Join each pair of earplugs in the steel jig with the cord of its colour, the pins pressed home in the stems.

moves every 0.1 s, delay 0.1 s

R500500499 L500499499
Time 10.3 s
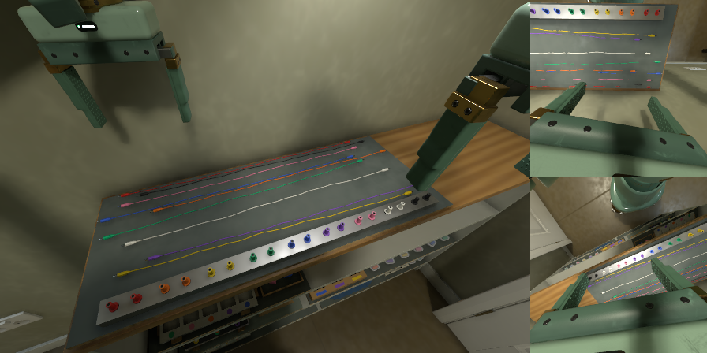C546 R551540285500600500401500487110e616516280 L456543316499600500401499488110e401502272

L500500500
R500500500e501499499 Le500499500
R500500500e501497498 Le499498500
Re502496497 L500500499e499496499
Re502495496 Le499496499
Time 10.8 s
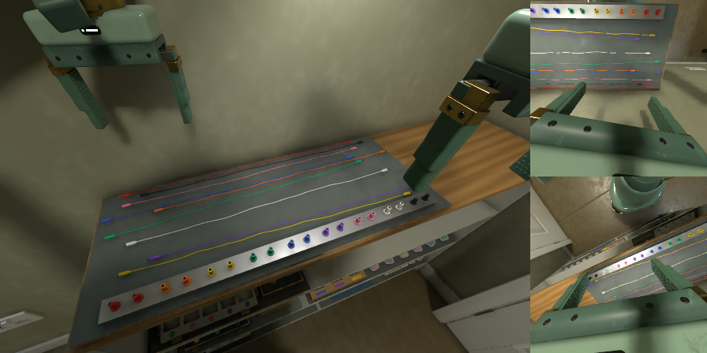C546 R551542286500600500401500487110e616516280 L456545317499600500401499488110e401503272

R500501500e503494496 Le499495499
Re503492495 Le499493499
Re503491494 L500500499e499493498
Re503492494 Le500494499
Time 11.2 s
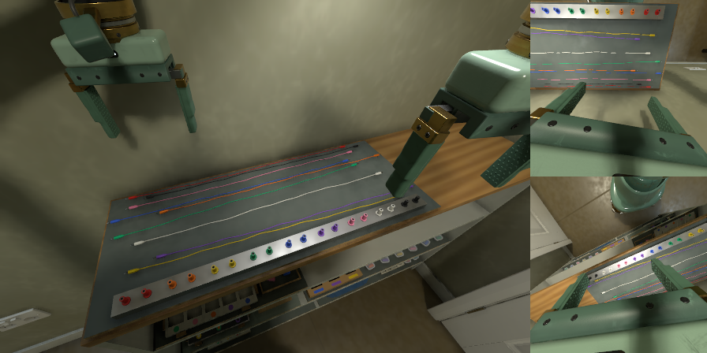C546 R550549290500600500401500487110e617520282 L456551321499600500401499488110e400507275

Re503492495 L500501500e500494499
R500499500e503489493 Le500491498
Re503488493 Le500491498
Re503488493 Le500491498
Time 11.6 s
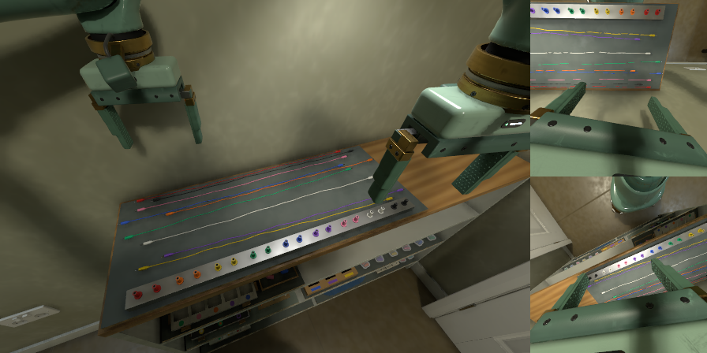C546 R550557294500600500401500487110e618525284 L455560325499600500401499488110e400512279

Re503488493 L500500500e501491498
R500499500e502489494 Le501492498
Re502491495 L500499499e500493498
Re502491495 Le500493498
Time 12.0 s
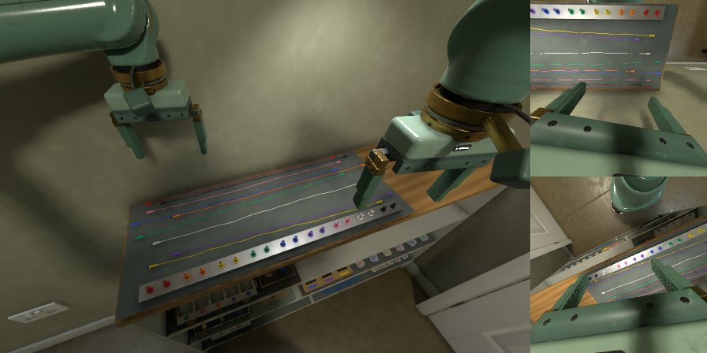C546 R549566298500600500401500487110e618529285 L455569329499600500401499488110e400518282

R500499499e501493496 Le500494498
L500498499
hold
Re500497499 Le500499499
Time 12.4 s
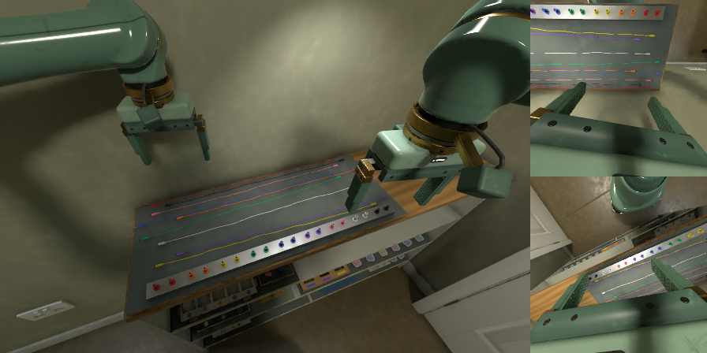C546 R549572301500600500401500487110e618532287 L454575332499600500401499488110e400521284

R500498500
hold
hold
hold
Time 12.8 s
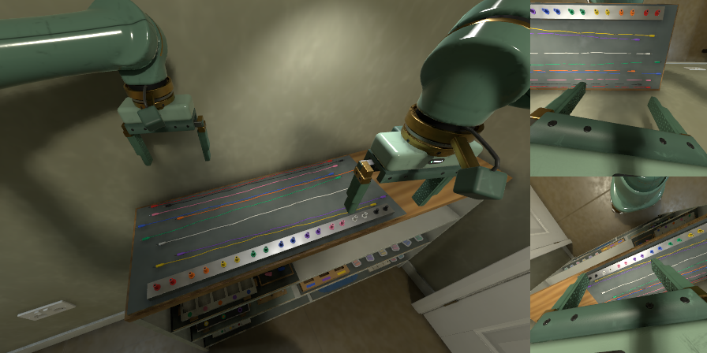C546 R549573301500600500401500487110e618532287 L454576332499600500401499488110e399522285

hold
B500496503
B499488509
B498477517
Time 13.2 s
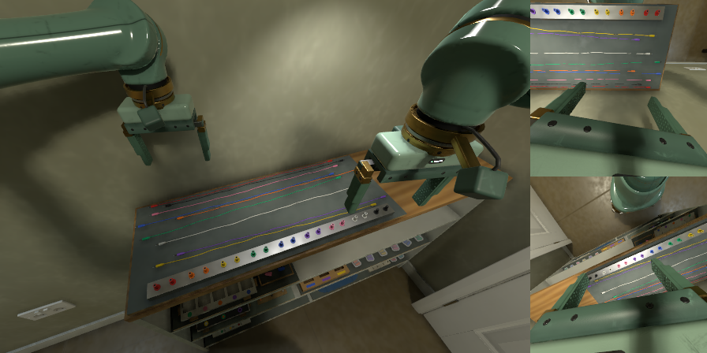C546 R549573301500600500401500487110e619532287 L454576332499600500401499488110e400522285

B498467523
B497459530
B497454534
R500499499 B497451536
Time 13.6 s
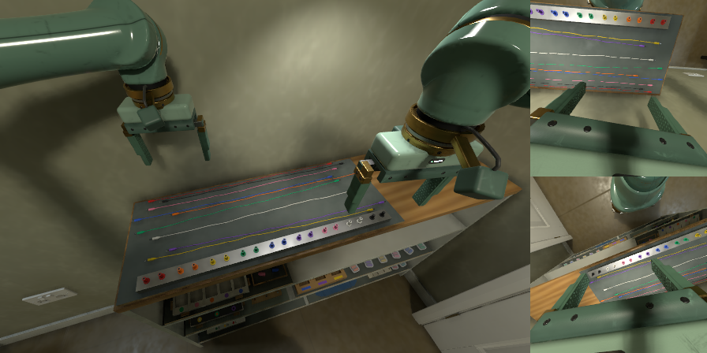C546 R549573301500600500401500487110e618532287 L454575332499600500401499488110e399522284

B497452535
L500500500 B497454533
B497460529
B498468523
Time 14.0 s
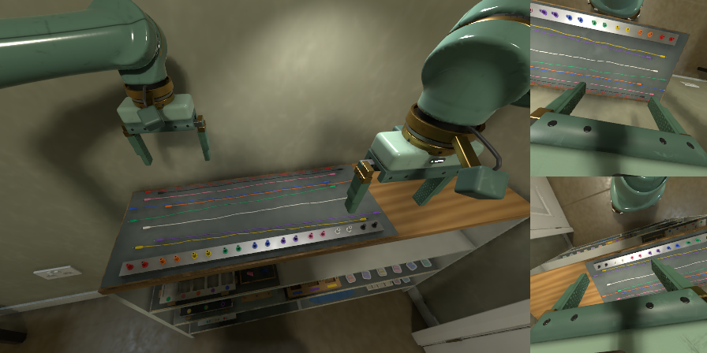C546 R549573301500600500401500487110e619532288 L454576332499600500401499488110e400522284

B499477516
B499489508
hold
hold
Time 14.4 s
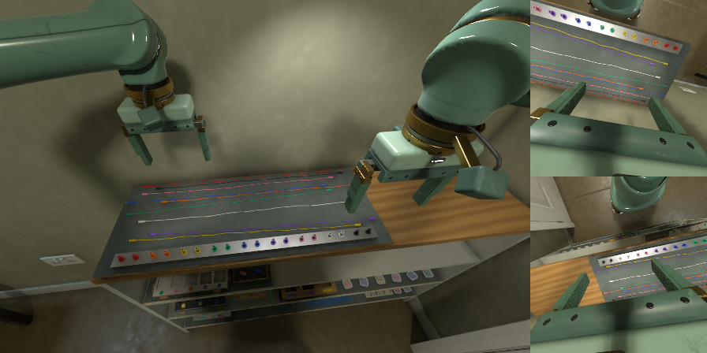C546 R549573301500600500401500487110e618532286 L454576332499600500401499488110e399522284

hold
hold
hold
hold
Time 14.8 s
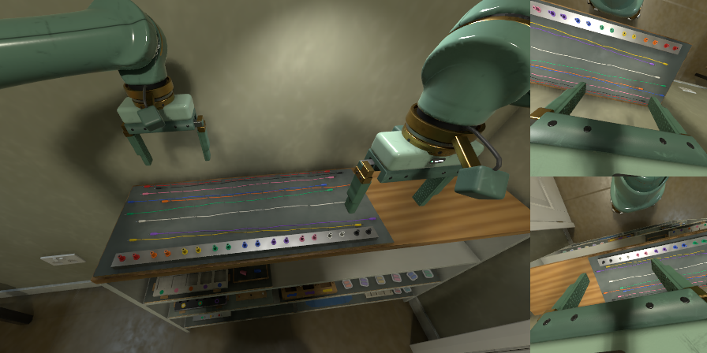C546 R549573301500600500401500487110e618532286 L454576332499600500401499488110e399522284

L497502498499503501497
L494505497498506502491
L491508495496509503500
L488510493495512504492
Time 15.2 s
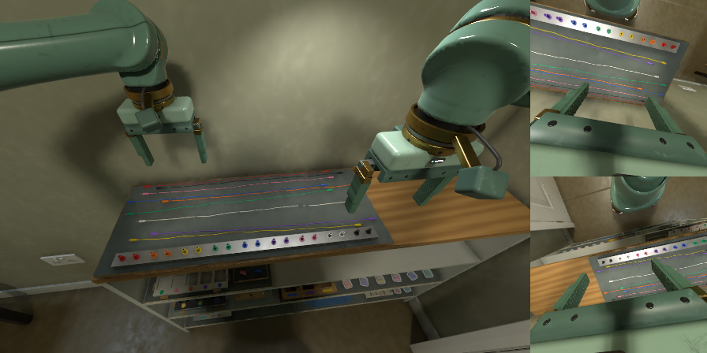C546 R549573301500600500401500487110e618532287 L453577332497600499400497492101e399522285

L485512493494514505500
L485514492494516505492
L485514492493516506500
L484514492493516506492
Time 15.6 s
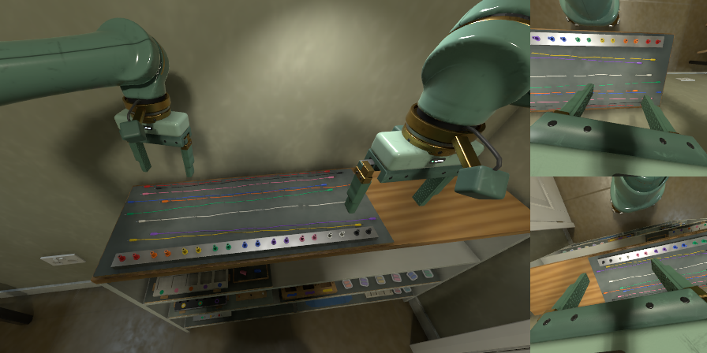C546 R549573301500600500401500487110e618532287 L447582329490599492401491513085e398525285

L484514492493516506500
L484514492494516506493
L484514492493516505500
L484514492493517505492
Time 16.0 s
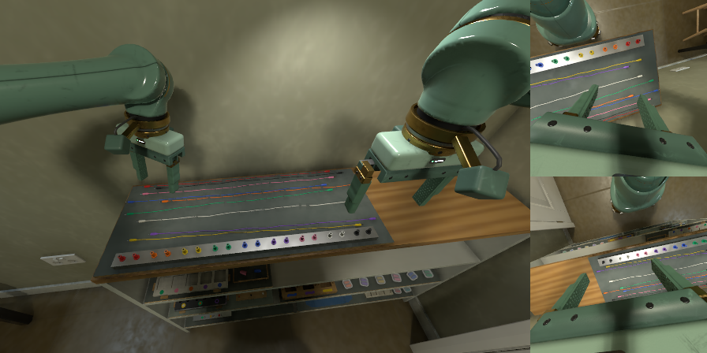C546 R549573301500600500401500487110e618532286 L440588325478597486409485538070e398529285

L485514492494516506500
L485515492494516506492
L485515493493516506500
L484515493493516506492
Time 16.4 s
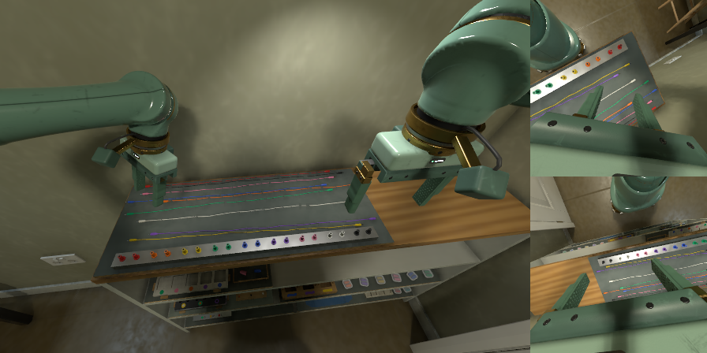C546 R549573301500600500401500487110e618532287 L433595322467593483422483561054e397533285

L484514493493516506500
L484513493493517505493e495514498
L485513493494516505500
L485513493494516506492
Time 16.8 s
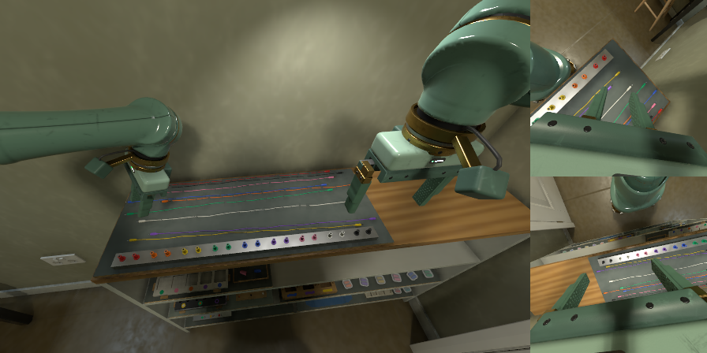C546 R549573301500600500401500487110e618532287 L426601319455588483441485580039e395538285

L484513492494516506500
L484514492493516505492
L484515493493516506500
L485515493494516506494
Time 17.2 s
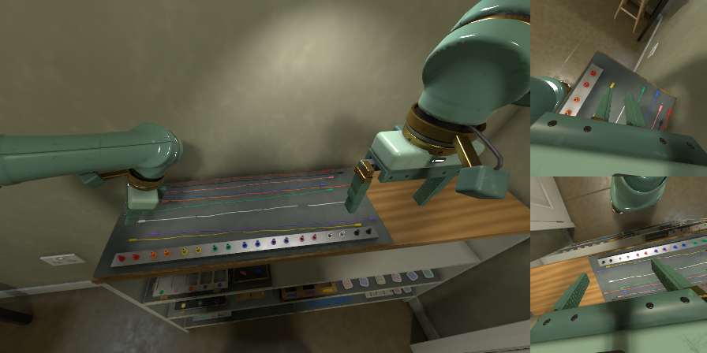C546 R549572301500600500401500487110e618532287 L419607316444582487464490593023e393543283

L487513493494515505500
L488511494495513504497
L491509495496510504500
L494506497497508503500e498502498
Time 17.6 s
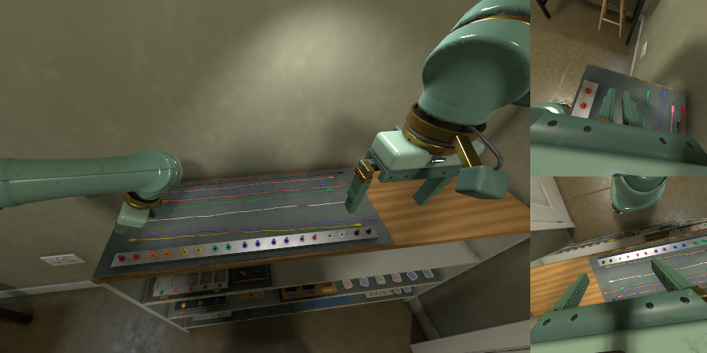C546 R549572301500600500401500487110e618532287 L413613313436577493486497599014e391548281

L497503498
hold
hold
hold
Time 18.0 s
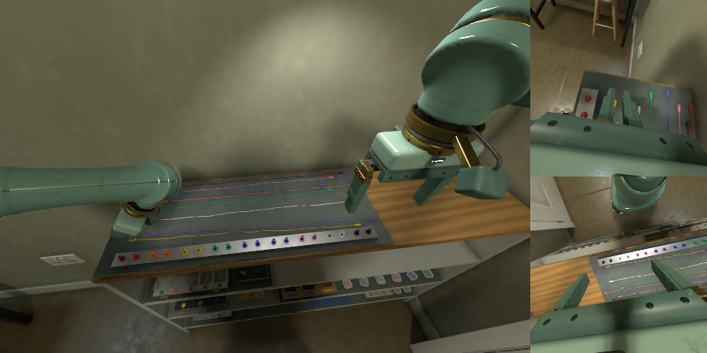C546 R549573301500600500401500487110e618532287 L411615312434575496493499600014e390549281

hold
R499500498499500501500
R497502496498501501500
R495503495496503502500e501500500
R493504492494504504500
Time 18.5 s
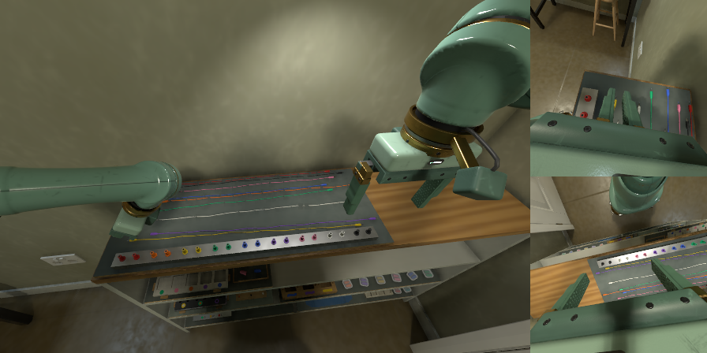C546 R548573300499600498401499489110e618532287 L411615313434575496493499600014e390549281

R490505490493505505500e502501499
R488506488491506506500e500500500
R485505486489508507500e500501500
R483505483487510508500e501503499
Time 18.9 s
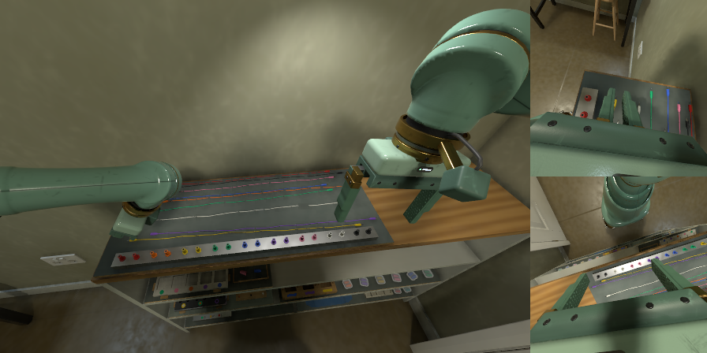C546 R543576294489598484401489500110e618533287 L411615312434575496493499600014e390549280

R480503480484513509500e501502499 L500499500
R478502478481515509500e502503499
R474499479479518509500e501504500
R471495480476521509500e502503499
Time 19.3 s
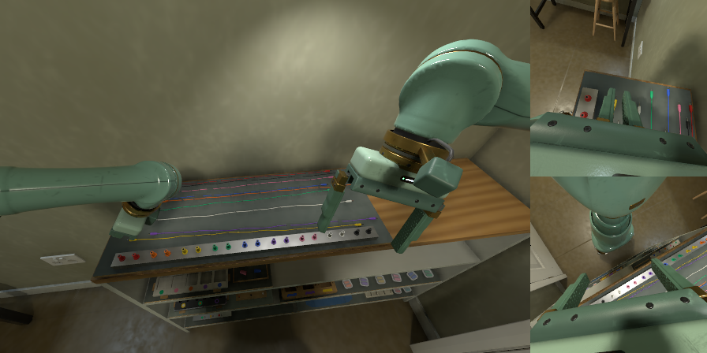C546 R534577287474590466404481522110e618533287 L411615313434575496493499600014e390549281

R469491480472524509500e502504499
R468487485469528508500e502504498
R467483492467531507500e503506497
R465480500463534505500e502505498
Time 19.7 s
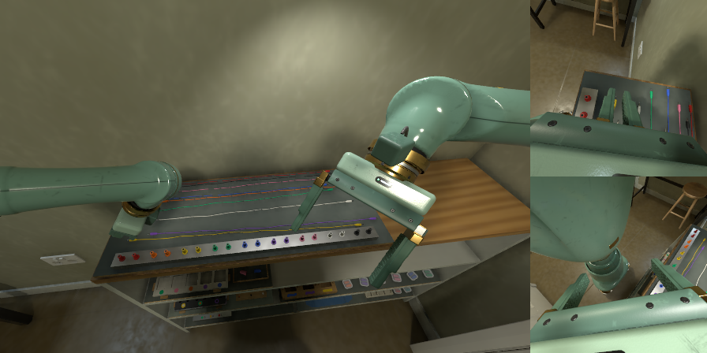C546 R521572280448567447423489563110e618535287 L411615312434575496493499600014e390549281

R466481509459536503500e502505498
R468482521455538501500e502505498
R472487533454540499500e502506498
R475494544452542498500e502506499
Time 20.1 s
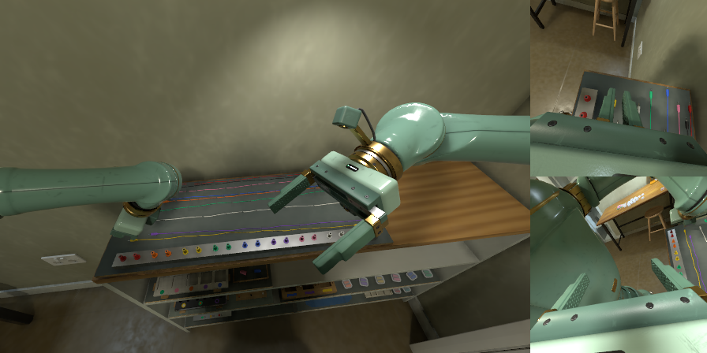C546 R506565286418533453466537586110e619537287 L411616313434575496493499600014e390550281

R481502554452542497500
R488510562453543496500e499502502
R496519565456543495500
R504527564460543493500
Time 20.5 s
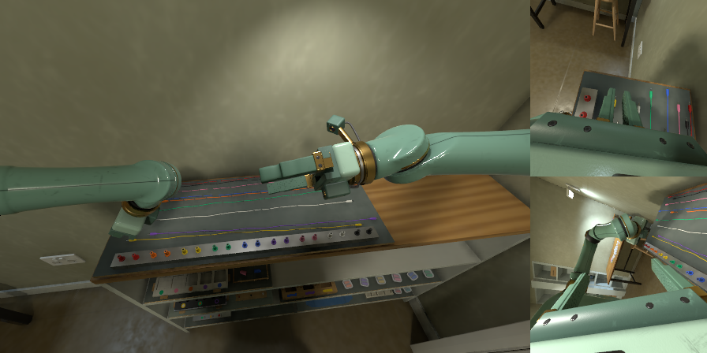C546 R499568314402520501519591537110e618537288 L411615312434575496493499600014e390549281

R510533560465542491500
R517536555470540489500e490494509
R523537546474537487500
R529539536475536485500
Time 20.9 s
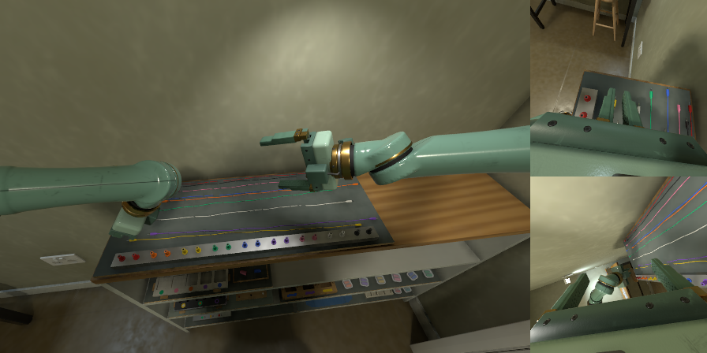C546 R504582335416540536536592481110e615536290 L411615313434575496493499600014e390549281

R533537526478534484500e487493511
R537535516480532482500e487493510
R541532508481530480500e486491510
R543527499482527478500e485489510
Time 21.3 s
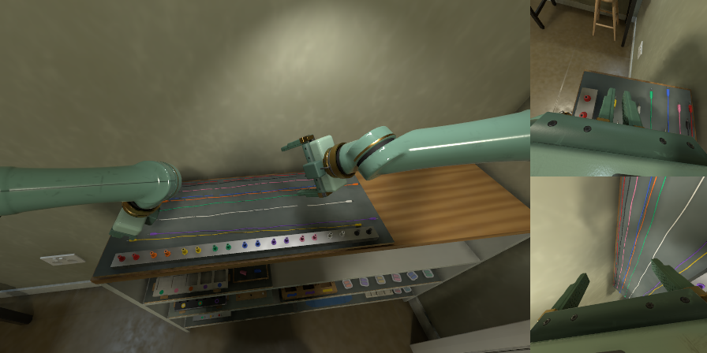C546 R519598345452571551534569436110e610533294 L411616313434575496493499600014e390550280

R544523491483525478500e484490510
R543516487485523478500e485490509
R541510483486520477500e485490509
R538503481487517478500e485490508
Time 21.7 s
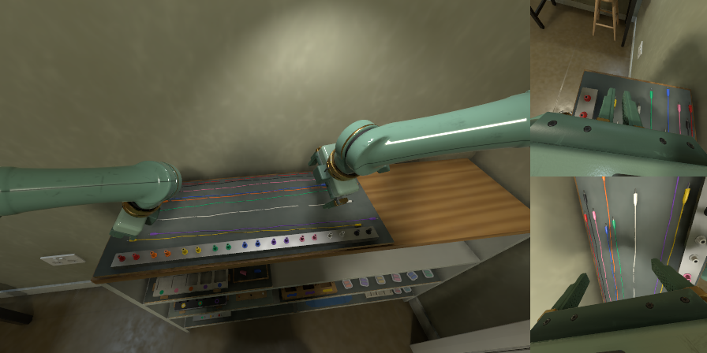C546 R540606340500592539523538410110e604527299 L411615312434575496493499600014e390549280

R536498480489514478500e485490507
R532493481490512479500e487491506
R528490482491510481500e487492506
R524489483492508482500e489493505
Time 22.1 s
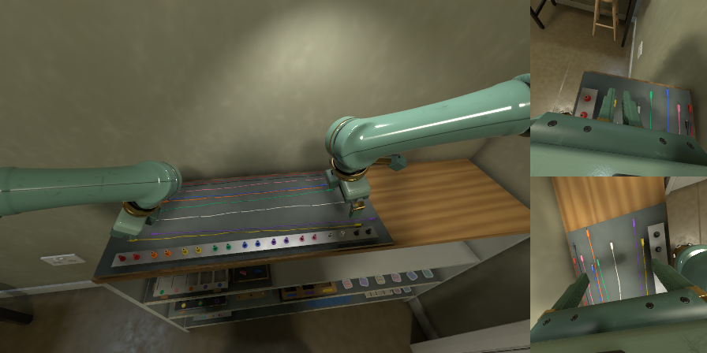C546 R553606334529593524514520403110e600526301 L411616313434575496493499600014e390550281

R521487485493506483500e488493505
R517485488494504485500e489493504
R514487490494503487500e491495504
R512488492495502489500
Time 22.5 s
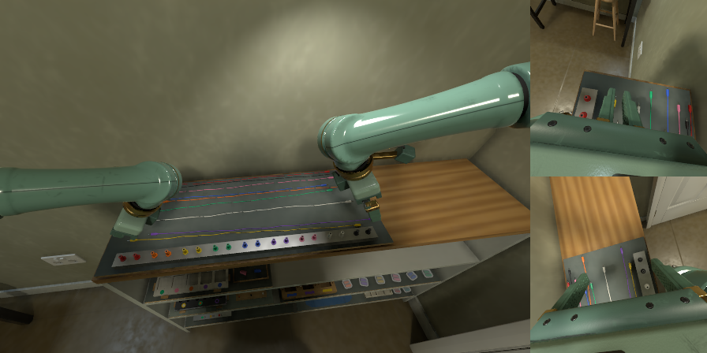C546 R562600327553584510509506401110e595523303 L411616313434575496493499600014e390550281

R510489494496501491500e492495502
R507490495497501492500e495498502
R505493496498501494500
R503495498499500496500
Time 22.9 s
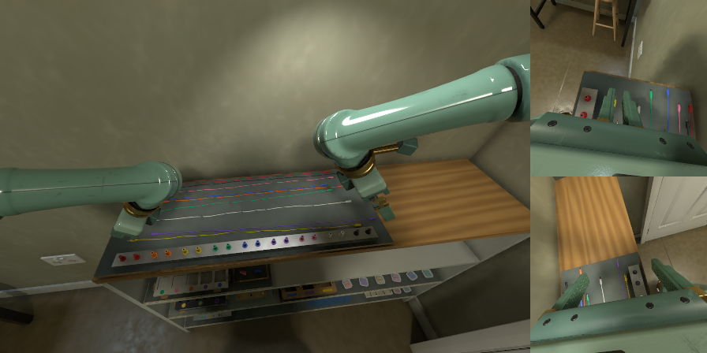C546 R565596325562578506508501400110e593521303 L411616313434575496493499600014e390550281

R502497499499500498500
hold
hold
R500500499500500500491
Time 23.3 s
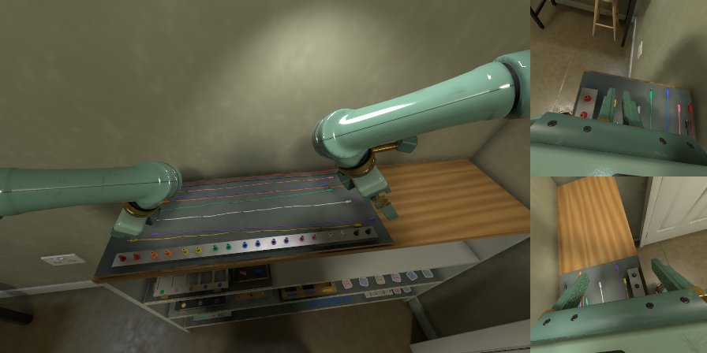C546 R566595325564577505508500400110e592520303 L411616313434575496493499600014e390550281

R500504499e502506501 L500501499
R500509500500500500477 L501504499
R501515500500499500500 L501506500
R500519500500499500477 L501507500
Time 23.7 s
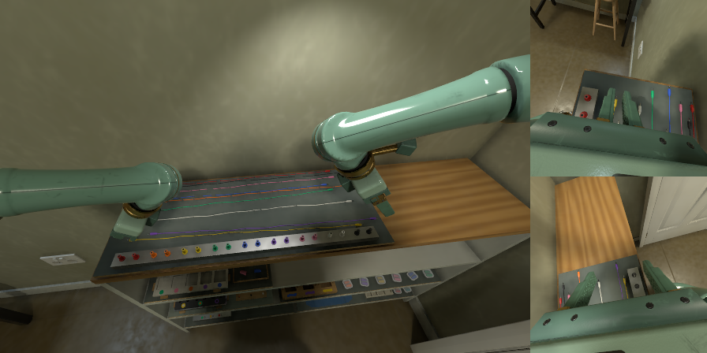C546 R566598324564577505509500400083e592523304 L412617312434575496493499600014e390550281

R500524499500499500500 L500510500
R499526500501499500477 L500512500
R499528500501499500500 L500511500
R500527500500499500482 L500510500
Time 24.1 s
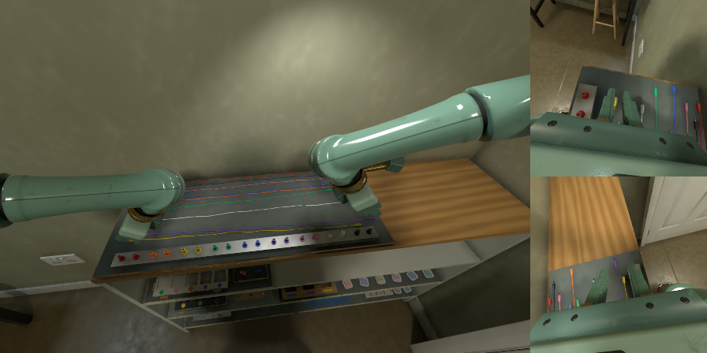C546 R566608325564576506510500400036e591528306 L412621313434575496493499600014e391553281

R500525500 L501509500
R499522499500498501492 L501509499
R499517499e501516500 L500507499
R500511499 L500504500
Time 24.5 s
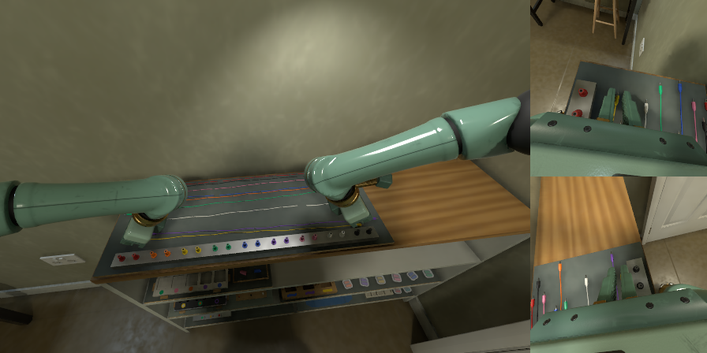C546 R566619325564577507512499401010e590537308 L412625313434575496493499600014e392556281

R500506499
R500502499
hold
hold
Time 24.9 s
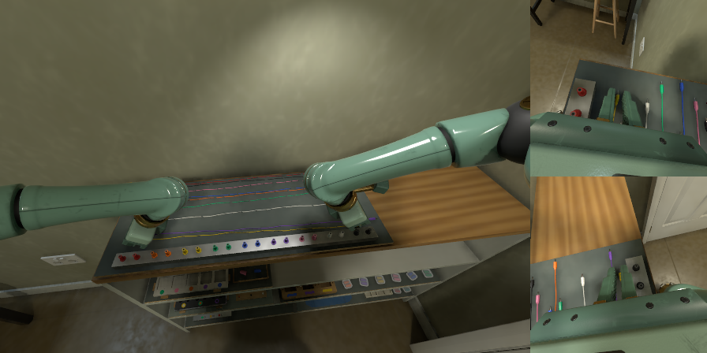C546 R566622325564577507512500401010e590541308 L412627313434575496493499600014e392558281

hold
hold
hold
L501499499
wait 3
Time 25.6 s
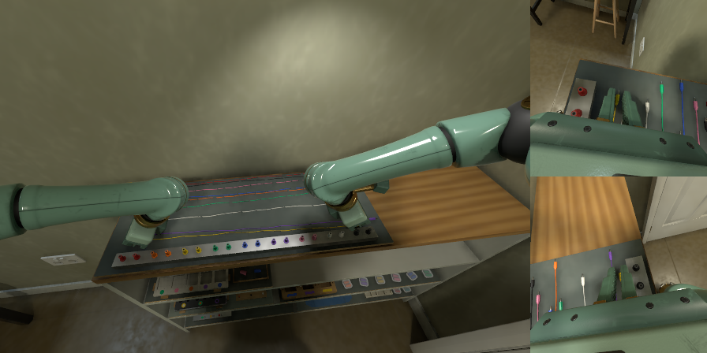C546 R566622325564577507512500401010e590541308 L412626313434575496493499600014e392558281

R500500499
R500502499 L500500499
R500503499
R500504500
R500505500 L500500500
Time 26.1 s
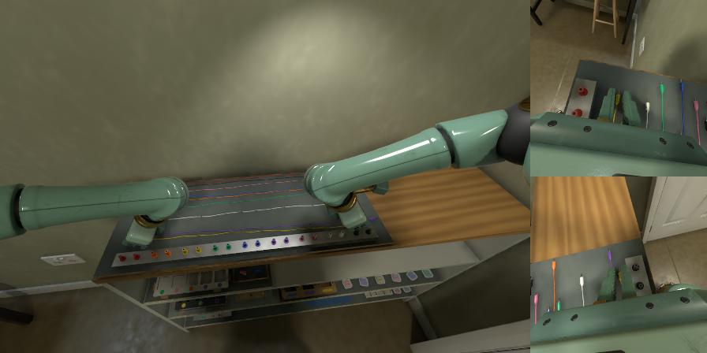C546 R566623325564577507512500401010e590542308 L412627313434575496493499600014e392558281

R499505500
R500507499 L500501499
R500510499
R500512500 L500501501
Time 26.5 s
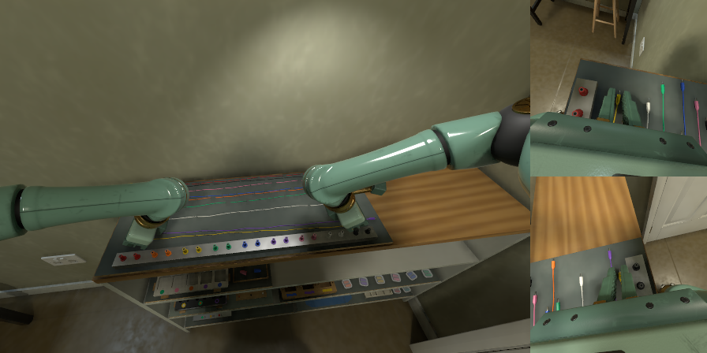C546 R566623326564576508512500401010e589542309 L412627313434575496493499600014e392558281

R500514500
R500515499 L501501501
hold
hold
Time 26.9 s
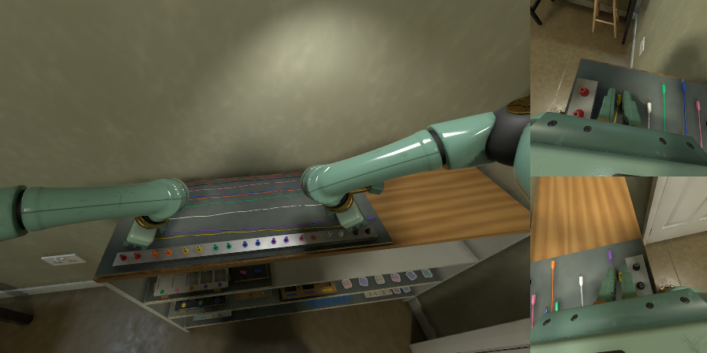C546 R566623326566575507512499401011e588542310 L412627313434575496493499600014e392559282

R501501502500500500500
hold
hold
hold
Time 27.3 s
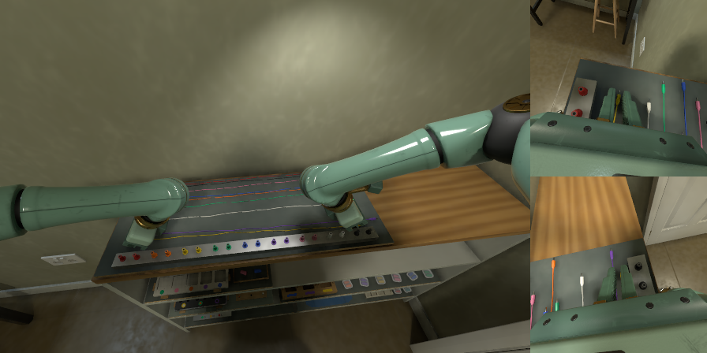C546 R566624325567574506512497401010e587542309 L412627312434575496493499600014e392558280

hold
R499500499 L500500500
R499501499500500501500
hold
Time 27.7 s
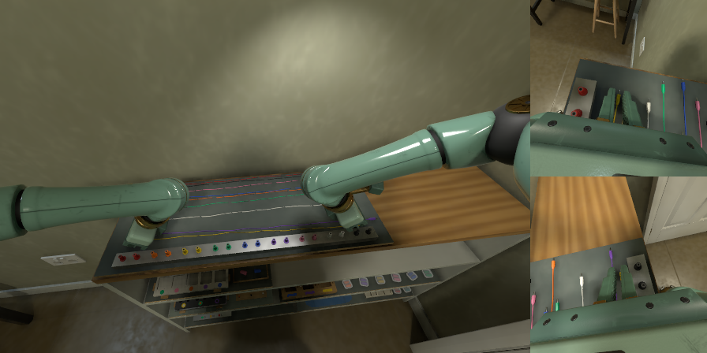C546 R566624326566575507512498401010e588542309 L412627313434575496493499600014e392558281

R500501499501500501500
R500502499501500502500
R500502499
R500501499501500501500
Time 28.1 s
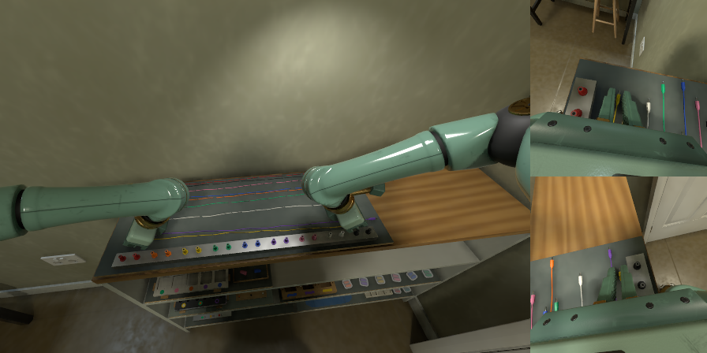C546 R565625325564576507512499401010e589543308 L412627313434575496493499600014e392558281

R500501499501501501500
R501501498500501501500
R500500499500500501500
R500500499
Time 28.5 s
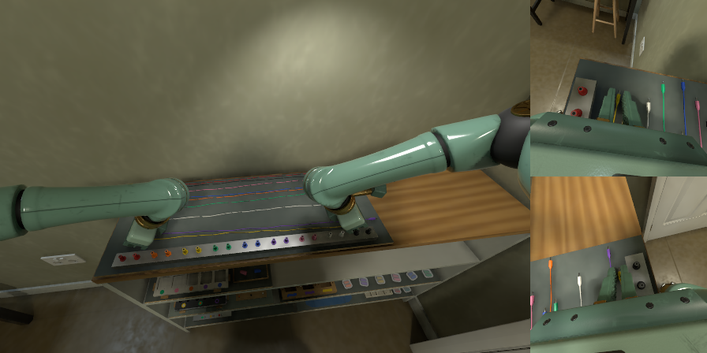C546 R566625325563577508512500401010e590543308 L412627313434575496493499600014e392558281

hold
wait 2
R501501499
R501502499
R501503499499500499500
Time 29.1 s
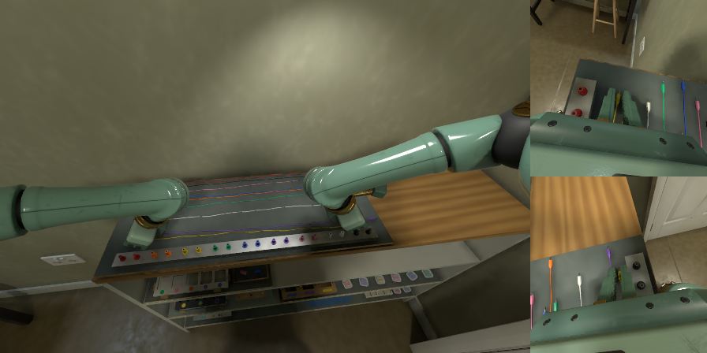C546 R566625325563577508512501401010e590543308 L412627313434575496493499600014e392558281

R501503498
R500502498
hold
hold
R500502499
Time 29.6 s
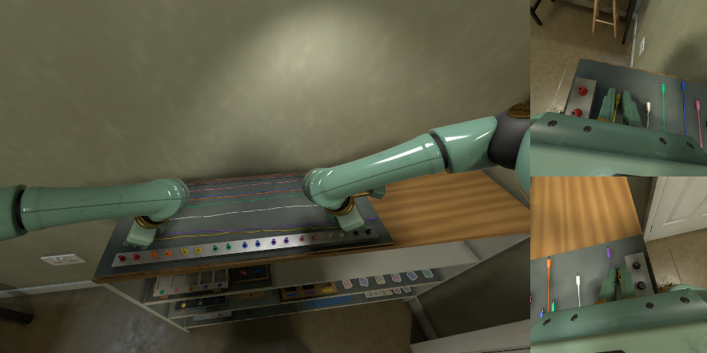C546 R566626325564577508512500401009e589544308 L412627313434575496493499600014e392558281

R500502500
R501502500
R501502500
R500501499
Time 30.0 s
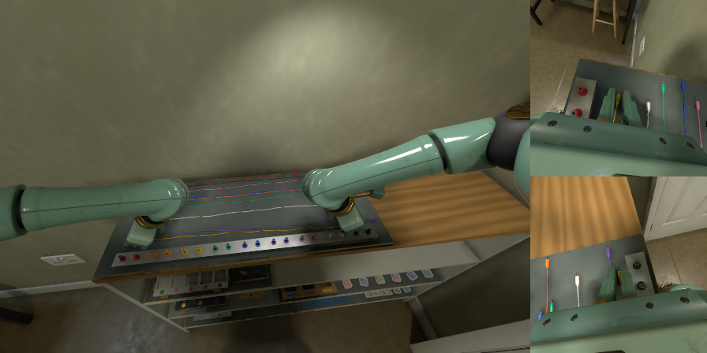C546 R566627325564577507512499401010e589544308 L412627313434575496493499600014e392558281

hold
hold
R500499500500500500503
R500500500500500500503
R500500499500500500496
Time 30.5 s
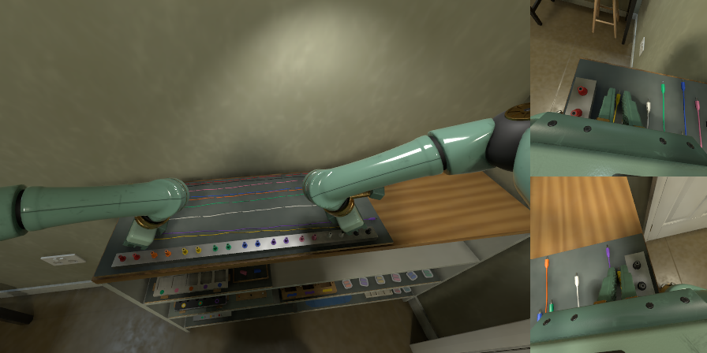C546 R566627325564577508512500401012e589544308 L412627313434575496493499600014e392558281

hold
hold
hold
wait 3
R499500499500500500495 L500500499500500500486
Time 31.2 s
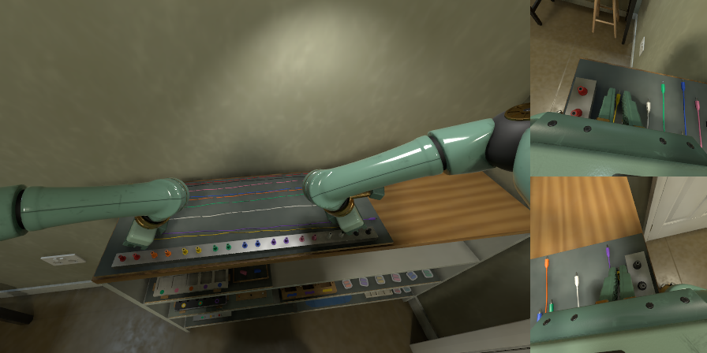C546 R566627325564577507512500401006e589544308 L412627313434575496493499600014e392558281

hold
hold
hold
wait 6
R500492500 L500493500
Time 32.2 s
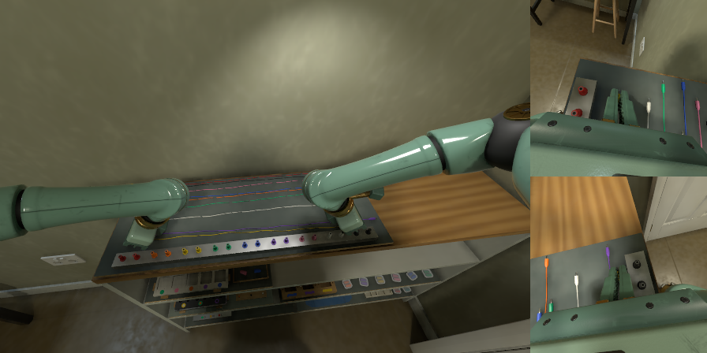C546 R565627325564577507512500401005e589544308 L412627313434575496493499600005e392558281

R500484500500500501500 L500486500500500499500
R499478501500501504500 L501482499502499495500
R496476502501502508500 L501484499503497491500
R490475503501503511500 L502484500504497488500
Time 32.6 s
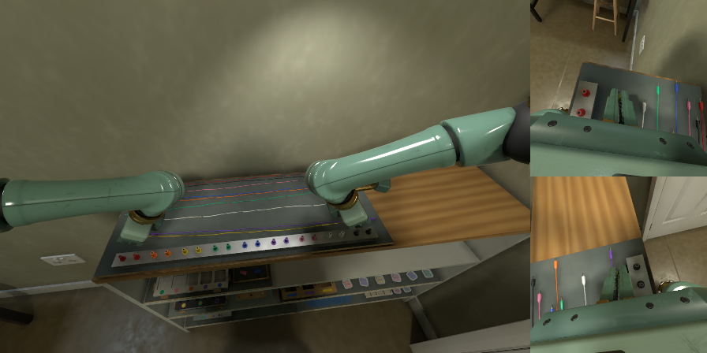C546 R565620325560579507511501401005e591540307 L412622313438578497492498600005e390555280

R483477502501503513500 L504485500504497487500
R478480502502504515500 L506487501505496486500
R476483502502504516500 L508489501505496485500
R475487503501503515500 L510491501504497486500
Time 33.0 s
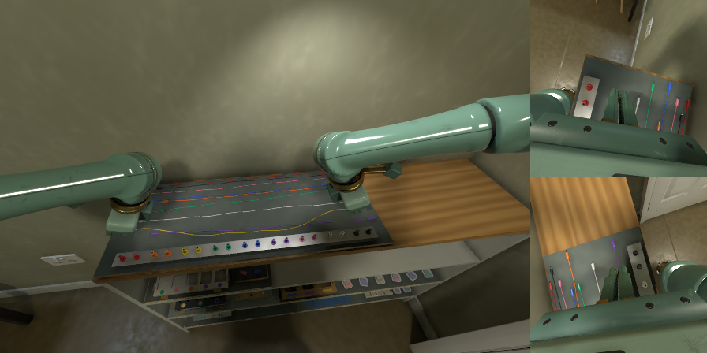C546 R557611326543590507506505400005e597535304 L415616313455589500485493599005e383552274

R474491502501503515500 L511492501504497486500
R471493501502503516500 L511493501505496485500
R469494499502504516500 L511495500505496485500
R468495498502503515500 L512496498505497486500
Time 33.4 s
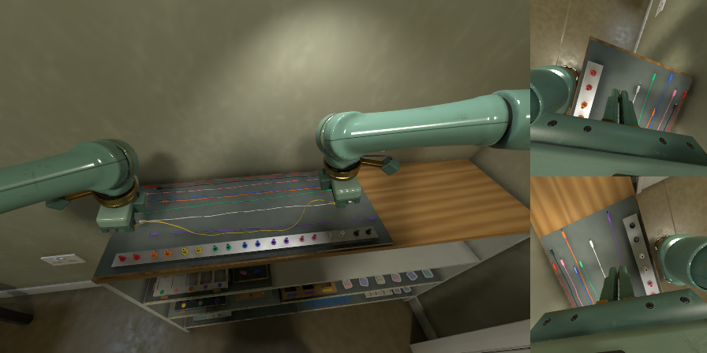C546 R545607327522597507499508400005e600535303 L419613314475597504478490597005e378553268

R466495497502503515500 L512497498505497486500
R465495496501503516500 L512497498504496486500
R464495495501503516500 L514497497504496485500
R463496494502504516500 L515497497505497485500
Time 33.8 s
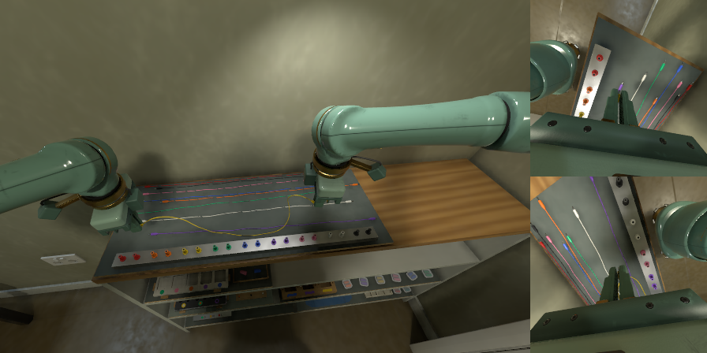C546 R530605326500600509493509401005e599537303 L425611313495599510471489595005e374554261

R462497494502504516500 L516497497505497486500
R463498494502503516500 L517498496505496486500
R465498493502503516500 L518498495505496485500
R466499493502503516500 L518498494505497485500
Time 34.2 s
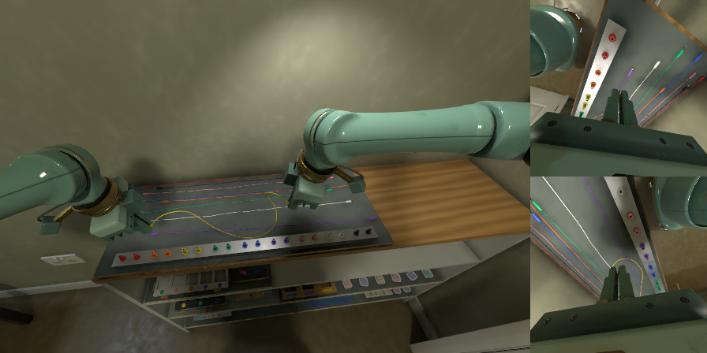C546 R514604324478597512485509402005e597541304 L432611311515597518464489592005e371556255

R466500492501503516500 L518498494504497486500
R467501493501503515500 L517499495504497486500
R468502493502503515500 L517499495505497485500
R469502491502503516500 L516499494505496485500
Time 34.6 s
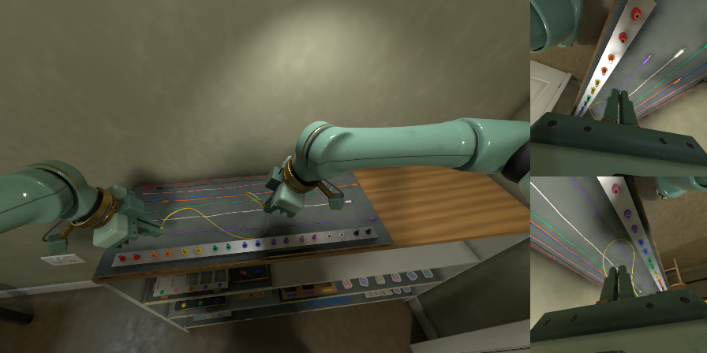C546 R499604321458589515479507403005e595548305 L440610309535590525457492590005e368558248

R469502489502504516500 L515501493505496485500
R470504488502504516500 L514503493505497486500
R470504487502503516500 L513505492505497486500
R473505488502503515500 L512507491504497487500
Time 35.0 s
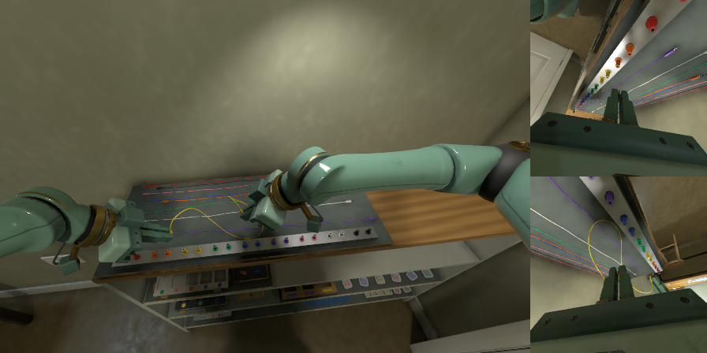C546 R485605316437575521472503404005e592561305 L447611306553577535450495587005e366560238

R476505489502503513500 L510509491504497488500
R482504491501502510500 L508509492503498490500
R487503493501501507500 L506507494502498493500
R493502497501501504500 L503503496501499497500
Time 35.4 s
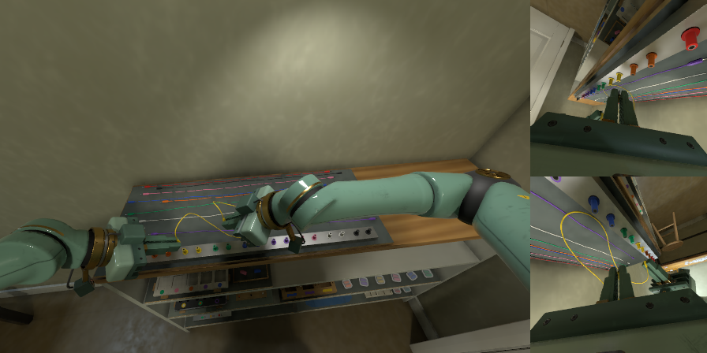C546 R477607313428565524469500405005e589570303 L450615303562568540447499585005e365561234

R498501499 L501501498
hold
hold
hold
L501500500
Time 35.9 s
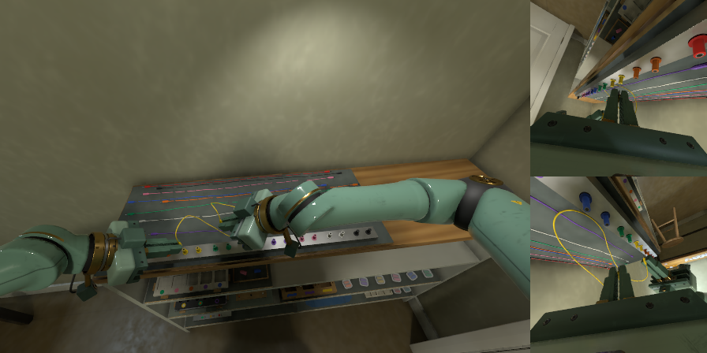C546 R475607312427563525468500405005e588573302 L451615303563567540447499585005e365562233

L501501500
L500503500499500501500
L500504500498500501500
L500504500
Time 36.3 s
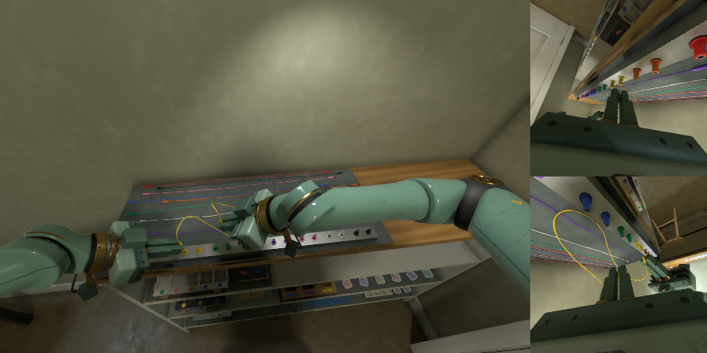C546 R475607312427563525468500405005e588573302 L451616303562567540447500585005e365562233

L500503500498500500500
L500503500
L501502500499501501500
L501501499
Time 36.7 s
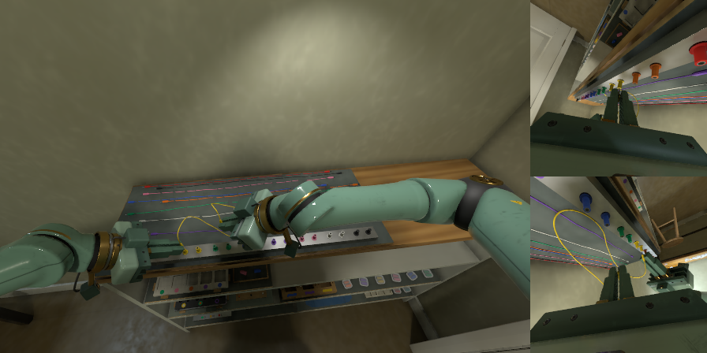C546 R475607312427563525468500405005e588573302 L451618303562569538447502585005e366563234

hold
hold
L499500499
hold
hold
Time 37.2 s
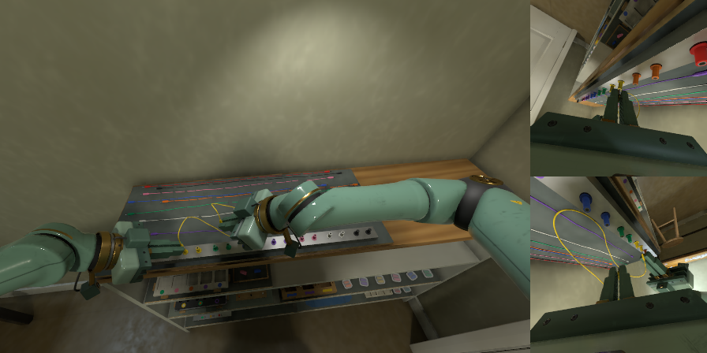C546 R475607312427563525468500405005e588573302 L451618303562569537447501585005e366563235

L500500499
L500501499
L500502499
hold
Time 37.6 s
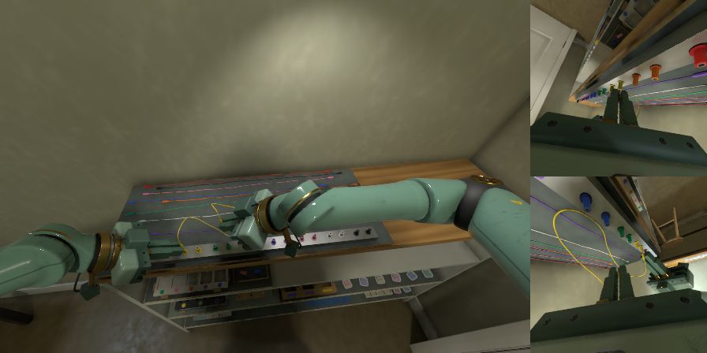C546 R475607312427563525468500405005e588573302 L451618303562569537447501585005e366563234

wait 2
L500501499
L500502500
hold
L500502500
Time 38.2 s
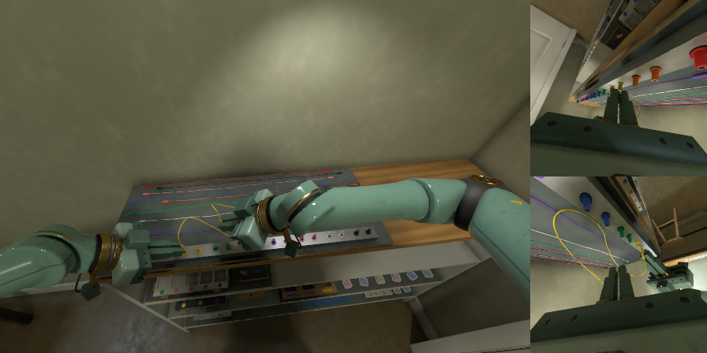C546 R475607312427563525468500405005e588573302 L451619303562569537447501585005e366564234

L500503499
hold
hold
L500502500
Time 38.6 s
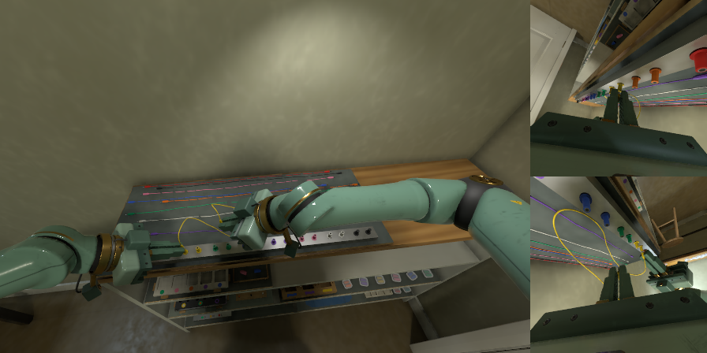C546 R475607312427563525468500405005e588573302 L451619303562569538447501585005e366564234

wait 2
L500503499
hold
L500504499
L500504500
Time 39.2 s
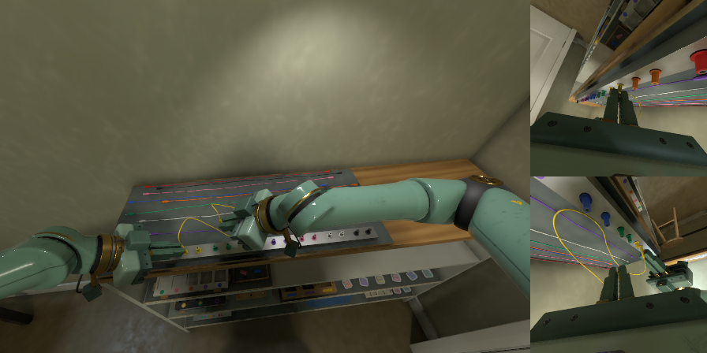C546 R475607312427563525468500405005e588573302 L451620303562569538447501585005e366564234

hold
L500503500
L500503500
L500504500
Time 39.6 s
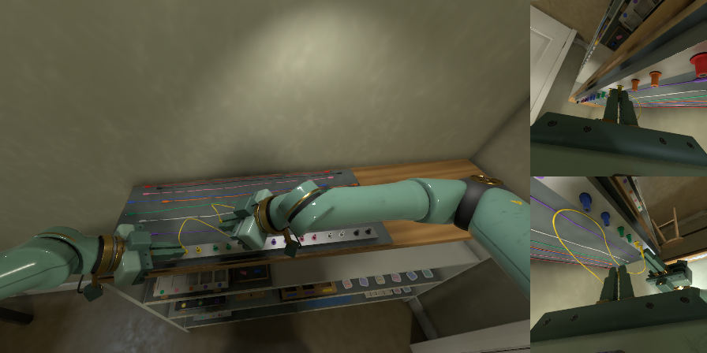C546 R475607312427563525468500405005e588573302 L451620303562569537447501585005e366564235

hold
hold
hold
L499504499
hold
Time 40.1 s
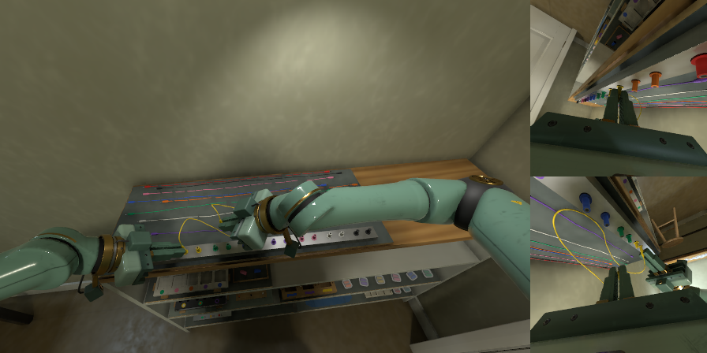C546 R475607312427563525468500405005e588573302 L451621303563568538447501585005e366564234

hold
hold
hold
L500502499
L500501499
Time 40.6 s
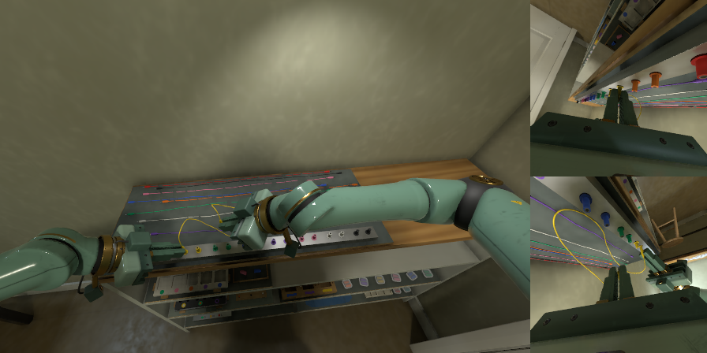C546 R475607312427563525468500405005e588573302 L451621303563568538447501585005e366564234

L500500500
L500499499
L500498499
hold
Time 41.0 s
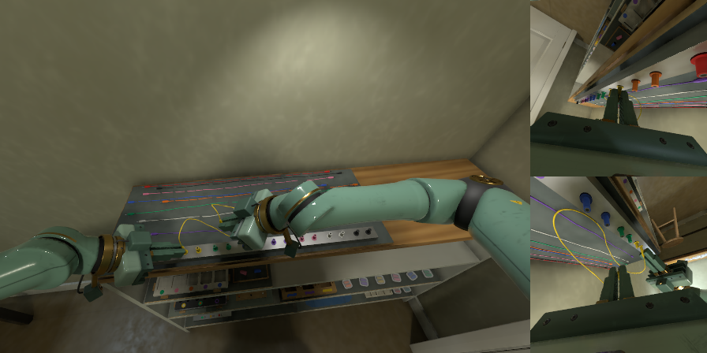C546 R475607312427563525468500405005e588573302 L451620303562569537447501585005e366564234

hold
L500499499
L500500499500500500514
L500500499500500500509
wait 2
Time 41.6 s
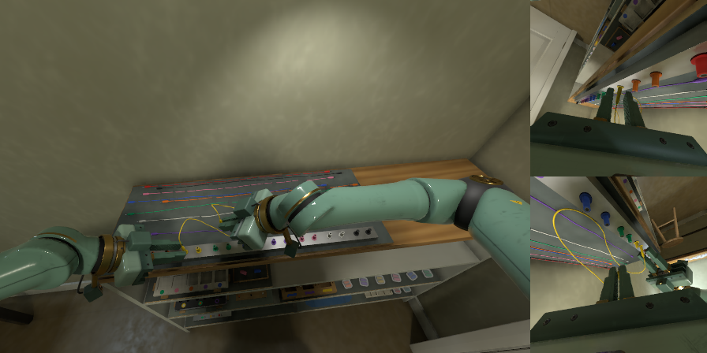C546 R475607312427563525468500405005e588573302 L451621303562569537447501585017e366564235

hold
R497500498 L498498498
R494501496 L495496497
R490502495 L492495496
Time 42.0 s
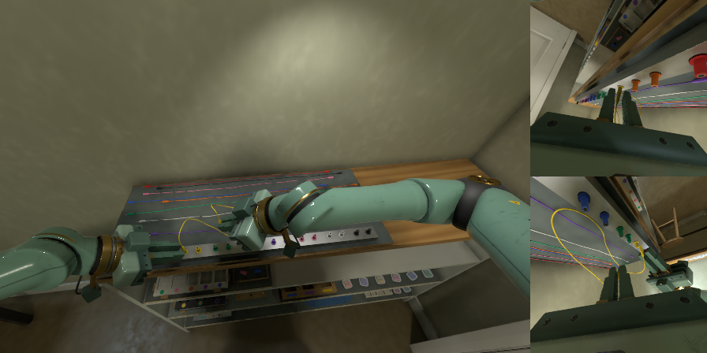C546 R475607312427563525468500405005e588573302 L450620302562569537447501585014e366564234

R488503493 L491494496
R487505492 L489493497
R486507492500500501500 L487492499
R486508493501499501500 L486491500
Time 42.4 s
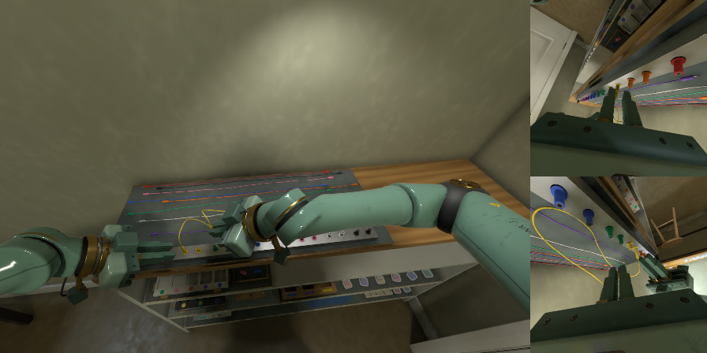C546 R469609309427563525468500405005e583576303 L446618301562569537447501585014e364560231

R487509493 L485491501
R488509493 L485491501
R489510494 L485491501
R491510494 L485491501
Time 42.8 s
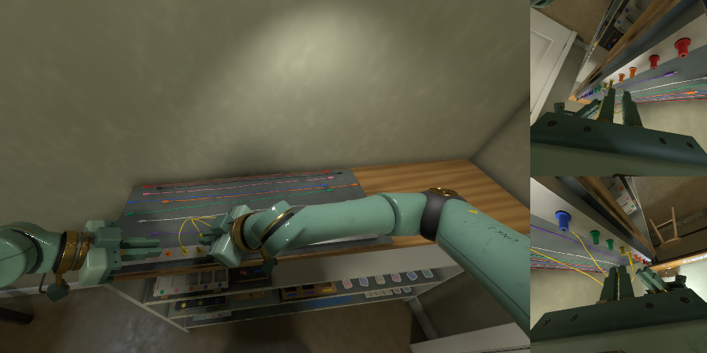C546 R464613306426563525469501405005e577581302 L439614301562569537447501585014e363555227

R492509494 L486493502
R494508495 L489494502
R496506497 L493495501
hold
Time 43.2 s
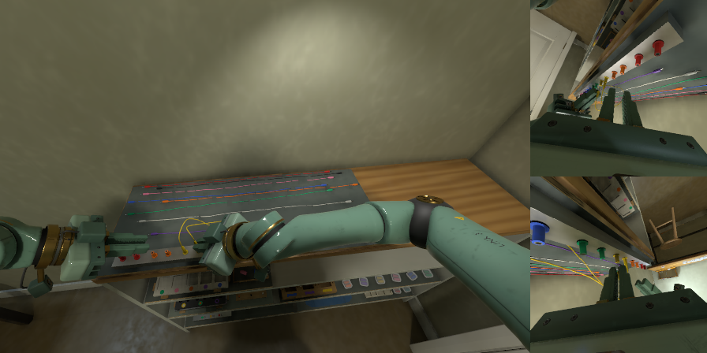C546 R460617304426563525469501405005e573584300 L434611302562569537447501585014e362552224

L499499500
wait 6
R501500499
hold
hold
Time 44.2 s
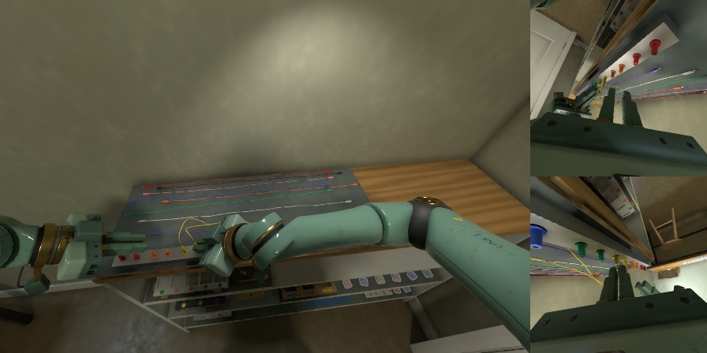C546 R460618304426562525469501405005e573585300 L433610302562569537447501585014e362551224

R500499500
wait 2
R500500501
R500501501
R500502501
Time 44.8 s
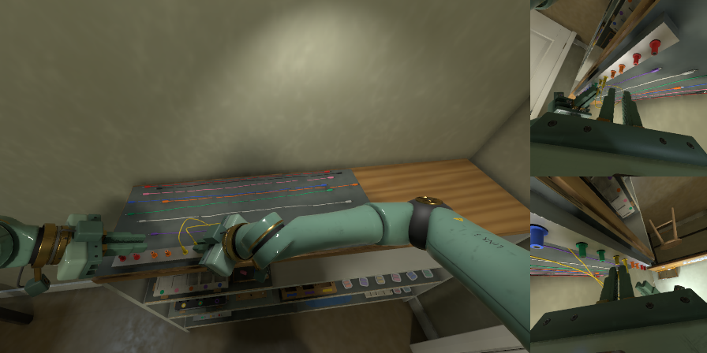C546 R460618304426562525469501405005e573585300 L433610302562569537447501585014e362551224

hold
R500501500
hold
hold
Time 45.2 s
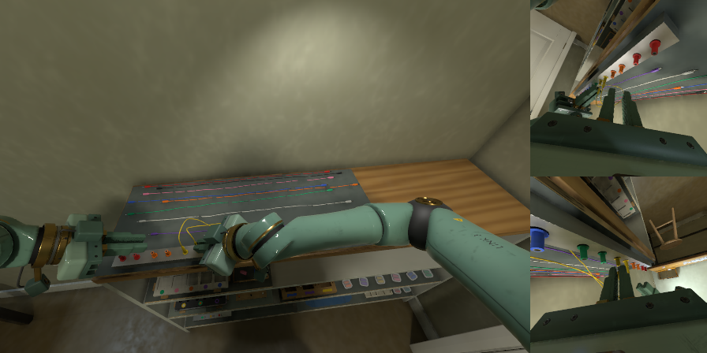C546 R460618305426563525469501405005e573585300 L433610302562569537447501585014e362551224

hold
R500500499
R500500498
hold
R500501499
R500502499
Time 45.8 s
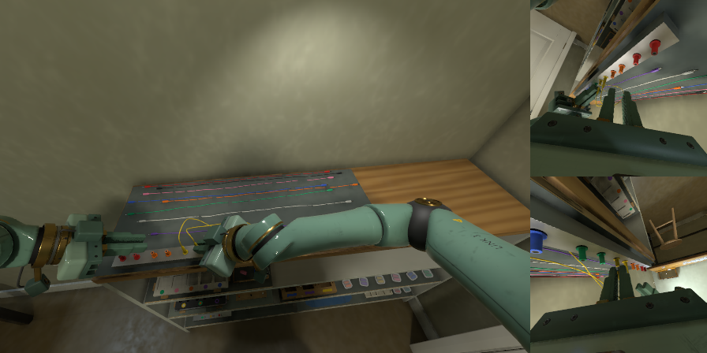C546 R460619304426562525469501405005e573586300 L433610302562569537447501585014e362551224

R500502499
hold
R500501500
hold
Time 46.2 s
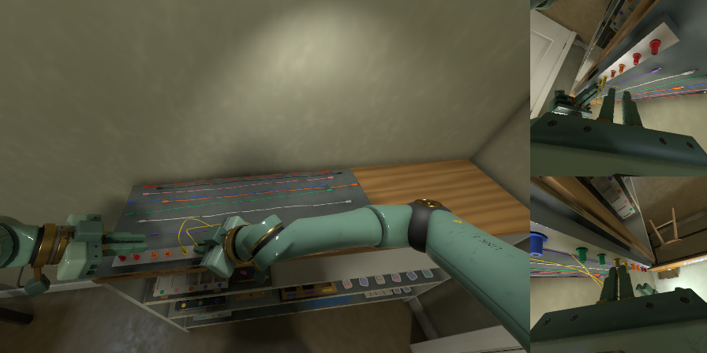C546 R460619304426562525469501405005e573586299 L433610302562569537447501585014e362551224

hold
R500501499
R500502499
R500503500
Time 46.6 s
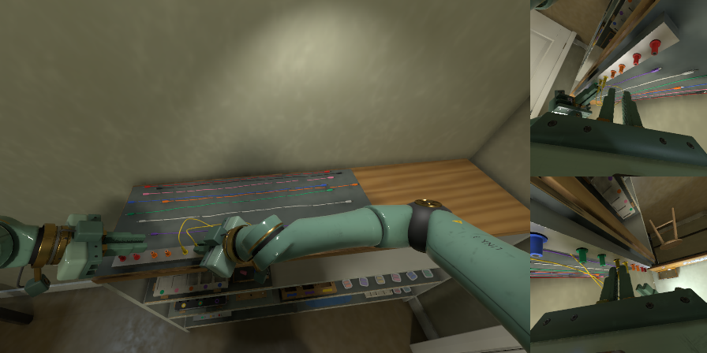C546 R460619304426562525469501405005e573586299 L433610302562569537447501585014e362551224

R500504500
R500504500
R500504500
R500505500
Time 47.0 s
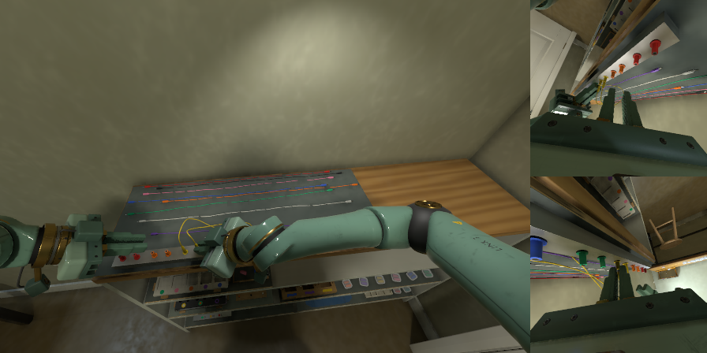C546 R460620304425562525469501405005e573587299 L433610302562569537447501585014e362551224

R500506499
R500505499
R500504499
R500504499
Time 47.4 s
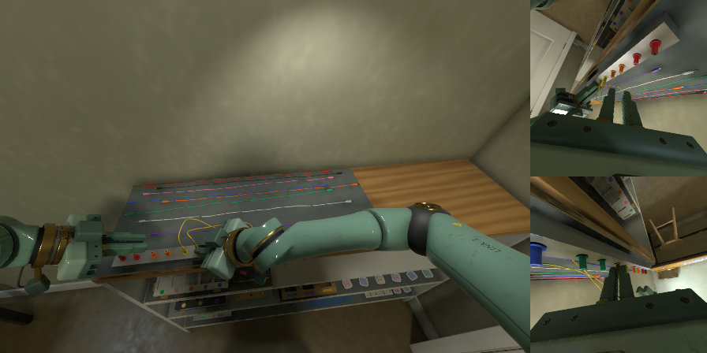C546 R460621304425562525469501405005e573587298 L433610302562569537447501585014e362551224

hold
R501504499
hold
hold
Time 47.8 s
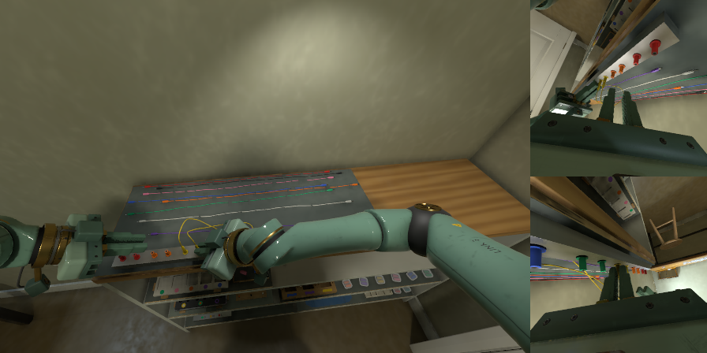C546 R460621304425562525469501405005e574588298 L433610302562569537447501585014e362551224

hold
R500502500
R500501500
R500500500
hold
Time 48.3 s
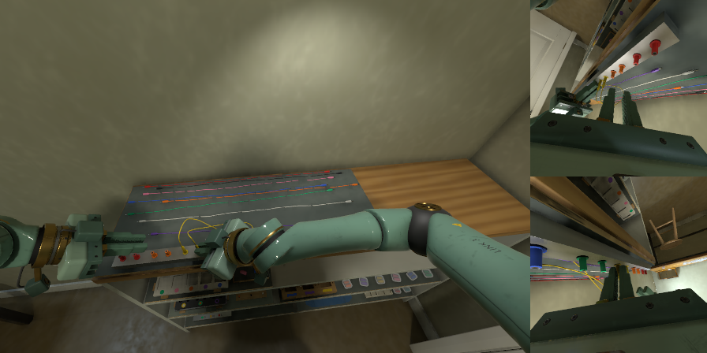C546 R460621304426562525469501405005e573587298 L433610302562569537447501585014e362551224

R500499500500500500500
hold
R500498500
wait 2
R500499500
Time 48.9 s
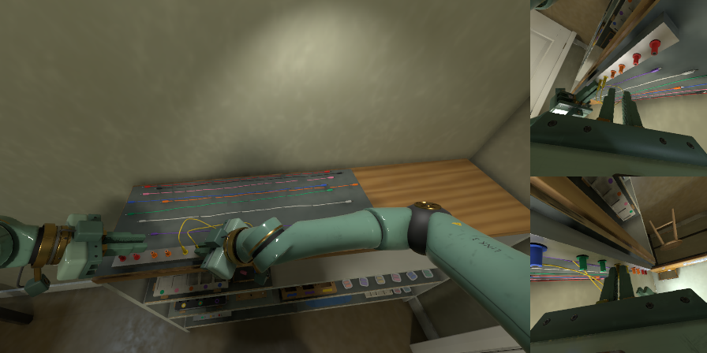C546 R460621304426563524469500405005e573587299 L433610302562569537447501585014e362551224

R500500500500500501514
R500500500500500501509
hold
hold
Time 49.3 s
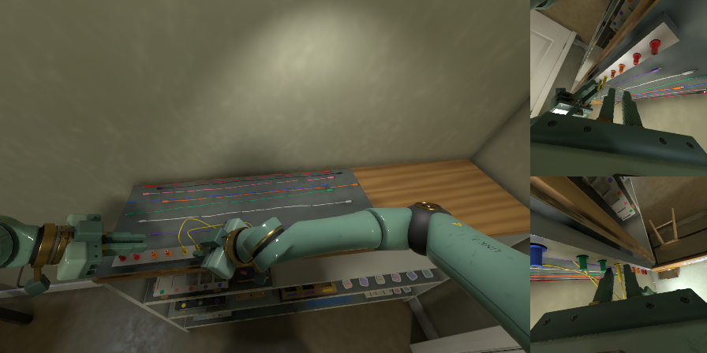C546 R460621304426562524469500405019e573587298 L433610302562569537447501585014e362551224

R501499499
R506493498 L499499500499500502500
R511486497500500499500 L498498501499501505500
R519479499500500497500 L497497503498502508500
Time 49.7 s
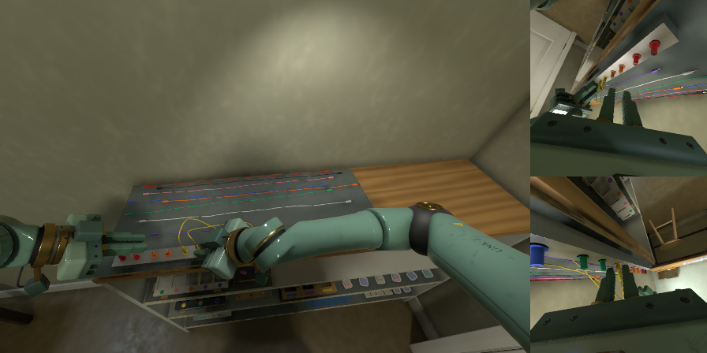C546 R461620304425562524469500405014e575587299 L433610302561570537447501585014e362551224

R526474501499499495505 L495496505497503510500
R533470504499498493500 L494496506496503512500
R538469507499498491497 L493496506495503514500
R540469509498498487500e523447513 L493496506495503515500
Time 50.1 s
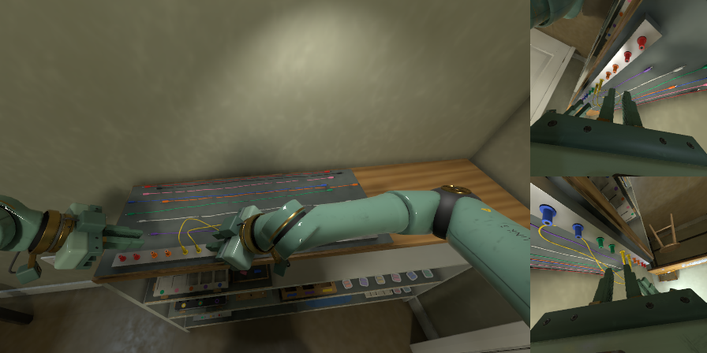C546 R472610305429567523470502405019e583577302 L431609304552579531451498587014e363553228

R541471510498497483500 L494496506496504514504
R543474511498496482500 L494497505496504514500
R544476513497497481500 L495498505495503515497
R545480513497497481500 L496498505495503515500
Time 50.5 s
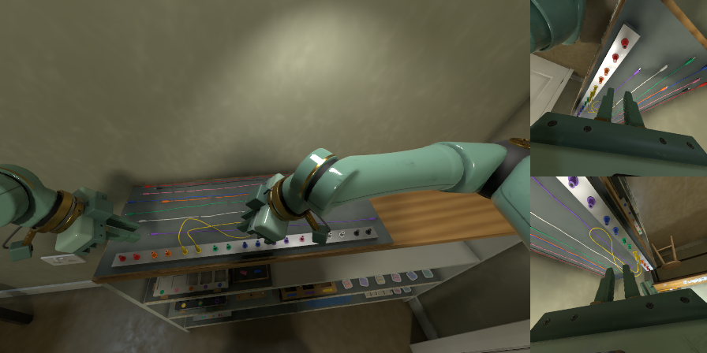C546 R490597309445581519475506403016e593554306 L428607307535591523457494590018e365555237

R544485513498497482500 L495498505496504514500
R543490512498497482500 L496498504496504514500
R542494511497497481500 L497498504496503514500
R541498511497497481500 L498498504495503514500
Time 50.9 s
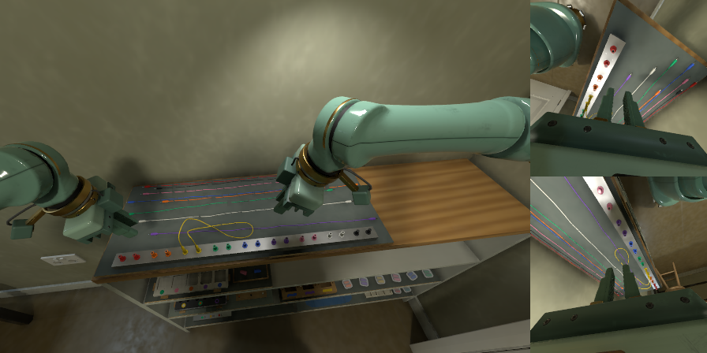C546 R509591314467593515481509402016e599540303 L426607309516597516463491592018e368556248

R541501510497497481500 L498499504495503514500
R542502509498497481500 L498499504496504515500
R542504507498497482500 L499500504496504515500
R541505507498497482500 L499502504496503514500
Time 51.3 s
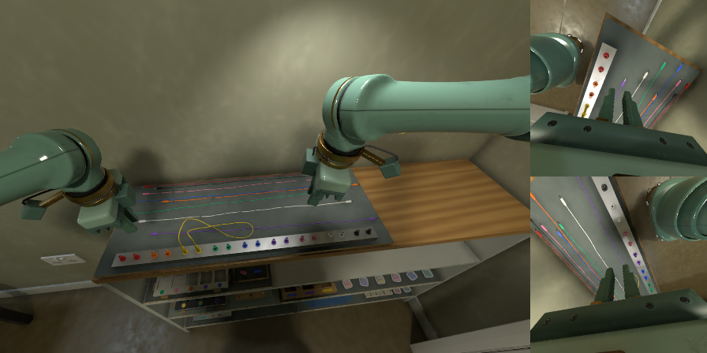C546 R527591319493599510488509401016e602533301 L425606311495599509470490595015e373555259

R541507508498497481500 L499503504495503514500
R540509508498497481500 L499504505495504514500
R540512508498497481500 L500506505496504514500
R539512507498497481500 L500507504496503515500
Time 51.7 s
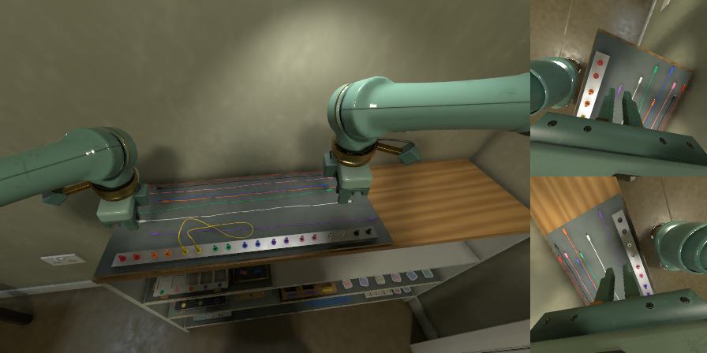C546 R547594322522597507496508400016e603530299 L424608314472596502478491597015e382552272

R537512506498497481500 L500508503496503515500
R534513506498497482500 L500508504496504514500
R533515506498496482500 L499509504496504514500
R531517507498497482500 L500510503496504514500
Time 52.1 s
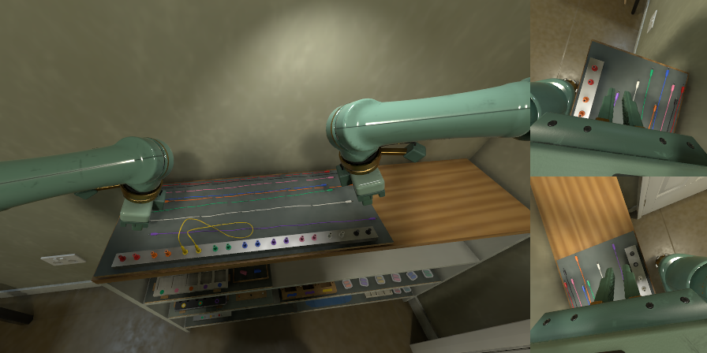C546 R560599325544590506501506400016e602530300 L424611315454589499484493598015e388551279

R528521507498497483500 L501511502496503514500
R524528507499497486500 L501511502496503512500
R520534505499498489500 L500510502496503511500
R515530503499499492500e494525505 L500508501497502509500e518498511
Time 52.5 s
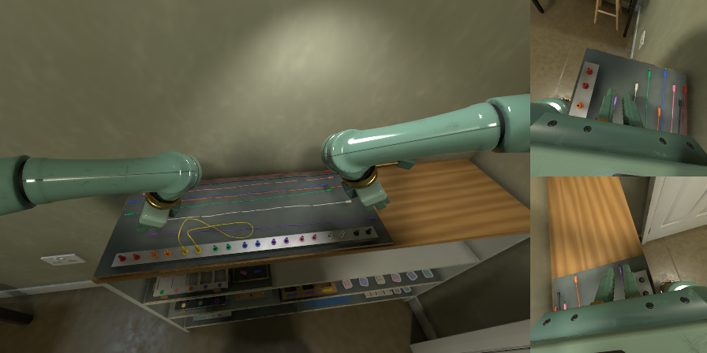C546 R573609328563577506507502400016e599535303 L424616317437578496490497599015e398551287

R511524502500499494500 L501506501499502506500
R505518501 L501509500500501503500
R501515500500499499500 L501512499
R499512500 L501512499
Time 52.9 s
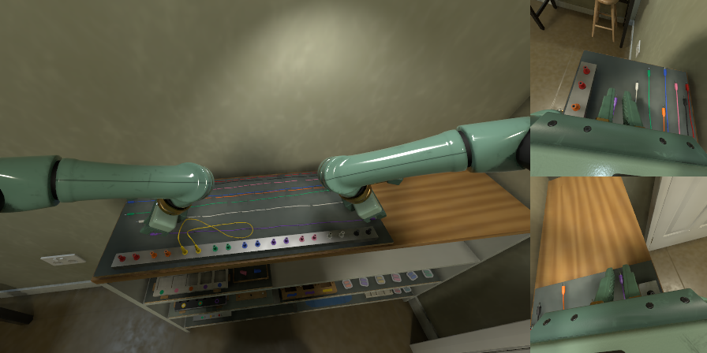C546 R577620329570571506508500400016e597543305 L424620317430571496493499600015e404551290

R499510500 L500510500
R500507500 L500507500
R501504499 L500505499
R500501500
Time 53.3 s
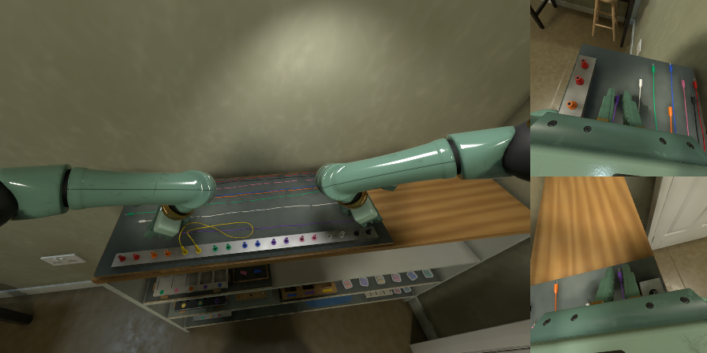C546 R577625330570571506509500400016e596547305 L424624317430571495492499600015e405555290

R500500500
hold
hold
R499501499500501500500 L500501500499500500500
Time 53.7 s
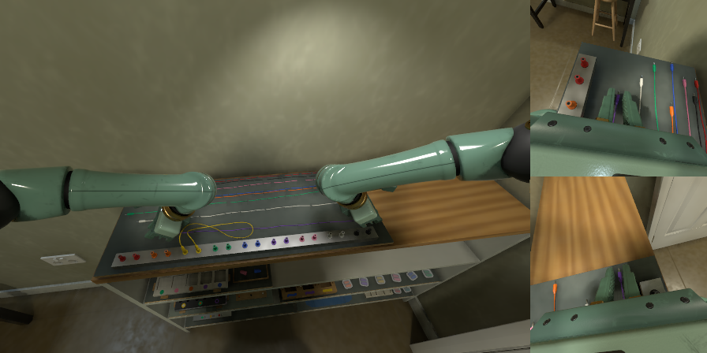C546 R577625330570571506509500400016e596547305 L424625317430571496493499600015e405556290

R499503500 L499503500499501500500
R499503500 L499504500
R499503500 L500503499
R500503499 L500502499
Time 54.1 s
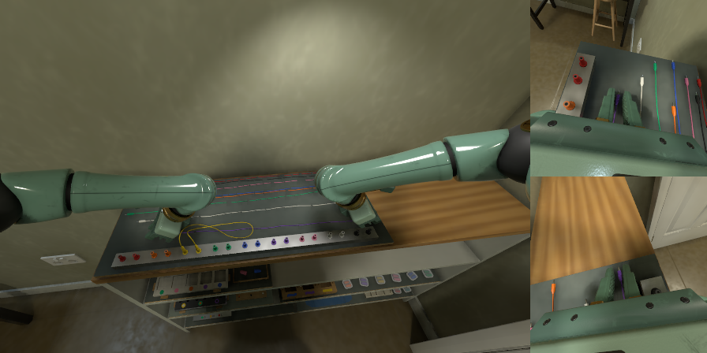C546 R577626330570571505508500400016e595548305 L424626317430571496493500600015e405557289

R500503499 L500502500
hold
R500501500 L500501500
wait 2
R500500500
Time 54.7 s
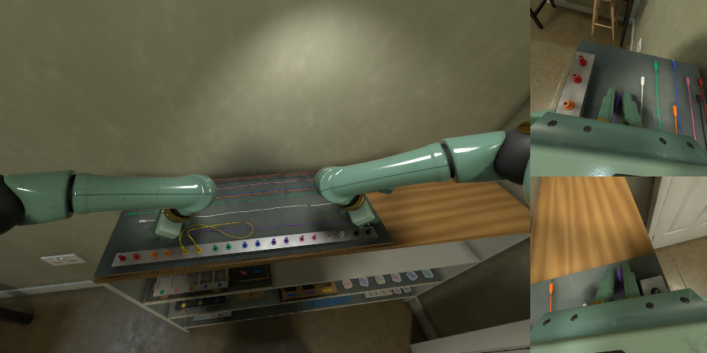C546 R577627330571571505508500400016e595549306 L424627317430571496493499600015e405557290

R500500500500500500484 L500500500500500500485
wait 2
L500500499
hold
R501500500
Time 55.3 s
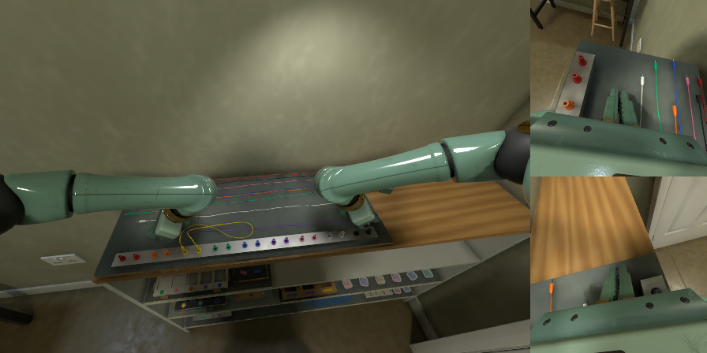C546 R577627330571571505508500400005e595549305 L424627317429571496493499600005e405557289

hold
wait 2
R500493500 L500493500
R500486500500501501500 L500486500500499499500
R499483500501501504500 L501479501501499495500
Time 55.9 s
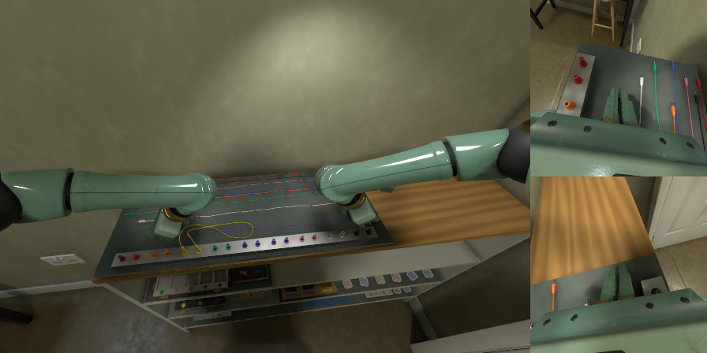C546 R577625330570571505508500400005e595548305 L424625317430571496493499600005e405556289

R499482500501501508500 L502475501502498492500
R499481501501502511500 L504472501504497489500
R498482501501503512500 L505472501504496487500
R496484502502503512500 L507473502504496487500
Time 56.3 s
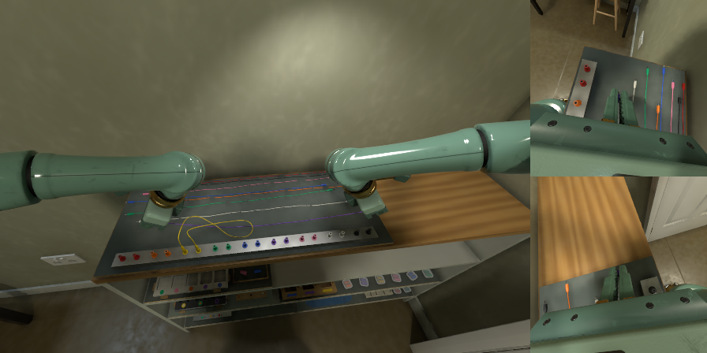C546 R577618330561579505505502400005e601543302 L425614318440580497490496599005e399549287

R494486502502503513500 L509475503504497487500
R494488502502503513500 L510478503504497487500
R495489502502503513500 L511480503504496487500
R494491501501502513500 L513483503504496486500e490501491
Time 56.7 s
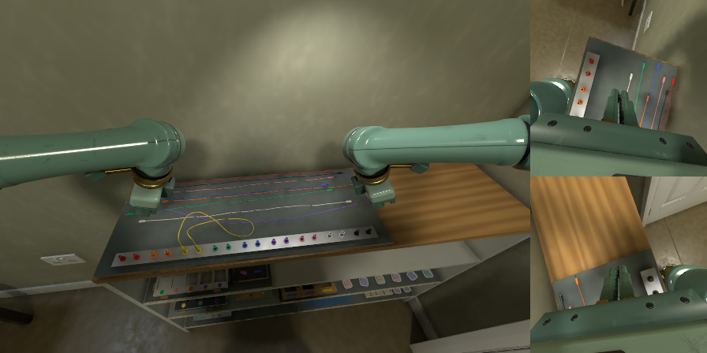C546 R574612331545589505500506400005e609540296 L429604319457590500483493598005e393543283

R493493501501502513500 L516484503505497486500
R492494500502503513500 L519485503505497487500
R491494499502503513500 L522486502504497487500
R489494498502502513500 L526487503504496486500
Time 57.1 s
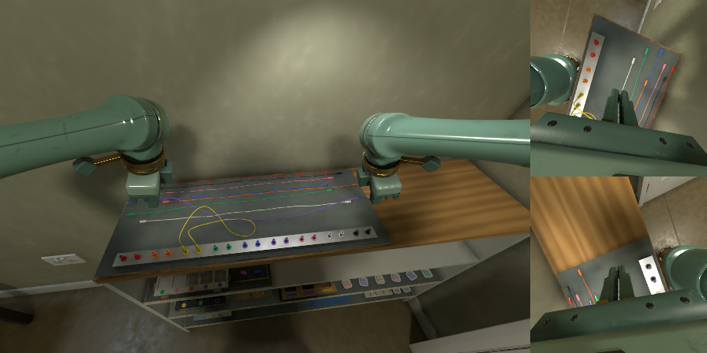C546 R571610332527596506495507400005e615541291 L437598321476597504477490597005e389544281

R487494498502502513500 L528489503504496486500
R487494498501503514500 L529491502505497486500
R487495497501503514500 L529493501505497486500
R485496496502503513500 L529496499504497486500
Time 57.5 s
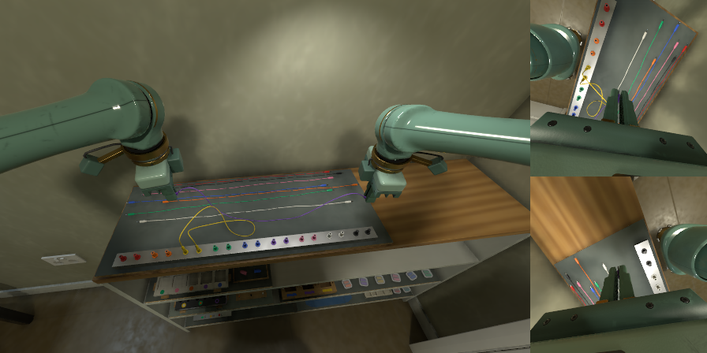C546 R565607331507599507489508401005e619542287 L449593322496599510469489595005e389545281

R484496496502502513500 L529499498504497486500
R484497497501502513500 L530501497505497487500
R484497497502502513500 L532502496505496486500e503520500
R484497496502503513500 L533503496504497486500
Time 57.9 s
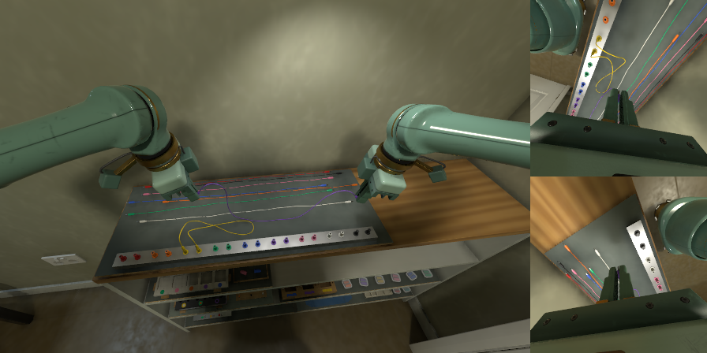C546 R558606330489599510484508402005e622543283 L462593322515597517463490592005e390550281

R484497495502503514500 L533503497504497486500
R484499495501502514500 L534503498505497486500
R484500495501502513500 L536504498505496486500
R482501494502503513500 L535505498505496487500
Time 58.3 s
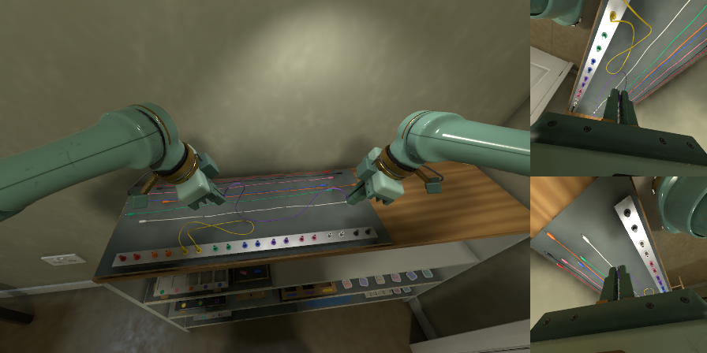C546 R551605328470594513479506402005e625545278 L477595321534591524456492590005e392558281

R481501493502503513500 L535506496505497487500
R480501491502502513500 L538508490505497487500
R479502490502502514500 L540510484504497487500
R478503488502503514500 L537515480504497487500
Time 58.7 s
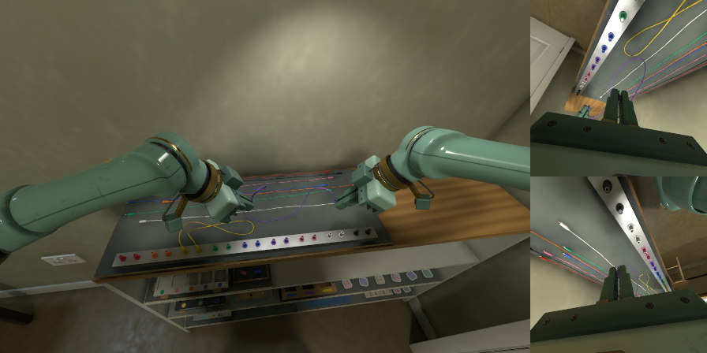C546 R543606325453587517474505404005e627548275 L493598318549581532450496587005e398568281

R477503488502503513500 L531519478504497488500
R479503488501502512500 L519523482503498491500
R481503489501502511500 L508526489502499495500
R485503492501502509500 L501524495
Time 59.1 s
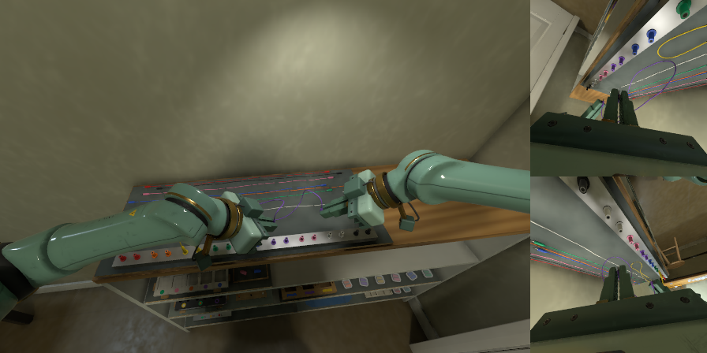C546 R533607320438576521470501405005e628551273 L504606310559572537447500585005e403583277

R489502494501501506500 L499521497
R495501497 L499516499
R499501499500500501500 L500512500
L500509500
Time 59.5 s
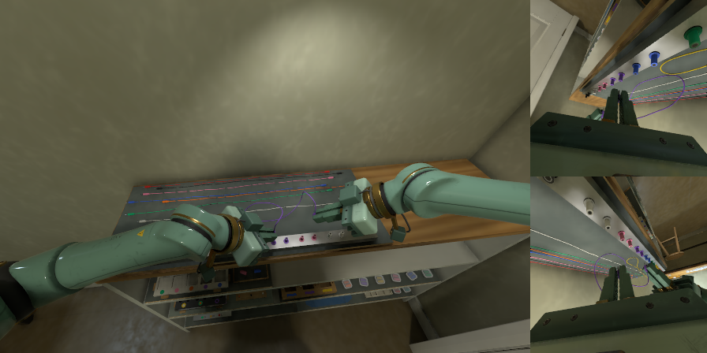C546 R529608318433571522468500405005e628553272 L504615309559571538447499585005e402589272

L500507499
R500499499 L500505499
L500503499
L500501499
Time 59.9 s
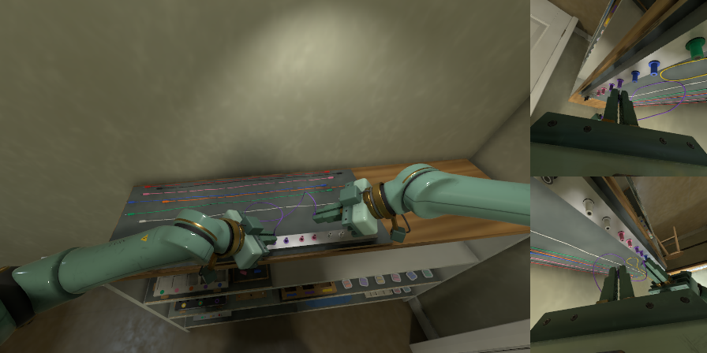C546 R530608318433571522468500405005e628553272 L504618309559571538447499585005e402590270

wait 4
L501500500
L501501500
L500502500
L500503500
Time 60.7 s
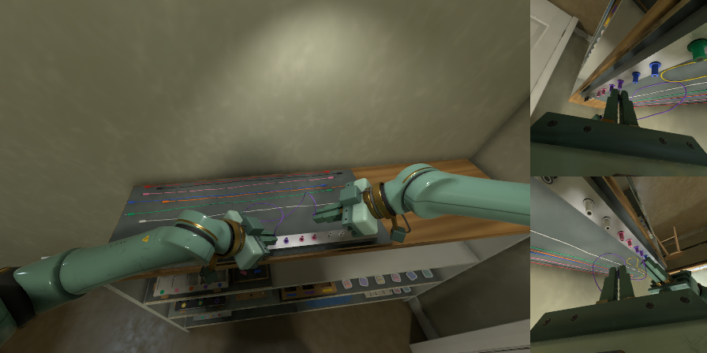C546 R530608318433571522468500405005e628553272 L505618309559571538447499585005e403591270

hold
hold
hold
L500501500
L500502500
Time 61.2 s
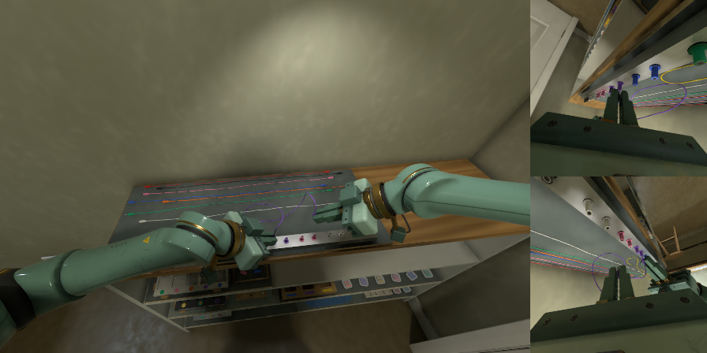C546 R530608318433571522468500405005e628553272 L504619309559571538447499585005e403591270

L500503500
L500504500
L500504500500500500500
L500504500
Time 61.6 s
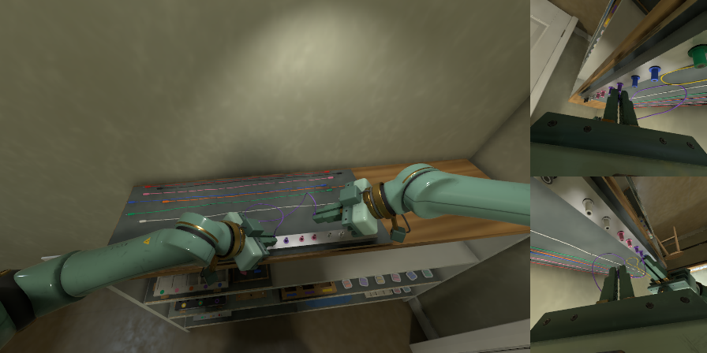C546 R530608318433571522468500405005e628553272 L504620310560571538447499585005e403591270

L499505500
L499506500
L500505500
L500504500
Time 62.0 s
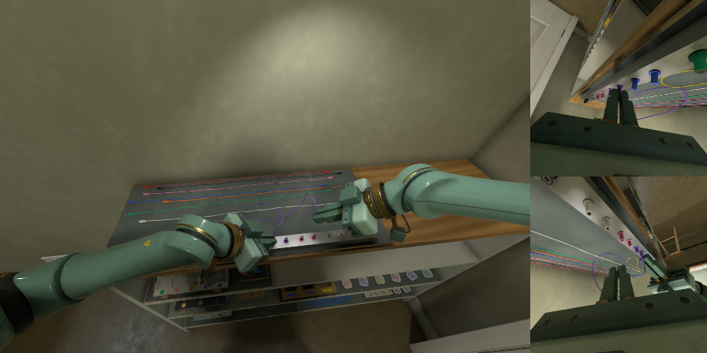C546 R529608318433571522468500405005e628553272 L504621309560570538447500585005e402592269

L500504500
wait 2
L500503500
L500502500
L500500500
L500499500
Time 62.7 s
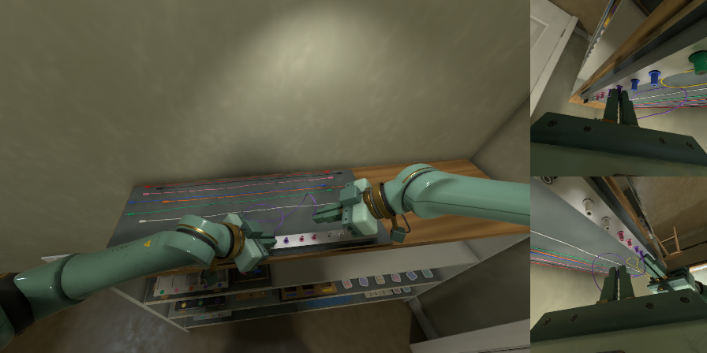C546 R530608318433571522468500405005e628553272 L504621309560570538447500585005e402592269

hold
hold
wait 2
L500500499500500500514
L500500499500500500509
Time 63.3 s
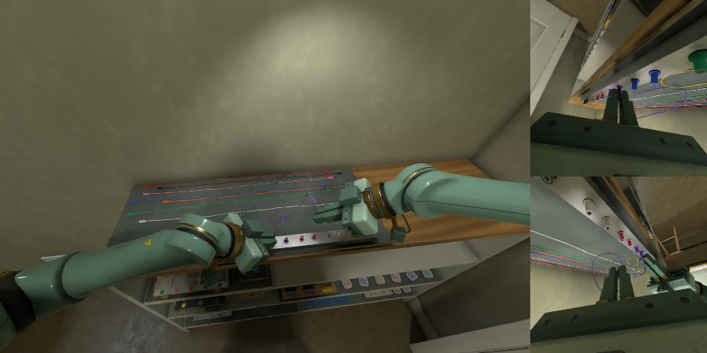C546 R530608318433571522468500405005e628553272 L504621309560571538447500585005e403592269

R499500500 L499499499
R496500498 L498496498
R491499495 L496493496
R487499493 L493491496
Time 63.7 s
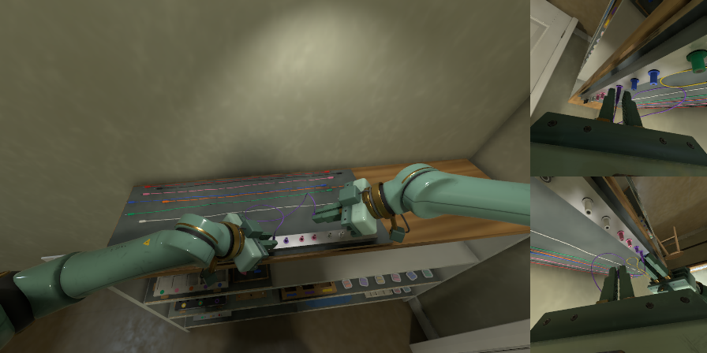C546 R529608318433571522468500405005e628553272 L504620309560571538447500585014e402591269

R484500492500500501500 L490490497
R483502492 L487489499
R482503491500500501500 L485488500
R484503492501500501500 L483489500
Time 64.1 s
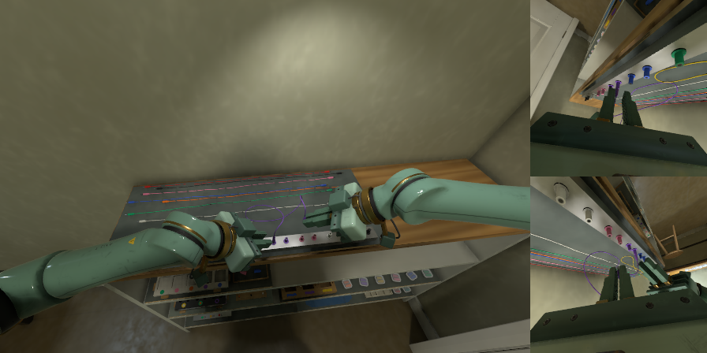C546 R522608315432570522468500405005e626555276 L500616308560571538447500585014e398589268

R486504492 L482491500
R489506493500499501500 L481493501
R491509494 L481495501
R493510496 L485497501
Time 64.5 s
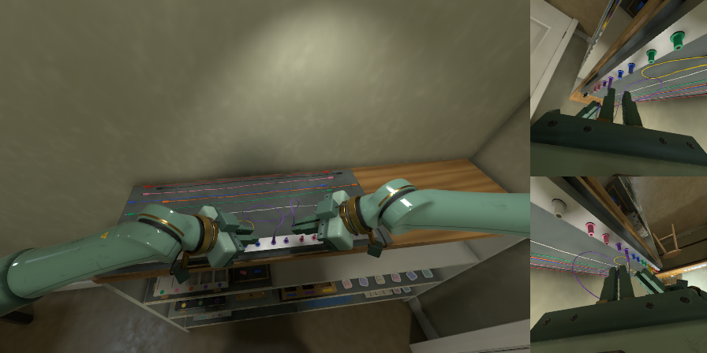C546 R516611312431569522469500405005e623559280 L492612308560571538447499585014e391584266

R495508498 L489498501
R498508499 L494499501
R500507499 L498500500
R500507500
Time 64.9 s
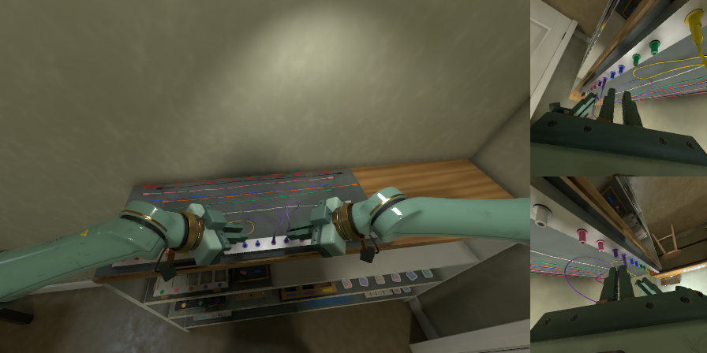C546 R514615311431569522469499405005e621562281 L487611309560571538447500585014e387581263

R500506500
R500503500
R500502500
hold
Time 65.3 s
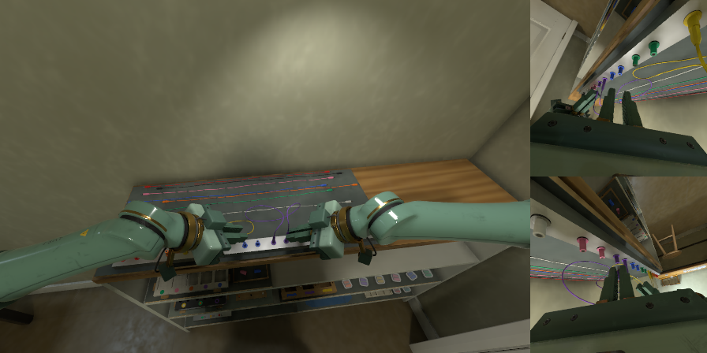C546 R514617311431569522469499405005e620564281 L487611309560571538447500585014e387581263

hold
hold
R500500499500500499500
R500500499499500498500
R500501500
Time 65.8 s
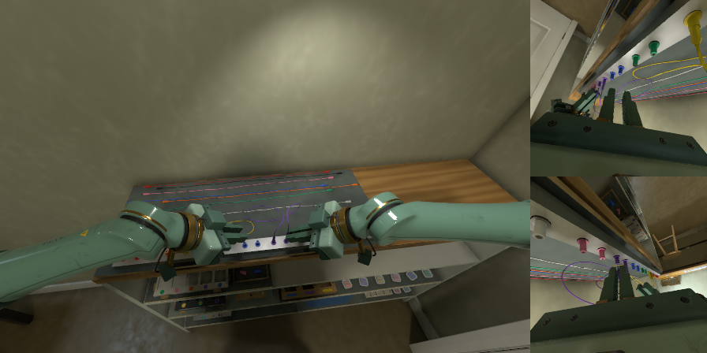C546 R514618311431569522469500405005e620564281 L487611309560571538447500585014e387581263

R500501500
R500502499
R500502499e499499502
R500502500
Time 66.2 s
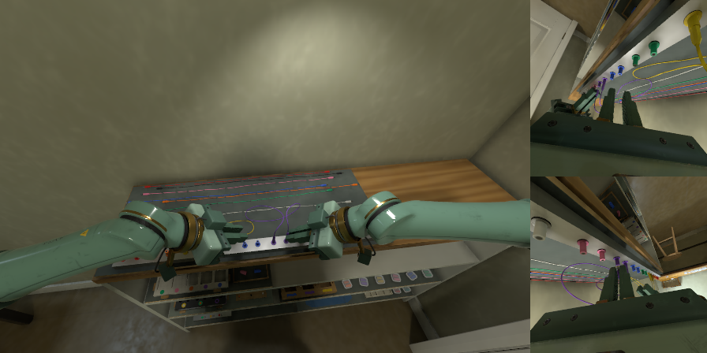C546 R514618311432570521469499405005e620564282 L487611309560571538447500585014e387581263

R500502499
hold
hold
hold
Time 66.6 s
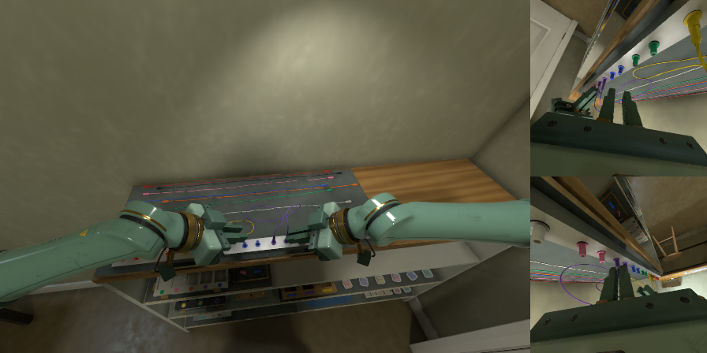C546 R514619311432570522469499405005e620564282 L487611309560571538447500585014e387581263

R500501500
R500502500
R500503499
R500503499
R500504500
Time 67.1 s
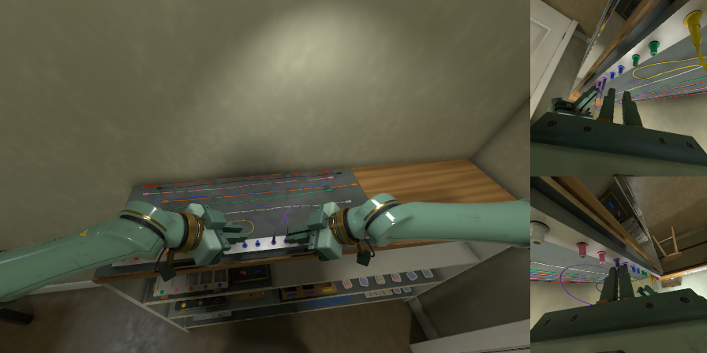C546 R514619311432570522469499405005e620564282 L487611309560571538447500585014e387581263

R500504500
R500504500
R500504500
R501504500
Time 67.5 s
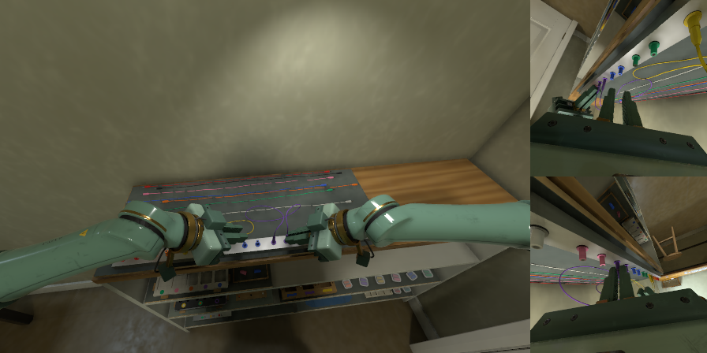C546 R514620311432570522469499405005e620564281 L487611309560571538447500585014e387581263

hold
R500504500
hold
hold
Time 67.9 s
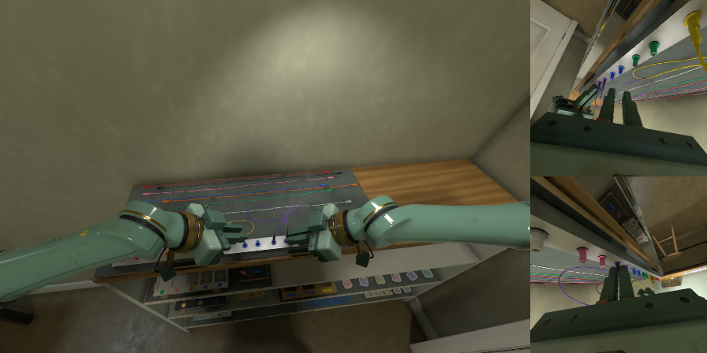C546 R514621311432570522469499405005e620565281 L487611309560571538447500585014e387581263

R500502500
R501501500
R501500500
R500499500
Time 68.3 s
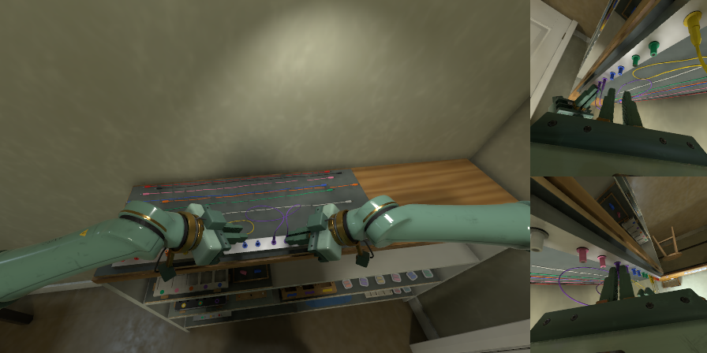C546 R514621311432570521469499405005e620564281 L487611309560571538447500585014e387581263

R500498500
hold
R500498500
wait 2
R500499500
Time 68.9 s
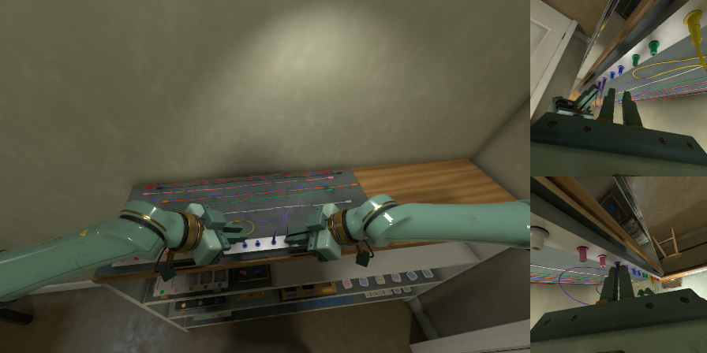C546 R514620311432571521469499405005e619564282 L487611308560571538447500585014e387581263

R500500500500501500514
R500500500500501500509
hold
hold
R501499499 L499498499
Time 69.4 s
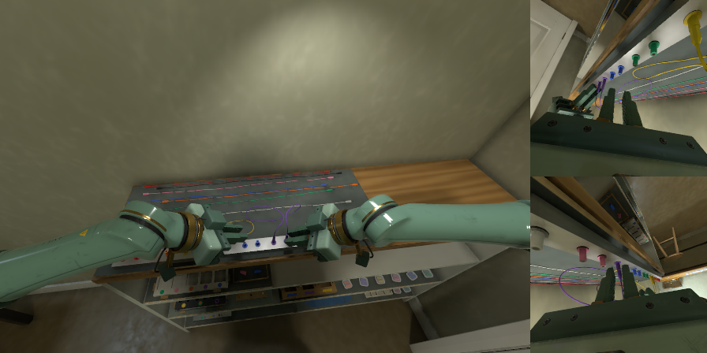C546 R514620311433571522468499405014e619565282 L487611309560571538447500585014e387581263

R505493498 L495491499500500502500
R510485497 L489483499499501505504
R516474497500499496500 L484475499497502508500
R519465499500498492505 L479472500496502510500
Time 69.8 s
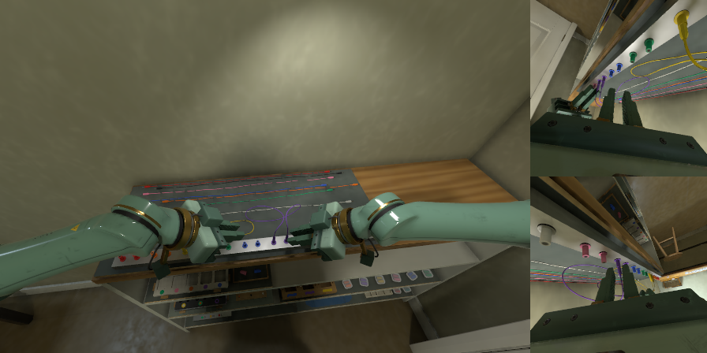C546 R516617310433571522468499405014e621562280 L484607308557573537447498585016e385578264

R520462504499497489500 L475477501495503512500
R521465507498497487500 L473485502495504515500
R520475509498496485497 L472490504494504516500
R518486509498496484500 L473492505494504516500
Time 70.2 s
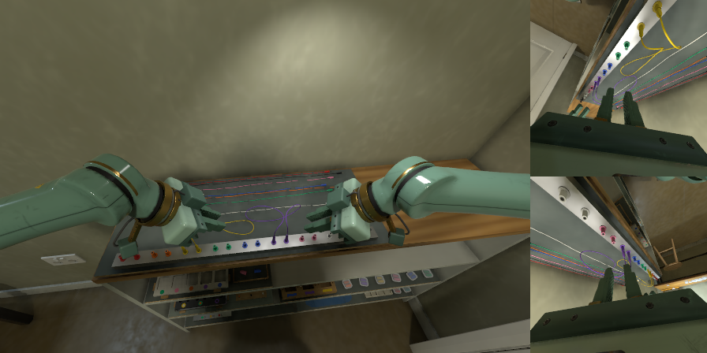C546 R525602312443580519472503404019e625551279 L474598309545584530452495587018e382564269

R516492510498496482500 L474493505494504516503
R515494511498496482500 L475495505494503517500
R515495512498496482500 L475496506494503517500
R515495513499496482500e483482519 L475496507495504516494
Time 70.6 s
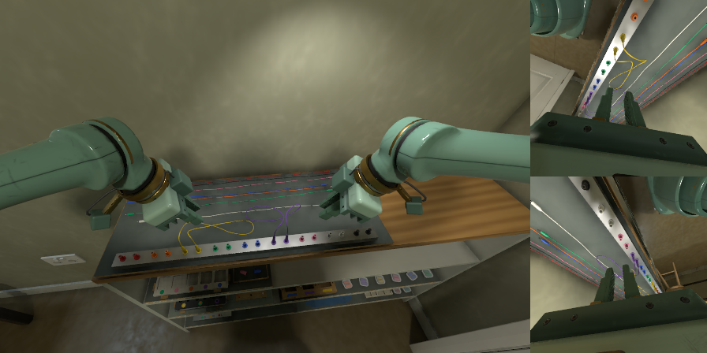C546 R532598316464592514479506402016e621544285 L463595311525595520458492590021e383553273

R515496513499496482500 L474496508495504516500
R514496513498496482500 L473497508494503516500
R514497513498496482500 L473498508494503517500
R515499514499496482500 L473499508494504517500
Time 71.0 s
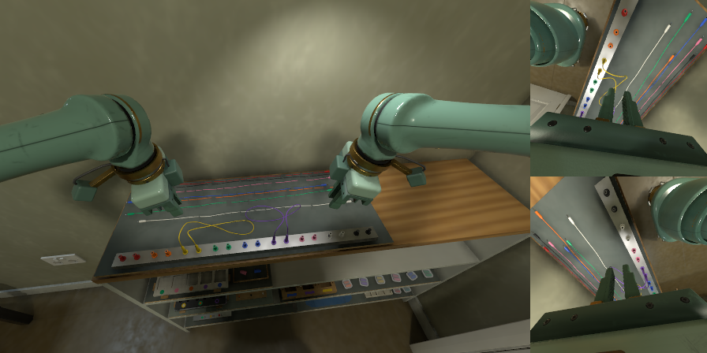C546 R539596321488599510487508401016e614538292 L452594314503599512465490593015e385545277

R515500515499496482500 L473500508495504516500
R515501515499496482500 L472502508495504516500
R515503515499496482500 L471504508495503516500
R516505516499496482500 L472506508495503516500e509497507
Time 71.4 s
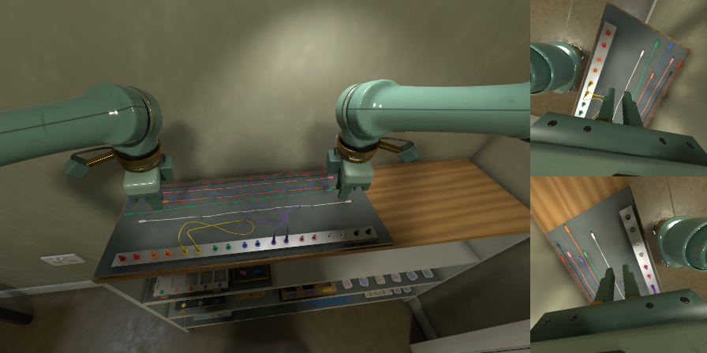C546 R545596328513599508495509401016e605533299 L439594318480598504473491596015e388539280

R516507516499496482500 L472508509495504516500
R515509515499496482500 L473510510494504516500
R515511515499496482500 L475511509495504516500
R515513516499496483500 L476513508495504516500
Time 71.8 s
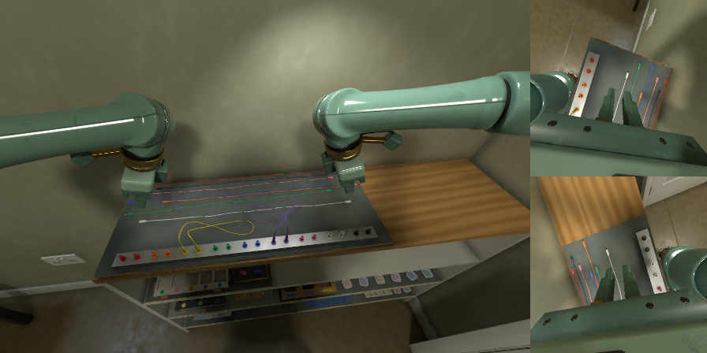C546 R552600335539592507503507400016e596531304 L427598322457590497480494598015e392539283

R516515515499497483500 L478517507495503515500
R516518513499497484500 L480522506496503514500
R515525511499497487500 L484528505497503511500
R515531509499497489500 L487533504498502508500e507529503
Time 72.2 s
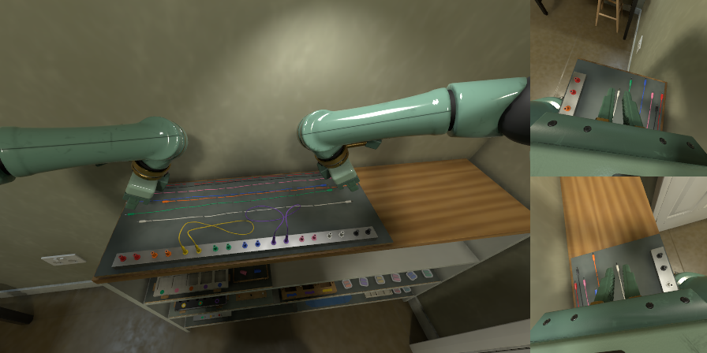C546 R559606342560580508509503400016e586534309 L417605325438578493486497599015e397542286

R513529506500498492500 L490530503499502506500
R509524504500498495500 L492524501499501504500
R505518501 L497518500500501502500
R502515499 L500515500
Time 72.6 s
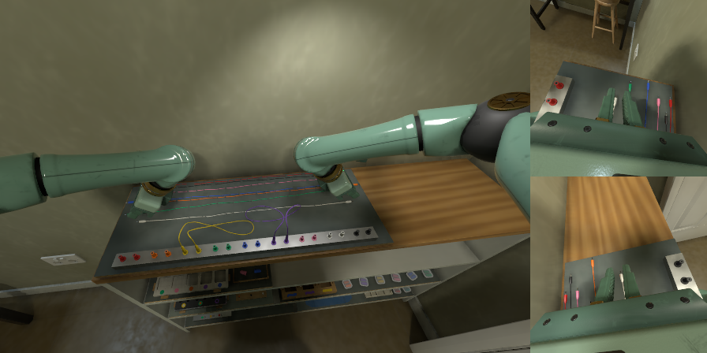C546 R565619345570571509513499401016e582545311 L412619327430571492489500599015e400554287

R500512500 L501512500500500500500
R500510500 L501511499
R500507500 L500507500
R500504499 L500504500
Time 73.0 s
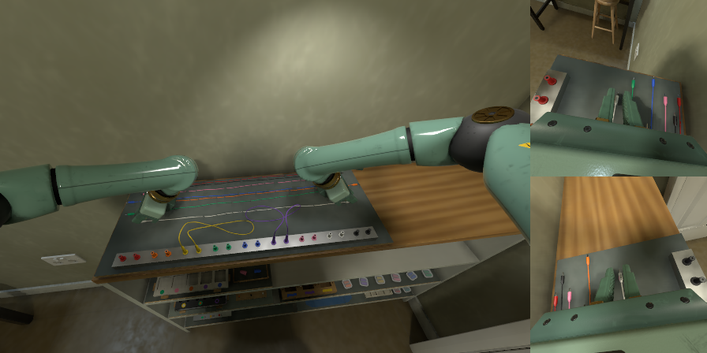C546 R565624345570571509513500401016e581547311 L412624327430571492489500599015e402557287

R499502499 L500502499
hold
L500500500
hold
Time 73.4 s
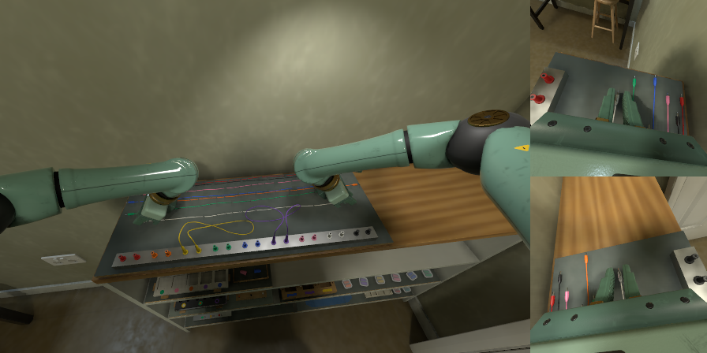C546 R565625345570571509513500401016e581548311 L412625327430571492489500599015e402558287

hold
R500501500500501499500 L500501499
R500502500 L499502499
R500502500501501500500 L499503499
R500502500 L500503499
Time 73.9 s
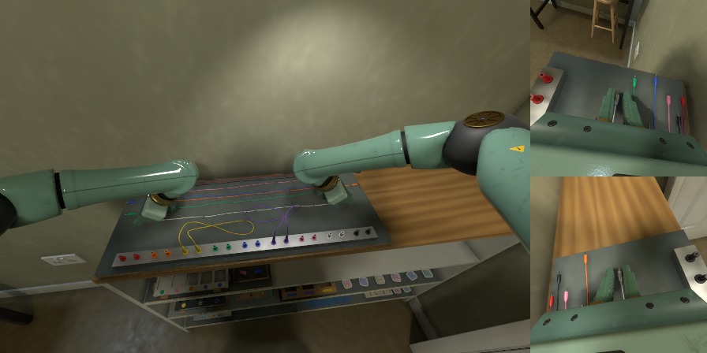C546 R565626345570571509512500401016e580549311 L412626327430571493489499599015e402559287

R500502500 L500503499
R500502500
L500501500
L500501500501500500500
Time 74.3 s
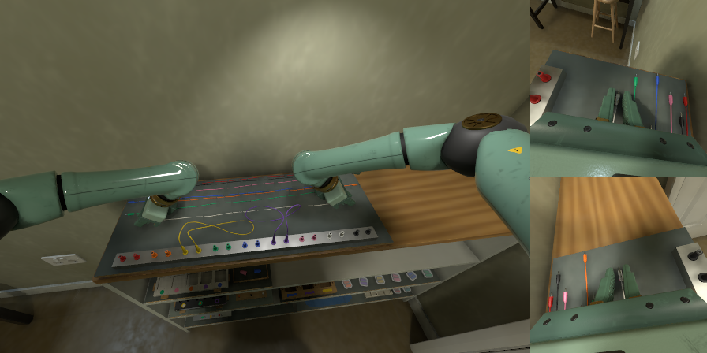C546 R565627345570571509512501401016e580550311 L412627327430571492489500599015e402560287

hold
L500500499
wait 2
R500500499
hold
R500501499
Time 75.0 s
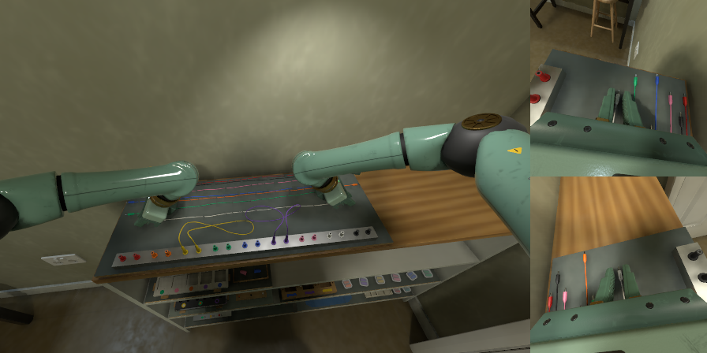C546 R565627345570571509512501401016e580550311 L412627327430571493489499599015e402560287

hold
hold
R500501500499500500484 L500500500500500500485
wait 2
L500500500
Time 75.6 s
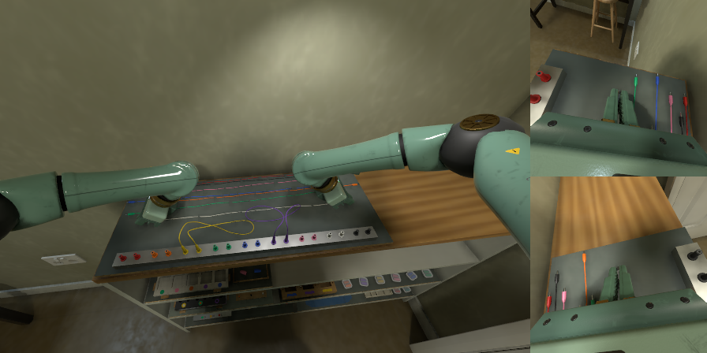C546 R565627346570571508512500401005e579550311 L412627327430571493489499599005e402560287

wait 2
R500495500 L500494500
R501490499 L500486500500500499500
R501485499501501503500 L500477500501499496500
R500484499501502505500 L501472500503498492500
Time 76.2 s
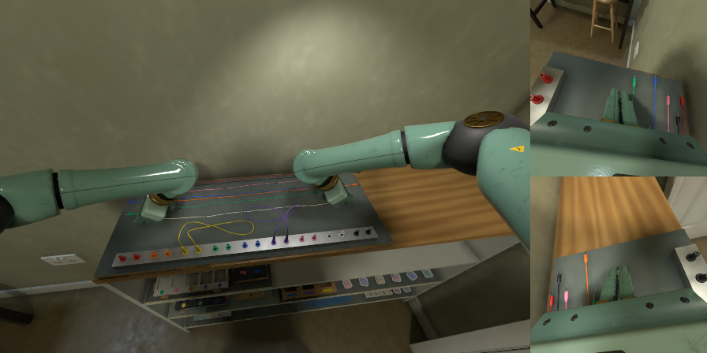C546 R565625345570571508512500401005e580548311 L412625327430571493489499599005e401558287

R498485498501502508500 L505469500504497489500e483483492
R497486498501502510500 L507468501504497488500
R498488498501502510500 L510470502504497487500
R497489497501503511500 L513473503504497487500
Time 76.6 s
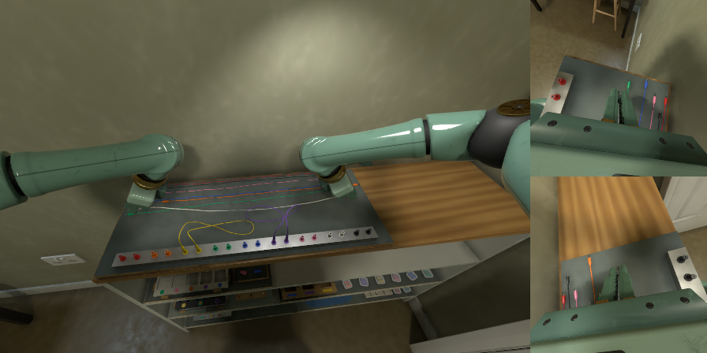C546 R564619345562578508509503400005e587544309 L414612327442581495485495599005e394550284

R497490496501503511500 L515479503504497488500
R497491495501502510500 L517484504504497488500
R497491496501502510500 L522486505504497488500
R498492496501502510500 L527488506504497488500
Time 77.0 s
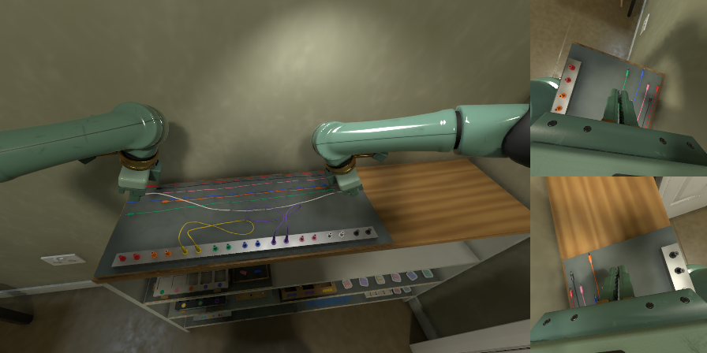C546 R563615343549587507505506400005e594541306 L420602329458591499480492598005e391545282

R498493496501502511500 L532489506504497489500
R499492496501502511500 L537490506504498489500
R501492496501503511500 L541490506504498488500
R501492496501503511500 L543491506504497488500e513505509
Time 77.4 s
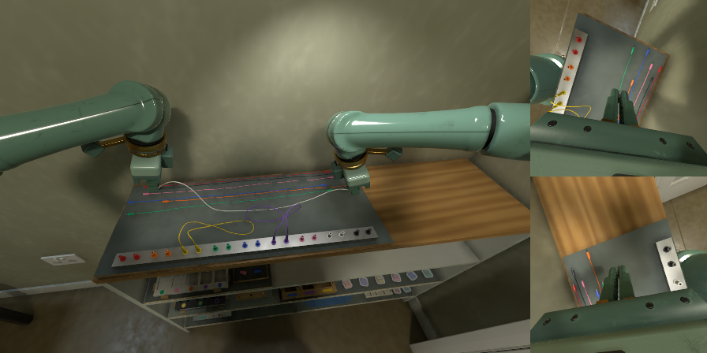C546 R562612342535593508501508400005e602540302 L434598332474597503475490596005e394544284

R501493496501502510500 L545493505504497488500
R502493496501502510500 L546495504504498488500
R502493496501502511500 L545496504504498488500
R502494496500502511500 L543497503504497488500
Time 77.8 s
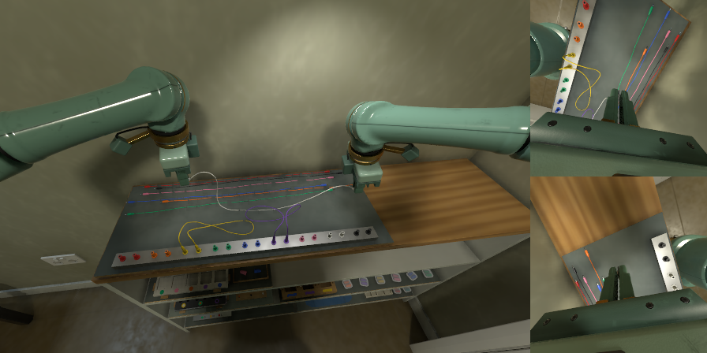C546 R562608340520598508496509401005e610540296 L453594334491599507469490595005e400545288

R502494496500503510500 L541499500504497489500
R502493495501503510500 L540500499504498490500
R502493495501502511500 L539501498504498490500
R502494496501502511500 L541500498504498490500
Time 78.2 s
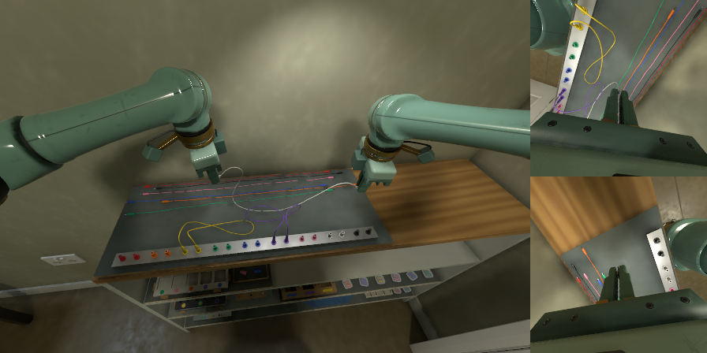C546 R563606338505599509491509401005e617541289 L472594335507599513464490593005e407548291

R502495496501502510500 L540499498504498491500
R502496495501502510500 L540499498504498491500e518513505
R503497494501503511500 L541500498503498490500
R503497494501503511500 L541501498503498490500
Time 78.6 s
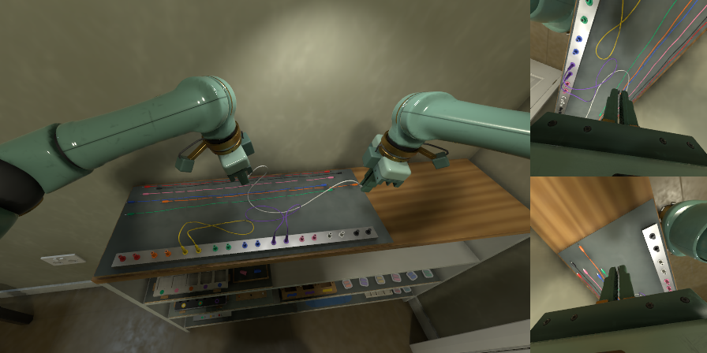C546 R564604337490599510486509401005e623542282 L489594334520596519459491591005e414553294

R502497494501502511500 L542500497504498491500
R501498495501502511500 L541500497504498491500
R501499495501502510500 L539500497504498490500
R500500494502502510500 L537500497503498490500
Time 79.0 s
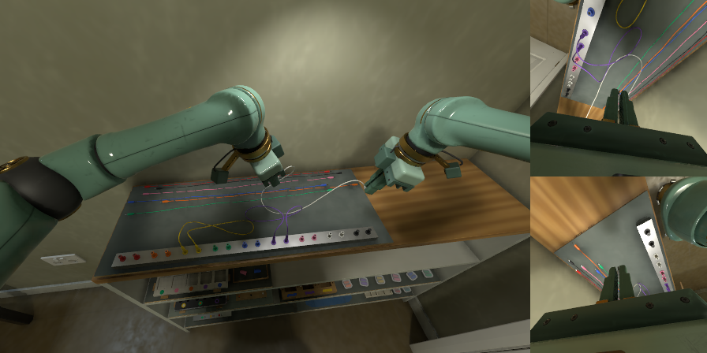C546 R565603335474596512481508402005e628544274 L507594334532592524455492589005e423558296

R500500493502502511500 L535501496503498491500
R501501492501502511500 L534502494504498491500
R501502491501502511500 L534503487504498490500
R500503490501503511500 L533505477504498490500
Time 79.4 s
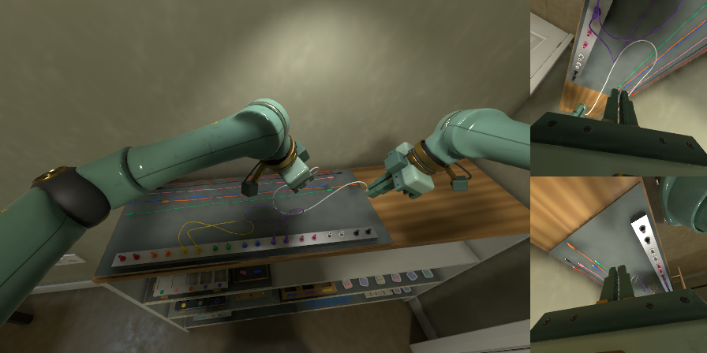C546 R565603332460590515477506403005e632545267 L523595332543585529452495587005e431563296

R501503490501503510500 L530509468504498490500
R501504490501502510500 L526512465504498490500e507530489
R500505490501502511500 L519514470503498490500
R500505489501502511500 L511516479503498492500
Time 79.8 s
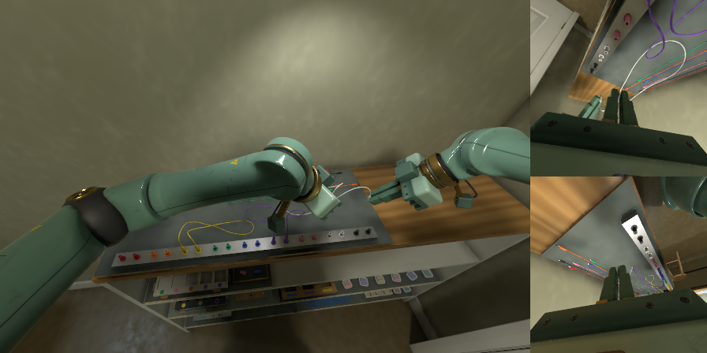C546 R565605328447583519472504404005e635545259 L537599320555576535448498586005e436573293

R500504489501502510500 L504522488502499495500
R500504491501502508500 L501527493
R500504493501501506500 L500525497
R500503495500501505500 L500519499
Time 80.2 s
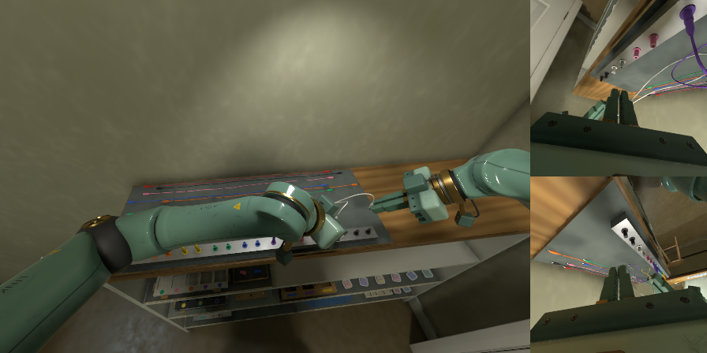C546 R565607324436574522469501405005e636545252 L540608314560570538447500585005e436583288

R500501497 L500515499
L499512498
L499509499
L499507500
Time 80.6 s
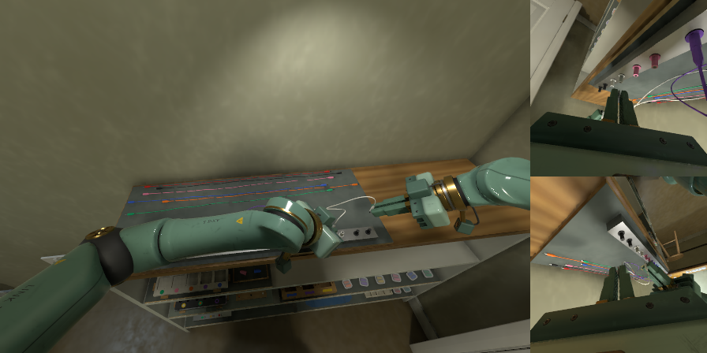C546 R565608322433571522468500405005e637545251 L540615313560570538447499585005e435587285

L500505500
L500503500
hold
hold
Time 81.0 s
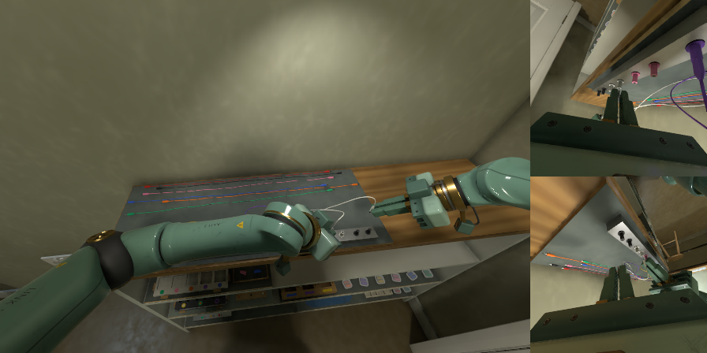C546 R565608322433571522468500405005e637545251 L540618313560571538447499585005e435588284

hold
hold
hold
R499499498
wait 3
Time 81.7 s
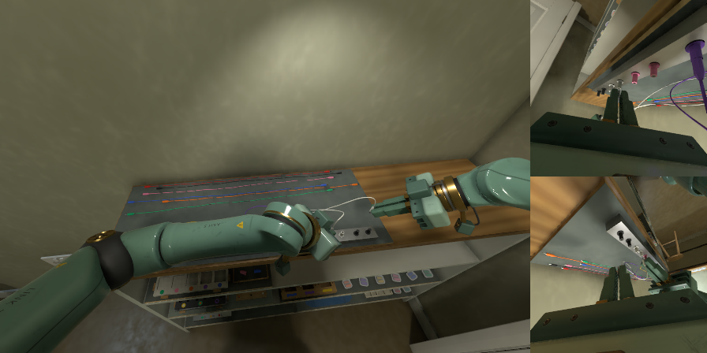C546 R565608322433571522468500405005e637545251 L540618313560571538447499585005e435588284

L501500500
hold
L501501500499500500500
L501501500
hold
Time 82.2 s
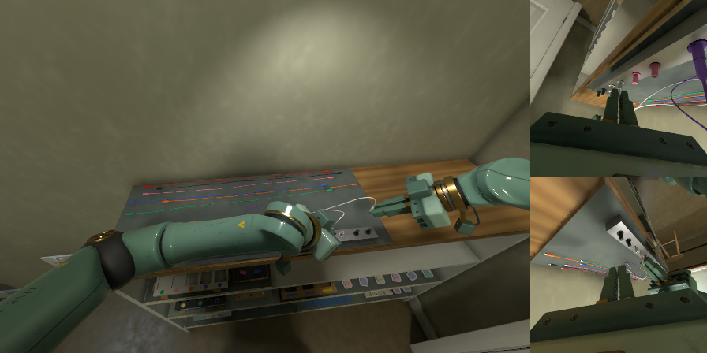C546 R565608322433571522468500405005e637545251 L540618313560571537447500585005e436588284

L501500500
hold
L500500499
hold
hold
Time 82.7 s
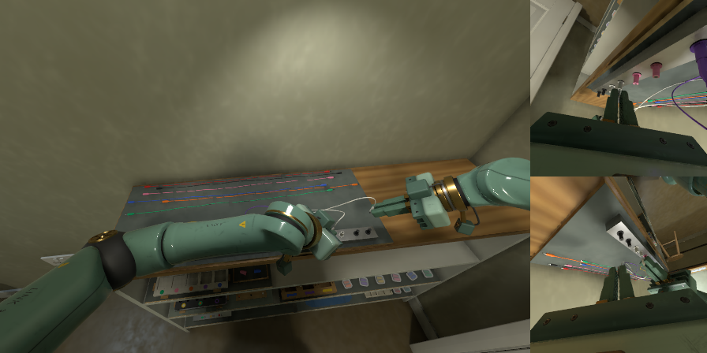C546 R565608322433571522468500405005e637545251 L541618313560571537447500585005e436588284

L499500500
L498500500
hold
L499501500
hold
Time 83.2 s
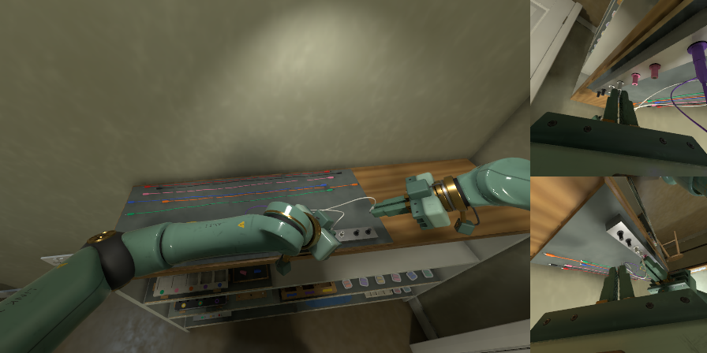C546 R565608322433571522468500405005e637545251 L540618313560571537447500585005e436588284

L500501499
L500501499
L500501499
hold
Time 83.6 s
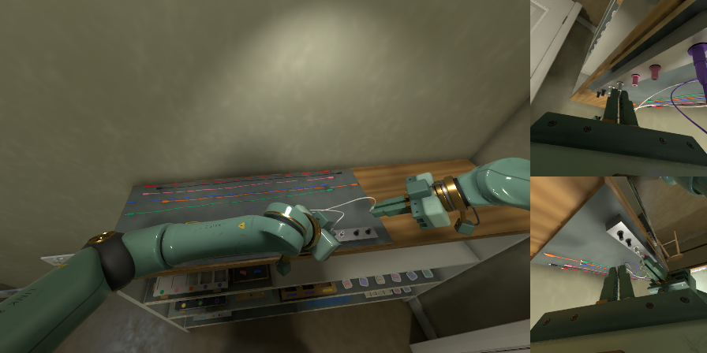C546 R565608322433571522468500405005e637545251 L540619313560571538447500585005e436588284

hold
L500502500
L500503500
L500503500
L500504500
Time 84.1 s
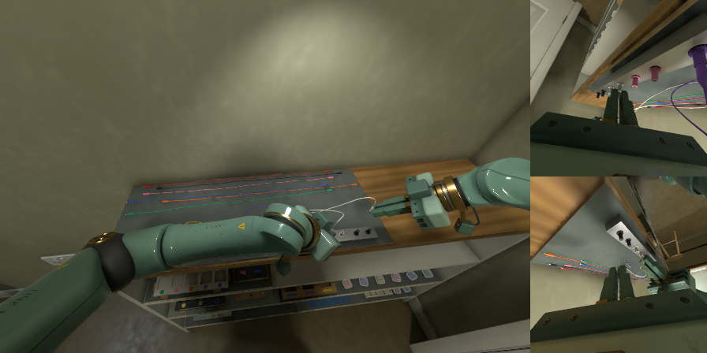C546 R565608322433571522468500405005e637545251 L540619313560571538447500585005e436589284

L500505500
L500505500
L499505500
L499505500
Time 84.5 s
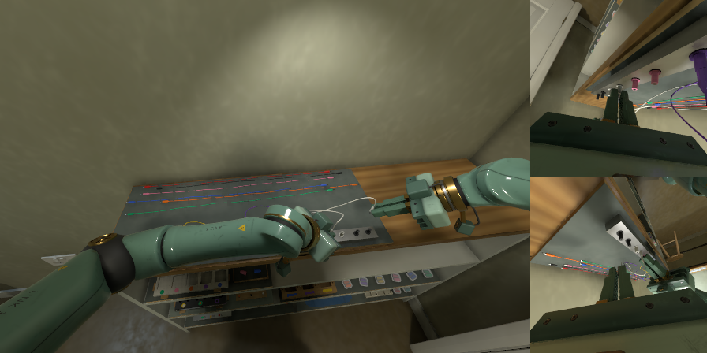C546 R565608322433571522468500405005e637545251 L540620313560570538447500585005e436589284

hold
L499504500
L500505500
hold
L499505500
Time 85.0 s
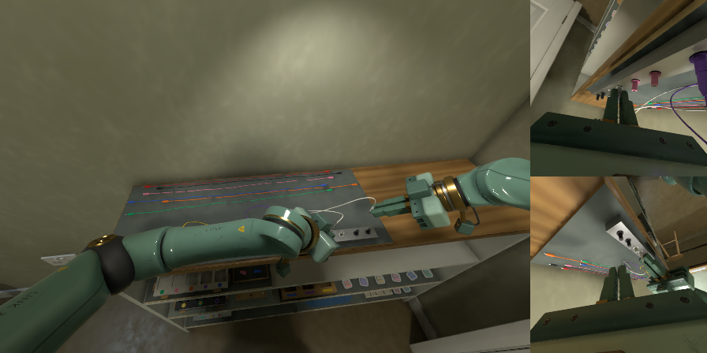C546 R565608322433571522468500405005e637545251 L540621314561570538447500585005e435590283

hold
hold
L500504500
L500502500
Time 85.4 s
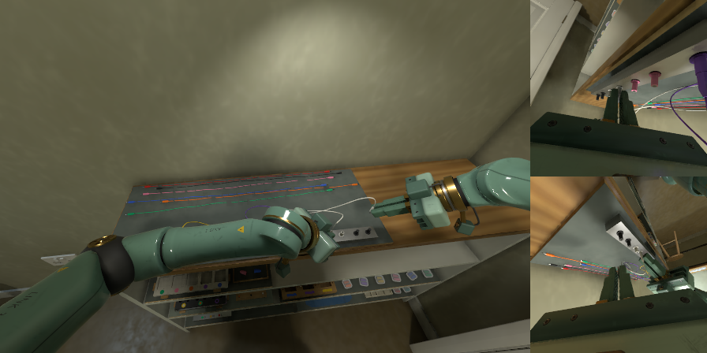C546 R565608322433571522468500405005e637545251 L540621314561570538447500585005e435590283

L500501500
L500499500
hold
L500498500
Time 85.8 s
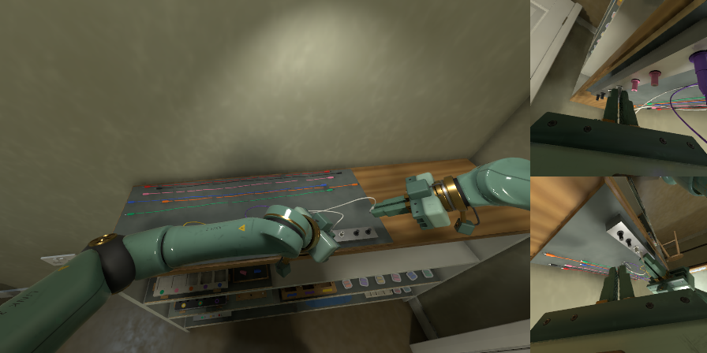C546 R565608322433571522468500405005e637545251 L540621313560571537447500585005e436589283

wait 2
L500499500
L500501500500500500514
L500501500500500500509
hold
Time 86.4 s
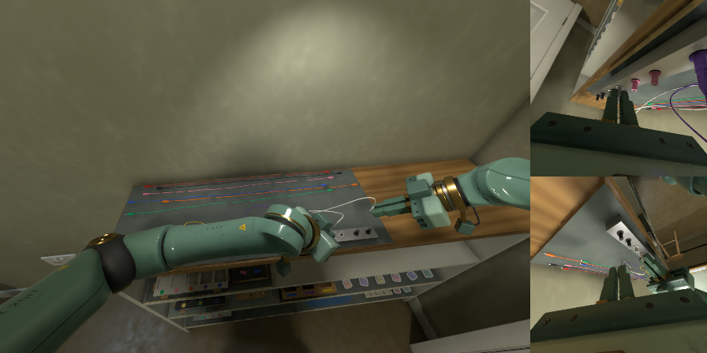C546 R565608322433571522468500405005e637545251 L540621314560571537447500585018e436589284

L499500499
R499500499 L499499499
R495501498 L498497498
R492501496 L496493497
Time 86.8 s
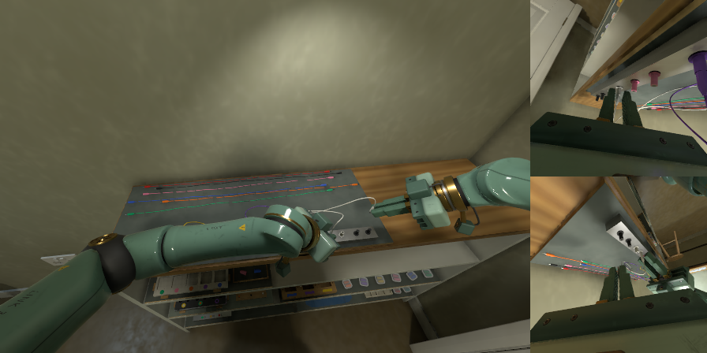C546 R565608322433571522468500405005e637545251 L540621313560571537447500585014e436589284

R488500494 L492490496
R484500492 L490488496
R481501491 L488488498
R481502491 L485489500
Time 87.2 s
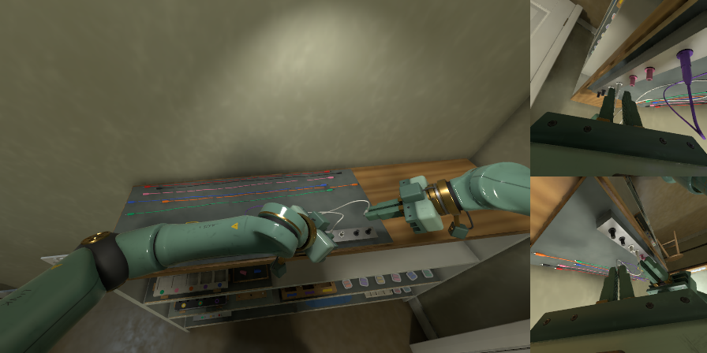C546 R559608319433571523468500405005e636545252 L537616312560571537447500585014e432588284

R483504492501499500500 L482490500
R485505493 L481491501
R487507494 L480493501
R490509495 L481495501
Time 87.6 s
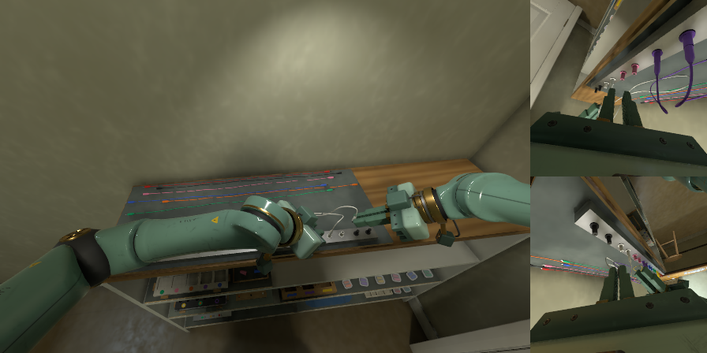C546 R552610316433571522469501405005e636547255 L529612312560571537447500585014e424586284

R494509496 L484497501e484494499
R497509497 L489498500
R498508498 L494499500
R499507499
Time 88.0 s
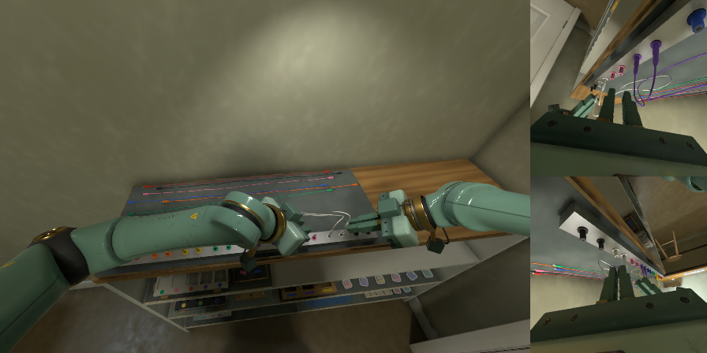C546 R549614315433571522469501405005e635548256 L523611313560571537447500585014e419584284

R500506500
R500505500
R500504500
R501503500
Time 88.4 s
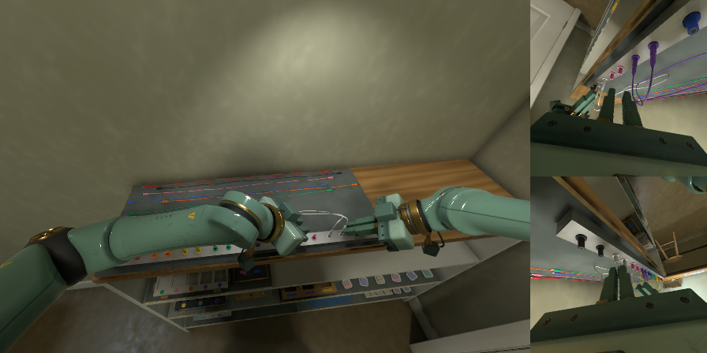C546 R549617315433571522469501405005e635549257 L522611313560571537447500585014e418584284

hold
hold
hold
hold
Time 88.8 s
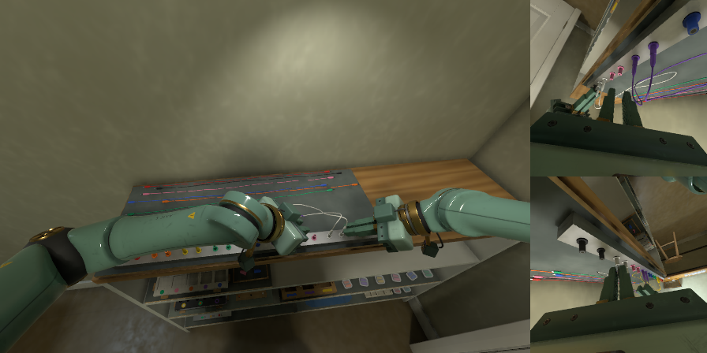C546 R549618315433571522469501405005e635549258 L522611313560571537447500585014e418584284

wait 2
R500500499
R500501499
R500502500
R500502500
hold
R500501499
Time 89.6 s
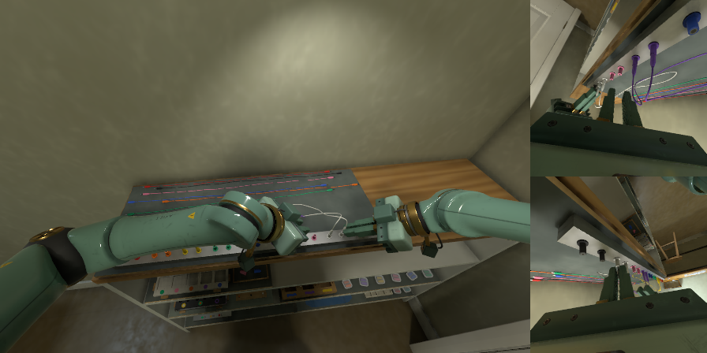C546 R549619315433571522469501405005e635549258 L522611313560571537447500585014e418584284

R500501499
hold
hold
R500501499
R500502499
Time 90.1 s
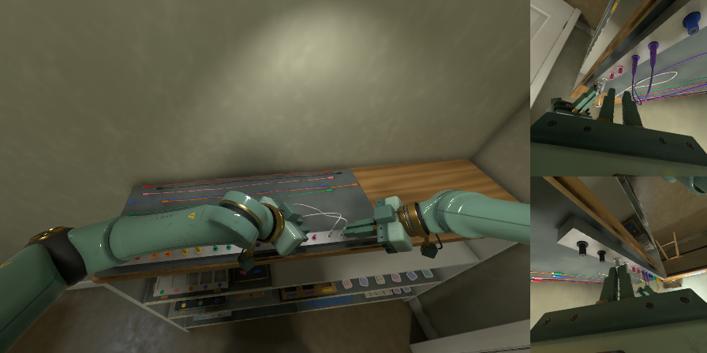C546 R549619315433571523469501405005e635549258 L522611313560571537447500585014e419584284

R500503499
R500504499
R500504500
R500504500
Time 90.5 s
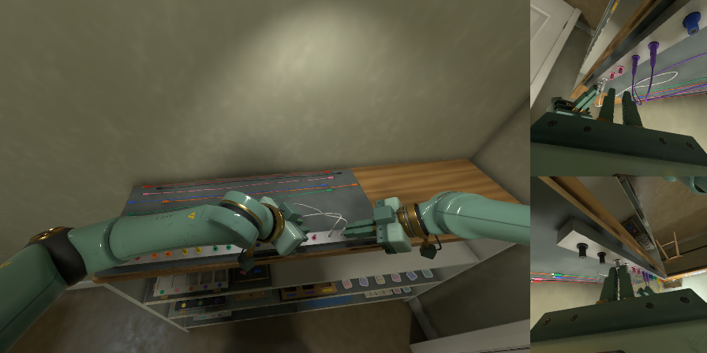C546 R549620315433570523469501405005e635549258 L522611313560571537447500585014e418584284

R500504500
R500504500
R500504500
R500504500
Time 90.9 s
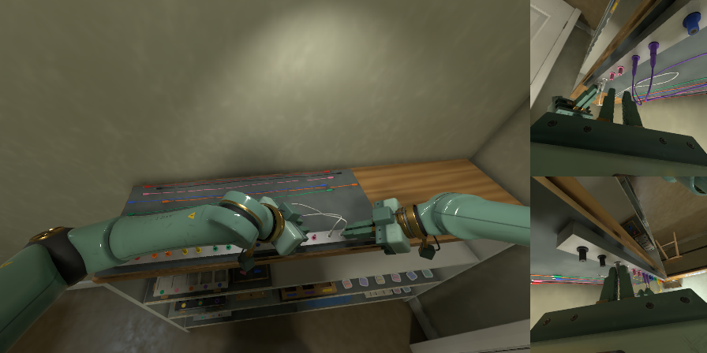C546 R549621315433570523469501405005e634550258 L522611313560571537447500585014e418584284

hold
R501504500
L500500500
R501504500499500499500
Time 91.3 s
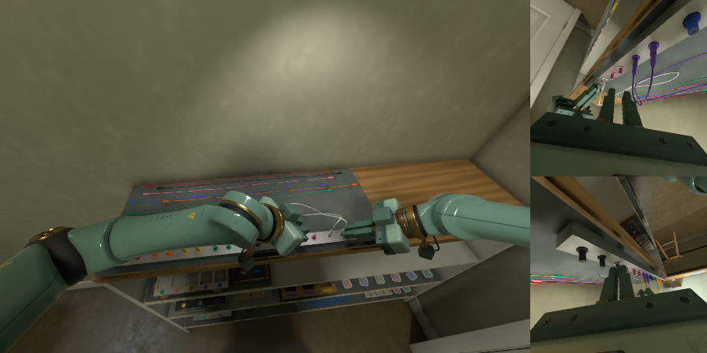C546 R549621315432570523469501405005e634550259 L522611313560571537447500585014e419584284

hold
hold
R501503500
R501501500
R500500500
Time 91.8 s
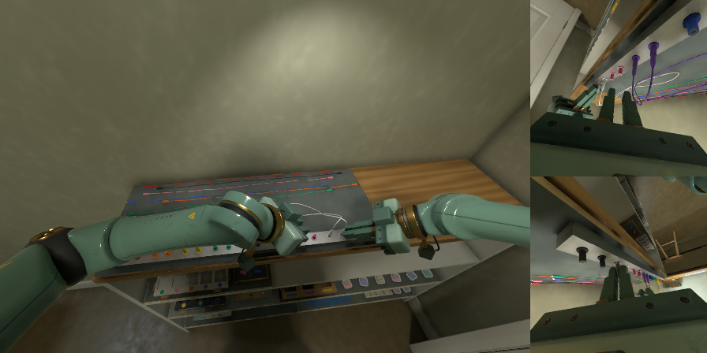C546 R549621315432570523469500405005e634550259 L522611313560571537447500585014e419584284

R500499500
R500498500
hold
hold
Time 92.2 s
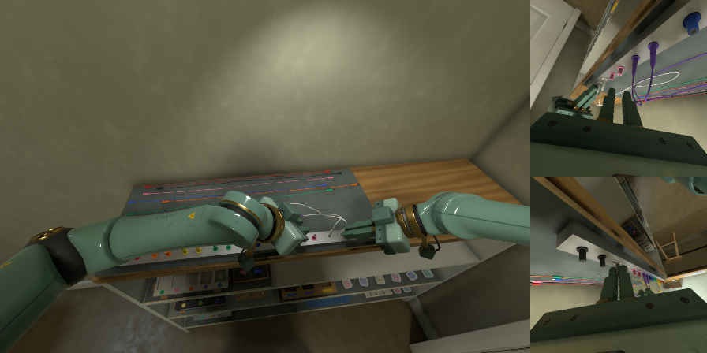C546 R549621315433571522469500405005e634550259 L522611313560571537447500585014e418584284

R500499500
R500500500500500500514
R500501500500500500507
hold
R500500499
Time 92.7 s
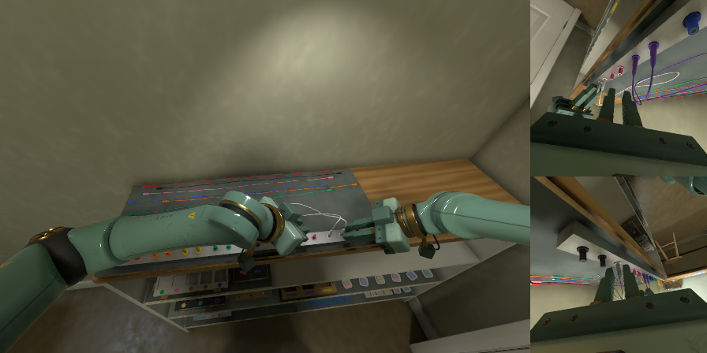C546 R549621315433571522469500405012e634550259 L522611313560571537447500585014e418584284

R501498499 L500498499
R505493498 L498490497
R509486497 L496480496500501501505
R511474496500500499500 L493472495499501503500
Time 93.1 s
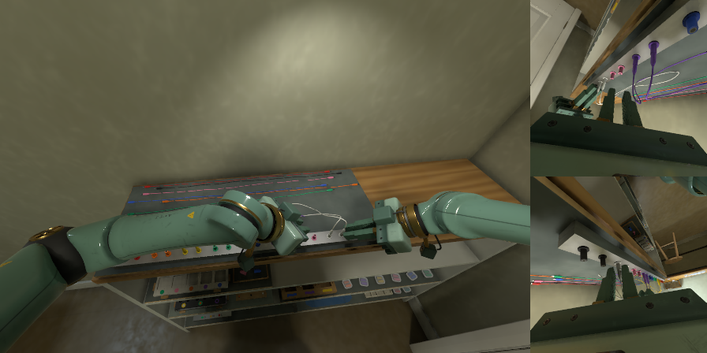C546 R550620315433571522469500405012e635549257 L522609312560571537447500585014e418583284

R512464496500499497500 L490469494498501505497
R509464497500499495500 L484476498497502509500
R505472498499498493500 L477485502495503513500
R502482501498497489500 L468489504494503515500
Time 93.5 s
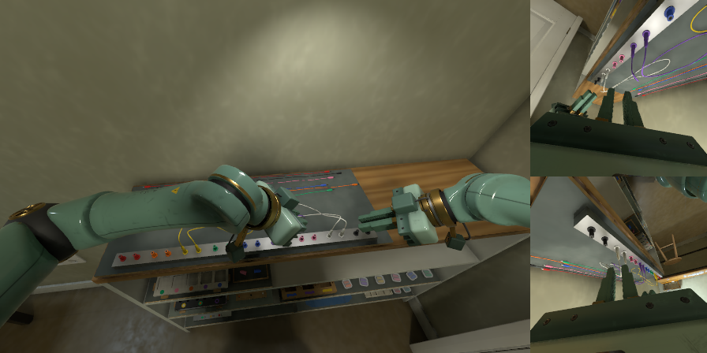C546 R555607313436574522470502405012e637544250 L517598311555577534449498586016e417572290

R500490505498496485500 L461491505494503516500
R499495509499496484500 L456493507494503516500
R498496513499496484500 L453493509494504516500
R498496516499496484500e487500537 L450494509494504517500
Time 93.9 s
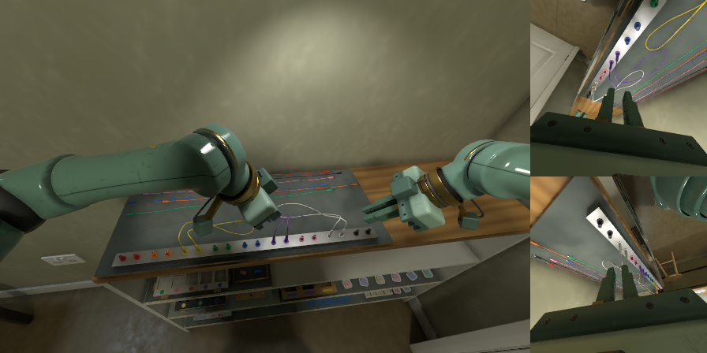C546 R556601315451585517475505403012e635545256 L502594313537589525453494588016e410558292

R498496517499496484500 L447495508494503517500
R497496518499496483500 L446495508494503517500
R496497520499497483500 L446496508494503517500
R497497521499497483500 L448498508494503516500e487484493
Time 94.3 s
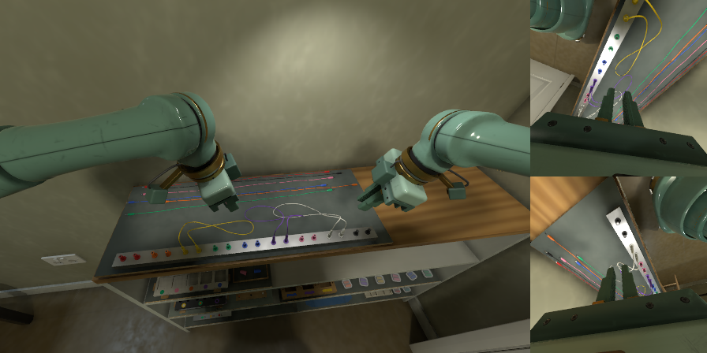C546 R555600323472595513483508402012e629545273 L479592316516597516460492591016e401546289

R497498521499496484500 L449499508494504516500
R497498522499496484500 L450500509494504517500
R498498521499496483500 L449501510494503517500
R498498519499496483500 L447503510494503516500
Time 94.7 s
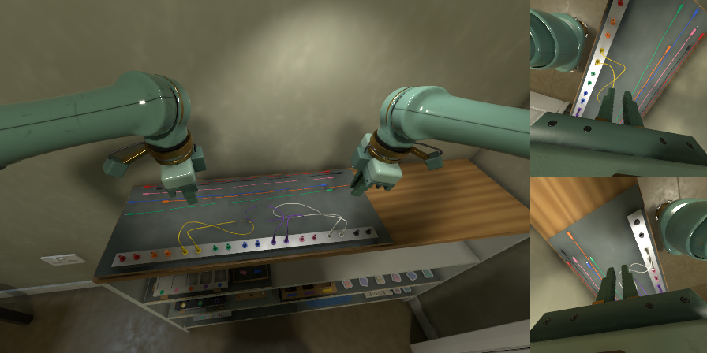C546 R554599332495599510491510401012e618542288 L457591320493600507467491594016e396539286

R498498518499496484500 L445503509494503516500
R499500517499496484500 L445505508494503516500e492499494
R500502516499497483500 L447506509495503516500
R499507515499497484500 L451509510495503516500
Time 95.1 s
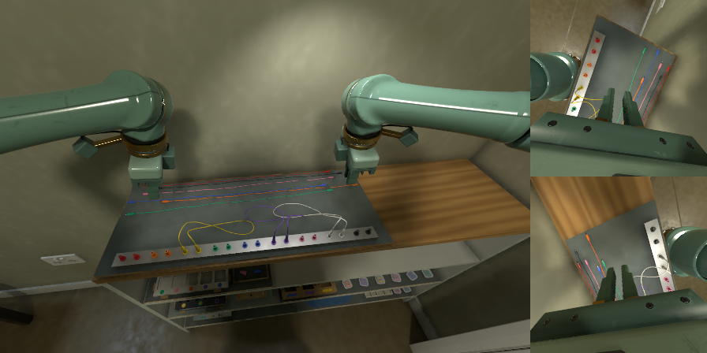C546 R553598340519598509499509400012e605539299 L434593324471596499474493596016e392537283

R499511515500496484500 L452511511495504517500
R499516514499496484500 L458514510494504516500
R499519513499496484500 L463515509495503516500
R499523514499496484500 L470519508496503515500
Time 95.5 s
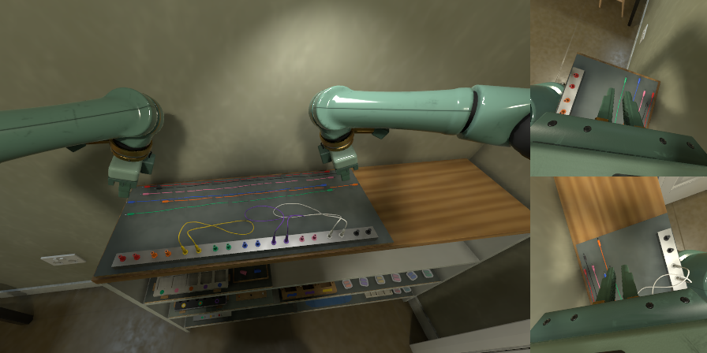C546 R553603347542591508506506400012e592538307 L415597328450586494480495598016e392539282

R500525515499496484500 L476524507496503512500
R501525514499496485500 L481532506497502510500e507529504
R500523511500496487500 L486536505498502508500
R500518508500497490500 L491533503498502506500
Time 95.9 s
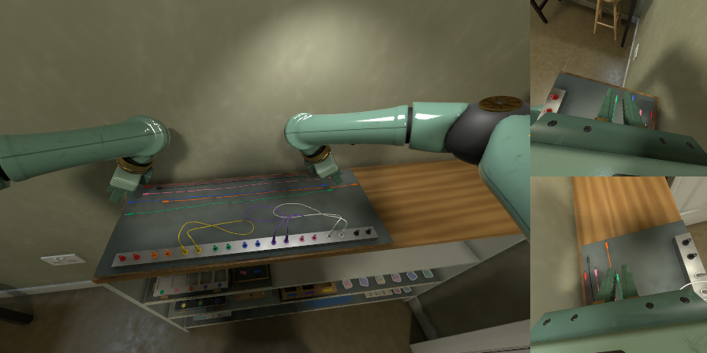C546 R553614354563577510513501401012e574547312 L403610332434574490484499599016e395551285

R500513505500498493500 L495525502499501504500
R500512502 L498519501
R500513500 L500516500
R500512500 L501513499
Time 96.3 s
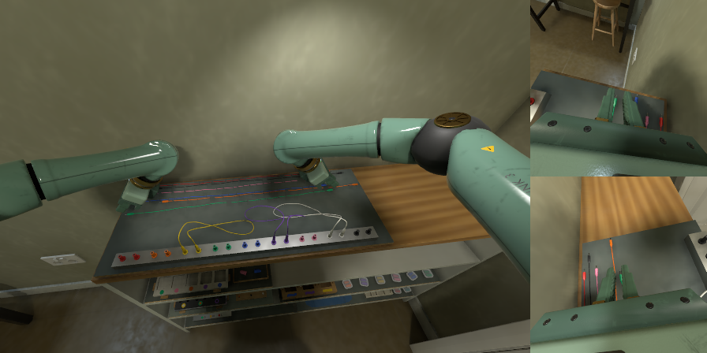C546 R553620356570571511516500401012e569551313 L401619333430571490485500599016e398556285

R500510499 L501510499
R500507499 L500507499
R500504499 L500505499
R500502499
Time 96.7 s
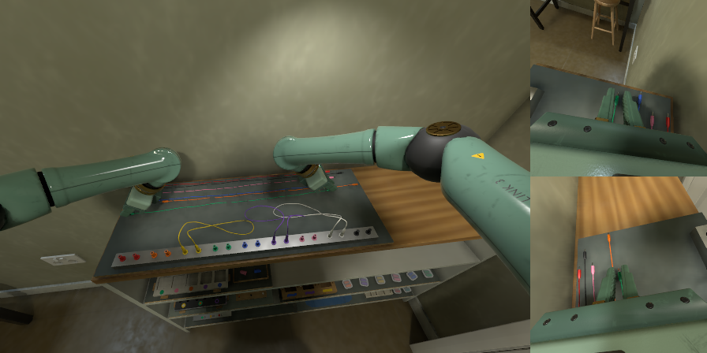C546 R553624356569571511516500401012e568554312 L401624333430571490485499599016e399560285

hold
L500499500
hold
R500500500500500499500
R500501500 L500501499500500501500
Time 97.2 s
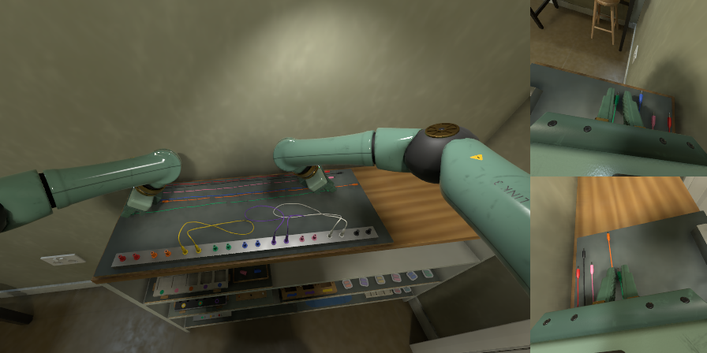C546 R553625356569571511516500401012e568555312 L401625333430571490485499599016e399560285

R500503500500501499500 L501502499
R500503500 L501502500
R499503500 L500501500
R500502498 L500501499
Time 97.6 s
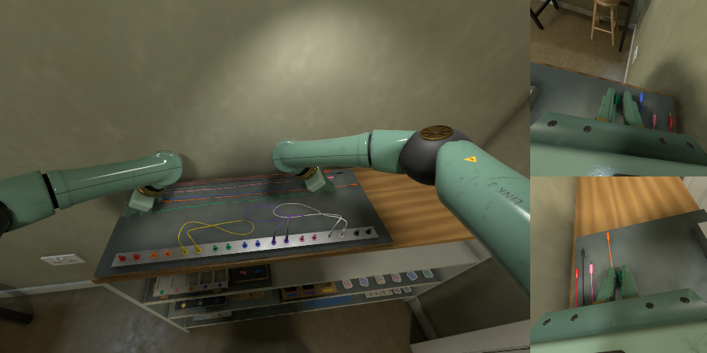C546 R553626356570570510515500401012e567556312 L401626333430571490485499599016e400561285

R500500496 L500502499
R501499496
R501500497 L500501500
R500500498
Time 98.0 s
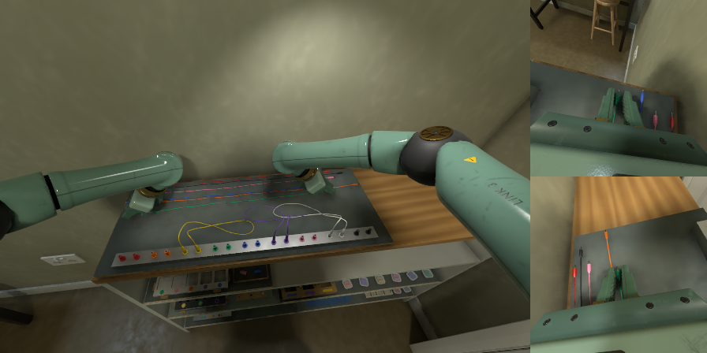C546 R553627356570570511515500401012e567556312 L401626333430571490485499599016e400561285

R500500499 L500500499
R500501499 L500500499
R500502499
R500502499
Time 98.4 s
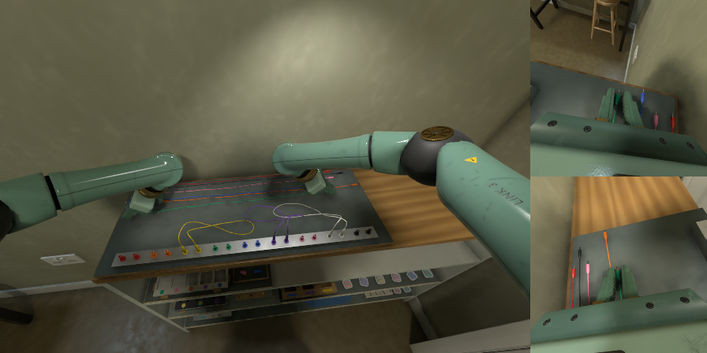C546 R553627355570570511515500401012e567556312 L401627333430571490485499599016e400561285

hold
hold
L500500500
R500501499499500500488 L500501500500500500484
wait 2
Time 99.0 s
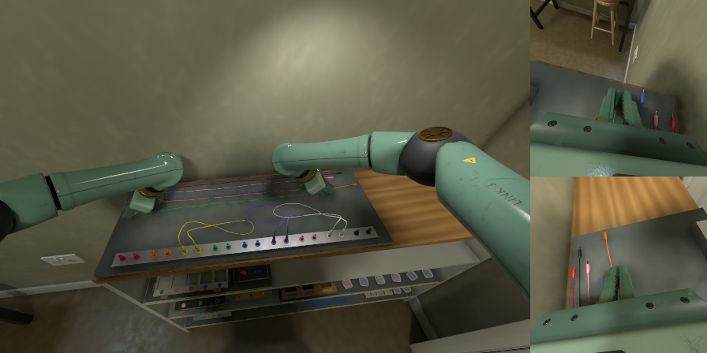C546 R553627355571570511515500401005e567556312 L401627333430571490485499599006e400562285

R500502499500500501500 L500500499
hold
hold
hold
R500495499 L500494500
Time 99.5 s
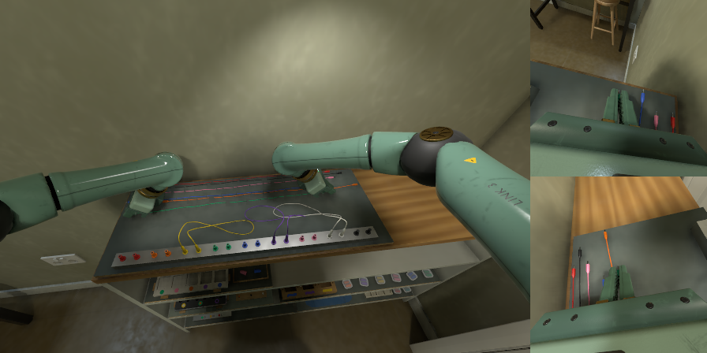C546 R553627355570570511515500401005e567556312 L401627333430571490485499599005e400561285

R500489499 L501486500
R500481499500501504500 L501478499502499496500
R498475497500502507500 L503473497504498492500
R495471497501503510500 L506470497505497490500
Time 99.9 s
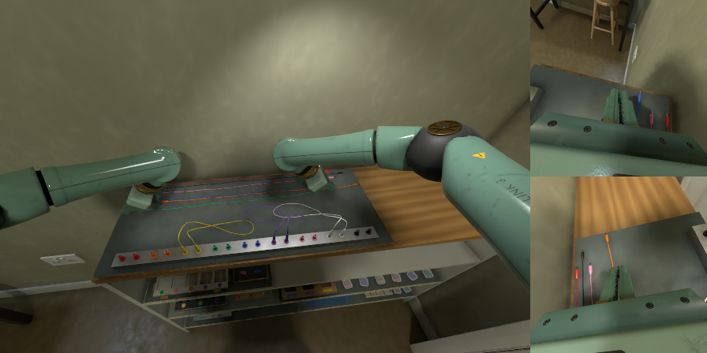C546 R553623355569572510515500401005e570553312 L401622333432572491485498599005e397558284

R493469497501503512500 L509468497505496489500
R492470496501503512500 L511470497505495488500
R492472495501503512500 L511474496505495488500
R490477496501503512500 L511479497505496488500
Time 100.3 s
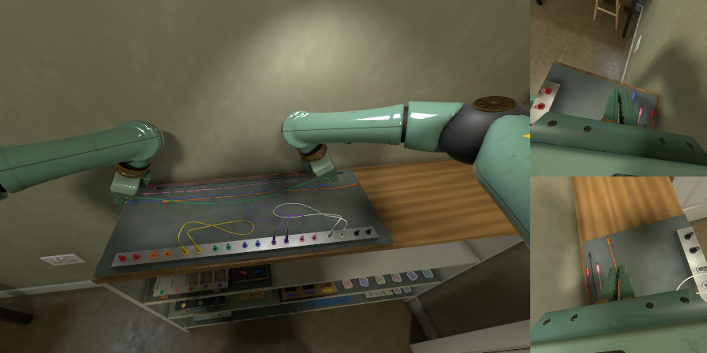C546 R550610354556582510511504401005e578543312 L405609332445583494479493598005e390549281

R490481497500503512500 L512482498506496488500
R489484497500503512500 L514485500506496488500
R488486496501503513500 L515487500505496488500
R486487496501503513500 L517488500505496487500
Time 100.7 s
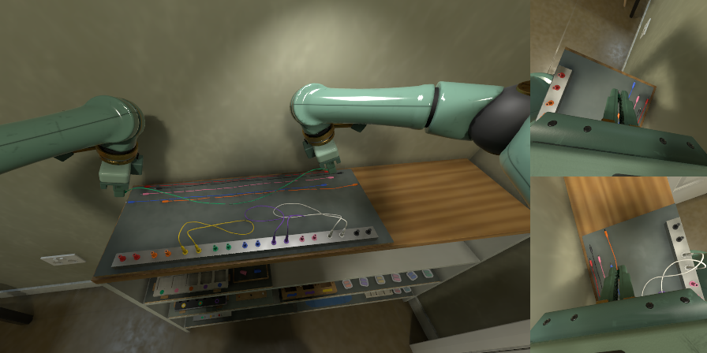C546 R546602352541591508505507400005e583538310 L410601331460592499472489595005e386545277

R484488497501503512500 L517489501506496488500
R483490496501503512500 L518490501506496488500
R482491495501503513500 L518491501506496488500
R482492496501503513500 L520493500505496488500
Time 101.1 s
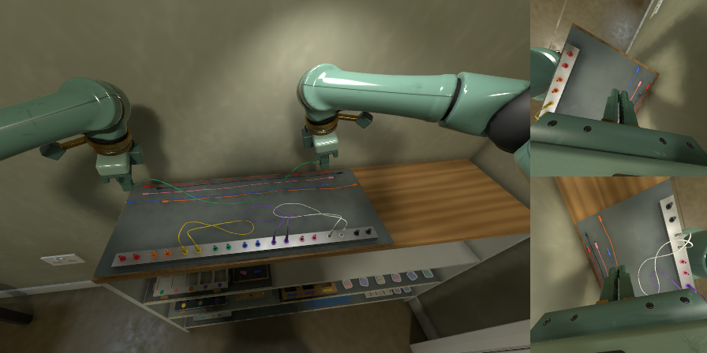C546 R539596351523597508499509400005e587537309 L418596332478597505464487592005e383544275

R483493497501503512500 L521494499505496488500
R482495496501503512500 L521496499506497488500
R481496495501503513500 L520498498506497488500
R481497494501503513500 L520500497506496487500
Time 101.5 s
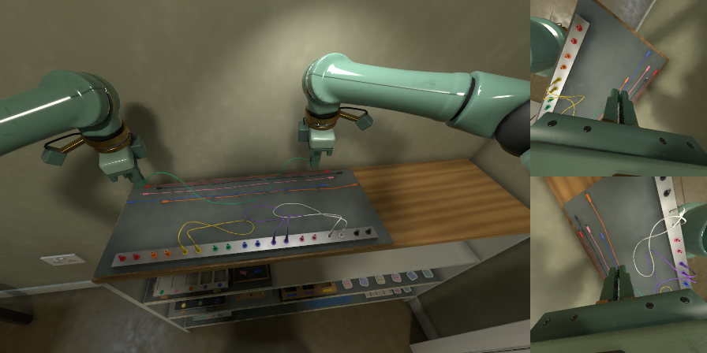C546 R531594349506599509493510401005e590538308 L427594332495599513456486589005e381545272

R482499494501503512500 L520500497506496487500e494513490
R482500493501503512500 L520500495506496488500
R482500493501503513500 L520500494506496488500
R482501492501502513500 L520501493505496488500
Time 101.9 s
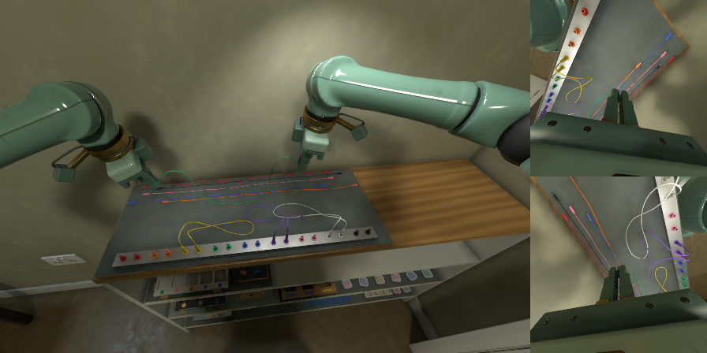C546 R522594347488599511486509401005e593542307 L436595331512597522449487585005e379551269

R481501491501502513500 L521500493506497488500
R481501489501503512500 L522500492506497488500
R482500487501503512500 L523500491506496487500
R482499485502503513500 L523501490505496488500
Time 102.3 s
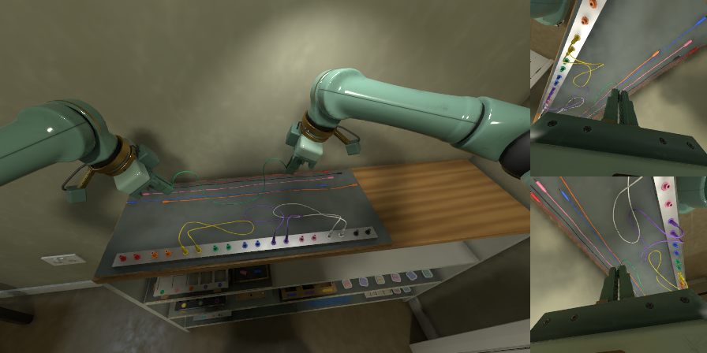C546 R514594343470595513481508402005e596547305 L445595328527591531442490581005e376555264

R483500484501503513500 L523501487505497489500
R483500483501503512500 L527503480505497490500
R484500482501502511500 L529506472505497490500
R485501479501502510500 L529509467505497490500
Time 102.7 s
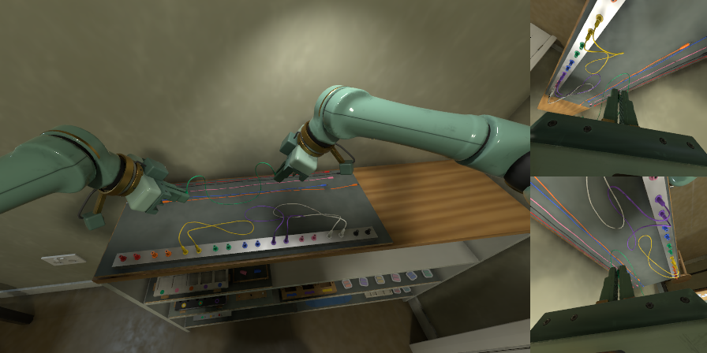C546 R506594337454587517475505403005e599552302 L456596322540583540436494577005e374560260

R484502474501502510500 L528511465504497490500
R484503469501502509500 L521513471504498491500
R485503467500502509500 L513515479503498493500
R486504468500502508500 L505521488502499496500
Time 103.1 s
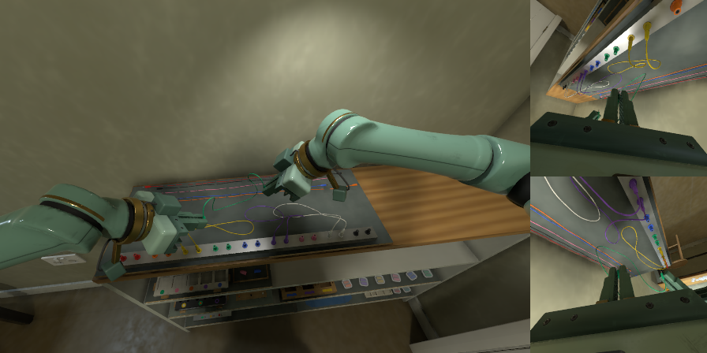C546 R499595326442579520471503404005e602557300 L467601308549573547432498574005e374568254

R488505469501501507500 L502526495
R491504474501501506500 L500526498
R495502481500501505500 L500521498
R497501489 L499515498
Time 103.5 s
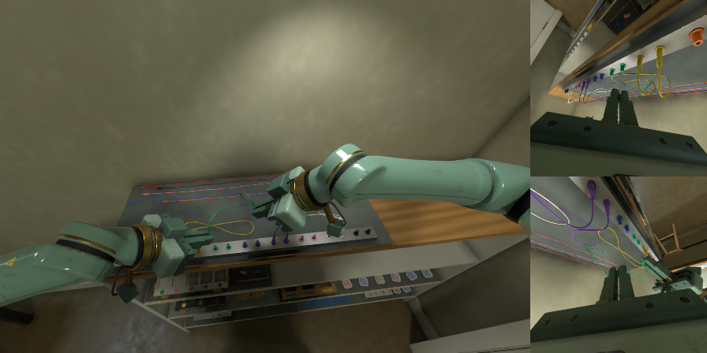C546 R494597313435573522468501405005e602564298 L469611305551571549432499573005e374574249

L499511499
L499509500
L500508500
L500505499
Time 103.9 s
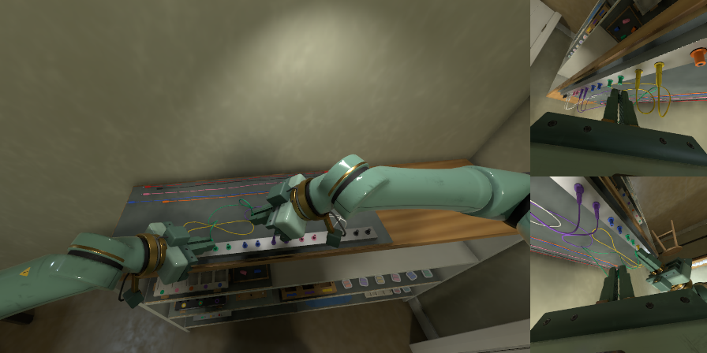C546 R493598311433571522468500405005e602565297 L468617305551571549432499573005e375577247

L500503499
hold
hold
hold
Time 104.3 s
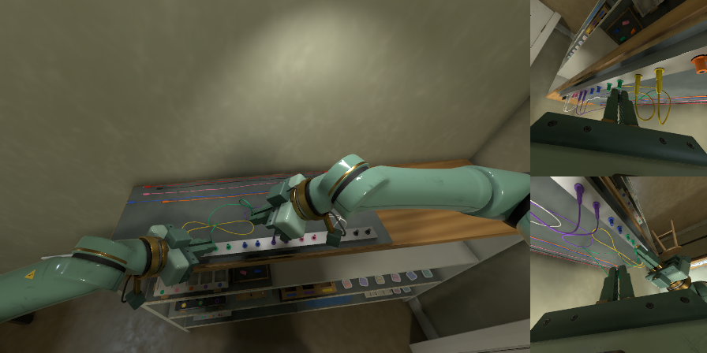C546 R493597311433571522468500405005e602565297 L468618305551571549432499573005e375577247

hold
L501500500
hold
L501501500
hold
L500502499
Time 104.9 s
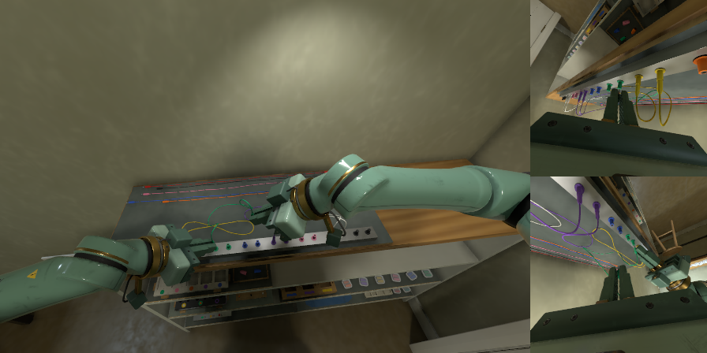C546 R493597311433571522468500405005e602565297 L469618305551571549432499573005e375577247

L500502500
L500502500
L499501500
L499501500
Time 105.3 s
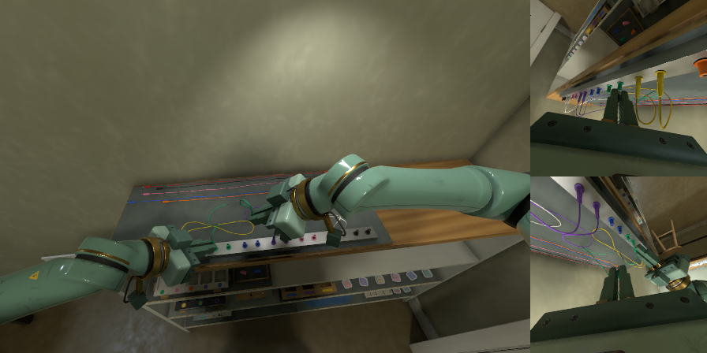C546 R493597311433571522468500405005e602565297 L469619305551571549432499573005e375578247

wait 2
L499501500
L500502500
L500503500
L500504500
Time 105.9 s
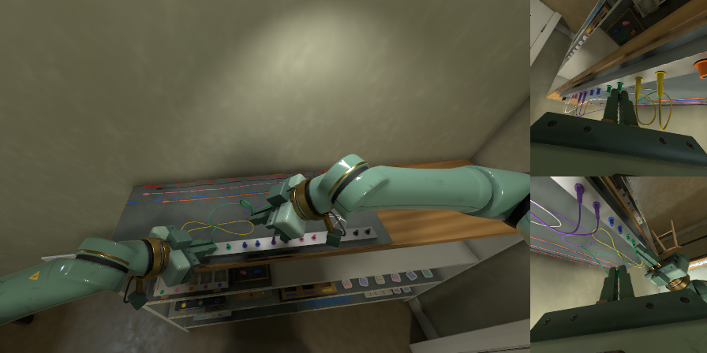C546 R493598311433571522468500405005e602565297 L469619305551571549432499573005e375578247

L500504500
L500505500
L500505500
L500505500
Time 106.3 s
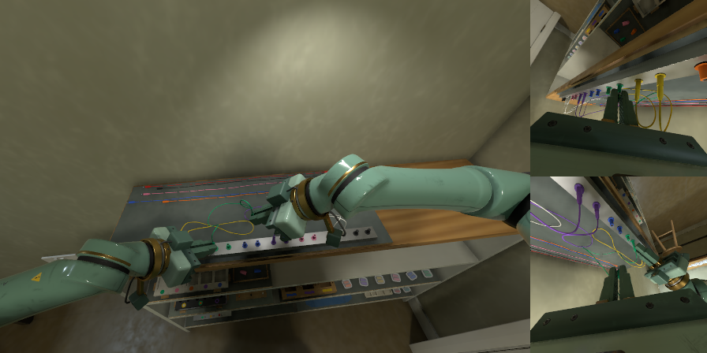C546 R493598311433571522468500405005e602565297 L469620305551570549432499573005e375578247

L500504500
L500504500
hold
L500504500
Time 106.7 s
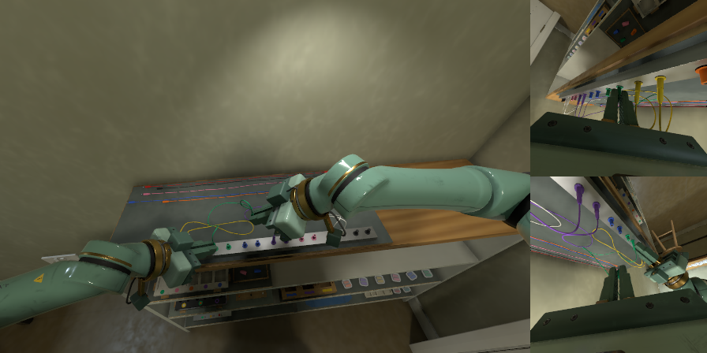C546 R493597311433571522468500405005e602565298 L469621305552570549432499573005e375579246

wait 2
L500503500
L500501500
L500500500
L500498500
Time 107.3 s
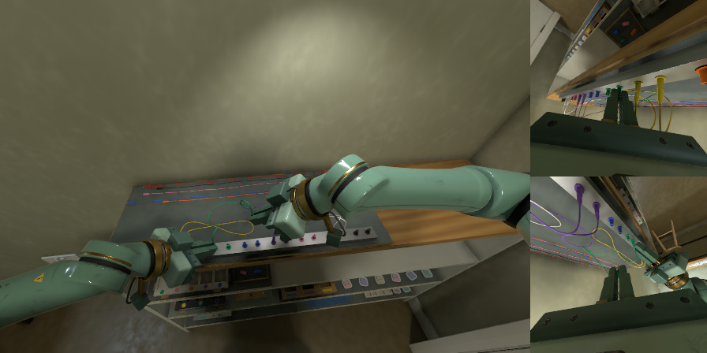C546 R493598311433571522468500405005e602565297 L469621305551570549432499573005e375579247

hold
L500497500
hold
hold
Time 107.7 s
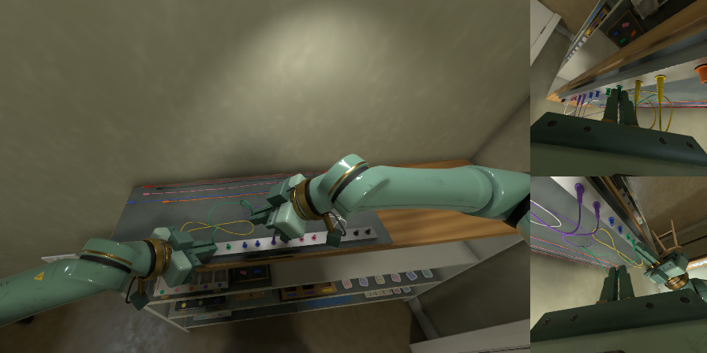C546 R494597311433571522468500405005e602565297 L469621305551571548432499573005e375578247

L500498500
L500499500
L500501500
L500503499
hold
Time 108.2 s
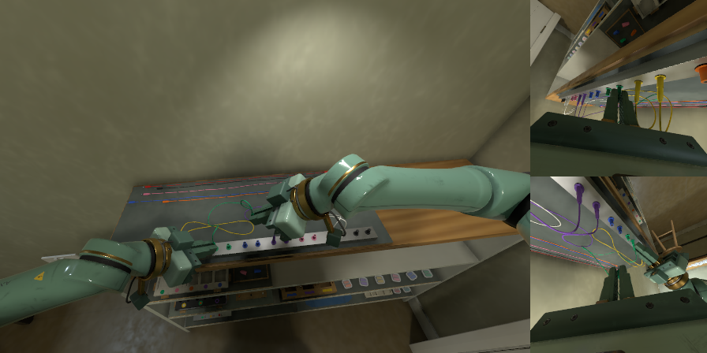C546 R494597311433571522468500405005e602565298 L469621305551571549432499573005e376579247

hold
L500501499
L500500499499500500515
L500500499499500500507
hold
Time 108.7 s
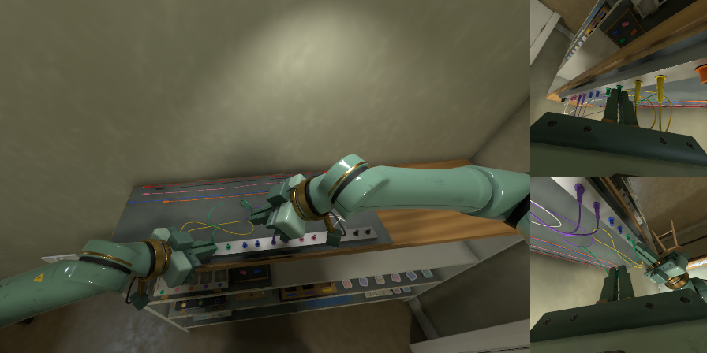C546 R494598311433571522468500405005e602565297 L469621305551571549432500573018e375579247

hold
L500499499
R497501499 L498495498
R492502498 L496491496
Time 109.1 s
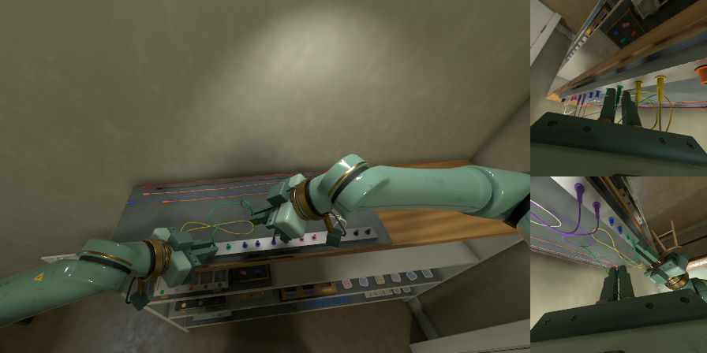C546 R494597311433571522468500405005e602565297 L469621305551571548432500573012e375579247

R487503497 L495486496500502500500
R484505495 L495480496500504500500
R483507495 L496475496500505500500
R483509495501499500500 L496473497500507500500
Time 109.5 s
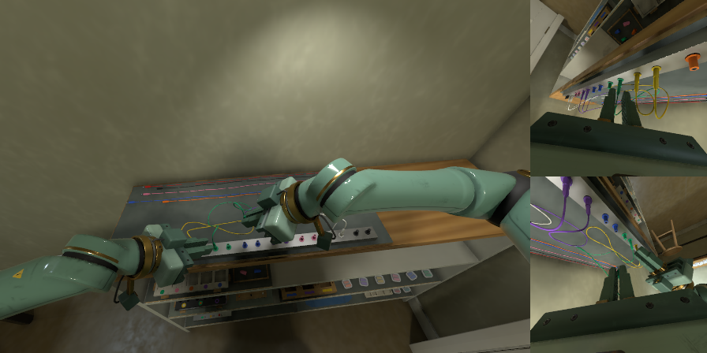C546 R488599309433571522468500405005e597568300 L467615303553571547434500575012e373574246

R484511495 L494475499500507500500
R486513496500500500500 L492478501500506500500
R489515496 L486481502500505500500
R492517496 L481483503500505500500
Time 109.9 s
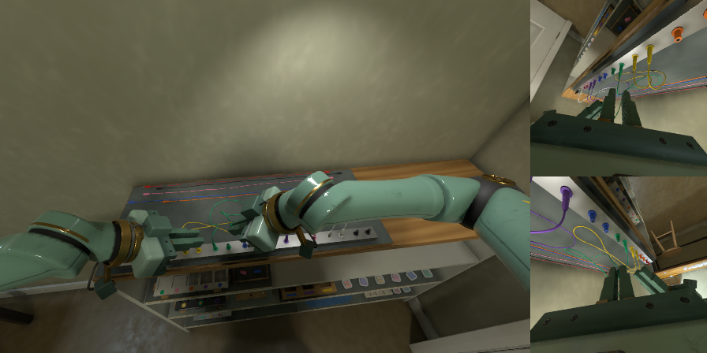C546 R481605308433571522469500405005e589574301 L463603303557571541442500581012e368563244

R494516497 L478486505500504500500
R495516498 L477488506500504500500
R497514498 L480492505500503500500
R499511498 L486495503500502500500
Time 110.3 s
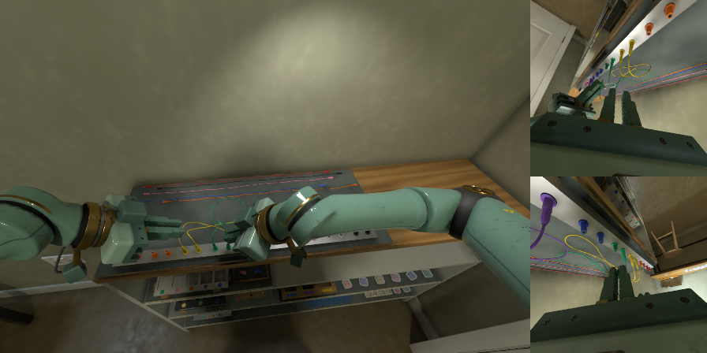C546 R478612306433571522469500405005e587579300 L454598305559571538447499585012e365557238

R500509499 L493497502
R500508500
R501506500 L500500500
R501505500
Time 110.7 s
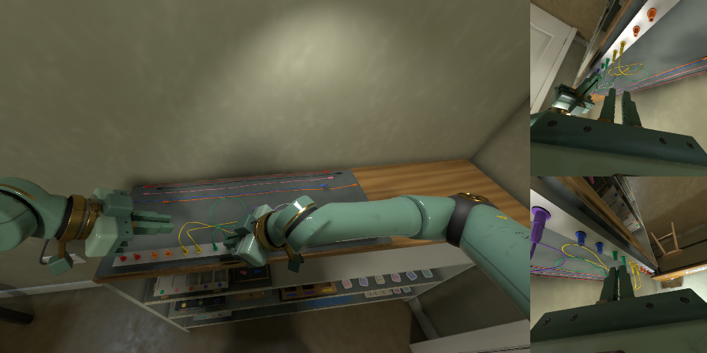C546 R478616306433571522469500405005e587581298 L451597306560571537448499585012e365556237

R500504500
R500502500
hold
hold
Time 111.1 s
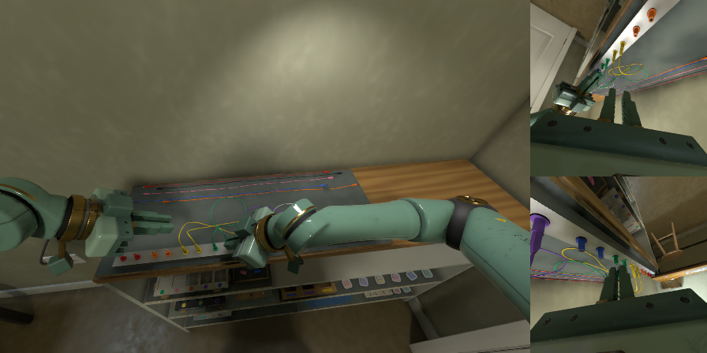C546 R478618306433571522469500405005e587582298 L451597306560571537448499585012e365556237

hold
hold
R501500500
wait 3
R499500500
R499500501500500501500
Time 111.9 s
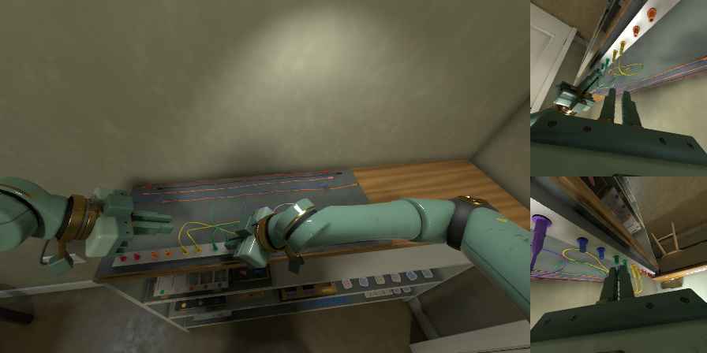C546 R478618306433571522469500405005e587582298 L451597306560571537448499585012e365556237

R500501501
R500502500500500501500
hold
R500502500
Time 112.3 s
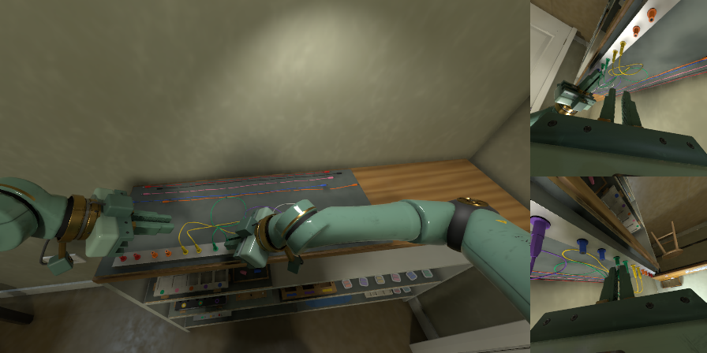C546 R478618307432570522469500405005e587582297 L451597306560571537448499585012e365556237

hold
hold
R500501500
hold
hold
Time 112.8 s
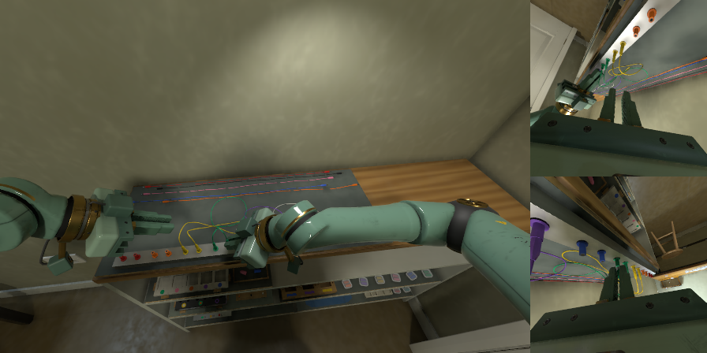C546 R478619307432570522469500405005e588583297 L451597306560571537448499585012e365556237

R501501500
R501502500
R501503499
R500504499
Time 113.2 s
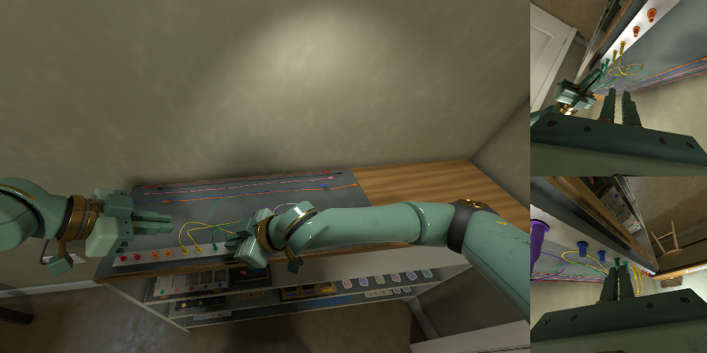C546 R478619307432570522469500405005e588583297 L451597306560571537448499585012e365556237

R500504499
R500504499
R500505500
R500505500
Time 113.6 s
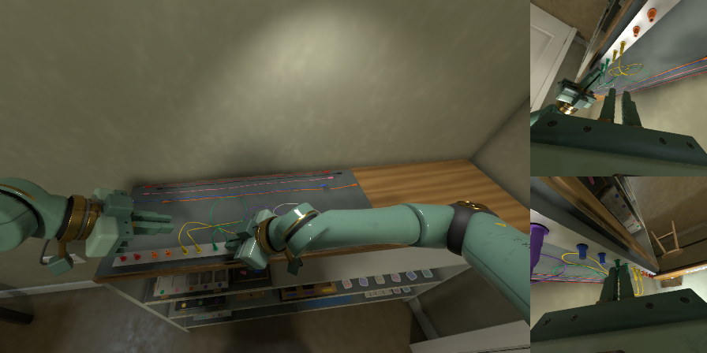C546 R478620307432570522469500405005e588583296 L451597306560571537448499585012e365556237

R500504500
R500504500
R500504500
R500505500
hold
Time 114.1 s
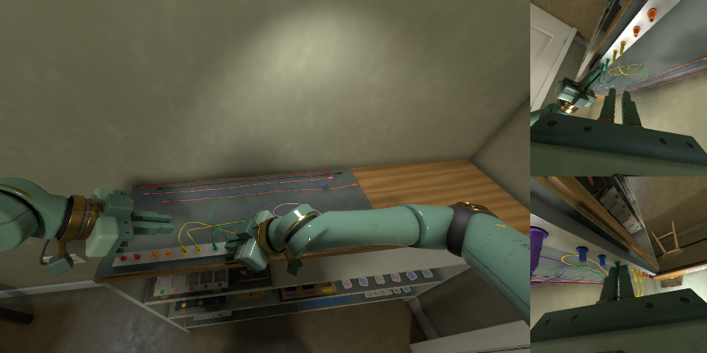C546 R478621307432569522469500405005e588584296 L451597306560571537448499585012e364556238

hold
hold
R500503500
R500501500
R500500500
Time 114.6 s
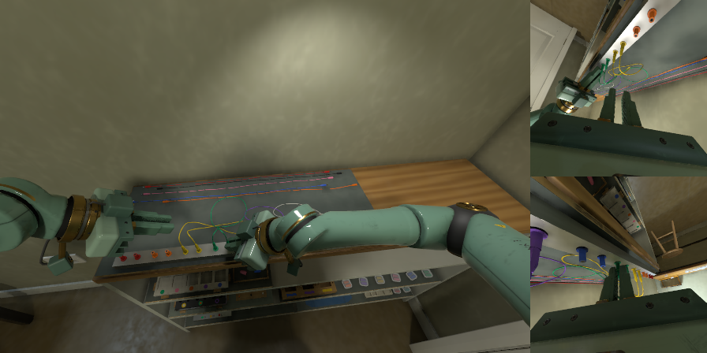C546 R478621307432570522469500405005e588584296 L451597306560571537448499585012e365556238

R500499500
R500498500
hold
hold
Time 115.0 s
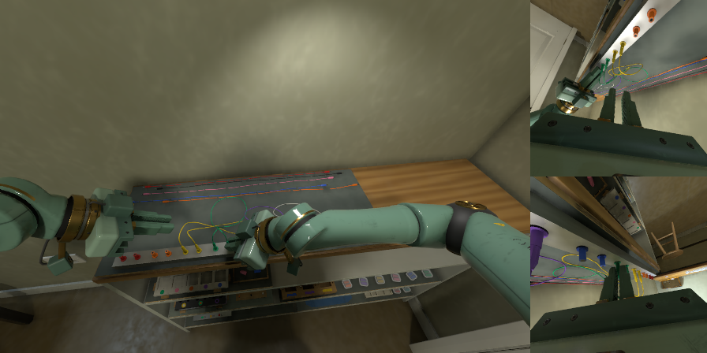C546 R478621307433571522469500405005e587583296 L451597306560571537448499585012e365556237

hold
hold
R500500500500500500514
R500500500500500500507
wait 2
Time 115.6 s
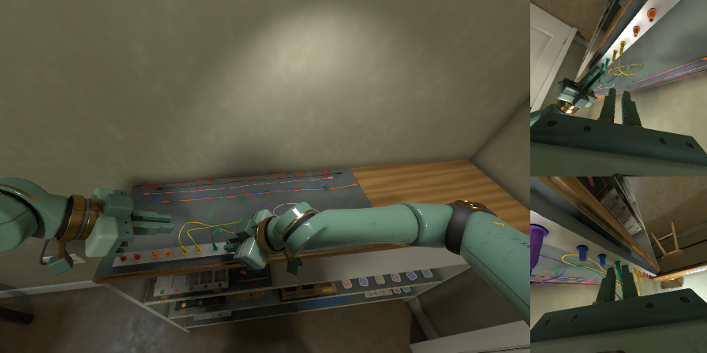C546 R478621307433571522469500405012e587583297 L451597306560571537448499585012e365556237

R501499499
R506493497 L498500501499501502500
R510485496 L496500503499501505500
R510472496500500499505 L495499506498502508500
R509461497500499498504 L494500508496502510500
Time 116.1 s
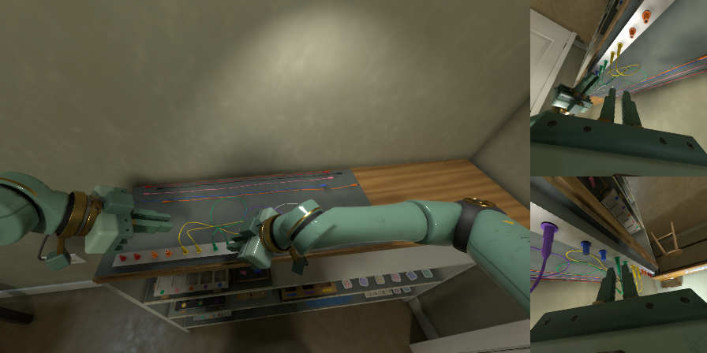C546 R481616306433571522469500405012e590582297 L450597307557574535449498586012e365556239

R508454497500499497500 L492500511496502512500
R510456497499499495500 L490501513496503513500
R515468501499498490500 L490500512495503514500
R521481505499496485500 L491500512495503514500
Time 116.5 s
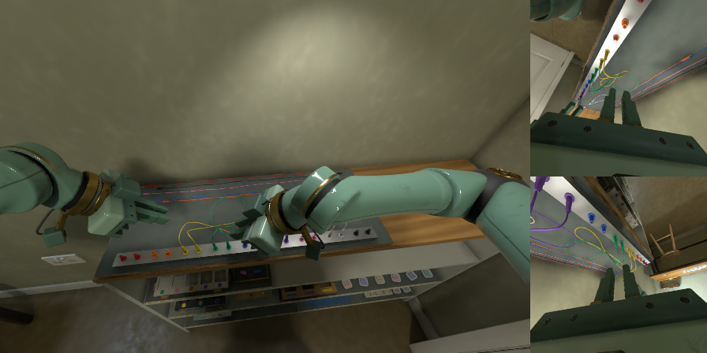C546 R485598305437575521470501405016e591569303 L446597312544585528453495588012e368556248

R528488510498496482500 L491500512495503514500
R533490515498496481500 L491500512495503514500
R537491520498496481500 L491500512496503514500
R540492524498496481500 L491501512496503514500
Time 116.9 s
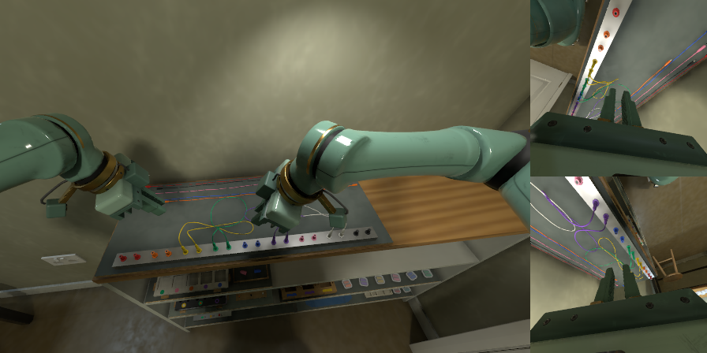C546 R498593310457589516477506403016e593553306 L442597317526594520459492591012e372553259

R542494526498496482500 L491501511496503514500
R545496528498496481500 L490500511496503514500
R545496529498496481500 L491500511495503514500
R544496528498496481500 L491501512495503514500
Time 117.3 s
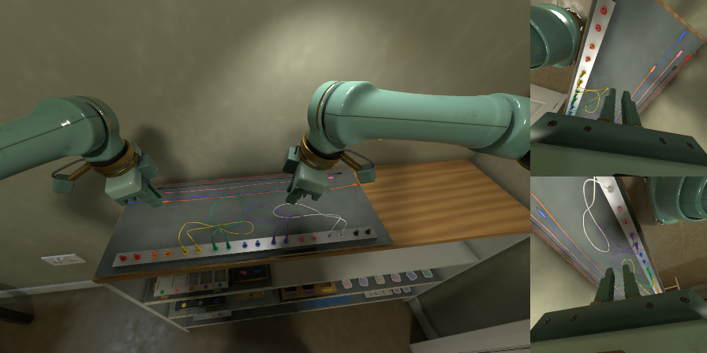C546 R516591322481598512485509402016e597542304 L438598322507599513465491593012e378550268

R541497526498496481500 L491502512496503514500
R540498526498496480500 L491502511496503514500
R542501526499496481500 L491501512496503514500
R544503526499496481500 L492502512496503514500
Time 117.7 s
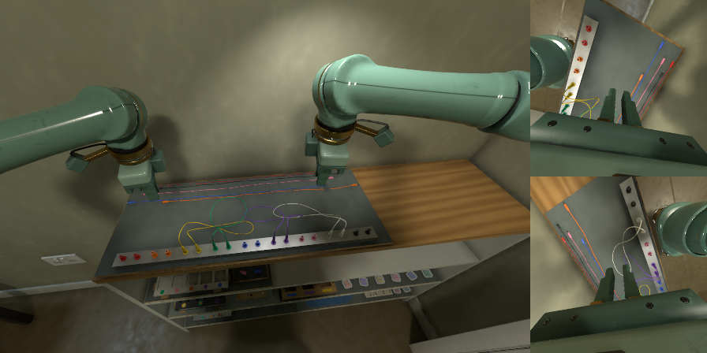C546 R534590333508599508493509401016e598536304 L434599328487599505472491595012e385546277

R544505527499496481500 L492505512496503514500
R542508527499496481500 L492508513496503514500
R542510529499496481500 L492512512496503514500
R540512530498496481500 L492514511496503514500
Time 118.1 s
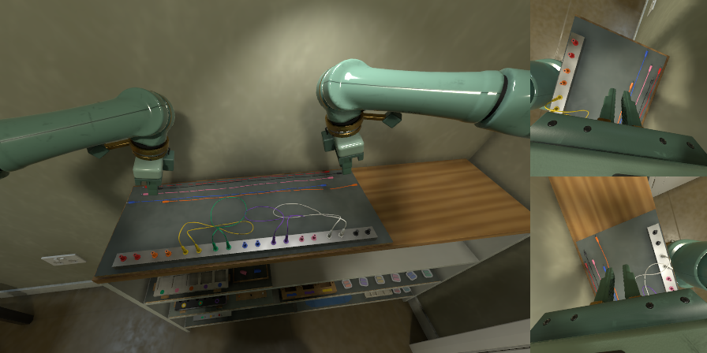C546 R552593345534594507501507400016e597534304 L430602333466594500478492597012e394544284

R536514528498496481500 L492516512496503514500
R532516525499496481500 L492517513495503514500
R526520521500496483500 L492519512495503514500
R521525517500497486500 L492520511496503513500
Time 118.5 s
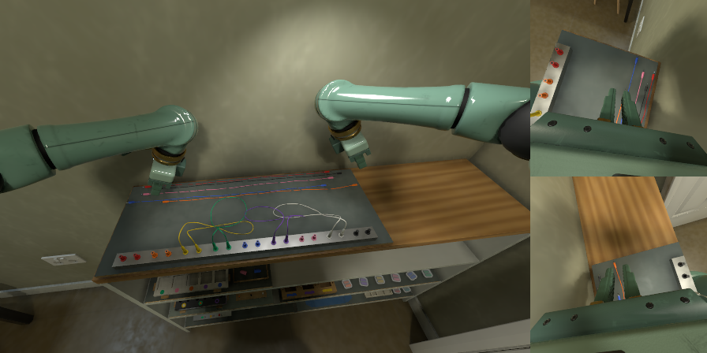C546 R568601357559580507509502400016e590540308 L426610339445583494484496599012e408548292

R516533513500497490500 L493520510497503512500
R512538510500498492500 L494518510497503511500
R508534507500498494500 L495515508498503509500
R505527504500498496500 L496512505499502506500
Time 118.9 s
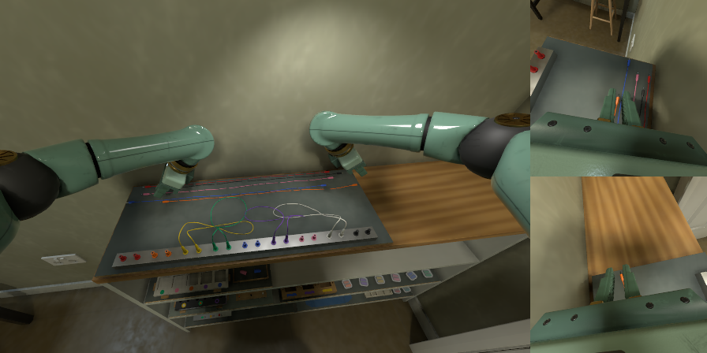C546 R574614362568573508511500401016e586549309 L423617343433574492488499599012e416554294

R502520502 L497511502499501503500
R500515500 L499513499
R500512499 L500513499
R500510499 L500511499
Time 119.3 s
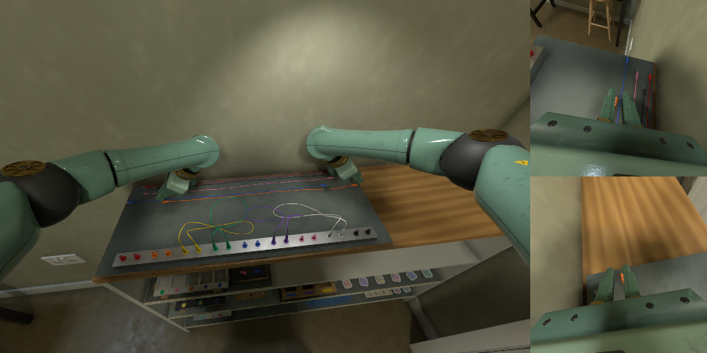C546 R575622363570571509513500401016e583556309 L422623344430571492489500599012e420559295

R500507500 L500506499
R500505499 L501504499
R500502499
hold
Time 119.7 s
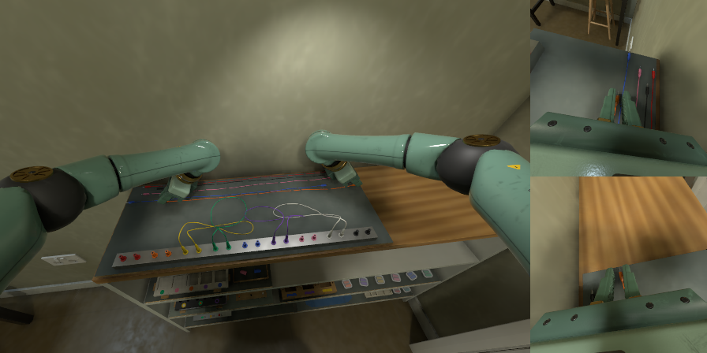C546 R575625363570571509513500401016e582558309 L422625344430571492489500599012e421561294

hold
R499501499500497499500 L499500500501500500500
R499502498500494499500 L500502500
R500502498500495499500 L500503499
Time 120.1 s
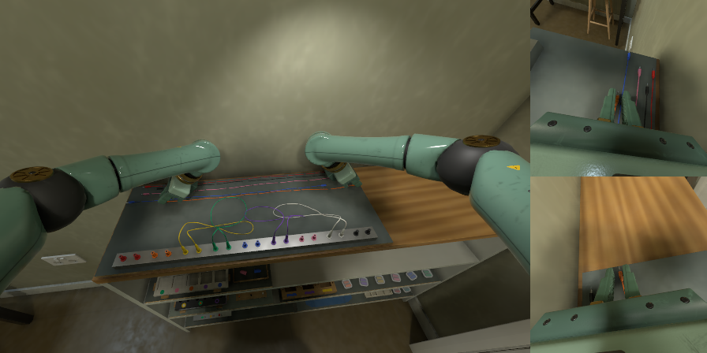C546 R575626363570571511516500401016e582558309 L422626344430571493489499599012e421561294

R500502499 L501503498
R500502500 L501502496
R500502500 L501501494
R500502499 L500500493
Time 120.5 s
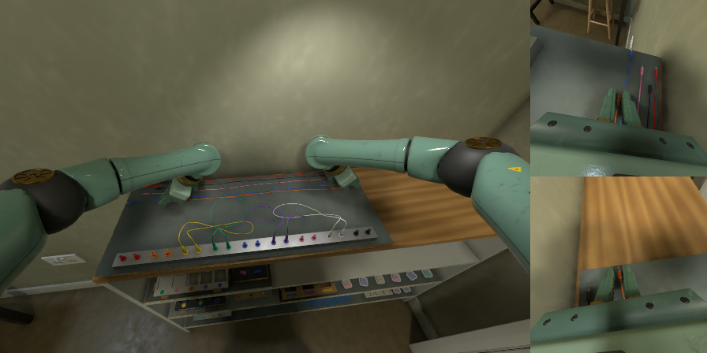C546 R575627363570570513519500402016e583559309 L422627343430571493489499599012e420562294

L500500494
R500501499 L500500496
R501501499 L500501498
R501501499
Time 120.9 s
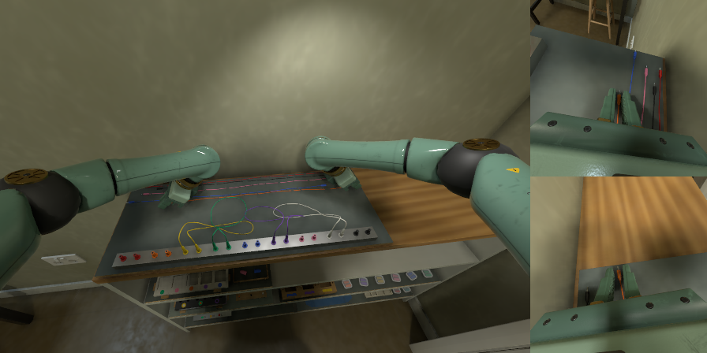C546 R575628362570570513519500402016e583559309 L422627341430571493489499599012e419561294

L500501500
R500501499 L500501500
hold
hold
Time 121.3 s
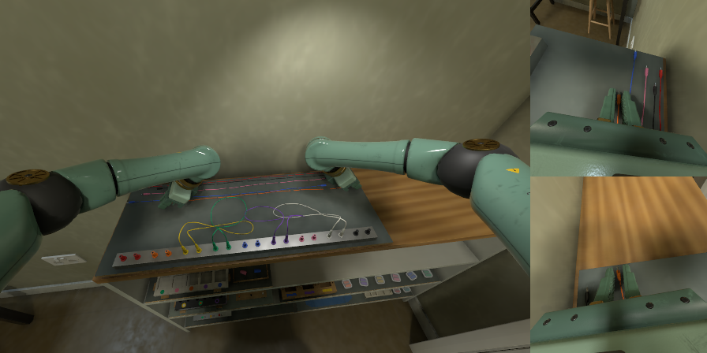C546 R575628362570570514519500402017e583559309 L422628342430571493489499599012e419562294

R500501499500500500484 L500501500500501500488
hold
R500501500
hold
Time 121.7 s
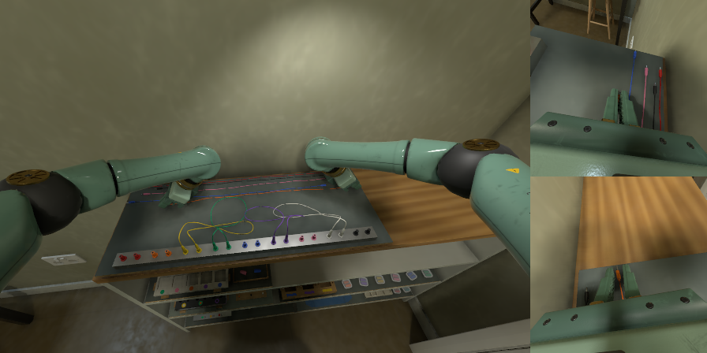C546 R575628362570570514519500402016e583559309 L422628342430571493490499599005e419562294

hold
hold
hold
hold
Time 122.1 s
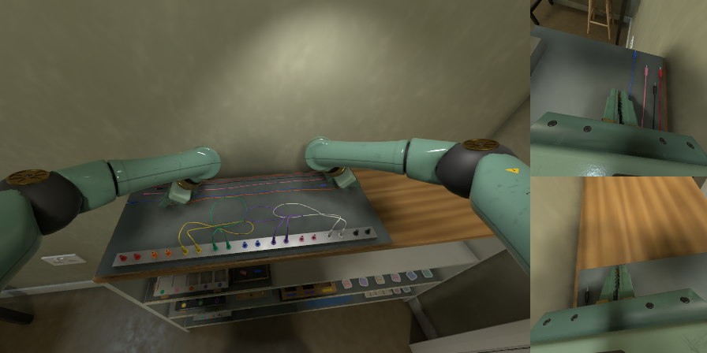C546 R575628363570570514519500402005e583559309 L422628342430571493490499599005e419562294

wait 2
R500493499 L500494500
R500485499500500502500 L500488500
R499474499500502506500 L500483498502499496500
R498466497500503510500 L502482497503498493500
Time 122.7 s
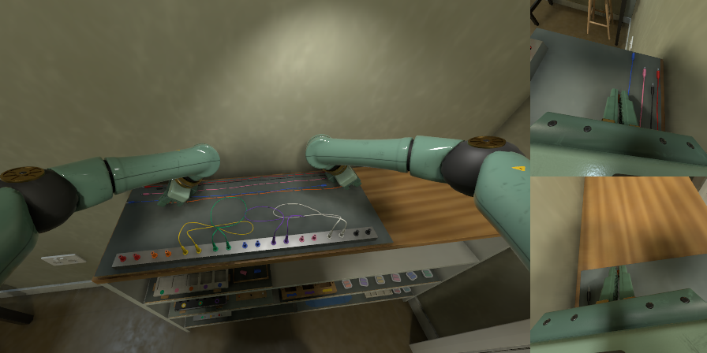C546 R575625362569571514519500402005e584557308 L422625342430571494490499599005e418560294

R494459496501503512500 L503481497503497490500
R491457495501504514500 L504481496503497488500
R488460493500504515500 L505482495504497488500
R485467492500504515500 L505484495504497488500
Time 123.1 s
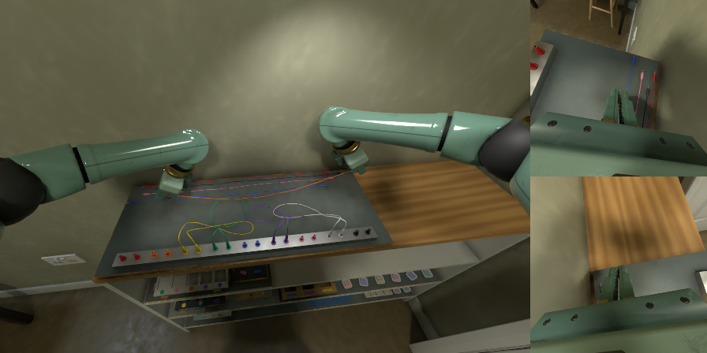C546 R572609361556582512514505401005e593547306 L424617340441580495486496599005e410554292

R482476493500504514500 L505488494504497488500
R477482493500504514500 L505489493504497487500
R471485493501504514500 L504490493504497487500
R465486493501503514500 L502490493504497488500
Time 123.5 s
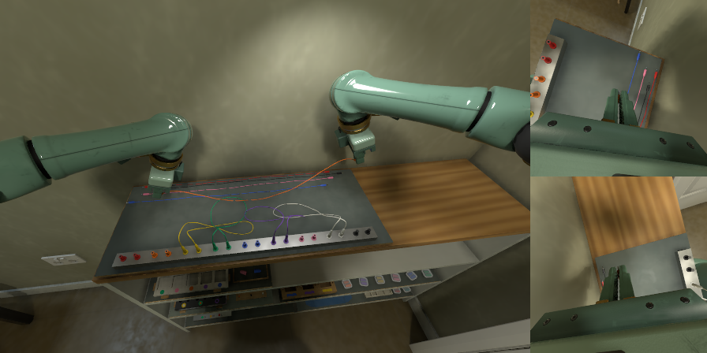C546 R564597358538592510508507401005e597540305 L426612338457590499481492598005e400550288

R459487493501503514500 L502491492504497488500
R455489493500503514500 L502491492504497488500
R453492493500503514500 L501491491503497488500
R451493493501504515500 L500491490503497487500
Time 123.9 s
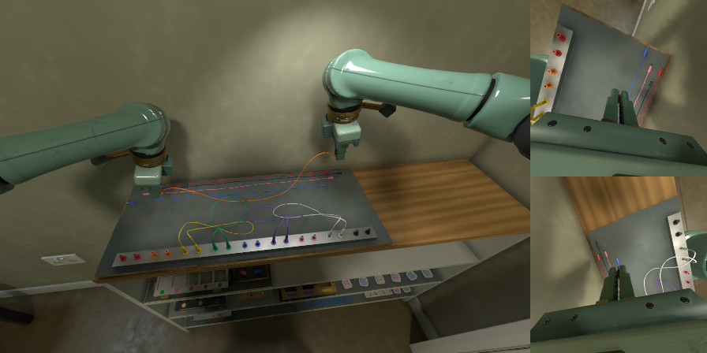C546 R547592355519598510501510400005e594538306 L427608335474596504475490596005e392549282

R452495491501504515500 L500492489504497487500
R453497490501503514500 L500492489504497488500
R454499490501503513500 L500492488504497488500
R455500489501503513500 L500493488504497488500
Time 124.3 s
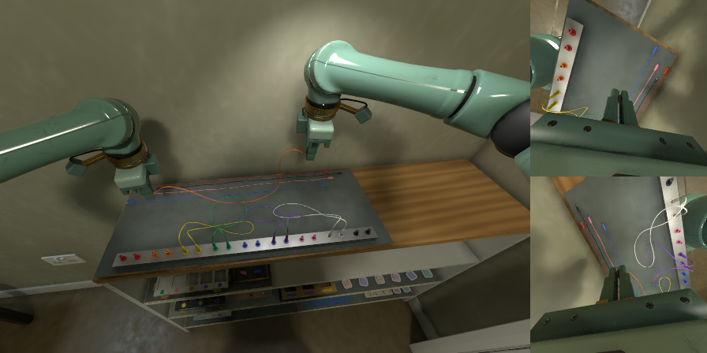C546 R526590352499599510493510401005e589539308 L427604331492599508469489594005e383550274

R455501489501503512500 L500494488504498488500
R455501490501502512500 L501495487504498487500
R453501490501502512500 L501496486504497487500
R453501488501503511500 L502497486504497487500
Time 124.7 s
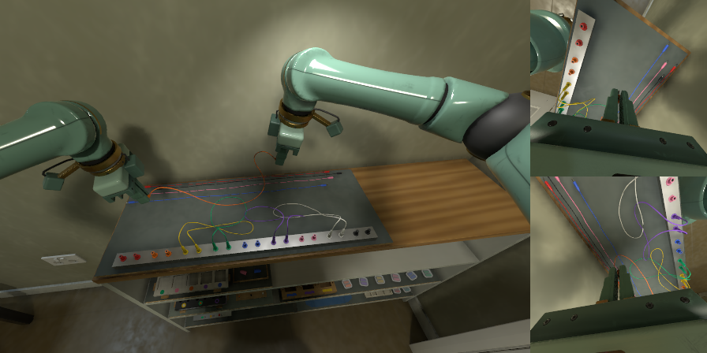C546 R506590347482598512487509401005e582542311 L428601325509598515463490592005e375551264

R454500487501503511500 L502499486504497488500
R455500487501502512500 L502500486504498488500
R459500486501502511500 L503501484504498488500
R462500484501503511500 L505503481504497487500
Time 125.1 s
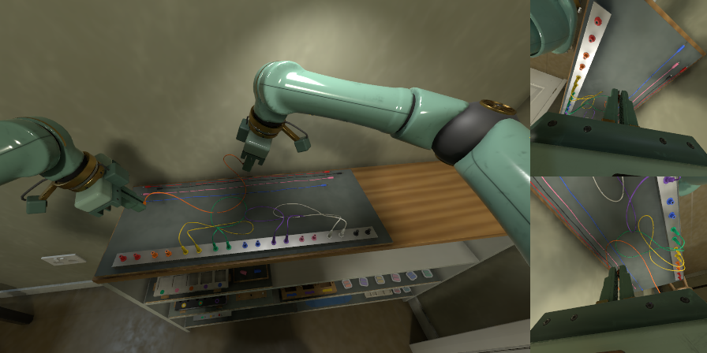C546 R486590342466593513482508402005e573546313 L428601320526594522457491590005e369553252

R465500482501503512500 L505504480504497487500
R469501480501503512500 L505504479504497487500
R476502476501502511500 L505506480504498488500
R479503471501502510500 L504507480504498488500
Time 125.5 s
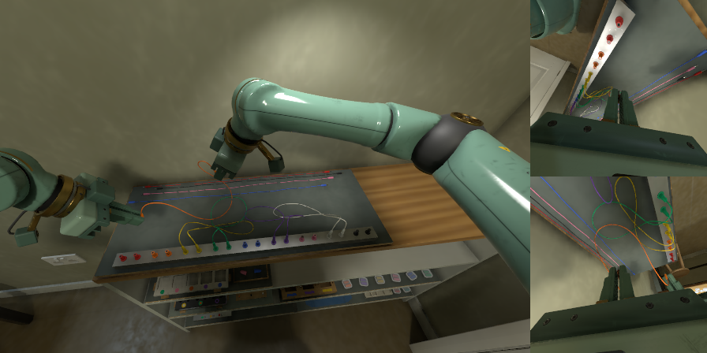C546 R471591335452586516476505403005e568551313 L431603311542586529452494588005e364553238

R481506466501502510500e498521497 L504508482504497487500
R482510462501502510500 L504510484504497488500
R485512462500502510500 L503512488503498490500
R489511466500502508500 L502513491502499493500
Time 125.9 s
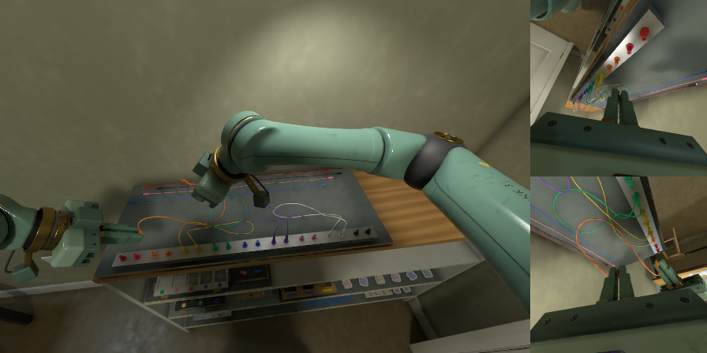C546 R462593320440578519473503404005e567560312 L432606304556575536448498585005e362550226

R493509472500502506500 L501515494
R496505479500501505500 L501516497
R499502488 L500514498
R500501496 L500511499
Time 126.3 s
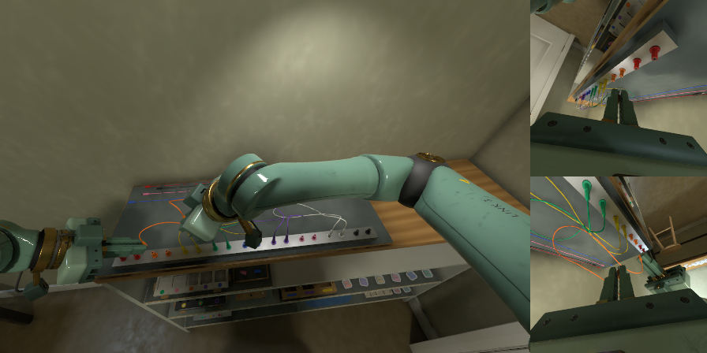C546 R458597307433571521470500405005e566568309 L433614301560571538447500585005e362551224

L500509500
L500507500
L500505500
L500504500
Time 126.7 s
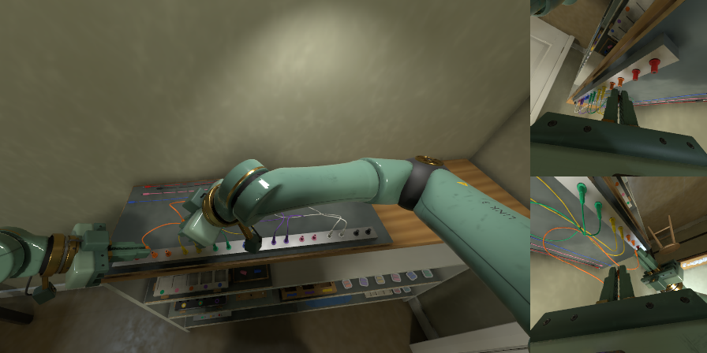C546 R458598307433571521470500405005e566568309 L433617301560571538447500585005e362552224

hold
hold
hold
hold
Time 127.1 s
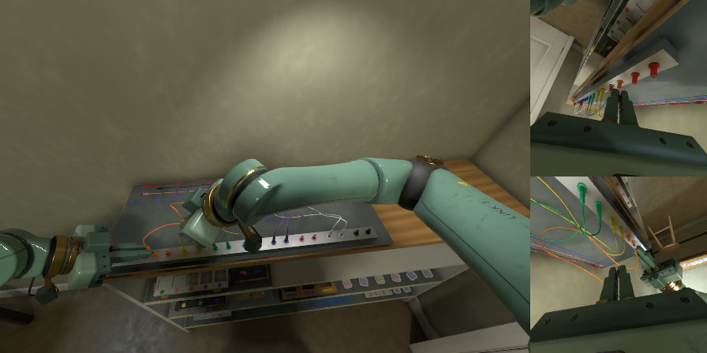C546 R458597307433571521470500405005e565568309 L433618301560571538447500585005e362553225

hold
hold
hold
hold
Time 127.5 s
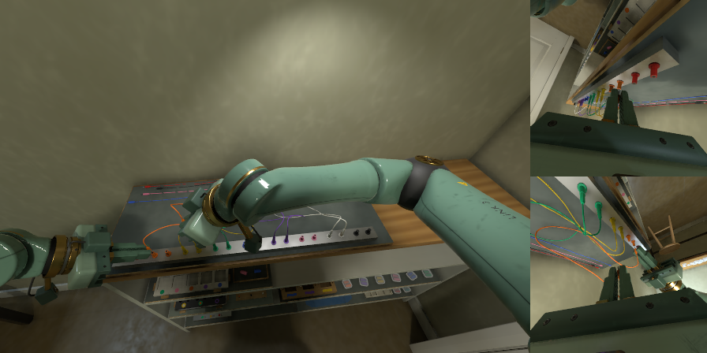C546 R458597307433571521470500405005e565568309 L433618301560571538447500585005e362553225

hold
hold
hold
hold
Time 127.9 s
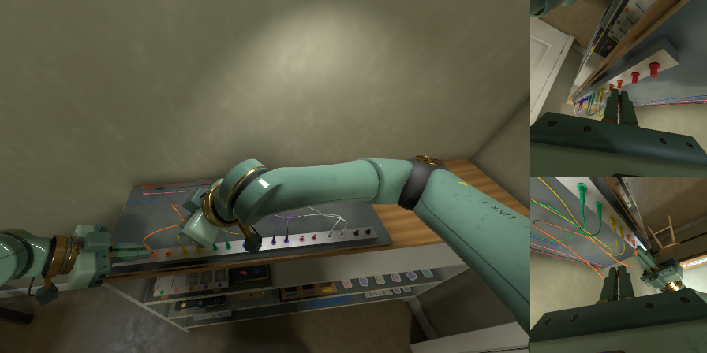C546 R458597307433571521470500405005e565568309 L433618301560571538447500585005e362553225

hold
hold
hold
hold
L501500499501500499500
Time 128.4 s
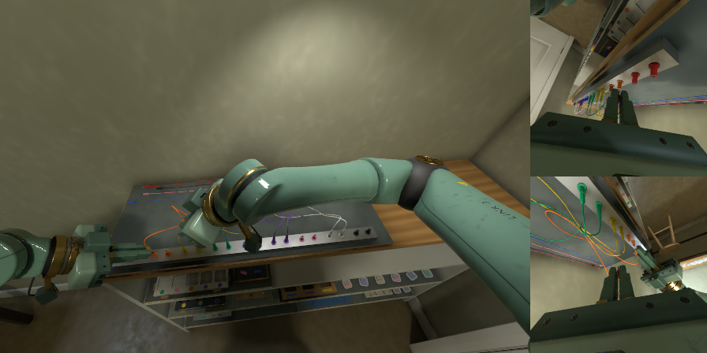C546 R458597307433571521470500405005e565568309 L433618301560571538447500585005e362553225

hold
L500500499501500499500
L500500500
L501501500
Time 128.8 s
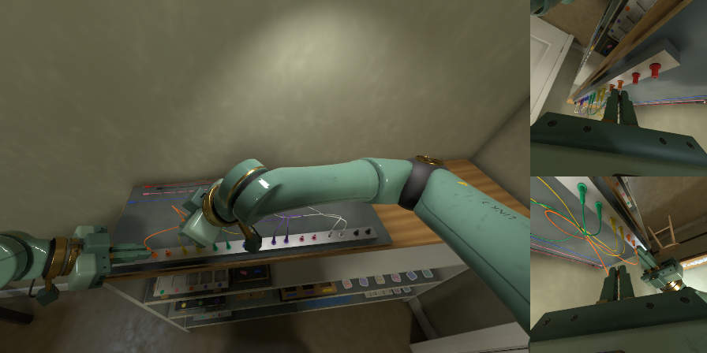C546 R458597307433571521470500405005e565568309 L433618301561570539447499585005e362553224

L501501500
L500502500
hold
hold
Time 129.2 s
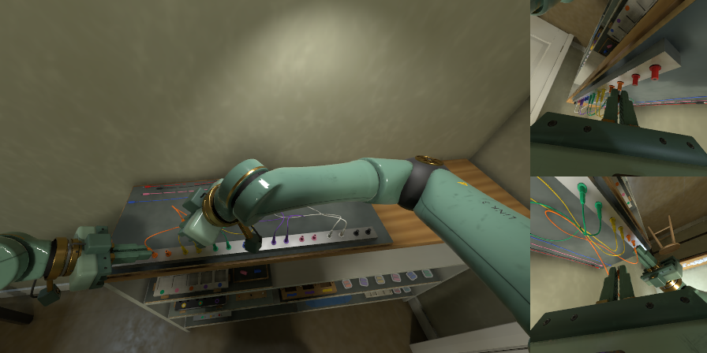C546 R458597307433571521470500405005e565568309 L433619301561569539447499585005e362553225

hold
L500501500
L500502500
L500503499
L500503499
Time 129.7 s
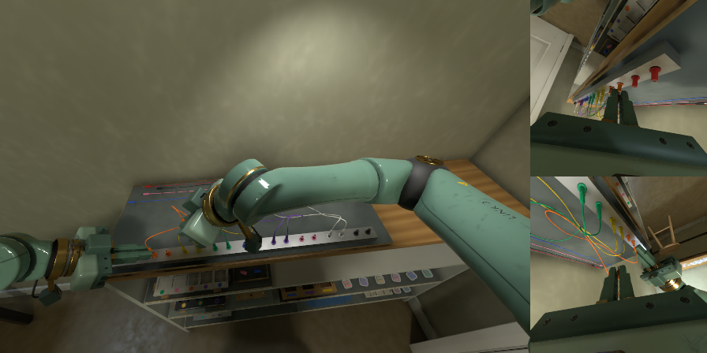C546 R458597307433571521470500405005e565568309 L433619301561569539447499585005e362553225

L500504500
L500504500
L500505499
L500505499
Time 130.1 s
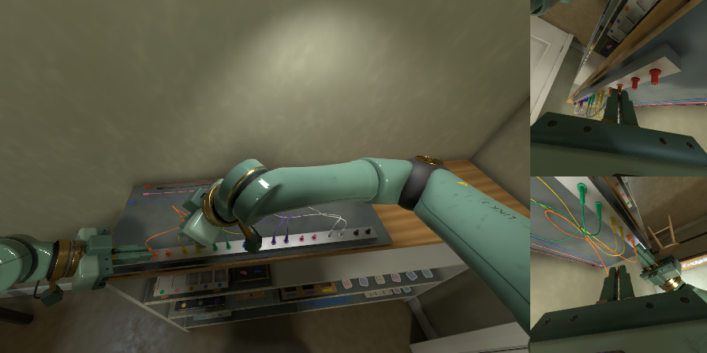C546 R458598307433571521470500405005e565568309 L433620301561569539447499585005e362554225

L500504499
L500503499
L500504499
hold
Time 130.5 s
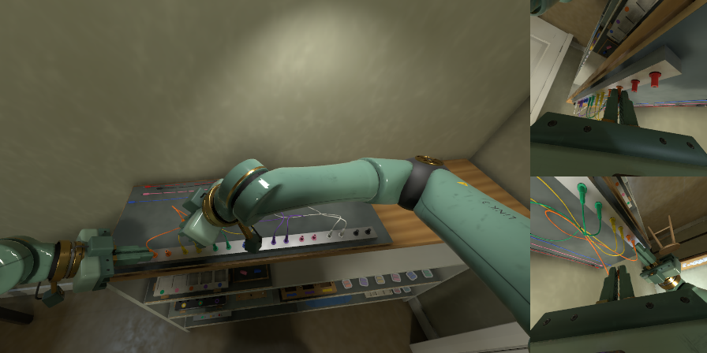C546 R458597307433571521470500405005e565568309 L433621301561569539447499585005e363554225

hold
L500503499
L500501499
L500500499
L500499499
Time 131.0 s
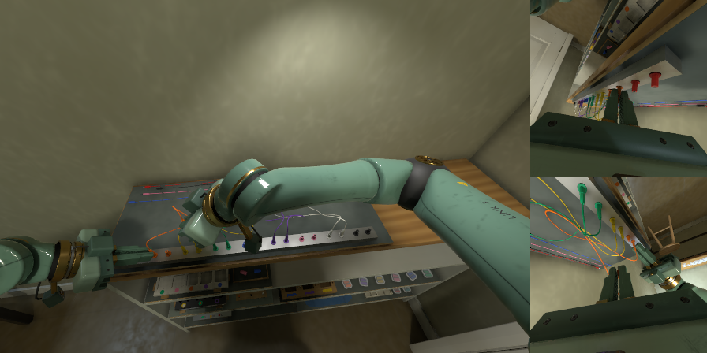C546 R458598307433571521470500405005e565568309 L433621301561569539447499585005e363554225

L500498500
L500497500
hold
hold
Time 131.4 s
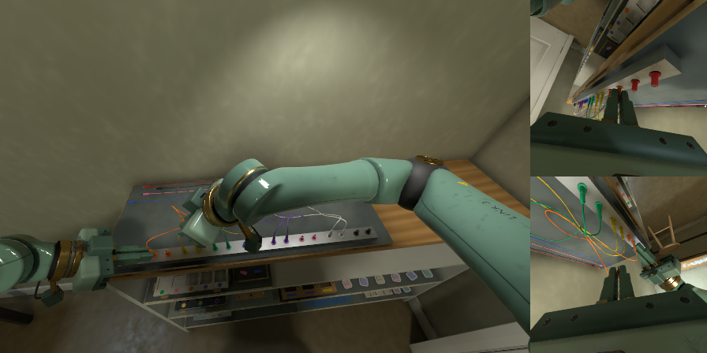C546 R458597307433571521470500405005e565568309 L433621301561570538447499585005e363554225

L500498499
L500500499
L500501499
L500503499
hold
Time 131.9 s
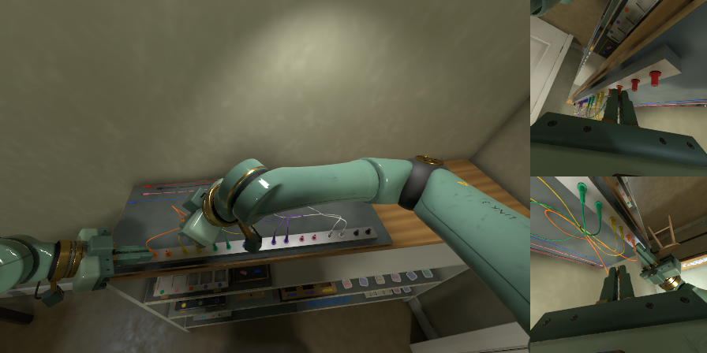C546 R458597307433571521470500405005e565568309 L433621301561569539447499585005e363554225

hold
L500501499
L500500499500500501514
L500500499500500501507
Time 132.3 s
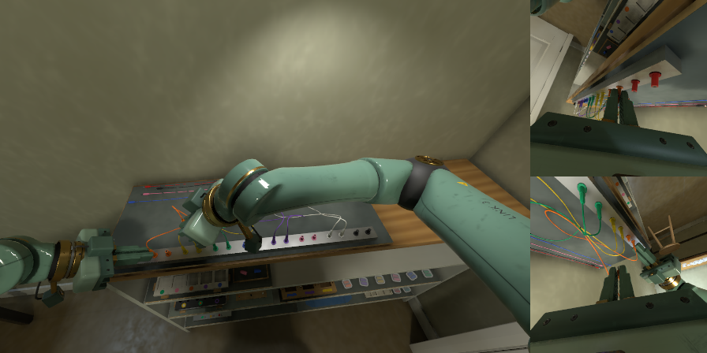C546 R458598307433571521470500405005e565568309 L433621301561569539447499585005e363554225

hold
L500499500
L499499500
R496501498501502500500 L497496498
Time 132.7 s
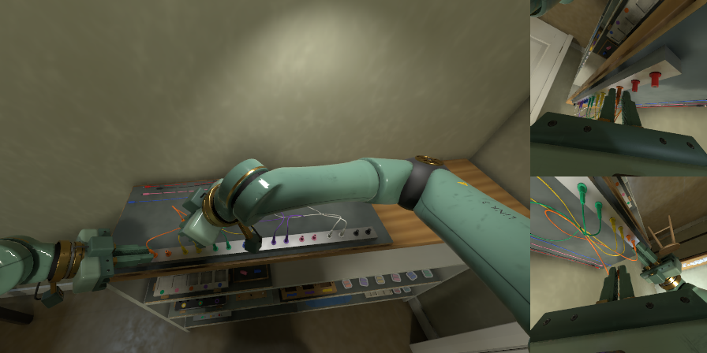C546 R458597307433571521470500405005e565568309 L433621301560569539447499585012e363554225

R492502497501503500500 L495492496
R488503496500505500500 L494486496
R485504495500506500500 L494481496
R483506495501507500500 L496476496
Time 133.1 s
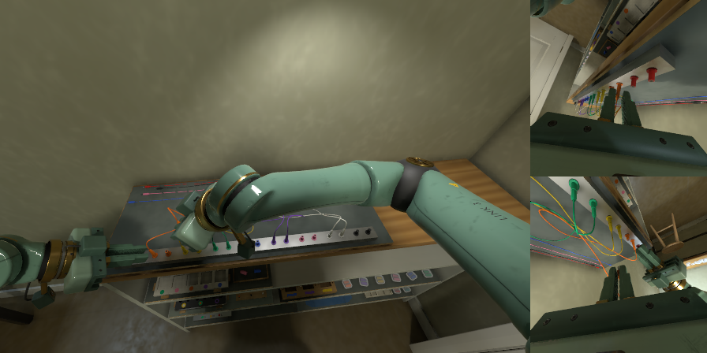C546 R455598306434571524466500406005e561570309 L431618300560569539447499585012e362551223

R483509494501508500500 L497473497500501500500
R484511494501508500500 L495475499
R487512495501508501500 L492478502
R489515496500505501500 L487481503
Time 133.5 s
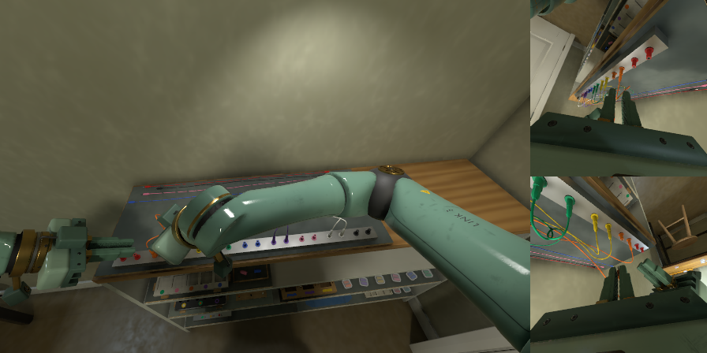C546 R448602304437571532456501410005e551573307 L429607299560570539447499585012e362546219

R491517496500502500500 L483483503500501499500
R493518497 L479485503
R495517497 L478489503
R497514498 L481492503
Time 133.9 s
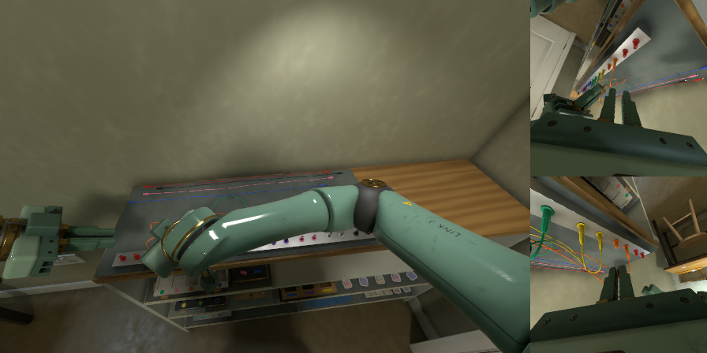C546 R443610303439571535451501413005e546578304 L422600300561569538448499585012e362542215

R498510500 L487495503
R499509500 L493498502
R501508500 L498499501
R501507500
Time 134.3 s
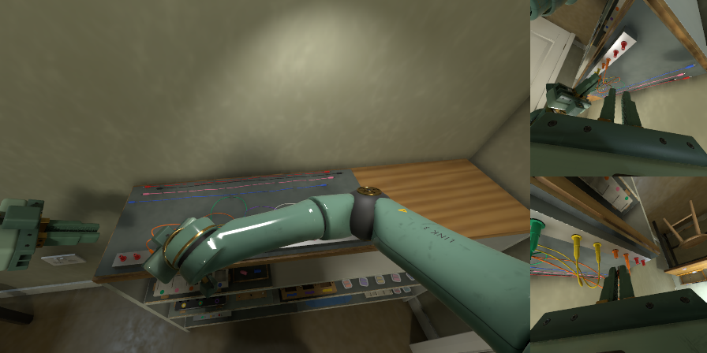C546 R442615302439571535451501413005e546581302 L415597301561569538448499585012e362541214

R500506500
R500504499
R500502499
hold
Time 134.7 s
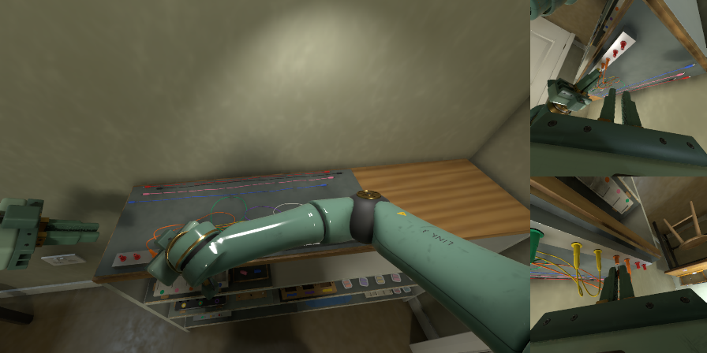C546 R442618302439571535451501413005e546582301 L415597302561569538448499585012e362541214

hold
hold
R500500500499500499500
R500500500498500499500
hold
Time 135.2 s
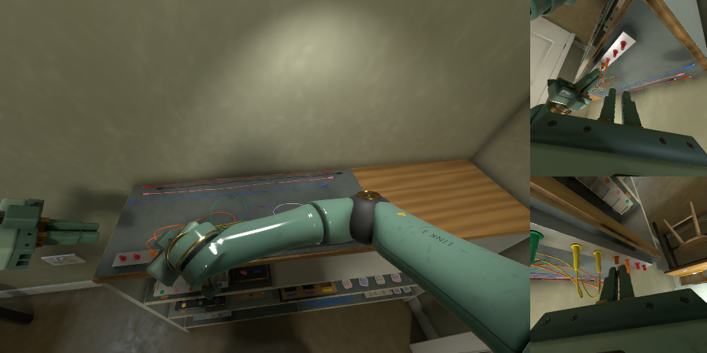C546 R442618302439571534451501413005e546582302 L415597302561569538448499585012e362541214

R501500500
R501502500
hold
R500502499
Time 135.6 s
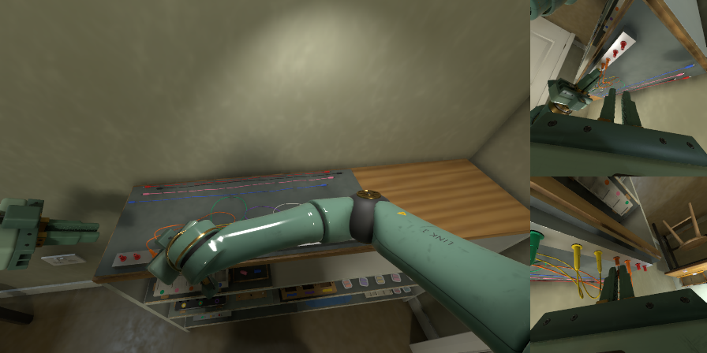C546 R442618302439572534451500413005e546582302 L415597302561569538448499585012e362541214

hold
hold
hold
R500501500
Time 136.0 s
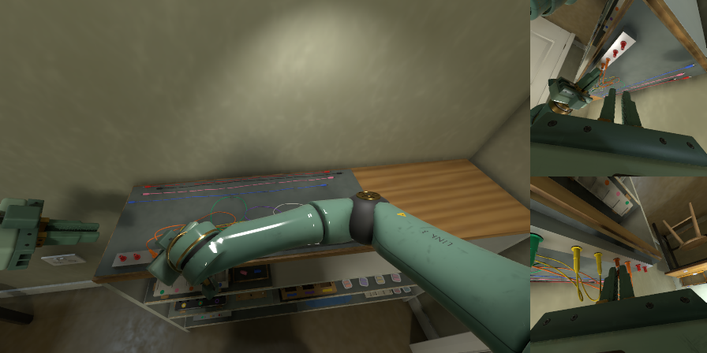C546 R442619302439572534451500413005e546583301 L415597302561569538448499585012e362541214

R500502500
R500503500
R500504500
R500504500
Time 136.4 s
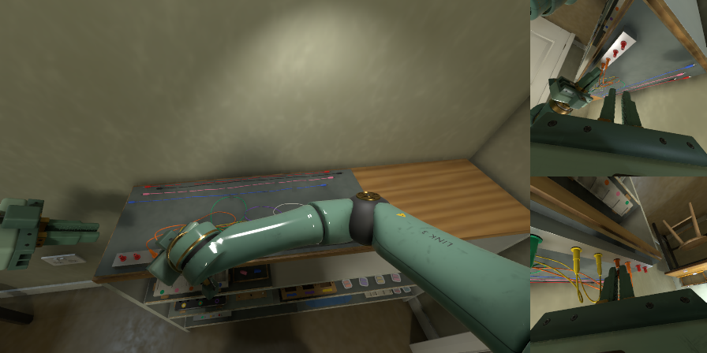C546 R442619302439571534451500413005e546583301 L415597302561569538448499585012e362541214

R500504500
R500505500
R500505501
R500504500
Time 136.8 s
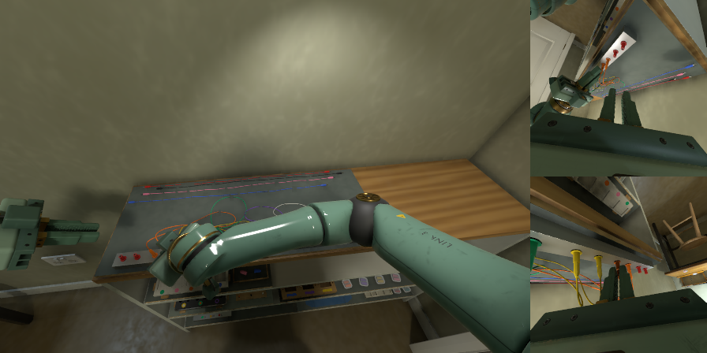C546 R442620303439571534451500413005e546583301 L415597302561569538448499585012e362541214

R500504500
R500504500
R500504500
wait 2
R500503500
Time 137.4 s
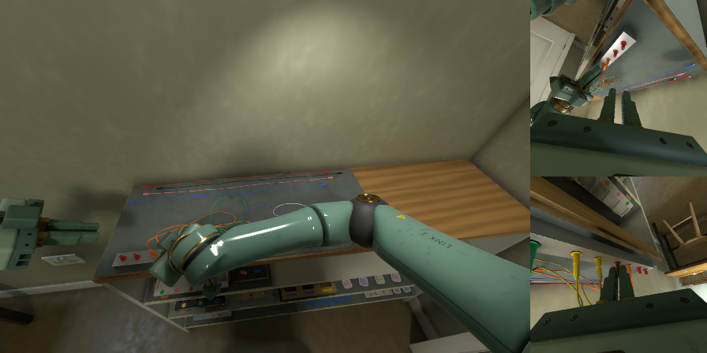C546 R442621303439571534451500413005e546584301 L415597302561569538448499585012e362541214

R500501501
R500500501
R500499501e498496503
R501498501
R501497501
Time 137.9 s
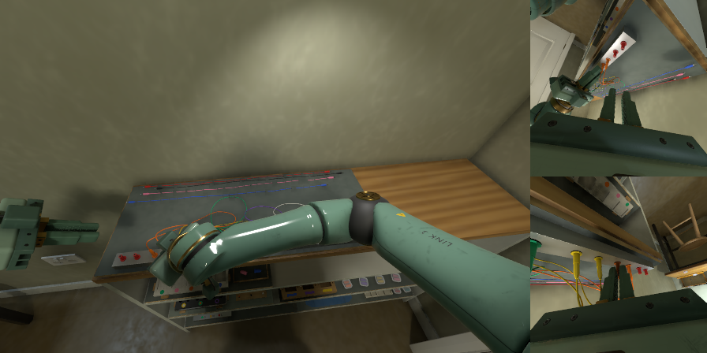C546 R442620302439572533452500413005e546583301 L415597301561569538448499585012e362541214

hold
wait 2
R500499500
R501500500
R501501500
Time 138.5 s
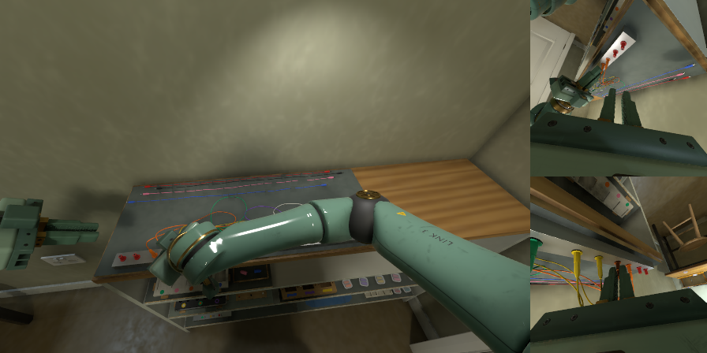C546 R442620303439572533452500413005e546582302 L415597301561569538448499585012e362541214

R501502500
R500503500
R500504500
R500504500
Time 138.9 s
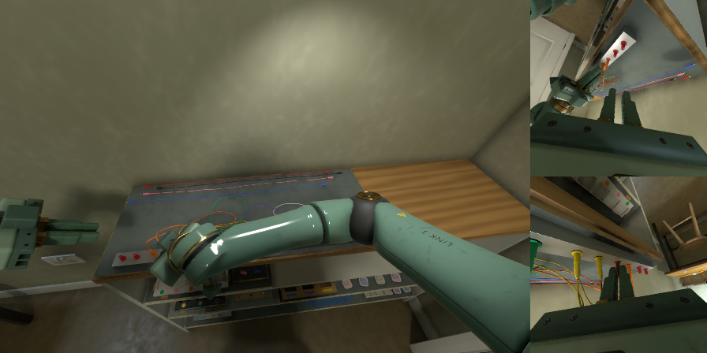C546 R442620303439571534451500413005e546583301 L415597302561569538448499585012e362541214

hold
R501504500
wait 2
R500502499
R500500499499501499514
R500500499499500499507
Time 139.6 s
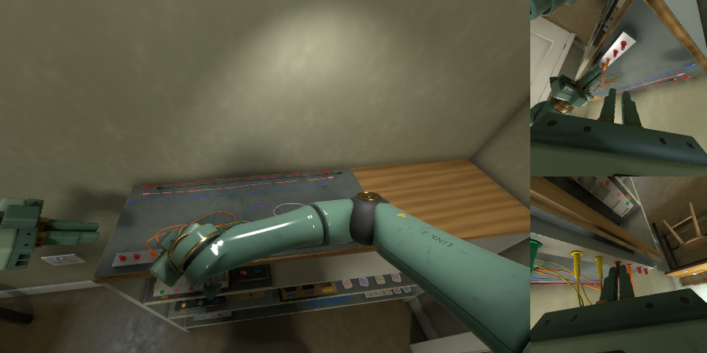C546 R442621302439572534451500413019e546583301 L415597301561569538448499585012e362541214

R501498499500500499500
R505493497 L499500501499501503500
R508485495 L498500504498501505500
R509472494500499499500 L497500507498502507500
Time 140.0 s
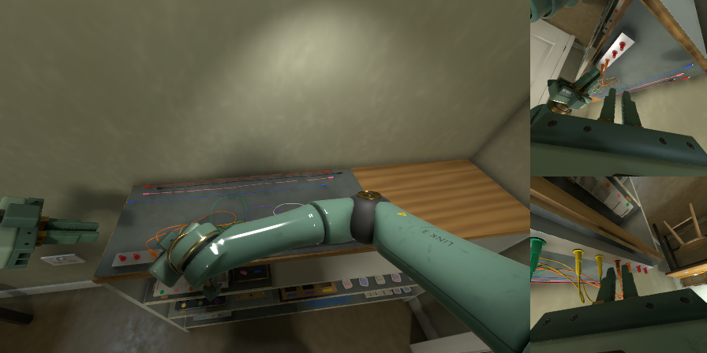C546 R443619302440572534451500413012e546583302 L415597302560571537449499586012e362541214

R509460493499499498504e499477512 L496499509497502510500
R509455495499499497500 L495499510496502512500
R509456497499499496500 L494499511496503513504
R513469500499498492500 L494499512496503513500
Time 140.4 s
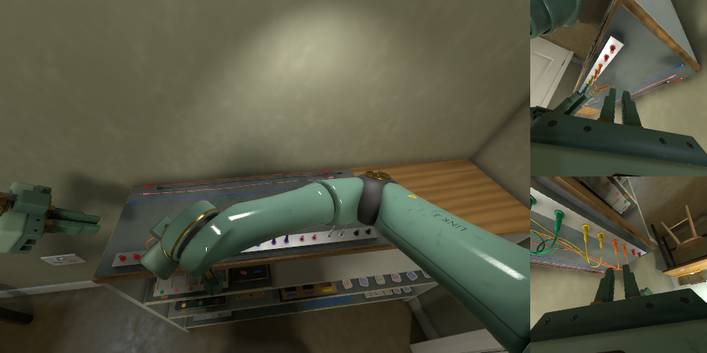C546 R448602300441574533452501412016e547574306 L413597306550581531452496588012e362545220

R517483503498496487500 L494499512495502513497
R525489508497495485500 L494499512495502513500
R532490513496495484500 L495499513496503513500
R538492518496495483500 L496499513496503513500e506504528
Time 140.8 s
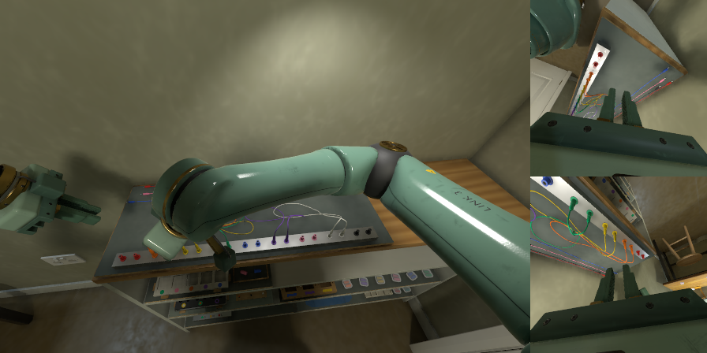C546 R457594302454585527458506409016e548562311 L410597311534591524457493590013e363550231

R542492522496494482500 L495499512496503514500
R544493525496494482500 L495499512496503514500
R545495528497495483500 L495499513495502513505
R546496530497495483500e522483502 L494499513495502513500
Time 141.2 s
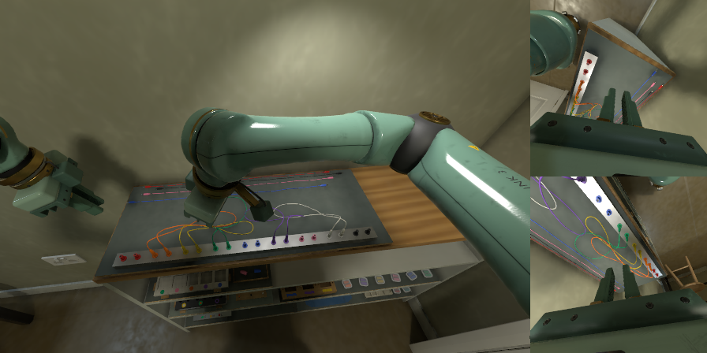C546 R474592312475595519468511406016e557551314 L408597317516597516463491592013e366552244

R547497530496495483500 L495499512496503513500
R546497528496495483500 L495499512496503513497
R544497527497495483500 L495498512496503513500
R544499527497495482500 L495498512496503514500
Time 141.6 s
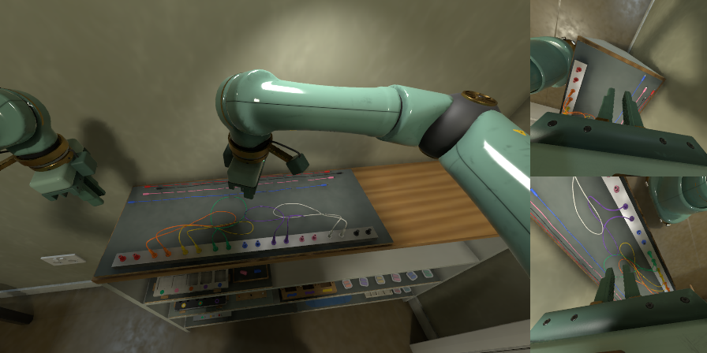C546 R494590324497599513478512403016e567543314 L405596323498600509468490594015e370552255

R544500527497495482500e508490499 L495498512496503514500
R546501528497495483500 L495500512496503513500
R547503528497495483500 L495503512496502513500
R548505529497494483500 L496506511496503513500
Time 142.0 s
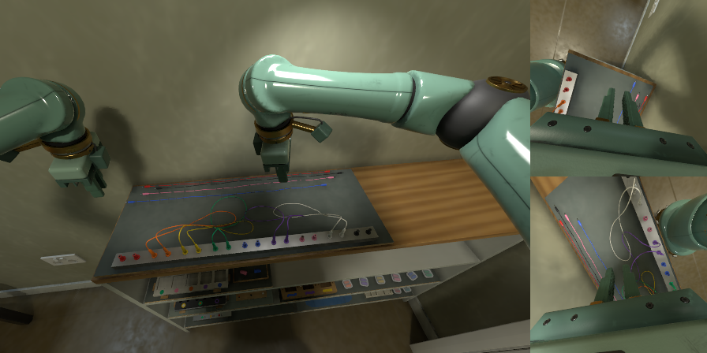C546 R513590336521597509489512401016e571538313 L403596328478598503474491596015e376550265

R547508529497494483500 L496510511496503513500
R545510528497495482500 L495513512496503513500
R541512526497495482500 L494516512496503513500
R536514524497495483500 L494518512496503513500
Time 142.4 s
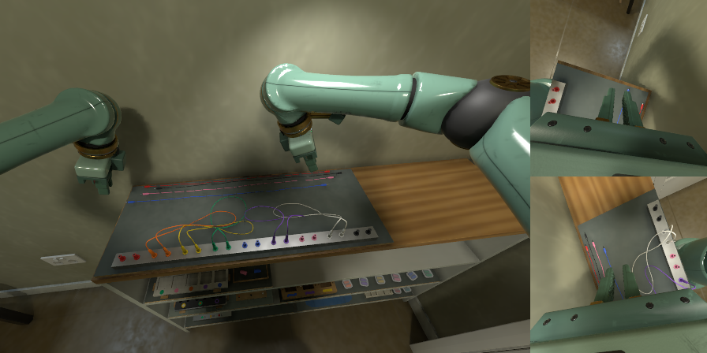C546 R533594348544590507500508400016e573538312 L400601333460592498480493598015e383551273

R532517522497494483500 L495520512496503514500
R524521520498495486500 L496521512496503513500
R518527517499496489500 L497522512496503513500
R513533513499497491500 L496521511497503512500
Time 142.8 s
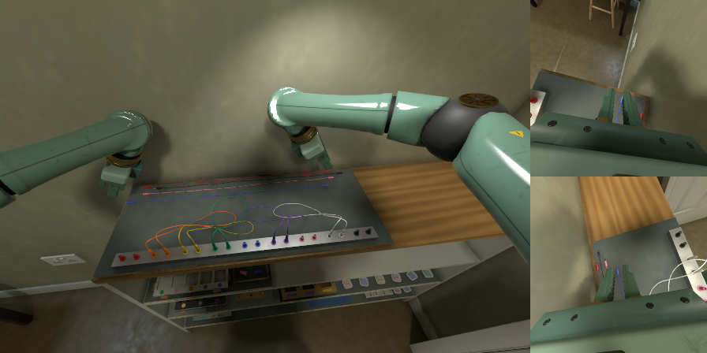C546 R545602358562578507508502400016e570544313 L398610339443582494485497599015e391556281

R510537509500497492500 L496520510497502511500
R507533506500498494500 L497516508498502508500
R504526504500498496500 L498513506499502506500
R501520501 L499512503
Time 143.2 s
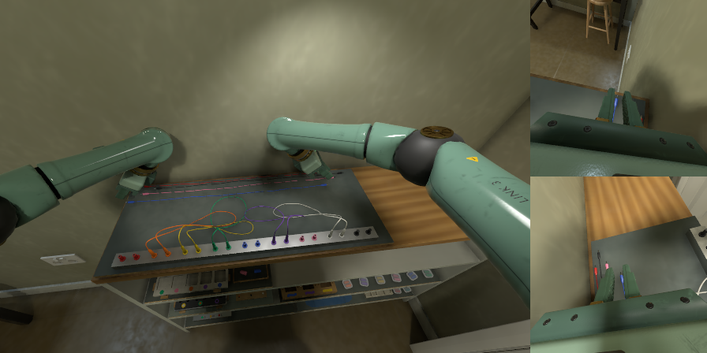C546 R549616361569572508511500401016e565556312 L397617343431572493488499599015e401562285

R500516500 L499512500
R500513500 L500511500
R500510499 L500510500
R499507499 L501508499
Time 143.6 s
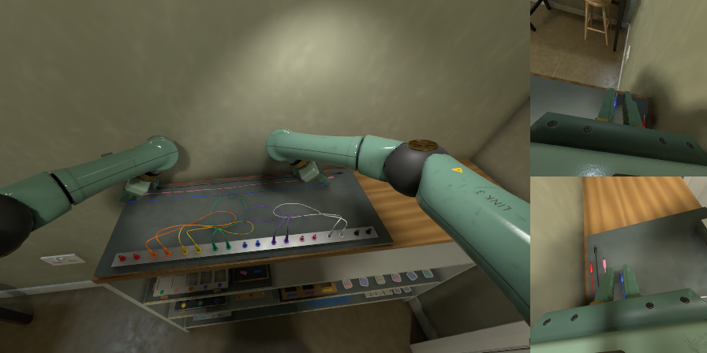C546 R549623362570571509512500401016e562562311 L396623344430571493489499599015e403565286

R500504500 L501504499500500500500
R500502499 L500502499
hold
hold
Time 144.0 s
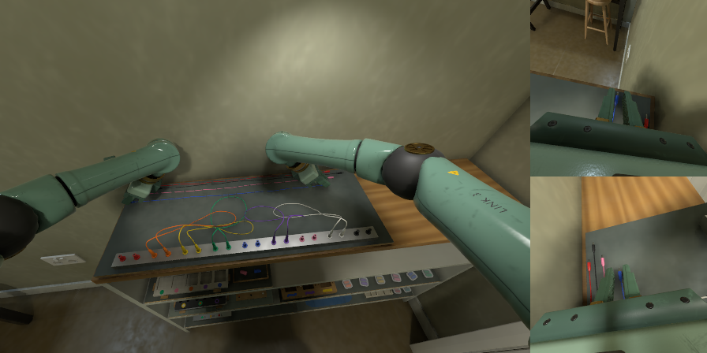C546 R549625362570571509513500401016e562563311 L396625344430571493489499599015e404566286

hold
R501501500500501500500 L501500499
R501502500 L502501499
R500503500 L501503499
R500503500 L500503499
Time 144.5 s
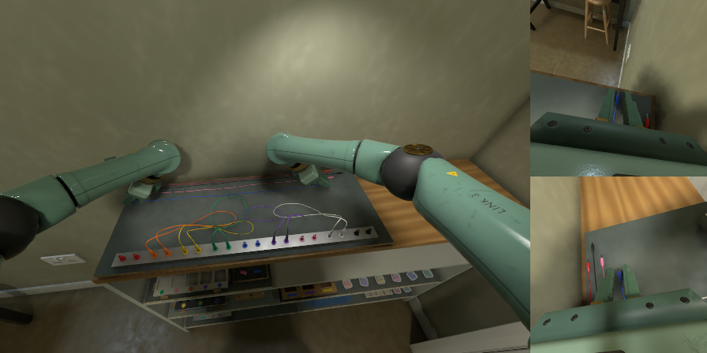C546 R549626362570571508512500401016e561564311 L397625344430571493489499599015e404567286

R500502500 L500502499
R500502499 L501502499
R500502499
L500501500
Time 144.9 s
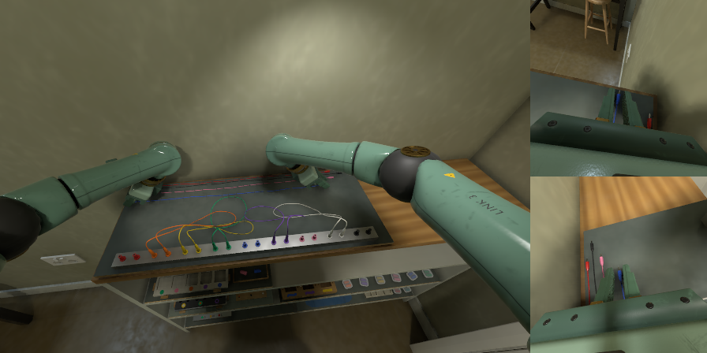C546 R549627362570571508512500401016e561564311 L397627343430571493489499599015e405567286

R500501499 L500501500
hold
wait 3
R500502499 L501501499
R500502499500501500484 L501501499500500500485
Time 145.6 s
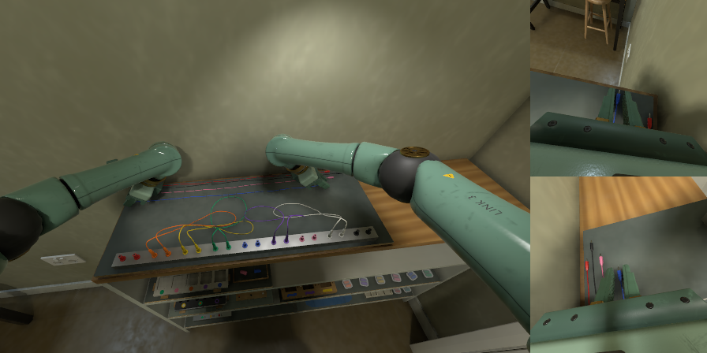C546 R549627362570571509512500401016e561565311 L397627344430571493489499599015e405568286

hold
hold
hold
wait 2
R500496500 L500495500
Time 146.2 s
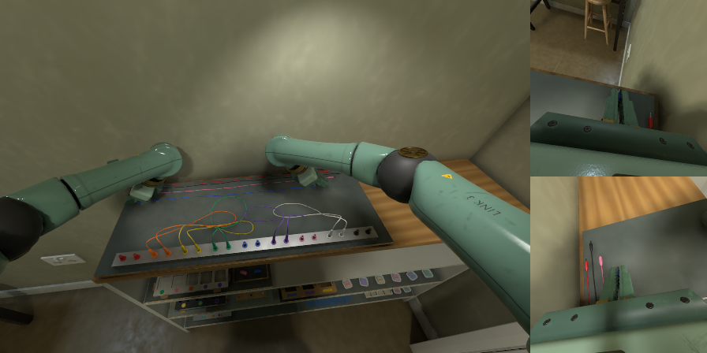C546 R549627362571570508511500401005e560565311 L397627344430571493489499599005e405568286

R500490499 L500487500500499499500
R501481499500500504500 L500477499502498496500
R500476498501501507500 L501471496504497492500
R496473496501502509500 L504466494505496490500
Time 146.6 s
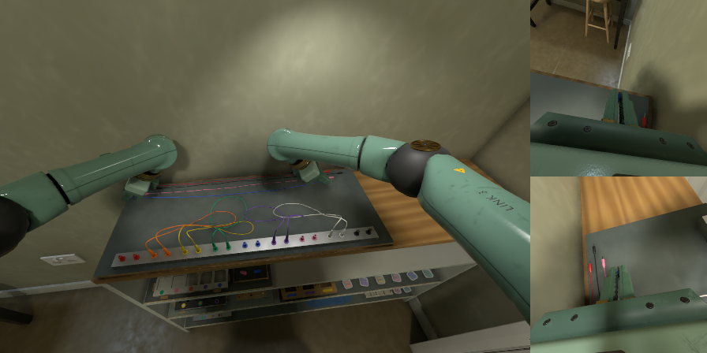C546 R549622362568573508511501401005e563562311 L397620343433574493487498599005e402565286

R492472495500503511500 L508465492505496488500
R490473493500503512500 L511468491505496487500
R488474492501503511500 L513472492505495487500
R486476490501503511500 L515477494505495488500
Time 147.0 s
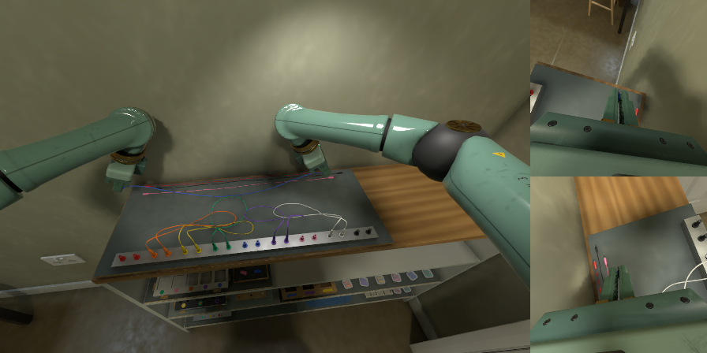C546 R546610359555583507507504400005e571553312 L401606340447585497481492598005e393556282

R485478488501503512500 L517482496505495488500
R487482489501503512500 L520485497505496487500
R489485490500502512500 L522487497505496487500
R490488490500502512500 L524488498506495487500
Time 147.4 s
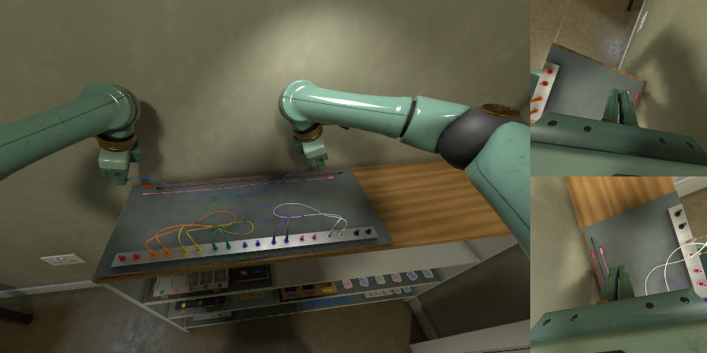C546 R540602355540591507502507400005e577547312 L409599338464593501473489596005e389551279

R491489490501503512500 L527489499506496487500
R491491489501503512500 L529489499505496487500
R491491489501502511500 L530491499505496488500
R491492489501502511500 L530493500506496488500
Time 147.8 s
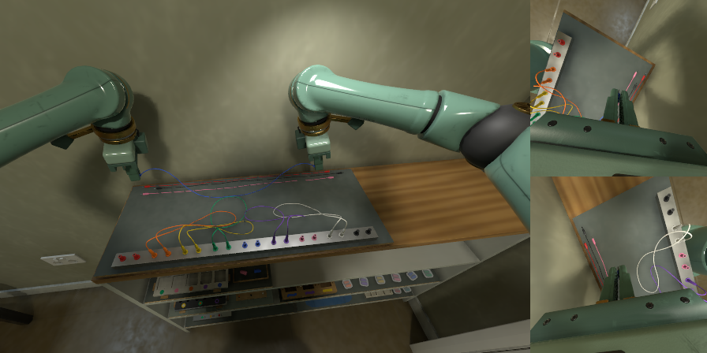C546 R535597350524597507498508400005e584545310 L421594338482598507464487592005e387549278

R491492489501503512500 L531495499506496487500
R491492489500503512500 L531497497506496487500
R491492488500502512500 L531499496505496487500
R491494488501502512500 L531500495505496487500
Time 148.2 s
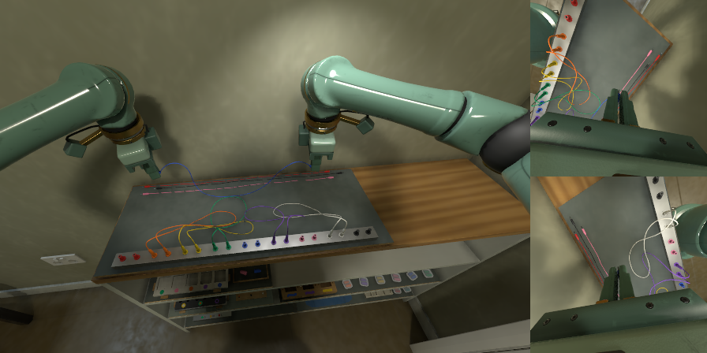C546 R531594346507599508492508401005e590546308 L435593338499599515456486589005e387551278

R492495488501503512500 L532501494506496487500
R492495487501503512500 L533500494506496488500
R491496487501502511500 L535500494506496488500
R491497486501502511500 L535500493506496487500
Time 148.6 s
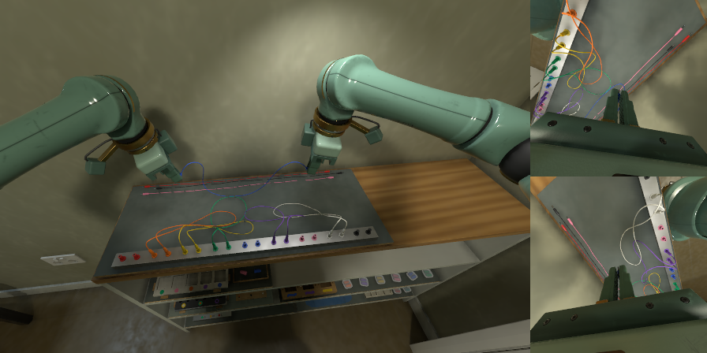C546 R527592341489599510487509401005e597549304 L449593335516596524448487585005e387555277

R491497486501502512500 L534500492506496487500e503518497
R491498486501502512500 L533500491506496487500
R491500485501502512500 L533500490505496488500
R490501484501503512500 L532501488505496488500
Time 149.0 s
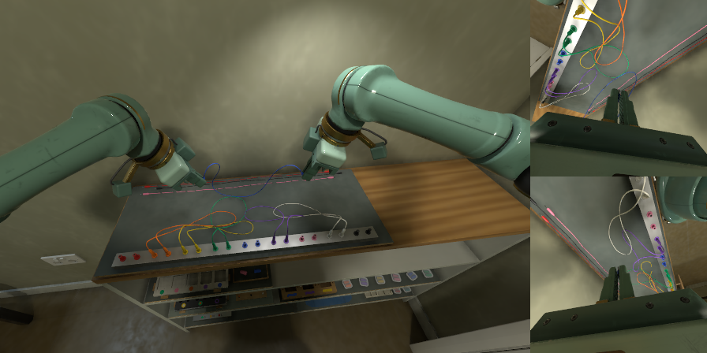C546 R523591335473595513482508402005e603553300 L464593332532589534440491580005e388562276

R491501484501503512500 L531501483505497489500
R491502484501502512500 L530503472505497490500
R491503483501502512500 L530505463504497491500
R491504482501502512500 L527508460504497491500
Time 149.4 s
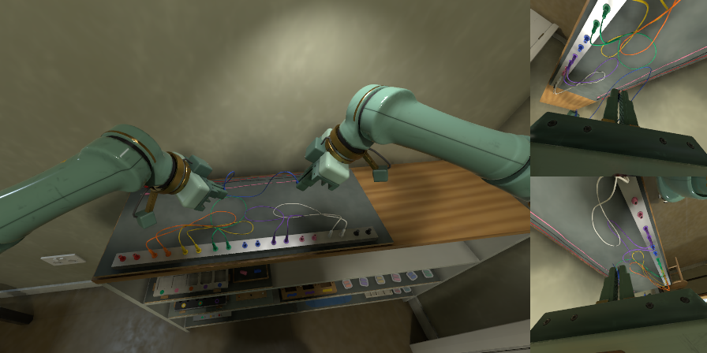C546 R519592328457589516477506403005e608558295 L477594323543580542435495576005e389569274

R490505482501502512500 L522511462504498492500
R490506482501502512500 L515514472503498493500
R491506481501502511500 L509517482502498494500
R492506482501502511500 L505524490502499496500
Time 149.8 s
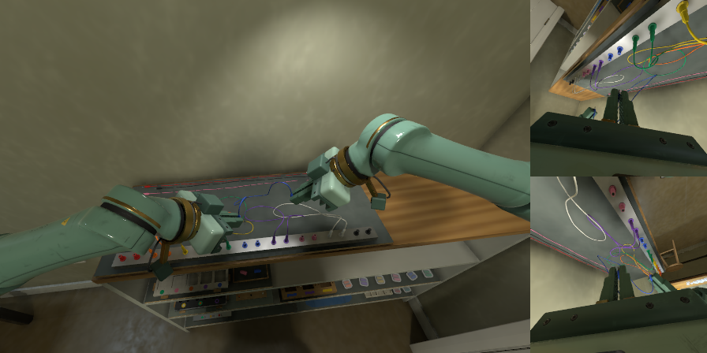C546 R515595319441579519473503404005e614565287 L486601308550572548432499573005e390581267

R493505484501502510500 L502529495
R495504487500501507500 L500527497
R496504490500501505500 L500523498
L500516500
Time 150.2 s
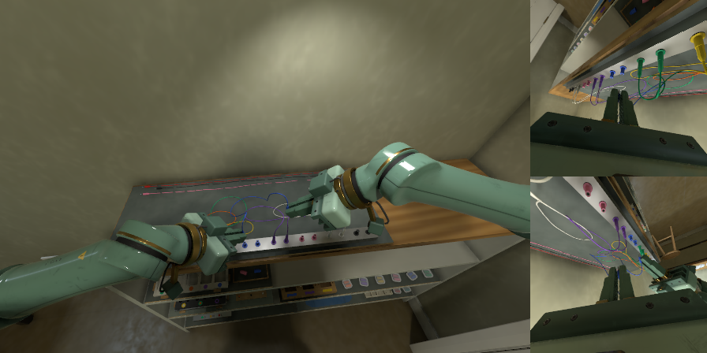C546 R512597314434572521470500404005e617568282 L487611307551570549432499573005e390587261

R499500498500500501500 L499511501
L499509500
L500507500
L501505500
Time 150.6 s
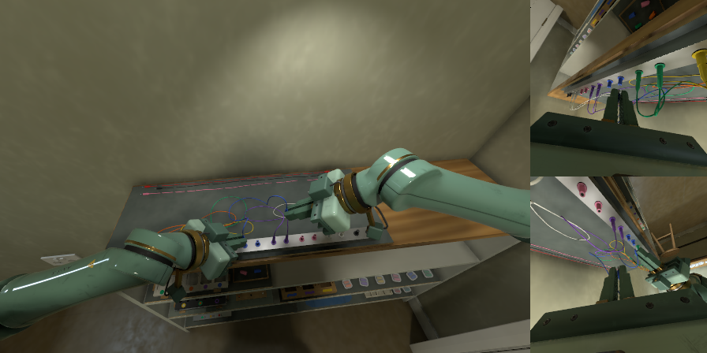C546 R512597313432571521470500405005e618569281 L486616307551570549431499573005e390590259

L501503500
L500501499
hold
hold
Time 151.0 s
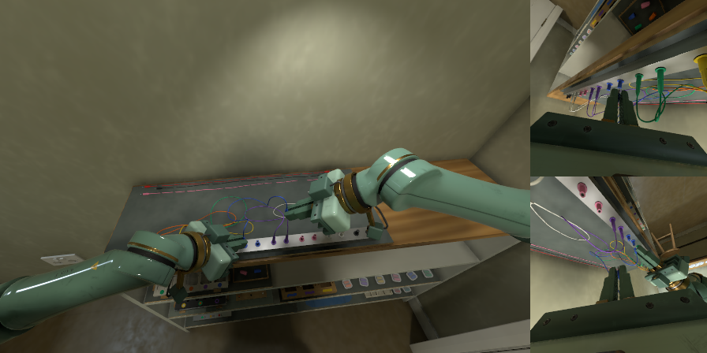C546 R512597313433571521470500405005e618569281 L487617307551570549431499573005e390590258

hold
L500500500
hold
L500500500
L500501499
L500501499
L500501500
L500501500
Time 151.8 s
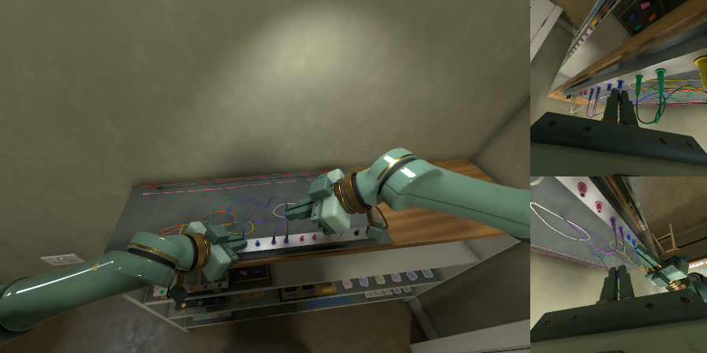C546 R512597313433571521470500405005e618569281 L487618307551570549431499573005e390591258

L500501500
L500501500
hold
hold
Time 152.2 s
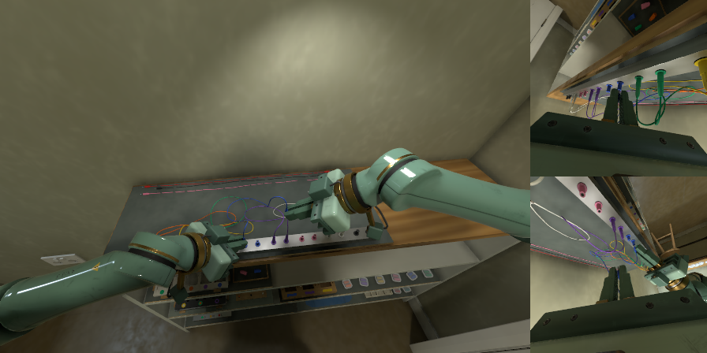C546 R512597313433571521470500405005e618569281 L487618307551570549432499573005e390591258

L500501500
L500502500
L500503500
L500504500
L500504499
L500504499
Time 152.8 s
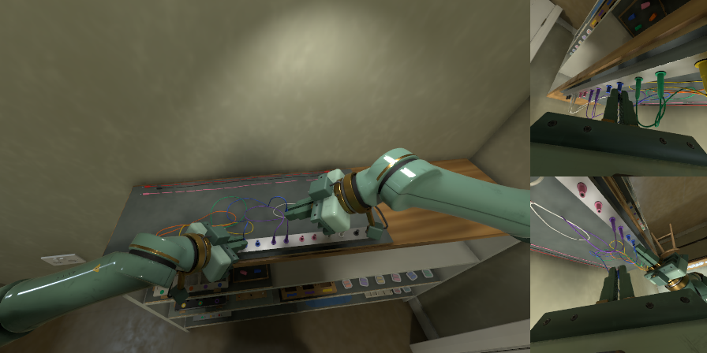C546 R512597313433571521470500405005e618569281 L487619307552570549432499573005e390591257

L500505499
L500505499
L500505500
hold
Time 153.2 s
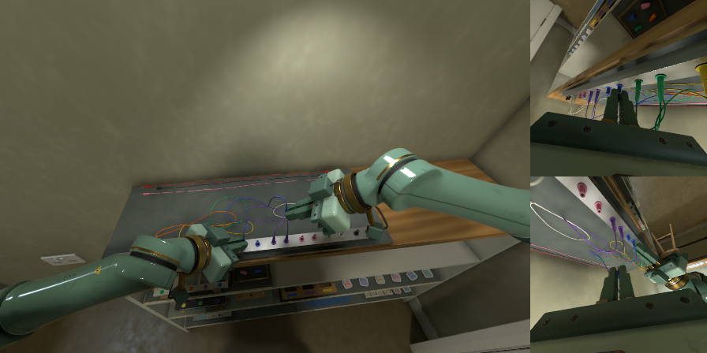C546 R512597313433571521470500405005e618569281 L487620307552570549431499573005e390592256

L500504500
L500505500
hold
hold
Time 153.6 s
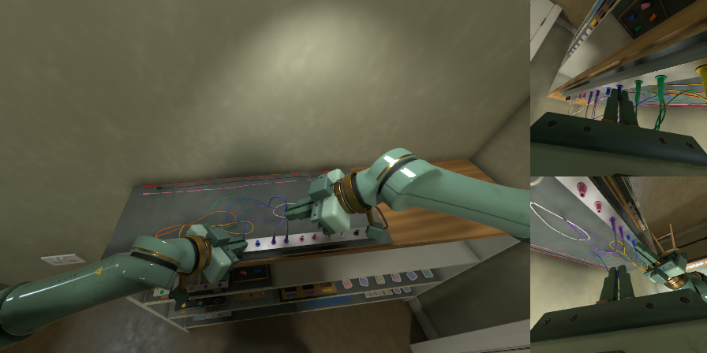C546 R512597313433571521470500405005e618569281 L487620307552570550431499573005e390592256

L500503500
L500502499
L500501500
L500500500
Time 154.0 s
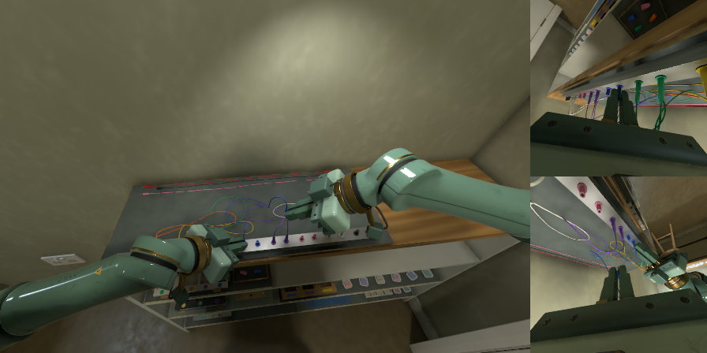C546 R512597313433571521470500405005e618569281 L487620307552570549431499573005e390592256

L500499500
L500498500
hold
L500498500500500500500
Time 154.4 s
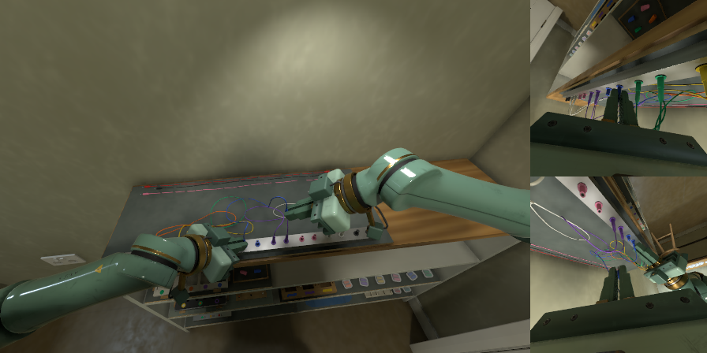C546 R512597313433571521470500405005e618569281 L487620307551571549432499573005e390591257

hold
hold
L500499500
L500500500
L500501500
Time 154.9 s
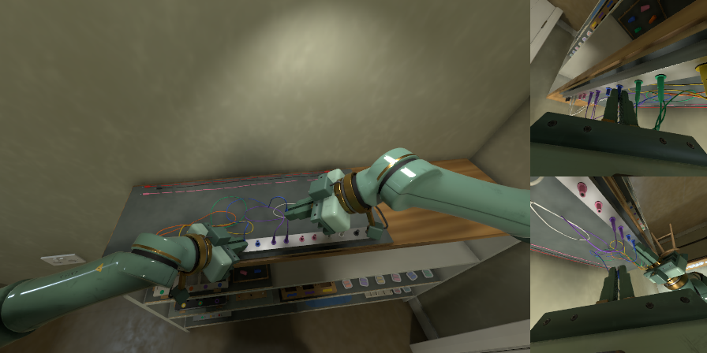C546 R512597313433571521470500405005e618569281 L487620307551571548432499573005e391591257

L500502499
hold
hold
L500501500
L500500500499500500514
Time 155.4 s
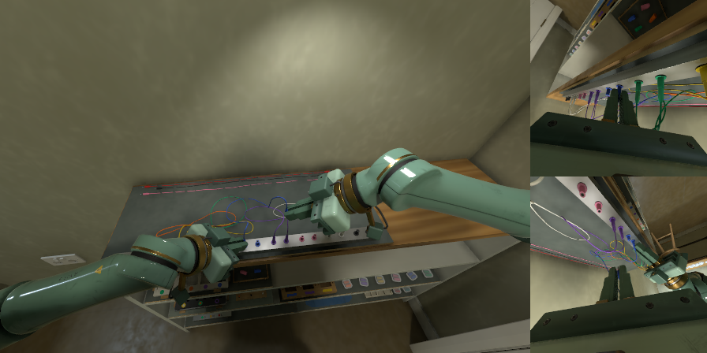C546 R512597313433571521470500405005e618569281 L487620307551570549431499573005e390592257

L500499500500500500507
hold
hold
R499500499 L499500499
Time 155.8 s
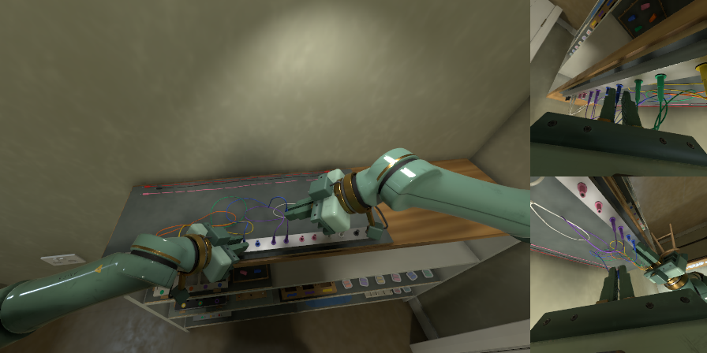C546 R512597313433571521470500405005e618569281 L487620307551570549431499573012e390591257

R496500498500502500500 L497497497
R492501497500503500500 L495492495
R487503496501504500500 L495486494500502500500
R484505495501506500500 L496481494500504500500
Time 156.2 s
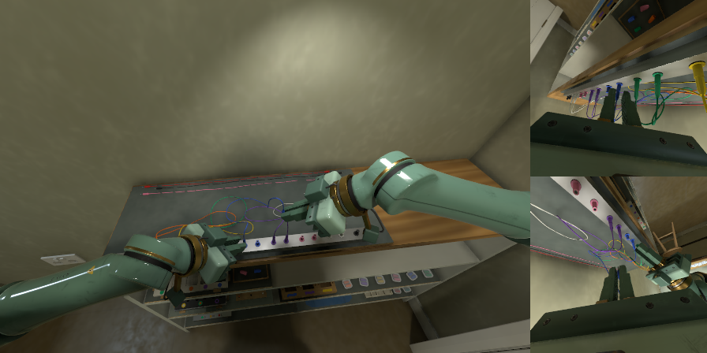C546 R509598312433571523467500405005e616570282 L485618306552570549432499573012e389590256

R483508494500507500500 L496476495500505500500
R483510494500508500500 L496473497500507500500
R484512495500508500500 L495475499500507500500
R486512496500508500500 L491479501499506500500
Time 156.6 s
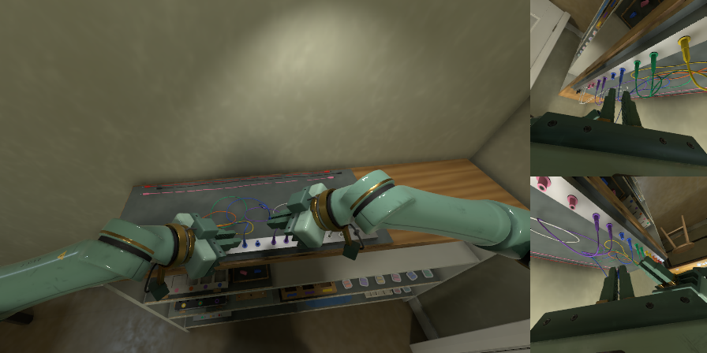C546 R502602310436571530457500410005e609577286 L483607304556570544438499579012e385584259

R489514496501506500500 L485481502499505500500
R491516497 L480482504500505500500
R493517498500501500500 L478485504500505500500
R495518498 L478488505500504500500
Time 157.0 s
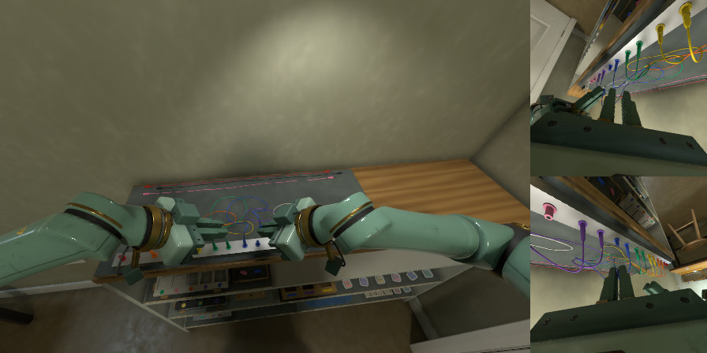C546 R497609309438571535451501413005e601586286 L475599306559571539445500584012e377572257

R497515498 L482492505500503500500
R499511499 L486495504
R500509499 L492498502500501500500
R500508499
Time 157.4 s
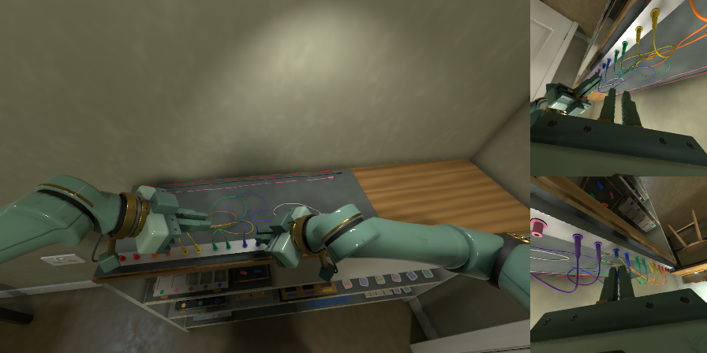C546 R496614309438571535451501413005e601589284 L469596307560571537448500585012e373568253

R500507499
R500506499
R500504499
hold
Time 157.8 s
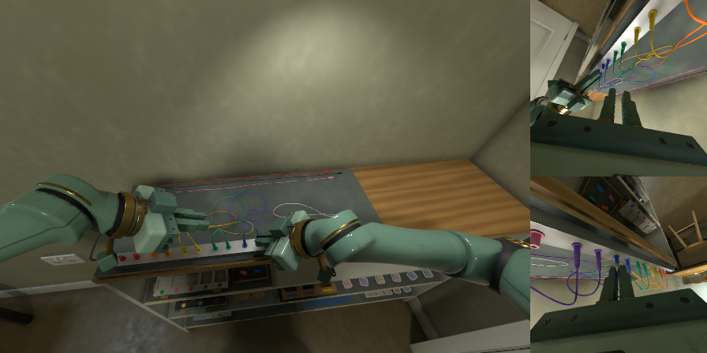C546 R496617308438571535451501413005e601590282 L469596307560571537448500585012e373568253

hold
R500500500
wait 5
R499501500
hold
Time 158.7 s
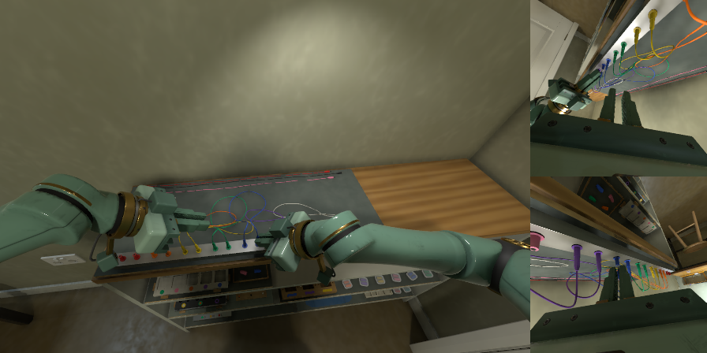C546 R496618308438571535451501413005e601590282 L469596307560571537448500585012e373568253

R500501499
R501501499
R501502500
hold
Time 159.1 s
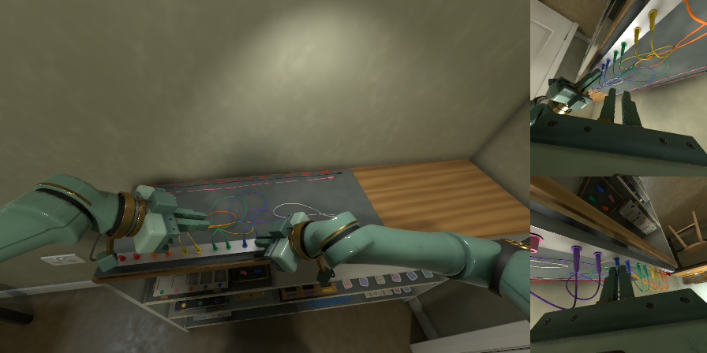C546 R496619308438570535451501413005e601591282 L469596307560571537448500585012e373568253

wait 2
R500501500
R500502500
R500503500
R500503500500500500500
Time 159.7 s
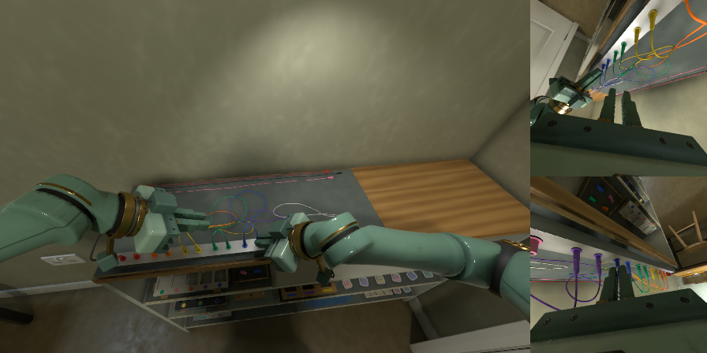C546 R496619308438570535451501413005e601591282 L469596307560571537448500585012e373568253

R500504501
R500505501
R500505501
R500504500
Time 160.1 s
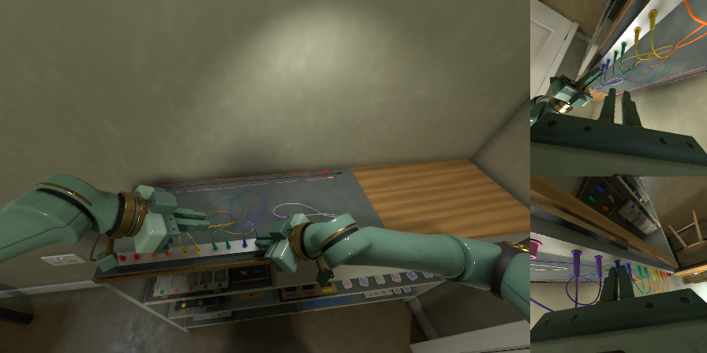C546 R496620309438570535451500413005e601591281 L469596307560571537448500585012e373568253

R500504500
R500504500
hold
R499504500
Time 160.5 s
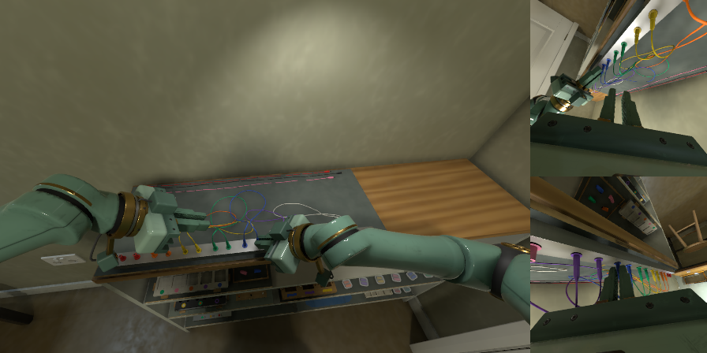C546 R496621309438570535451501413005e601591281 L469596307560571537448499585012e373568253

hold
hold
R500503500
R500501500
R500500500
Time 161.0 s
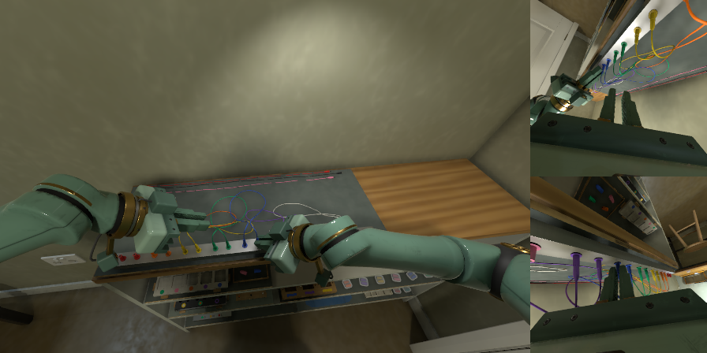C546 R496621309438570536451501413005e601592281 L469596307560571537448500585012e373568253

R500499500
hold
R500498500
hold
hold
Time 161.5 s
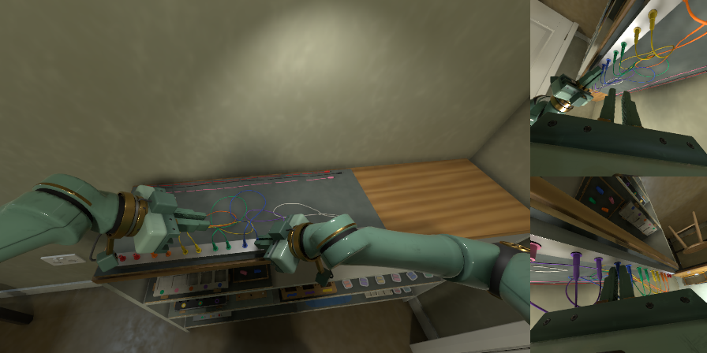C546 R496621309438571535451500413005e601591281 L469596307560571537448500585012e373568253

hold
R500499500500500500514
R500499500500500500507
R501499499
R506494497 L497499502500501502500
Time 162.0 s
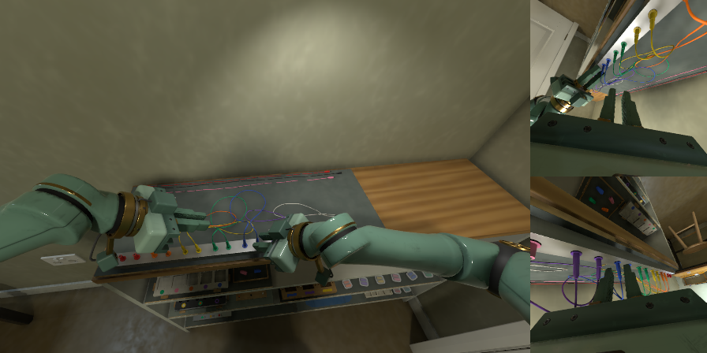C546 R496620309438571535451500413015e601591281 L469596307560571537448500585012e373568253

R510486495 L493497504499501505500
R509474495501495500500 L489496505498502508500
R507465497500489500500 L486496507497503511500
R510460506500485500500 L482495509497504513500
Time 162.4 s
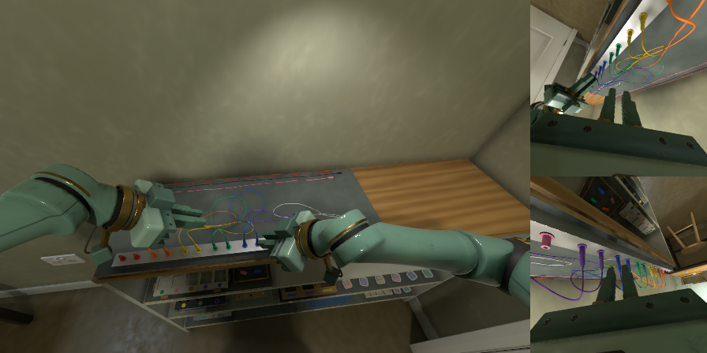C546 R499614307437570534454501411012e604587282 L466596309556575535450497586012e373565255

R514459514500484500500 L481495511497504513504
R517467519499486496500 L481495511497504514500
R517479521499489491500 L481496511497504515500
R516488519500492487500 L480496512497504514500
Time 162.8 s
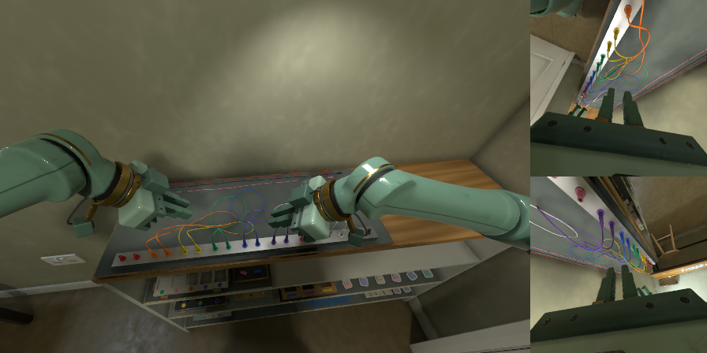C546 R504598312434572519473502404012e611571288 L458594313542586528456492590016e374559261

R516492517501494485500 L480496512497504514500
R516493516501495483500 L480496512497504514500
R517494516501496482500 L481497512497504514500
R517494516501496483500 L481498511497504515503
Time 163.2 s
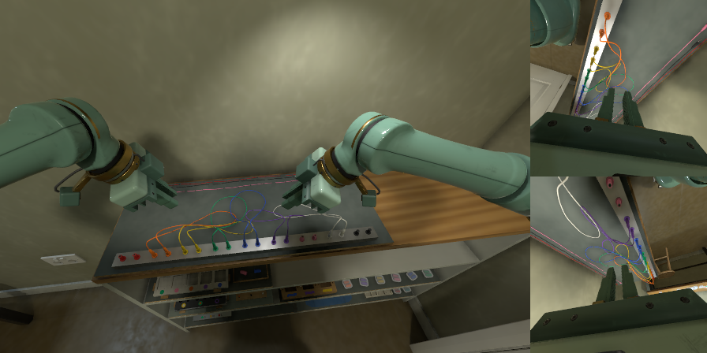C546 R512594320449585514485507401012e608561294 L449592319525594522464488593016e377553267

R517494516501496483504 L481497511497504515500
R516495516501496482500 L482497512497503514496
R516496516501496482500 L481498513497504514500
R516497516501495482497 L481499513497504515500
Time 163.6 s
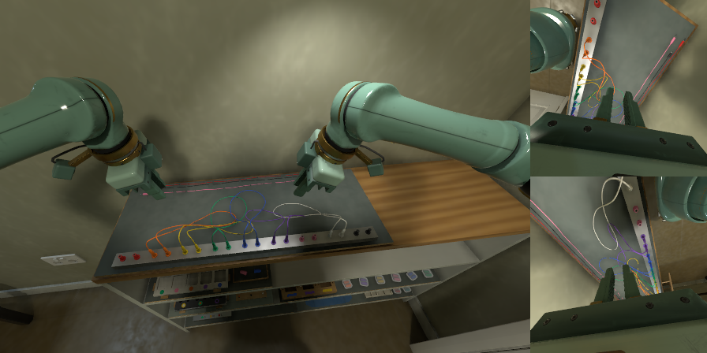C546 R519592327471595513493511401016e603552300 L441591324505599516472486595018e381548272

R516497516501495483500 L482500512497504515500
R517497517501496483500 L482500513497504514500
R517498518501496483500 L482501514497504514500
R518499520502496482500 L482502515498504514500
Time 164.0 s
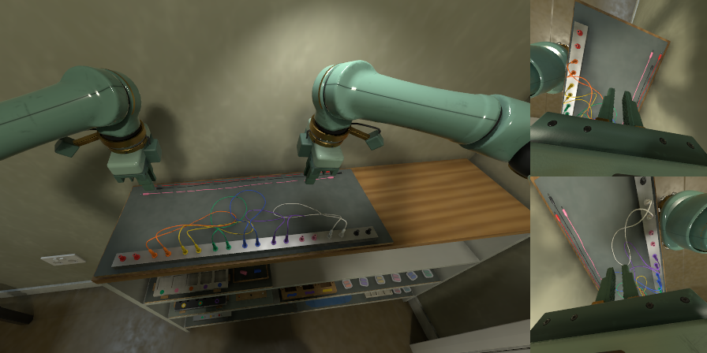C546 R526591334496599512503512401013e596545305 L433591330485598512482486597015e386544278

R519501521502496482500 L482502515498504514500
R520502523501496483500 L482503515497504514500
R521504524501496483500 L483505515497504515500
R521506524501495483500 L483507515497504515500
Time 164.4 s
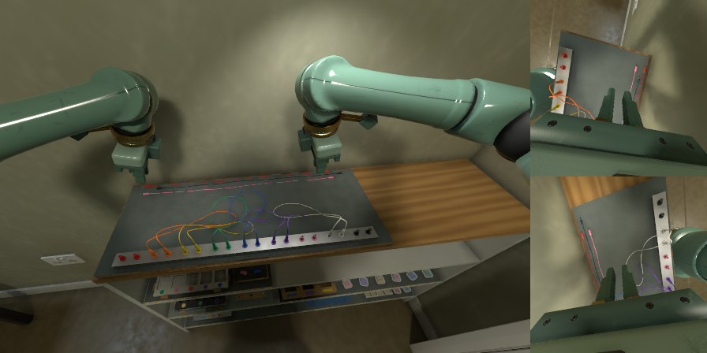C546 R535591344521597514513512402013e590540308 L425592336466594509491488599015e392542282

R521507525502495483500 L483508514498504514500
R520509525502495482500 L483509514498504514500
R519511524502496482500 L483511513497505514500e513514508
R518513523502496483500 L484512512497505514500
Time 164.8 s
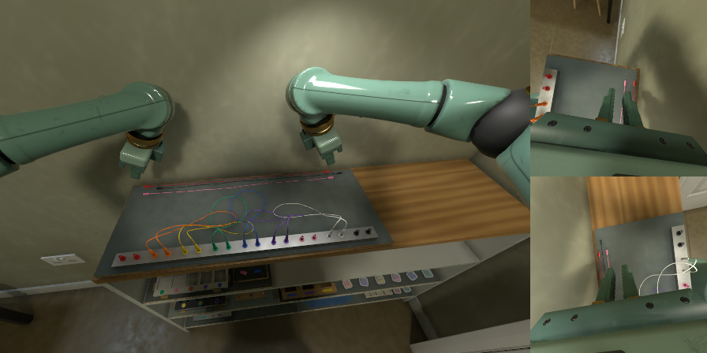C546 R544594355544588518523508403013e583540310 L417596343447584507499491600015e398544287

R517516521501495483500 L485514512498504514500
R517519519501495485500 L486520511498504512500
R516525517502496488500e489528500 L486526510498503509500
R514533515502497490500 L487531509499502507500
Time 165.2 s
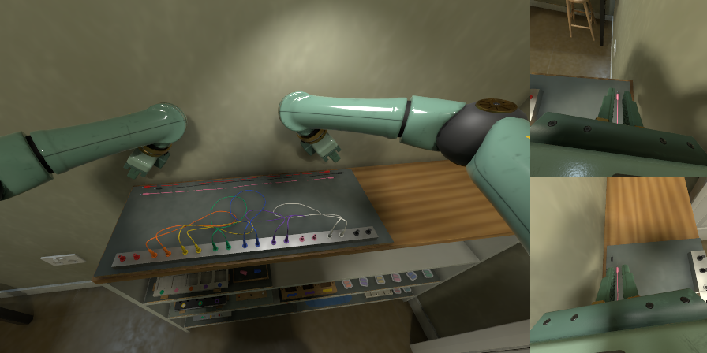C546 R551601364563575522530503405013e576546312 L410602348432573507507497600015e403551289

R511538513501498492500 L489533507500502507500
R508534509501498494500 L491529504500502505500
R504526505501498496500 L495522502500502503500
R501520502 L498517500
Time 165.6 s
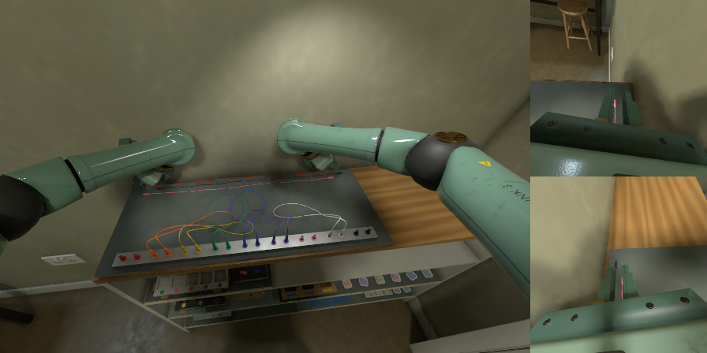C546 R557615370571566524533500406013e570559311 L405616352425566507509499600015e408561290

R500516500 L500514499
R499513499 L501513499
R499511499 L501511500
R500507499 L500508500
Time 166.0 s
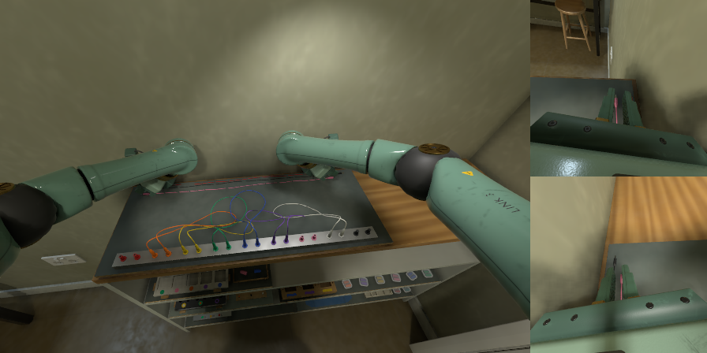C546 R557623371572565525534500406013e567564311 L404623352424565508510499600015e410565290

R500504499 L500505499
R500502499
hold
hold
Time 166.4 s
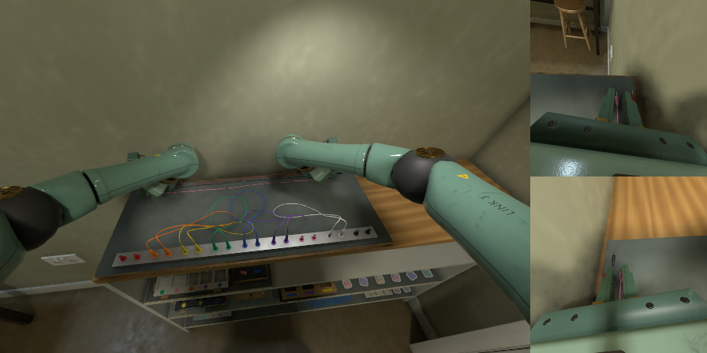C546 R557625371572565526534500406013e567565310 L404625352424565508510499599015e411566290

R501502499500500499500 L500501500
R501504499 L500502500500500501500
R500504499 L500503500
R500503499 L500502500
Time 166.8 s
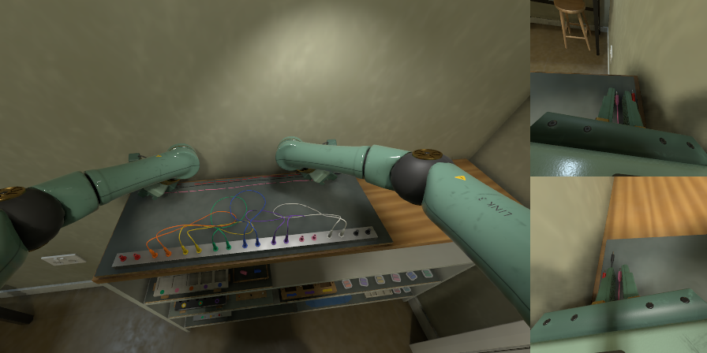C546 R557626371572564526534499406013e566566310 L404626352424564508510500599015e412566290

L500501499
R500500498 L501501499
R500500497 L500502499
R501500497 L500502500
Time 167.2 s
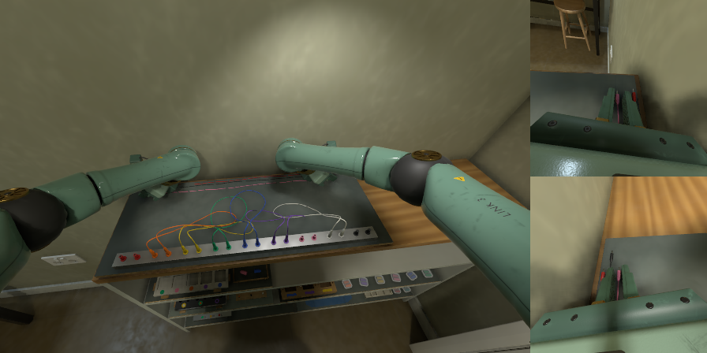C546 R557627370572564526534499406013e566566310 L405627352424564508510499599015e412567290

R501500498
R501501499
R500502500 L500501499
R500502500
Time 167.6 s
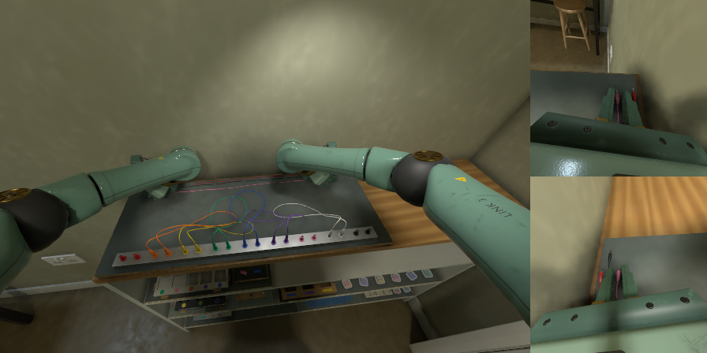C546 R557627370572564526534500406013e567566310 L405627352424564508510499599015e413567290

R500502499500500500500
hold
hold
R500503500500500500487 L500501500500500499485
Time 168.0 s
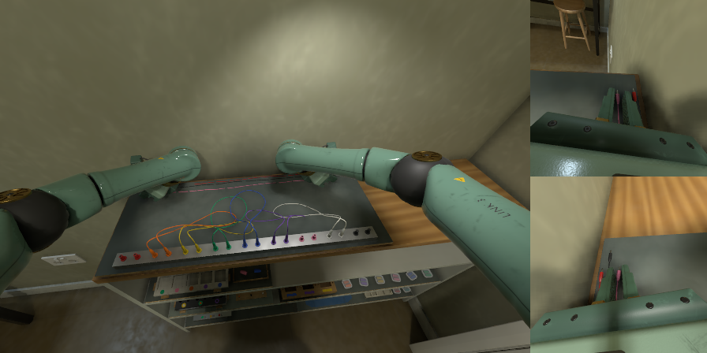C546 R557627370573564526534500406013e567566310 L404627352423564508510499599015e413568290

hold
hold
L500501500
hold
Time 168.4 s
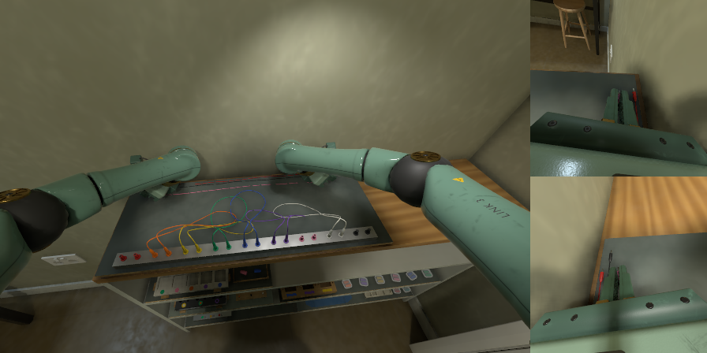C546 R557627370573563526534500406005e566567310 L405627352424564508510499599005e413567290

hold
R501497499 L500495500
R501491499 L500488500
R501483499500501503500 L500478499501498497500
R499480498500502506500 L501472496502497493500
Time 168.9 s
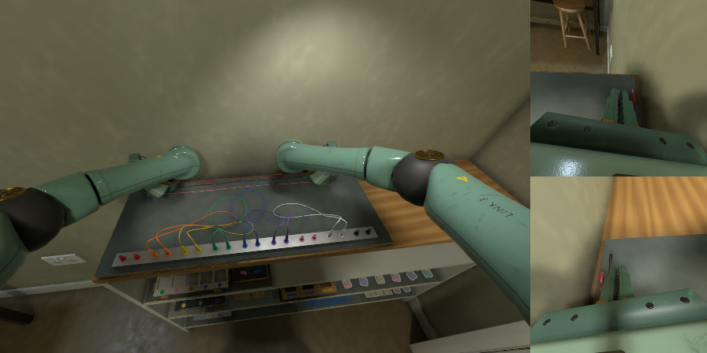C546 R557626370573564526534500406005e568566310 L405625352424565508510499599005e411566289

R498477497500503508500 L504468492503496490500
R497475496500503509500 L507466489504495489500
R495475494499503510500 L510466488503494489500
R494475492499504510500 L512469488503494488500
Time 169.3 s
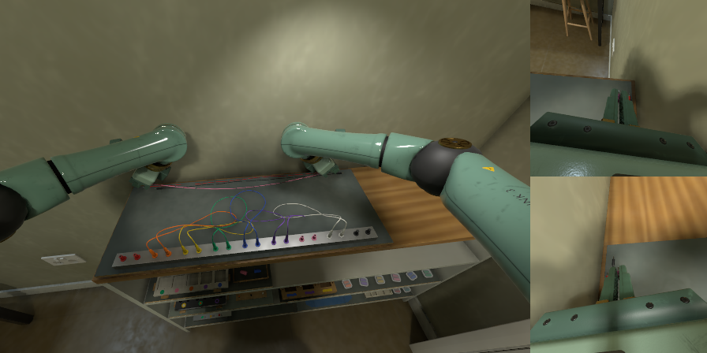C546 R556616369566571524531504405005e574560311 L406612350433574508505493600005e403559288

R494477491499504510500 L513475491503494488500
R495479490499504510500 L514480494504494488500
R495482489500503510500 L518485496504494488500
R496484489500503510500 L523486496503495488500
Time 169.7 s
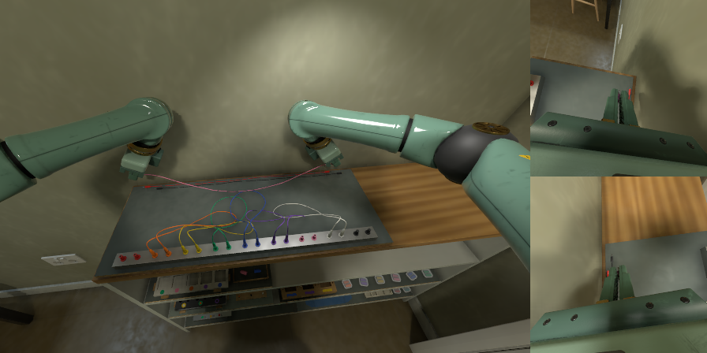C546 R553606365554582520524508403005e582551310 L413600346448585508493487599005e397550286

R498486489499504511500 L528488497503495488500
R499489489499504511500 L531489497504495488500
R499491490500503510500 L535490497504495488500
R499492490500503510500 L537490498504495488500
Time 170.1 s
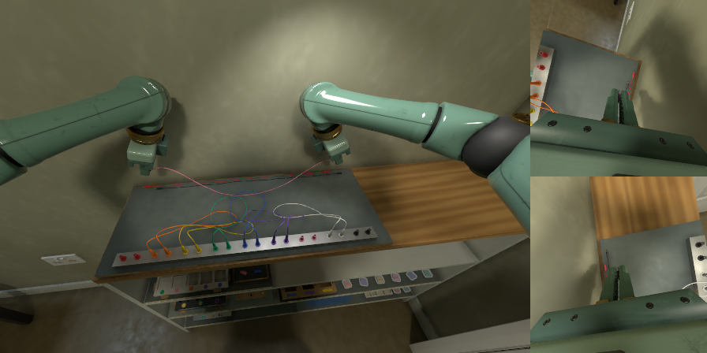C546 R552600360541589518518511402005e589548308 L425596344463592509483484597005e398546287

R500492490499504510500 L538492498504495488500
R500492490499504510500 L539494496504495488500
R500493490500503510500 L539494496504495488500
R500493489500503510500 L540494497504495488500
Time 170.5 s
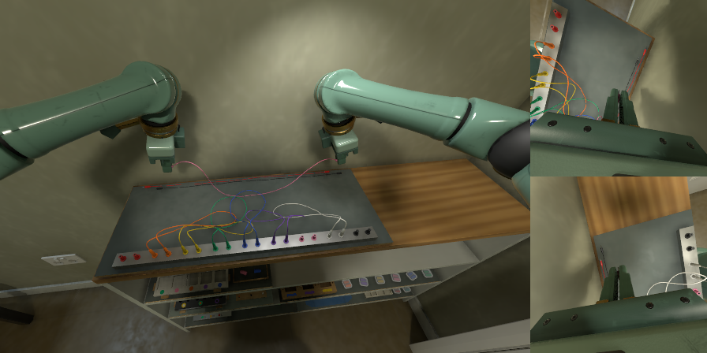C546 R552597357530594516512512402005e594547306 L440593344477597512474482595005e400545288

R500493489499503510500 L539497497504495488500
R499493490499503510500 L537500496503495488500
R499494489499503510500 L536501496503496489500
R499495489500503510500 L537500495504496490500
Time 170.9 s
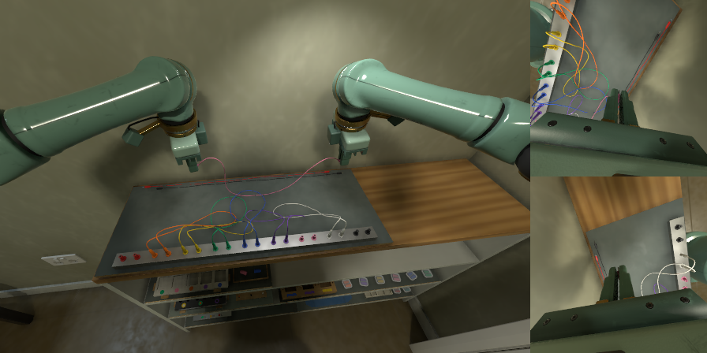C546 R552594352516598514506513401005e601547302 L457591342493598516464482591005e404546290

R499495488500504510500 L538499495504495490500
R499495487499504510500 L539499496504496489500
R499496487499503511500 L540499495503496489500e513512505
R499497487500503511500 L540498494503496490500
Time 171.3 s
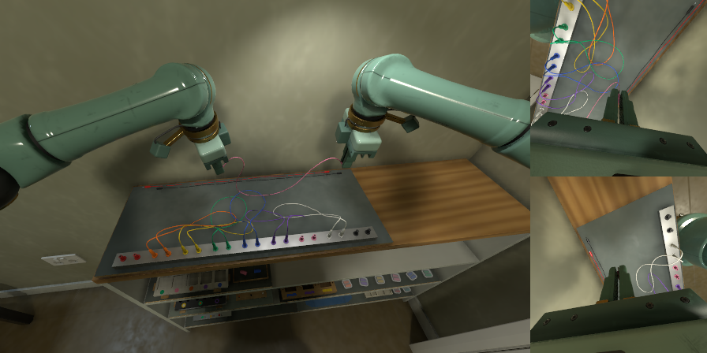C546 R551592347502599513498513401005e608547297 L473592341507597522455483588005e409549292

R499497487500503510500 L539500494504496490500
R498497488500503510500 L537500495504496489500
R498499487499503510500 L537501494504496489500
R499500487499503510500 L536501494504496490500
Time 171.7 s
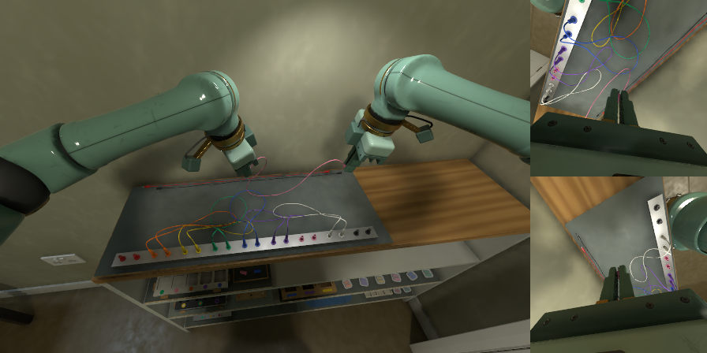C546 R551591342487598514492513401005e615549291 L491591338520594527447487584005e415553294

R499501486500503510500 L534501493504496490500
R499500486500503511500 L531501491503496490500
R499501485499503511500 L529502483503496491500
R499502485499503510500 L529504474503496492500
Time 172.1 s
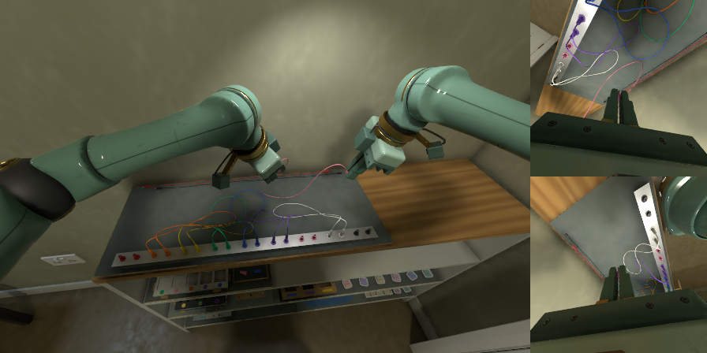C546 R550591336473595514485511402005e621550284 L506592336531589534440491580005e421558295

R498503484500503510500 L527505465503497492500e508517497
R497503483500503510500 L525506460503497491500
R497503483500503510500 L520508461503497491500
R498504483500503511500 L516512466502497492500
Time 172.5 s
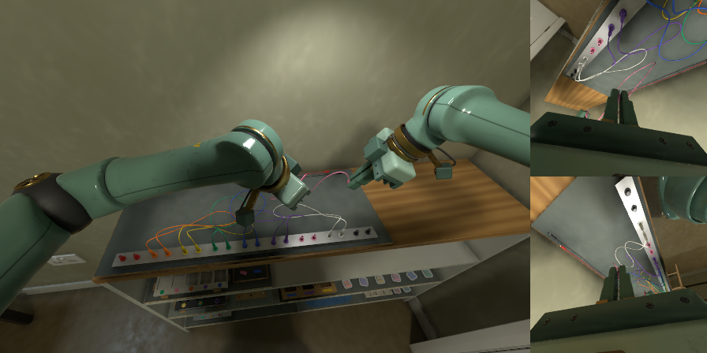C546 R549593329460590516479507403005e627551275 L517594322540582540435495576005e425565294

R498506483500503511500 L510515478502498494500
R498506483499503510500 L505519488501498496500
R497505484499503509500 L500526494
R498505486500503508500 L499530497
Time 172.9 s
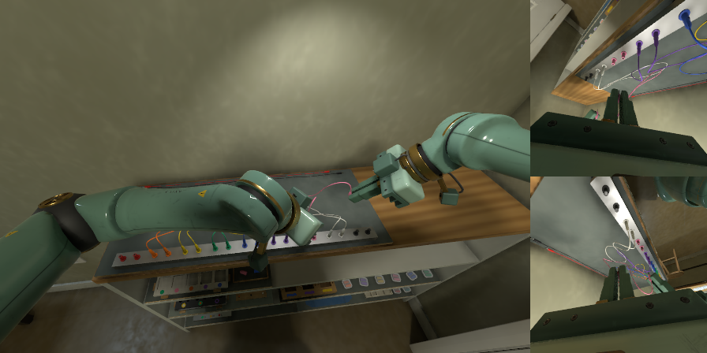C546 R548595322447583518473503404005e632550265 L522601312546577544432499573005e426573292

R499505489500502507500 L500527498
R499504492500501505500 L501521499
L500515500
L498511501
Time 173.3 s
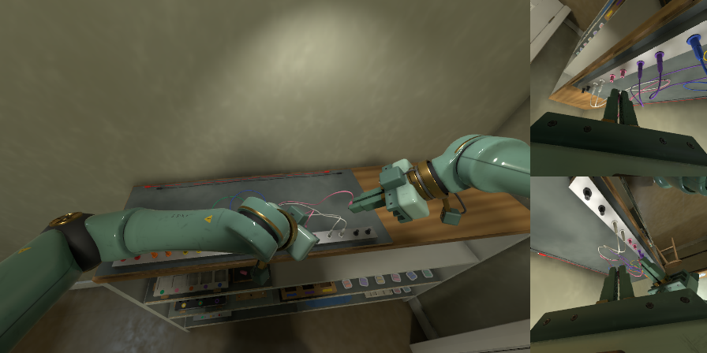C546 R547597318439577519470500405005e634548259 L523612311546577544432500573005e425581288

L499509501
L500507500
L500505499
L499504500
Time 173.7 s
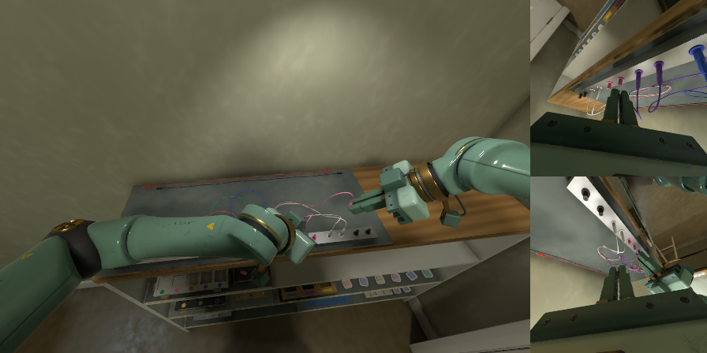C546 R547598317439577519470500405005e635548258 L522617311546577544432500573005e425583286

L499502500
hold
hold
L501499500502500499500
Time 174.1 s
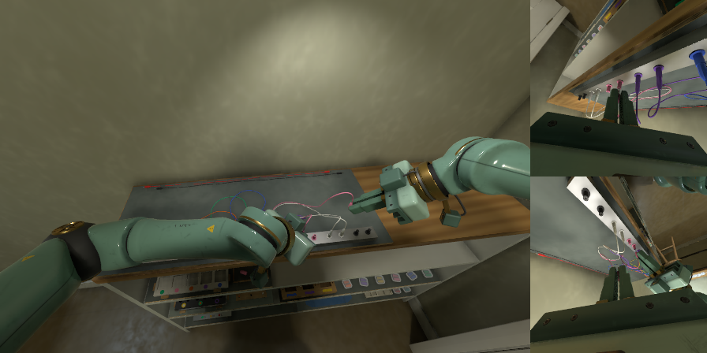C546 R547598317439577519470500405005e635548258 L522618311546577544432500573005e424583286

L501499500503500499500
L500500500502500499500
L500501500
L500502500
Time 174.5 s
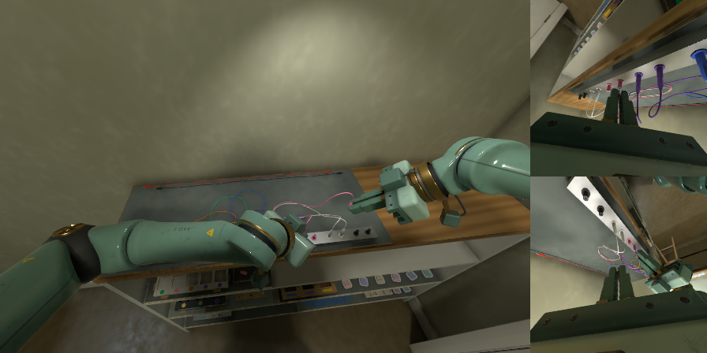C546 R547598317439577519470500405005e635548258 L522618311547575546432498573005e424584285

L500502500
hold
L500501499
hold
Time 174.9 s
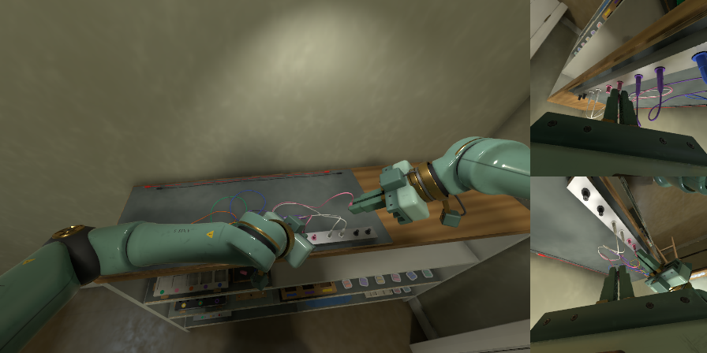C546 R547598317439577519470500405005e635548258 L522619311547575546432499573005e424585285

hold
hold
L499502500
L499503500
L499503500
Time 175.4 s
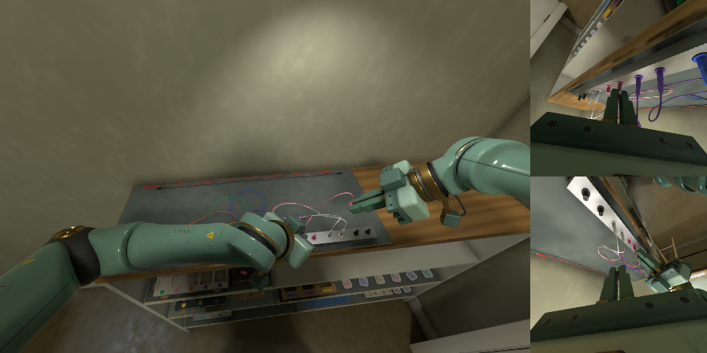C546 R547598317439577519470500405005e635548258 L522619311548575546432499573005e424585285

L499504499
L500504499
L500505499
L500505500
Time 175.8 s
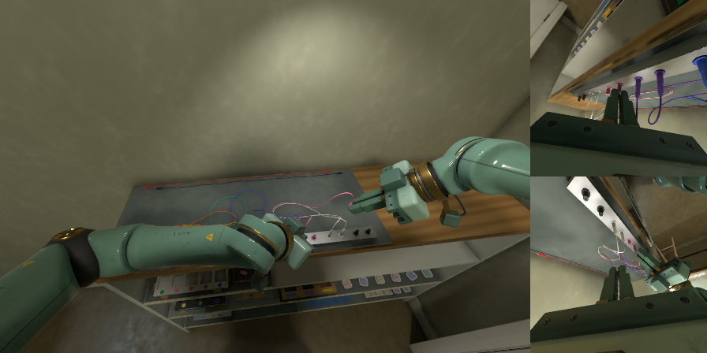C546 R547598317439577519470500405005e635548259 L522620311548575546431498573005e424586284

L500506500
hold
L500504500
hold
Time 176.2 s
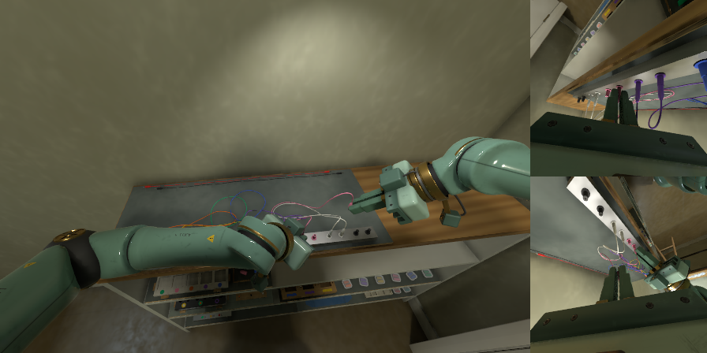C546 R547598317439577519470500405005e635548259 L523621312548575546432498573005e424586284

L500505500
hold
hold
hold
L500503499
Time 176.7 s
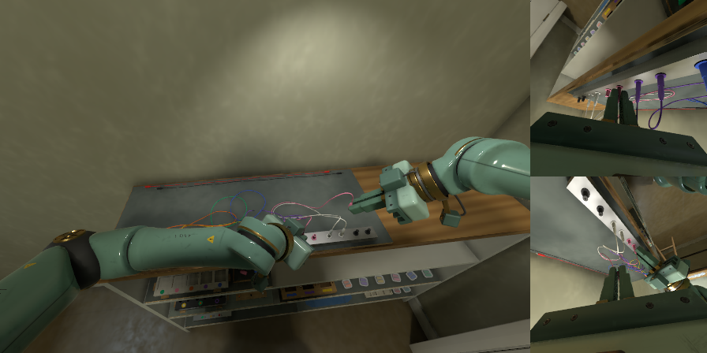C546 R547598317439577519470500405005e635548259 L523621312548574547432498573005e424586284

L500502499
L500501500
R500499499 L500500500
hold
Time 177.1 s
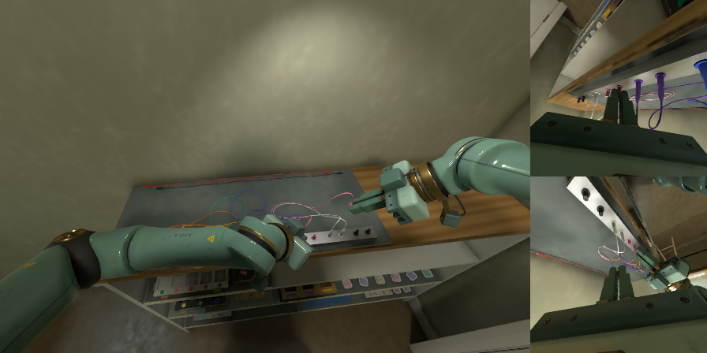C546 R547598317439577519470500405005e635548258 L523621311547575546431499573005e424586284

L500499500
hold
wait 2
L500500500500500500514
L500500500500500500507
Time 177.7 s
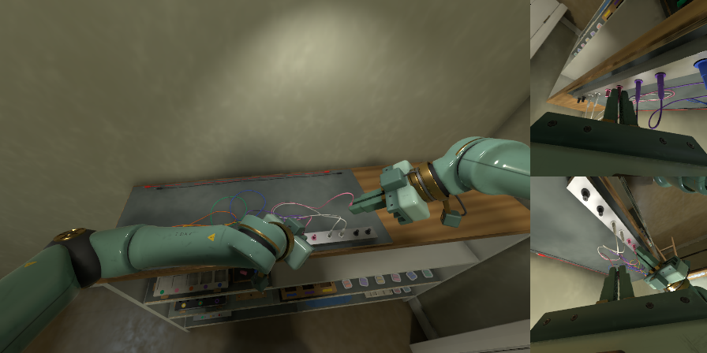C546 R547597317439577519470500405005e635548258 L523621311547575546432499573005e424586284

hold
hold
L500499499
R496501499500501500500 L498496497
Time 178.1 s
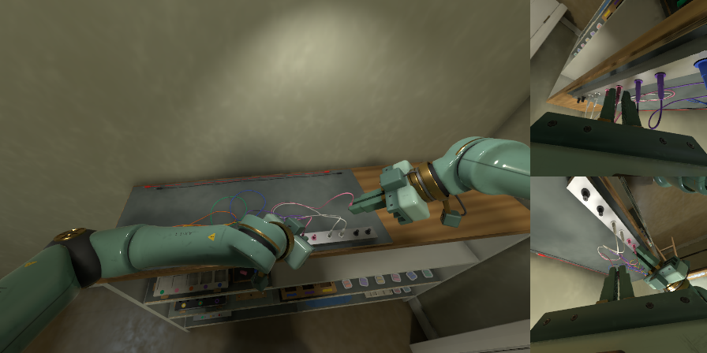C546 R547597317439577519470500405005e635548258 L523621312547575546432499573012e424586284

R492502498500503500500 L495492495
R487503495500505500500 L494486495501502500500
R485505494500506500500 L495481495500504500500
R484507494500507500500 L495476496500506500500
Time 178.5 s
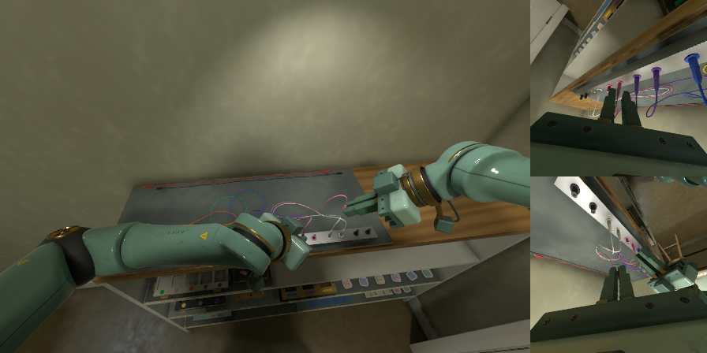C546 R543599316440577522465500406005e634549260 L521616310548575545433498574012e422585284

R483509494500508500500 L496473497500508500500
R484511495500508500500 L495475499500507500500
R485512495500507500500 L492479501500506500500
R488513496500505500500 L486481502500505500500
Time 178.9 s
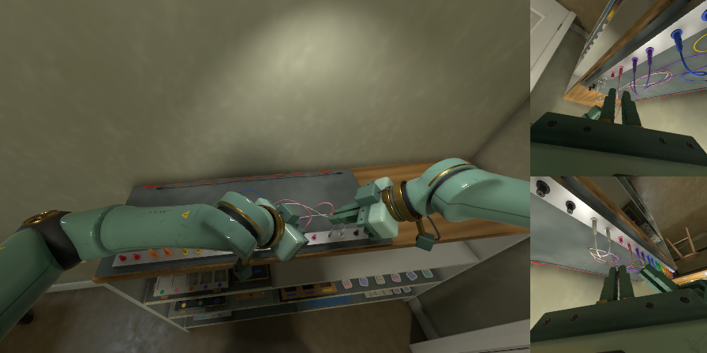C546 R536603314443577529455500411005e632553264 L518606309553575540441498581012e418578287

R490515497500503500500 L480482503500505500500
R492517498 L477485504500504500500
R494518498 L477489505499504500500
R497515499 L480493506500503500500
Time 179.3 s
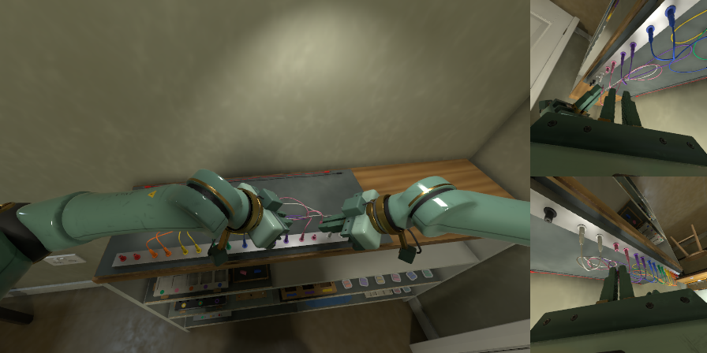C546 R532610313444577531451500413005e630559267 L510599310555575536447498585012e410571287

R499511499 L485496504500502500500
R500509499 L492498502
R500508500
R500506500
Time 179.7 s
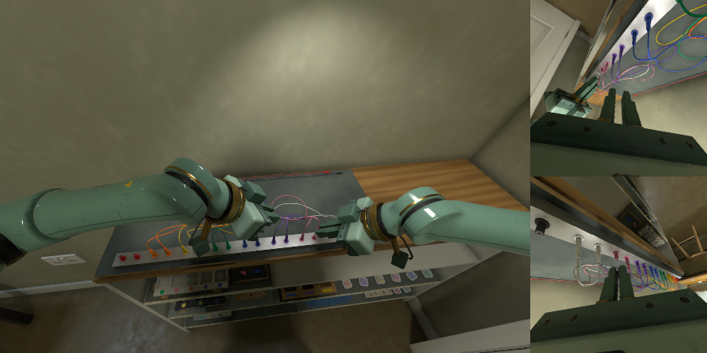C546 R532615313444577531451500413005e629562268 L504597312556575535449498586012e403569284

R500505499
R500504499
R500503500
R500501500
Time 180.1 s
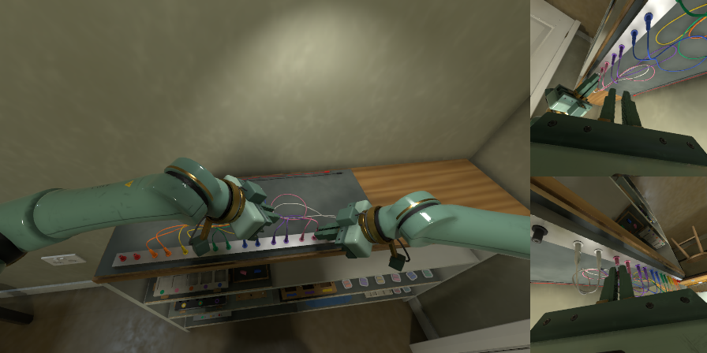C546 R532618313444577531451500413005e628563268 L504597312556575535449498586012e403569285

hold
hold
R500500500502500501500
R500500500502500502500
R500501499501500502500
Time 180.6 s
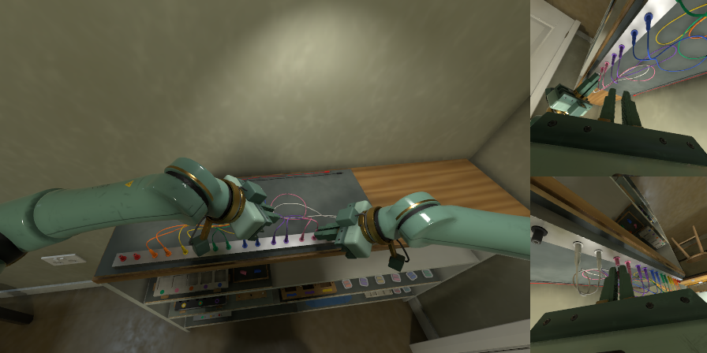C546 R532618313444576532451501413005e628563267 L504597312556575535449498586012e403569284

R499502500
R499502500
R500502500
R500502500
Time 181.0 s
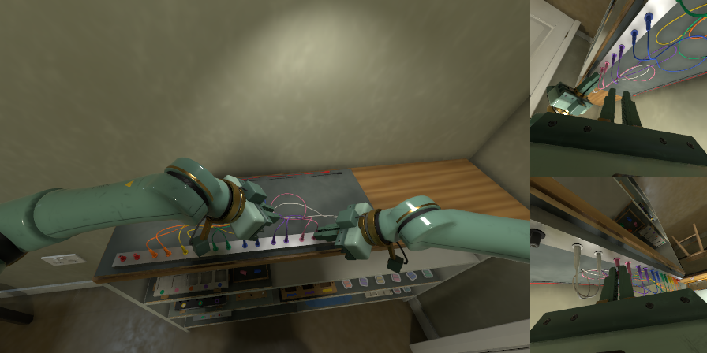C546 R531619313443575532451500413005e628564267 L504597312556575535449498586012e403569284

R500502499
hold
hold
R500501500
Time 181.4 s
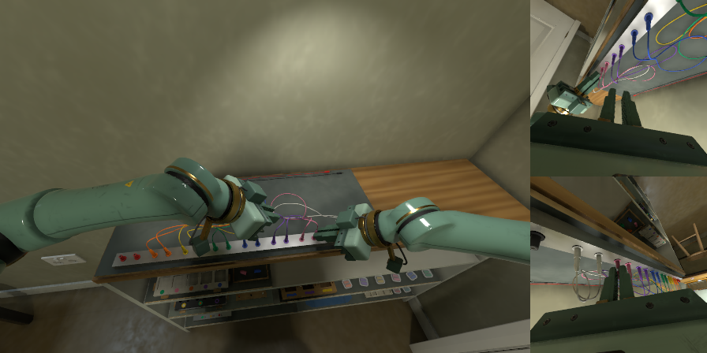C546 R531619313442575533451501413005e629564267 L504597312556575535449498586012e403569284

R500502500
R500503500
R500504500
R500504500
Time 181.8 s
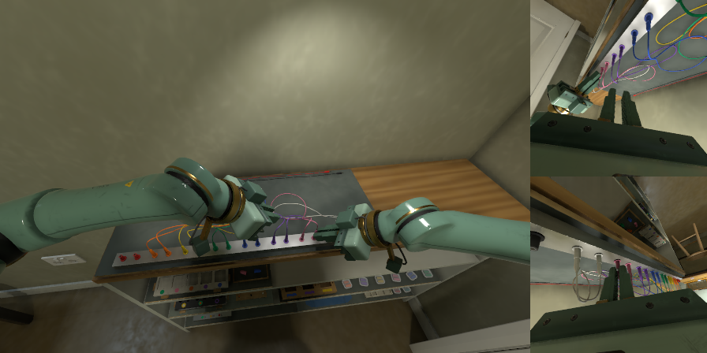C546 R531620313442575533451501413005e628564267 L504597312556575535449498586012e403569285

R500504500
R500505500
R500505500e499500503
R500504500
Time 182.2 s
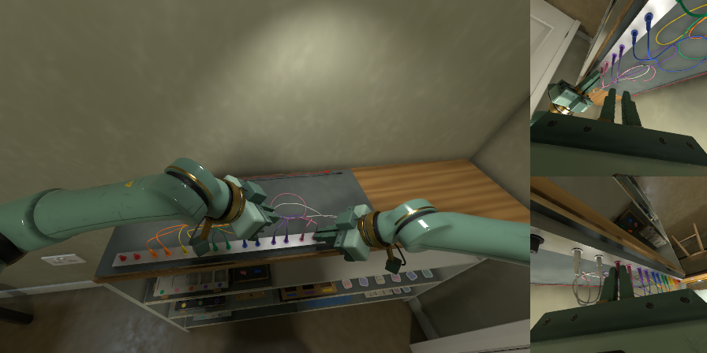C546 R531621313442575533451501413005e628564267 L504597312556575535449498586012e403569285

R500504500
R500504500
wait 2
R500503500
R500502500
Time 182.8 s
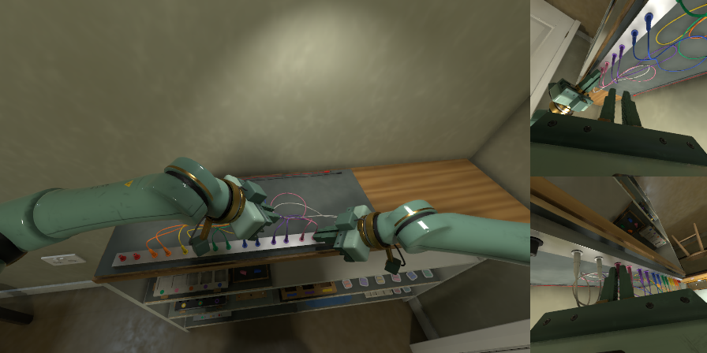C546 R531621313442575533451501413005e628564267 L504597312556575535449498586012e403569285

R500501500
R500500500
R500499500
hold
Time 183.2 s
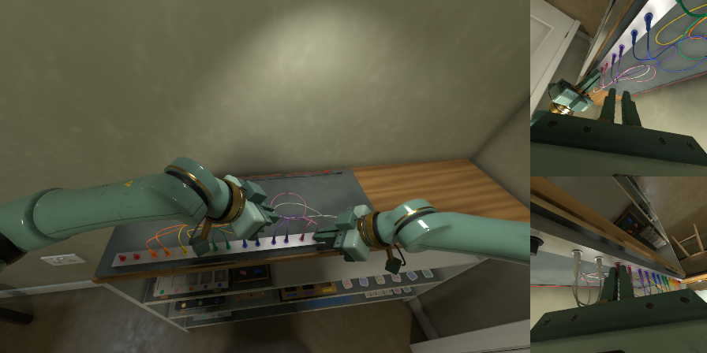C546 R531621313443575532451500413005e628564267 L504597312556575535449498586012e403569285

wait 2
R500500500501500500515
R500500500501500500507
R501499499 L499499500500500501503
R505494497 L495498501499501503500
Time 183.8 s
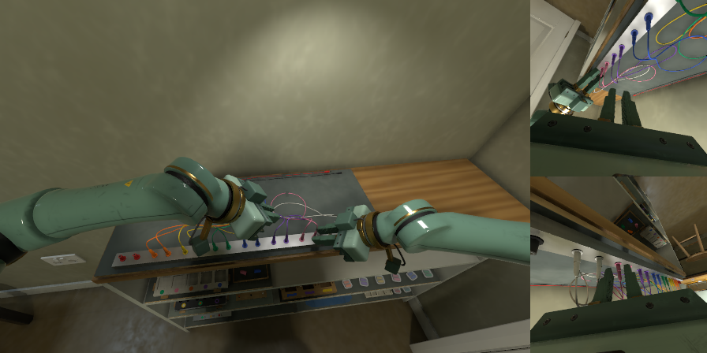C546 R531621313443575533451501413013e628564267 L504597312556575535449498586012e403569285

R508486494 L490496503499502505506
R508475494500495500500 L483495506498502508500
R507465498500489500500 L476494508497502510507
R509458507500485500500 L471493510496503512500
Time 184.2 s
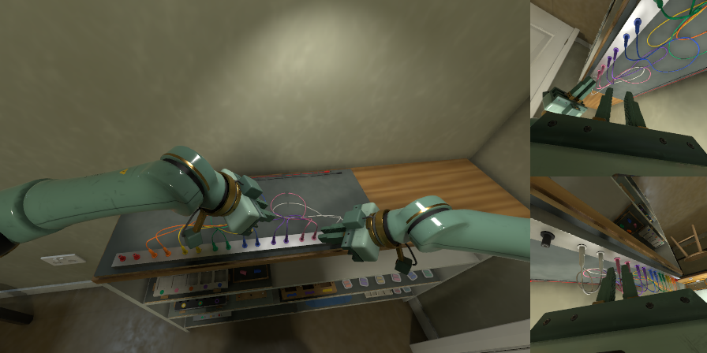C546 R534615311442575531454501411012e631559265 L500596314551580532451496587021e401564286

R511457515499484499504 L469493511495504514508
R513467520499486496500 L469494511495504515500
R513479523499489493507 L469495511496504515507
R512489522499492488500 L469496512496504515500
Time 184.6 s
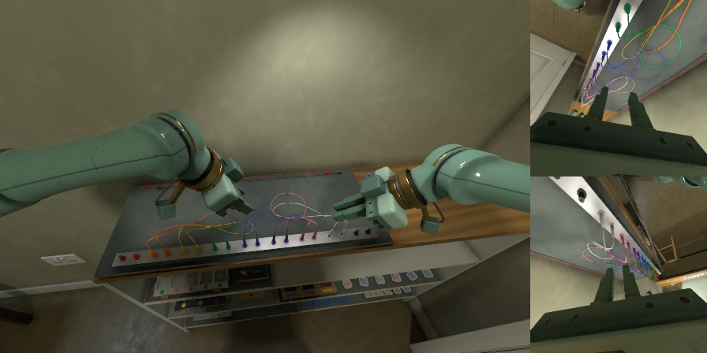C546 R539599316439577518473502404016e632551265 L487593318536590525457493590036e398553286

R511494520500494485507 L468497512495503515508
R510496519500496483500 L468498511495503515500
R509496519500497482507 L469498511496504515507
R509497519500497482500 L470498512496504515500
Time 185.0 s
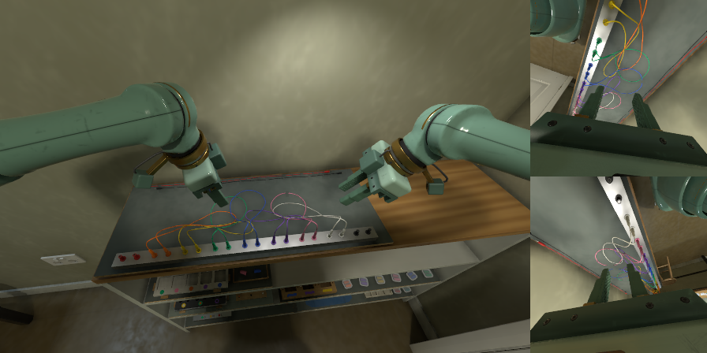C546 R544595325454588512484505401030e627552275 L473592323517597517463490593051e398544287

R508498518500497483507 L470499513496504515504
R508498518500496482500 L470499513496504515500
R507498517500496482507 L469498512496503514500
R507498518500497482500 L467499513496503515500
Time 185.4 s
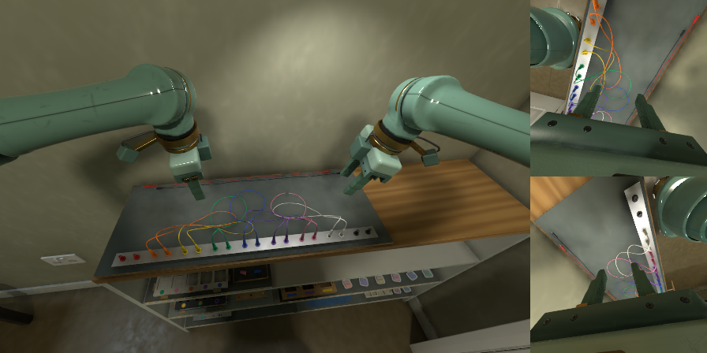C546 R548594333477597509491508401044e619550287 L460591329496599510472489595062e400538288

R507498518500497482507 L466502513496504515500
R509498519500497482500 L465504515496504515500
R509498519500496482504 L464506515496503515500
R509499520500496483500 L465508516496504515500
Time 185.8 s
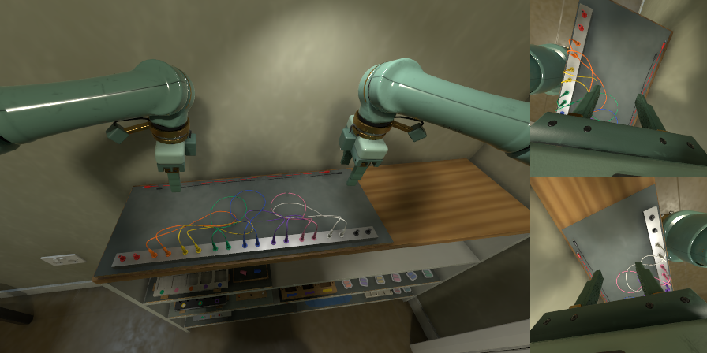C546 R551593341503600508498508400058e609546296 L445592335475597504479490597062e402535289

R509501520500497483500 L466510516496504515500
R511506521500497482500 L467511515496504514500
R511511521500496482500 L468512514497504515500
R511518521500496483500 L472513513497504515500
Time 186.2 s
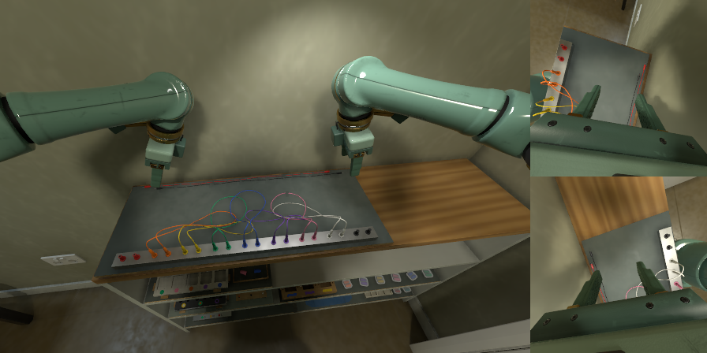C546 R556594350528596508506507400062e599543303 L430596342455589500487494599062e405537291

R511524522501496483500 L477515513497504514500
R512530523501496482500 L480520512497503512500
R512533523500496483500 L482525511498503510500
R511532521500496484500 L485530509499502508500
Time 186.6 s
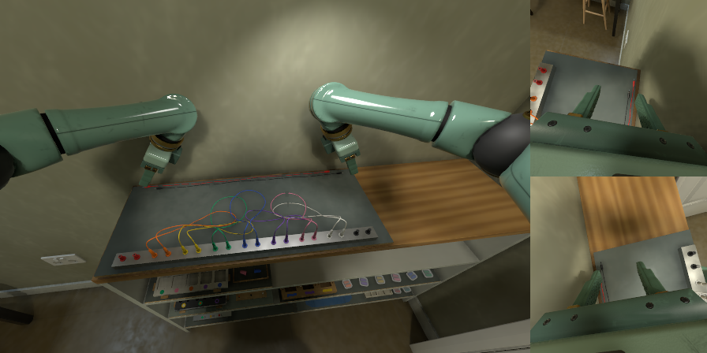C546 R561604360551586510513504401062e587549309 L419603347438579498493497600062e411544293

R509529518501496486500 L490532506499502506500
R508523514501497489500 L493529504499502505500
R506518509501498492500 L495523502
R503515505 L498519501500501501500
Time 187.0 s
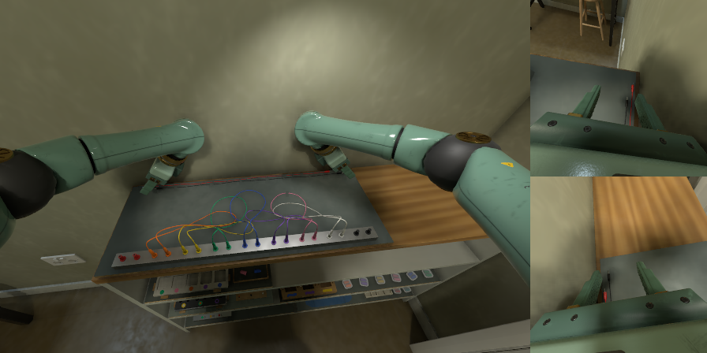C546 R565616368567573512518500402062e576558310 L414615351431572497495500600062e416554294

R501515501 L500516500
R501512499 L501512499
R501510499 L501509499
R500507499 L501507499
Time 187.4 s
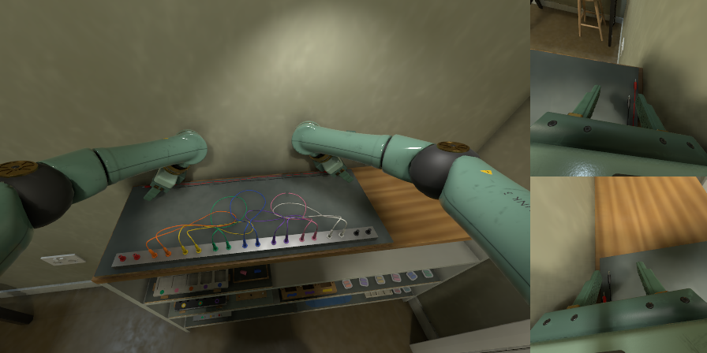C546 R566622370569571513518500402062e573562310 L413622351430571497496500600062e418558294

R500505499 L500505500
hold
hold
hold
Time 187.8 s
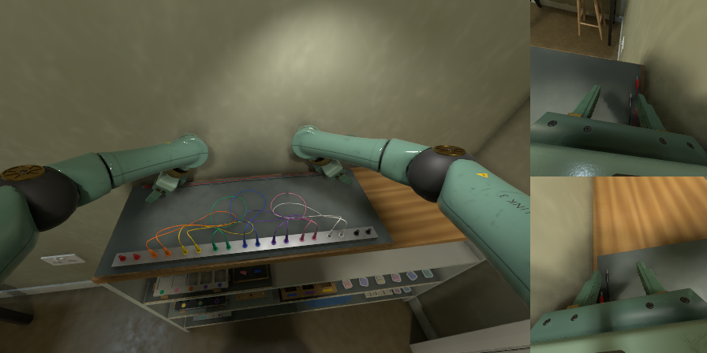C546 R566625370569571513519500402062e573564310 L413625351430571498496500600062e419560294

R500501499 L501501500501500501500
R500503499 L501503500
R500504499500500499500 L501503500
R500503499 L501503499
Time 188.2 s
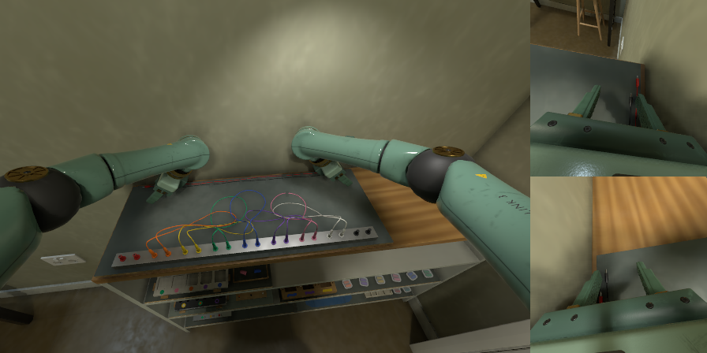C546 R566626369569571513519500402062e572564310 L413626351429571498496499600062e420561294

R500503500 L501502498
R501503500 L500501496
L500500495
R500500499500500500490 L500499496500500500490
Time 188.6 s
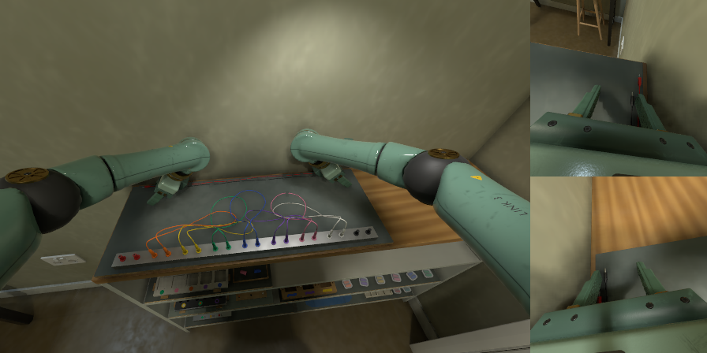C546 R566627370570570513519500402062e571565310 L414627350429571498496499600062e419561294

R500500499 L500500498
R500500498500500500491 L500500499500500500491
L501501500
R500500499500500501490 L501501501500500500490
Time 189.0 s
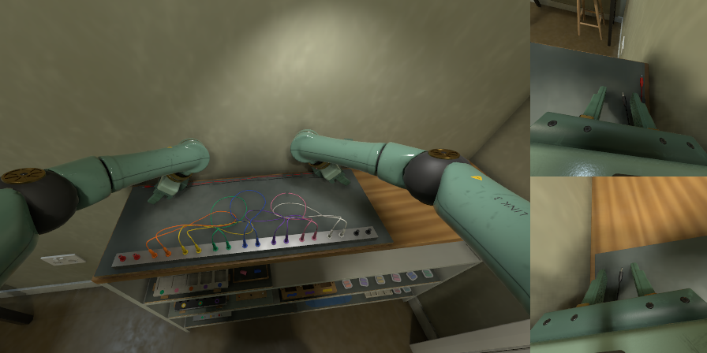C546 R566627369570570513519500402043e572565310 L414627350429571498496499600043e418561294

R500500499 L500500501
R500500499500500500500
hold
L500500500
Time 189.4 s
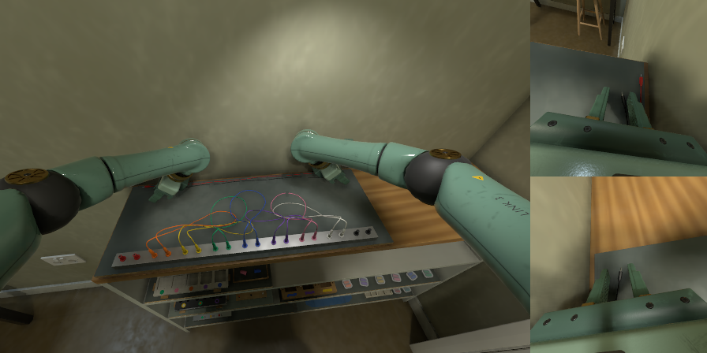C546 R566627369570570513519500402033e572565310 L414627350429571498496499600033e419561294

R500500499500500500491 L500500500500500500491
hold
R501500500 L500499501
hold
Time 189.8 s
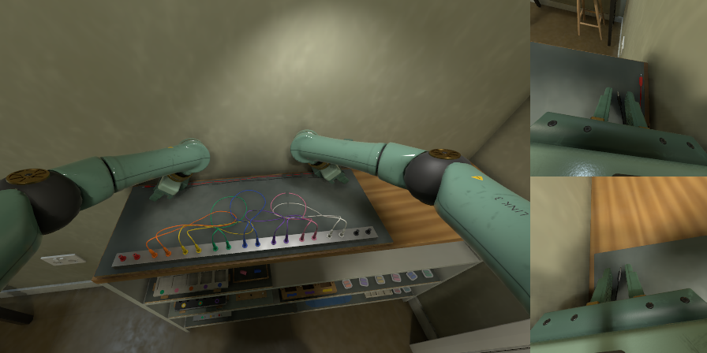C546 R566627369570570513519500402024e572565310 L414627350429571498496499600024e419562294

R501500499500500500490 L500499500500500500490
L500500500
hold
hold
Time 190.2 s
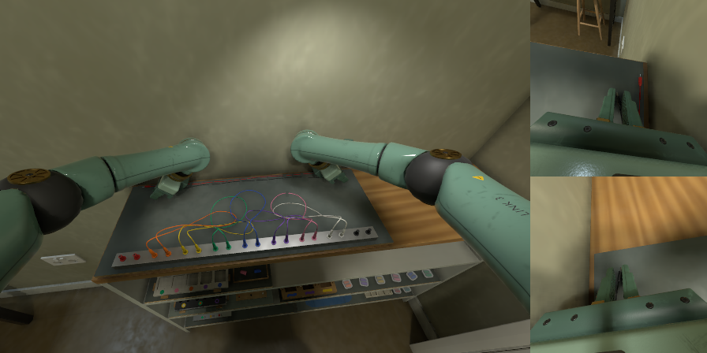C546 R566627369570570513519500402014e572565310 L414627351429571498496499600014e420562294

L501499500
hold
L500499500
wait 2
R500500499500501500500 L501500500500498500500
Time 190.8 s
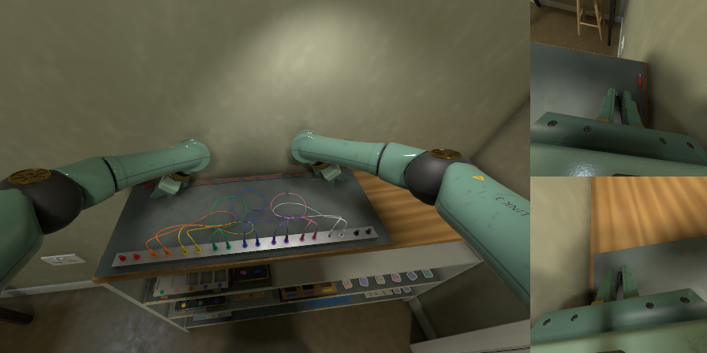C546 R566627369570570513519500402014e572565310 L414627351429571498496499600014e420562294

R499500499500503500500 L502500500500497500500
L502500500500497500500
R499501500500502501500 L502500500
hold
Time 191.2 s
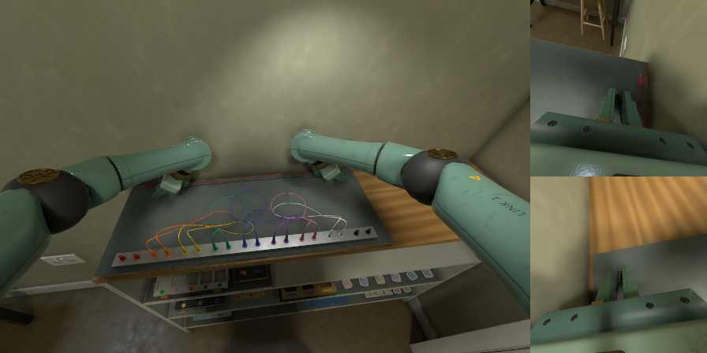C546 R566627369570570511516500401014e571565310 L414627351429571495492499600014e422562295

L500501500
L500501500
R499502499500499500486 L500501500500500500486
hold
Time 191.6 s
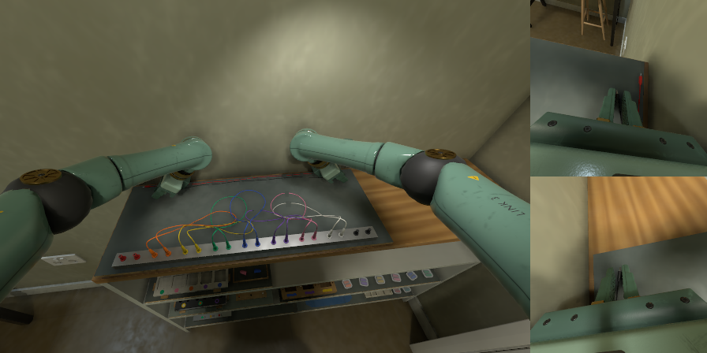C546 R566627369570571511515500401014e570565310 L415627351429571495493499600012e423562295

hold
hold
hold
hold
R500498500 L499494500
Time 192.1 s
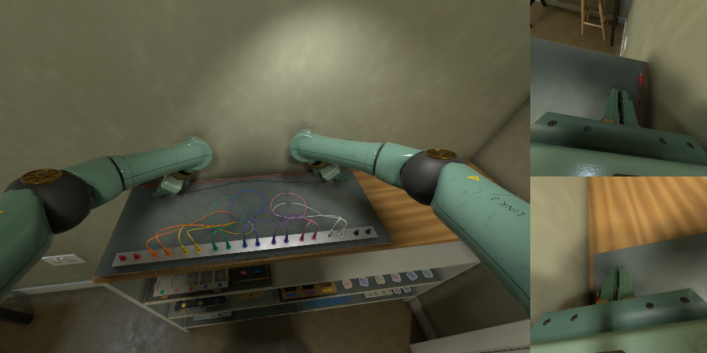C546 R566627369570570511516500401005e571565310 L415627351429570495492499600005e423562295

R500493501 L499487499501500499500
R500486501500501502500 L500478497502498496500
R501481499500501504500 L502471495503497493500
R501479497501502507500 L504465493503496491500
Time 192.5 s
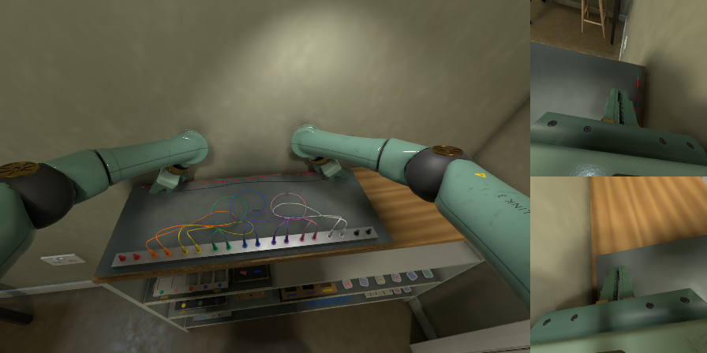C546 R566623369569572511515500401005e572564310 L415621350432573496491497600005e419559294

R500478496501502508500 L507462490504495489500
R500478494500502508500 L510464490504495488500
R500479493500502509500 L512468490504495488500
R501480492500502509500 L514475493504495489500
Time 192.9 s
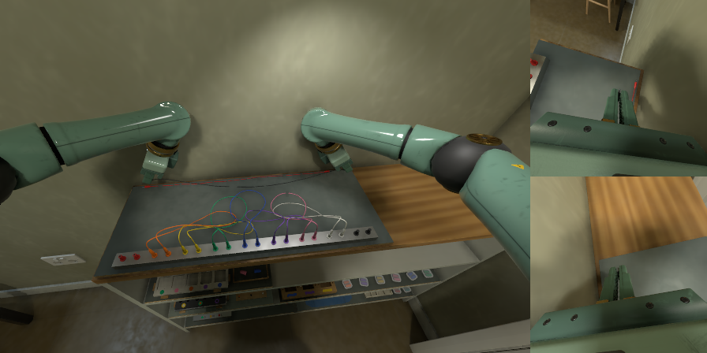C546 R566614367560580510512503401005e580558310 L418605347445584498484493598005e408547292

R501480491501503509500 L515481495504496489500
R501482491500503509500 L519486497504496489500
R501483491500502509500 L523489498504496490500
R501485491500502509500 L528490500503496490500
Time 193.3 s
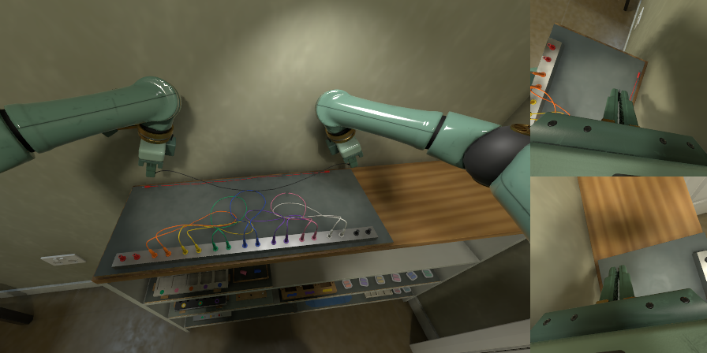C546 R566605363547588509508506401005e591551307 L427597345461592501476489596005e403541290

R502487491500502508500 L531490500504497490500
R502489492500502508500 L534491499504496490500
R502490492501503509500 L537491499504496490500
R502491492501503509500 L540492500504497490500
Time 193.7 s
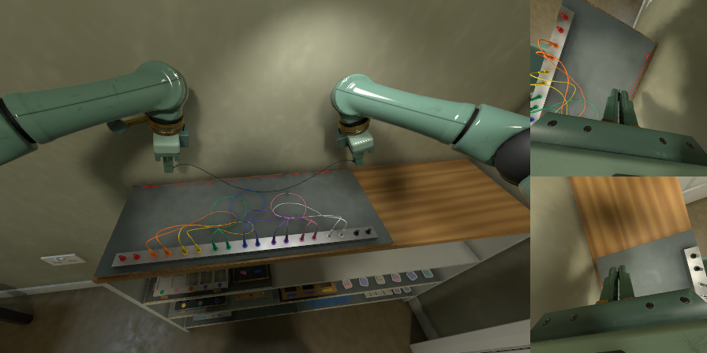C546 R567601360538592508505507400005e596549305 L440594345473596504470488594005e405539291

R502492492500502509500 L542493500504497490500
R503493492500502509500 L542494500504497490500
R504494492501502509500 L542495500504496490500
R504494492501502509500 L542496500504496490500
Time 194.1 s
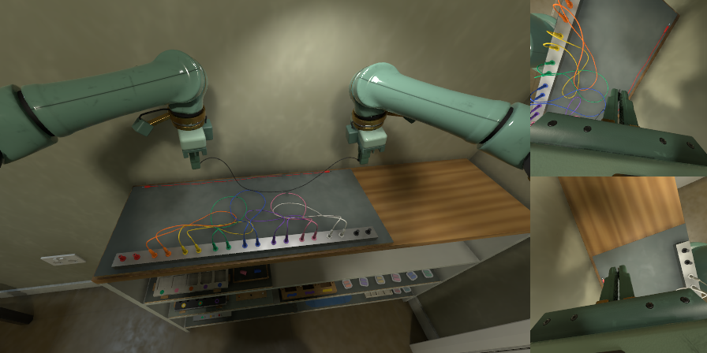C546 R568598357525596508500509400005e603548301 L458591345487599508463487592005e410538293

R505493492500502509500 L542497500504497490500
R505494492500502509500 L540498499504497490500
R505494491500502509500 L539499498504497490500
R506494491501502509500 L538499497504497491500
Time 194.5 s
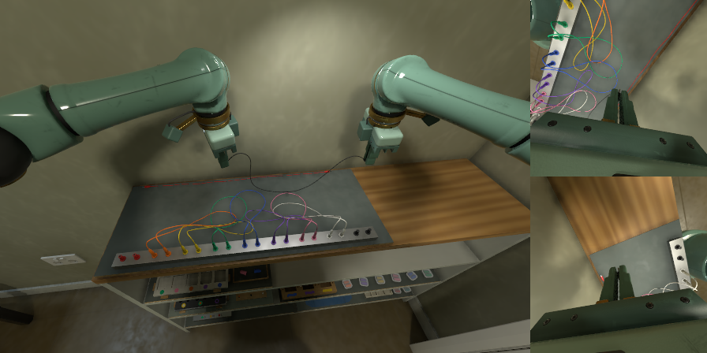C546 R570595353512599509496509401005e610548295 L476590345501599514456488589005e416539295

R506494491501502509500 L539499497504497492500
R506495491500502509500 L539500497503497492500
R507496491500502508500 L540500498503497492500
R507496491501502508500 L540500497503497492500
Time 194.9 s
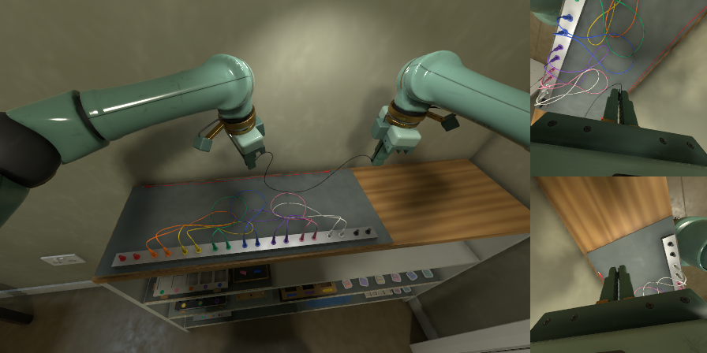C546 R572593350499600509492509401005e617548289 L493590344512598519451489586005e423541297

R507496490501502509500 L540500496504497492500
R506496490500502509500 L540500496504498492500
R505497491500502509500 L540500497503498492500
R505498491501502509500 L538500497503497492500
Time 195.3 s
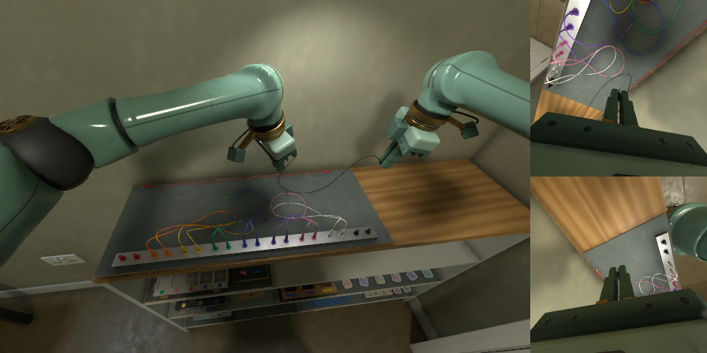C546 R575591346487599511488509401005e623548282 L510591343522595524446491584005e432544299

R506498490501502509500 L537500497504497493500
R506498490500502509500 L536499496504497493500
R506499490500502509500 L535500496503497492500
R504500490501501509500 L533500497503497492500
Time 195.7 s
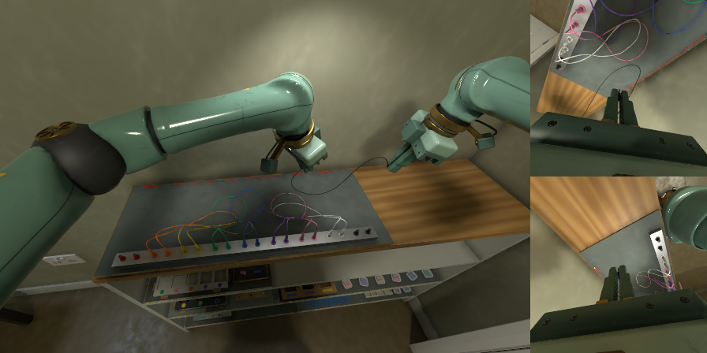C546 R578591342474596512483508402005e628548274 L527591342531591529442493581005e442546299

R503500489501501509500 L532500497504497492500
R503501488501502509500 L531500496504498492500
R504502488501502509500 L529500493504498492500
R504502488500502509500 L528501483504497492500
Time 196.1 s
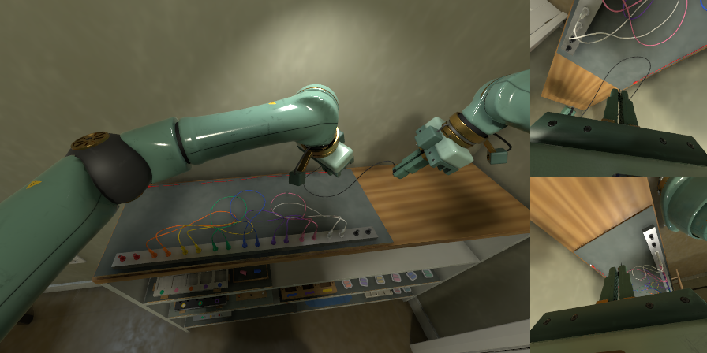C546 R579592337462591515480507402005e632547266 L541591340539585535438497578005e450549298

R504502487500502509500 L528504472504497492500
R504503487501502509500 L526505463503497492500
R504504487501502509500 L522506460503497492500
R503504487500502509500 L517509463503497492500
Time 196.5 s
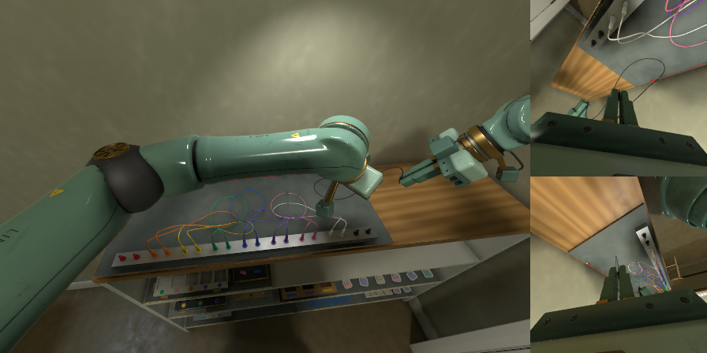C546 R581593331449584517476505403005e636544255 L554593325548577542434501575005e454554297

R503504487500502508500 L513512469503498492500
R503505487501502508500 L507516479502499494500
R503506486501502509500 L503520488501499497500
R503505487501502509500 L501526495
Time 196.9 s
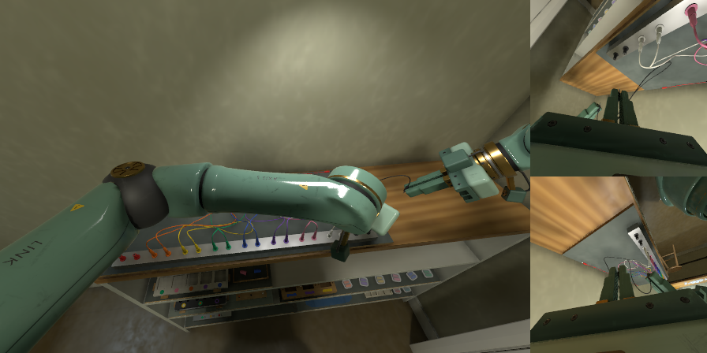C546 R582595326440578519473503404005e637541249 L557599316553571546432504573005e455560296

R503505488500502507500 L500530497
R502504490500501505500 L499527498500500499500
R501502493500501504500 L498521500
R501501496 L499515500
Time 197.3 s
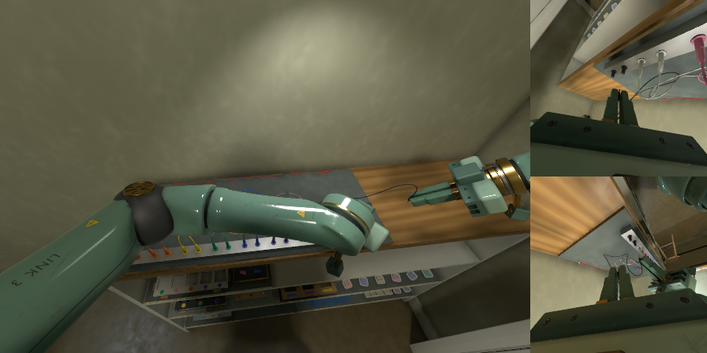C546 R583597322433572521470500405005e638539243 L558611315554571546432505573005e455567293

R501500499500500501500 L501512500
L501509499
L501507499
L500505500
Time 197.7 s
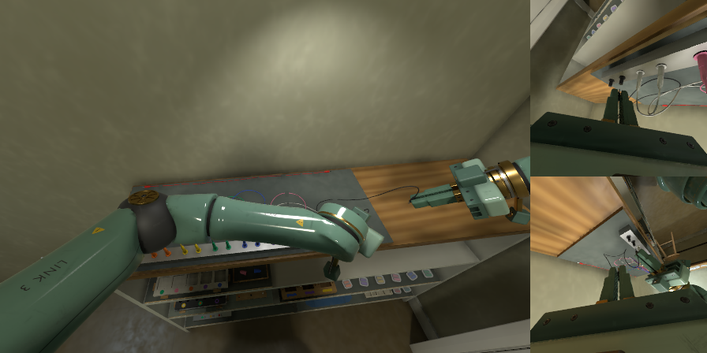C546 R584598321432571521470500405005e638538242 L558616315554571546432505573005e455571292

L500503500
hold
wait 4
R499500499
hold
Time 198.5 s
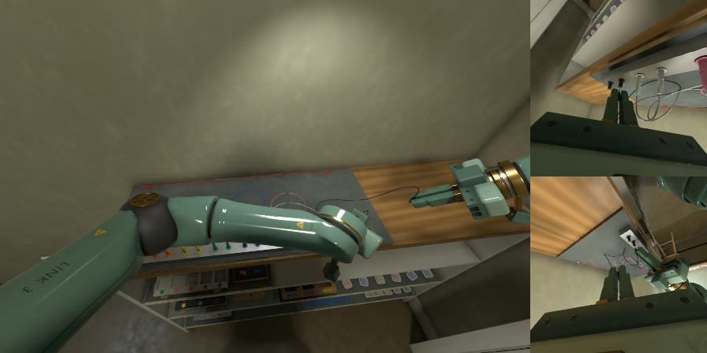C546 R584598321432571521470500405005e638538242 L558617315554571546432505573005e456572292

R499499499
hold
hold
L500500500501500502500
L500500500501500504500
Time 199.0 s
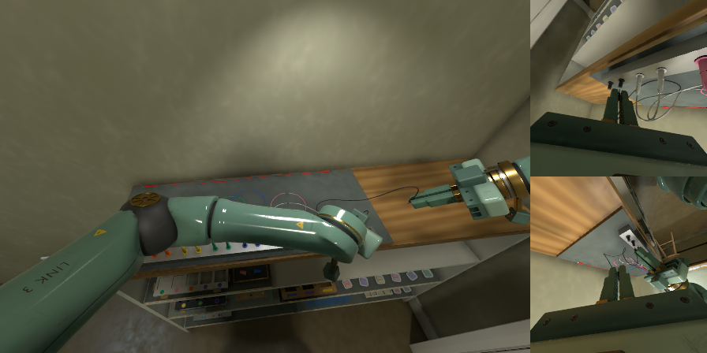C546 R583598321432571521470500405005e638538242 L558617315554571546432505573005e456572292

hold
L500500500
L500501500
L500502499
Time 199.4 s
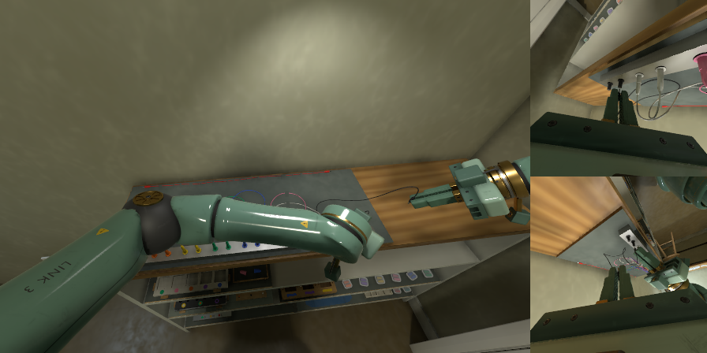C546 R583598321432571521470500405005e638538242 L558617315551572547432502573005e457571292

L500502499
hold
L499501500500500501500
hold
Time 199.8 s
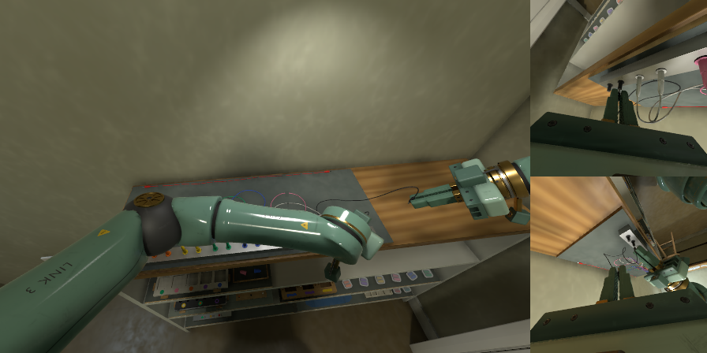C546 R583598321432571521470500405005e638538242 L558618315552572547432502573005e457572291

hold
hold
L500502500
L500503500
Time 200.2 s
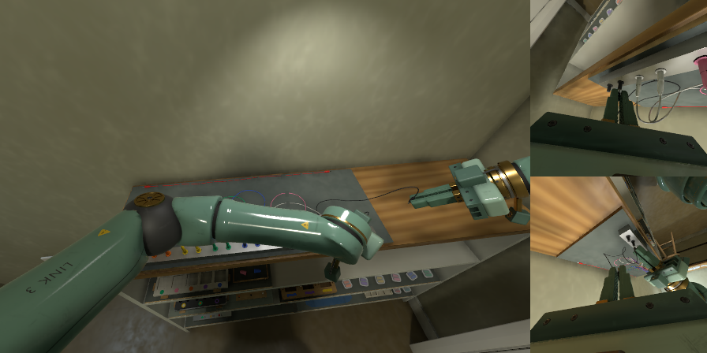C546 R583598321432571521470500405005e638538242 L558618315551572547432501573005e457571291

L500503500
L500504500
L500504499
L500505499
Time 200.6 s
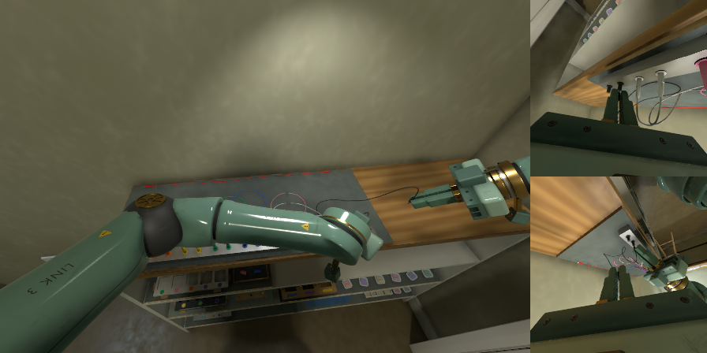C546 R583598321432571521470500405005e638538242 L558619316551572547432501573005e458572291

L500505499
L499504500
L499504500e500498500
hold
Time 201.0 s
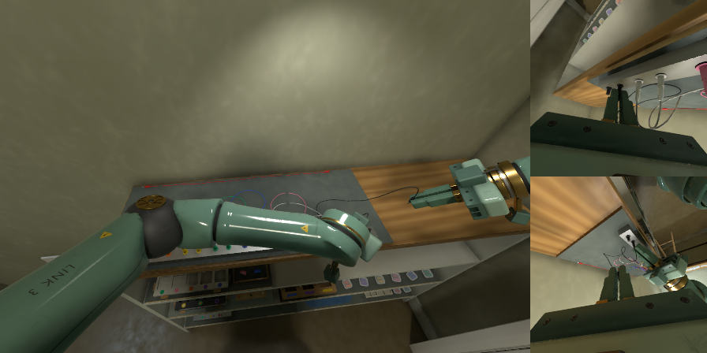C546 R583598321432571521470500405005e638538242 L558620315551572547432501573005e457573291

hold
L500504500
R500500500
hold
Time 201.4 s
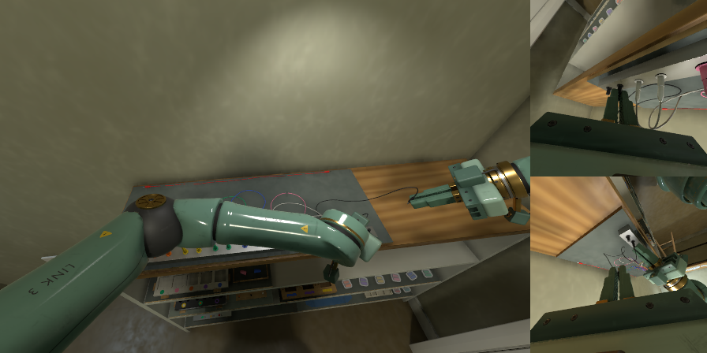C546 R583598321432571521470500405005e638538243 L558620316551572547432501573005e458572291

hold
L500502500
L500501500
L500500499
L500499499
hold
L500498500
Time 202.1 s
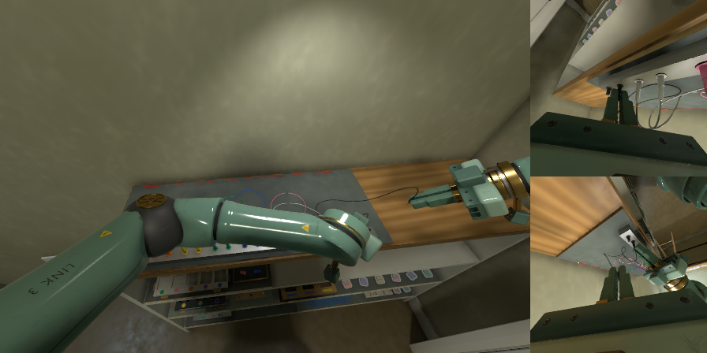C546 R583598321432571521470500405005e638538242 L558620315551572547432501573005e458572291

hold
hold
L500499500
L500500500501500499515
L500500500501500499507
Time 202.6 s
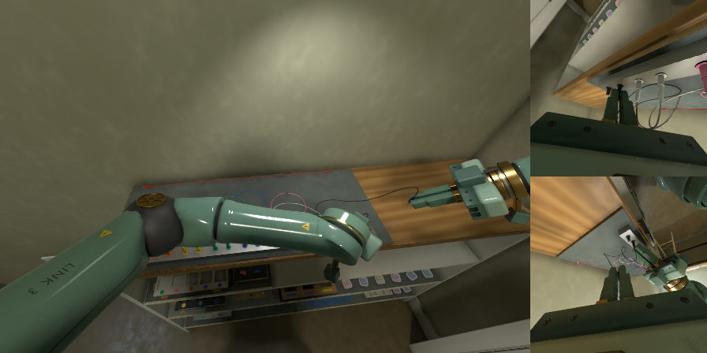C546 R583598321432571521470500405005e638538242 L558620316551572547432501573016e458572291

L499500499500500500500
L499500499
R499500499
R496500498 L498496498
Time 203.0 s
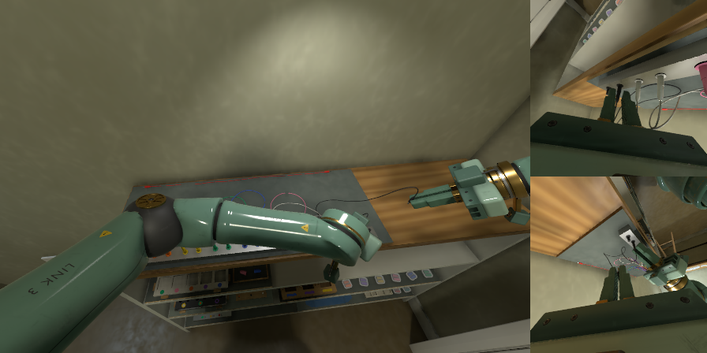C546 R583598321432571521470500405005e638538242 L558620315551572547432501573012e458572291

R492501497 L495491495
R486503496 L494485494500501500500
R482505495 L495480495500502500500
R481508495 L496475497500504500500
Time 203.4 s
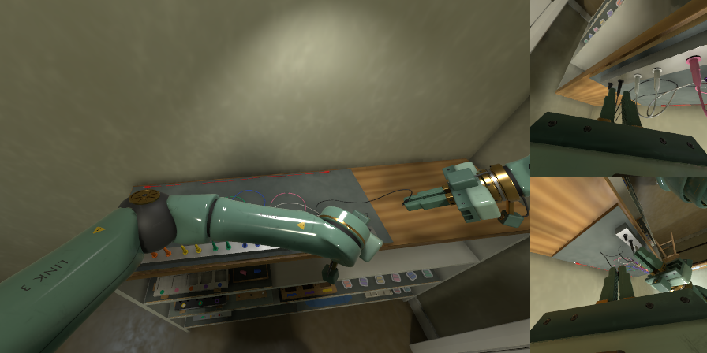C546 R579599320432571521470500405005e638538243 L556615314551572546432501574012e456571292

R482510495501500500500 L497473498500506500500e492481508
R484512495501501500500 L495475500500506500500
R486513496 L492479501500505500500
R488514496 L486481503500505500500
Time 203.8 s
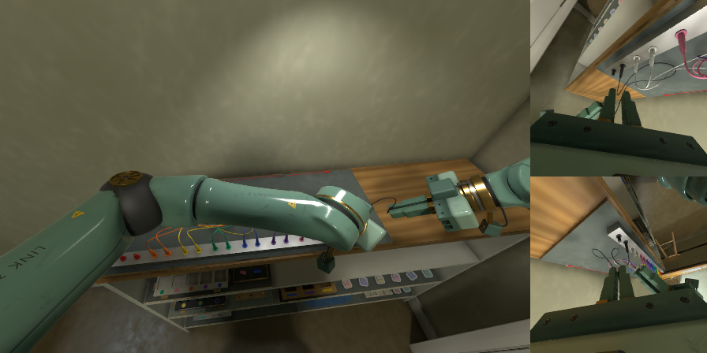C546 R571604318433570522469500405005e638540244 L554605313555572542438501579012e452564295

R491515496 L481483505500505500500
R493516497500500499500 L478485505500505500500
R494516498 L477488505500504500500
R497514499 L480492504499503500500
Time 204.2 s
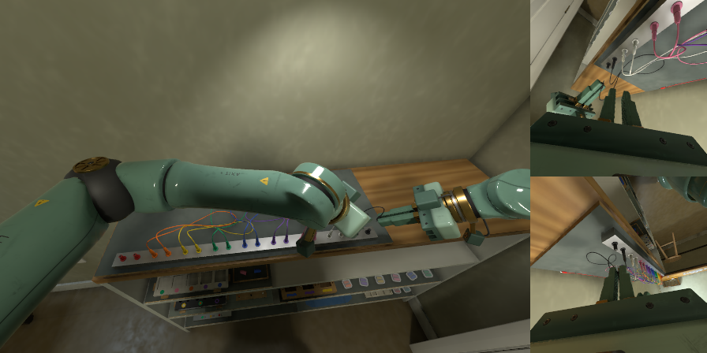C546 R568611317433571522469501405005e637542247 L546598315558572538444501583012e443559297

R498511499 L485495503
R499508499 L492497502500501500500
R500508500
R501507500
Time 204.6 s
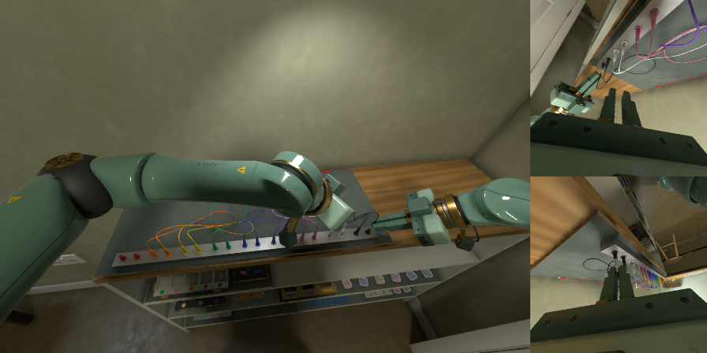C546 R567616317433571522469501405005e637544249 L540596316559572536446502584012e435557298

R501505499
R500504499 L500500499
R499503500
hold
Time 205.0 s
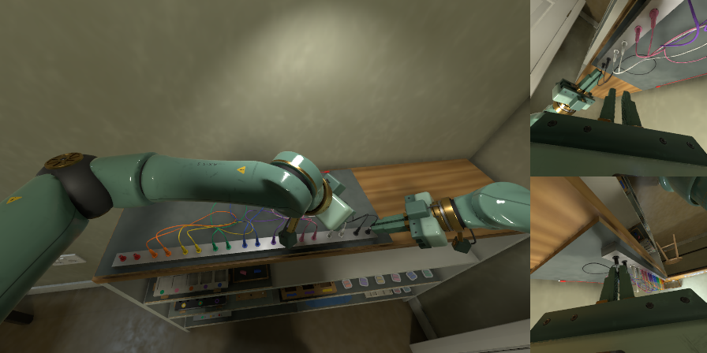C546 R567618317433571522469501405005e637545250 L541596316559572536446502584012e435557298

hold
hold
R501499500500500499500
R501499500499500498500
R501500500499500497500
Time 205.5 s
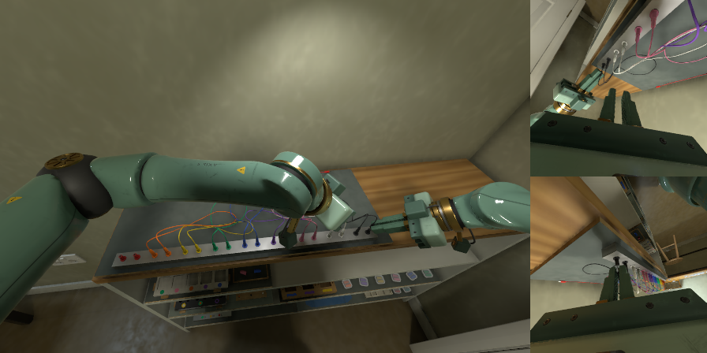C546 R567618317434572522469501405005e637545250 L541596316559572536446502584012e435557298

R500501500499500497500
R500501500499500498500
R501500499499500498500
R501500499
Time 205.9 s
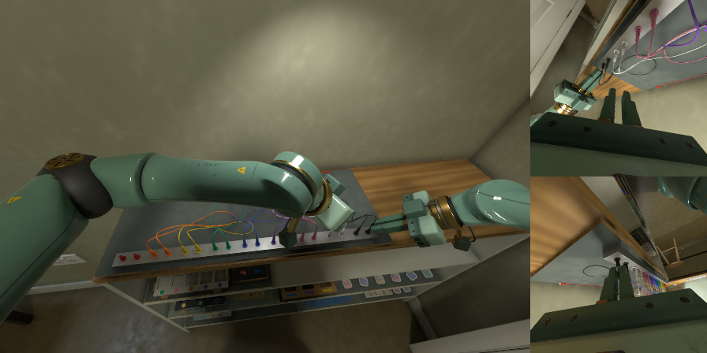C546 R567619317436574521469500405005e637545251 L541596316559572536446502584012e435557298

hold
hold
R499500500
hold
R499500500
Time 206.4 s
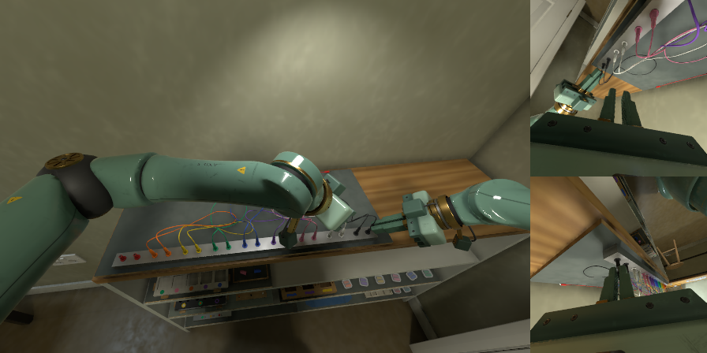C546 R567619317437575521469500405005e637545251 L541596316559572536446502584012e435557298

hold
R500501499
hold
R500501500
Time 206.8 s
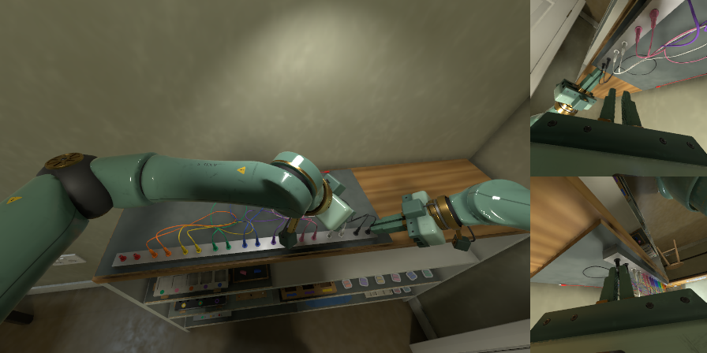C546 R567619317437575521469500405005e637545251 L541596316559572536446502584012e435557298

R500501500
R500501499
hold
hold
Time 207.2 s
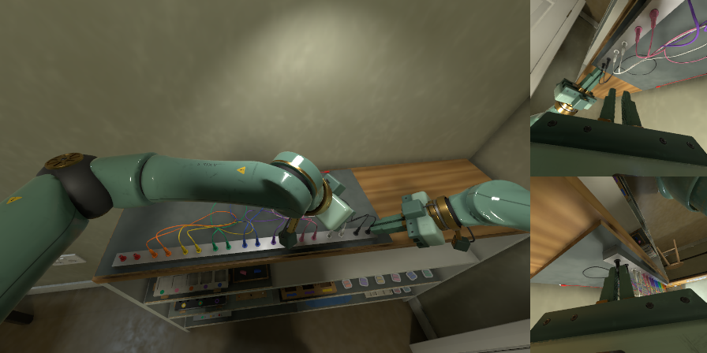C546 R567620317437575521469500405005e637546251 L541596316559572536446502584012e435557298

R500501500
R500502500
R500503500
R500503500
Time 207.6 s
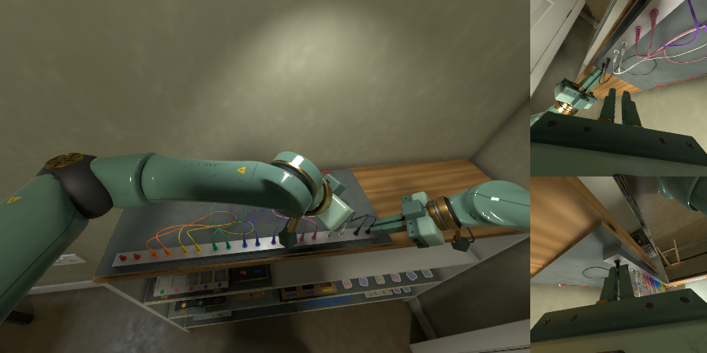C546 R567620317437575521469500405005e637546251 L541596316559572536446502584012e435557298

R500504500
R500504500
R500504500
R500504500
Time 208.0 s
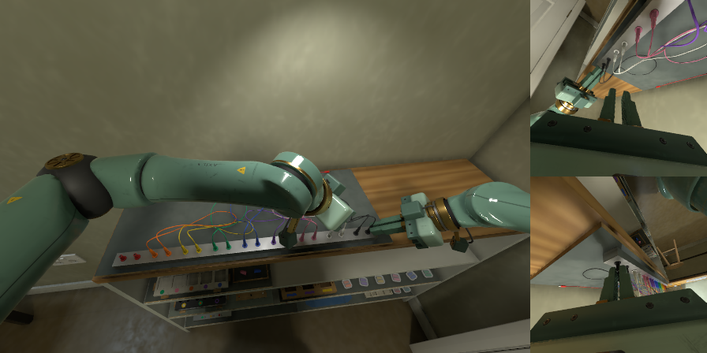C546 R567621317437575521469500405005e637546251 L541596316559572536446502584012e435557298

R499504500
hold
R499504499
R500504500
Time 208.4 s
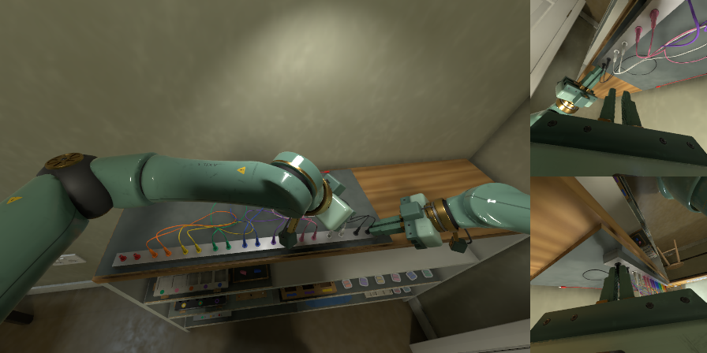C546 R567621317437575521469500405005e636546252 L541596316559572536446502584012e435557298

R500504500
hold
hold
R500503499
R500501499
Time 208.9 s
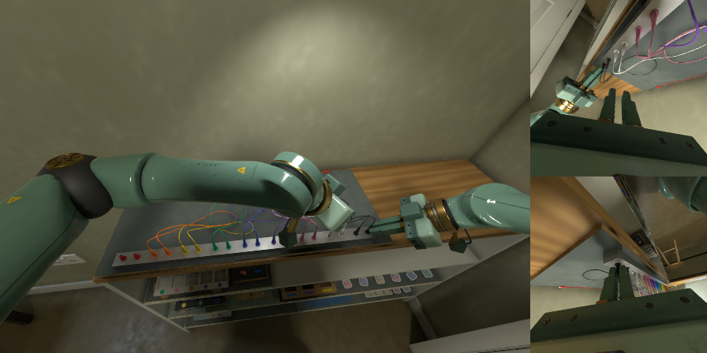C546 R567621317436574521469500405005e636546252 L541596316559572536446501584012e435557298

R500500499
R500499500
R500498500
R500497500
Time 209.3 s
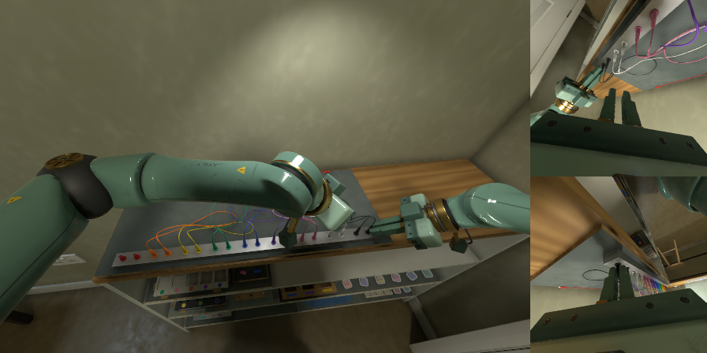C546 R567621317437575521469500405005e636546251 L541596316559572536446502584012e435557298

hold
hold
R500498500
R500499500
R500501500
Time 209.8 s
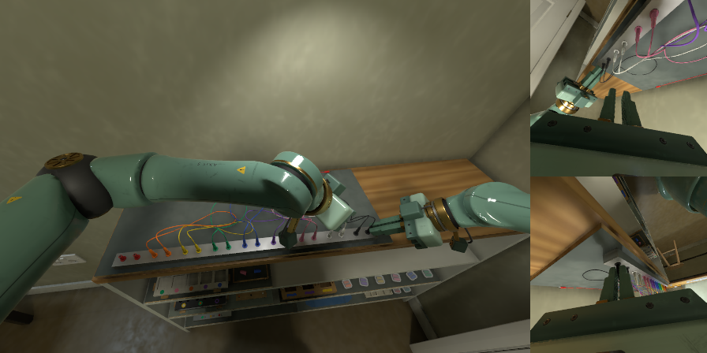C546 R567621317437575520469500405005e636546252 L541596316559572536446502584012e435557298

R500502500
R500503500
R500504500
hold
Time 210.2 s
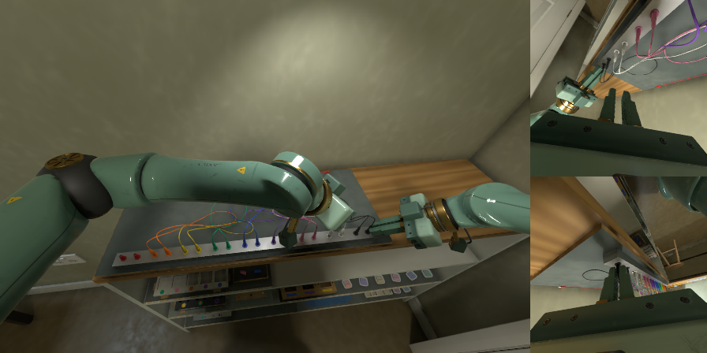C546 R567621317437575521469500405005e636546252 L541596316559572536446501584012e435557298

R500503499
R500501499
R500499499499500500514
R500499499500500500507
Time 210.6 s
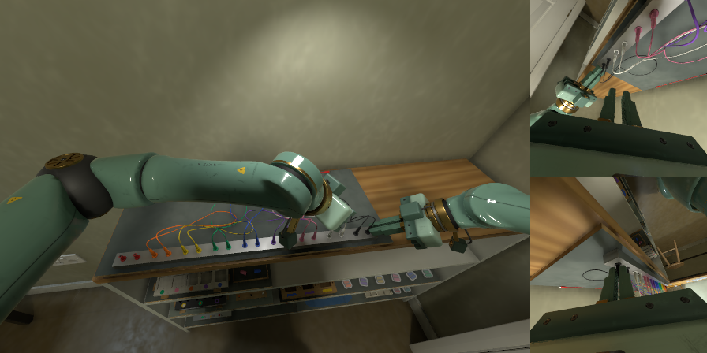C546 R567621317437575520469500405019e636546251 L541596316559572536446502584012e435557298

R501498499 L499499500500500501504
R504493497 L491498501500501503500
R509486496 L482497503499502505512
R510474496500499500500 L472495505497502508500
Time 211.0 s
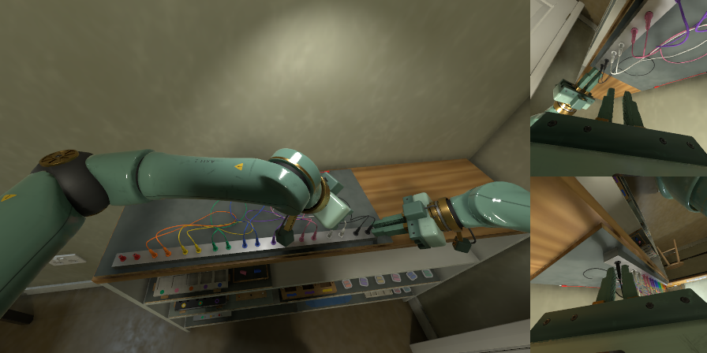C546 R569619317437575521469500405012e637545250 L538596317557574535447500585026e434556298

R507463498500498500500 L465493507496503511511
R503456505499496500500 L458494508496504514500
R499454512499494499507 L452495509496504515511
R495467517500494495500 L451495509495504516500
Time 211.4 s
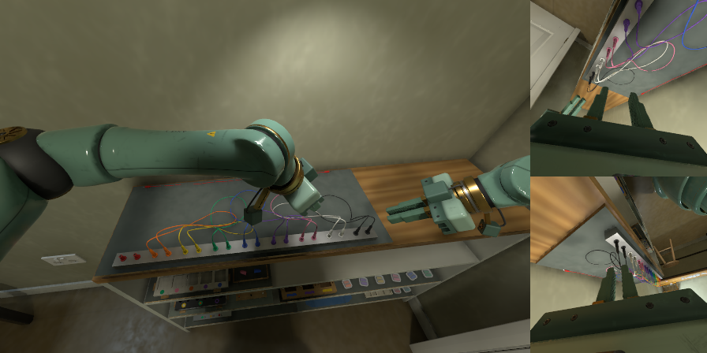C546 R571603318436575518473500404012e637540246 L522593320545584529452496587047e426547298

R494483520500495491509 L451495509495505516511
R494492520499496487500 L451496509495505516500
R494496518499496485511 L451497510495504516511
R494497517500496483500e489511534 L450497510495504516500
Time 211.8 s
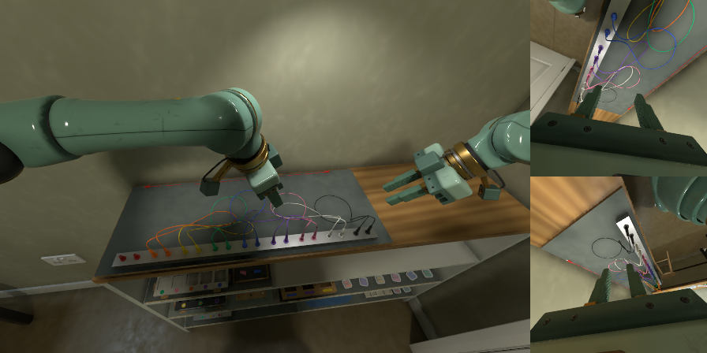C546 R569596326447584513480503402039e636545255 L501591324526594520459492591069e417538296

R494497517500496483510 L451498510495504516511
R494497517500496483500 L451498510495504516500
R494498516500496482510 L450498511496504517504
R494498515500496482500 L450498512496505516500
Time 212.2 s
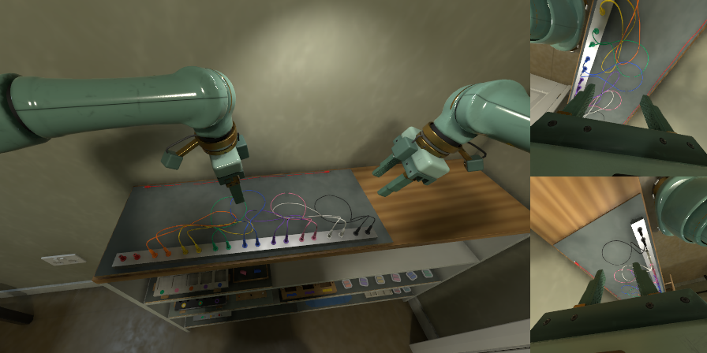C546 R567595333469595510488506401059e630549270 L480591328505599513467490594085e411532293

R494498515500496483510 L450498512495504515500
R493498516500496483500 L447500512496504515500
R494498516500496483510 L446502511496504515500
R494498516500496483500 L445503511496504515500
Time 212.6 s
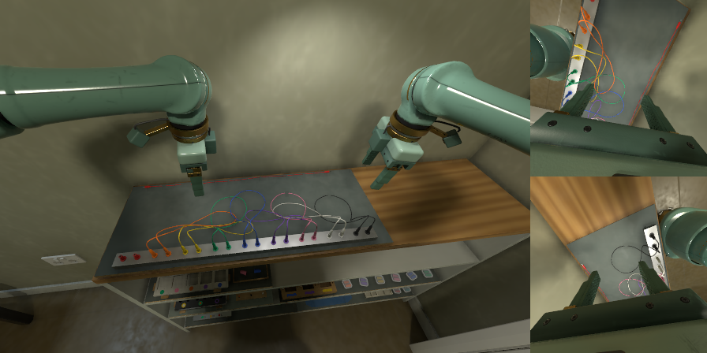C546 R564594340494599508496508400079e621549284 L457590334484599507476489597084e407529291

R494498517500496483505 L445504511496504515500
R494499517500496483500 L446506512496504515500
R494501517501496483500 L448508513496504515500
R494507518501496483500 L452509512497504515500
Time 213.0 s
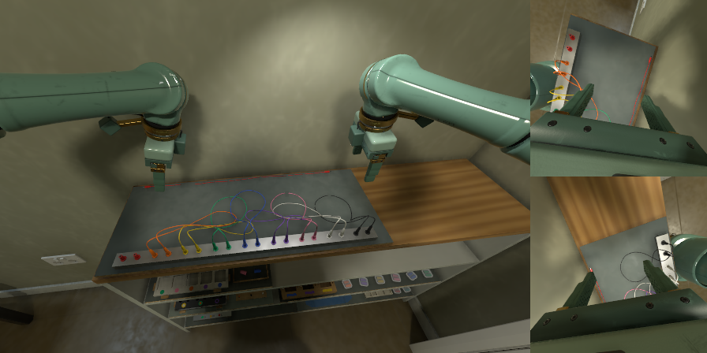C546 R562593348519598508504508400084e609547296 L434593339464593502484492598084e403529289

R494513518500496483500 L455510511497504515500
R494518518500496483500 L459512511496504515500
R493523518500496483500 L464514511496504514500
R494528519500496483500 L470519510497504513500
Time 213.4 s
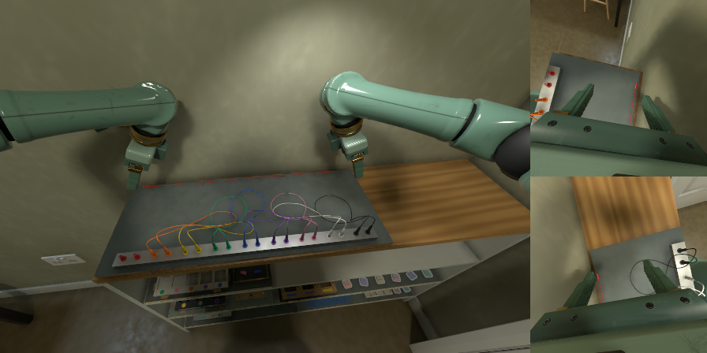C546 R559600356543590510512506401084e595547305 L416598344446584499491495600084e403533289

R495531520500496483500 L475524510498503512500
R495531519500496484500 L481532510498503510500
R495528517501496486500 L486537510498503508500
R496523512501497490500 L491532507499502506500
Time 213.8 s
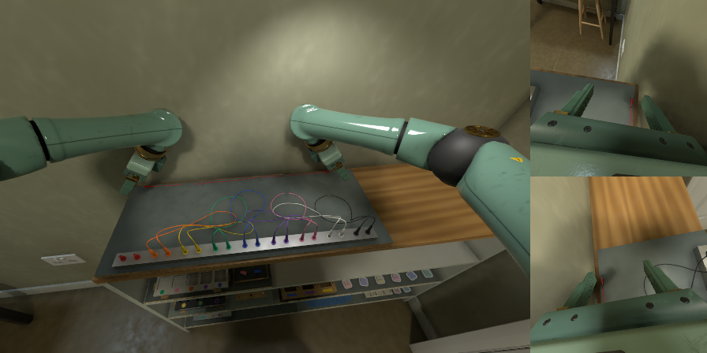C546 R557612365563577512518501402084e578555311 L406609348433575498496499600084e406542291

R497518508500498493500 L495524504500502504500
R499515504500498496500 L498518502
R500515500 L499515500501500501500
R500514499 L501512500
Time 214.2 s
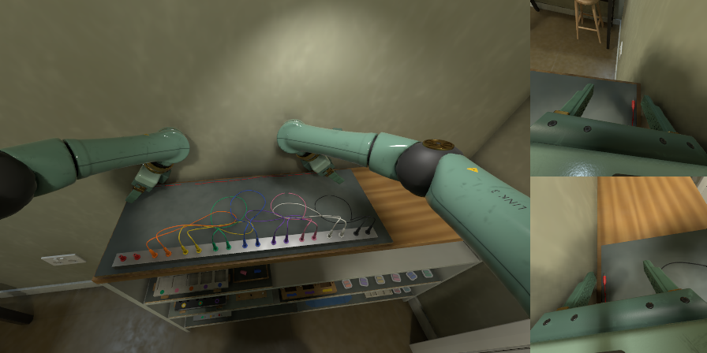C546 R556620368570570514521500402084e567562311 L403620350430571499498499600084e411552293

R500512499 L502511500
R500508499 L501507499
R500505498 L500504499
R500502499 L500502499
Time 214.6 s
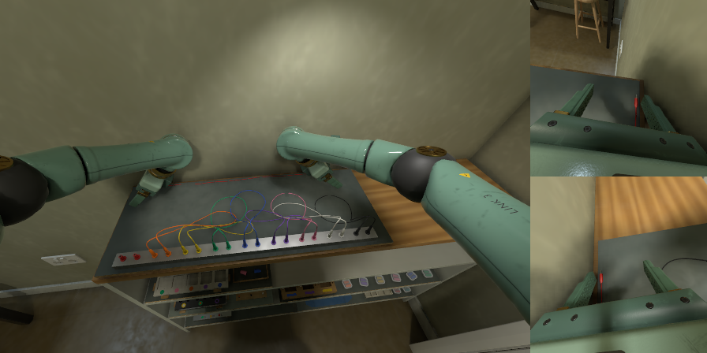C546 R556624368569571514521500402084e566564310 L404624350430571499498499600084e412555293

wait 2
L500499500
hold
R500500500 L501500501
R501501501500501500500 L501501502
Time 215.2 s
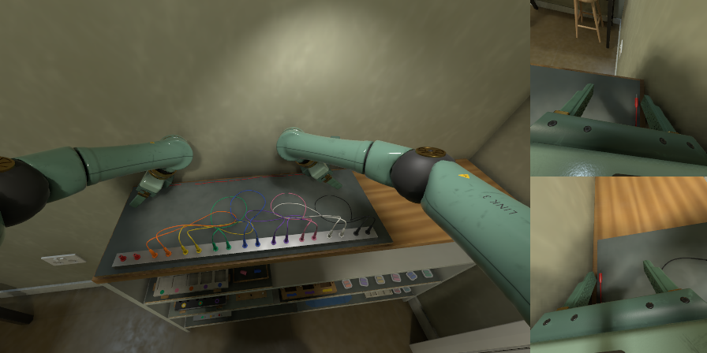C546 R556624368569571515521500402084e566565310 L404624350430571499498499600084e412555293

R501503501 L500503501
R500504500 L500504500
R500503499 L500504500
R500503499 L500503500
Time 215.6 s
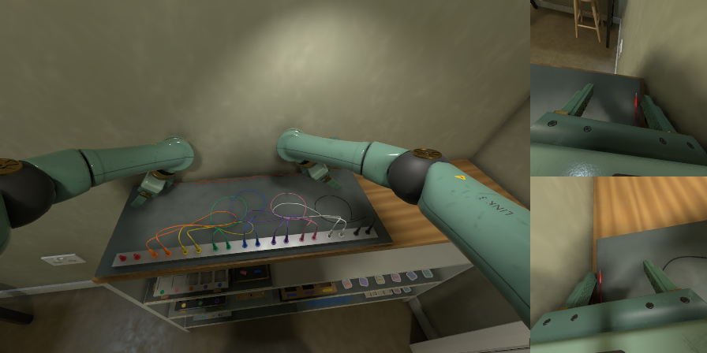C546 R556626368569571514520500402084e565565310 L404626351430571499498499600084e413556293

R500503499 L500503499
R500503499 L500502499
L500501499
hold
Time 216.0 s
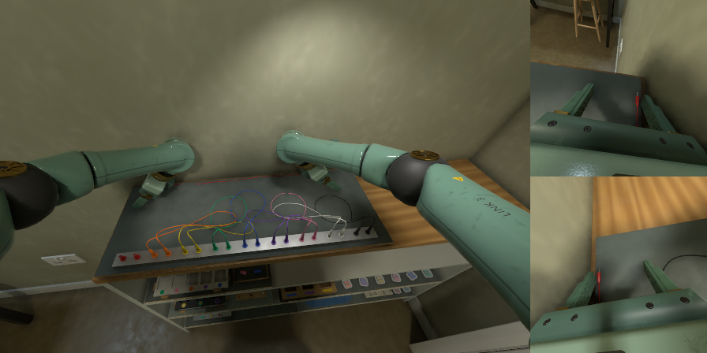C546 R556627368569571514520500402084e565566310 L404627351430571499498499600084e414557293

R500500500501500500490 L500500500499501500490
L500499500
R500500499500500500500 L501499499500500500500
hold
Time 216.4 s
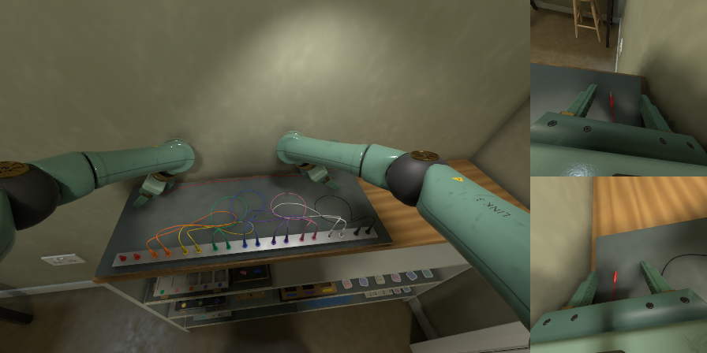C546 R556627368569571514520500402074e565566310 L404627351430571499499500600074e414557293

hold
R500499499500500500490 L500499500500500500490
L500500499
hold
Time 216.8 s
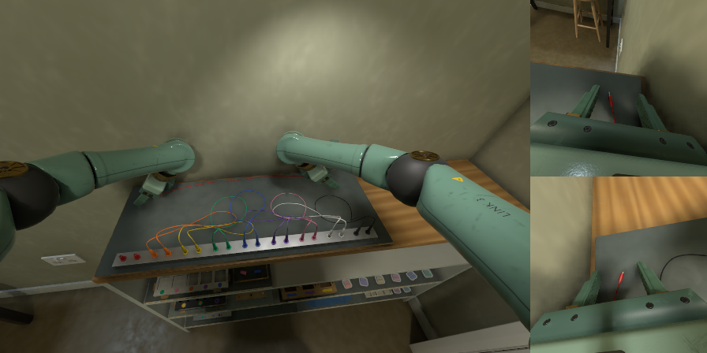C546 R556627368569571514520500402064e565566310 L404627351430571499498500600064e414557293

hold
hold
R499500499500500500490 L501499500500500500490
hold
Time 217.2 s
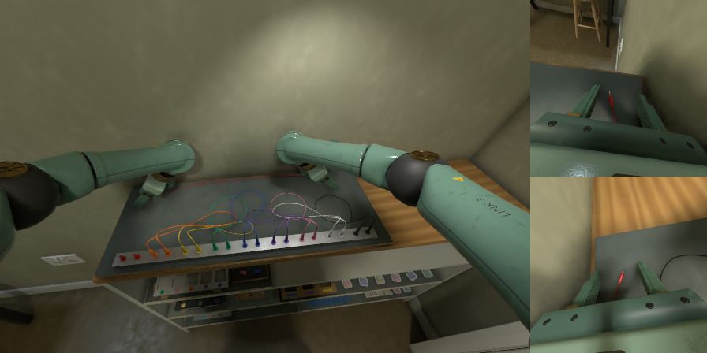C546 R556627368569571514520500402054e565566310 L404627350430571499498500600055e414557293

hold
hold
R500499499500500500491 L501500499501500500490
R499499499
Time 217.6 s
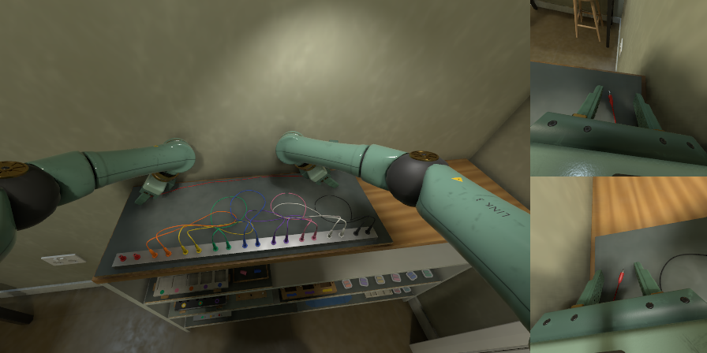C546 R556628368569571514520500402045e565566310 L404627351430571499498500600045e414557293

R499500499500500500490 L501499499500500500490
R499500499
R499499499500500500490 L501499500500500500490
L502500499
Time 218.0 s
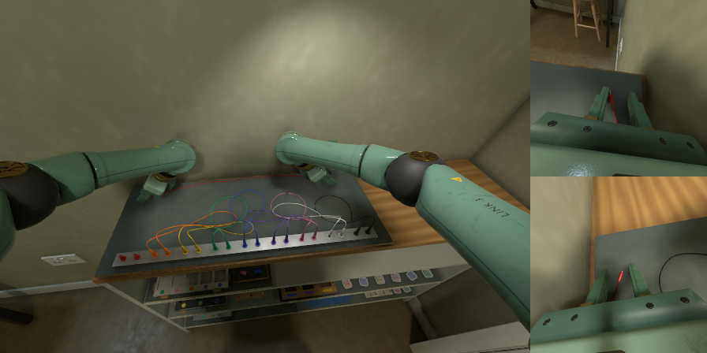C546 R555628368569571514520500402025e564566310 L405627350430571499498499600025e414557293

R499500499500500501490 L502500499500500500490
R498500499
R499499499500500500500 L501500499
hold
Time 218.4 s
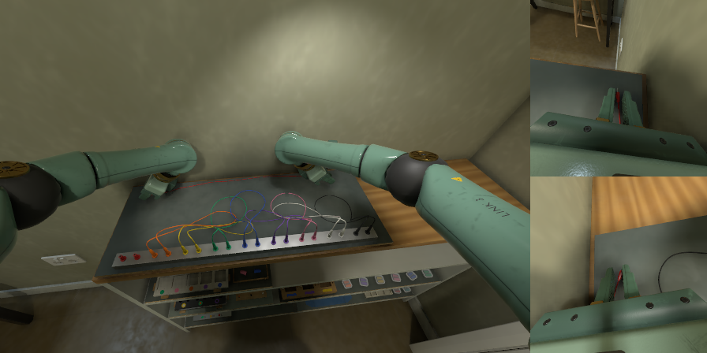C546 R555628368569571514520500402015e564566310 L405627350430571499498499600015e414557293

hold
hold
hold
hold
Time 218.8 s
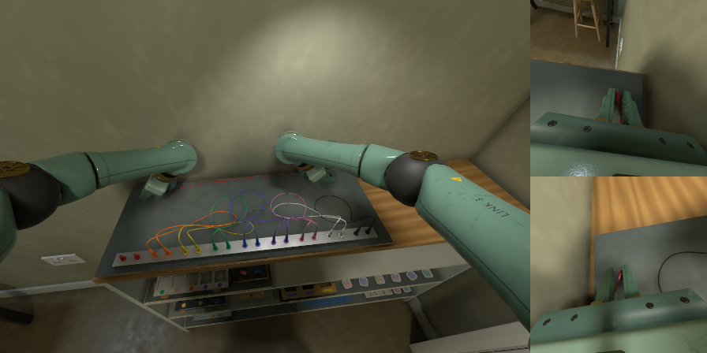C546 R555627368569571514520500402015e564566310 L405627350429571499498499600015e415557293

hold
hold
hold
hold
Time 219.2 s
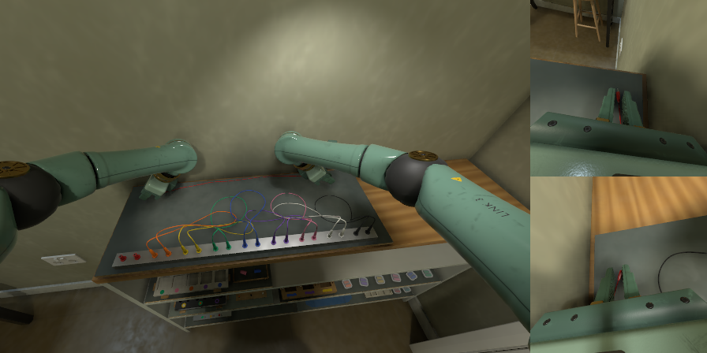C546 R555627368569571514520500402015e564566310 L405627350429571499498499600015e415557293

hold
R499500499500503500500 L499499500500497500500
R499500499500506500500 L498499500500495499500
R499500499500505500500 L498499500500496499500
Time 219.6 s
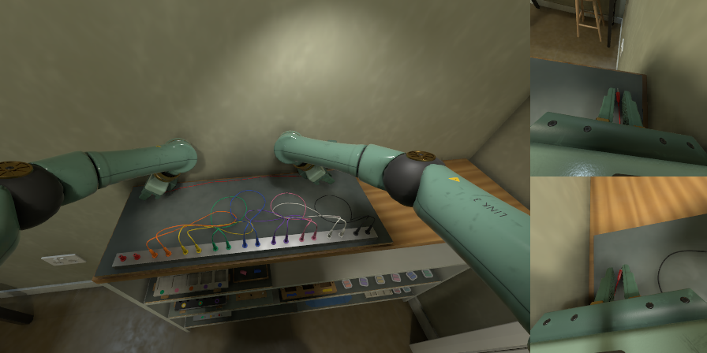C546 R555628368569571512517500401015e563567310 L405627350430571497496499600015e415558294

R500500499500503500500 L499499499500498500500
hold
R500501500 L499500500
R500501500500500500485 L499500500500499500486
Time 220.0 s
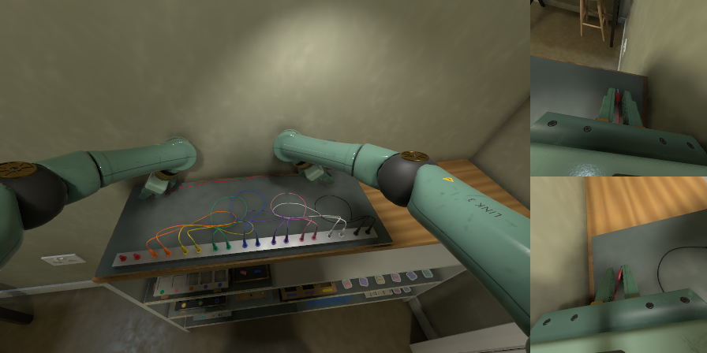C546 R555628368570571509513500401015e561567310 L405627350430571495493499600015e416558294

hold
hold
hold
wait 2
R501495499 L501494500
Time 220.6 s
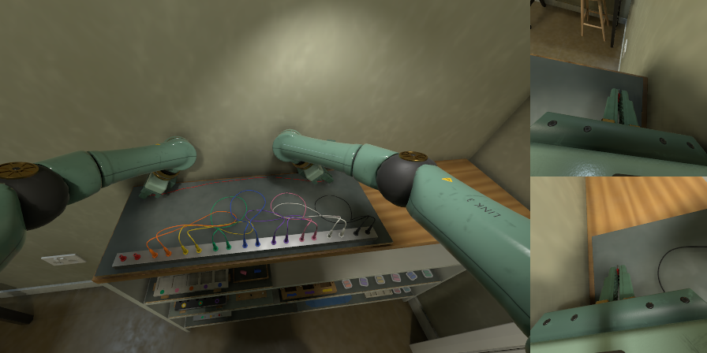C546 R554628368570571509513500401005e560567310 L405627350430571495492500600005e417558294

R500489499 L501488500
R499480498501501503500 L500483499501500497500
R499473496501502507500 L500480498502499494500
R497466493501503510500 L501478496503498492500
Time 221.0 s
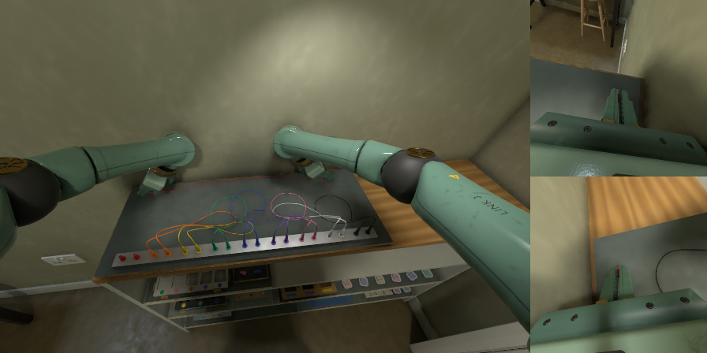C546 R554623367569572509513500401005e563564311 L405623350431572495492499600005e414555293

R495463491500503511500 L504478494503497491500
R494463489500503512500 L504478491503497490500
R493467488500503512500 L505479490503497489500
R491473488500504512500 L506481489503497489500
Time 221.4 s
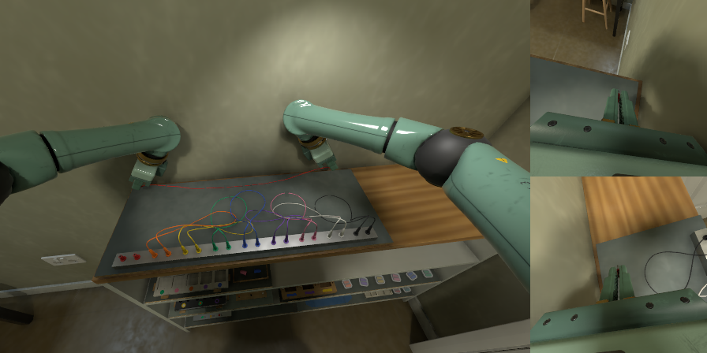C546 R552609364557582508509504400005e574555311 L406614348441581497489495599005e405547290

R489479489500504512500 L506483490503497490500
R486483490500503512500 L505485490503497490500
R482486490500503512500 L504486490503497489500
R476488490501503511500 L502488490503497489500
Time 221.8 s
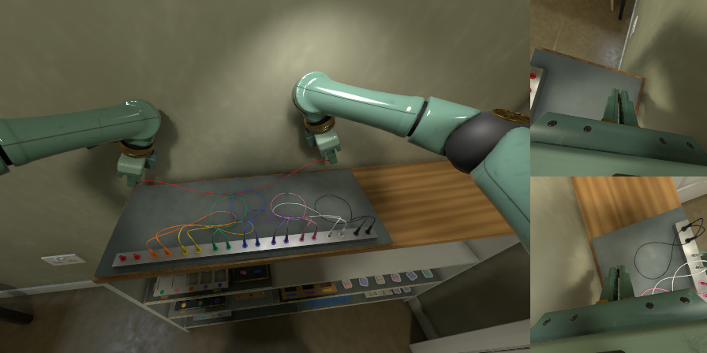C546 R547599359542591506503505400005e581548311 L409607344455589499484492598005e396542285

R472488490501503511500 L501490490503497489500
R468489491500502512500 L501491490503498490500
R465490491500502512500 L501491489503498490500
R463491492501503511500 L501492488503497489500
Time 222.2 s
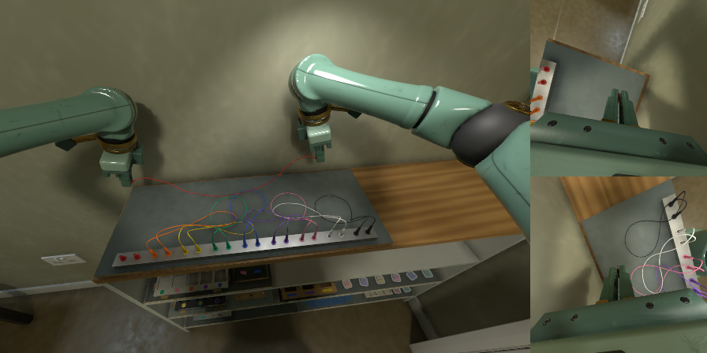C546 R535594355526596506498507400005e581545311 L410602340470595503479491597005e388540279

R461492492501503511500 L500493488503497489500
R461493491501503512500 L500493488503497490500
R461494491501502512500 L500492488503497490500
R463496491501502512500 L500493488503498489500
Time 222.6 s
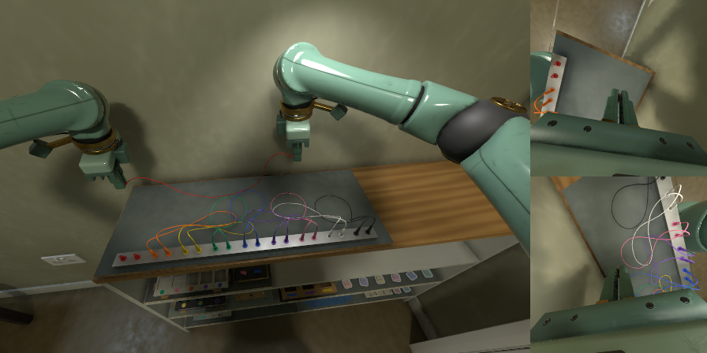C546 R519591352510599506493507401005e576545312 L410599335485599507473489596005e380539271

R462497491501503512500 L500494488503498489500
R464499490501503511500 L501495488503497490500
R466500490501502510500 L501494488503497490500
R465500490500502510500e485512501 L501495487504498489500
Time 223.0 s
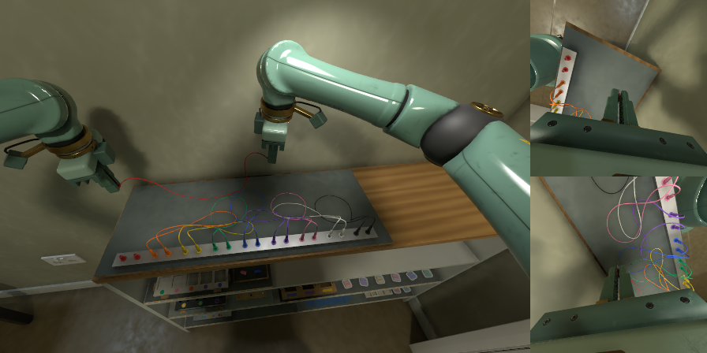C546 R501590347492599508487507401005e569548313 L410596329502599512467489594005e372541260

R463499491500502509500 L501496486504498489500
R462500491501502509500 L500497486503498490500
R461501491501502509500 L501498486503497490500
R462501491501502510500 L502499485503497489500
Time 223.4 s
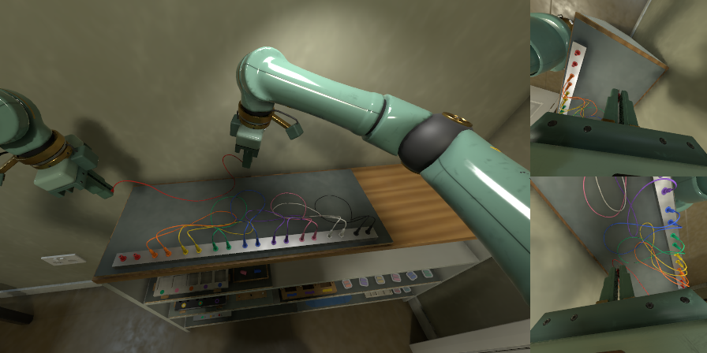C546 R484590344479597508483505402005e561552313 L410594323516597518462490592005e367542249

R463501491501502510500 L501500485503498489500
R464500491501502509500 L502500484503498489500
R465500490501502509500 L503500483503497490500
R467499488501502510500 L503501481503497490500
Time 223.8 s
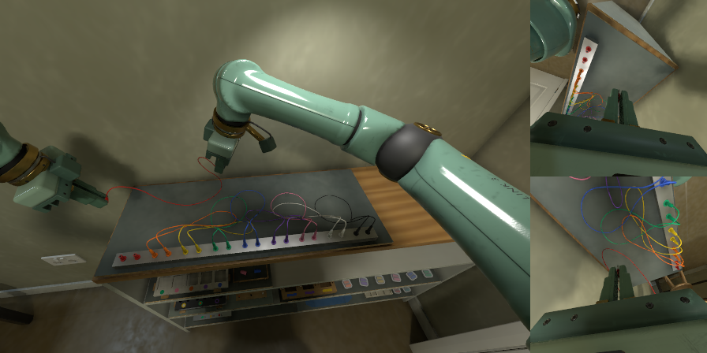C546 R470590340467594510480503402005e555555313 L411595318529593522458492590005e364544241

R470499486501502510500 L504503480504498489500
R474500485501502509500 L504504480504498489500
R476501483501502509500 L504505481503497490500
R479502481501502509500 L504506482503498490500
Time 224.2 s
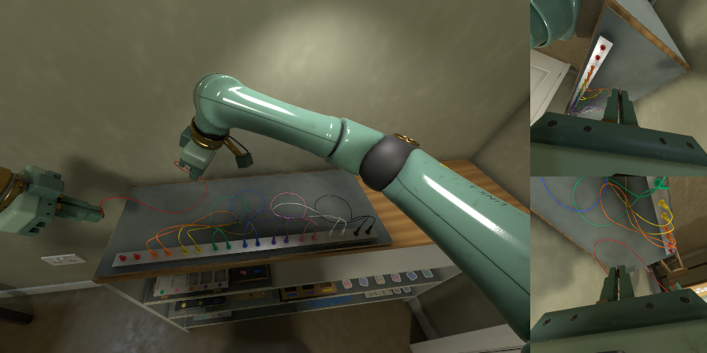C546 R456590335455589512477502403005e549559311 L413596310542586529453494588005e362544228

R482502479501502509500 L504507483503498489500
R484503476501502509500 L504507485503498489500
R484504473501502508500 L504508487503498490500
R485506470500502508500e496521493 L502511490503498492500
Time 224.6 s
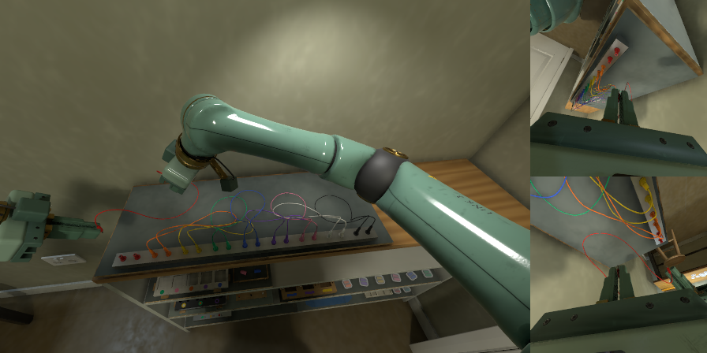C546 R447592324443581516473500404005e548567309 L415599302555576535449498586005e362543215

R486507467500501508500 L501515493502498494500
R489507468500501508500 L501520496501499497500
R492507470500501507500 L501524497
R495506475500501505500 L501523498
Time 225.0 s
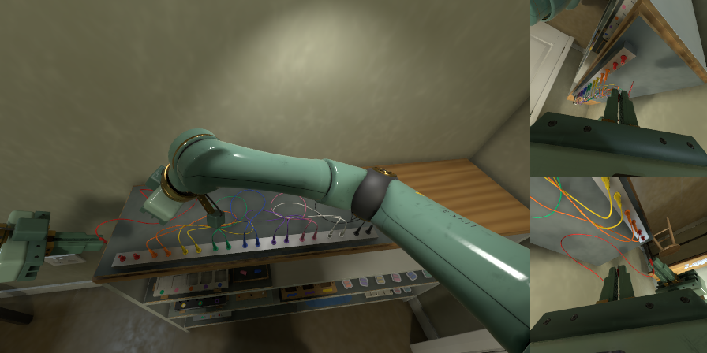C546 R442594312436575517471497404005e547574306 L415605299560571538447500585005e362543213

R496504482500501504500 L500517499
R498502490 L500513499
L500510500
L500508500
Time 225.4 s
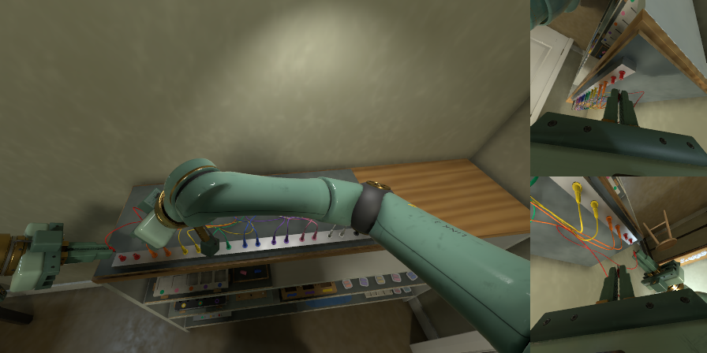C546 R440596304431570518470495405005e546578304 L415613299560571538447500585005e362545216

L500507499
L500505499
L500503500
hold
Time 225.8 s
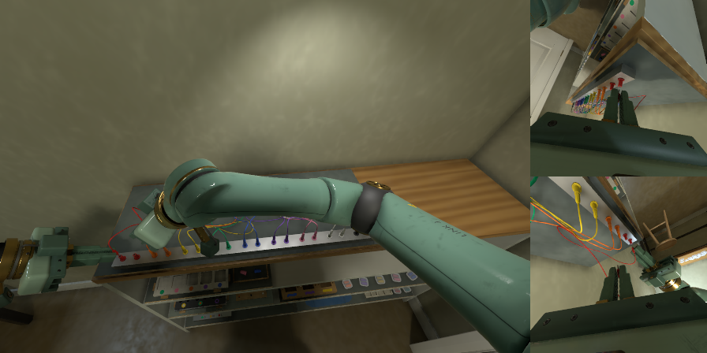C546 R440596304431571518470495405005e546578304 L415617299560571538447500585005e362546217

hold
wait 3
R501500500
hold
hold
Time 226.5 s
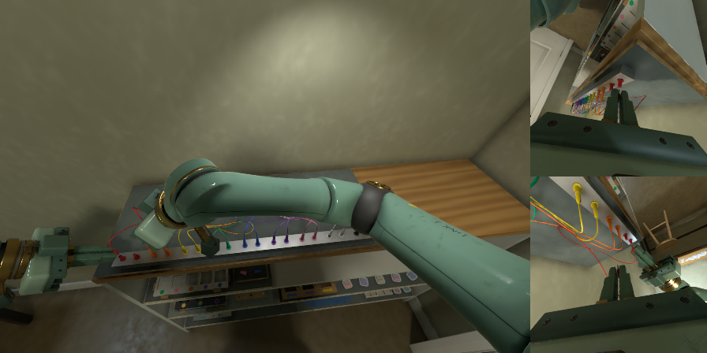C546 R440596305431571518470495405005e547578304 L415617299560571538447500585005e362546217

hold
L500500499501500499500
R500499500501500500500 L500500499502500499500
L500501499
L501502499
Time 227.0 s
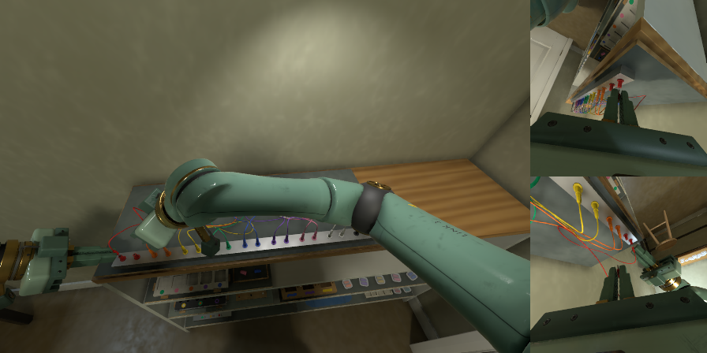C546 R440596305431571518470495405005e547578304 L415617299560570539447499585005e362546217

R500500499 L501502500
L501502500
L500502500
L501502500
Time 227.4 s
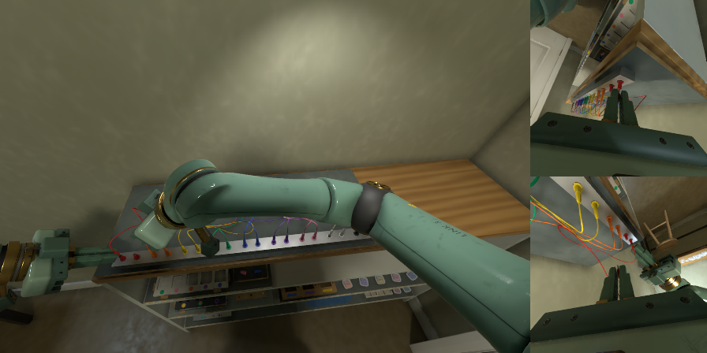C546 R440596304431570518470496405005e547579304 L415618299560570539447499585005e362546217

hold
hold
L501502500
hold
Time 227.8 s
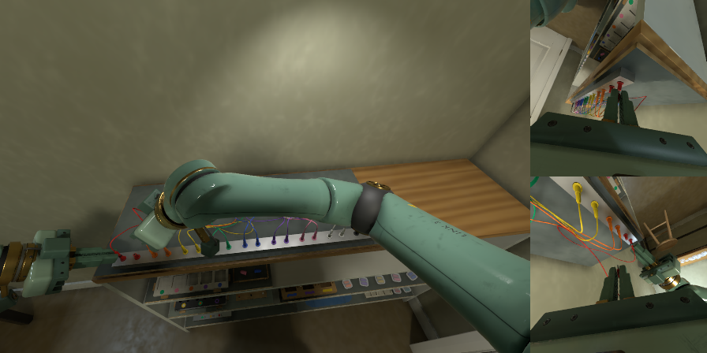C546 R440596304431570518470496405005e547579304 L415618299560570539447499585005e362546217

L500503500
L500504500
L500504500
L500505500
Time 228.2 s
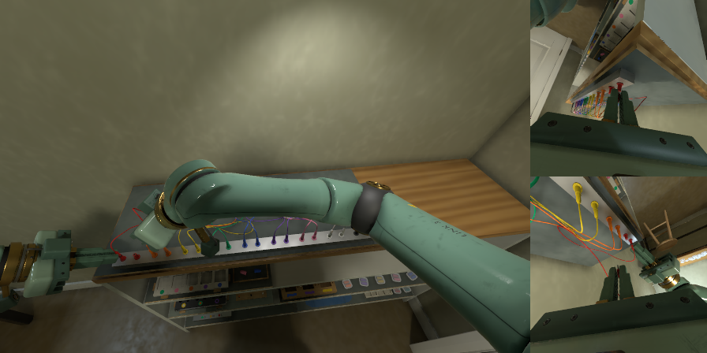C546 R440596304431570518470496405005e546579304 L415619299561569539447499585005e362546218

L500505500
L500504499
L500504499
L500505499
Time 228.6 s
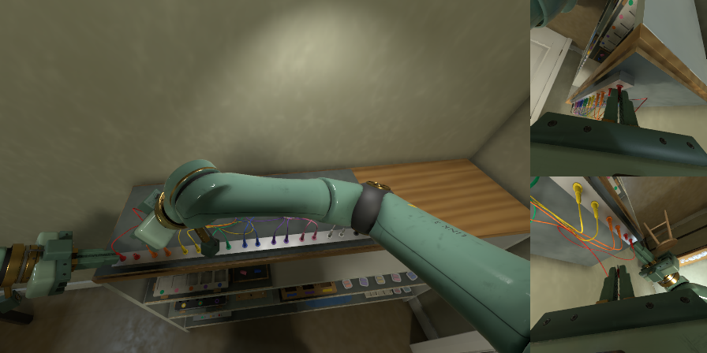C546 R440596304431570518470496405005e546579304 L415620299561569539447498585005e362547218

hold
L500505500
hold
hold
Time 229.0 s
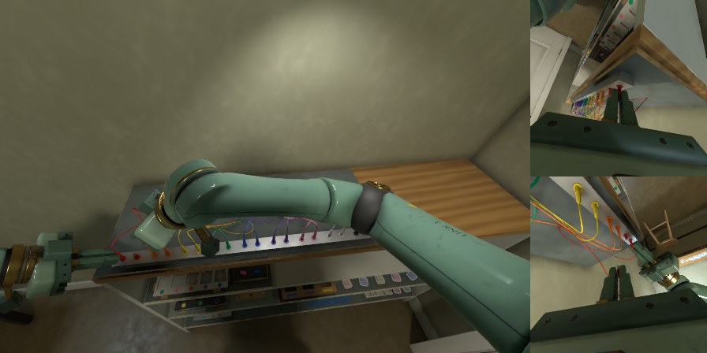C546 R440596305431570518470496405005e546579304 L415620299561569540447498585005e362547218

L499503499
L499502499
L500501499
L500500499
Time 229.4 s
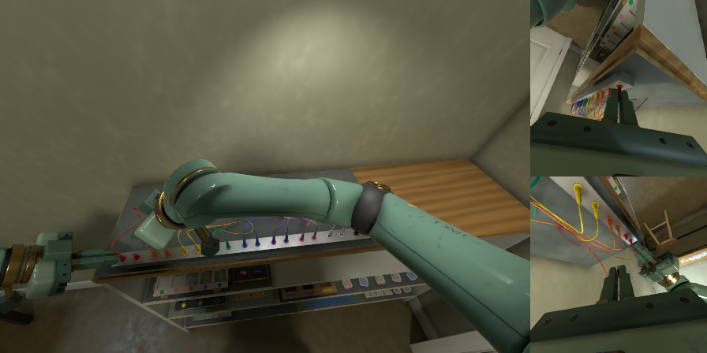C546 R440596304431570518470496405005e546579304 L415620299561569539447499585005e362547218

hold
L499499499
hold
hold
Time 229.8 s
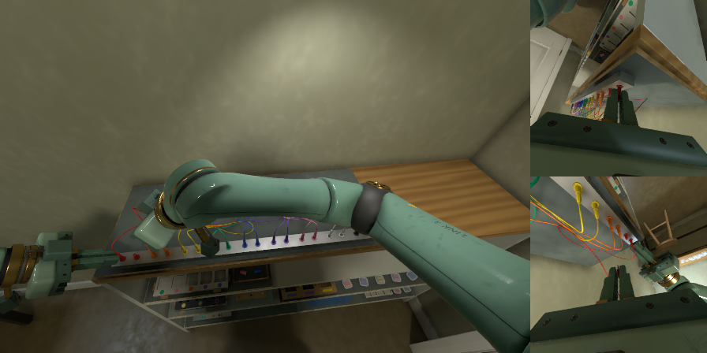C546 R440596304431570518470496405005e546578304 L415620299560569539447499585005e362546218

hold
L500500500
L500500500500500500514
L500500499500500500507
hold
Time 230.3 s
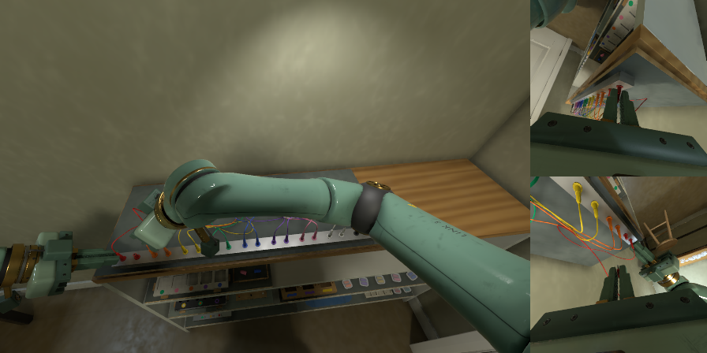C546 R440596304431570518470496405005e546578304 L415620299560569539447499585014e362547218

L500500500
L500499500
R497500499500502500500 L497496498
R492502497500503500500 L495491496
R487504496500504500500 L494486496
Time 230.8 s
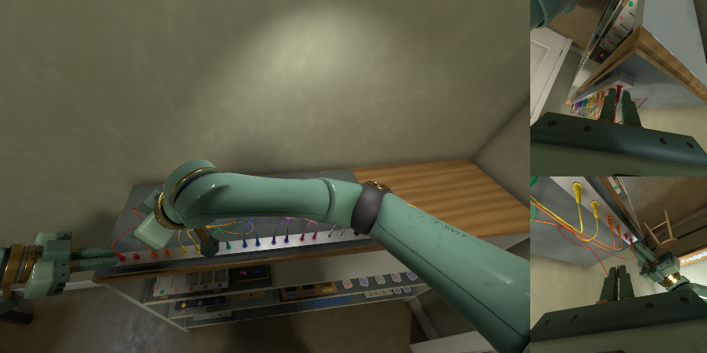C546 R440596304432570519469496405005e546579304 L414620298560570539447499585012e362546217

R484505496500506500500 L494481496
R483508496500507500500 L496476497500501500500
R483510495500508500500 L496474498
R485511495500508500500 L495475499500501500500
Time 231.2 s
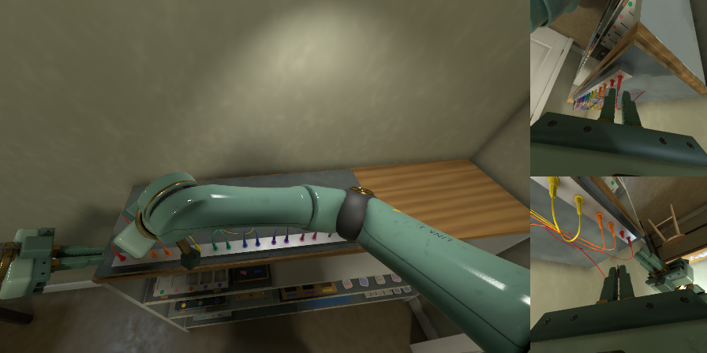C546 R433599303434571524462496408005e538580301 L412612297560570539447498585012e362543212

R487513495501508500500 L492477500500501500500
R490514495501506500500 L487480502e500500494
R492515496 L482483503
R493517498 L479486504
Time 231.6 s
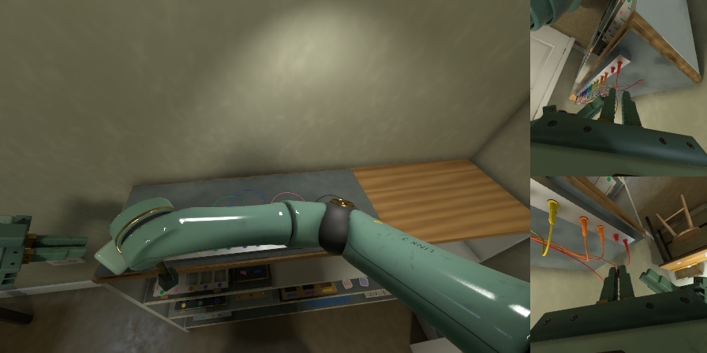C546 R427604301437571532452496413005e531583296 L408602297561570538448498585012e363542209

R494517498 L478489505500501500500
R497514499 L480492504
R499511500 L486495502
R500509499 L493498501
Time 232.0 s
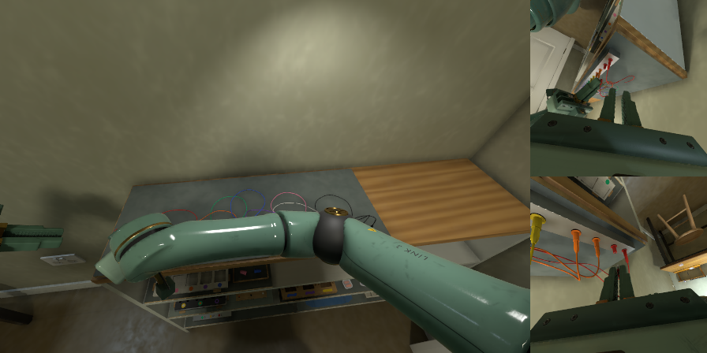C546 R424611300437571532451496413005e530585294 L399597299561570538449499586012e363541208

R501508499
R501507500
R500505500 L501499500
R500503499
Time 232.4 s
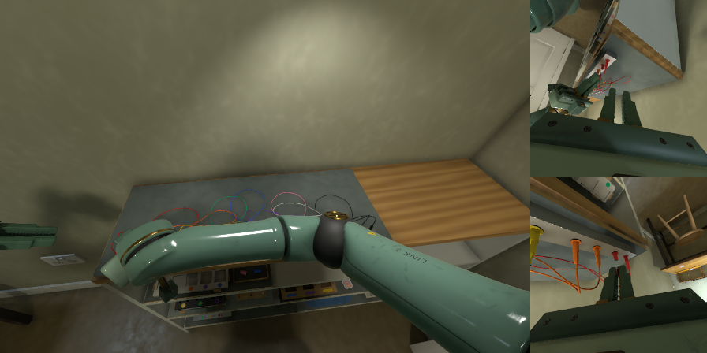C546 R424615300437571532451496413005e530587293 L397596299561570538449499586012e363541209

R500501499
hold
hold
R500500499
R500500499501500501500
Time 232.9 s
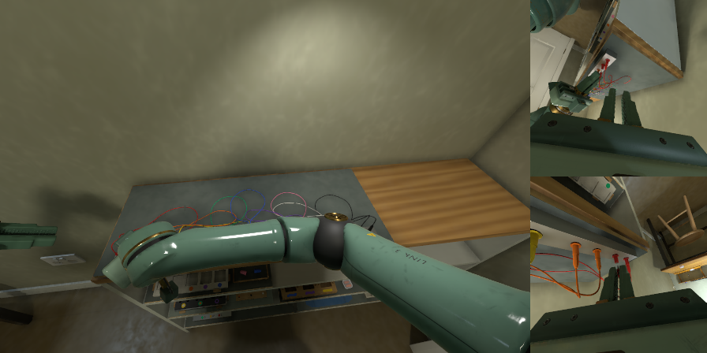C546 R424616300437571532451496413005e530587293 L397596299561570538449499586012e363541208

R500501500502500502500
R501501500503500502500
R501502500503500501500
R500502499
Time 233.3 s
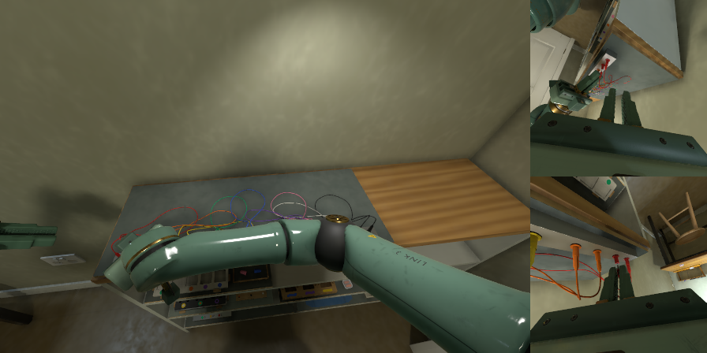C546 R424617300435568534452498413005e531588292 L397596299561570538449499586012e363541208

R500501500
hold
hold
R500501499
R500502499
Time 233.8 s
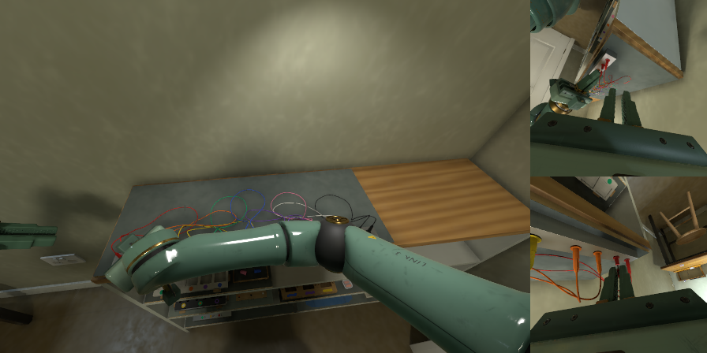C546 R424617300435568535451499413005e531588292 L397596299561570538449499586012e363541209

R500502499
R500503500
R500504500
R501504499
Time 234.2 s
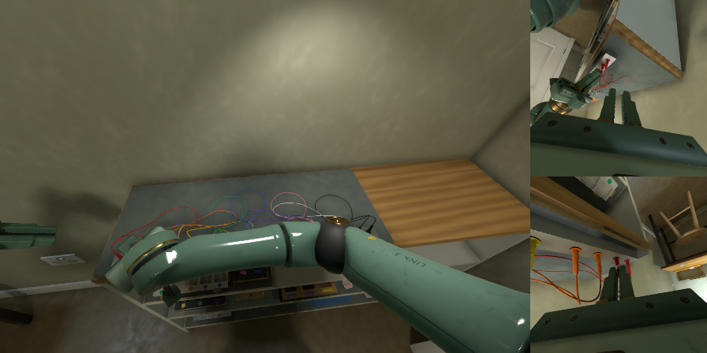C546 R424618300435568535451499413005e531589292 L397596299561570538449499586012e363541209

R501505500
R500505500e500498499
R500505500
R500504500
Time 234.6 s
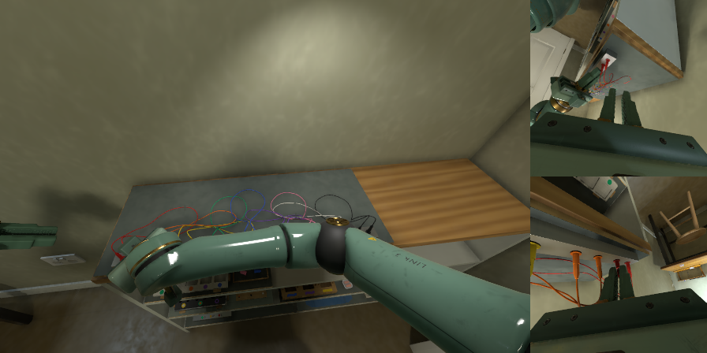C546 R424620300435568535451498413005e531589292 L397597299561570538449498586012e363541209

R500505500
hold
hold
R500503499
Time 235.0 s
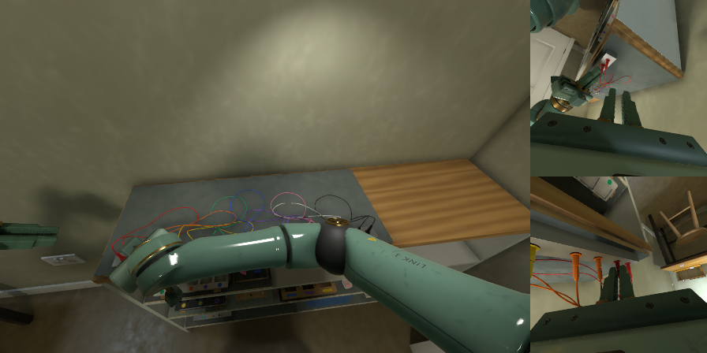C546 R424620300435567535451498413005e531589292 L397597299561570538449499586012e362542209

R500501499
R500500499
R500499499
R500498499500500500500
R500497499
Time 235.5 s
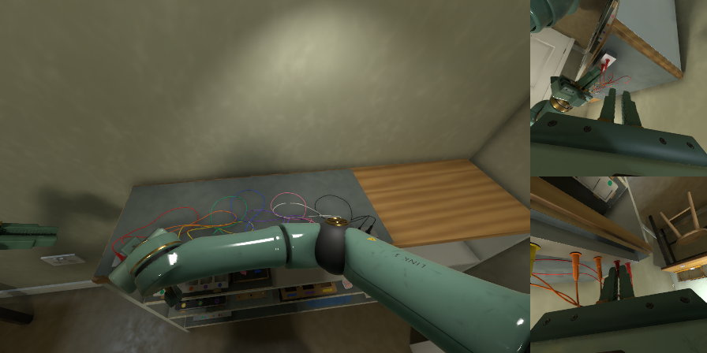C546 R424620300436568535451499413005e531589291 L397597299561570538449499586012e363541209

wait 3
R500498499
R500499500
R500501500
R500502500
R500503500
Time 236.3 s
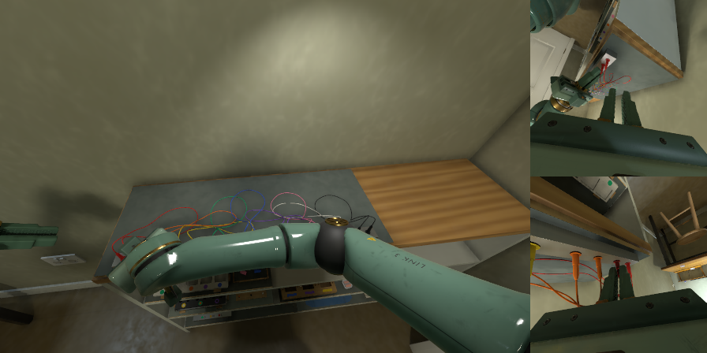C546 R424620300435568535451499413005e531589291 L397597299561570538449498586012e362541209

hold
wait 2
R500501500
R501499500500500499515
R501499500500500500507
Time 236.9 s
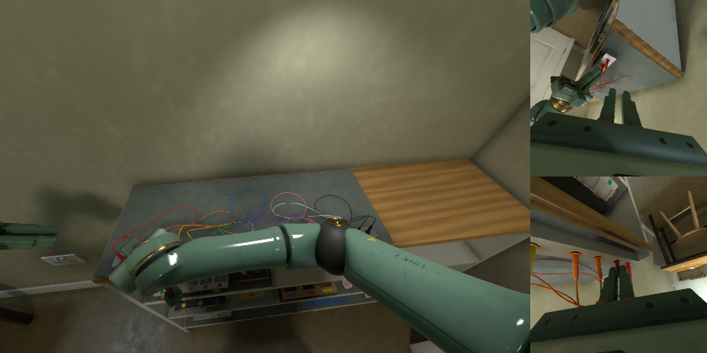C546 R424620300435568535451499413008e531590291 L397597299561570538449499586012e363541209

R501498500 L500499499500500500505
R505493497 L501499498
R509486495 L502499496500500500507
R509474495500497500500e506490511 L502498493
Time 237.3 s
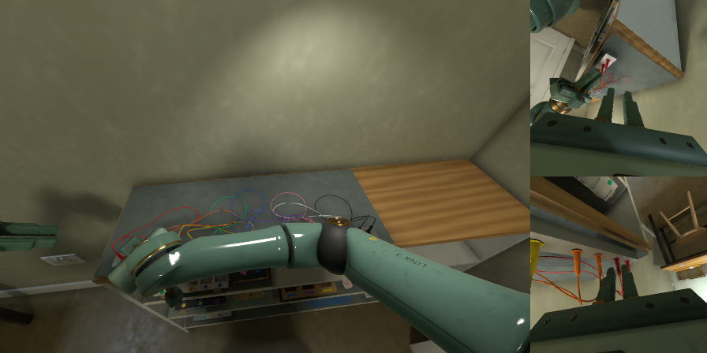C546 R426618299435567535451499413012e532590292 L397597299561570538449499586019e363541209

R509464497500493500503 L503497491500501500505e501502491
R512460500500490500500 L503497490
R519461505501490500504 L503497489500501499506
R529464511501490500500 L504497488
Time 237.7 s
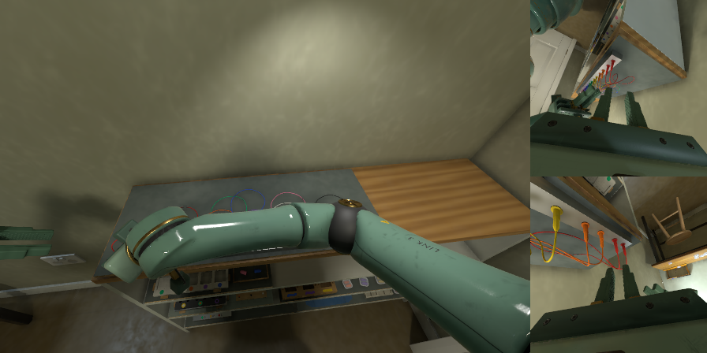C546 R431602299431567528461499408020e536584298 L398595295562570537450499586030e363541205

R537470515501490501506 L505497488500500499505
R541480514501492501500 L505498489
R542489510500494500506 L505498490500501500506
R544494509500495500500 L504498489
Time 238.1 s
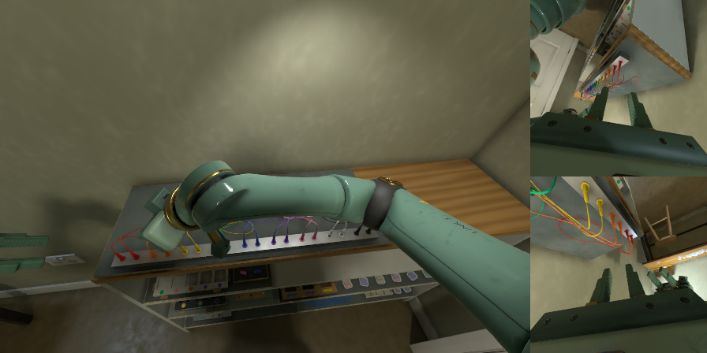C546 R446591304428566520473500404032e551577305 L400594290562569537450499586041e364540200

R546496509500496500507 L505498490501501499506
R550498507500497500500 L505498490
R552498505500497499507 L505498491500501500506
R552499504500497499500 L505499491
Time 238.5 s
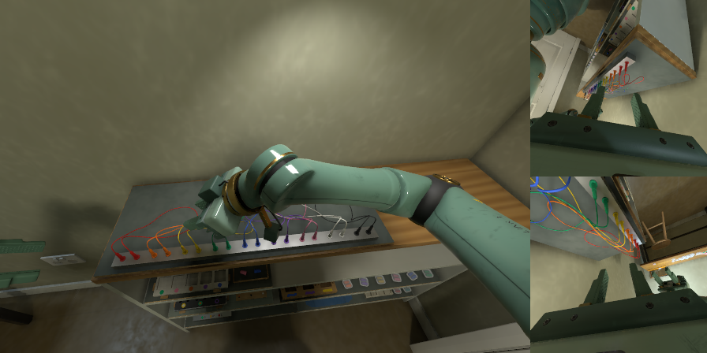C546 R467590307426566517478500402046e573575305 L402594286563568537451499587053e366539196

R551500503499497500507 L506499491500501499507
R551500500499497500500 L506500490
R551499498500497500510 L506500490500501500507
R550499496500499500500 L507499491
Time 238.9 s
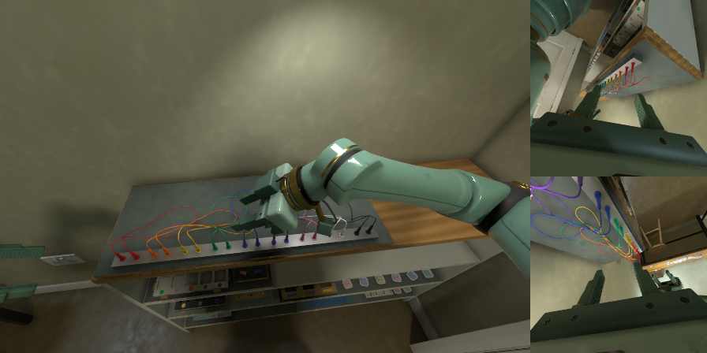C546 R489589308426566513482500402062e597572298 L404594282564568536452499587067e367538193

R550500495500501500509 L507499491500500500507
R550502494 L507499491500500499500e503502492
R552503493499501499510 L508499491500501499507
R551503493 L508500491
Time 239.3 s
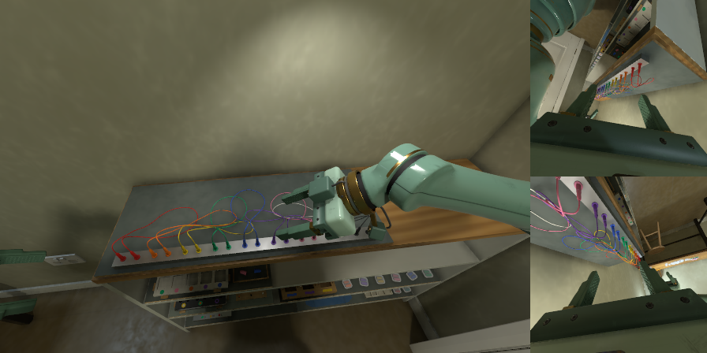C546 R510590306426566514482500402081e618566283 L407594278565567536452499588081e368539190

R549504493500501500509 L508501491500501500507
R547504493 L508500492
R547504492500501500506 L508500492500500500507
R546504490 L509500492
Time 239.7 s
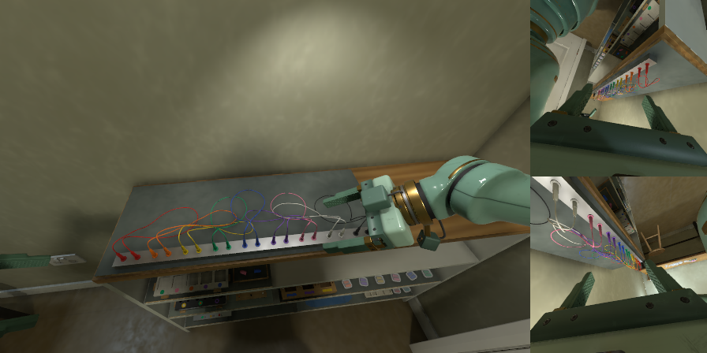C546 R531592303426566515480500402097e633552261 L411594275565567535453499588095e369539187

R545504486499501500506 L510501493500501499507
R544504481499502500500 L510501493
R542504478500501500505e498465452 L509501493500501500505
R538503476500501499500 L509500493
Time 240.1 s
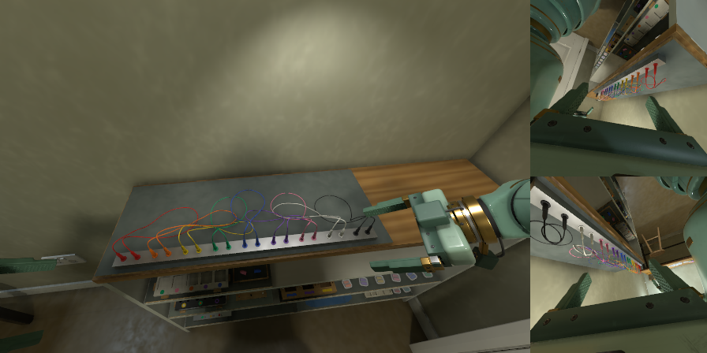C546 R551594296427566517478500403108e638533240 L415595272566567535454499589107e371538184

R533502477500501500503 L508500494500500500503
R525501481 L507500496
R518500486 L505501497
R509500493 L502501499
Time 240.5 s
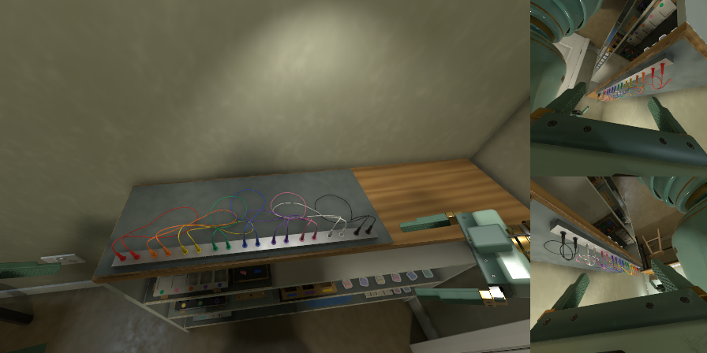C546 R564594287427566518476500403110e635523222 L418595269566567535454499589110e372537183

L501500500
hold
hold
hold
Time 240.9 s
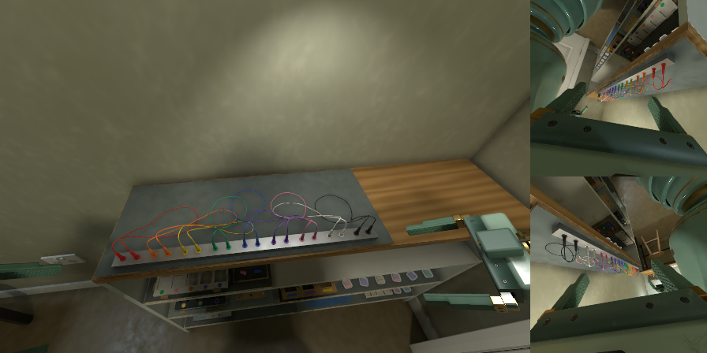C546 R565594286427566518477500403110e634523220 L419595269566567535454499589110e372537182

hold
hold
hold
hold
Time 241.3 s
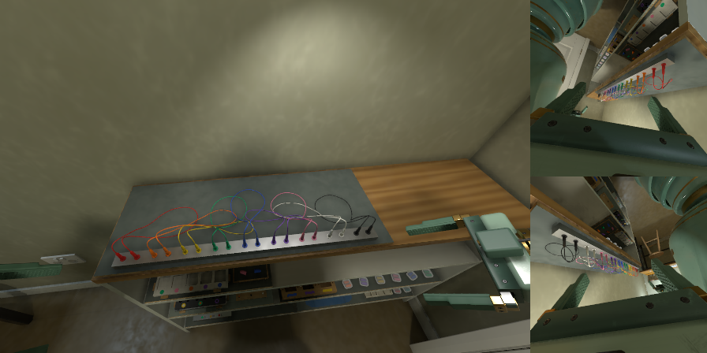C546 R565594286427566517477500403110e634523220 L419595269566567535454499589110e372537182

hold
hold
hold
hold
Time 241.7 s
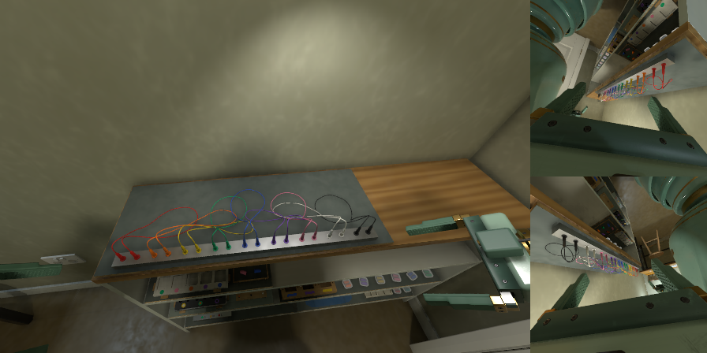C546 R565594286427566517477500403110e634523220 L419595269566567535454499589110e372537182

done
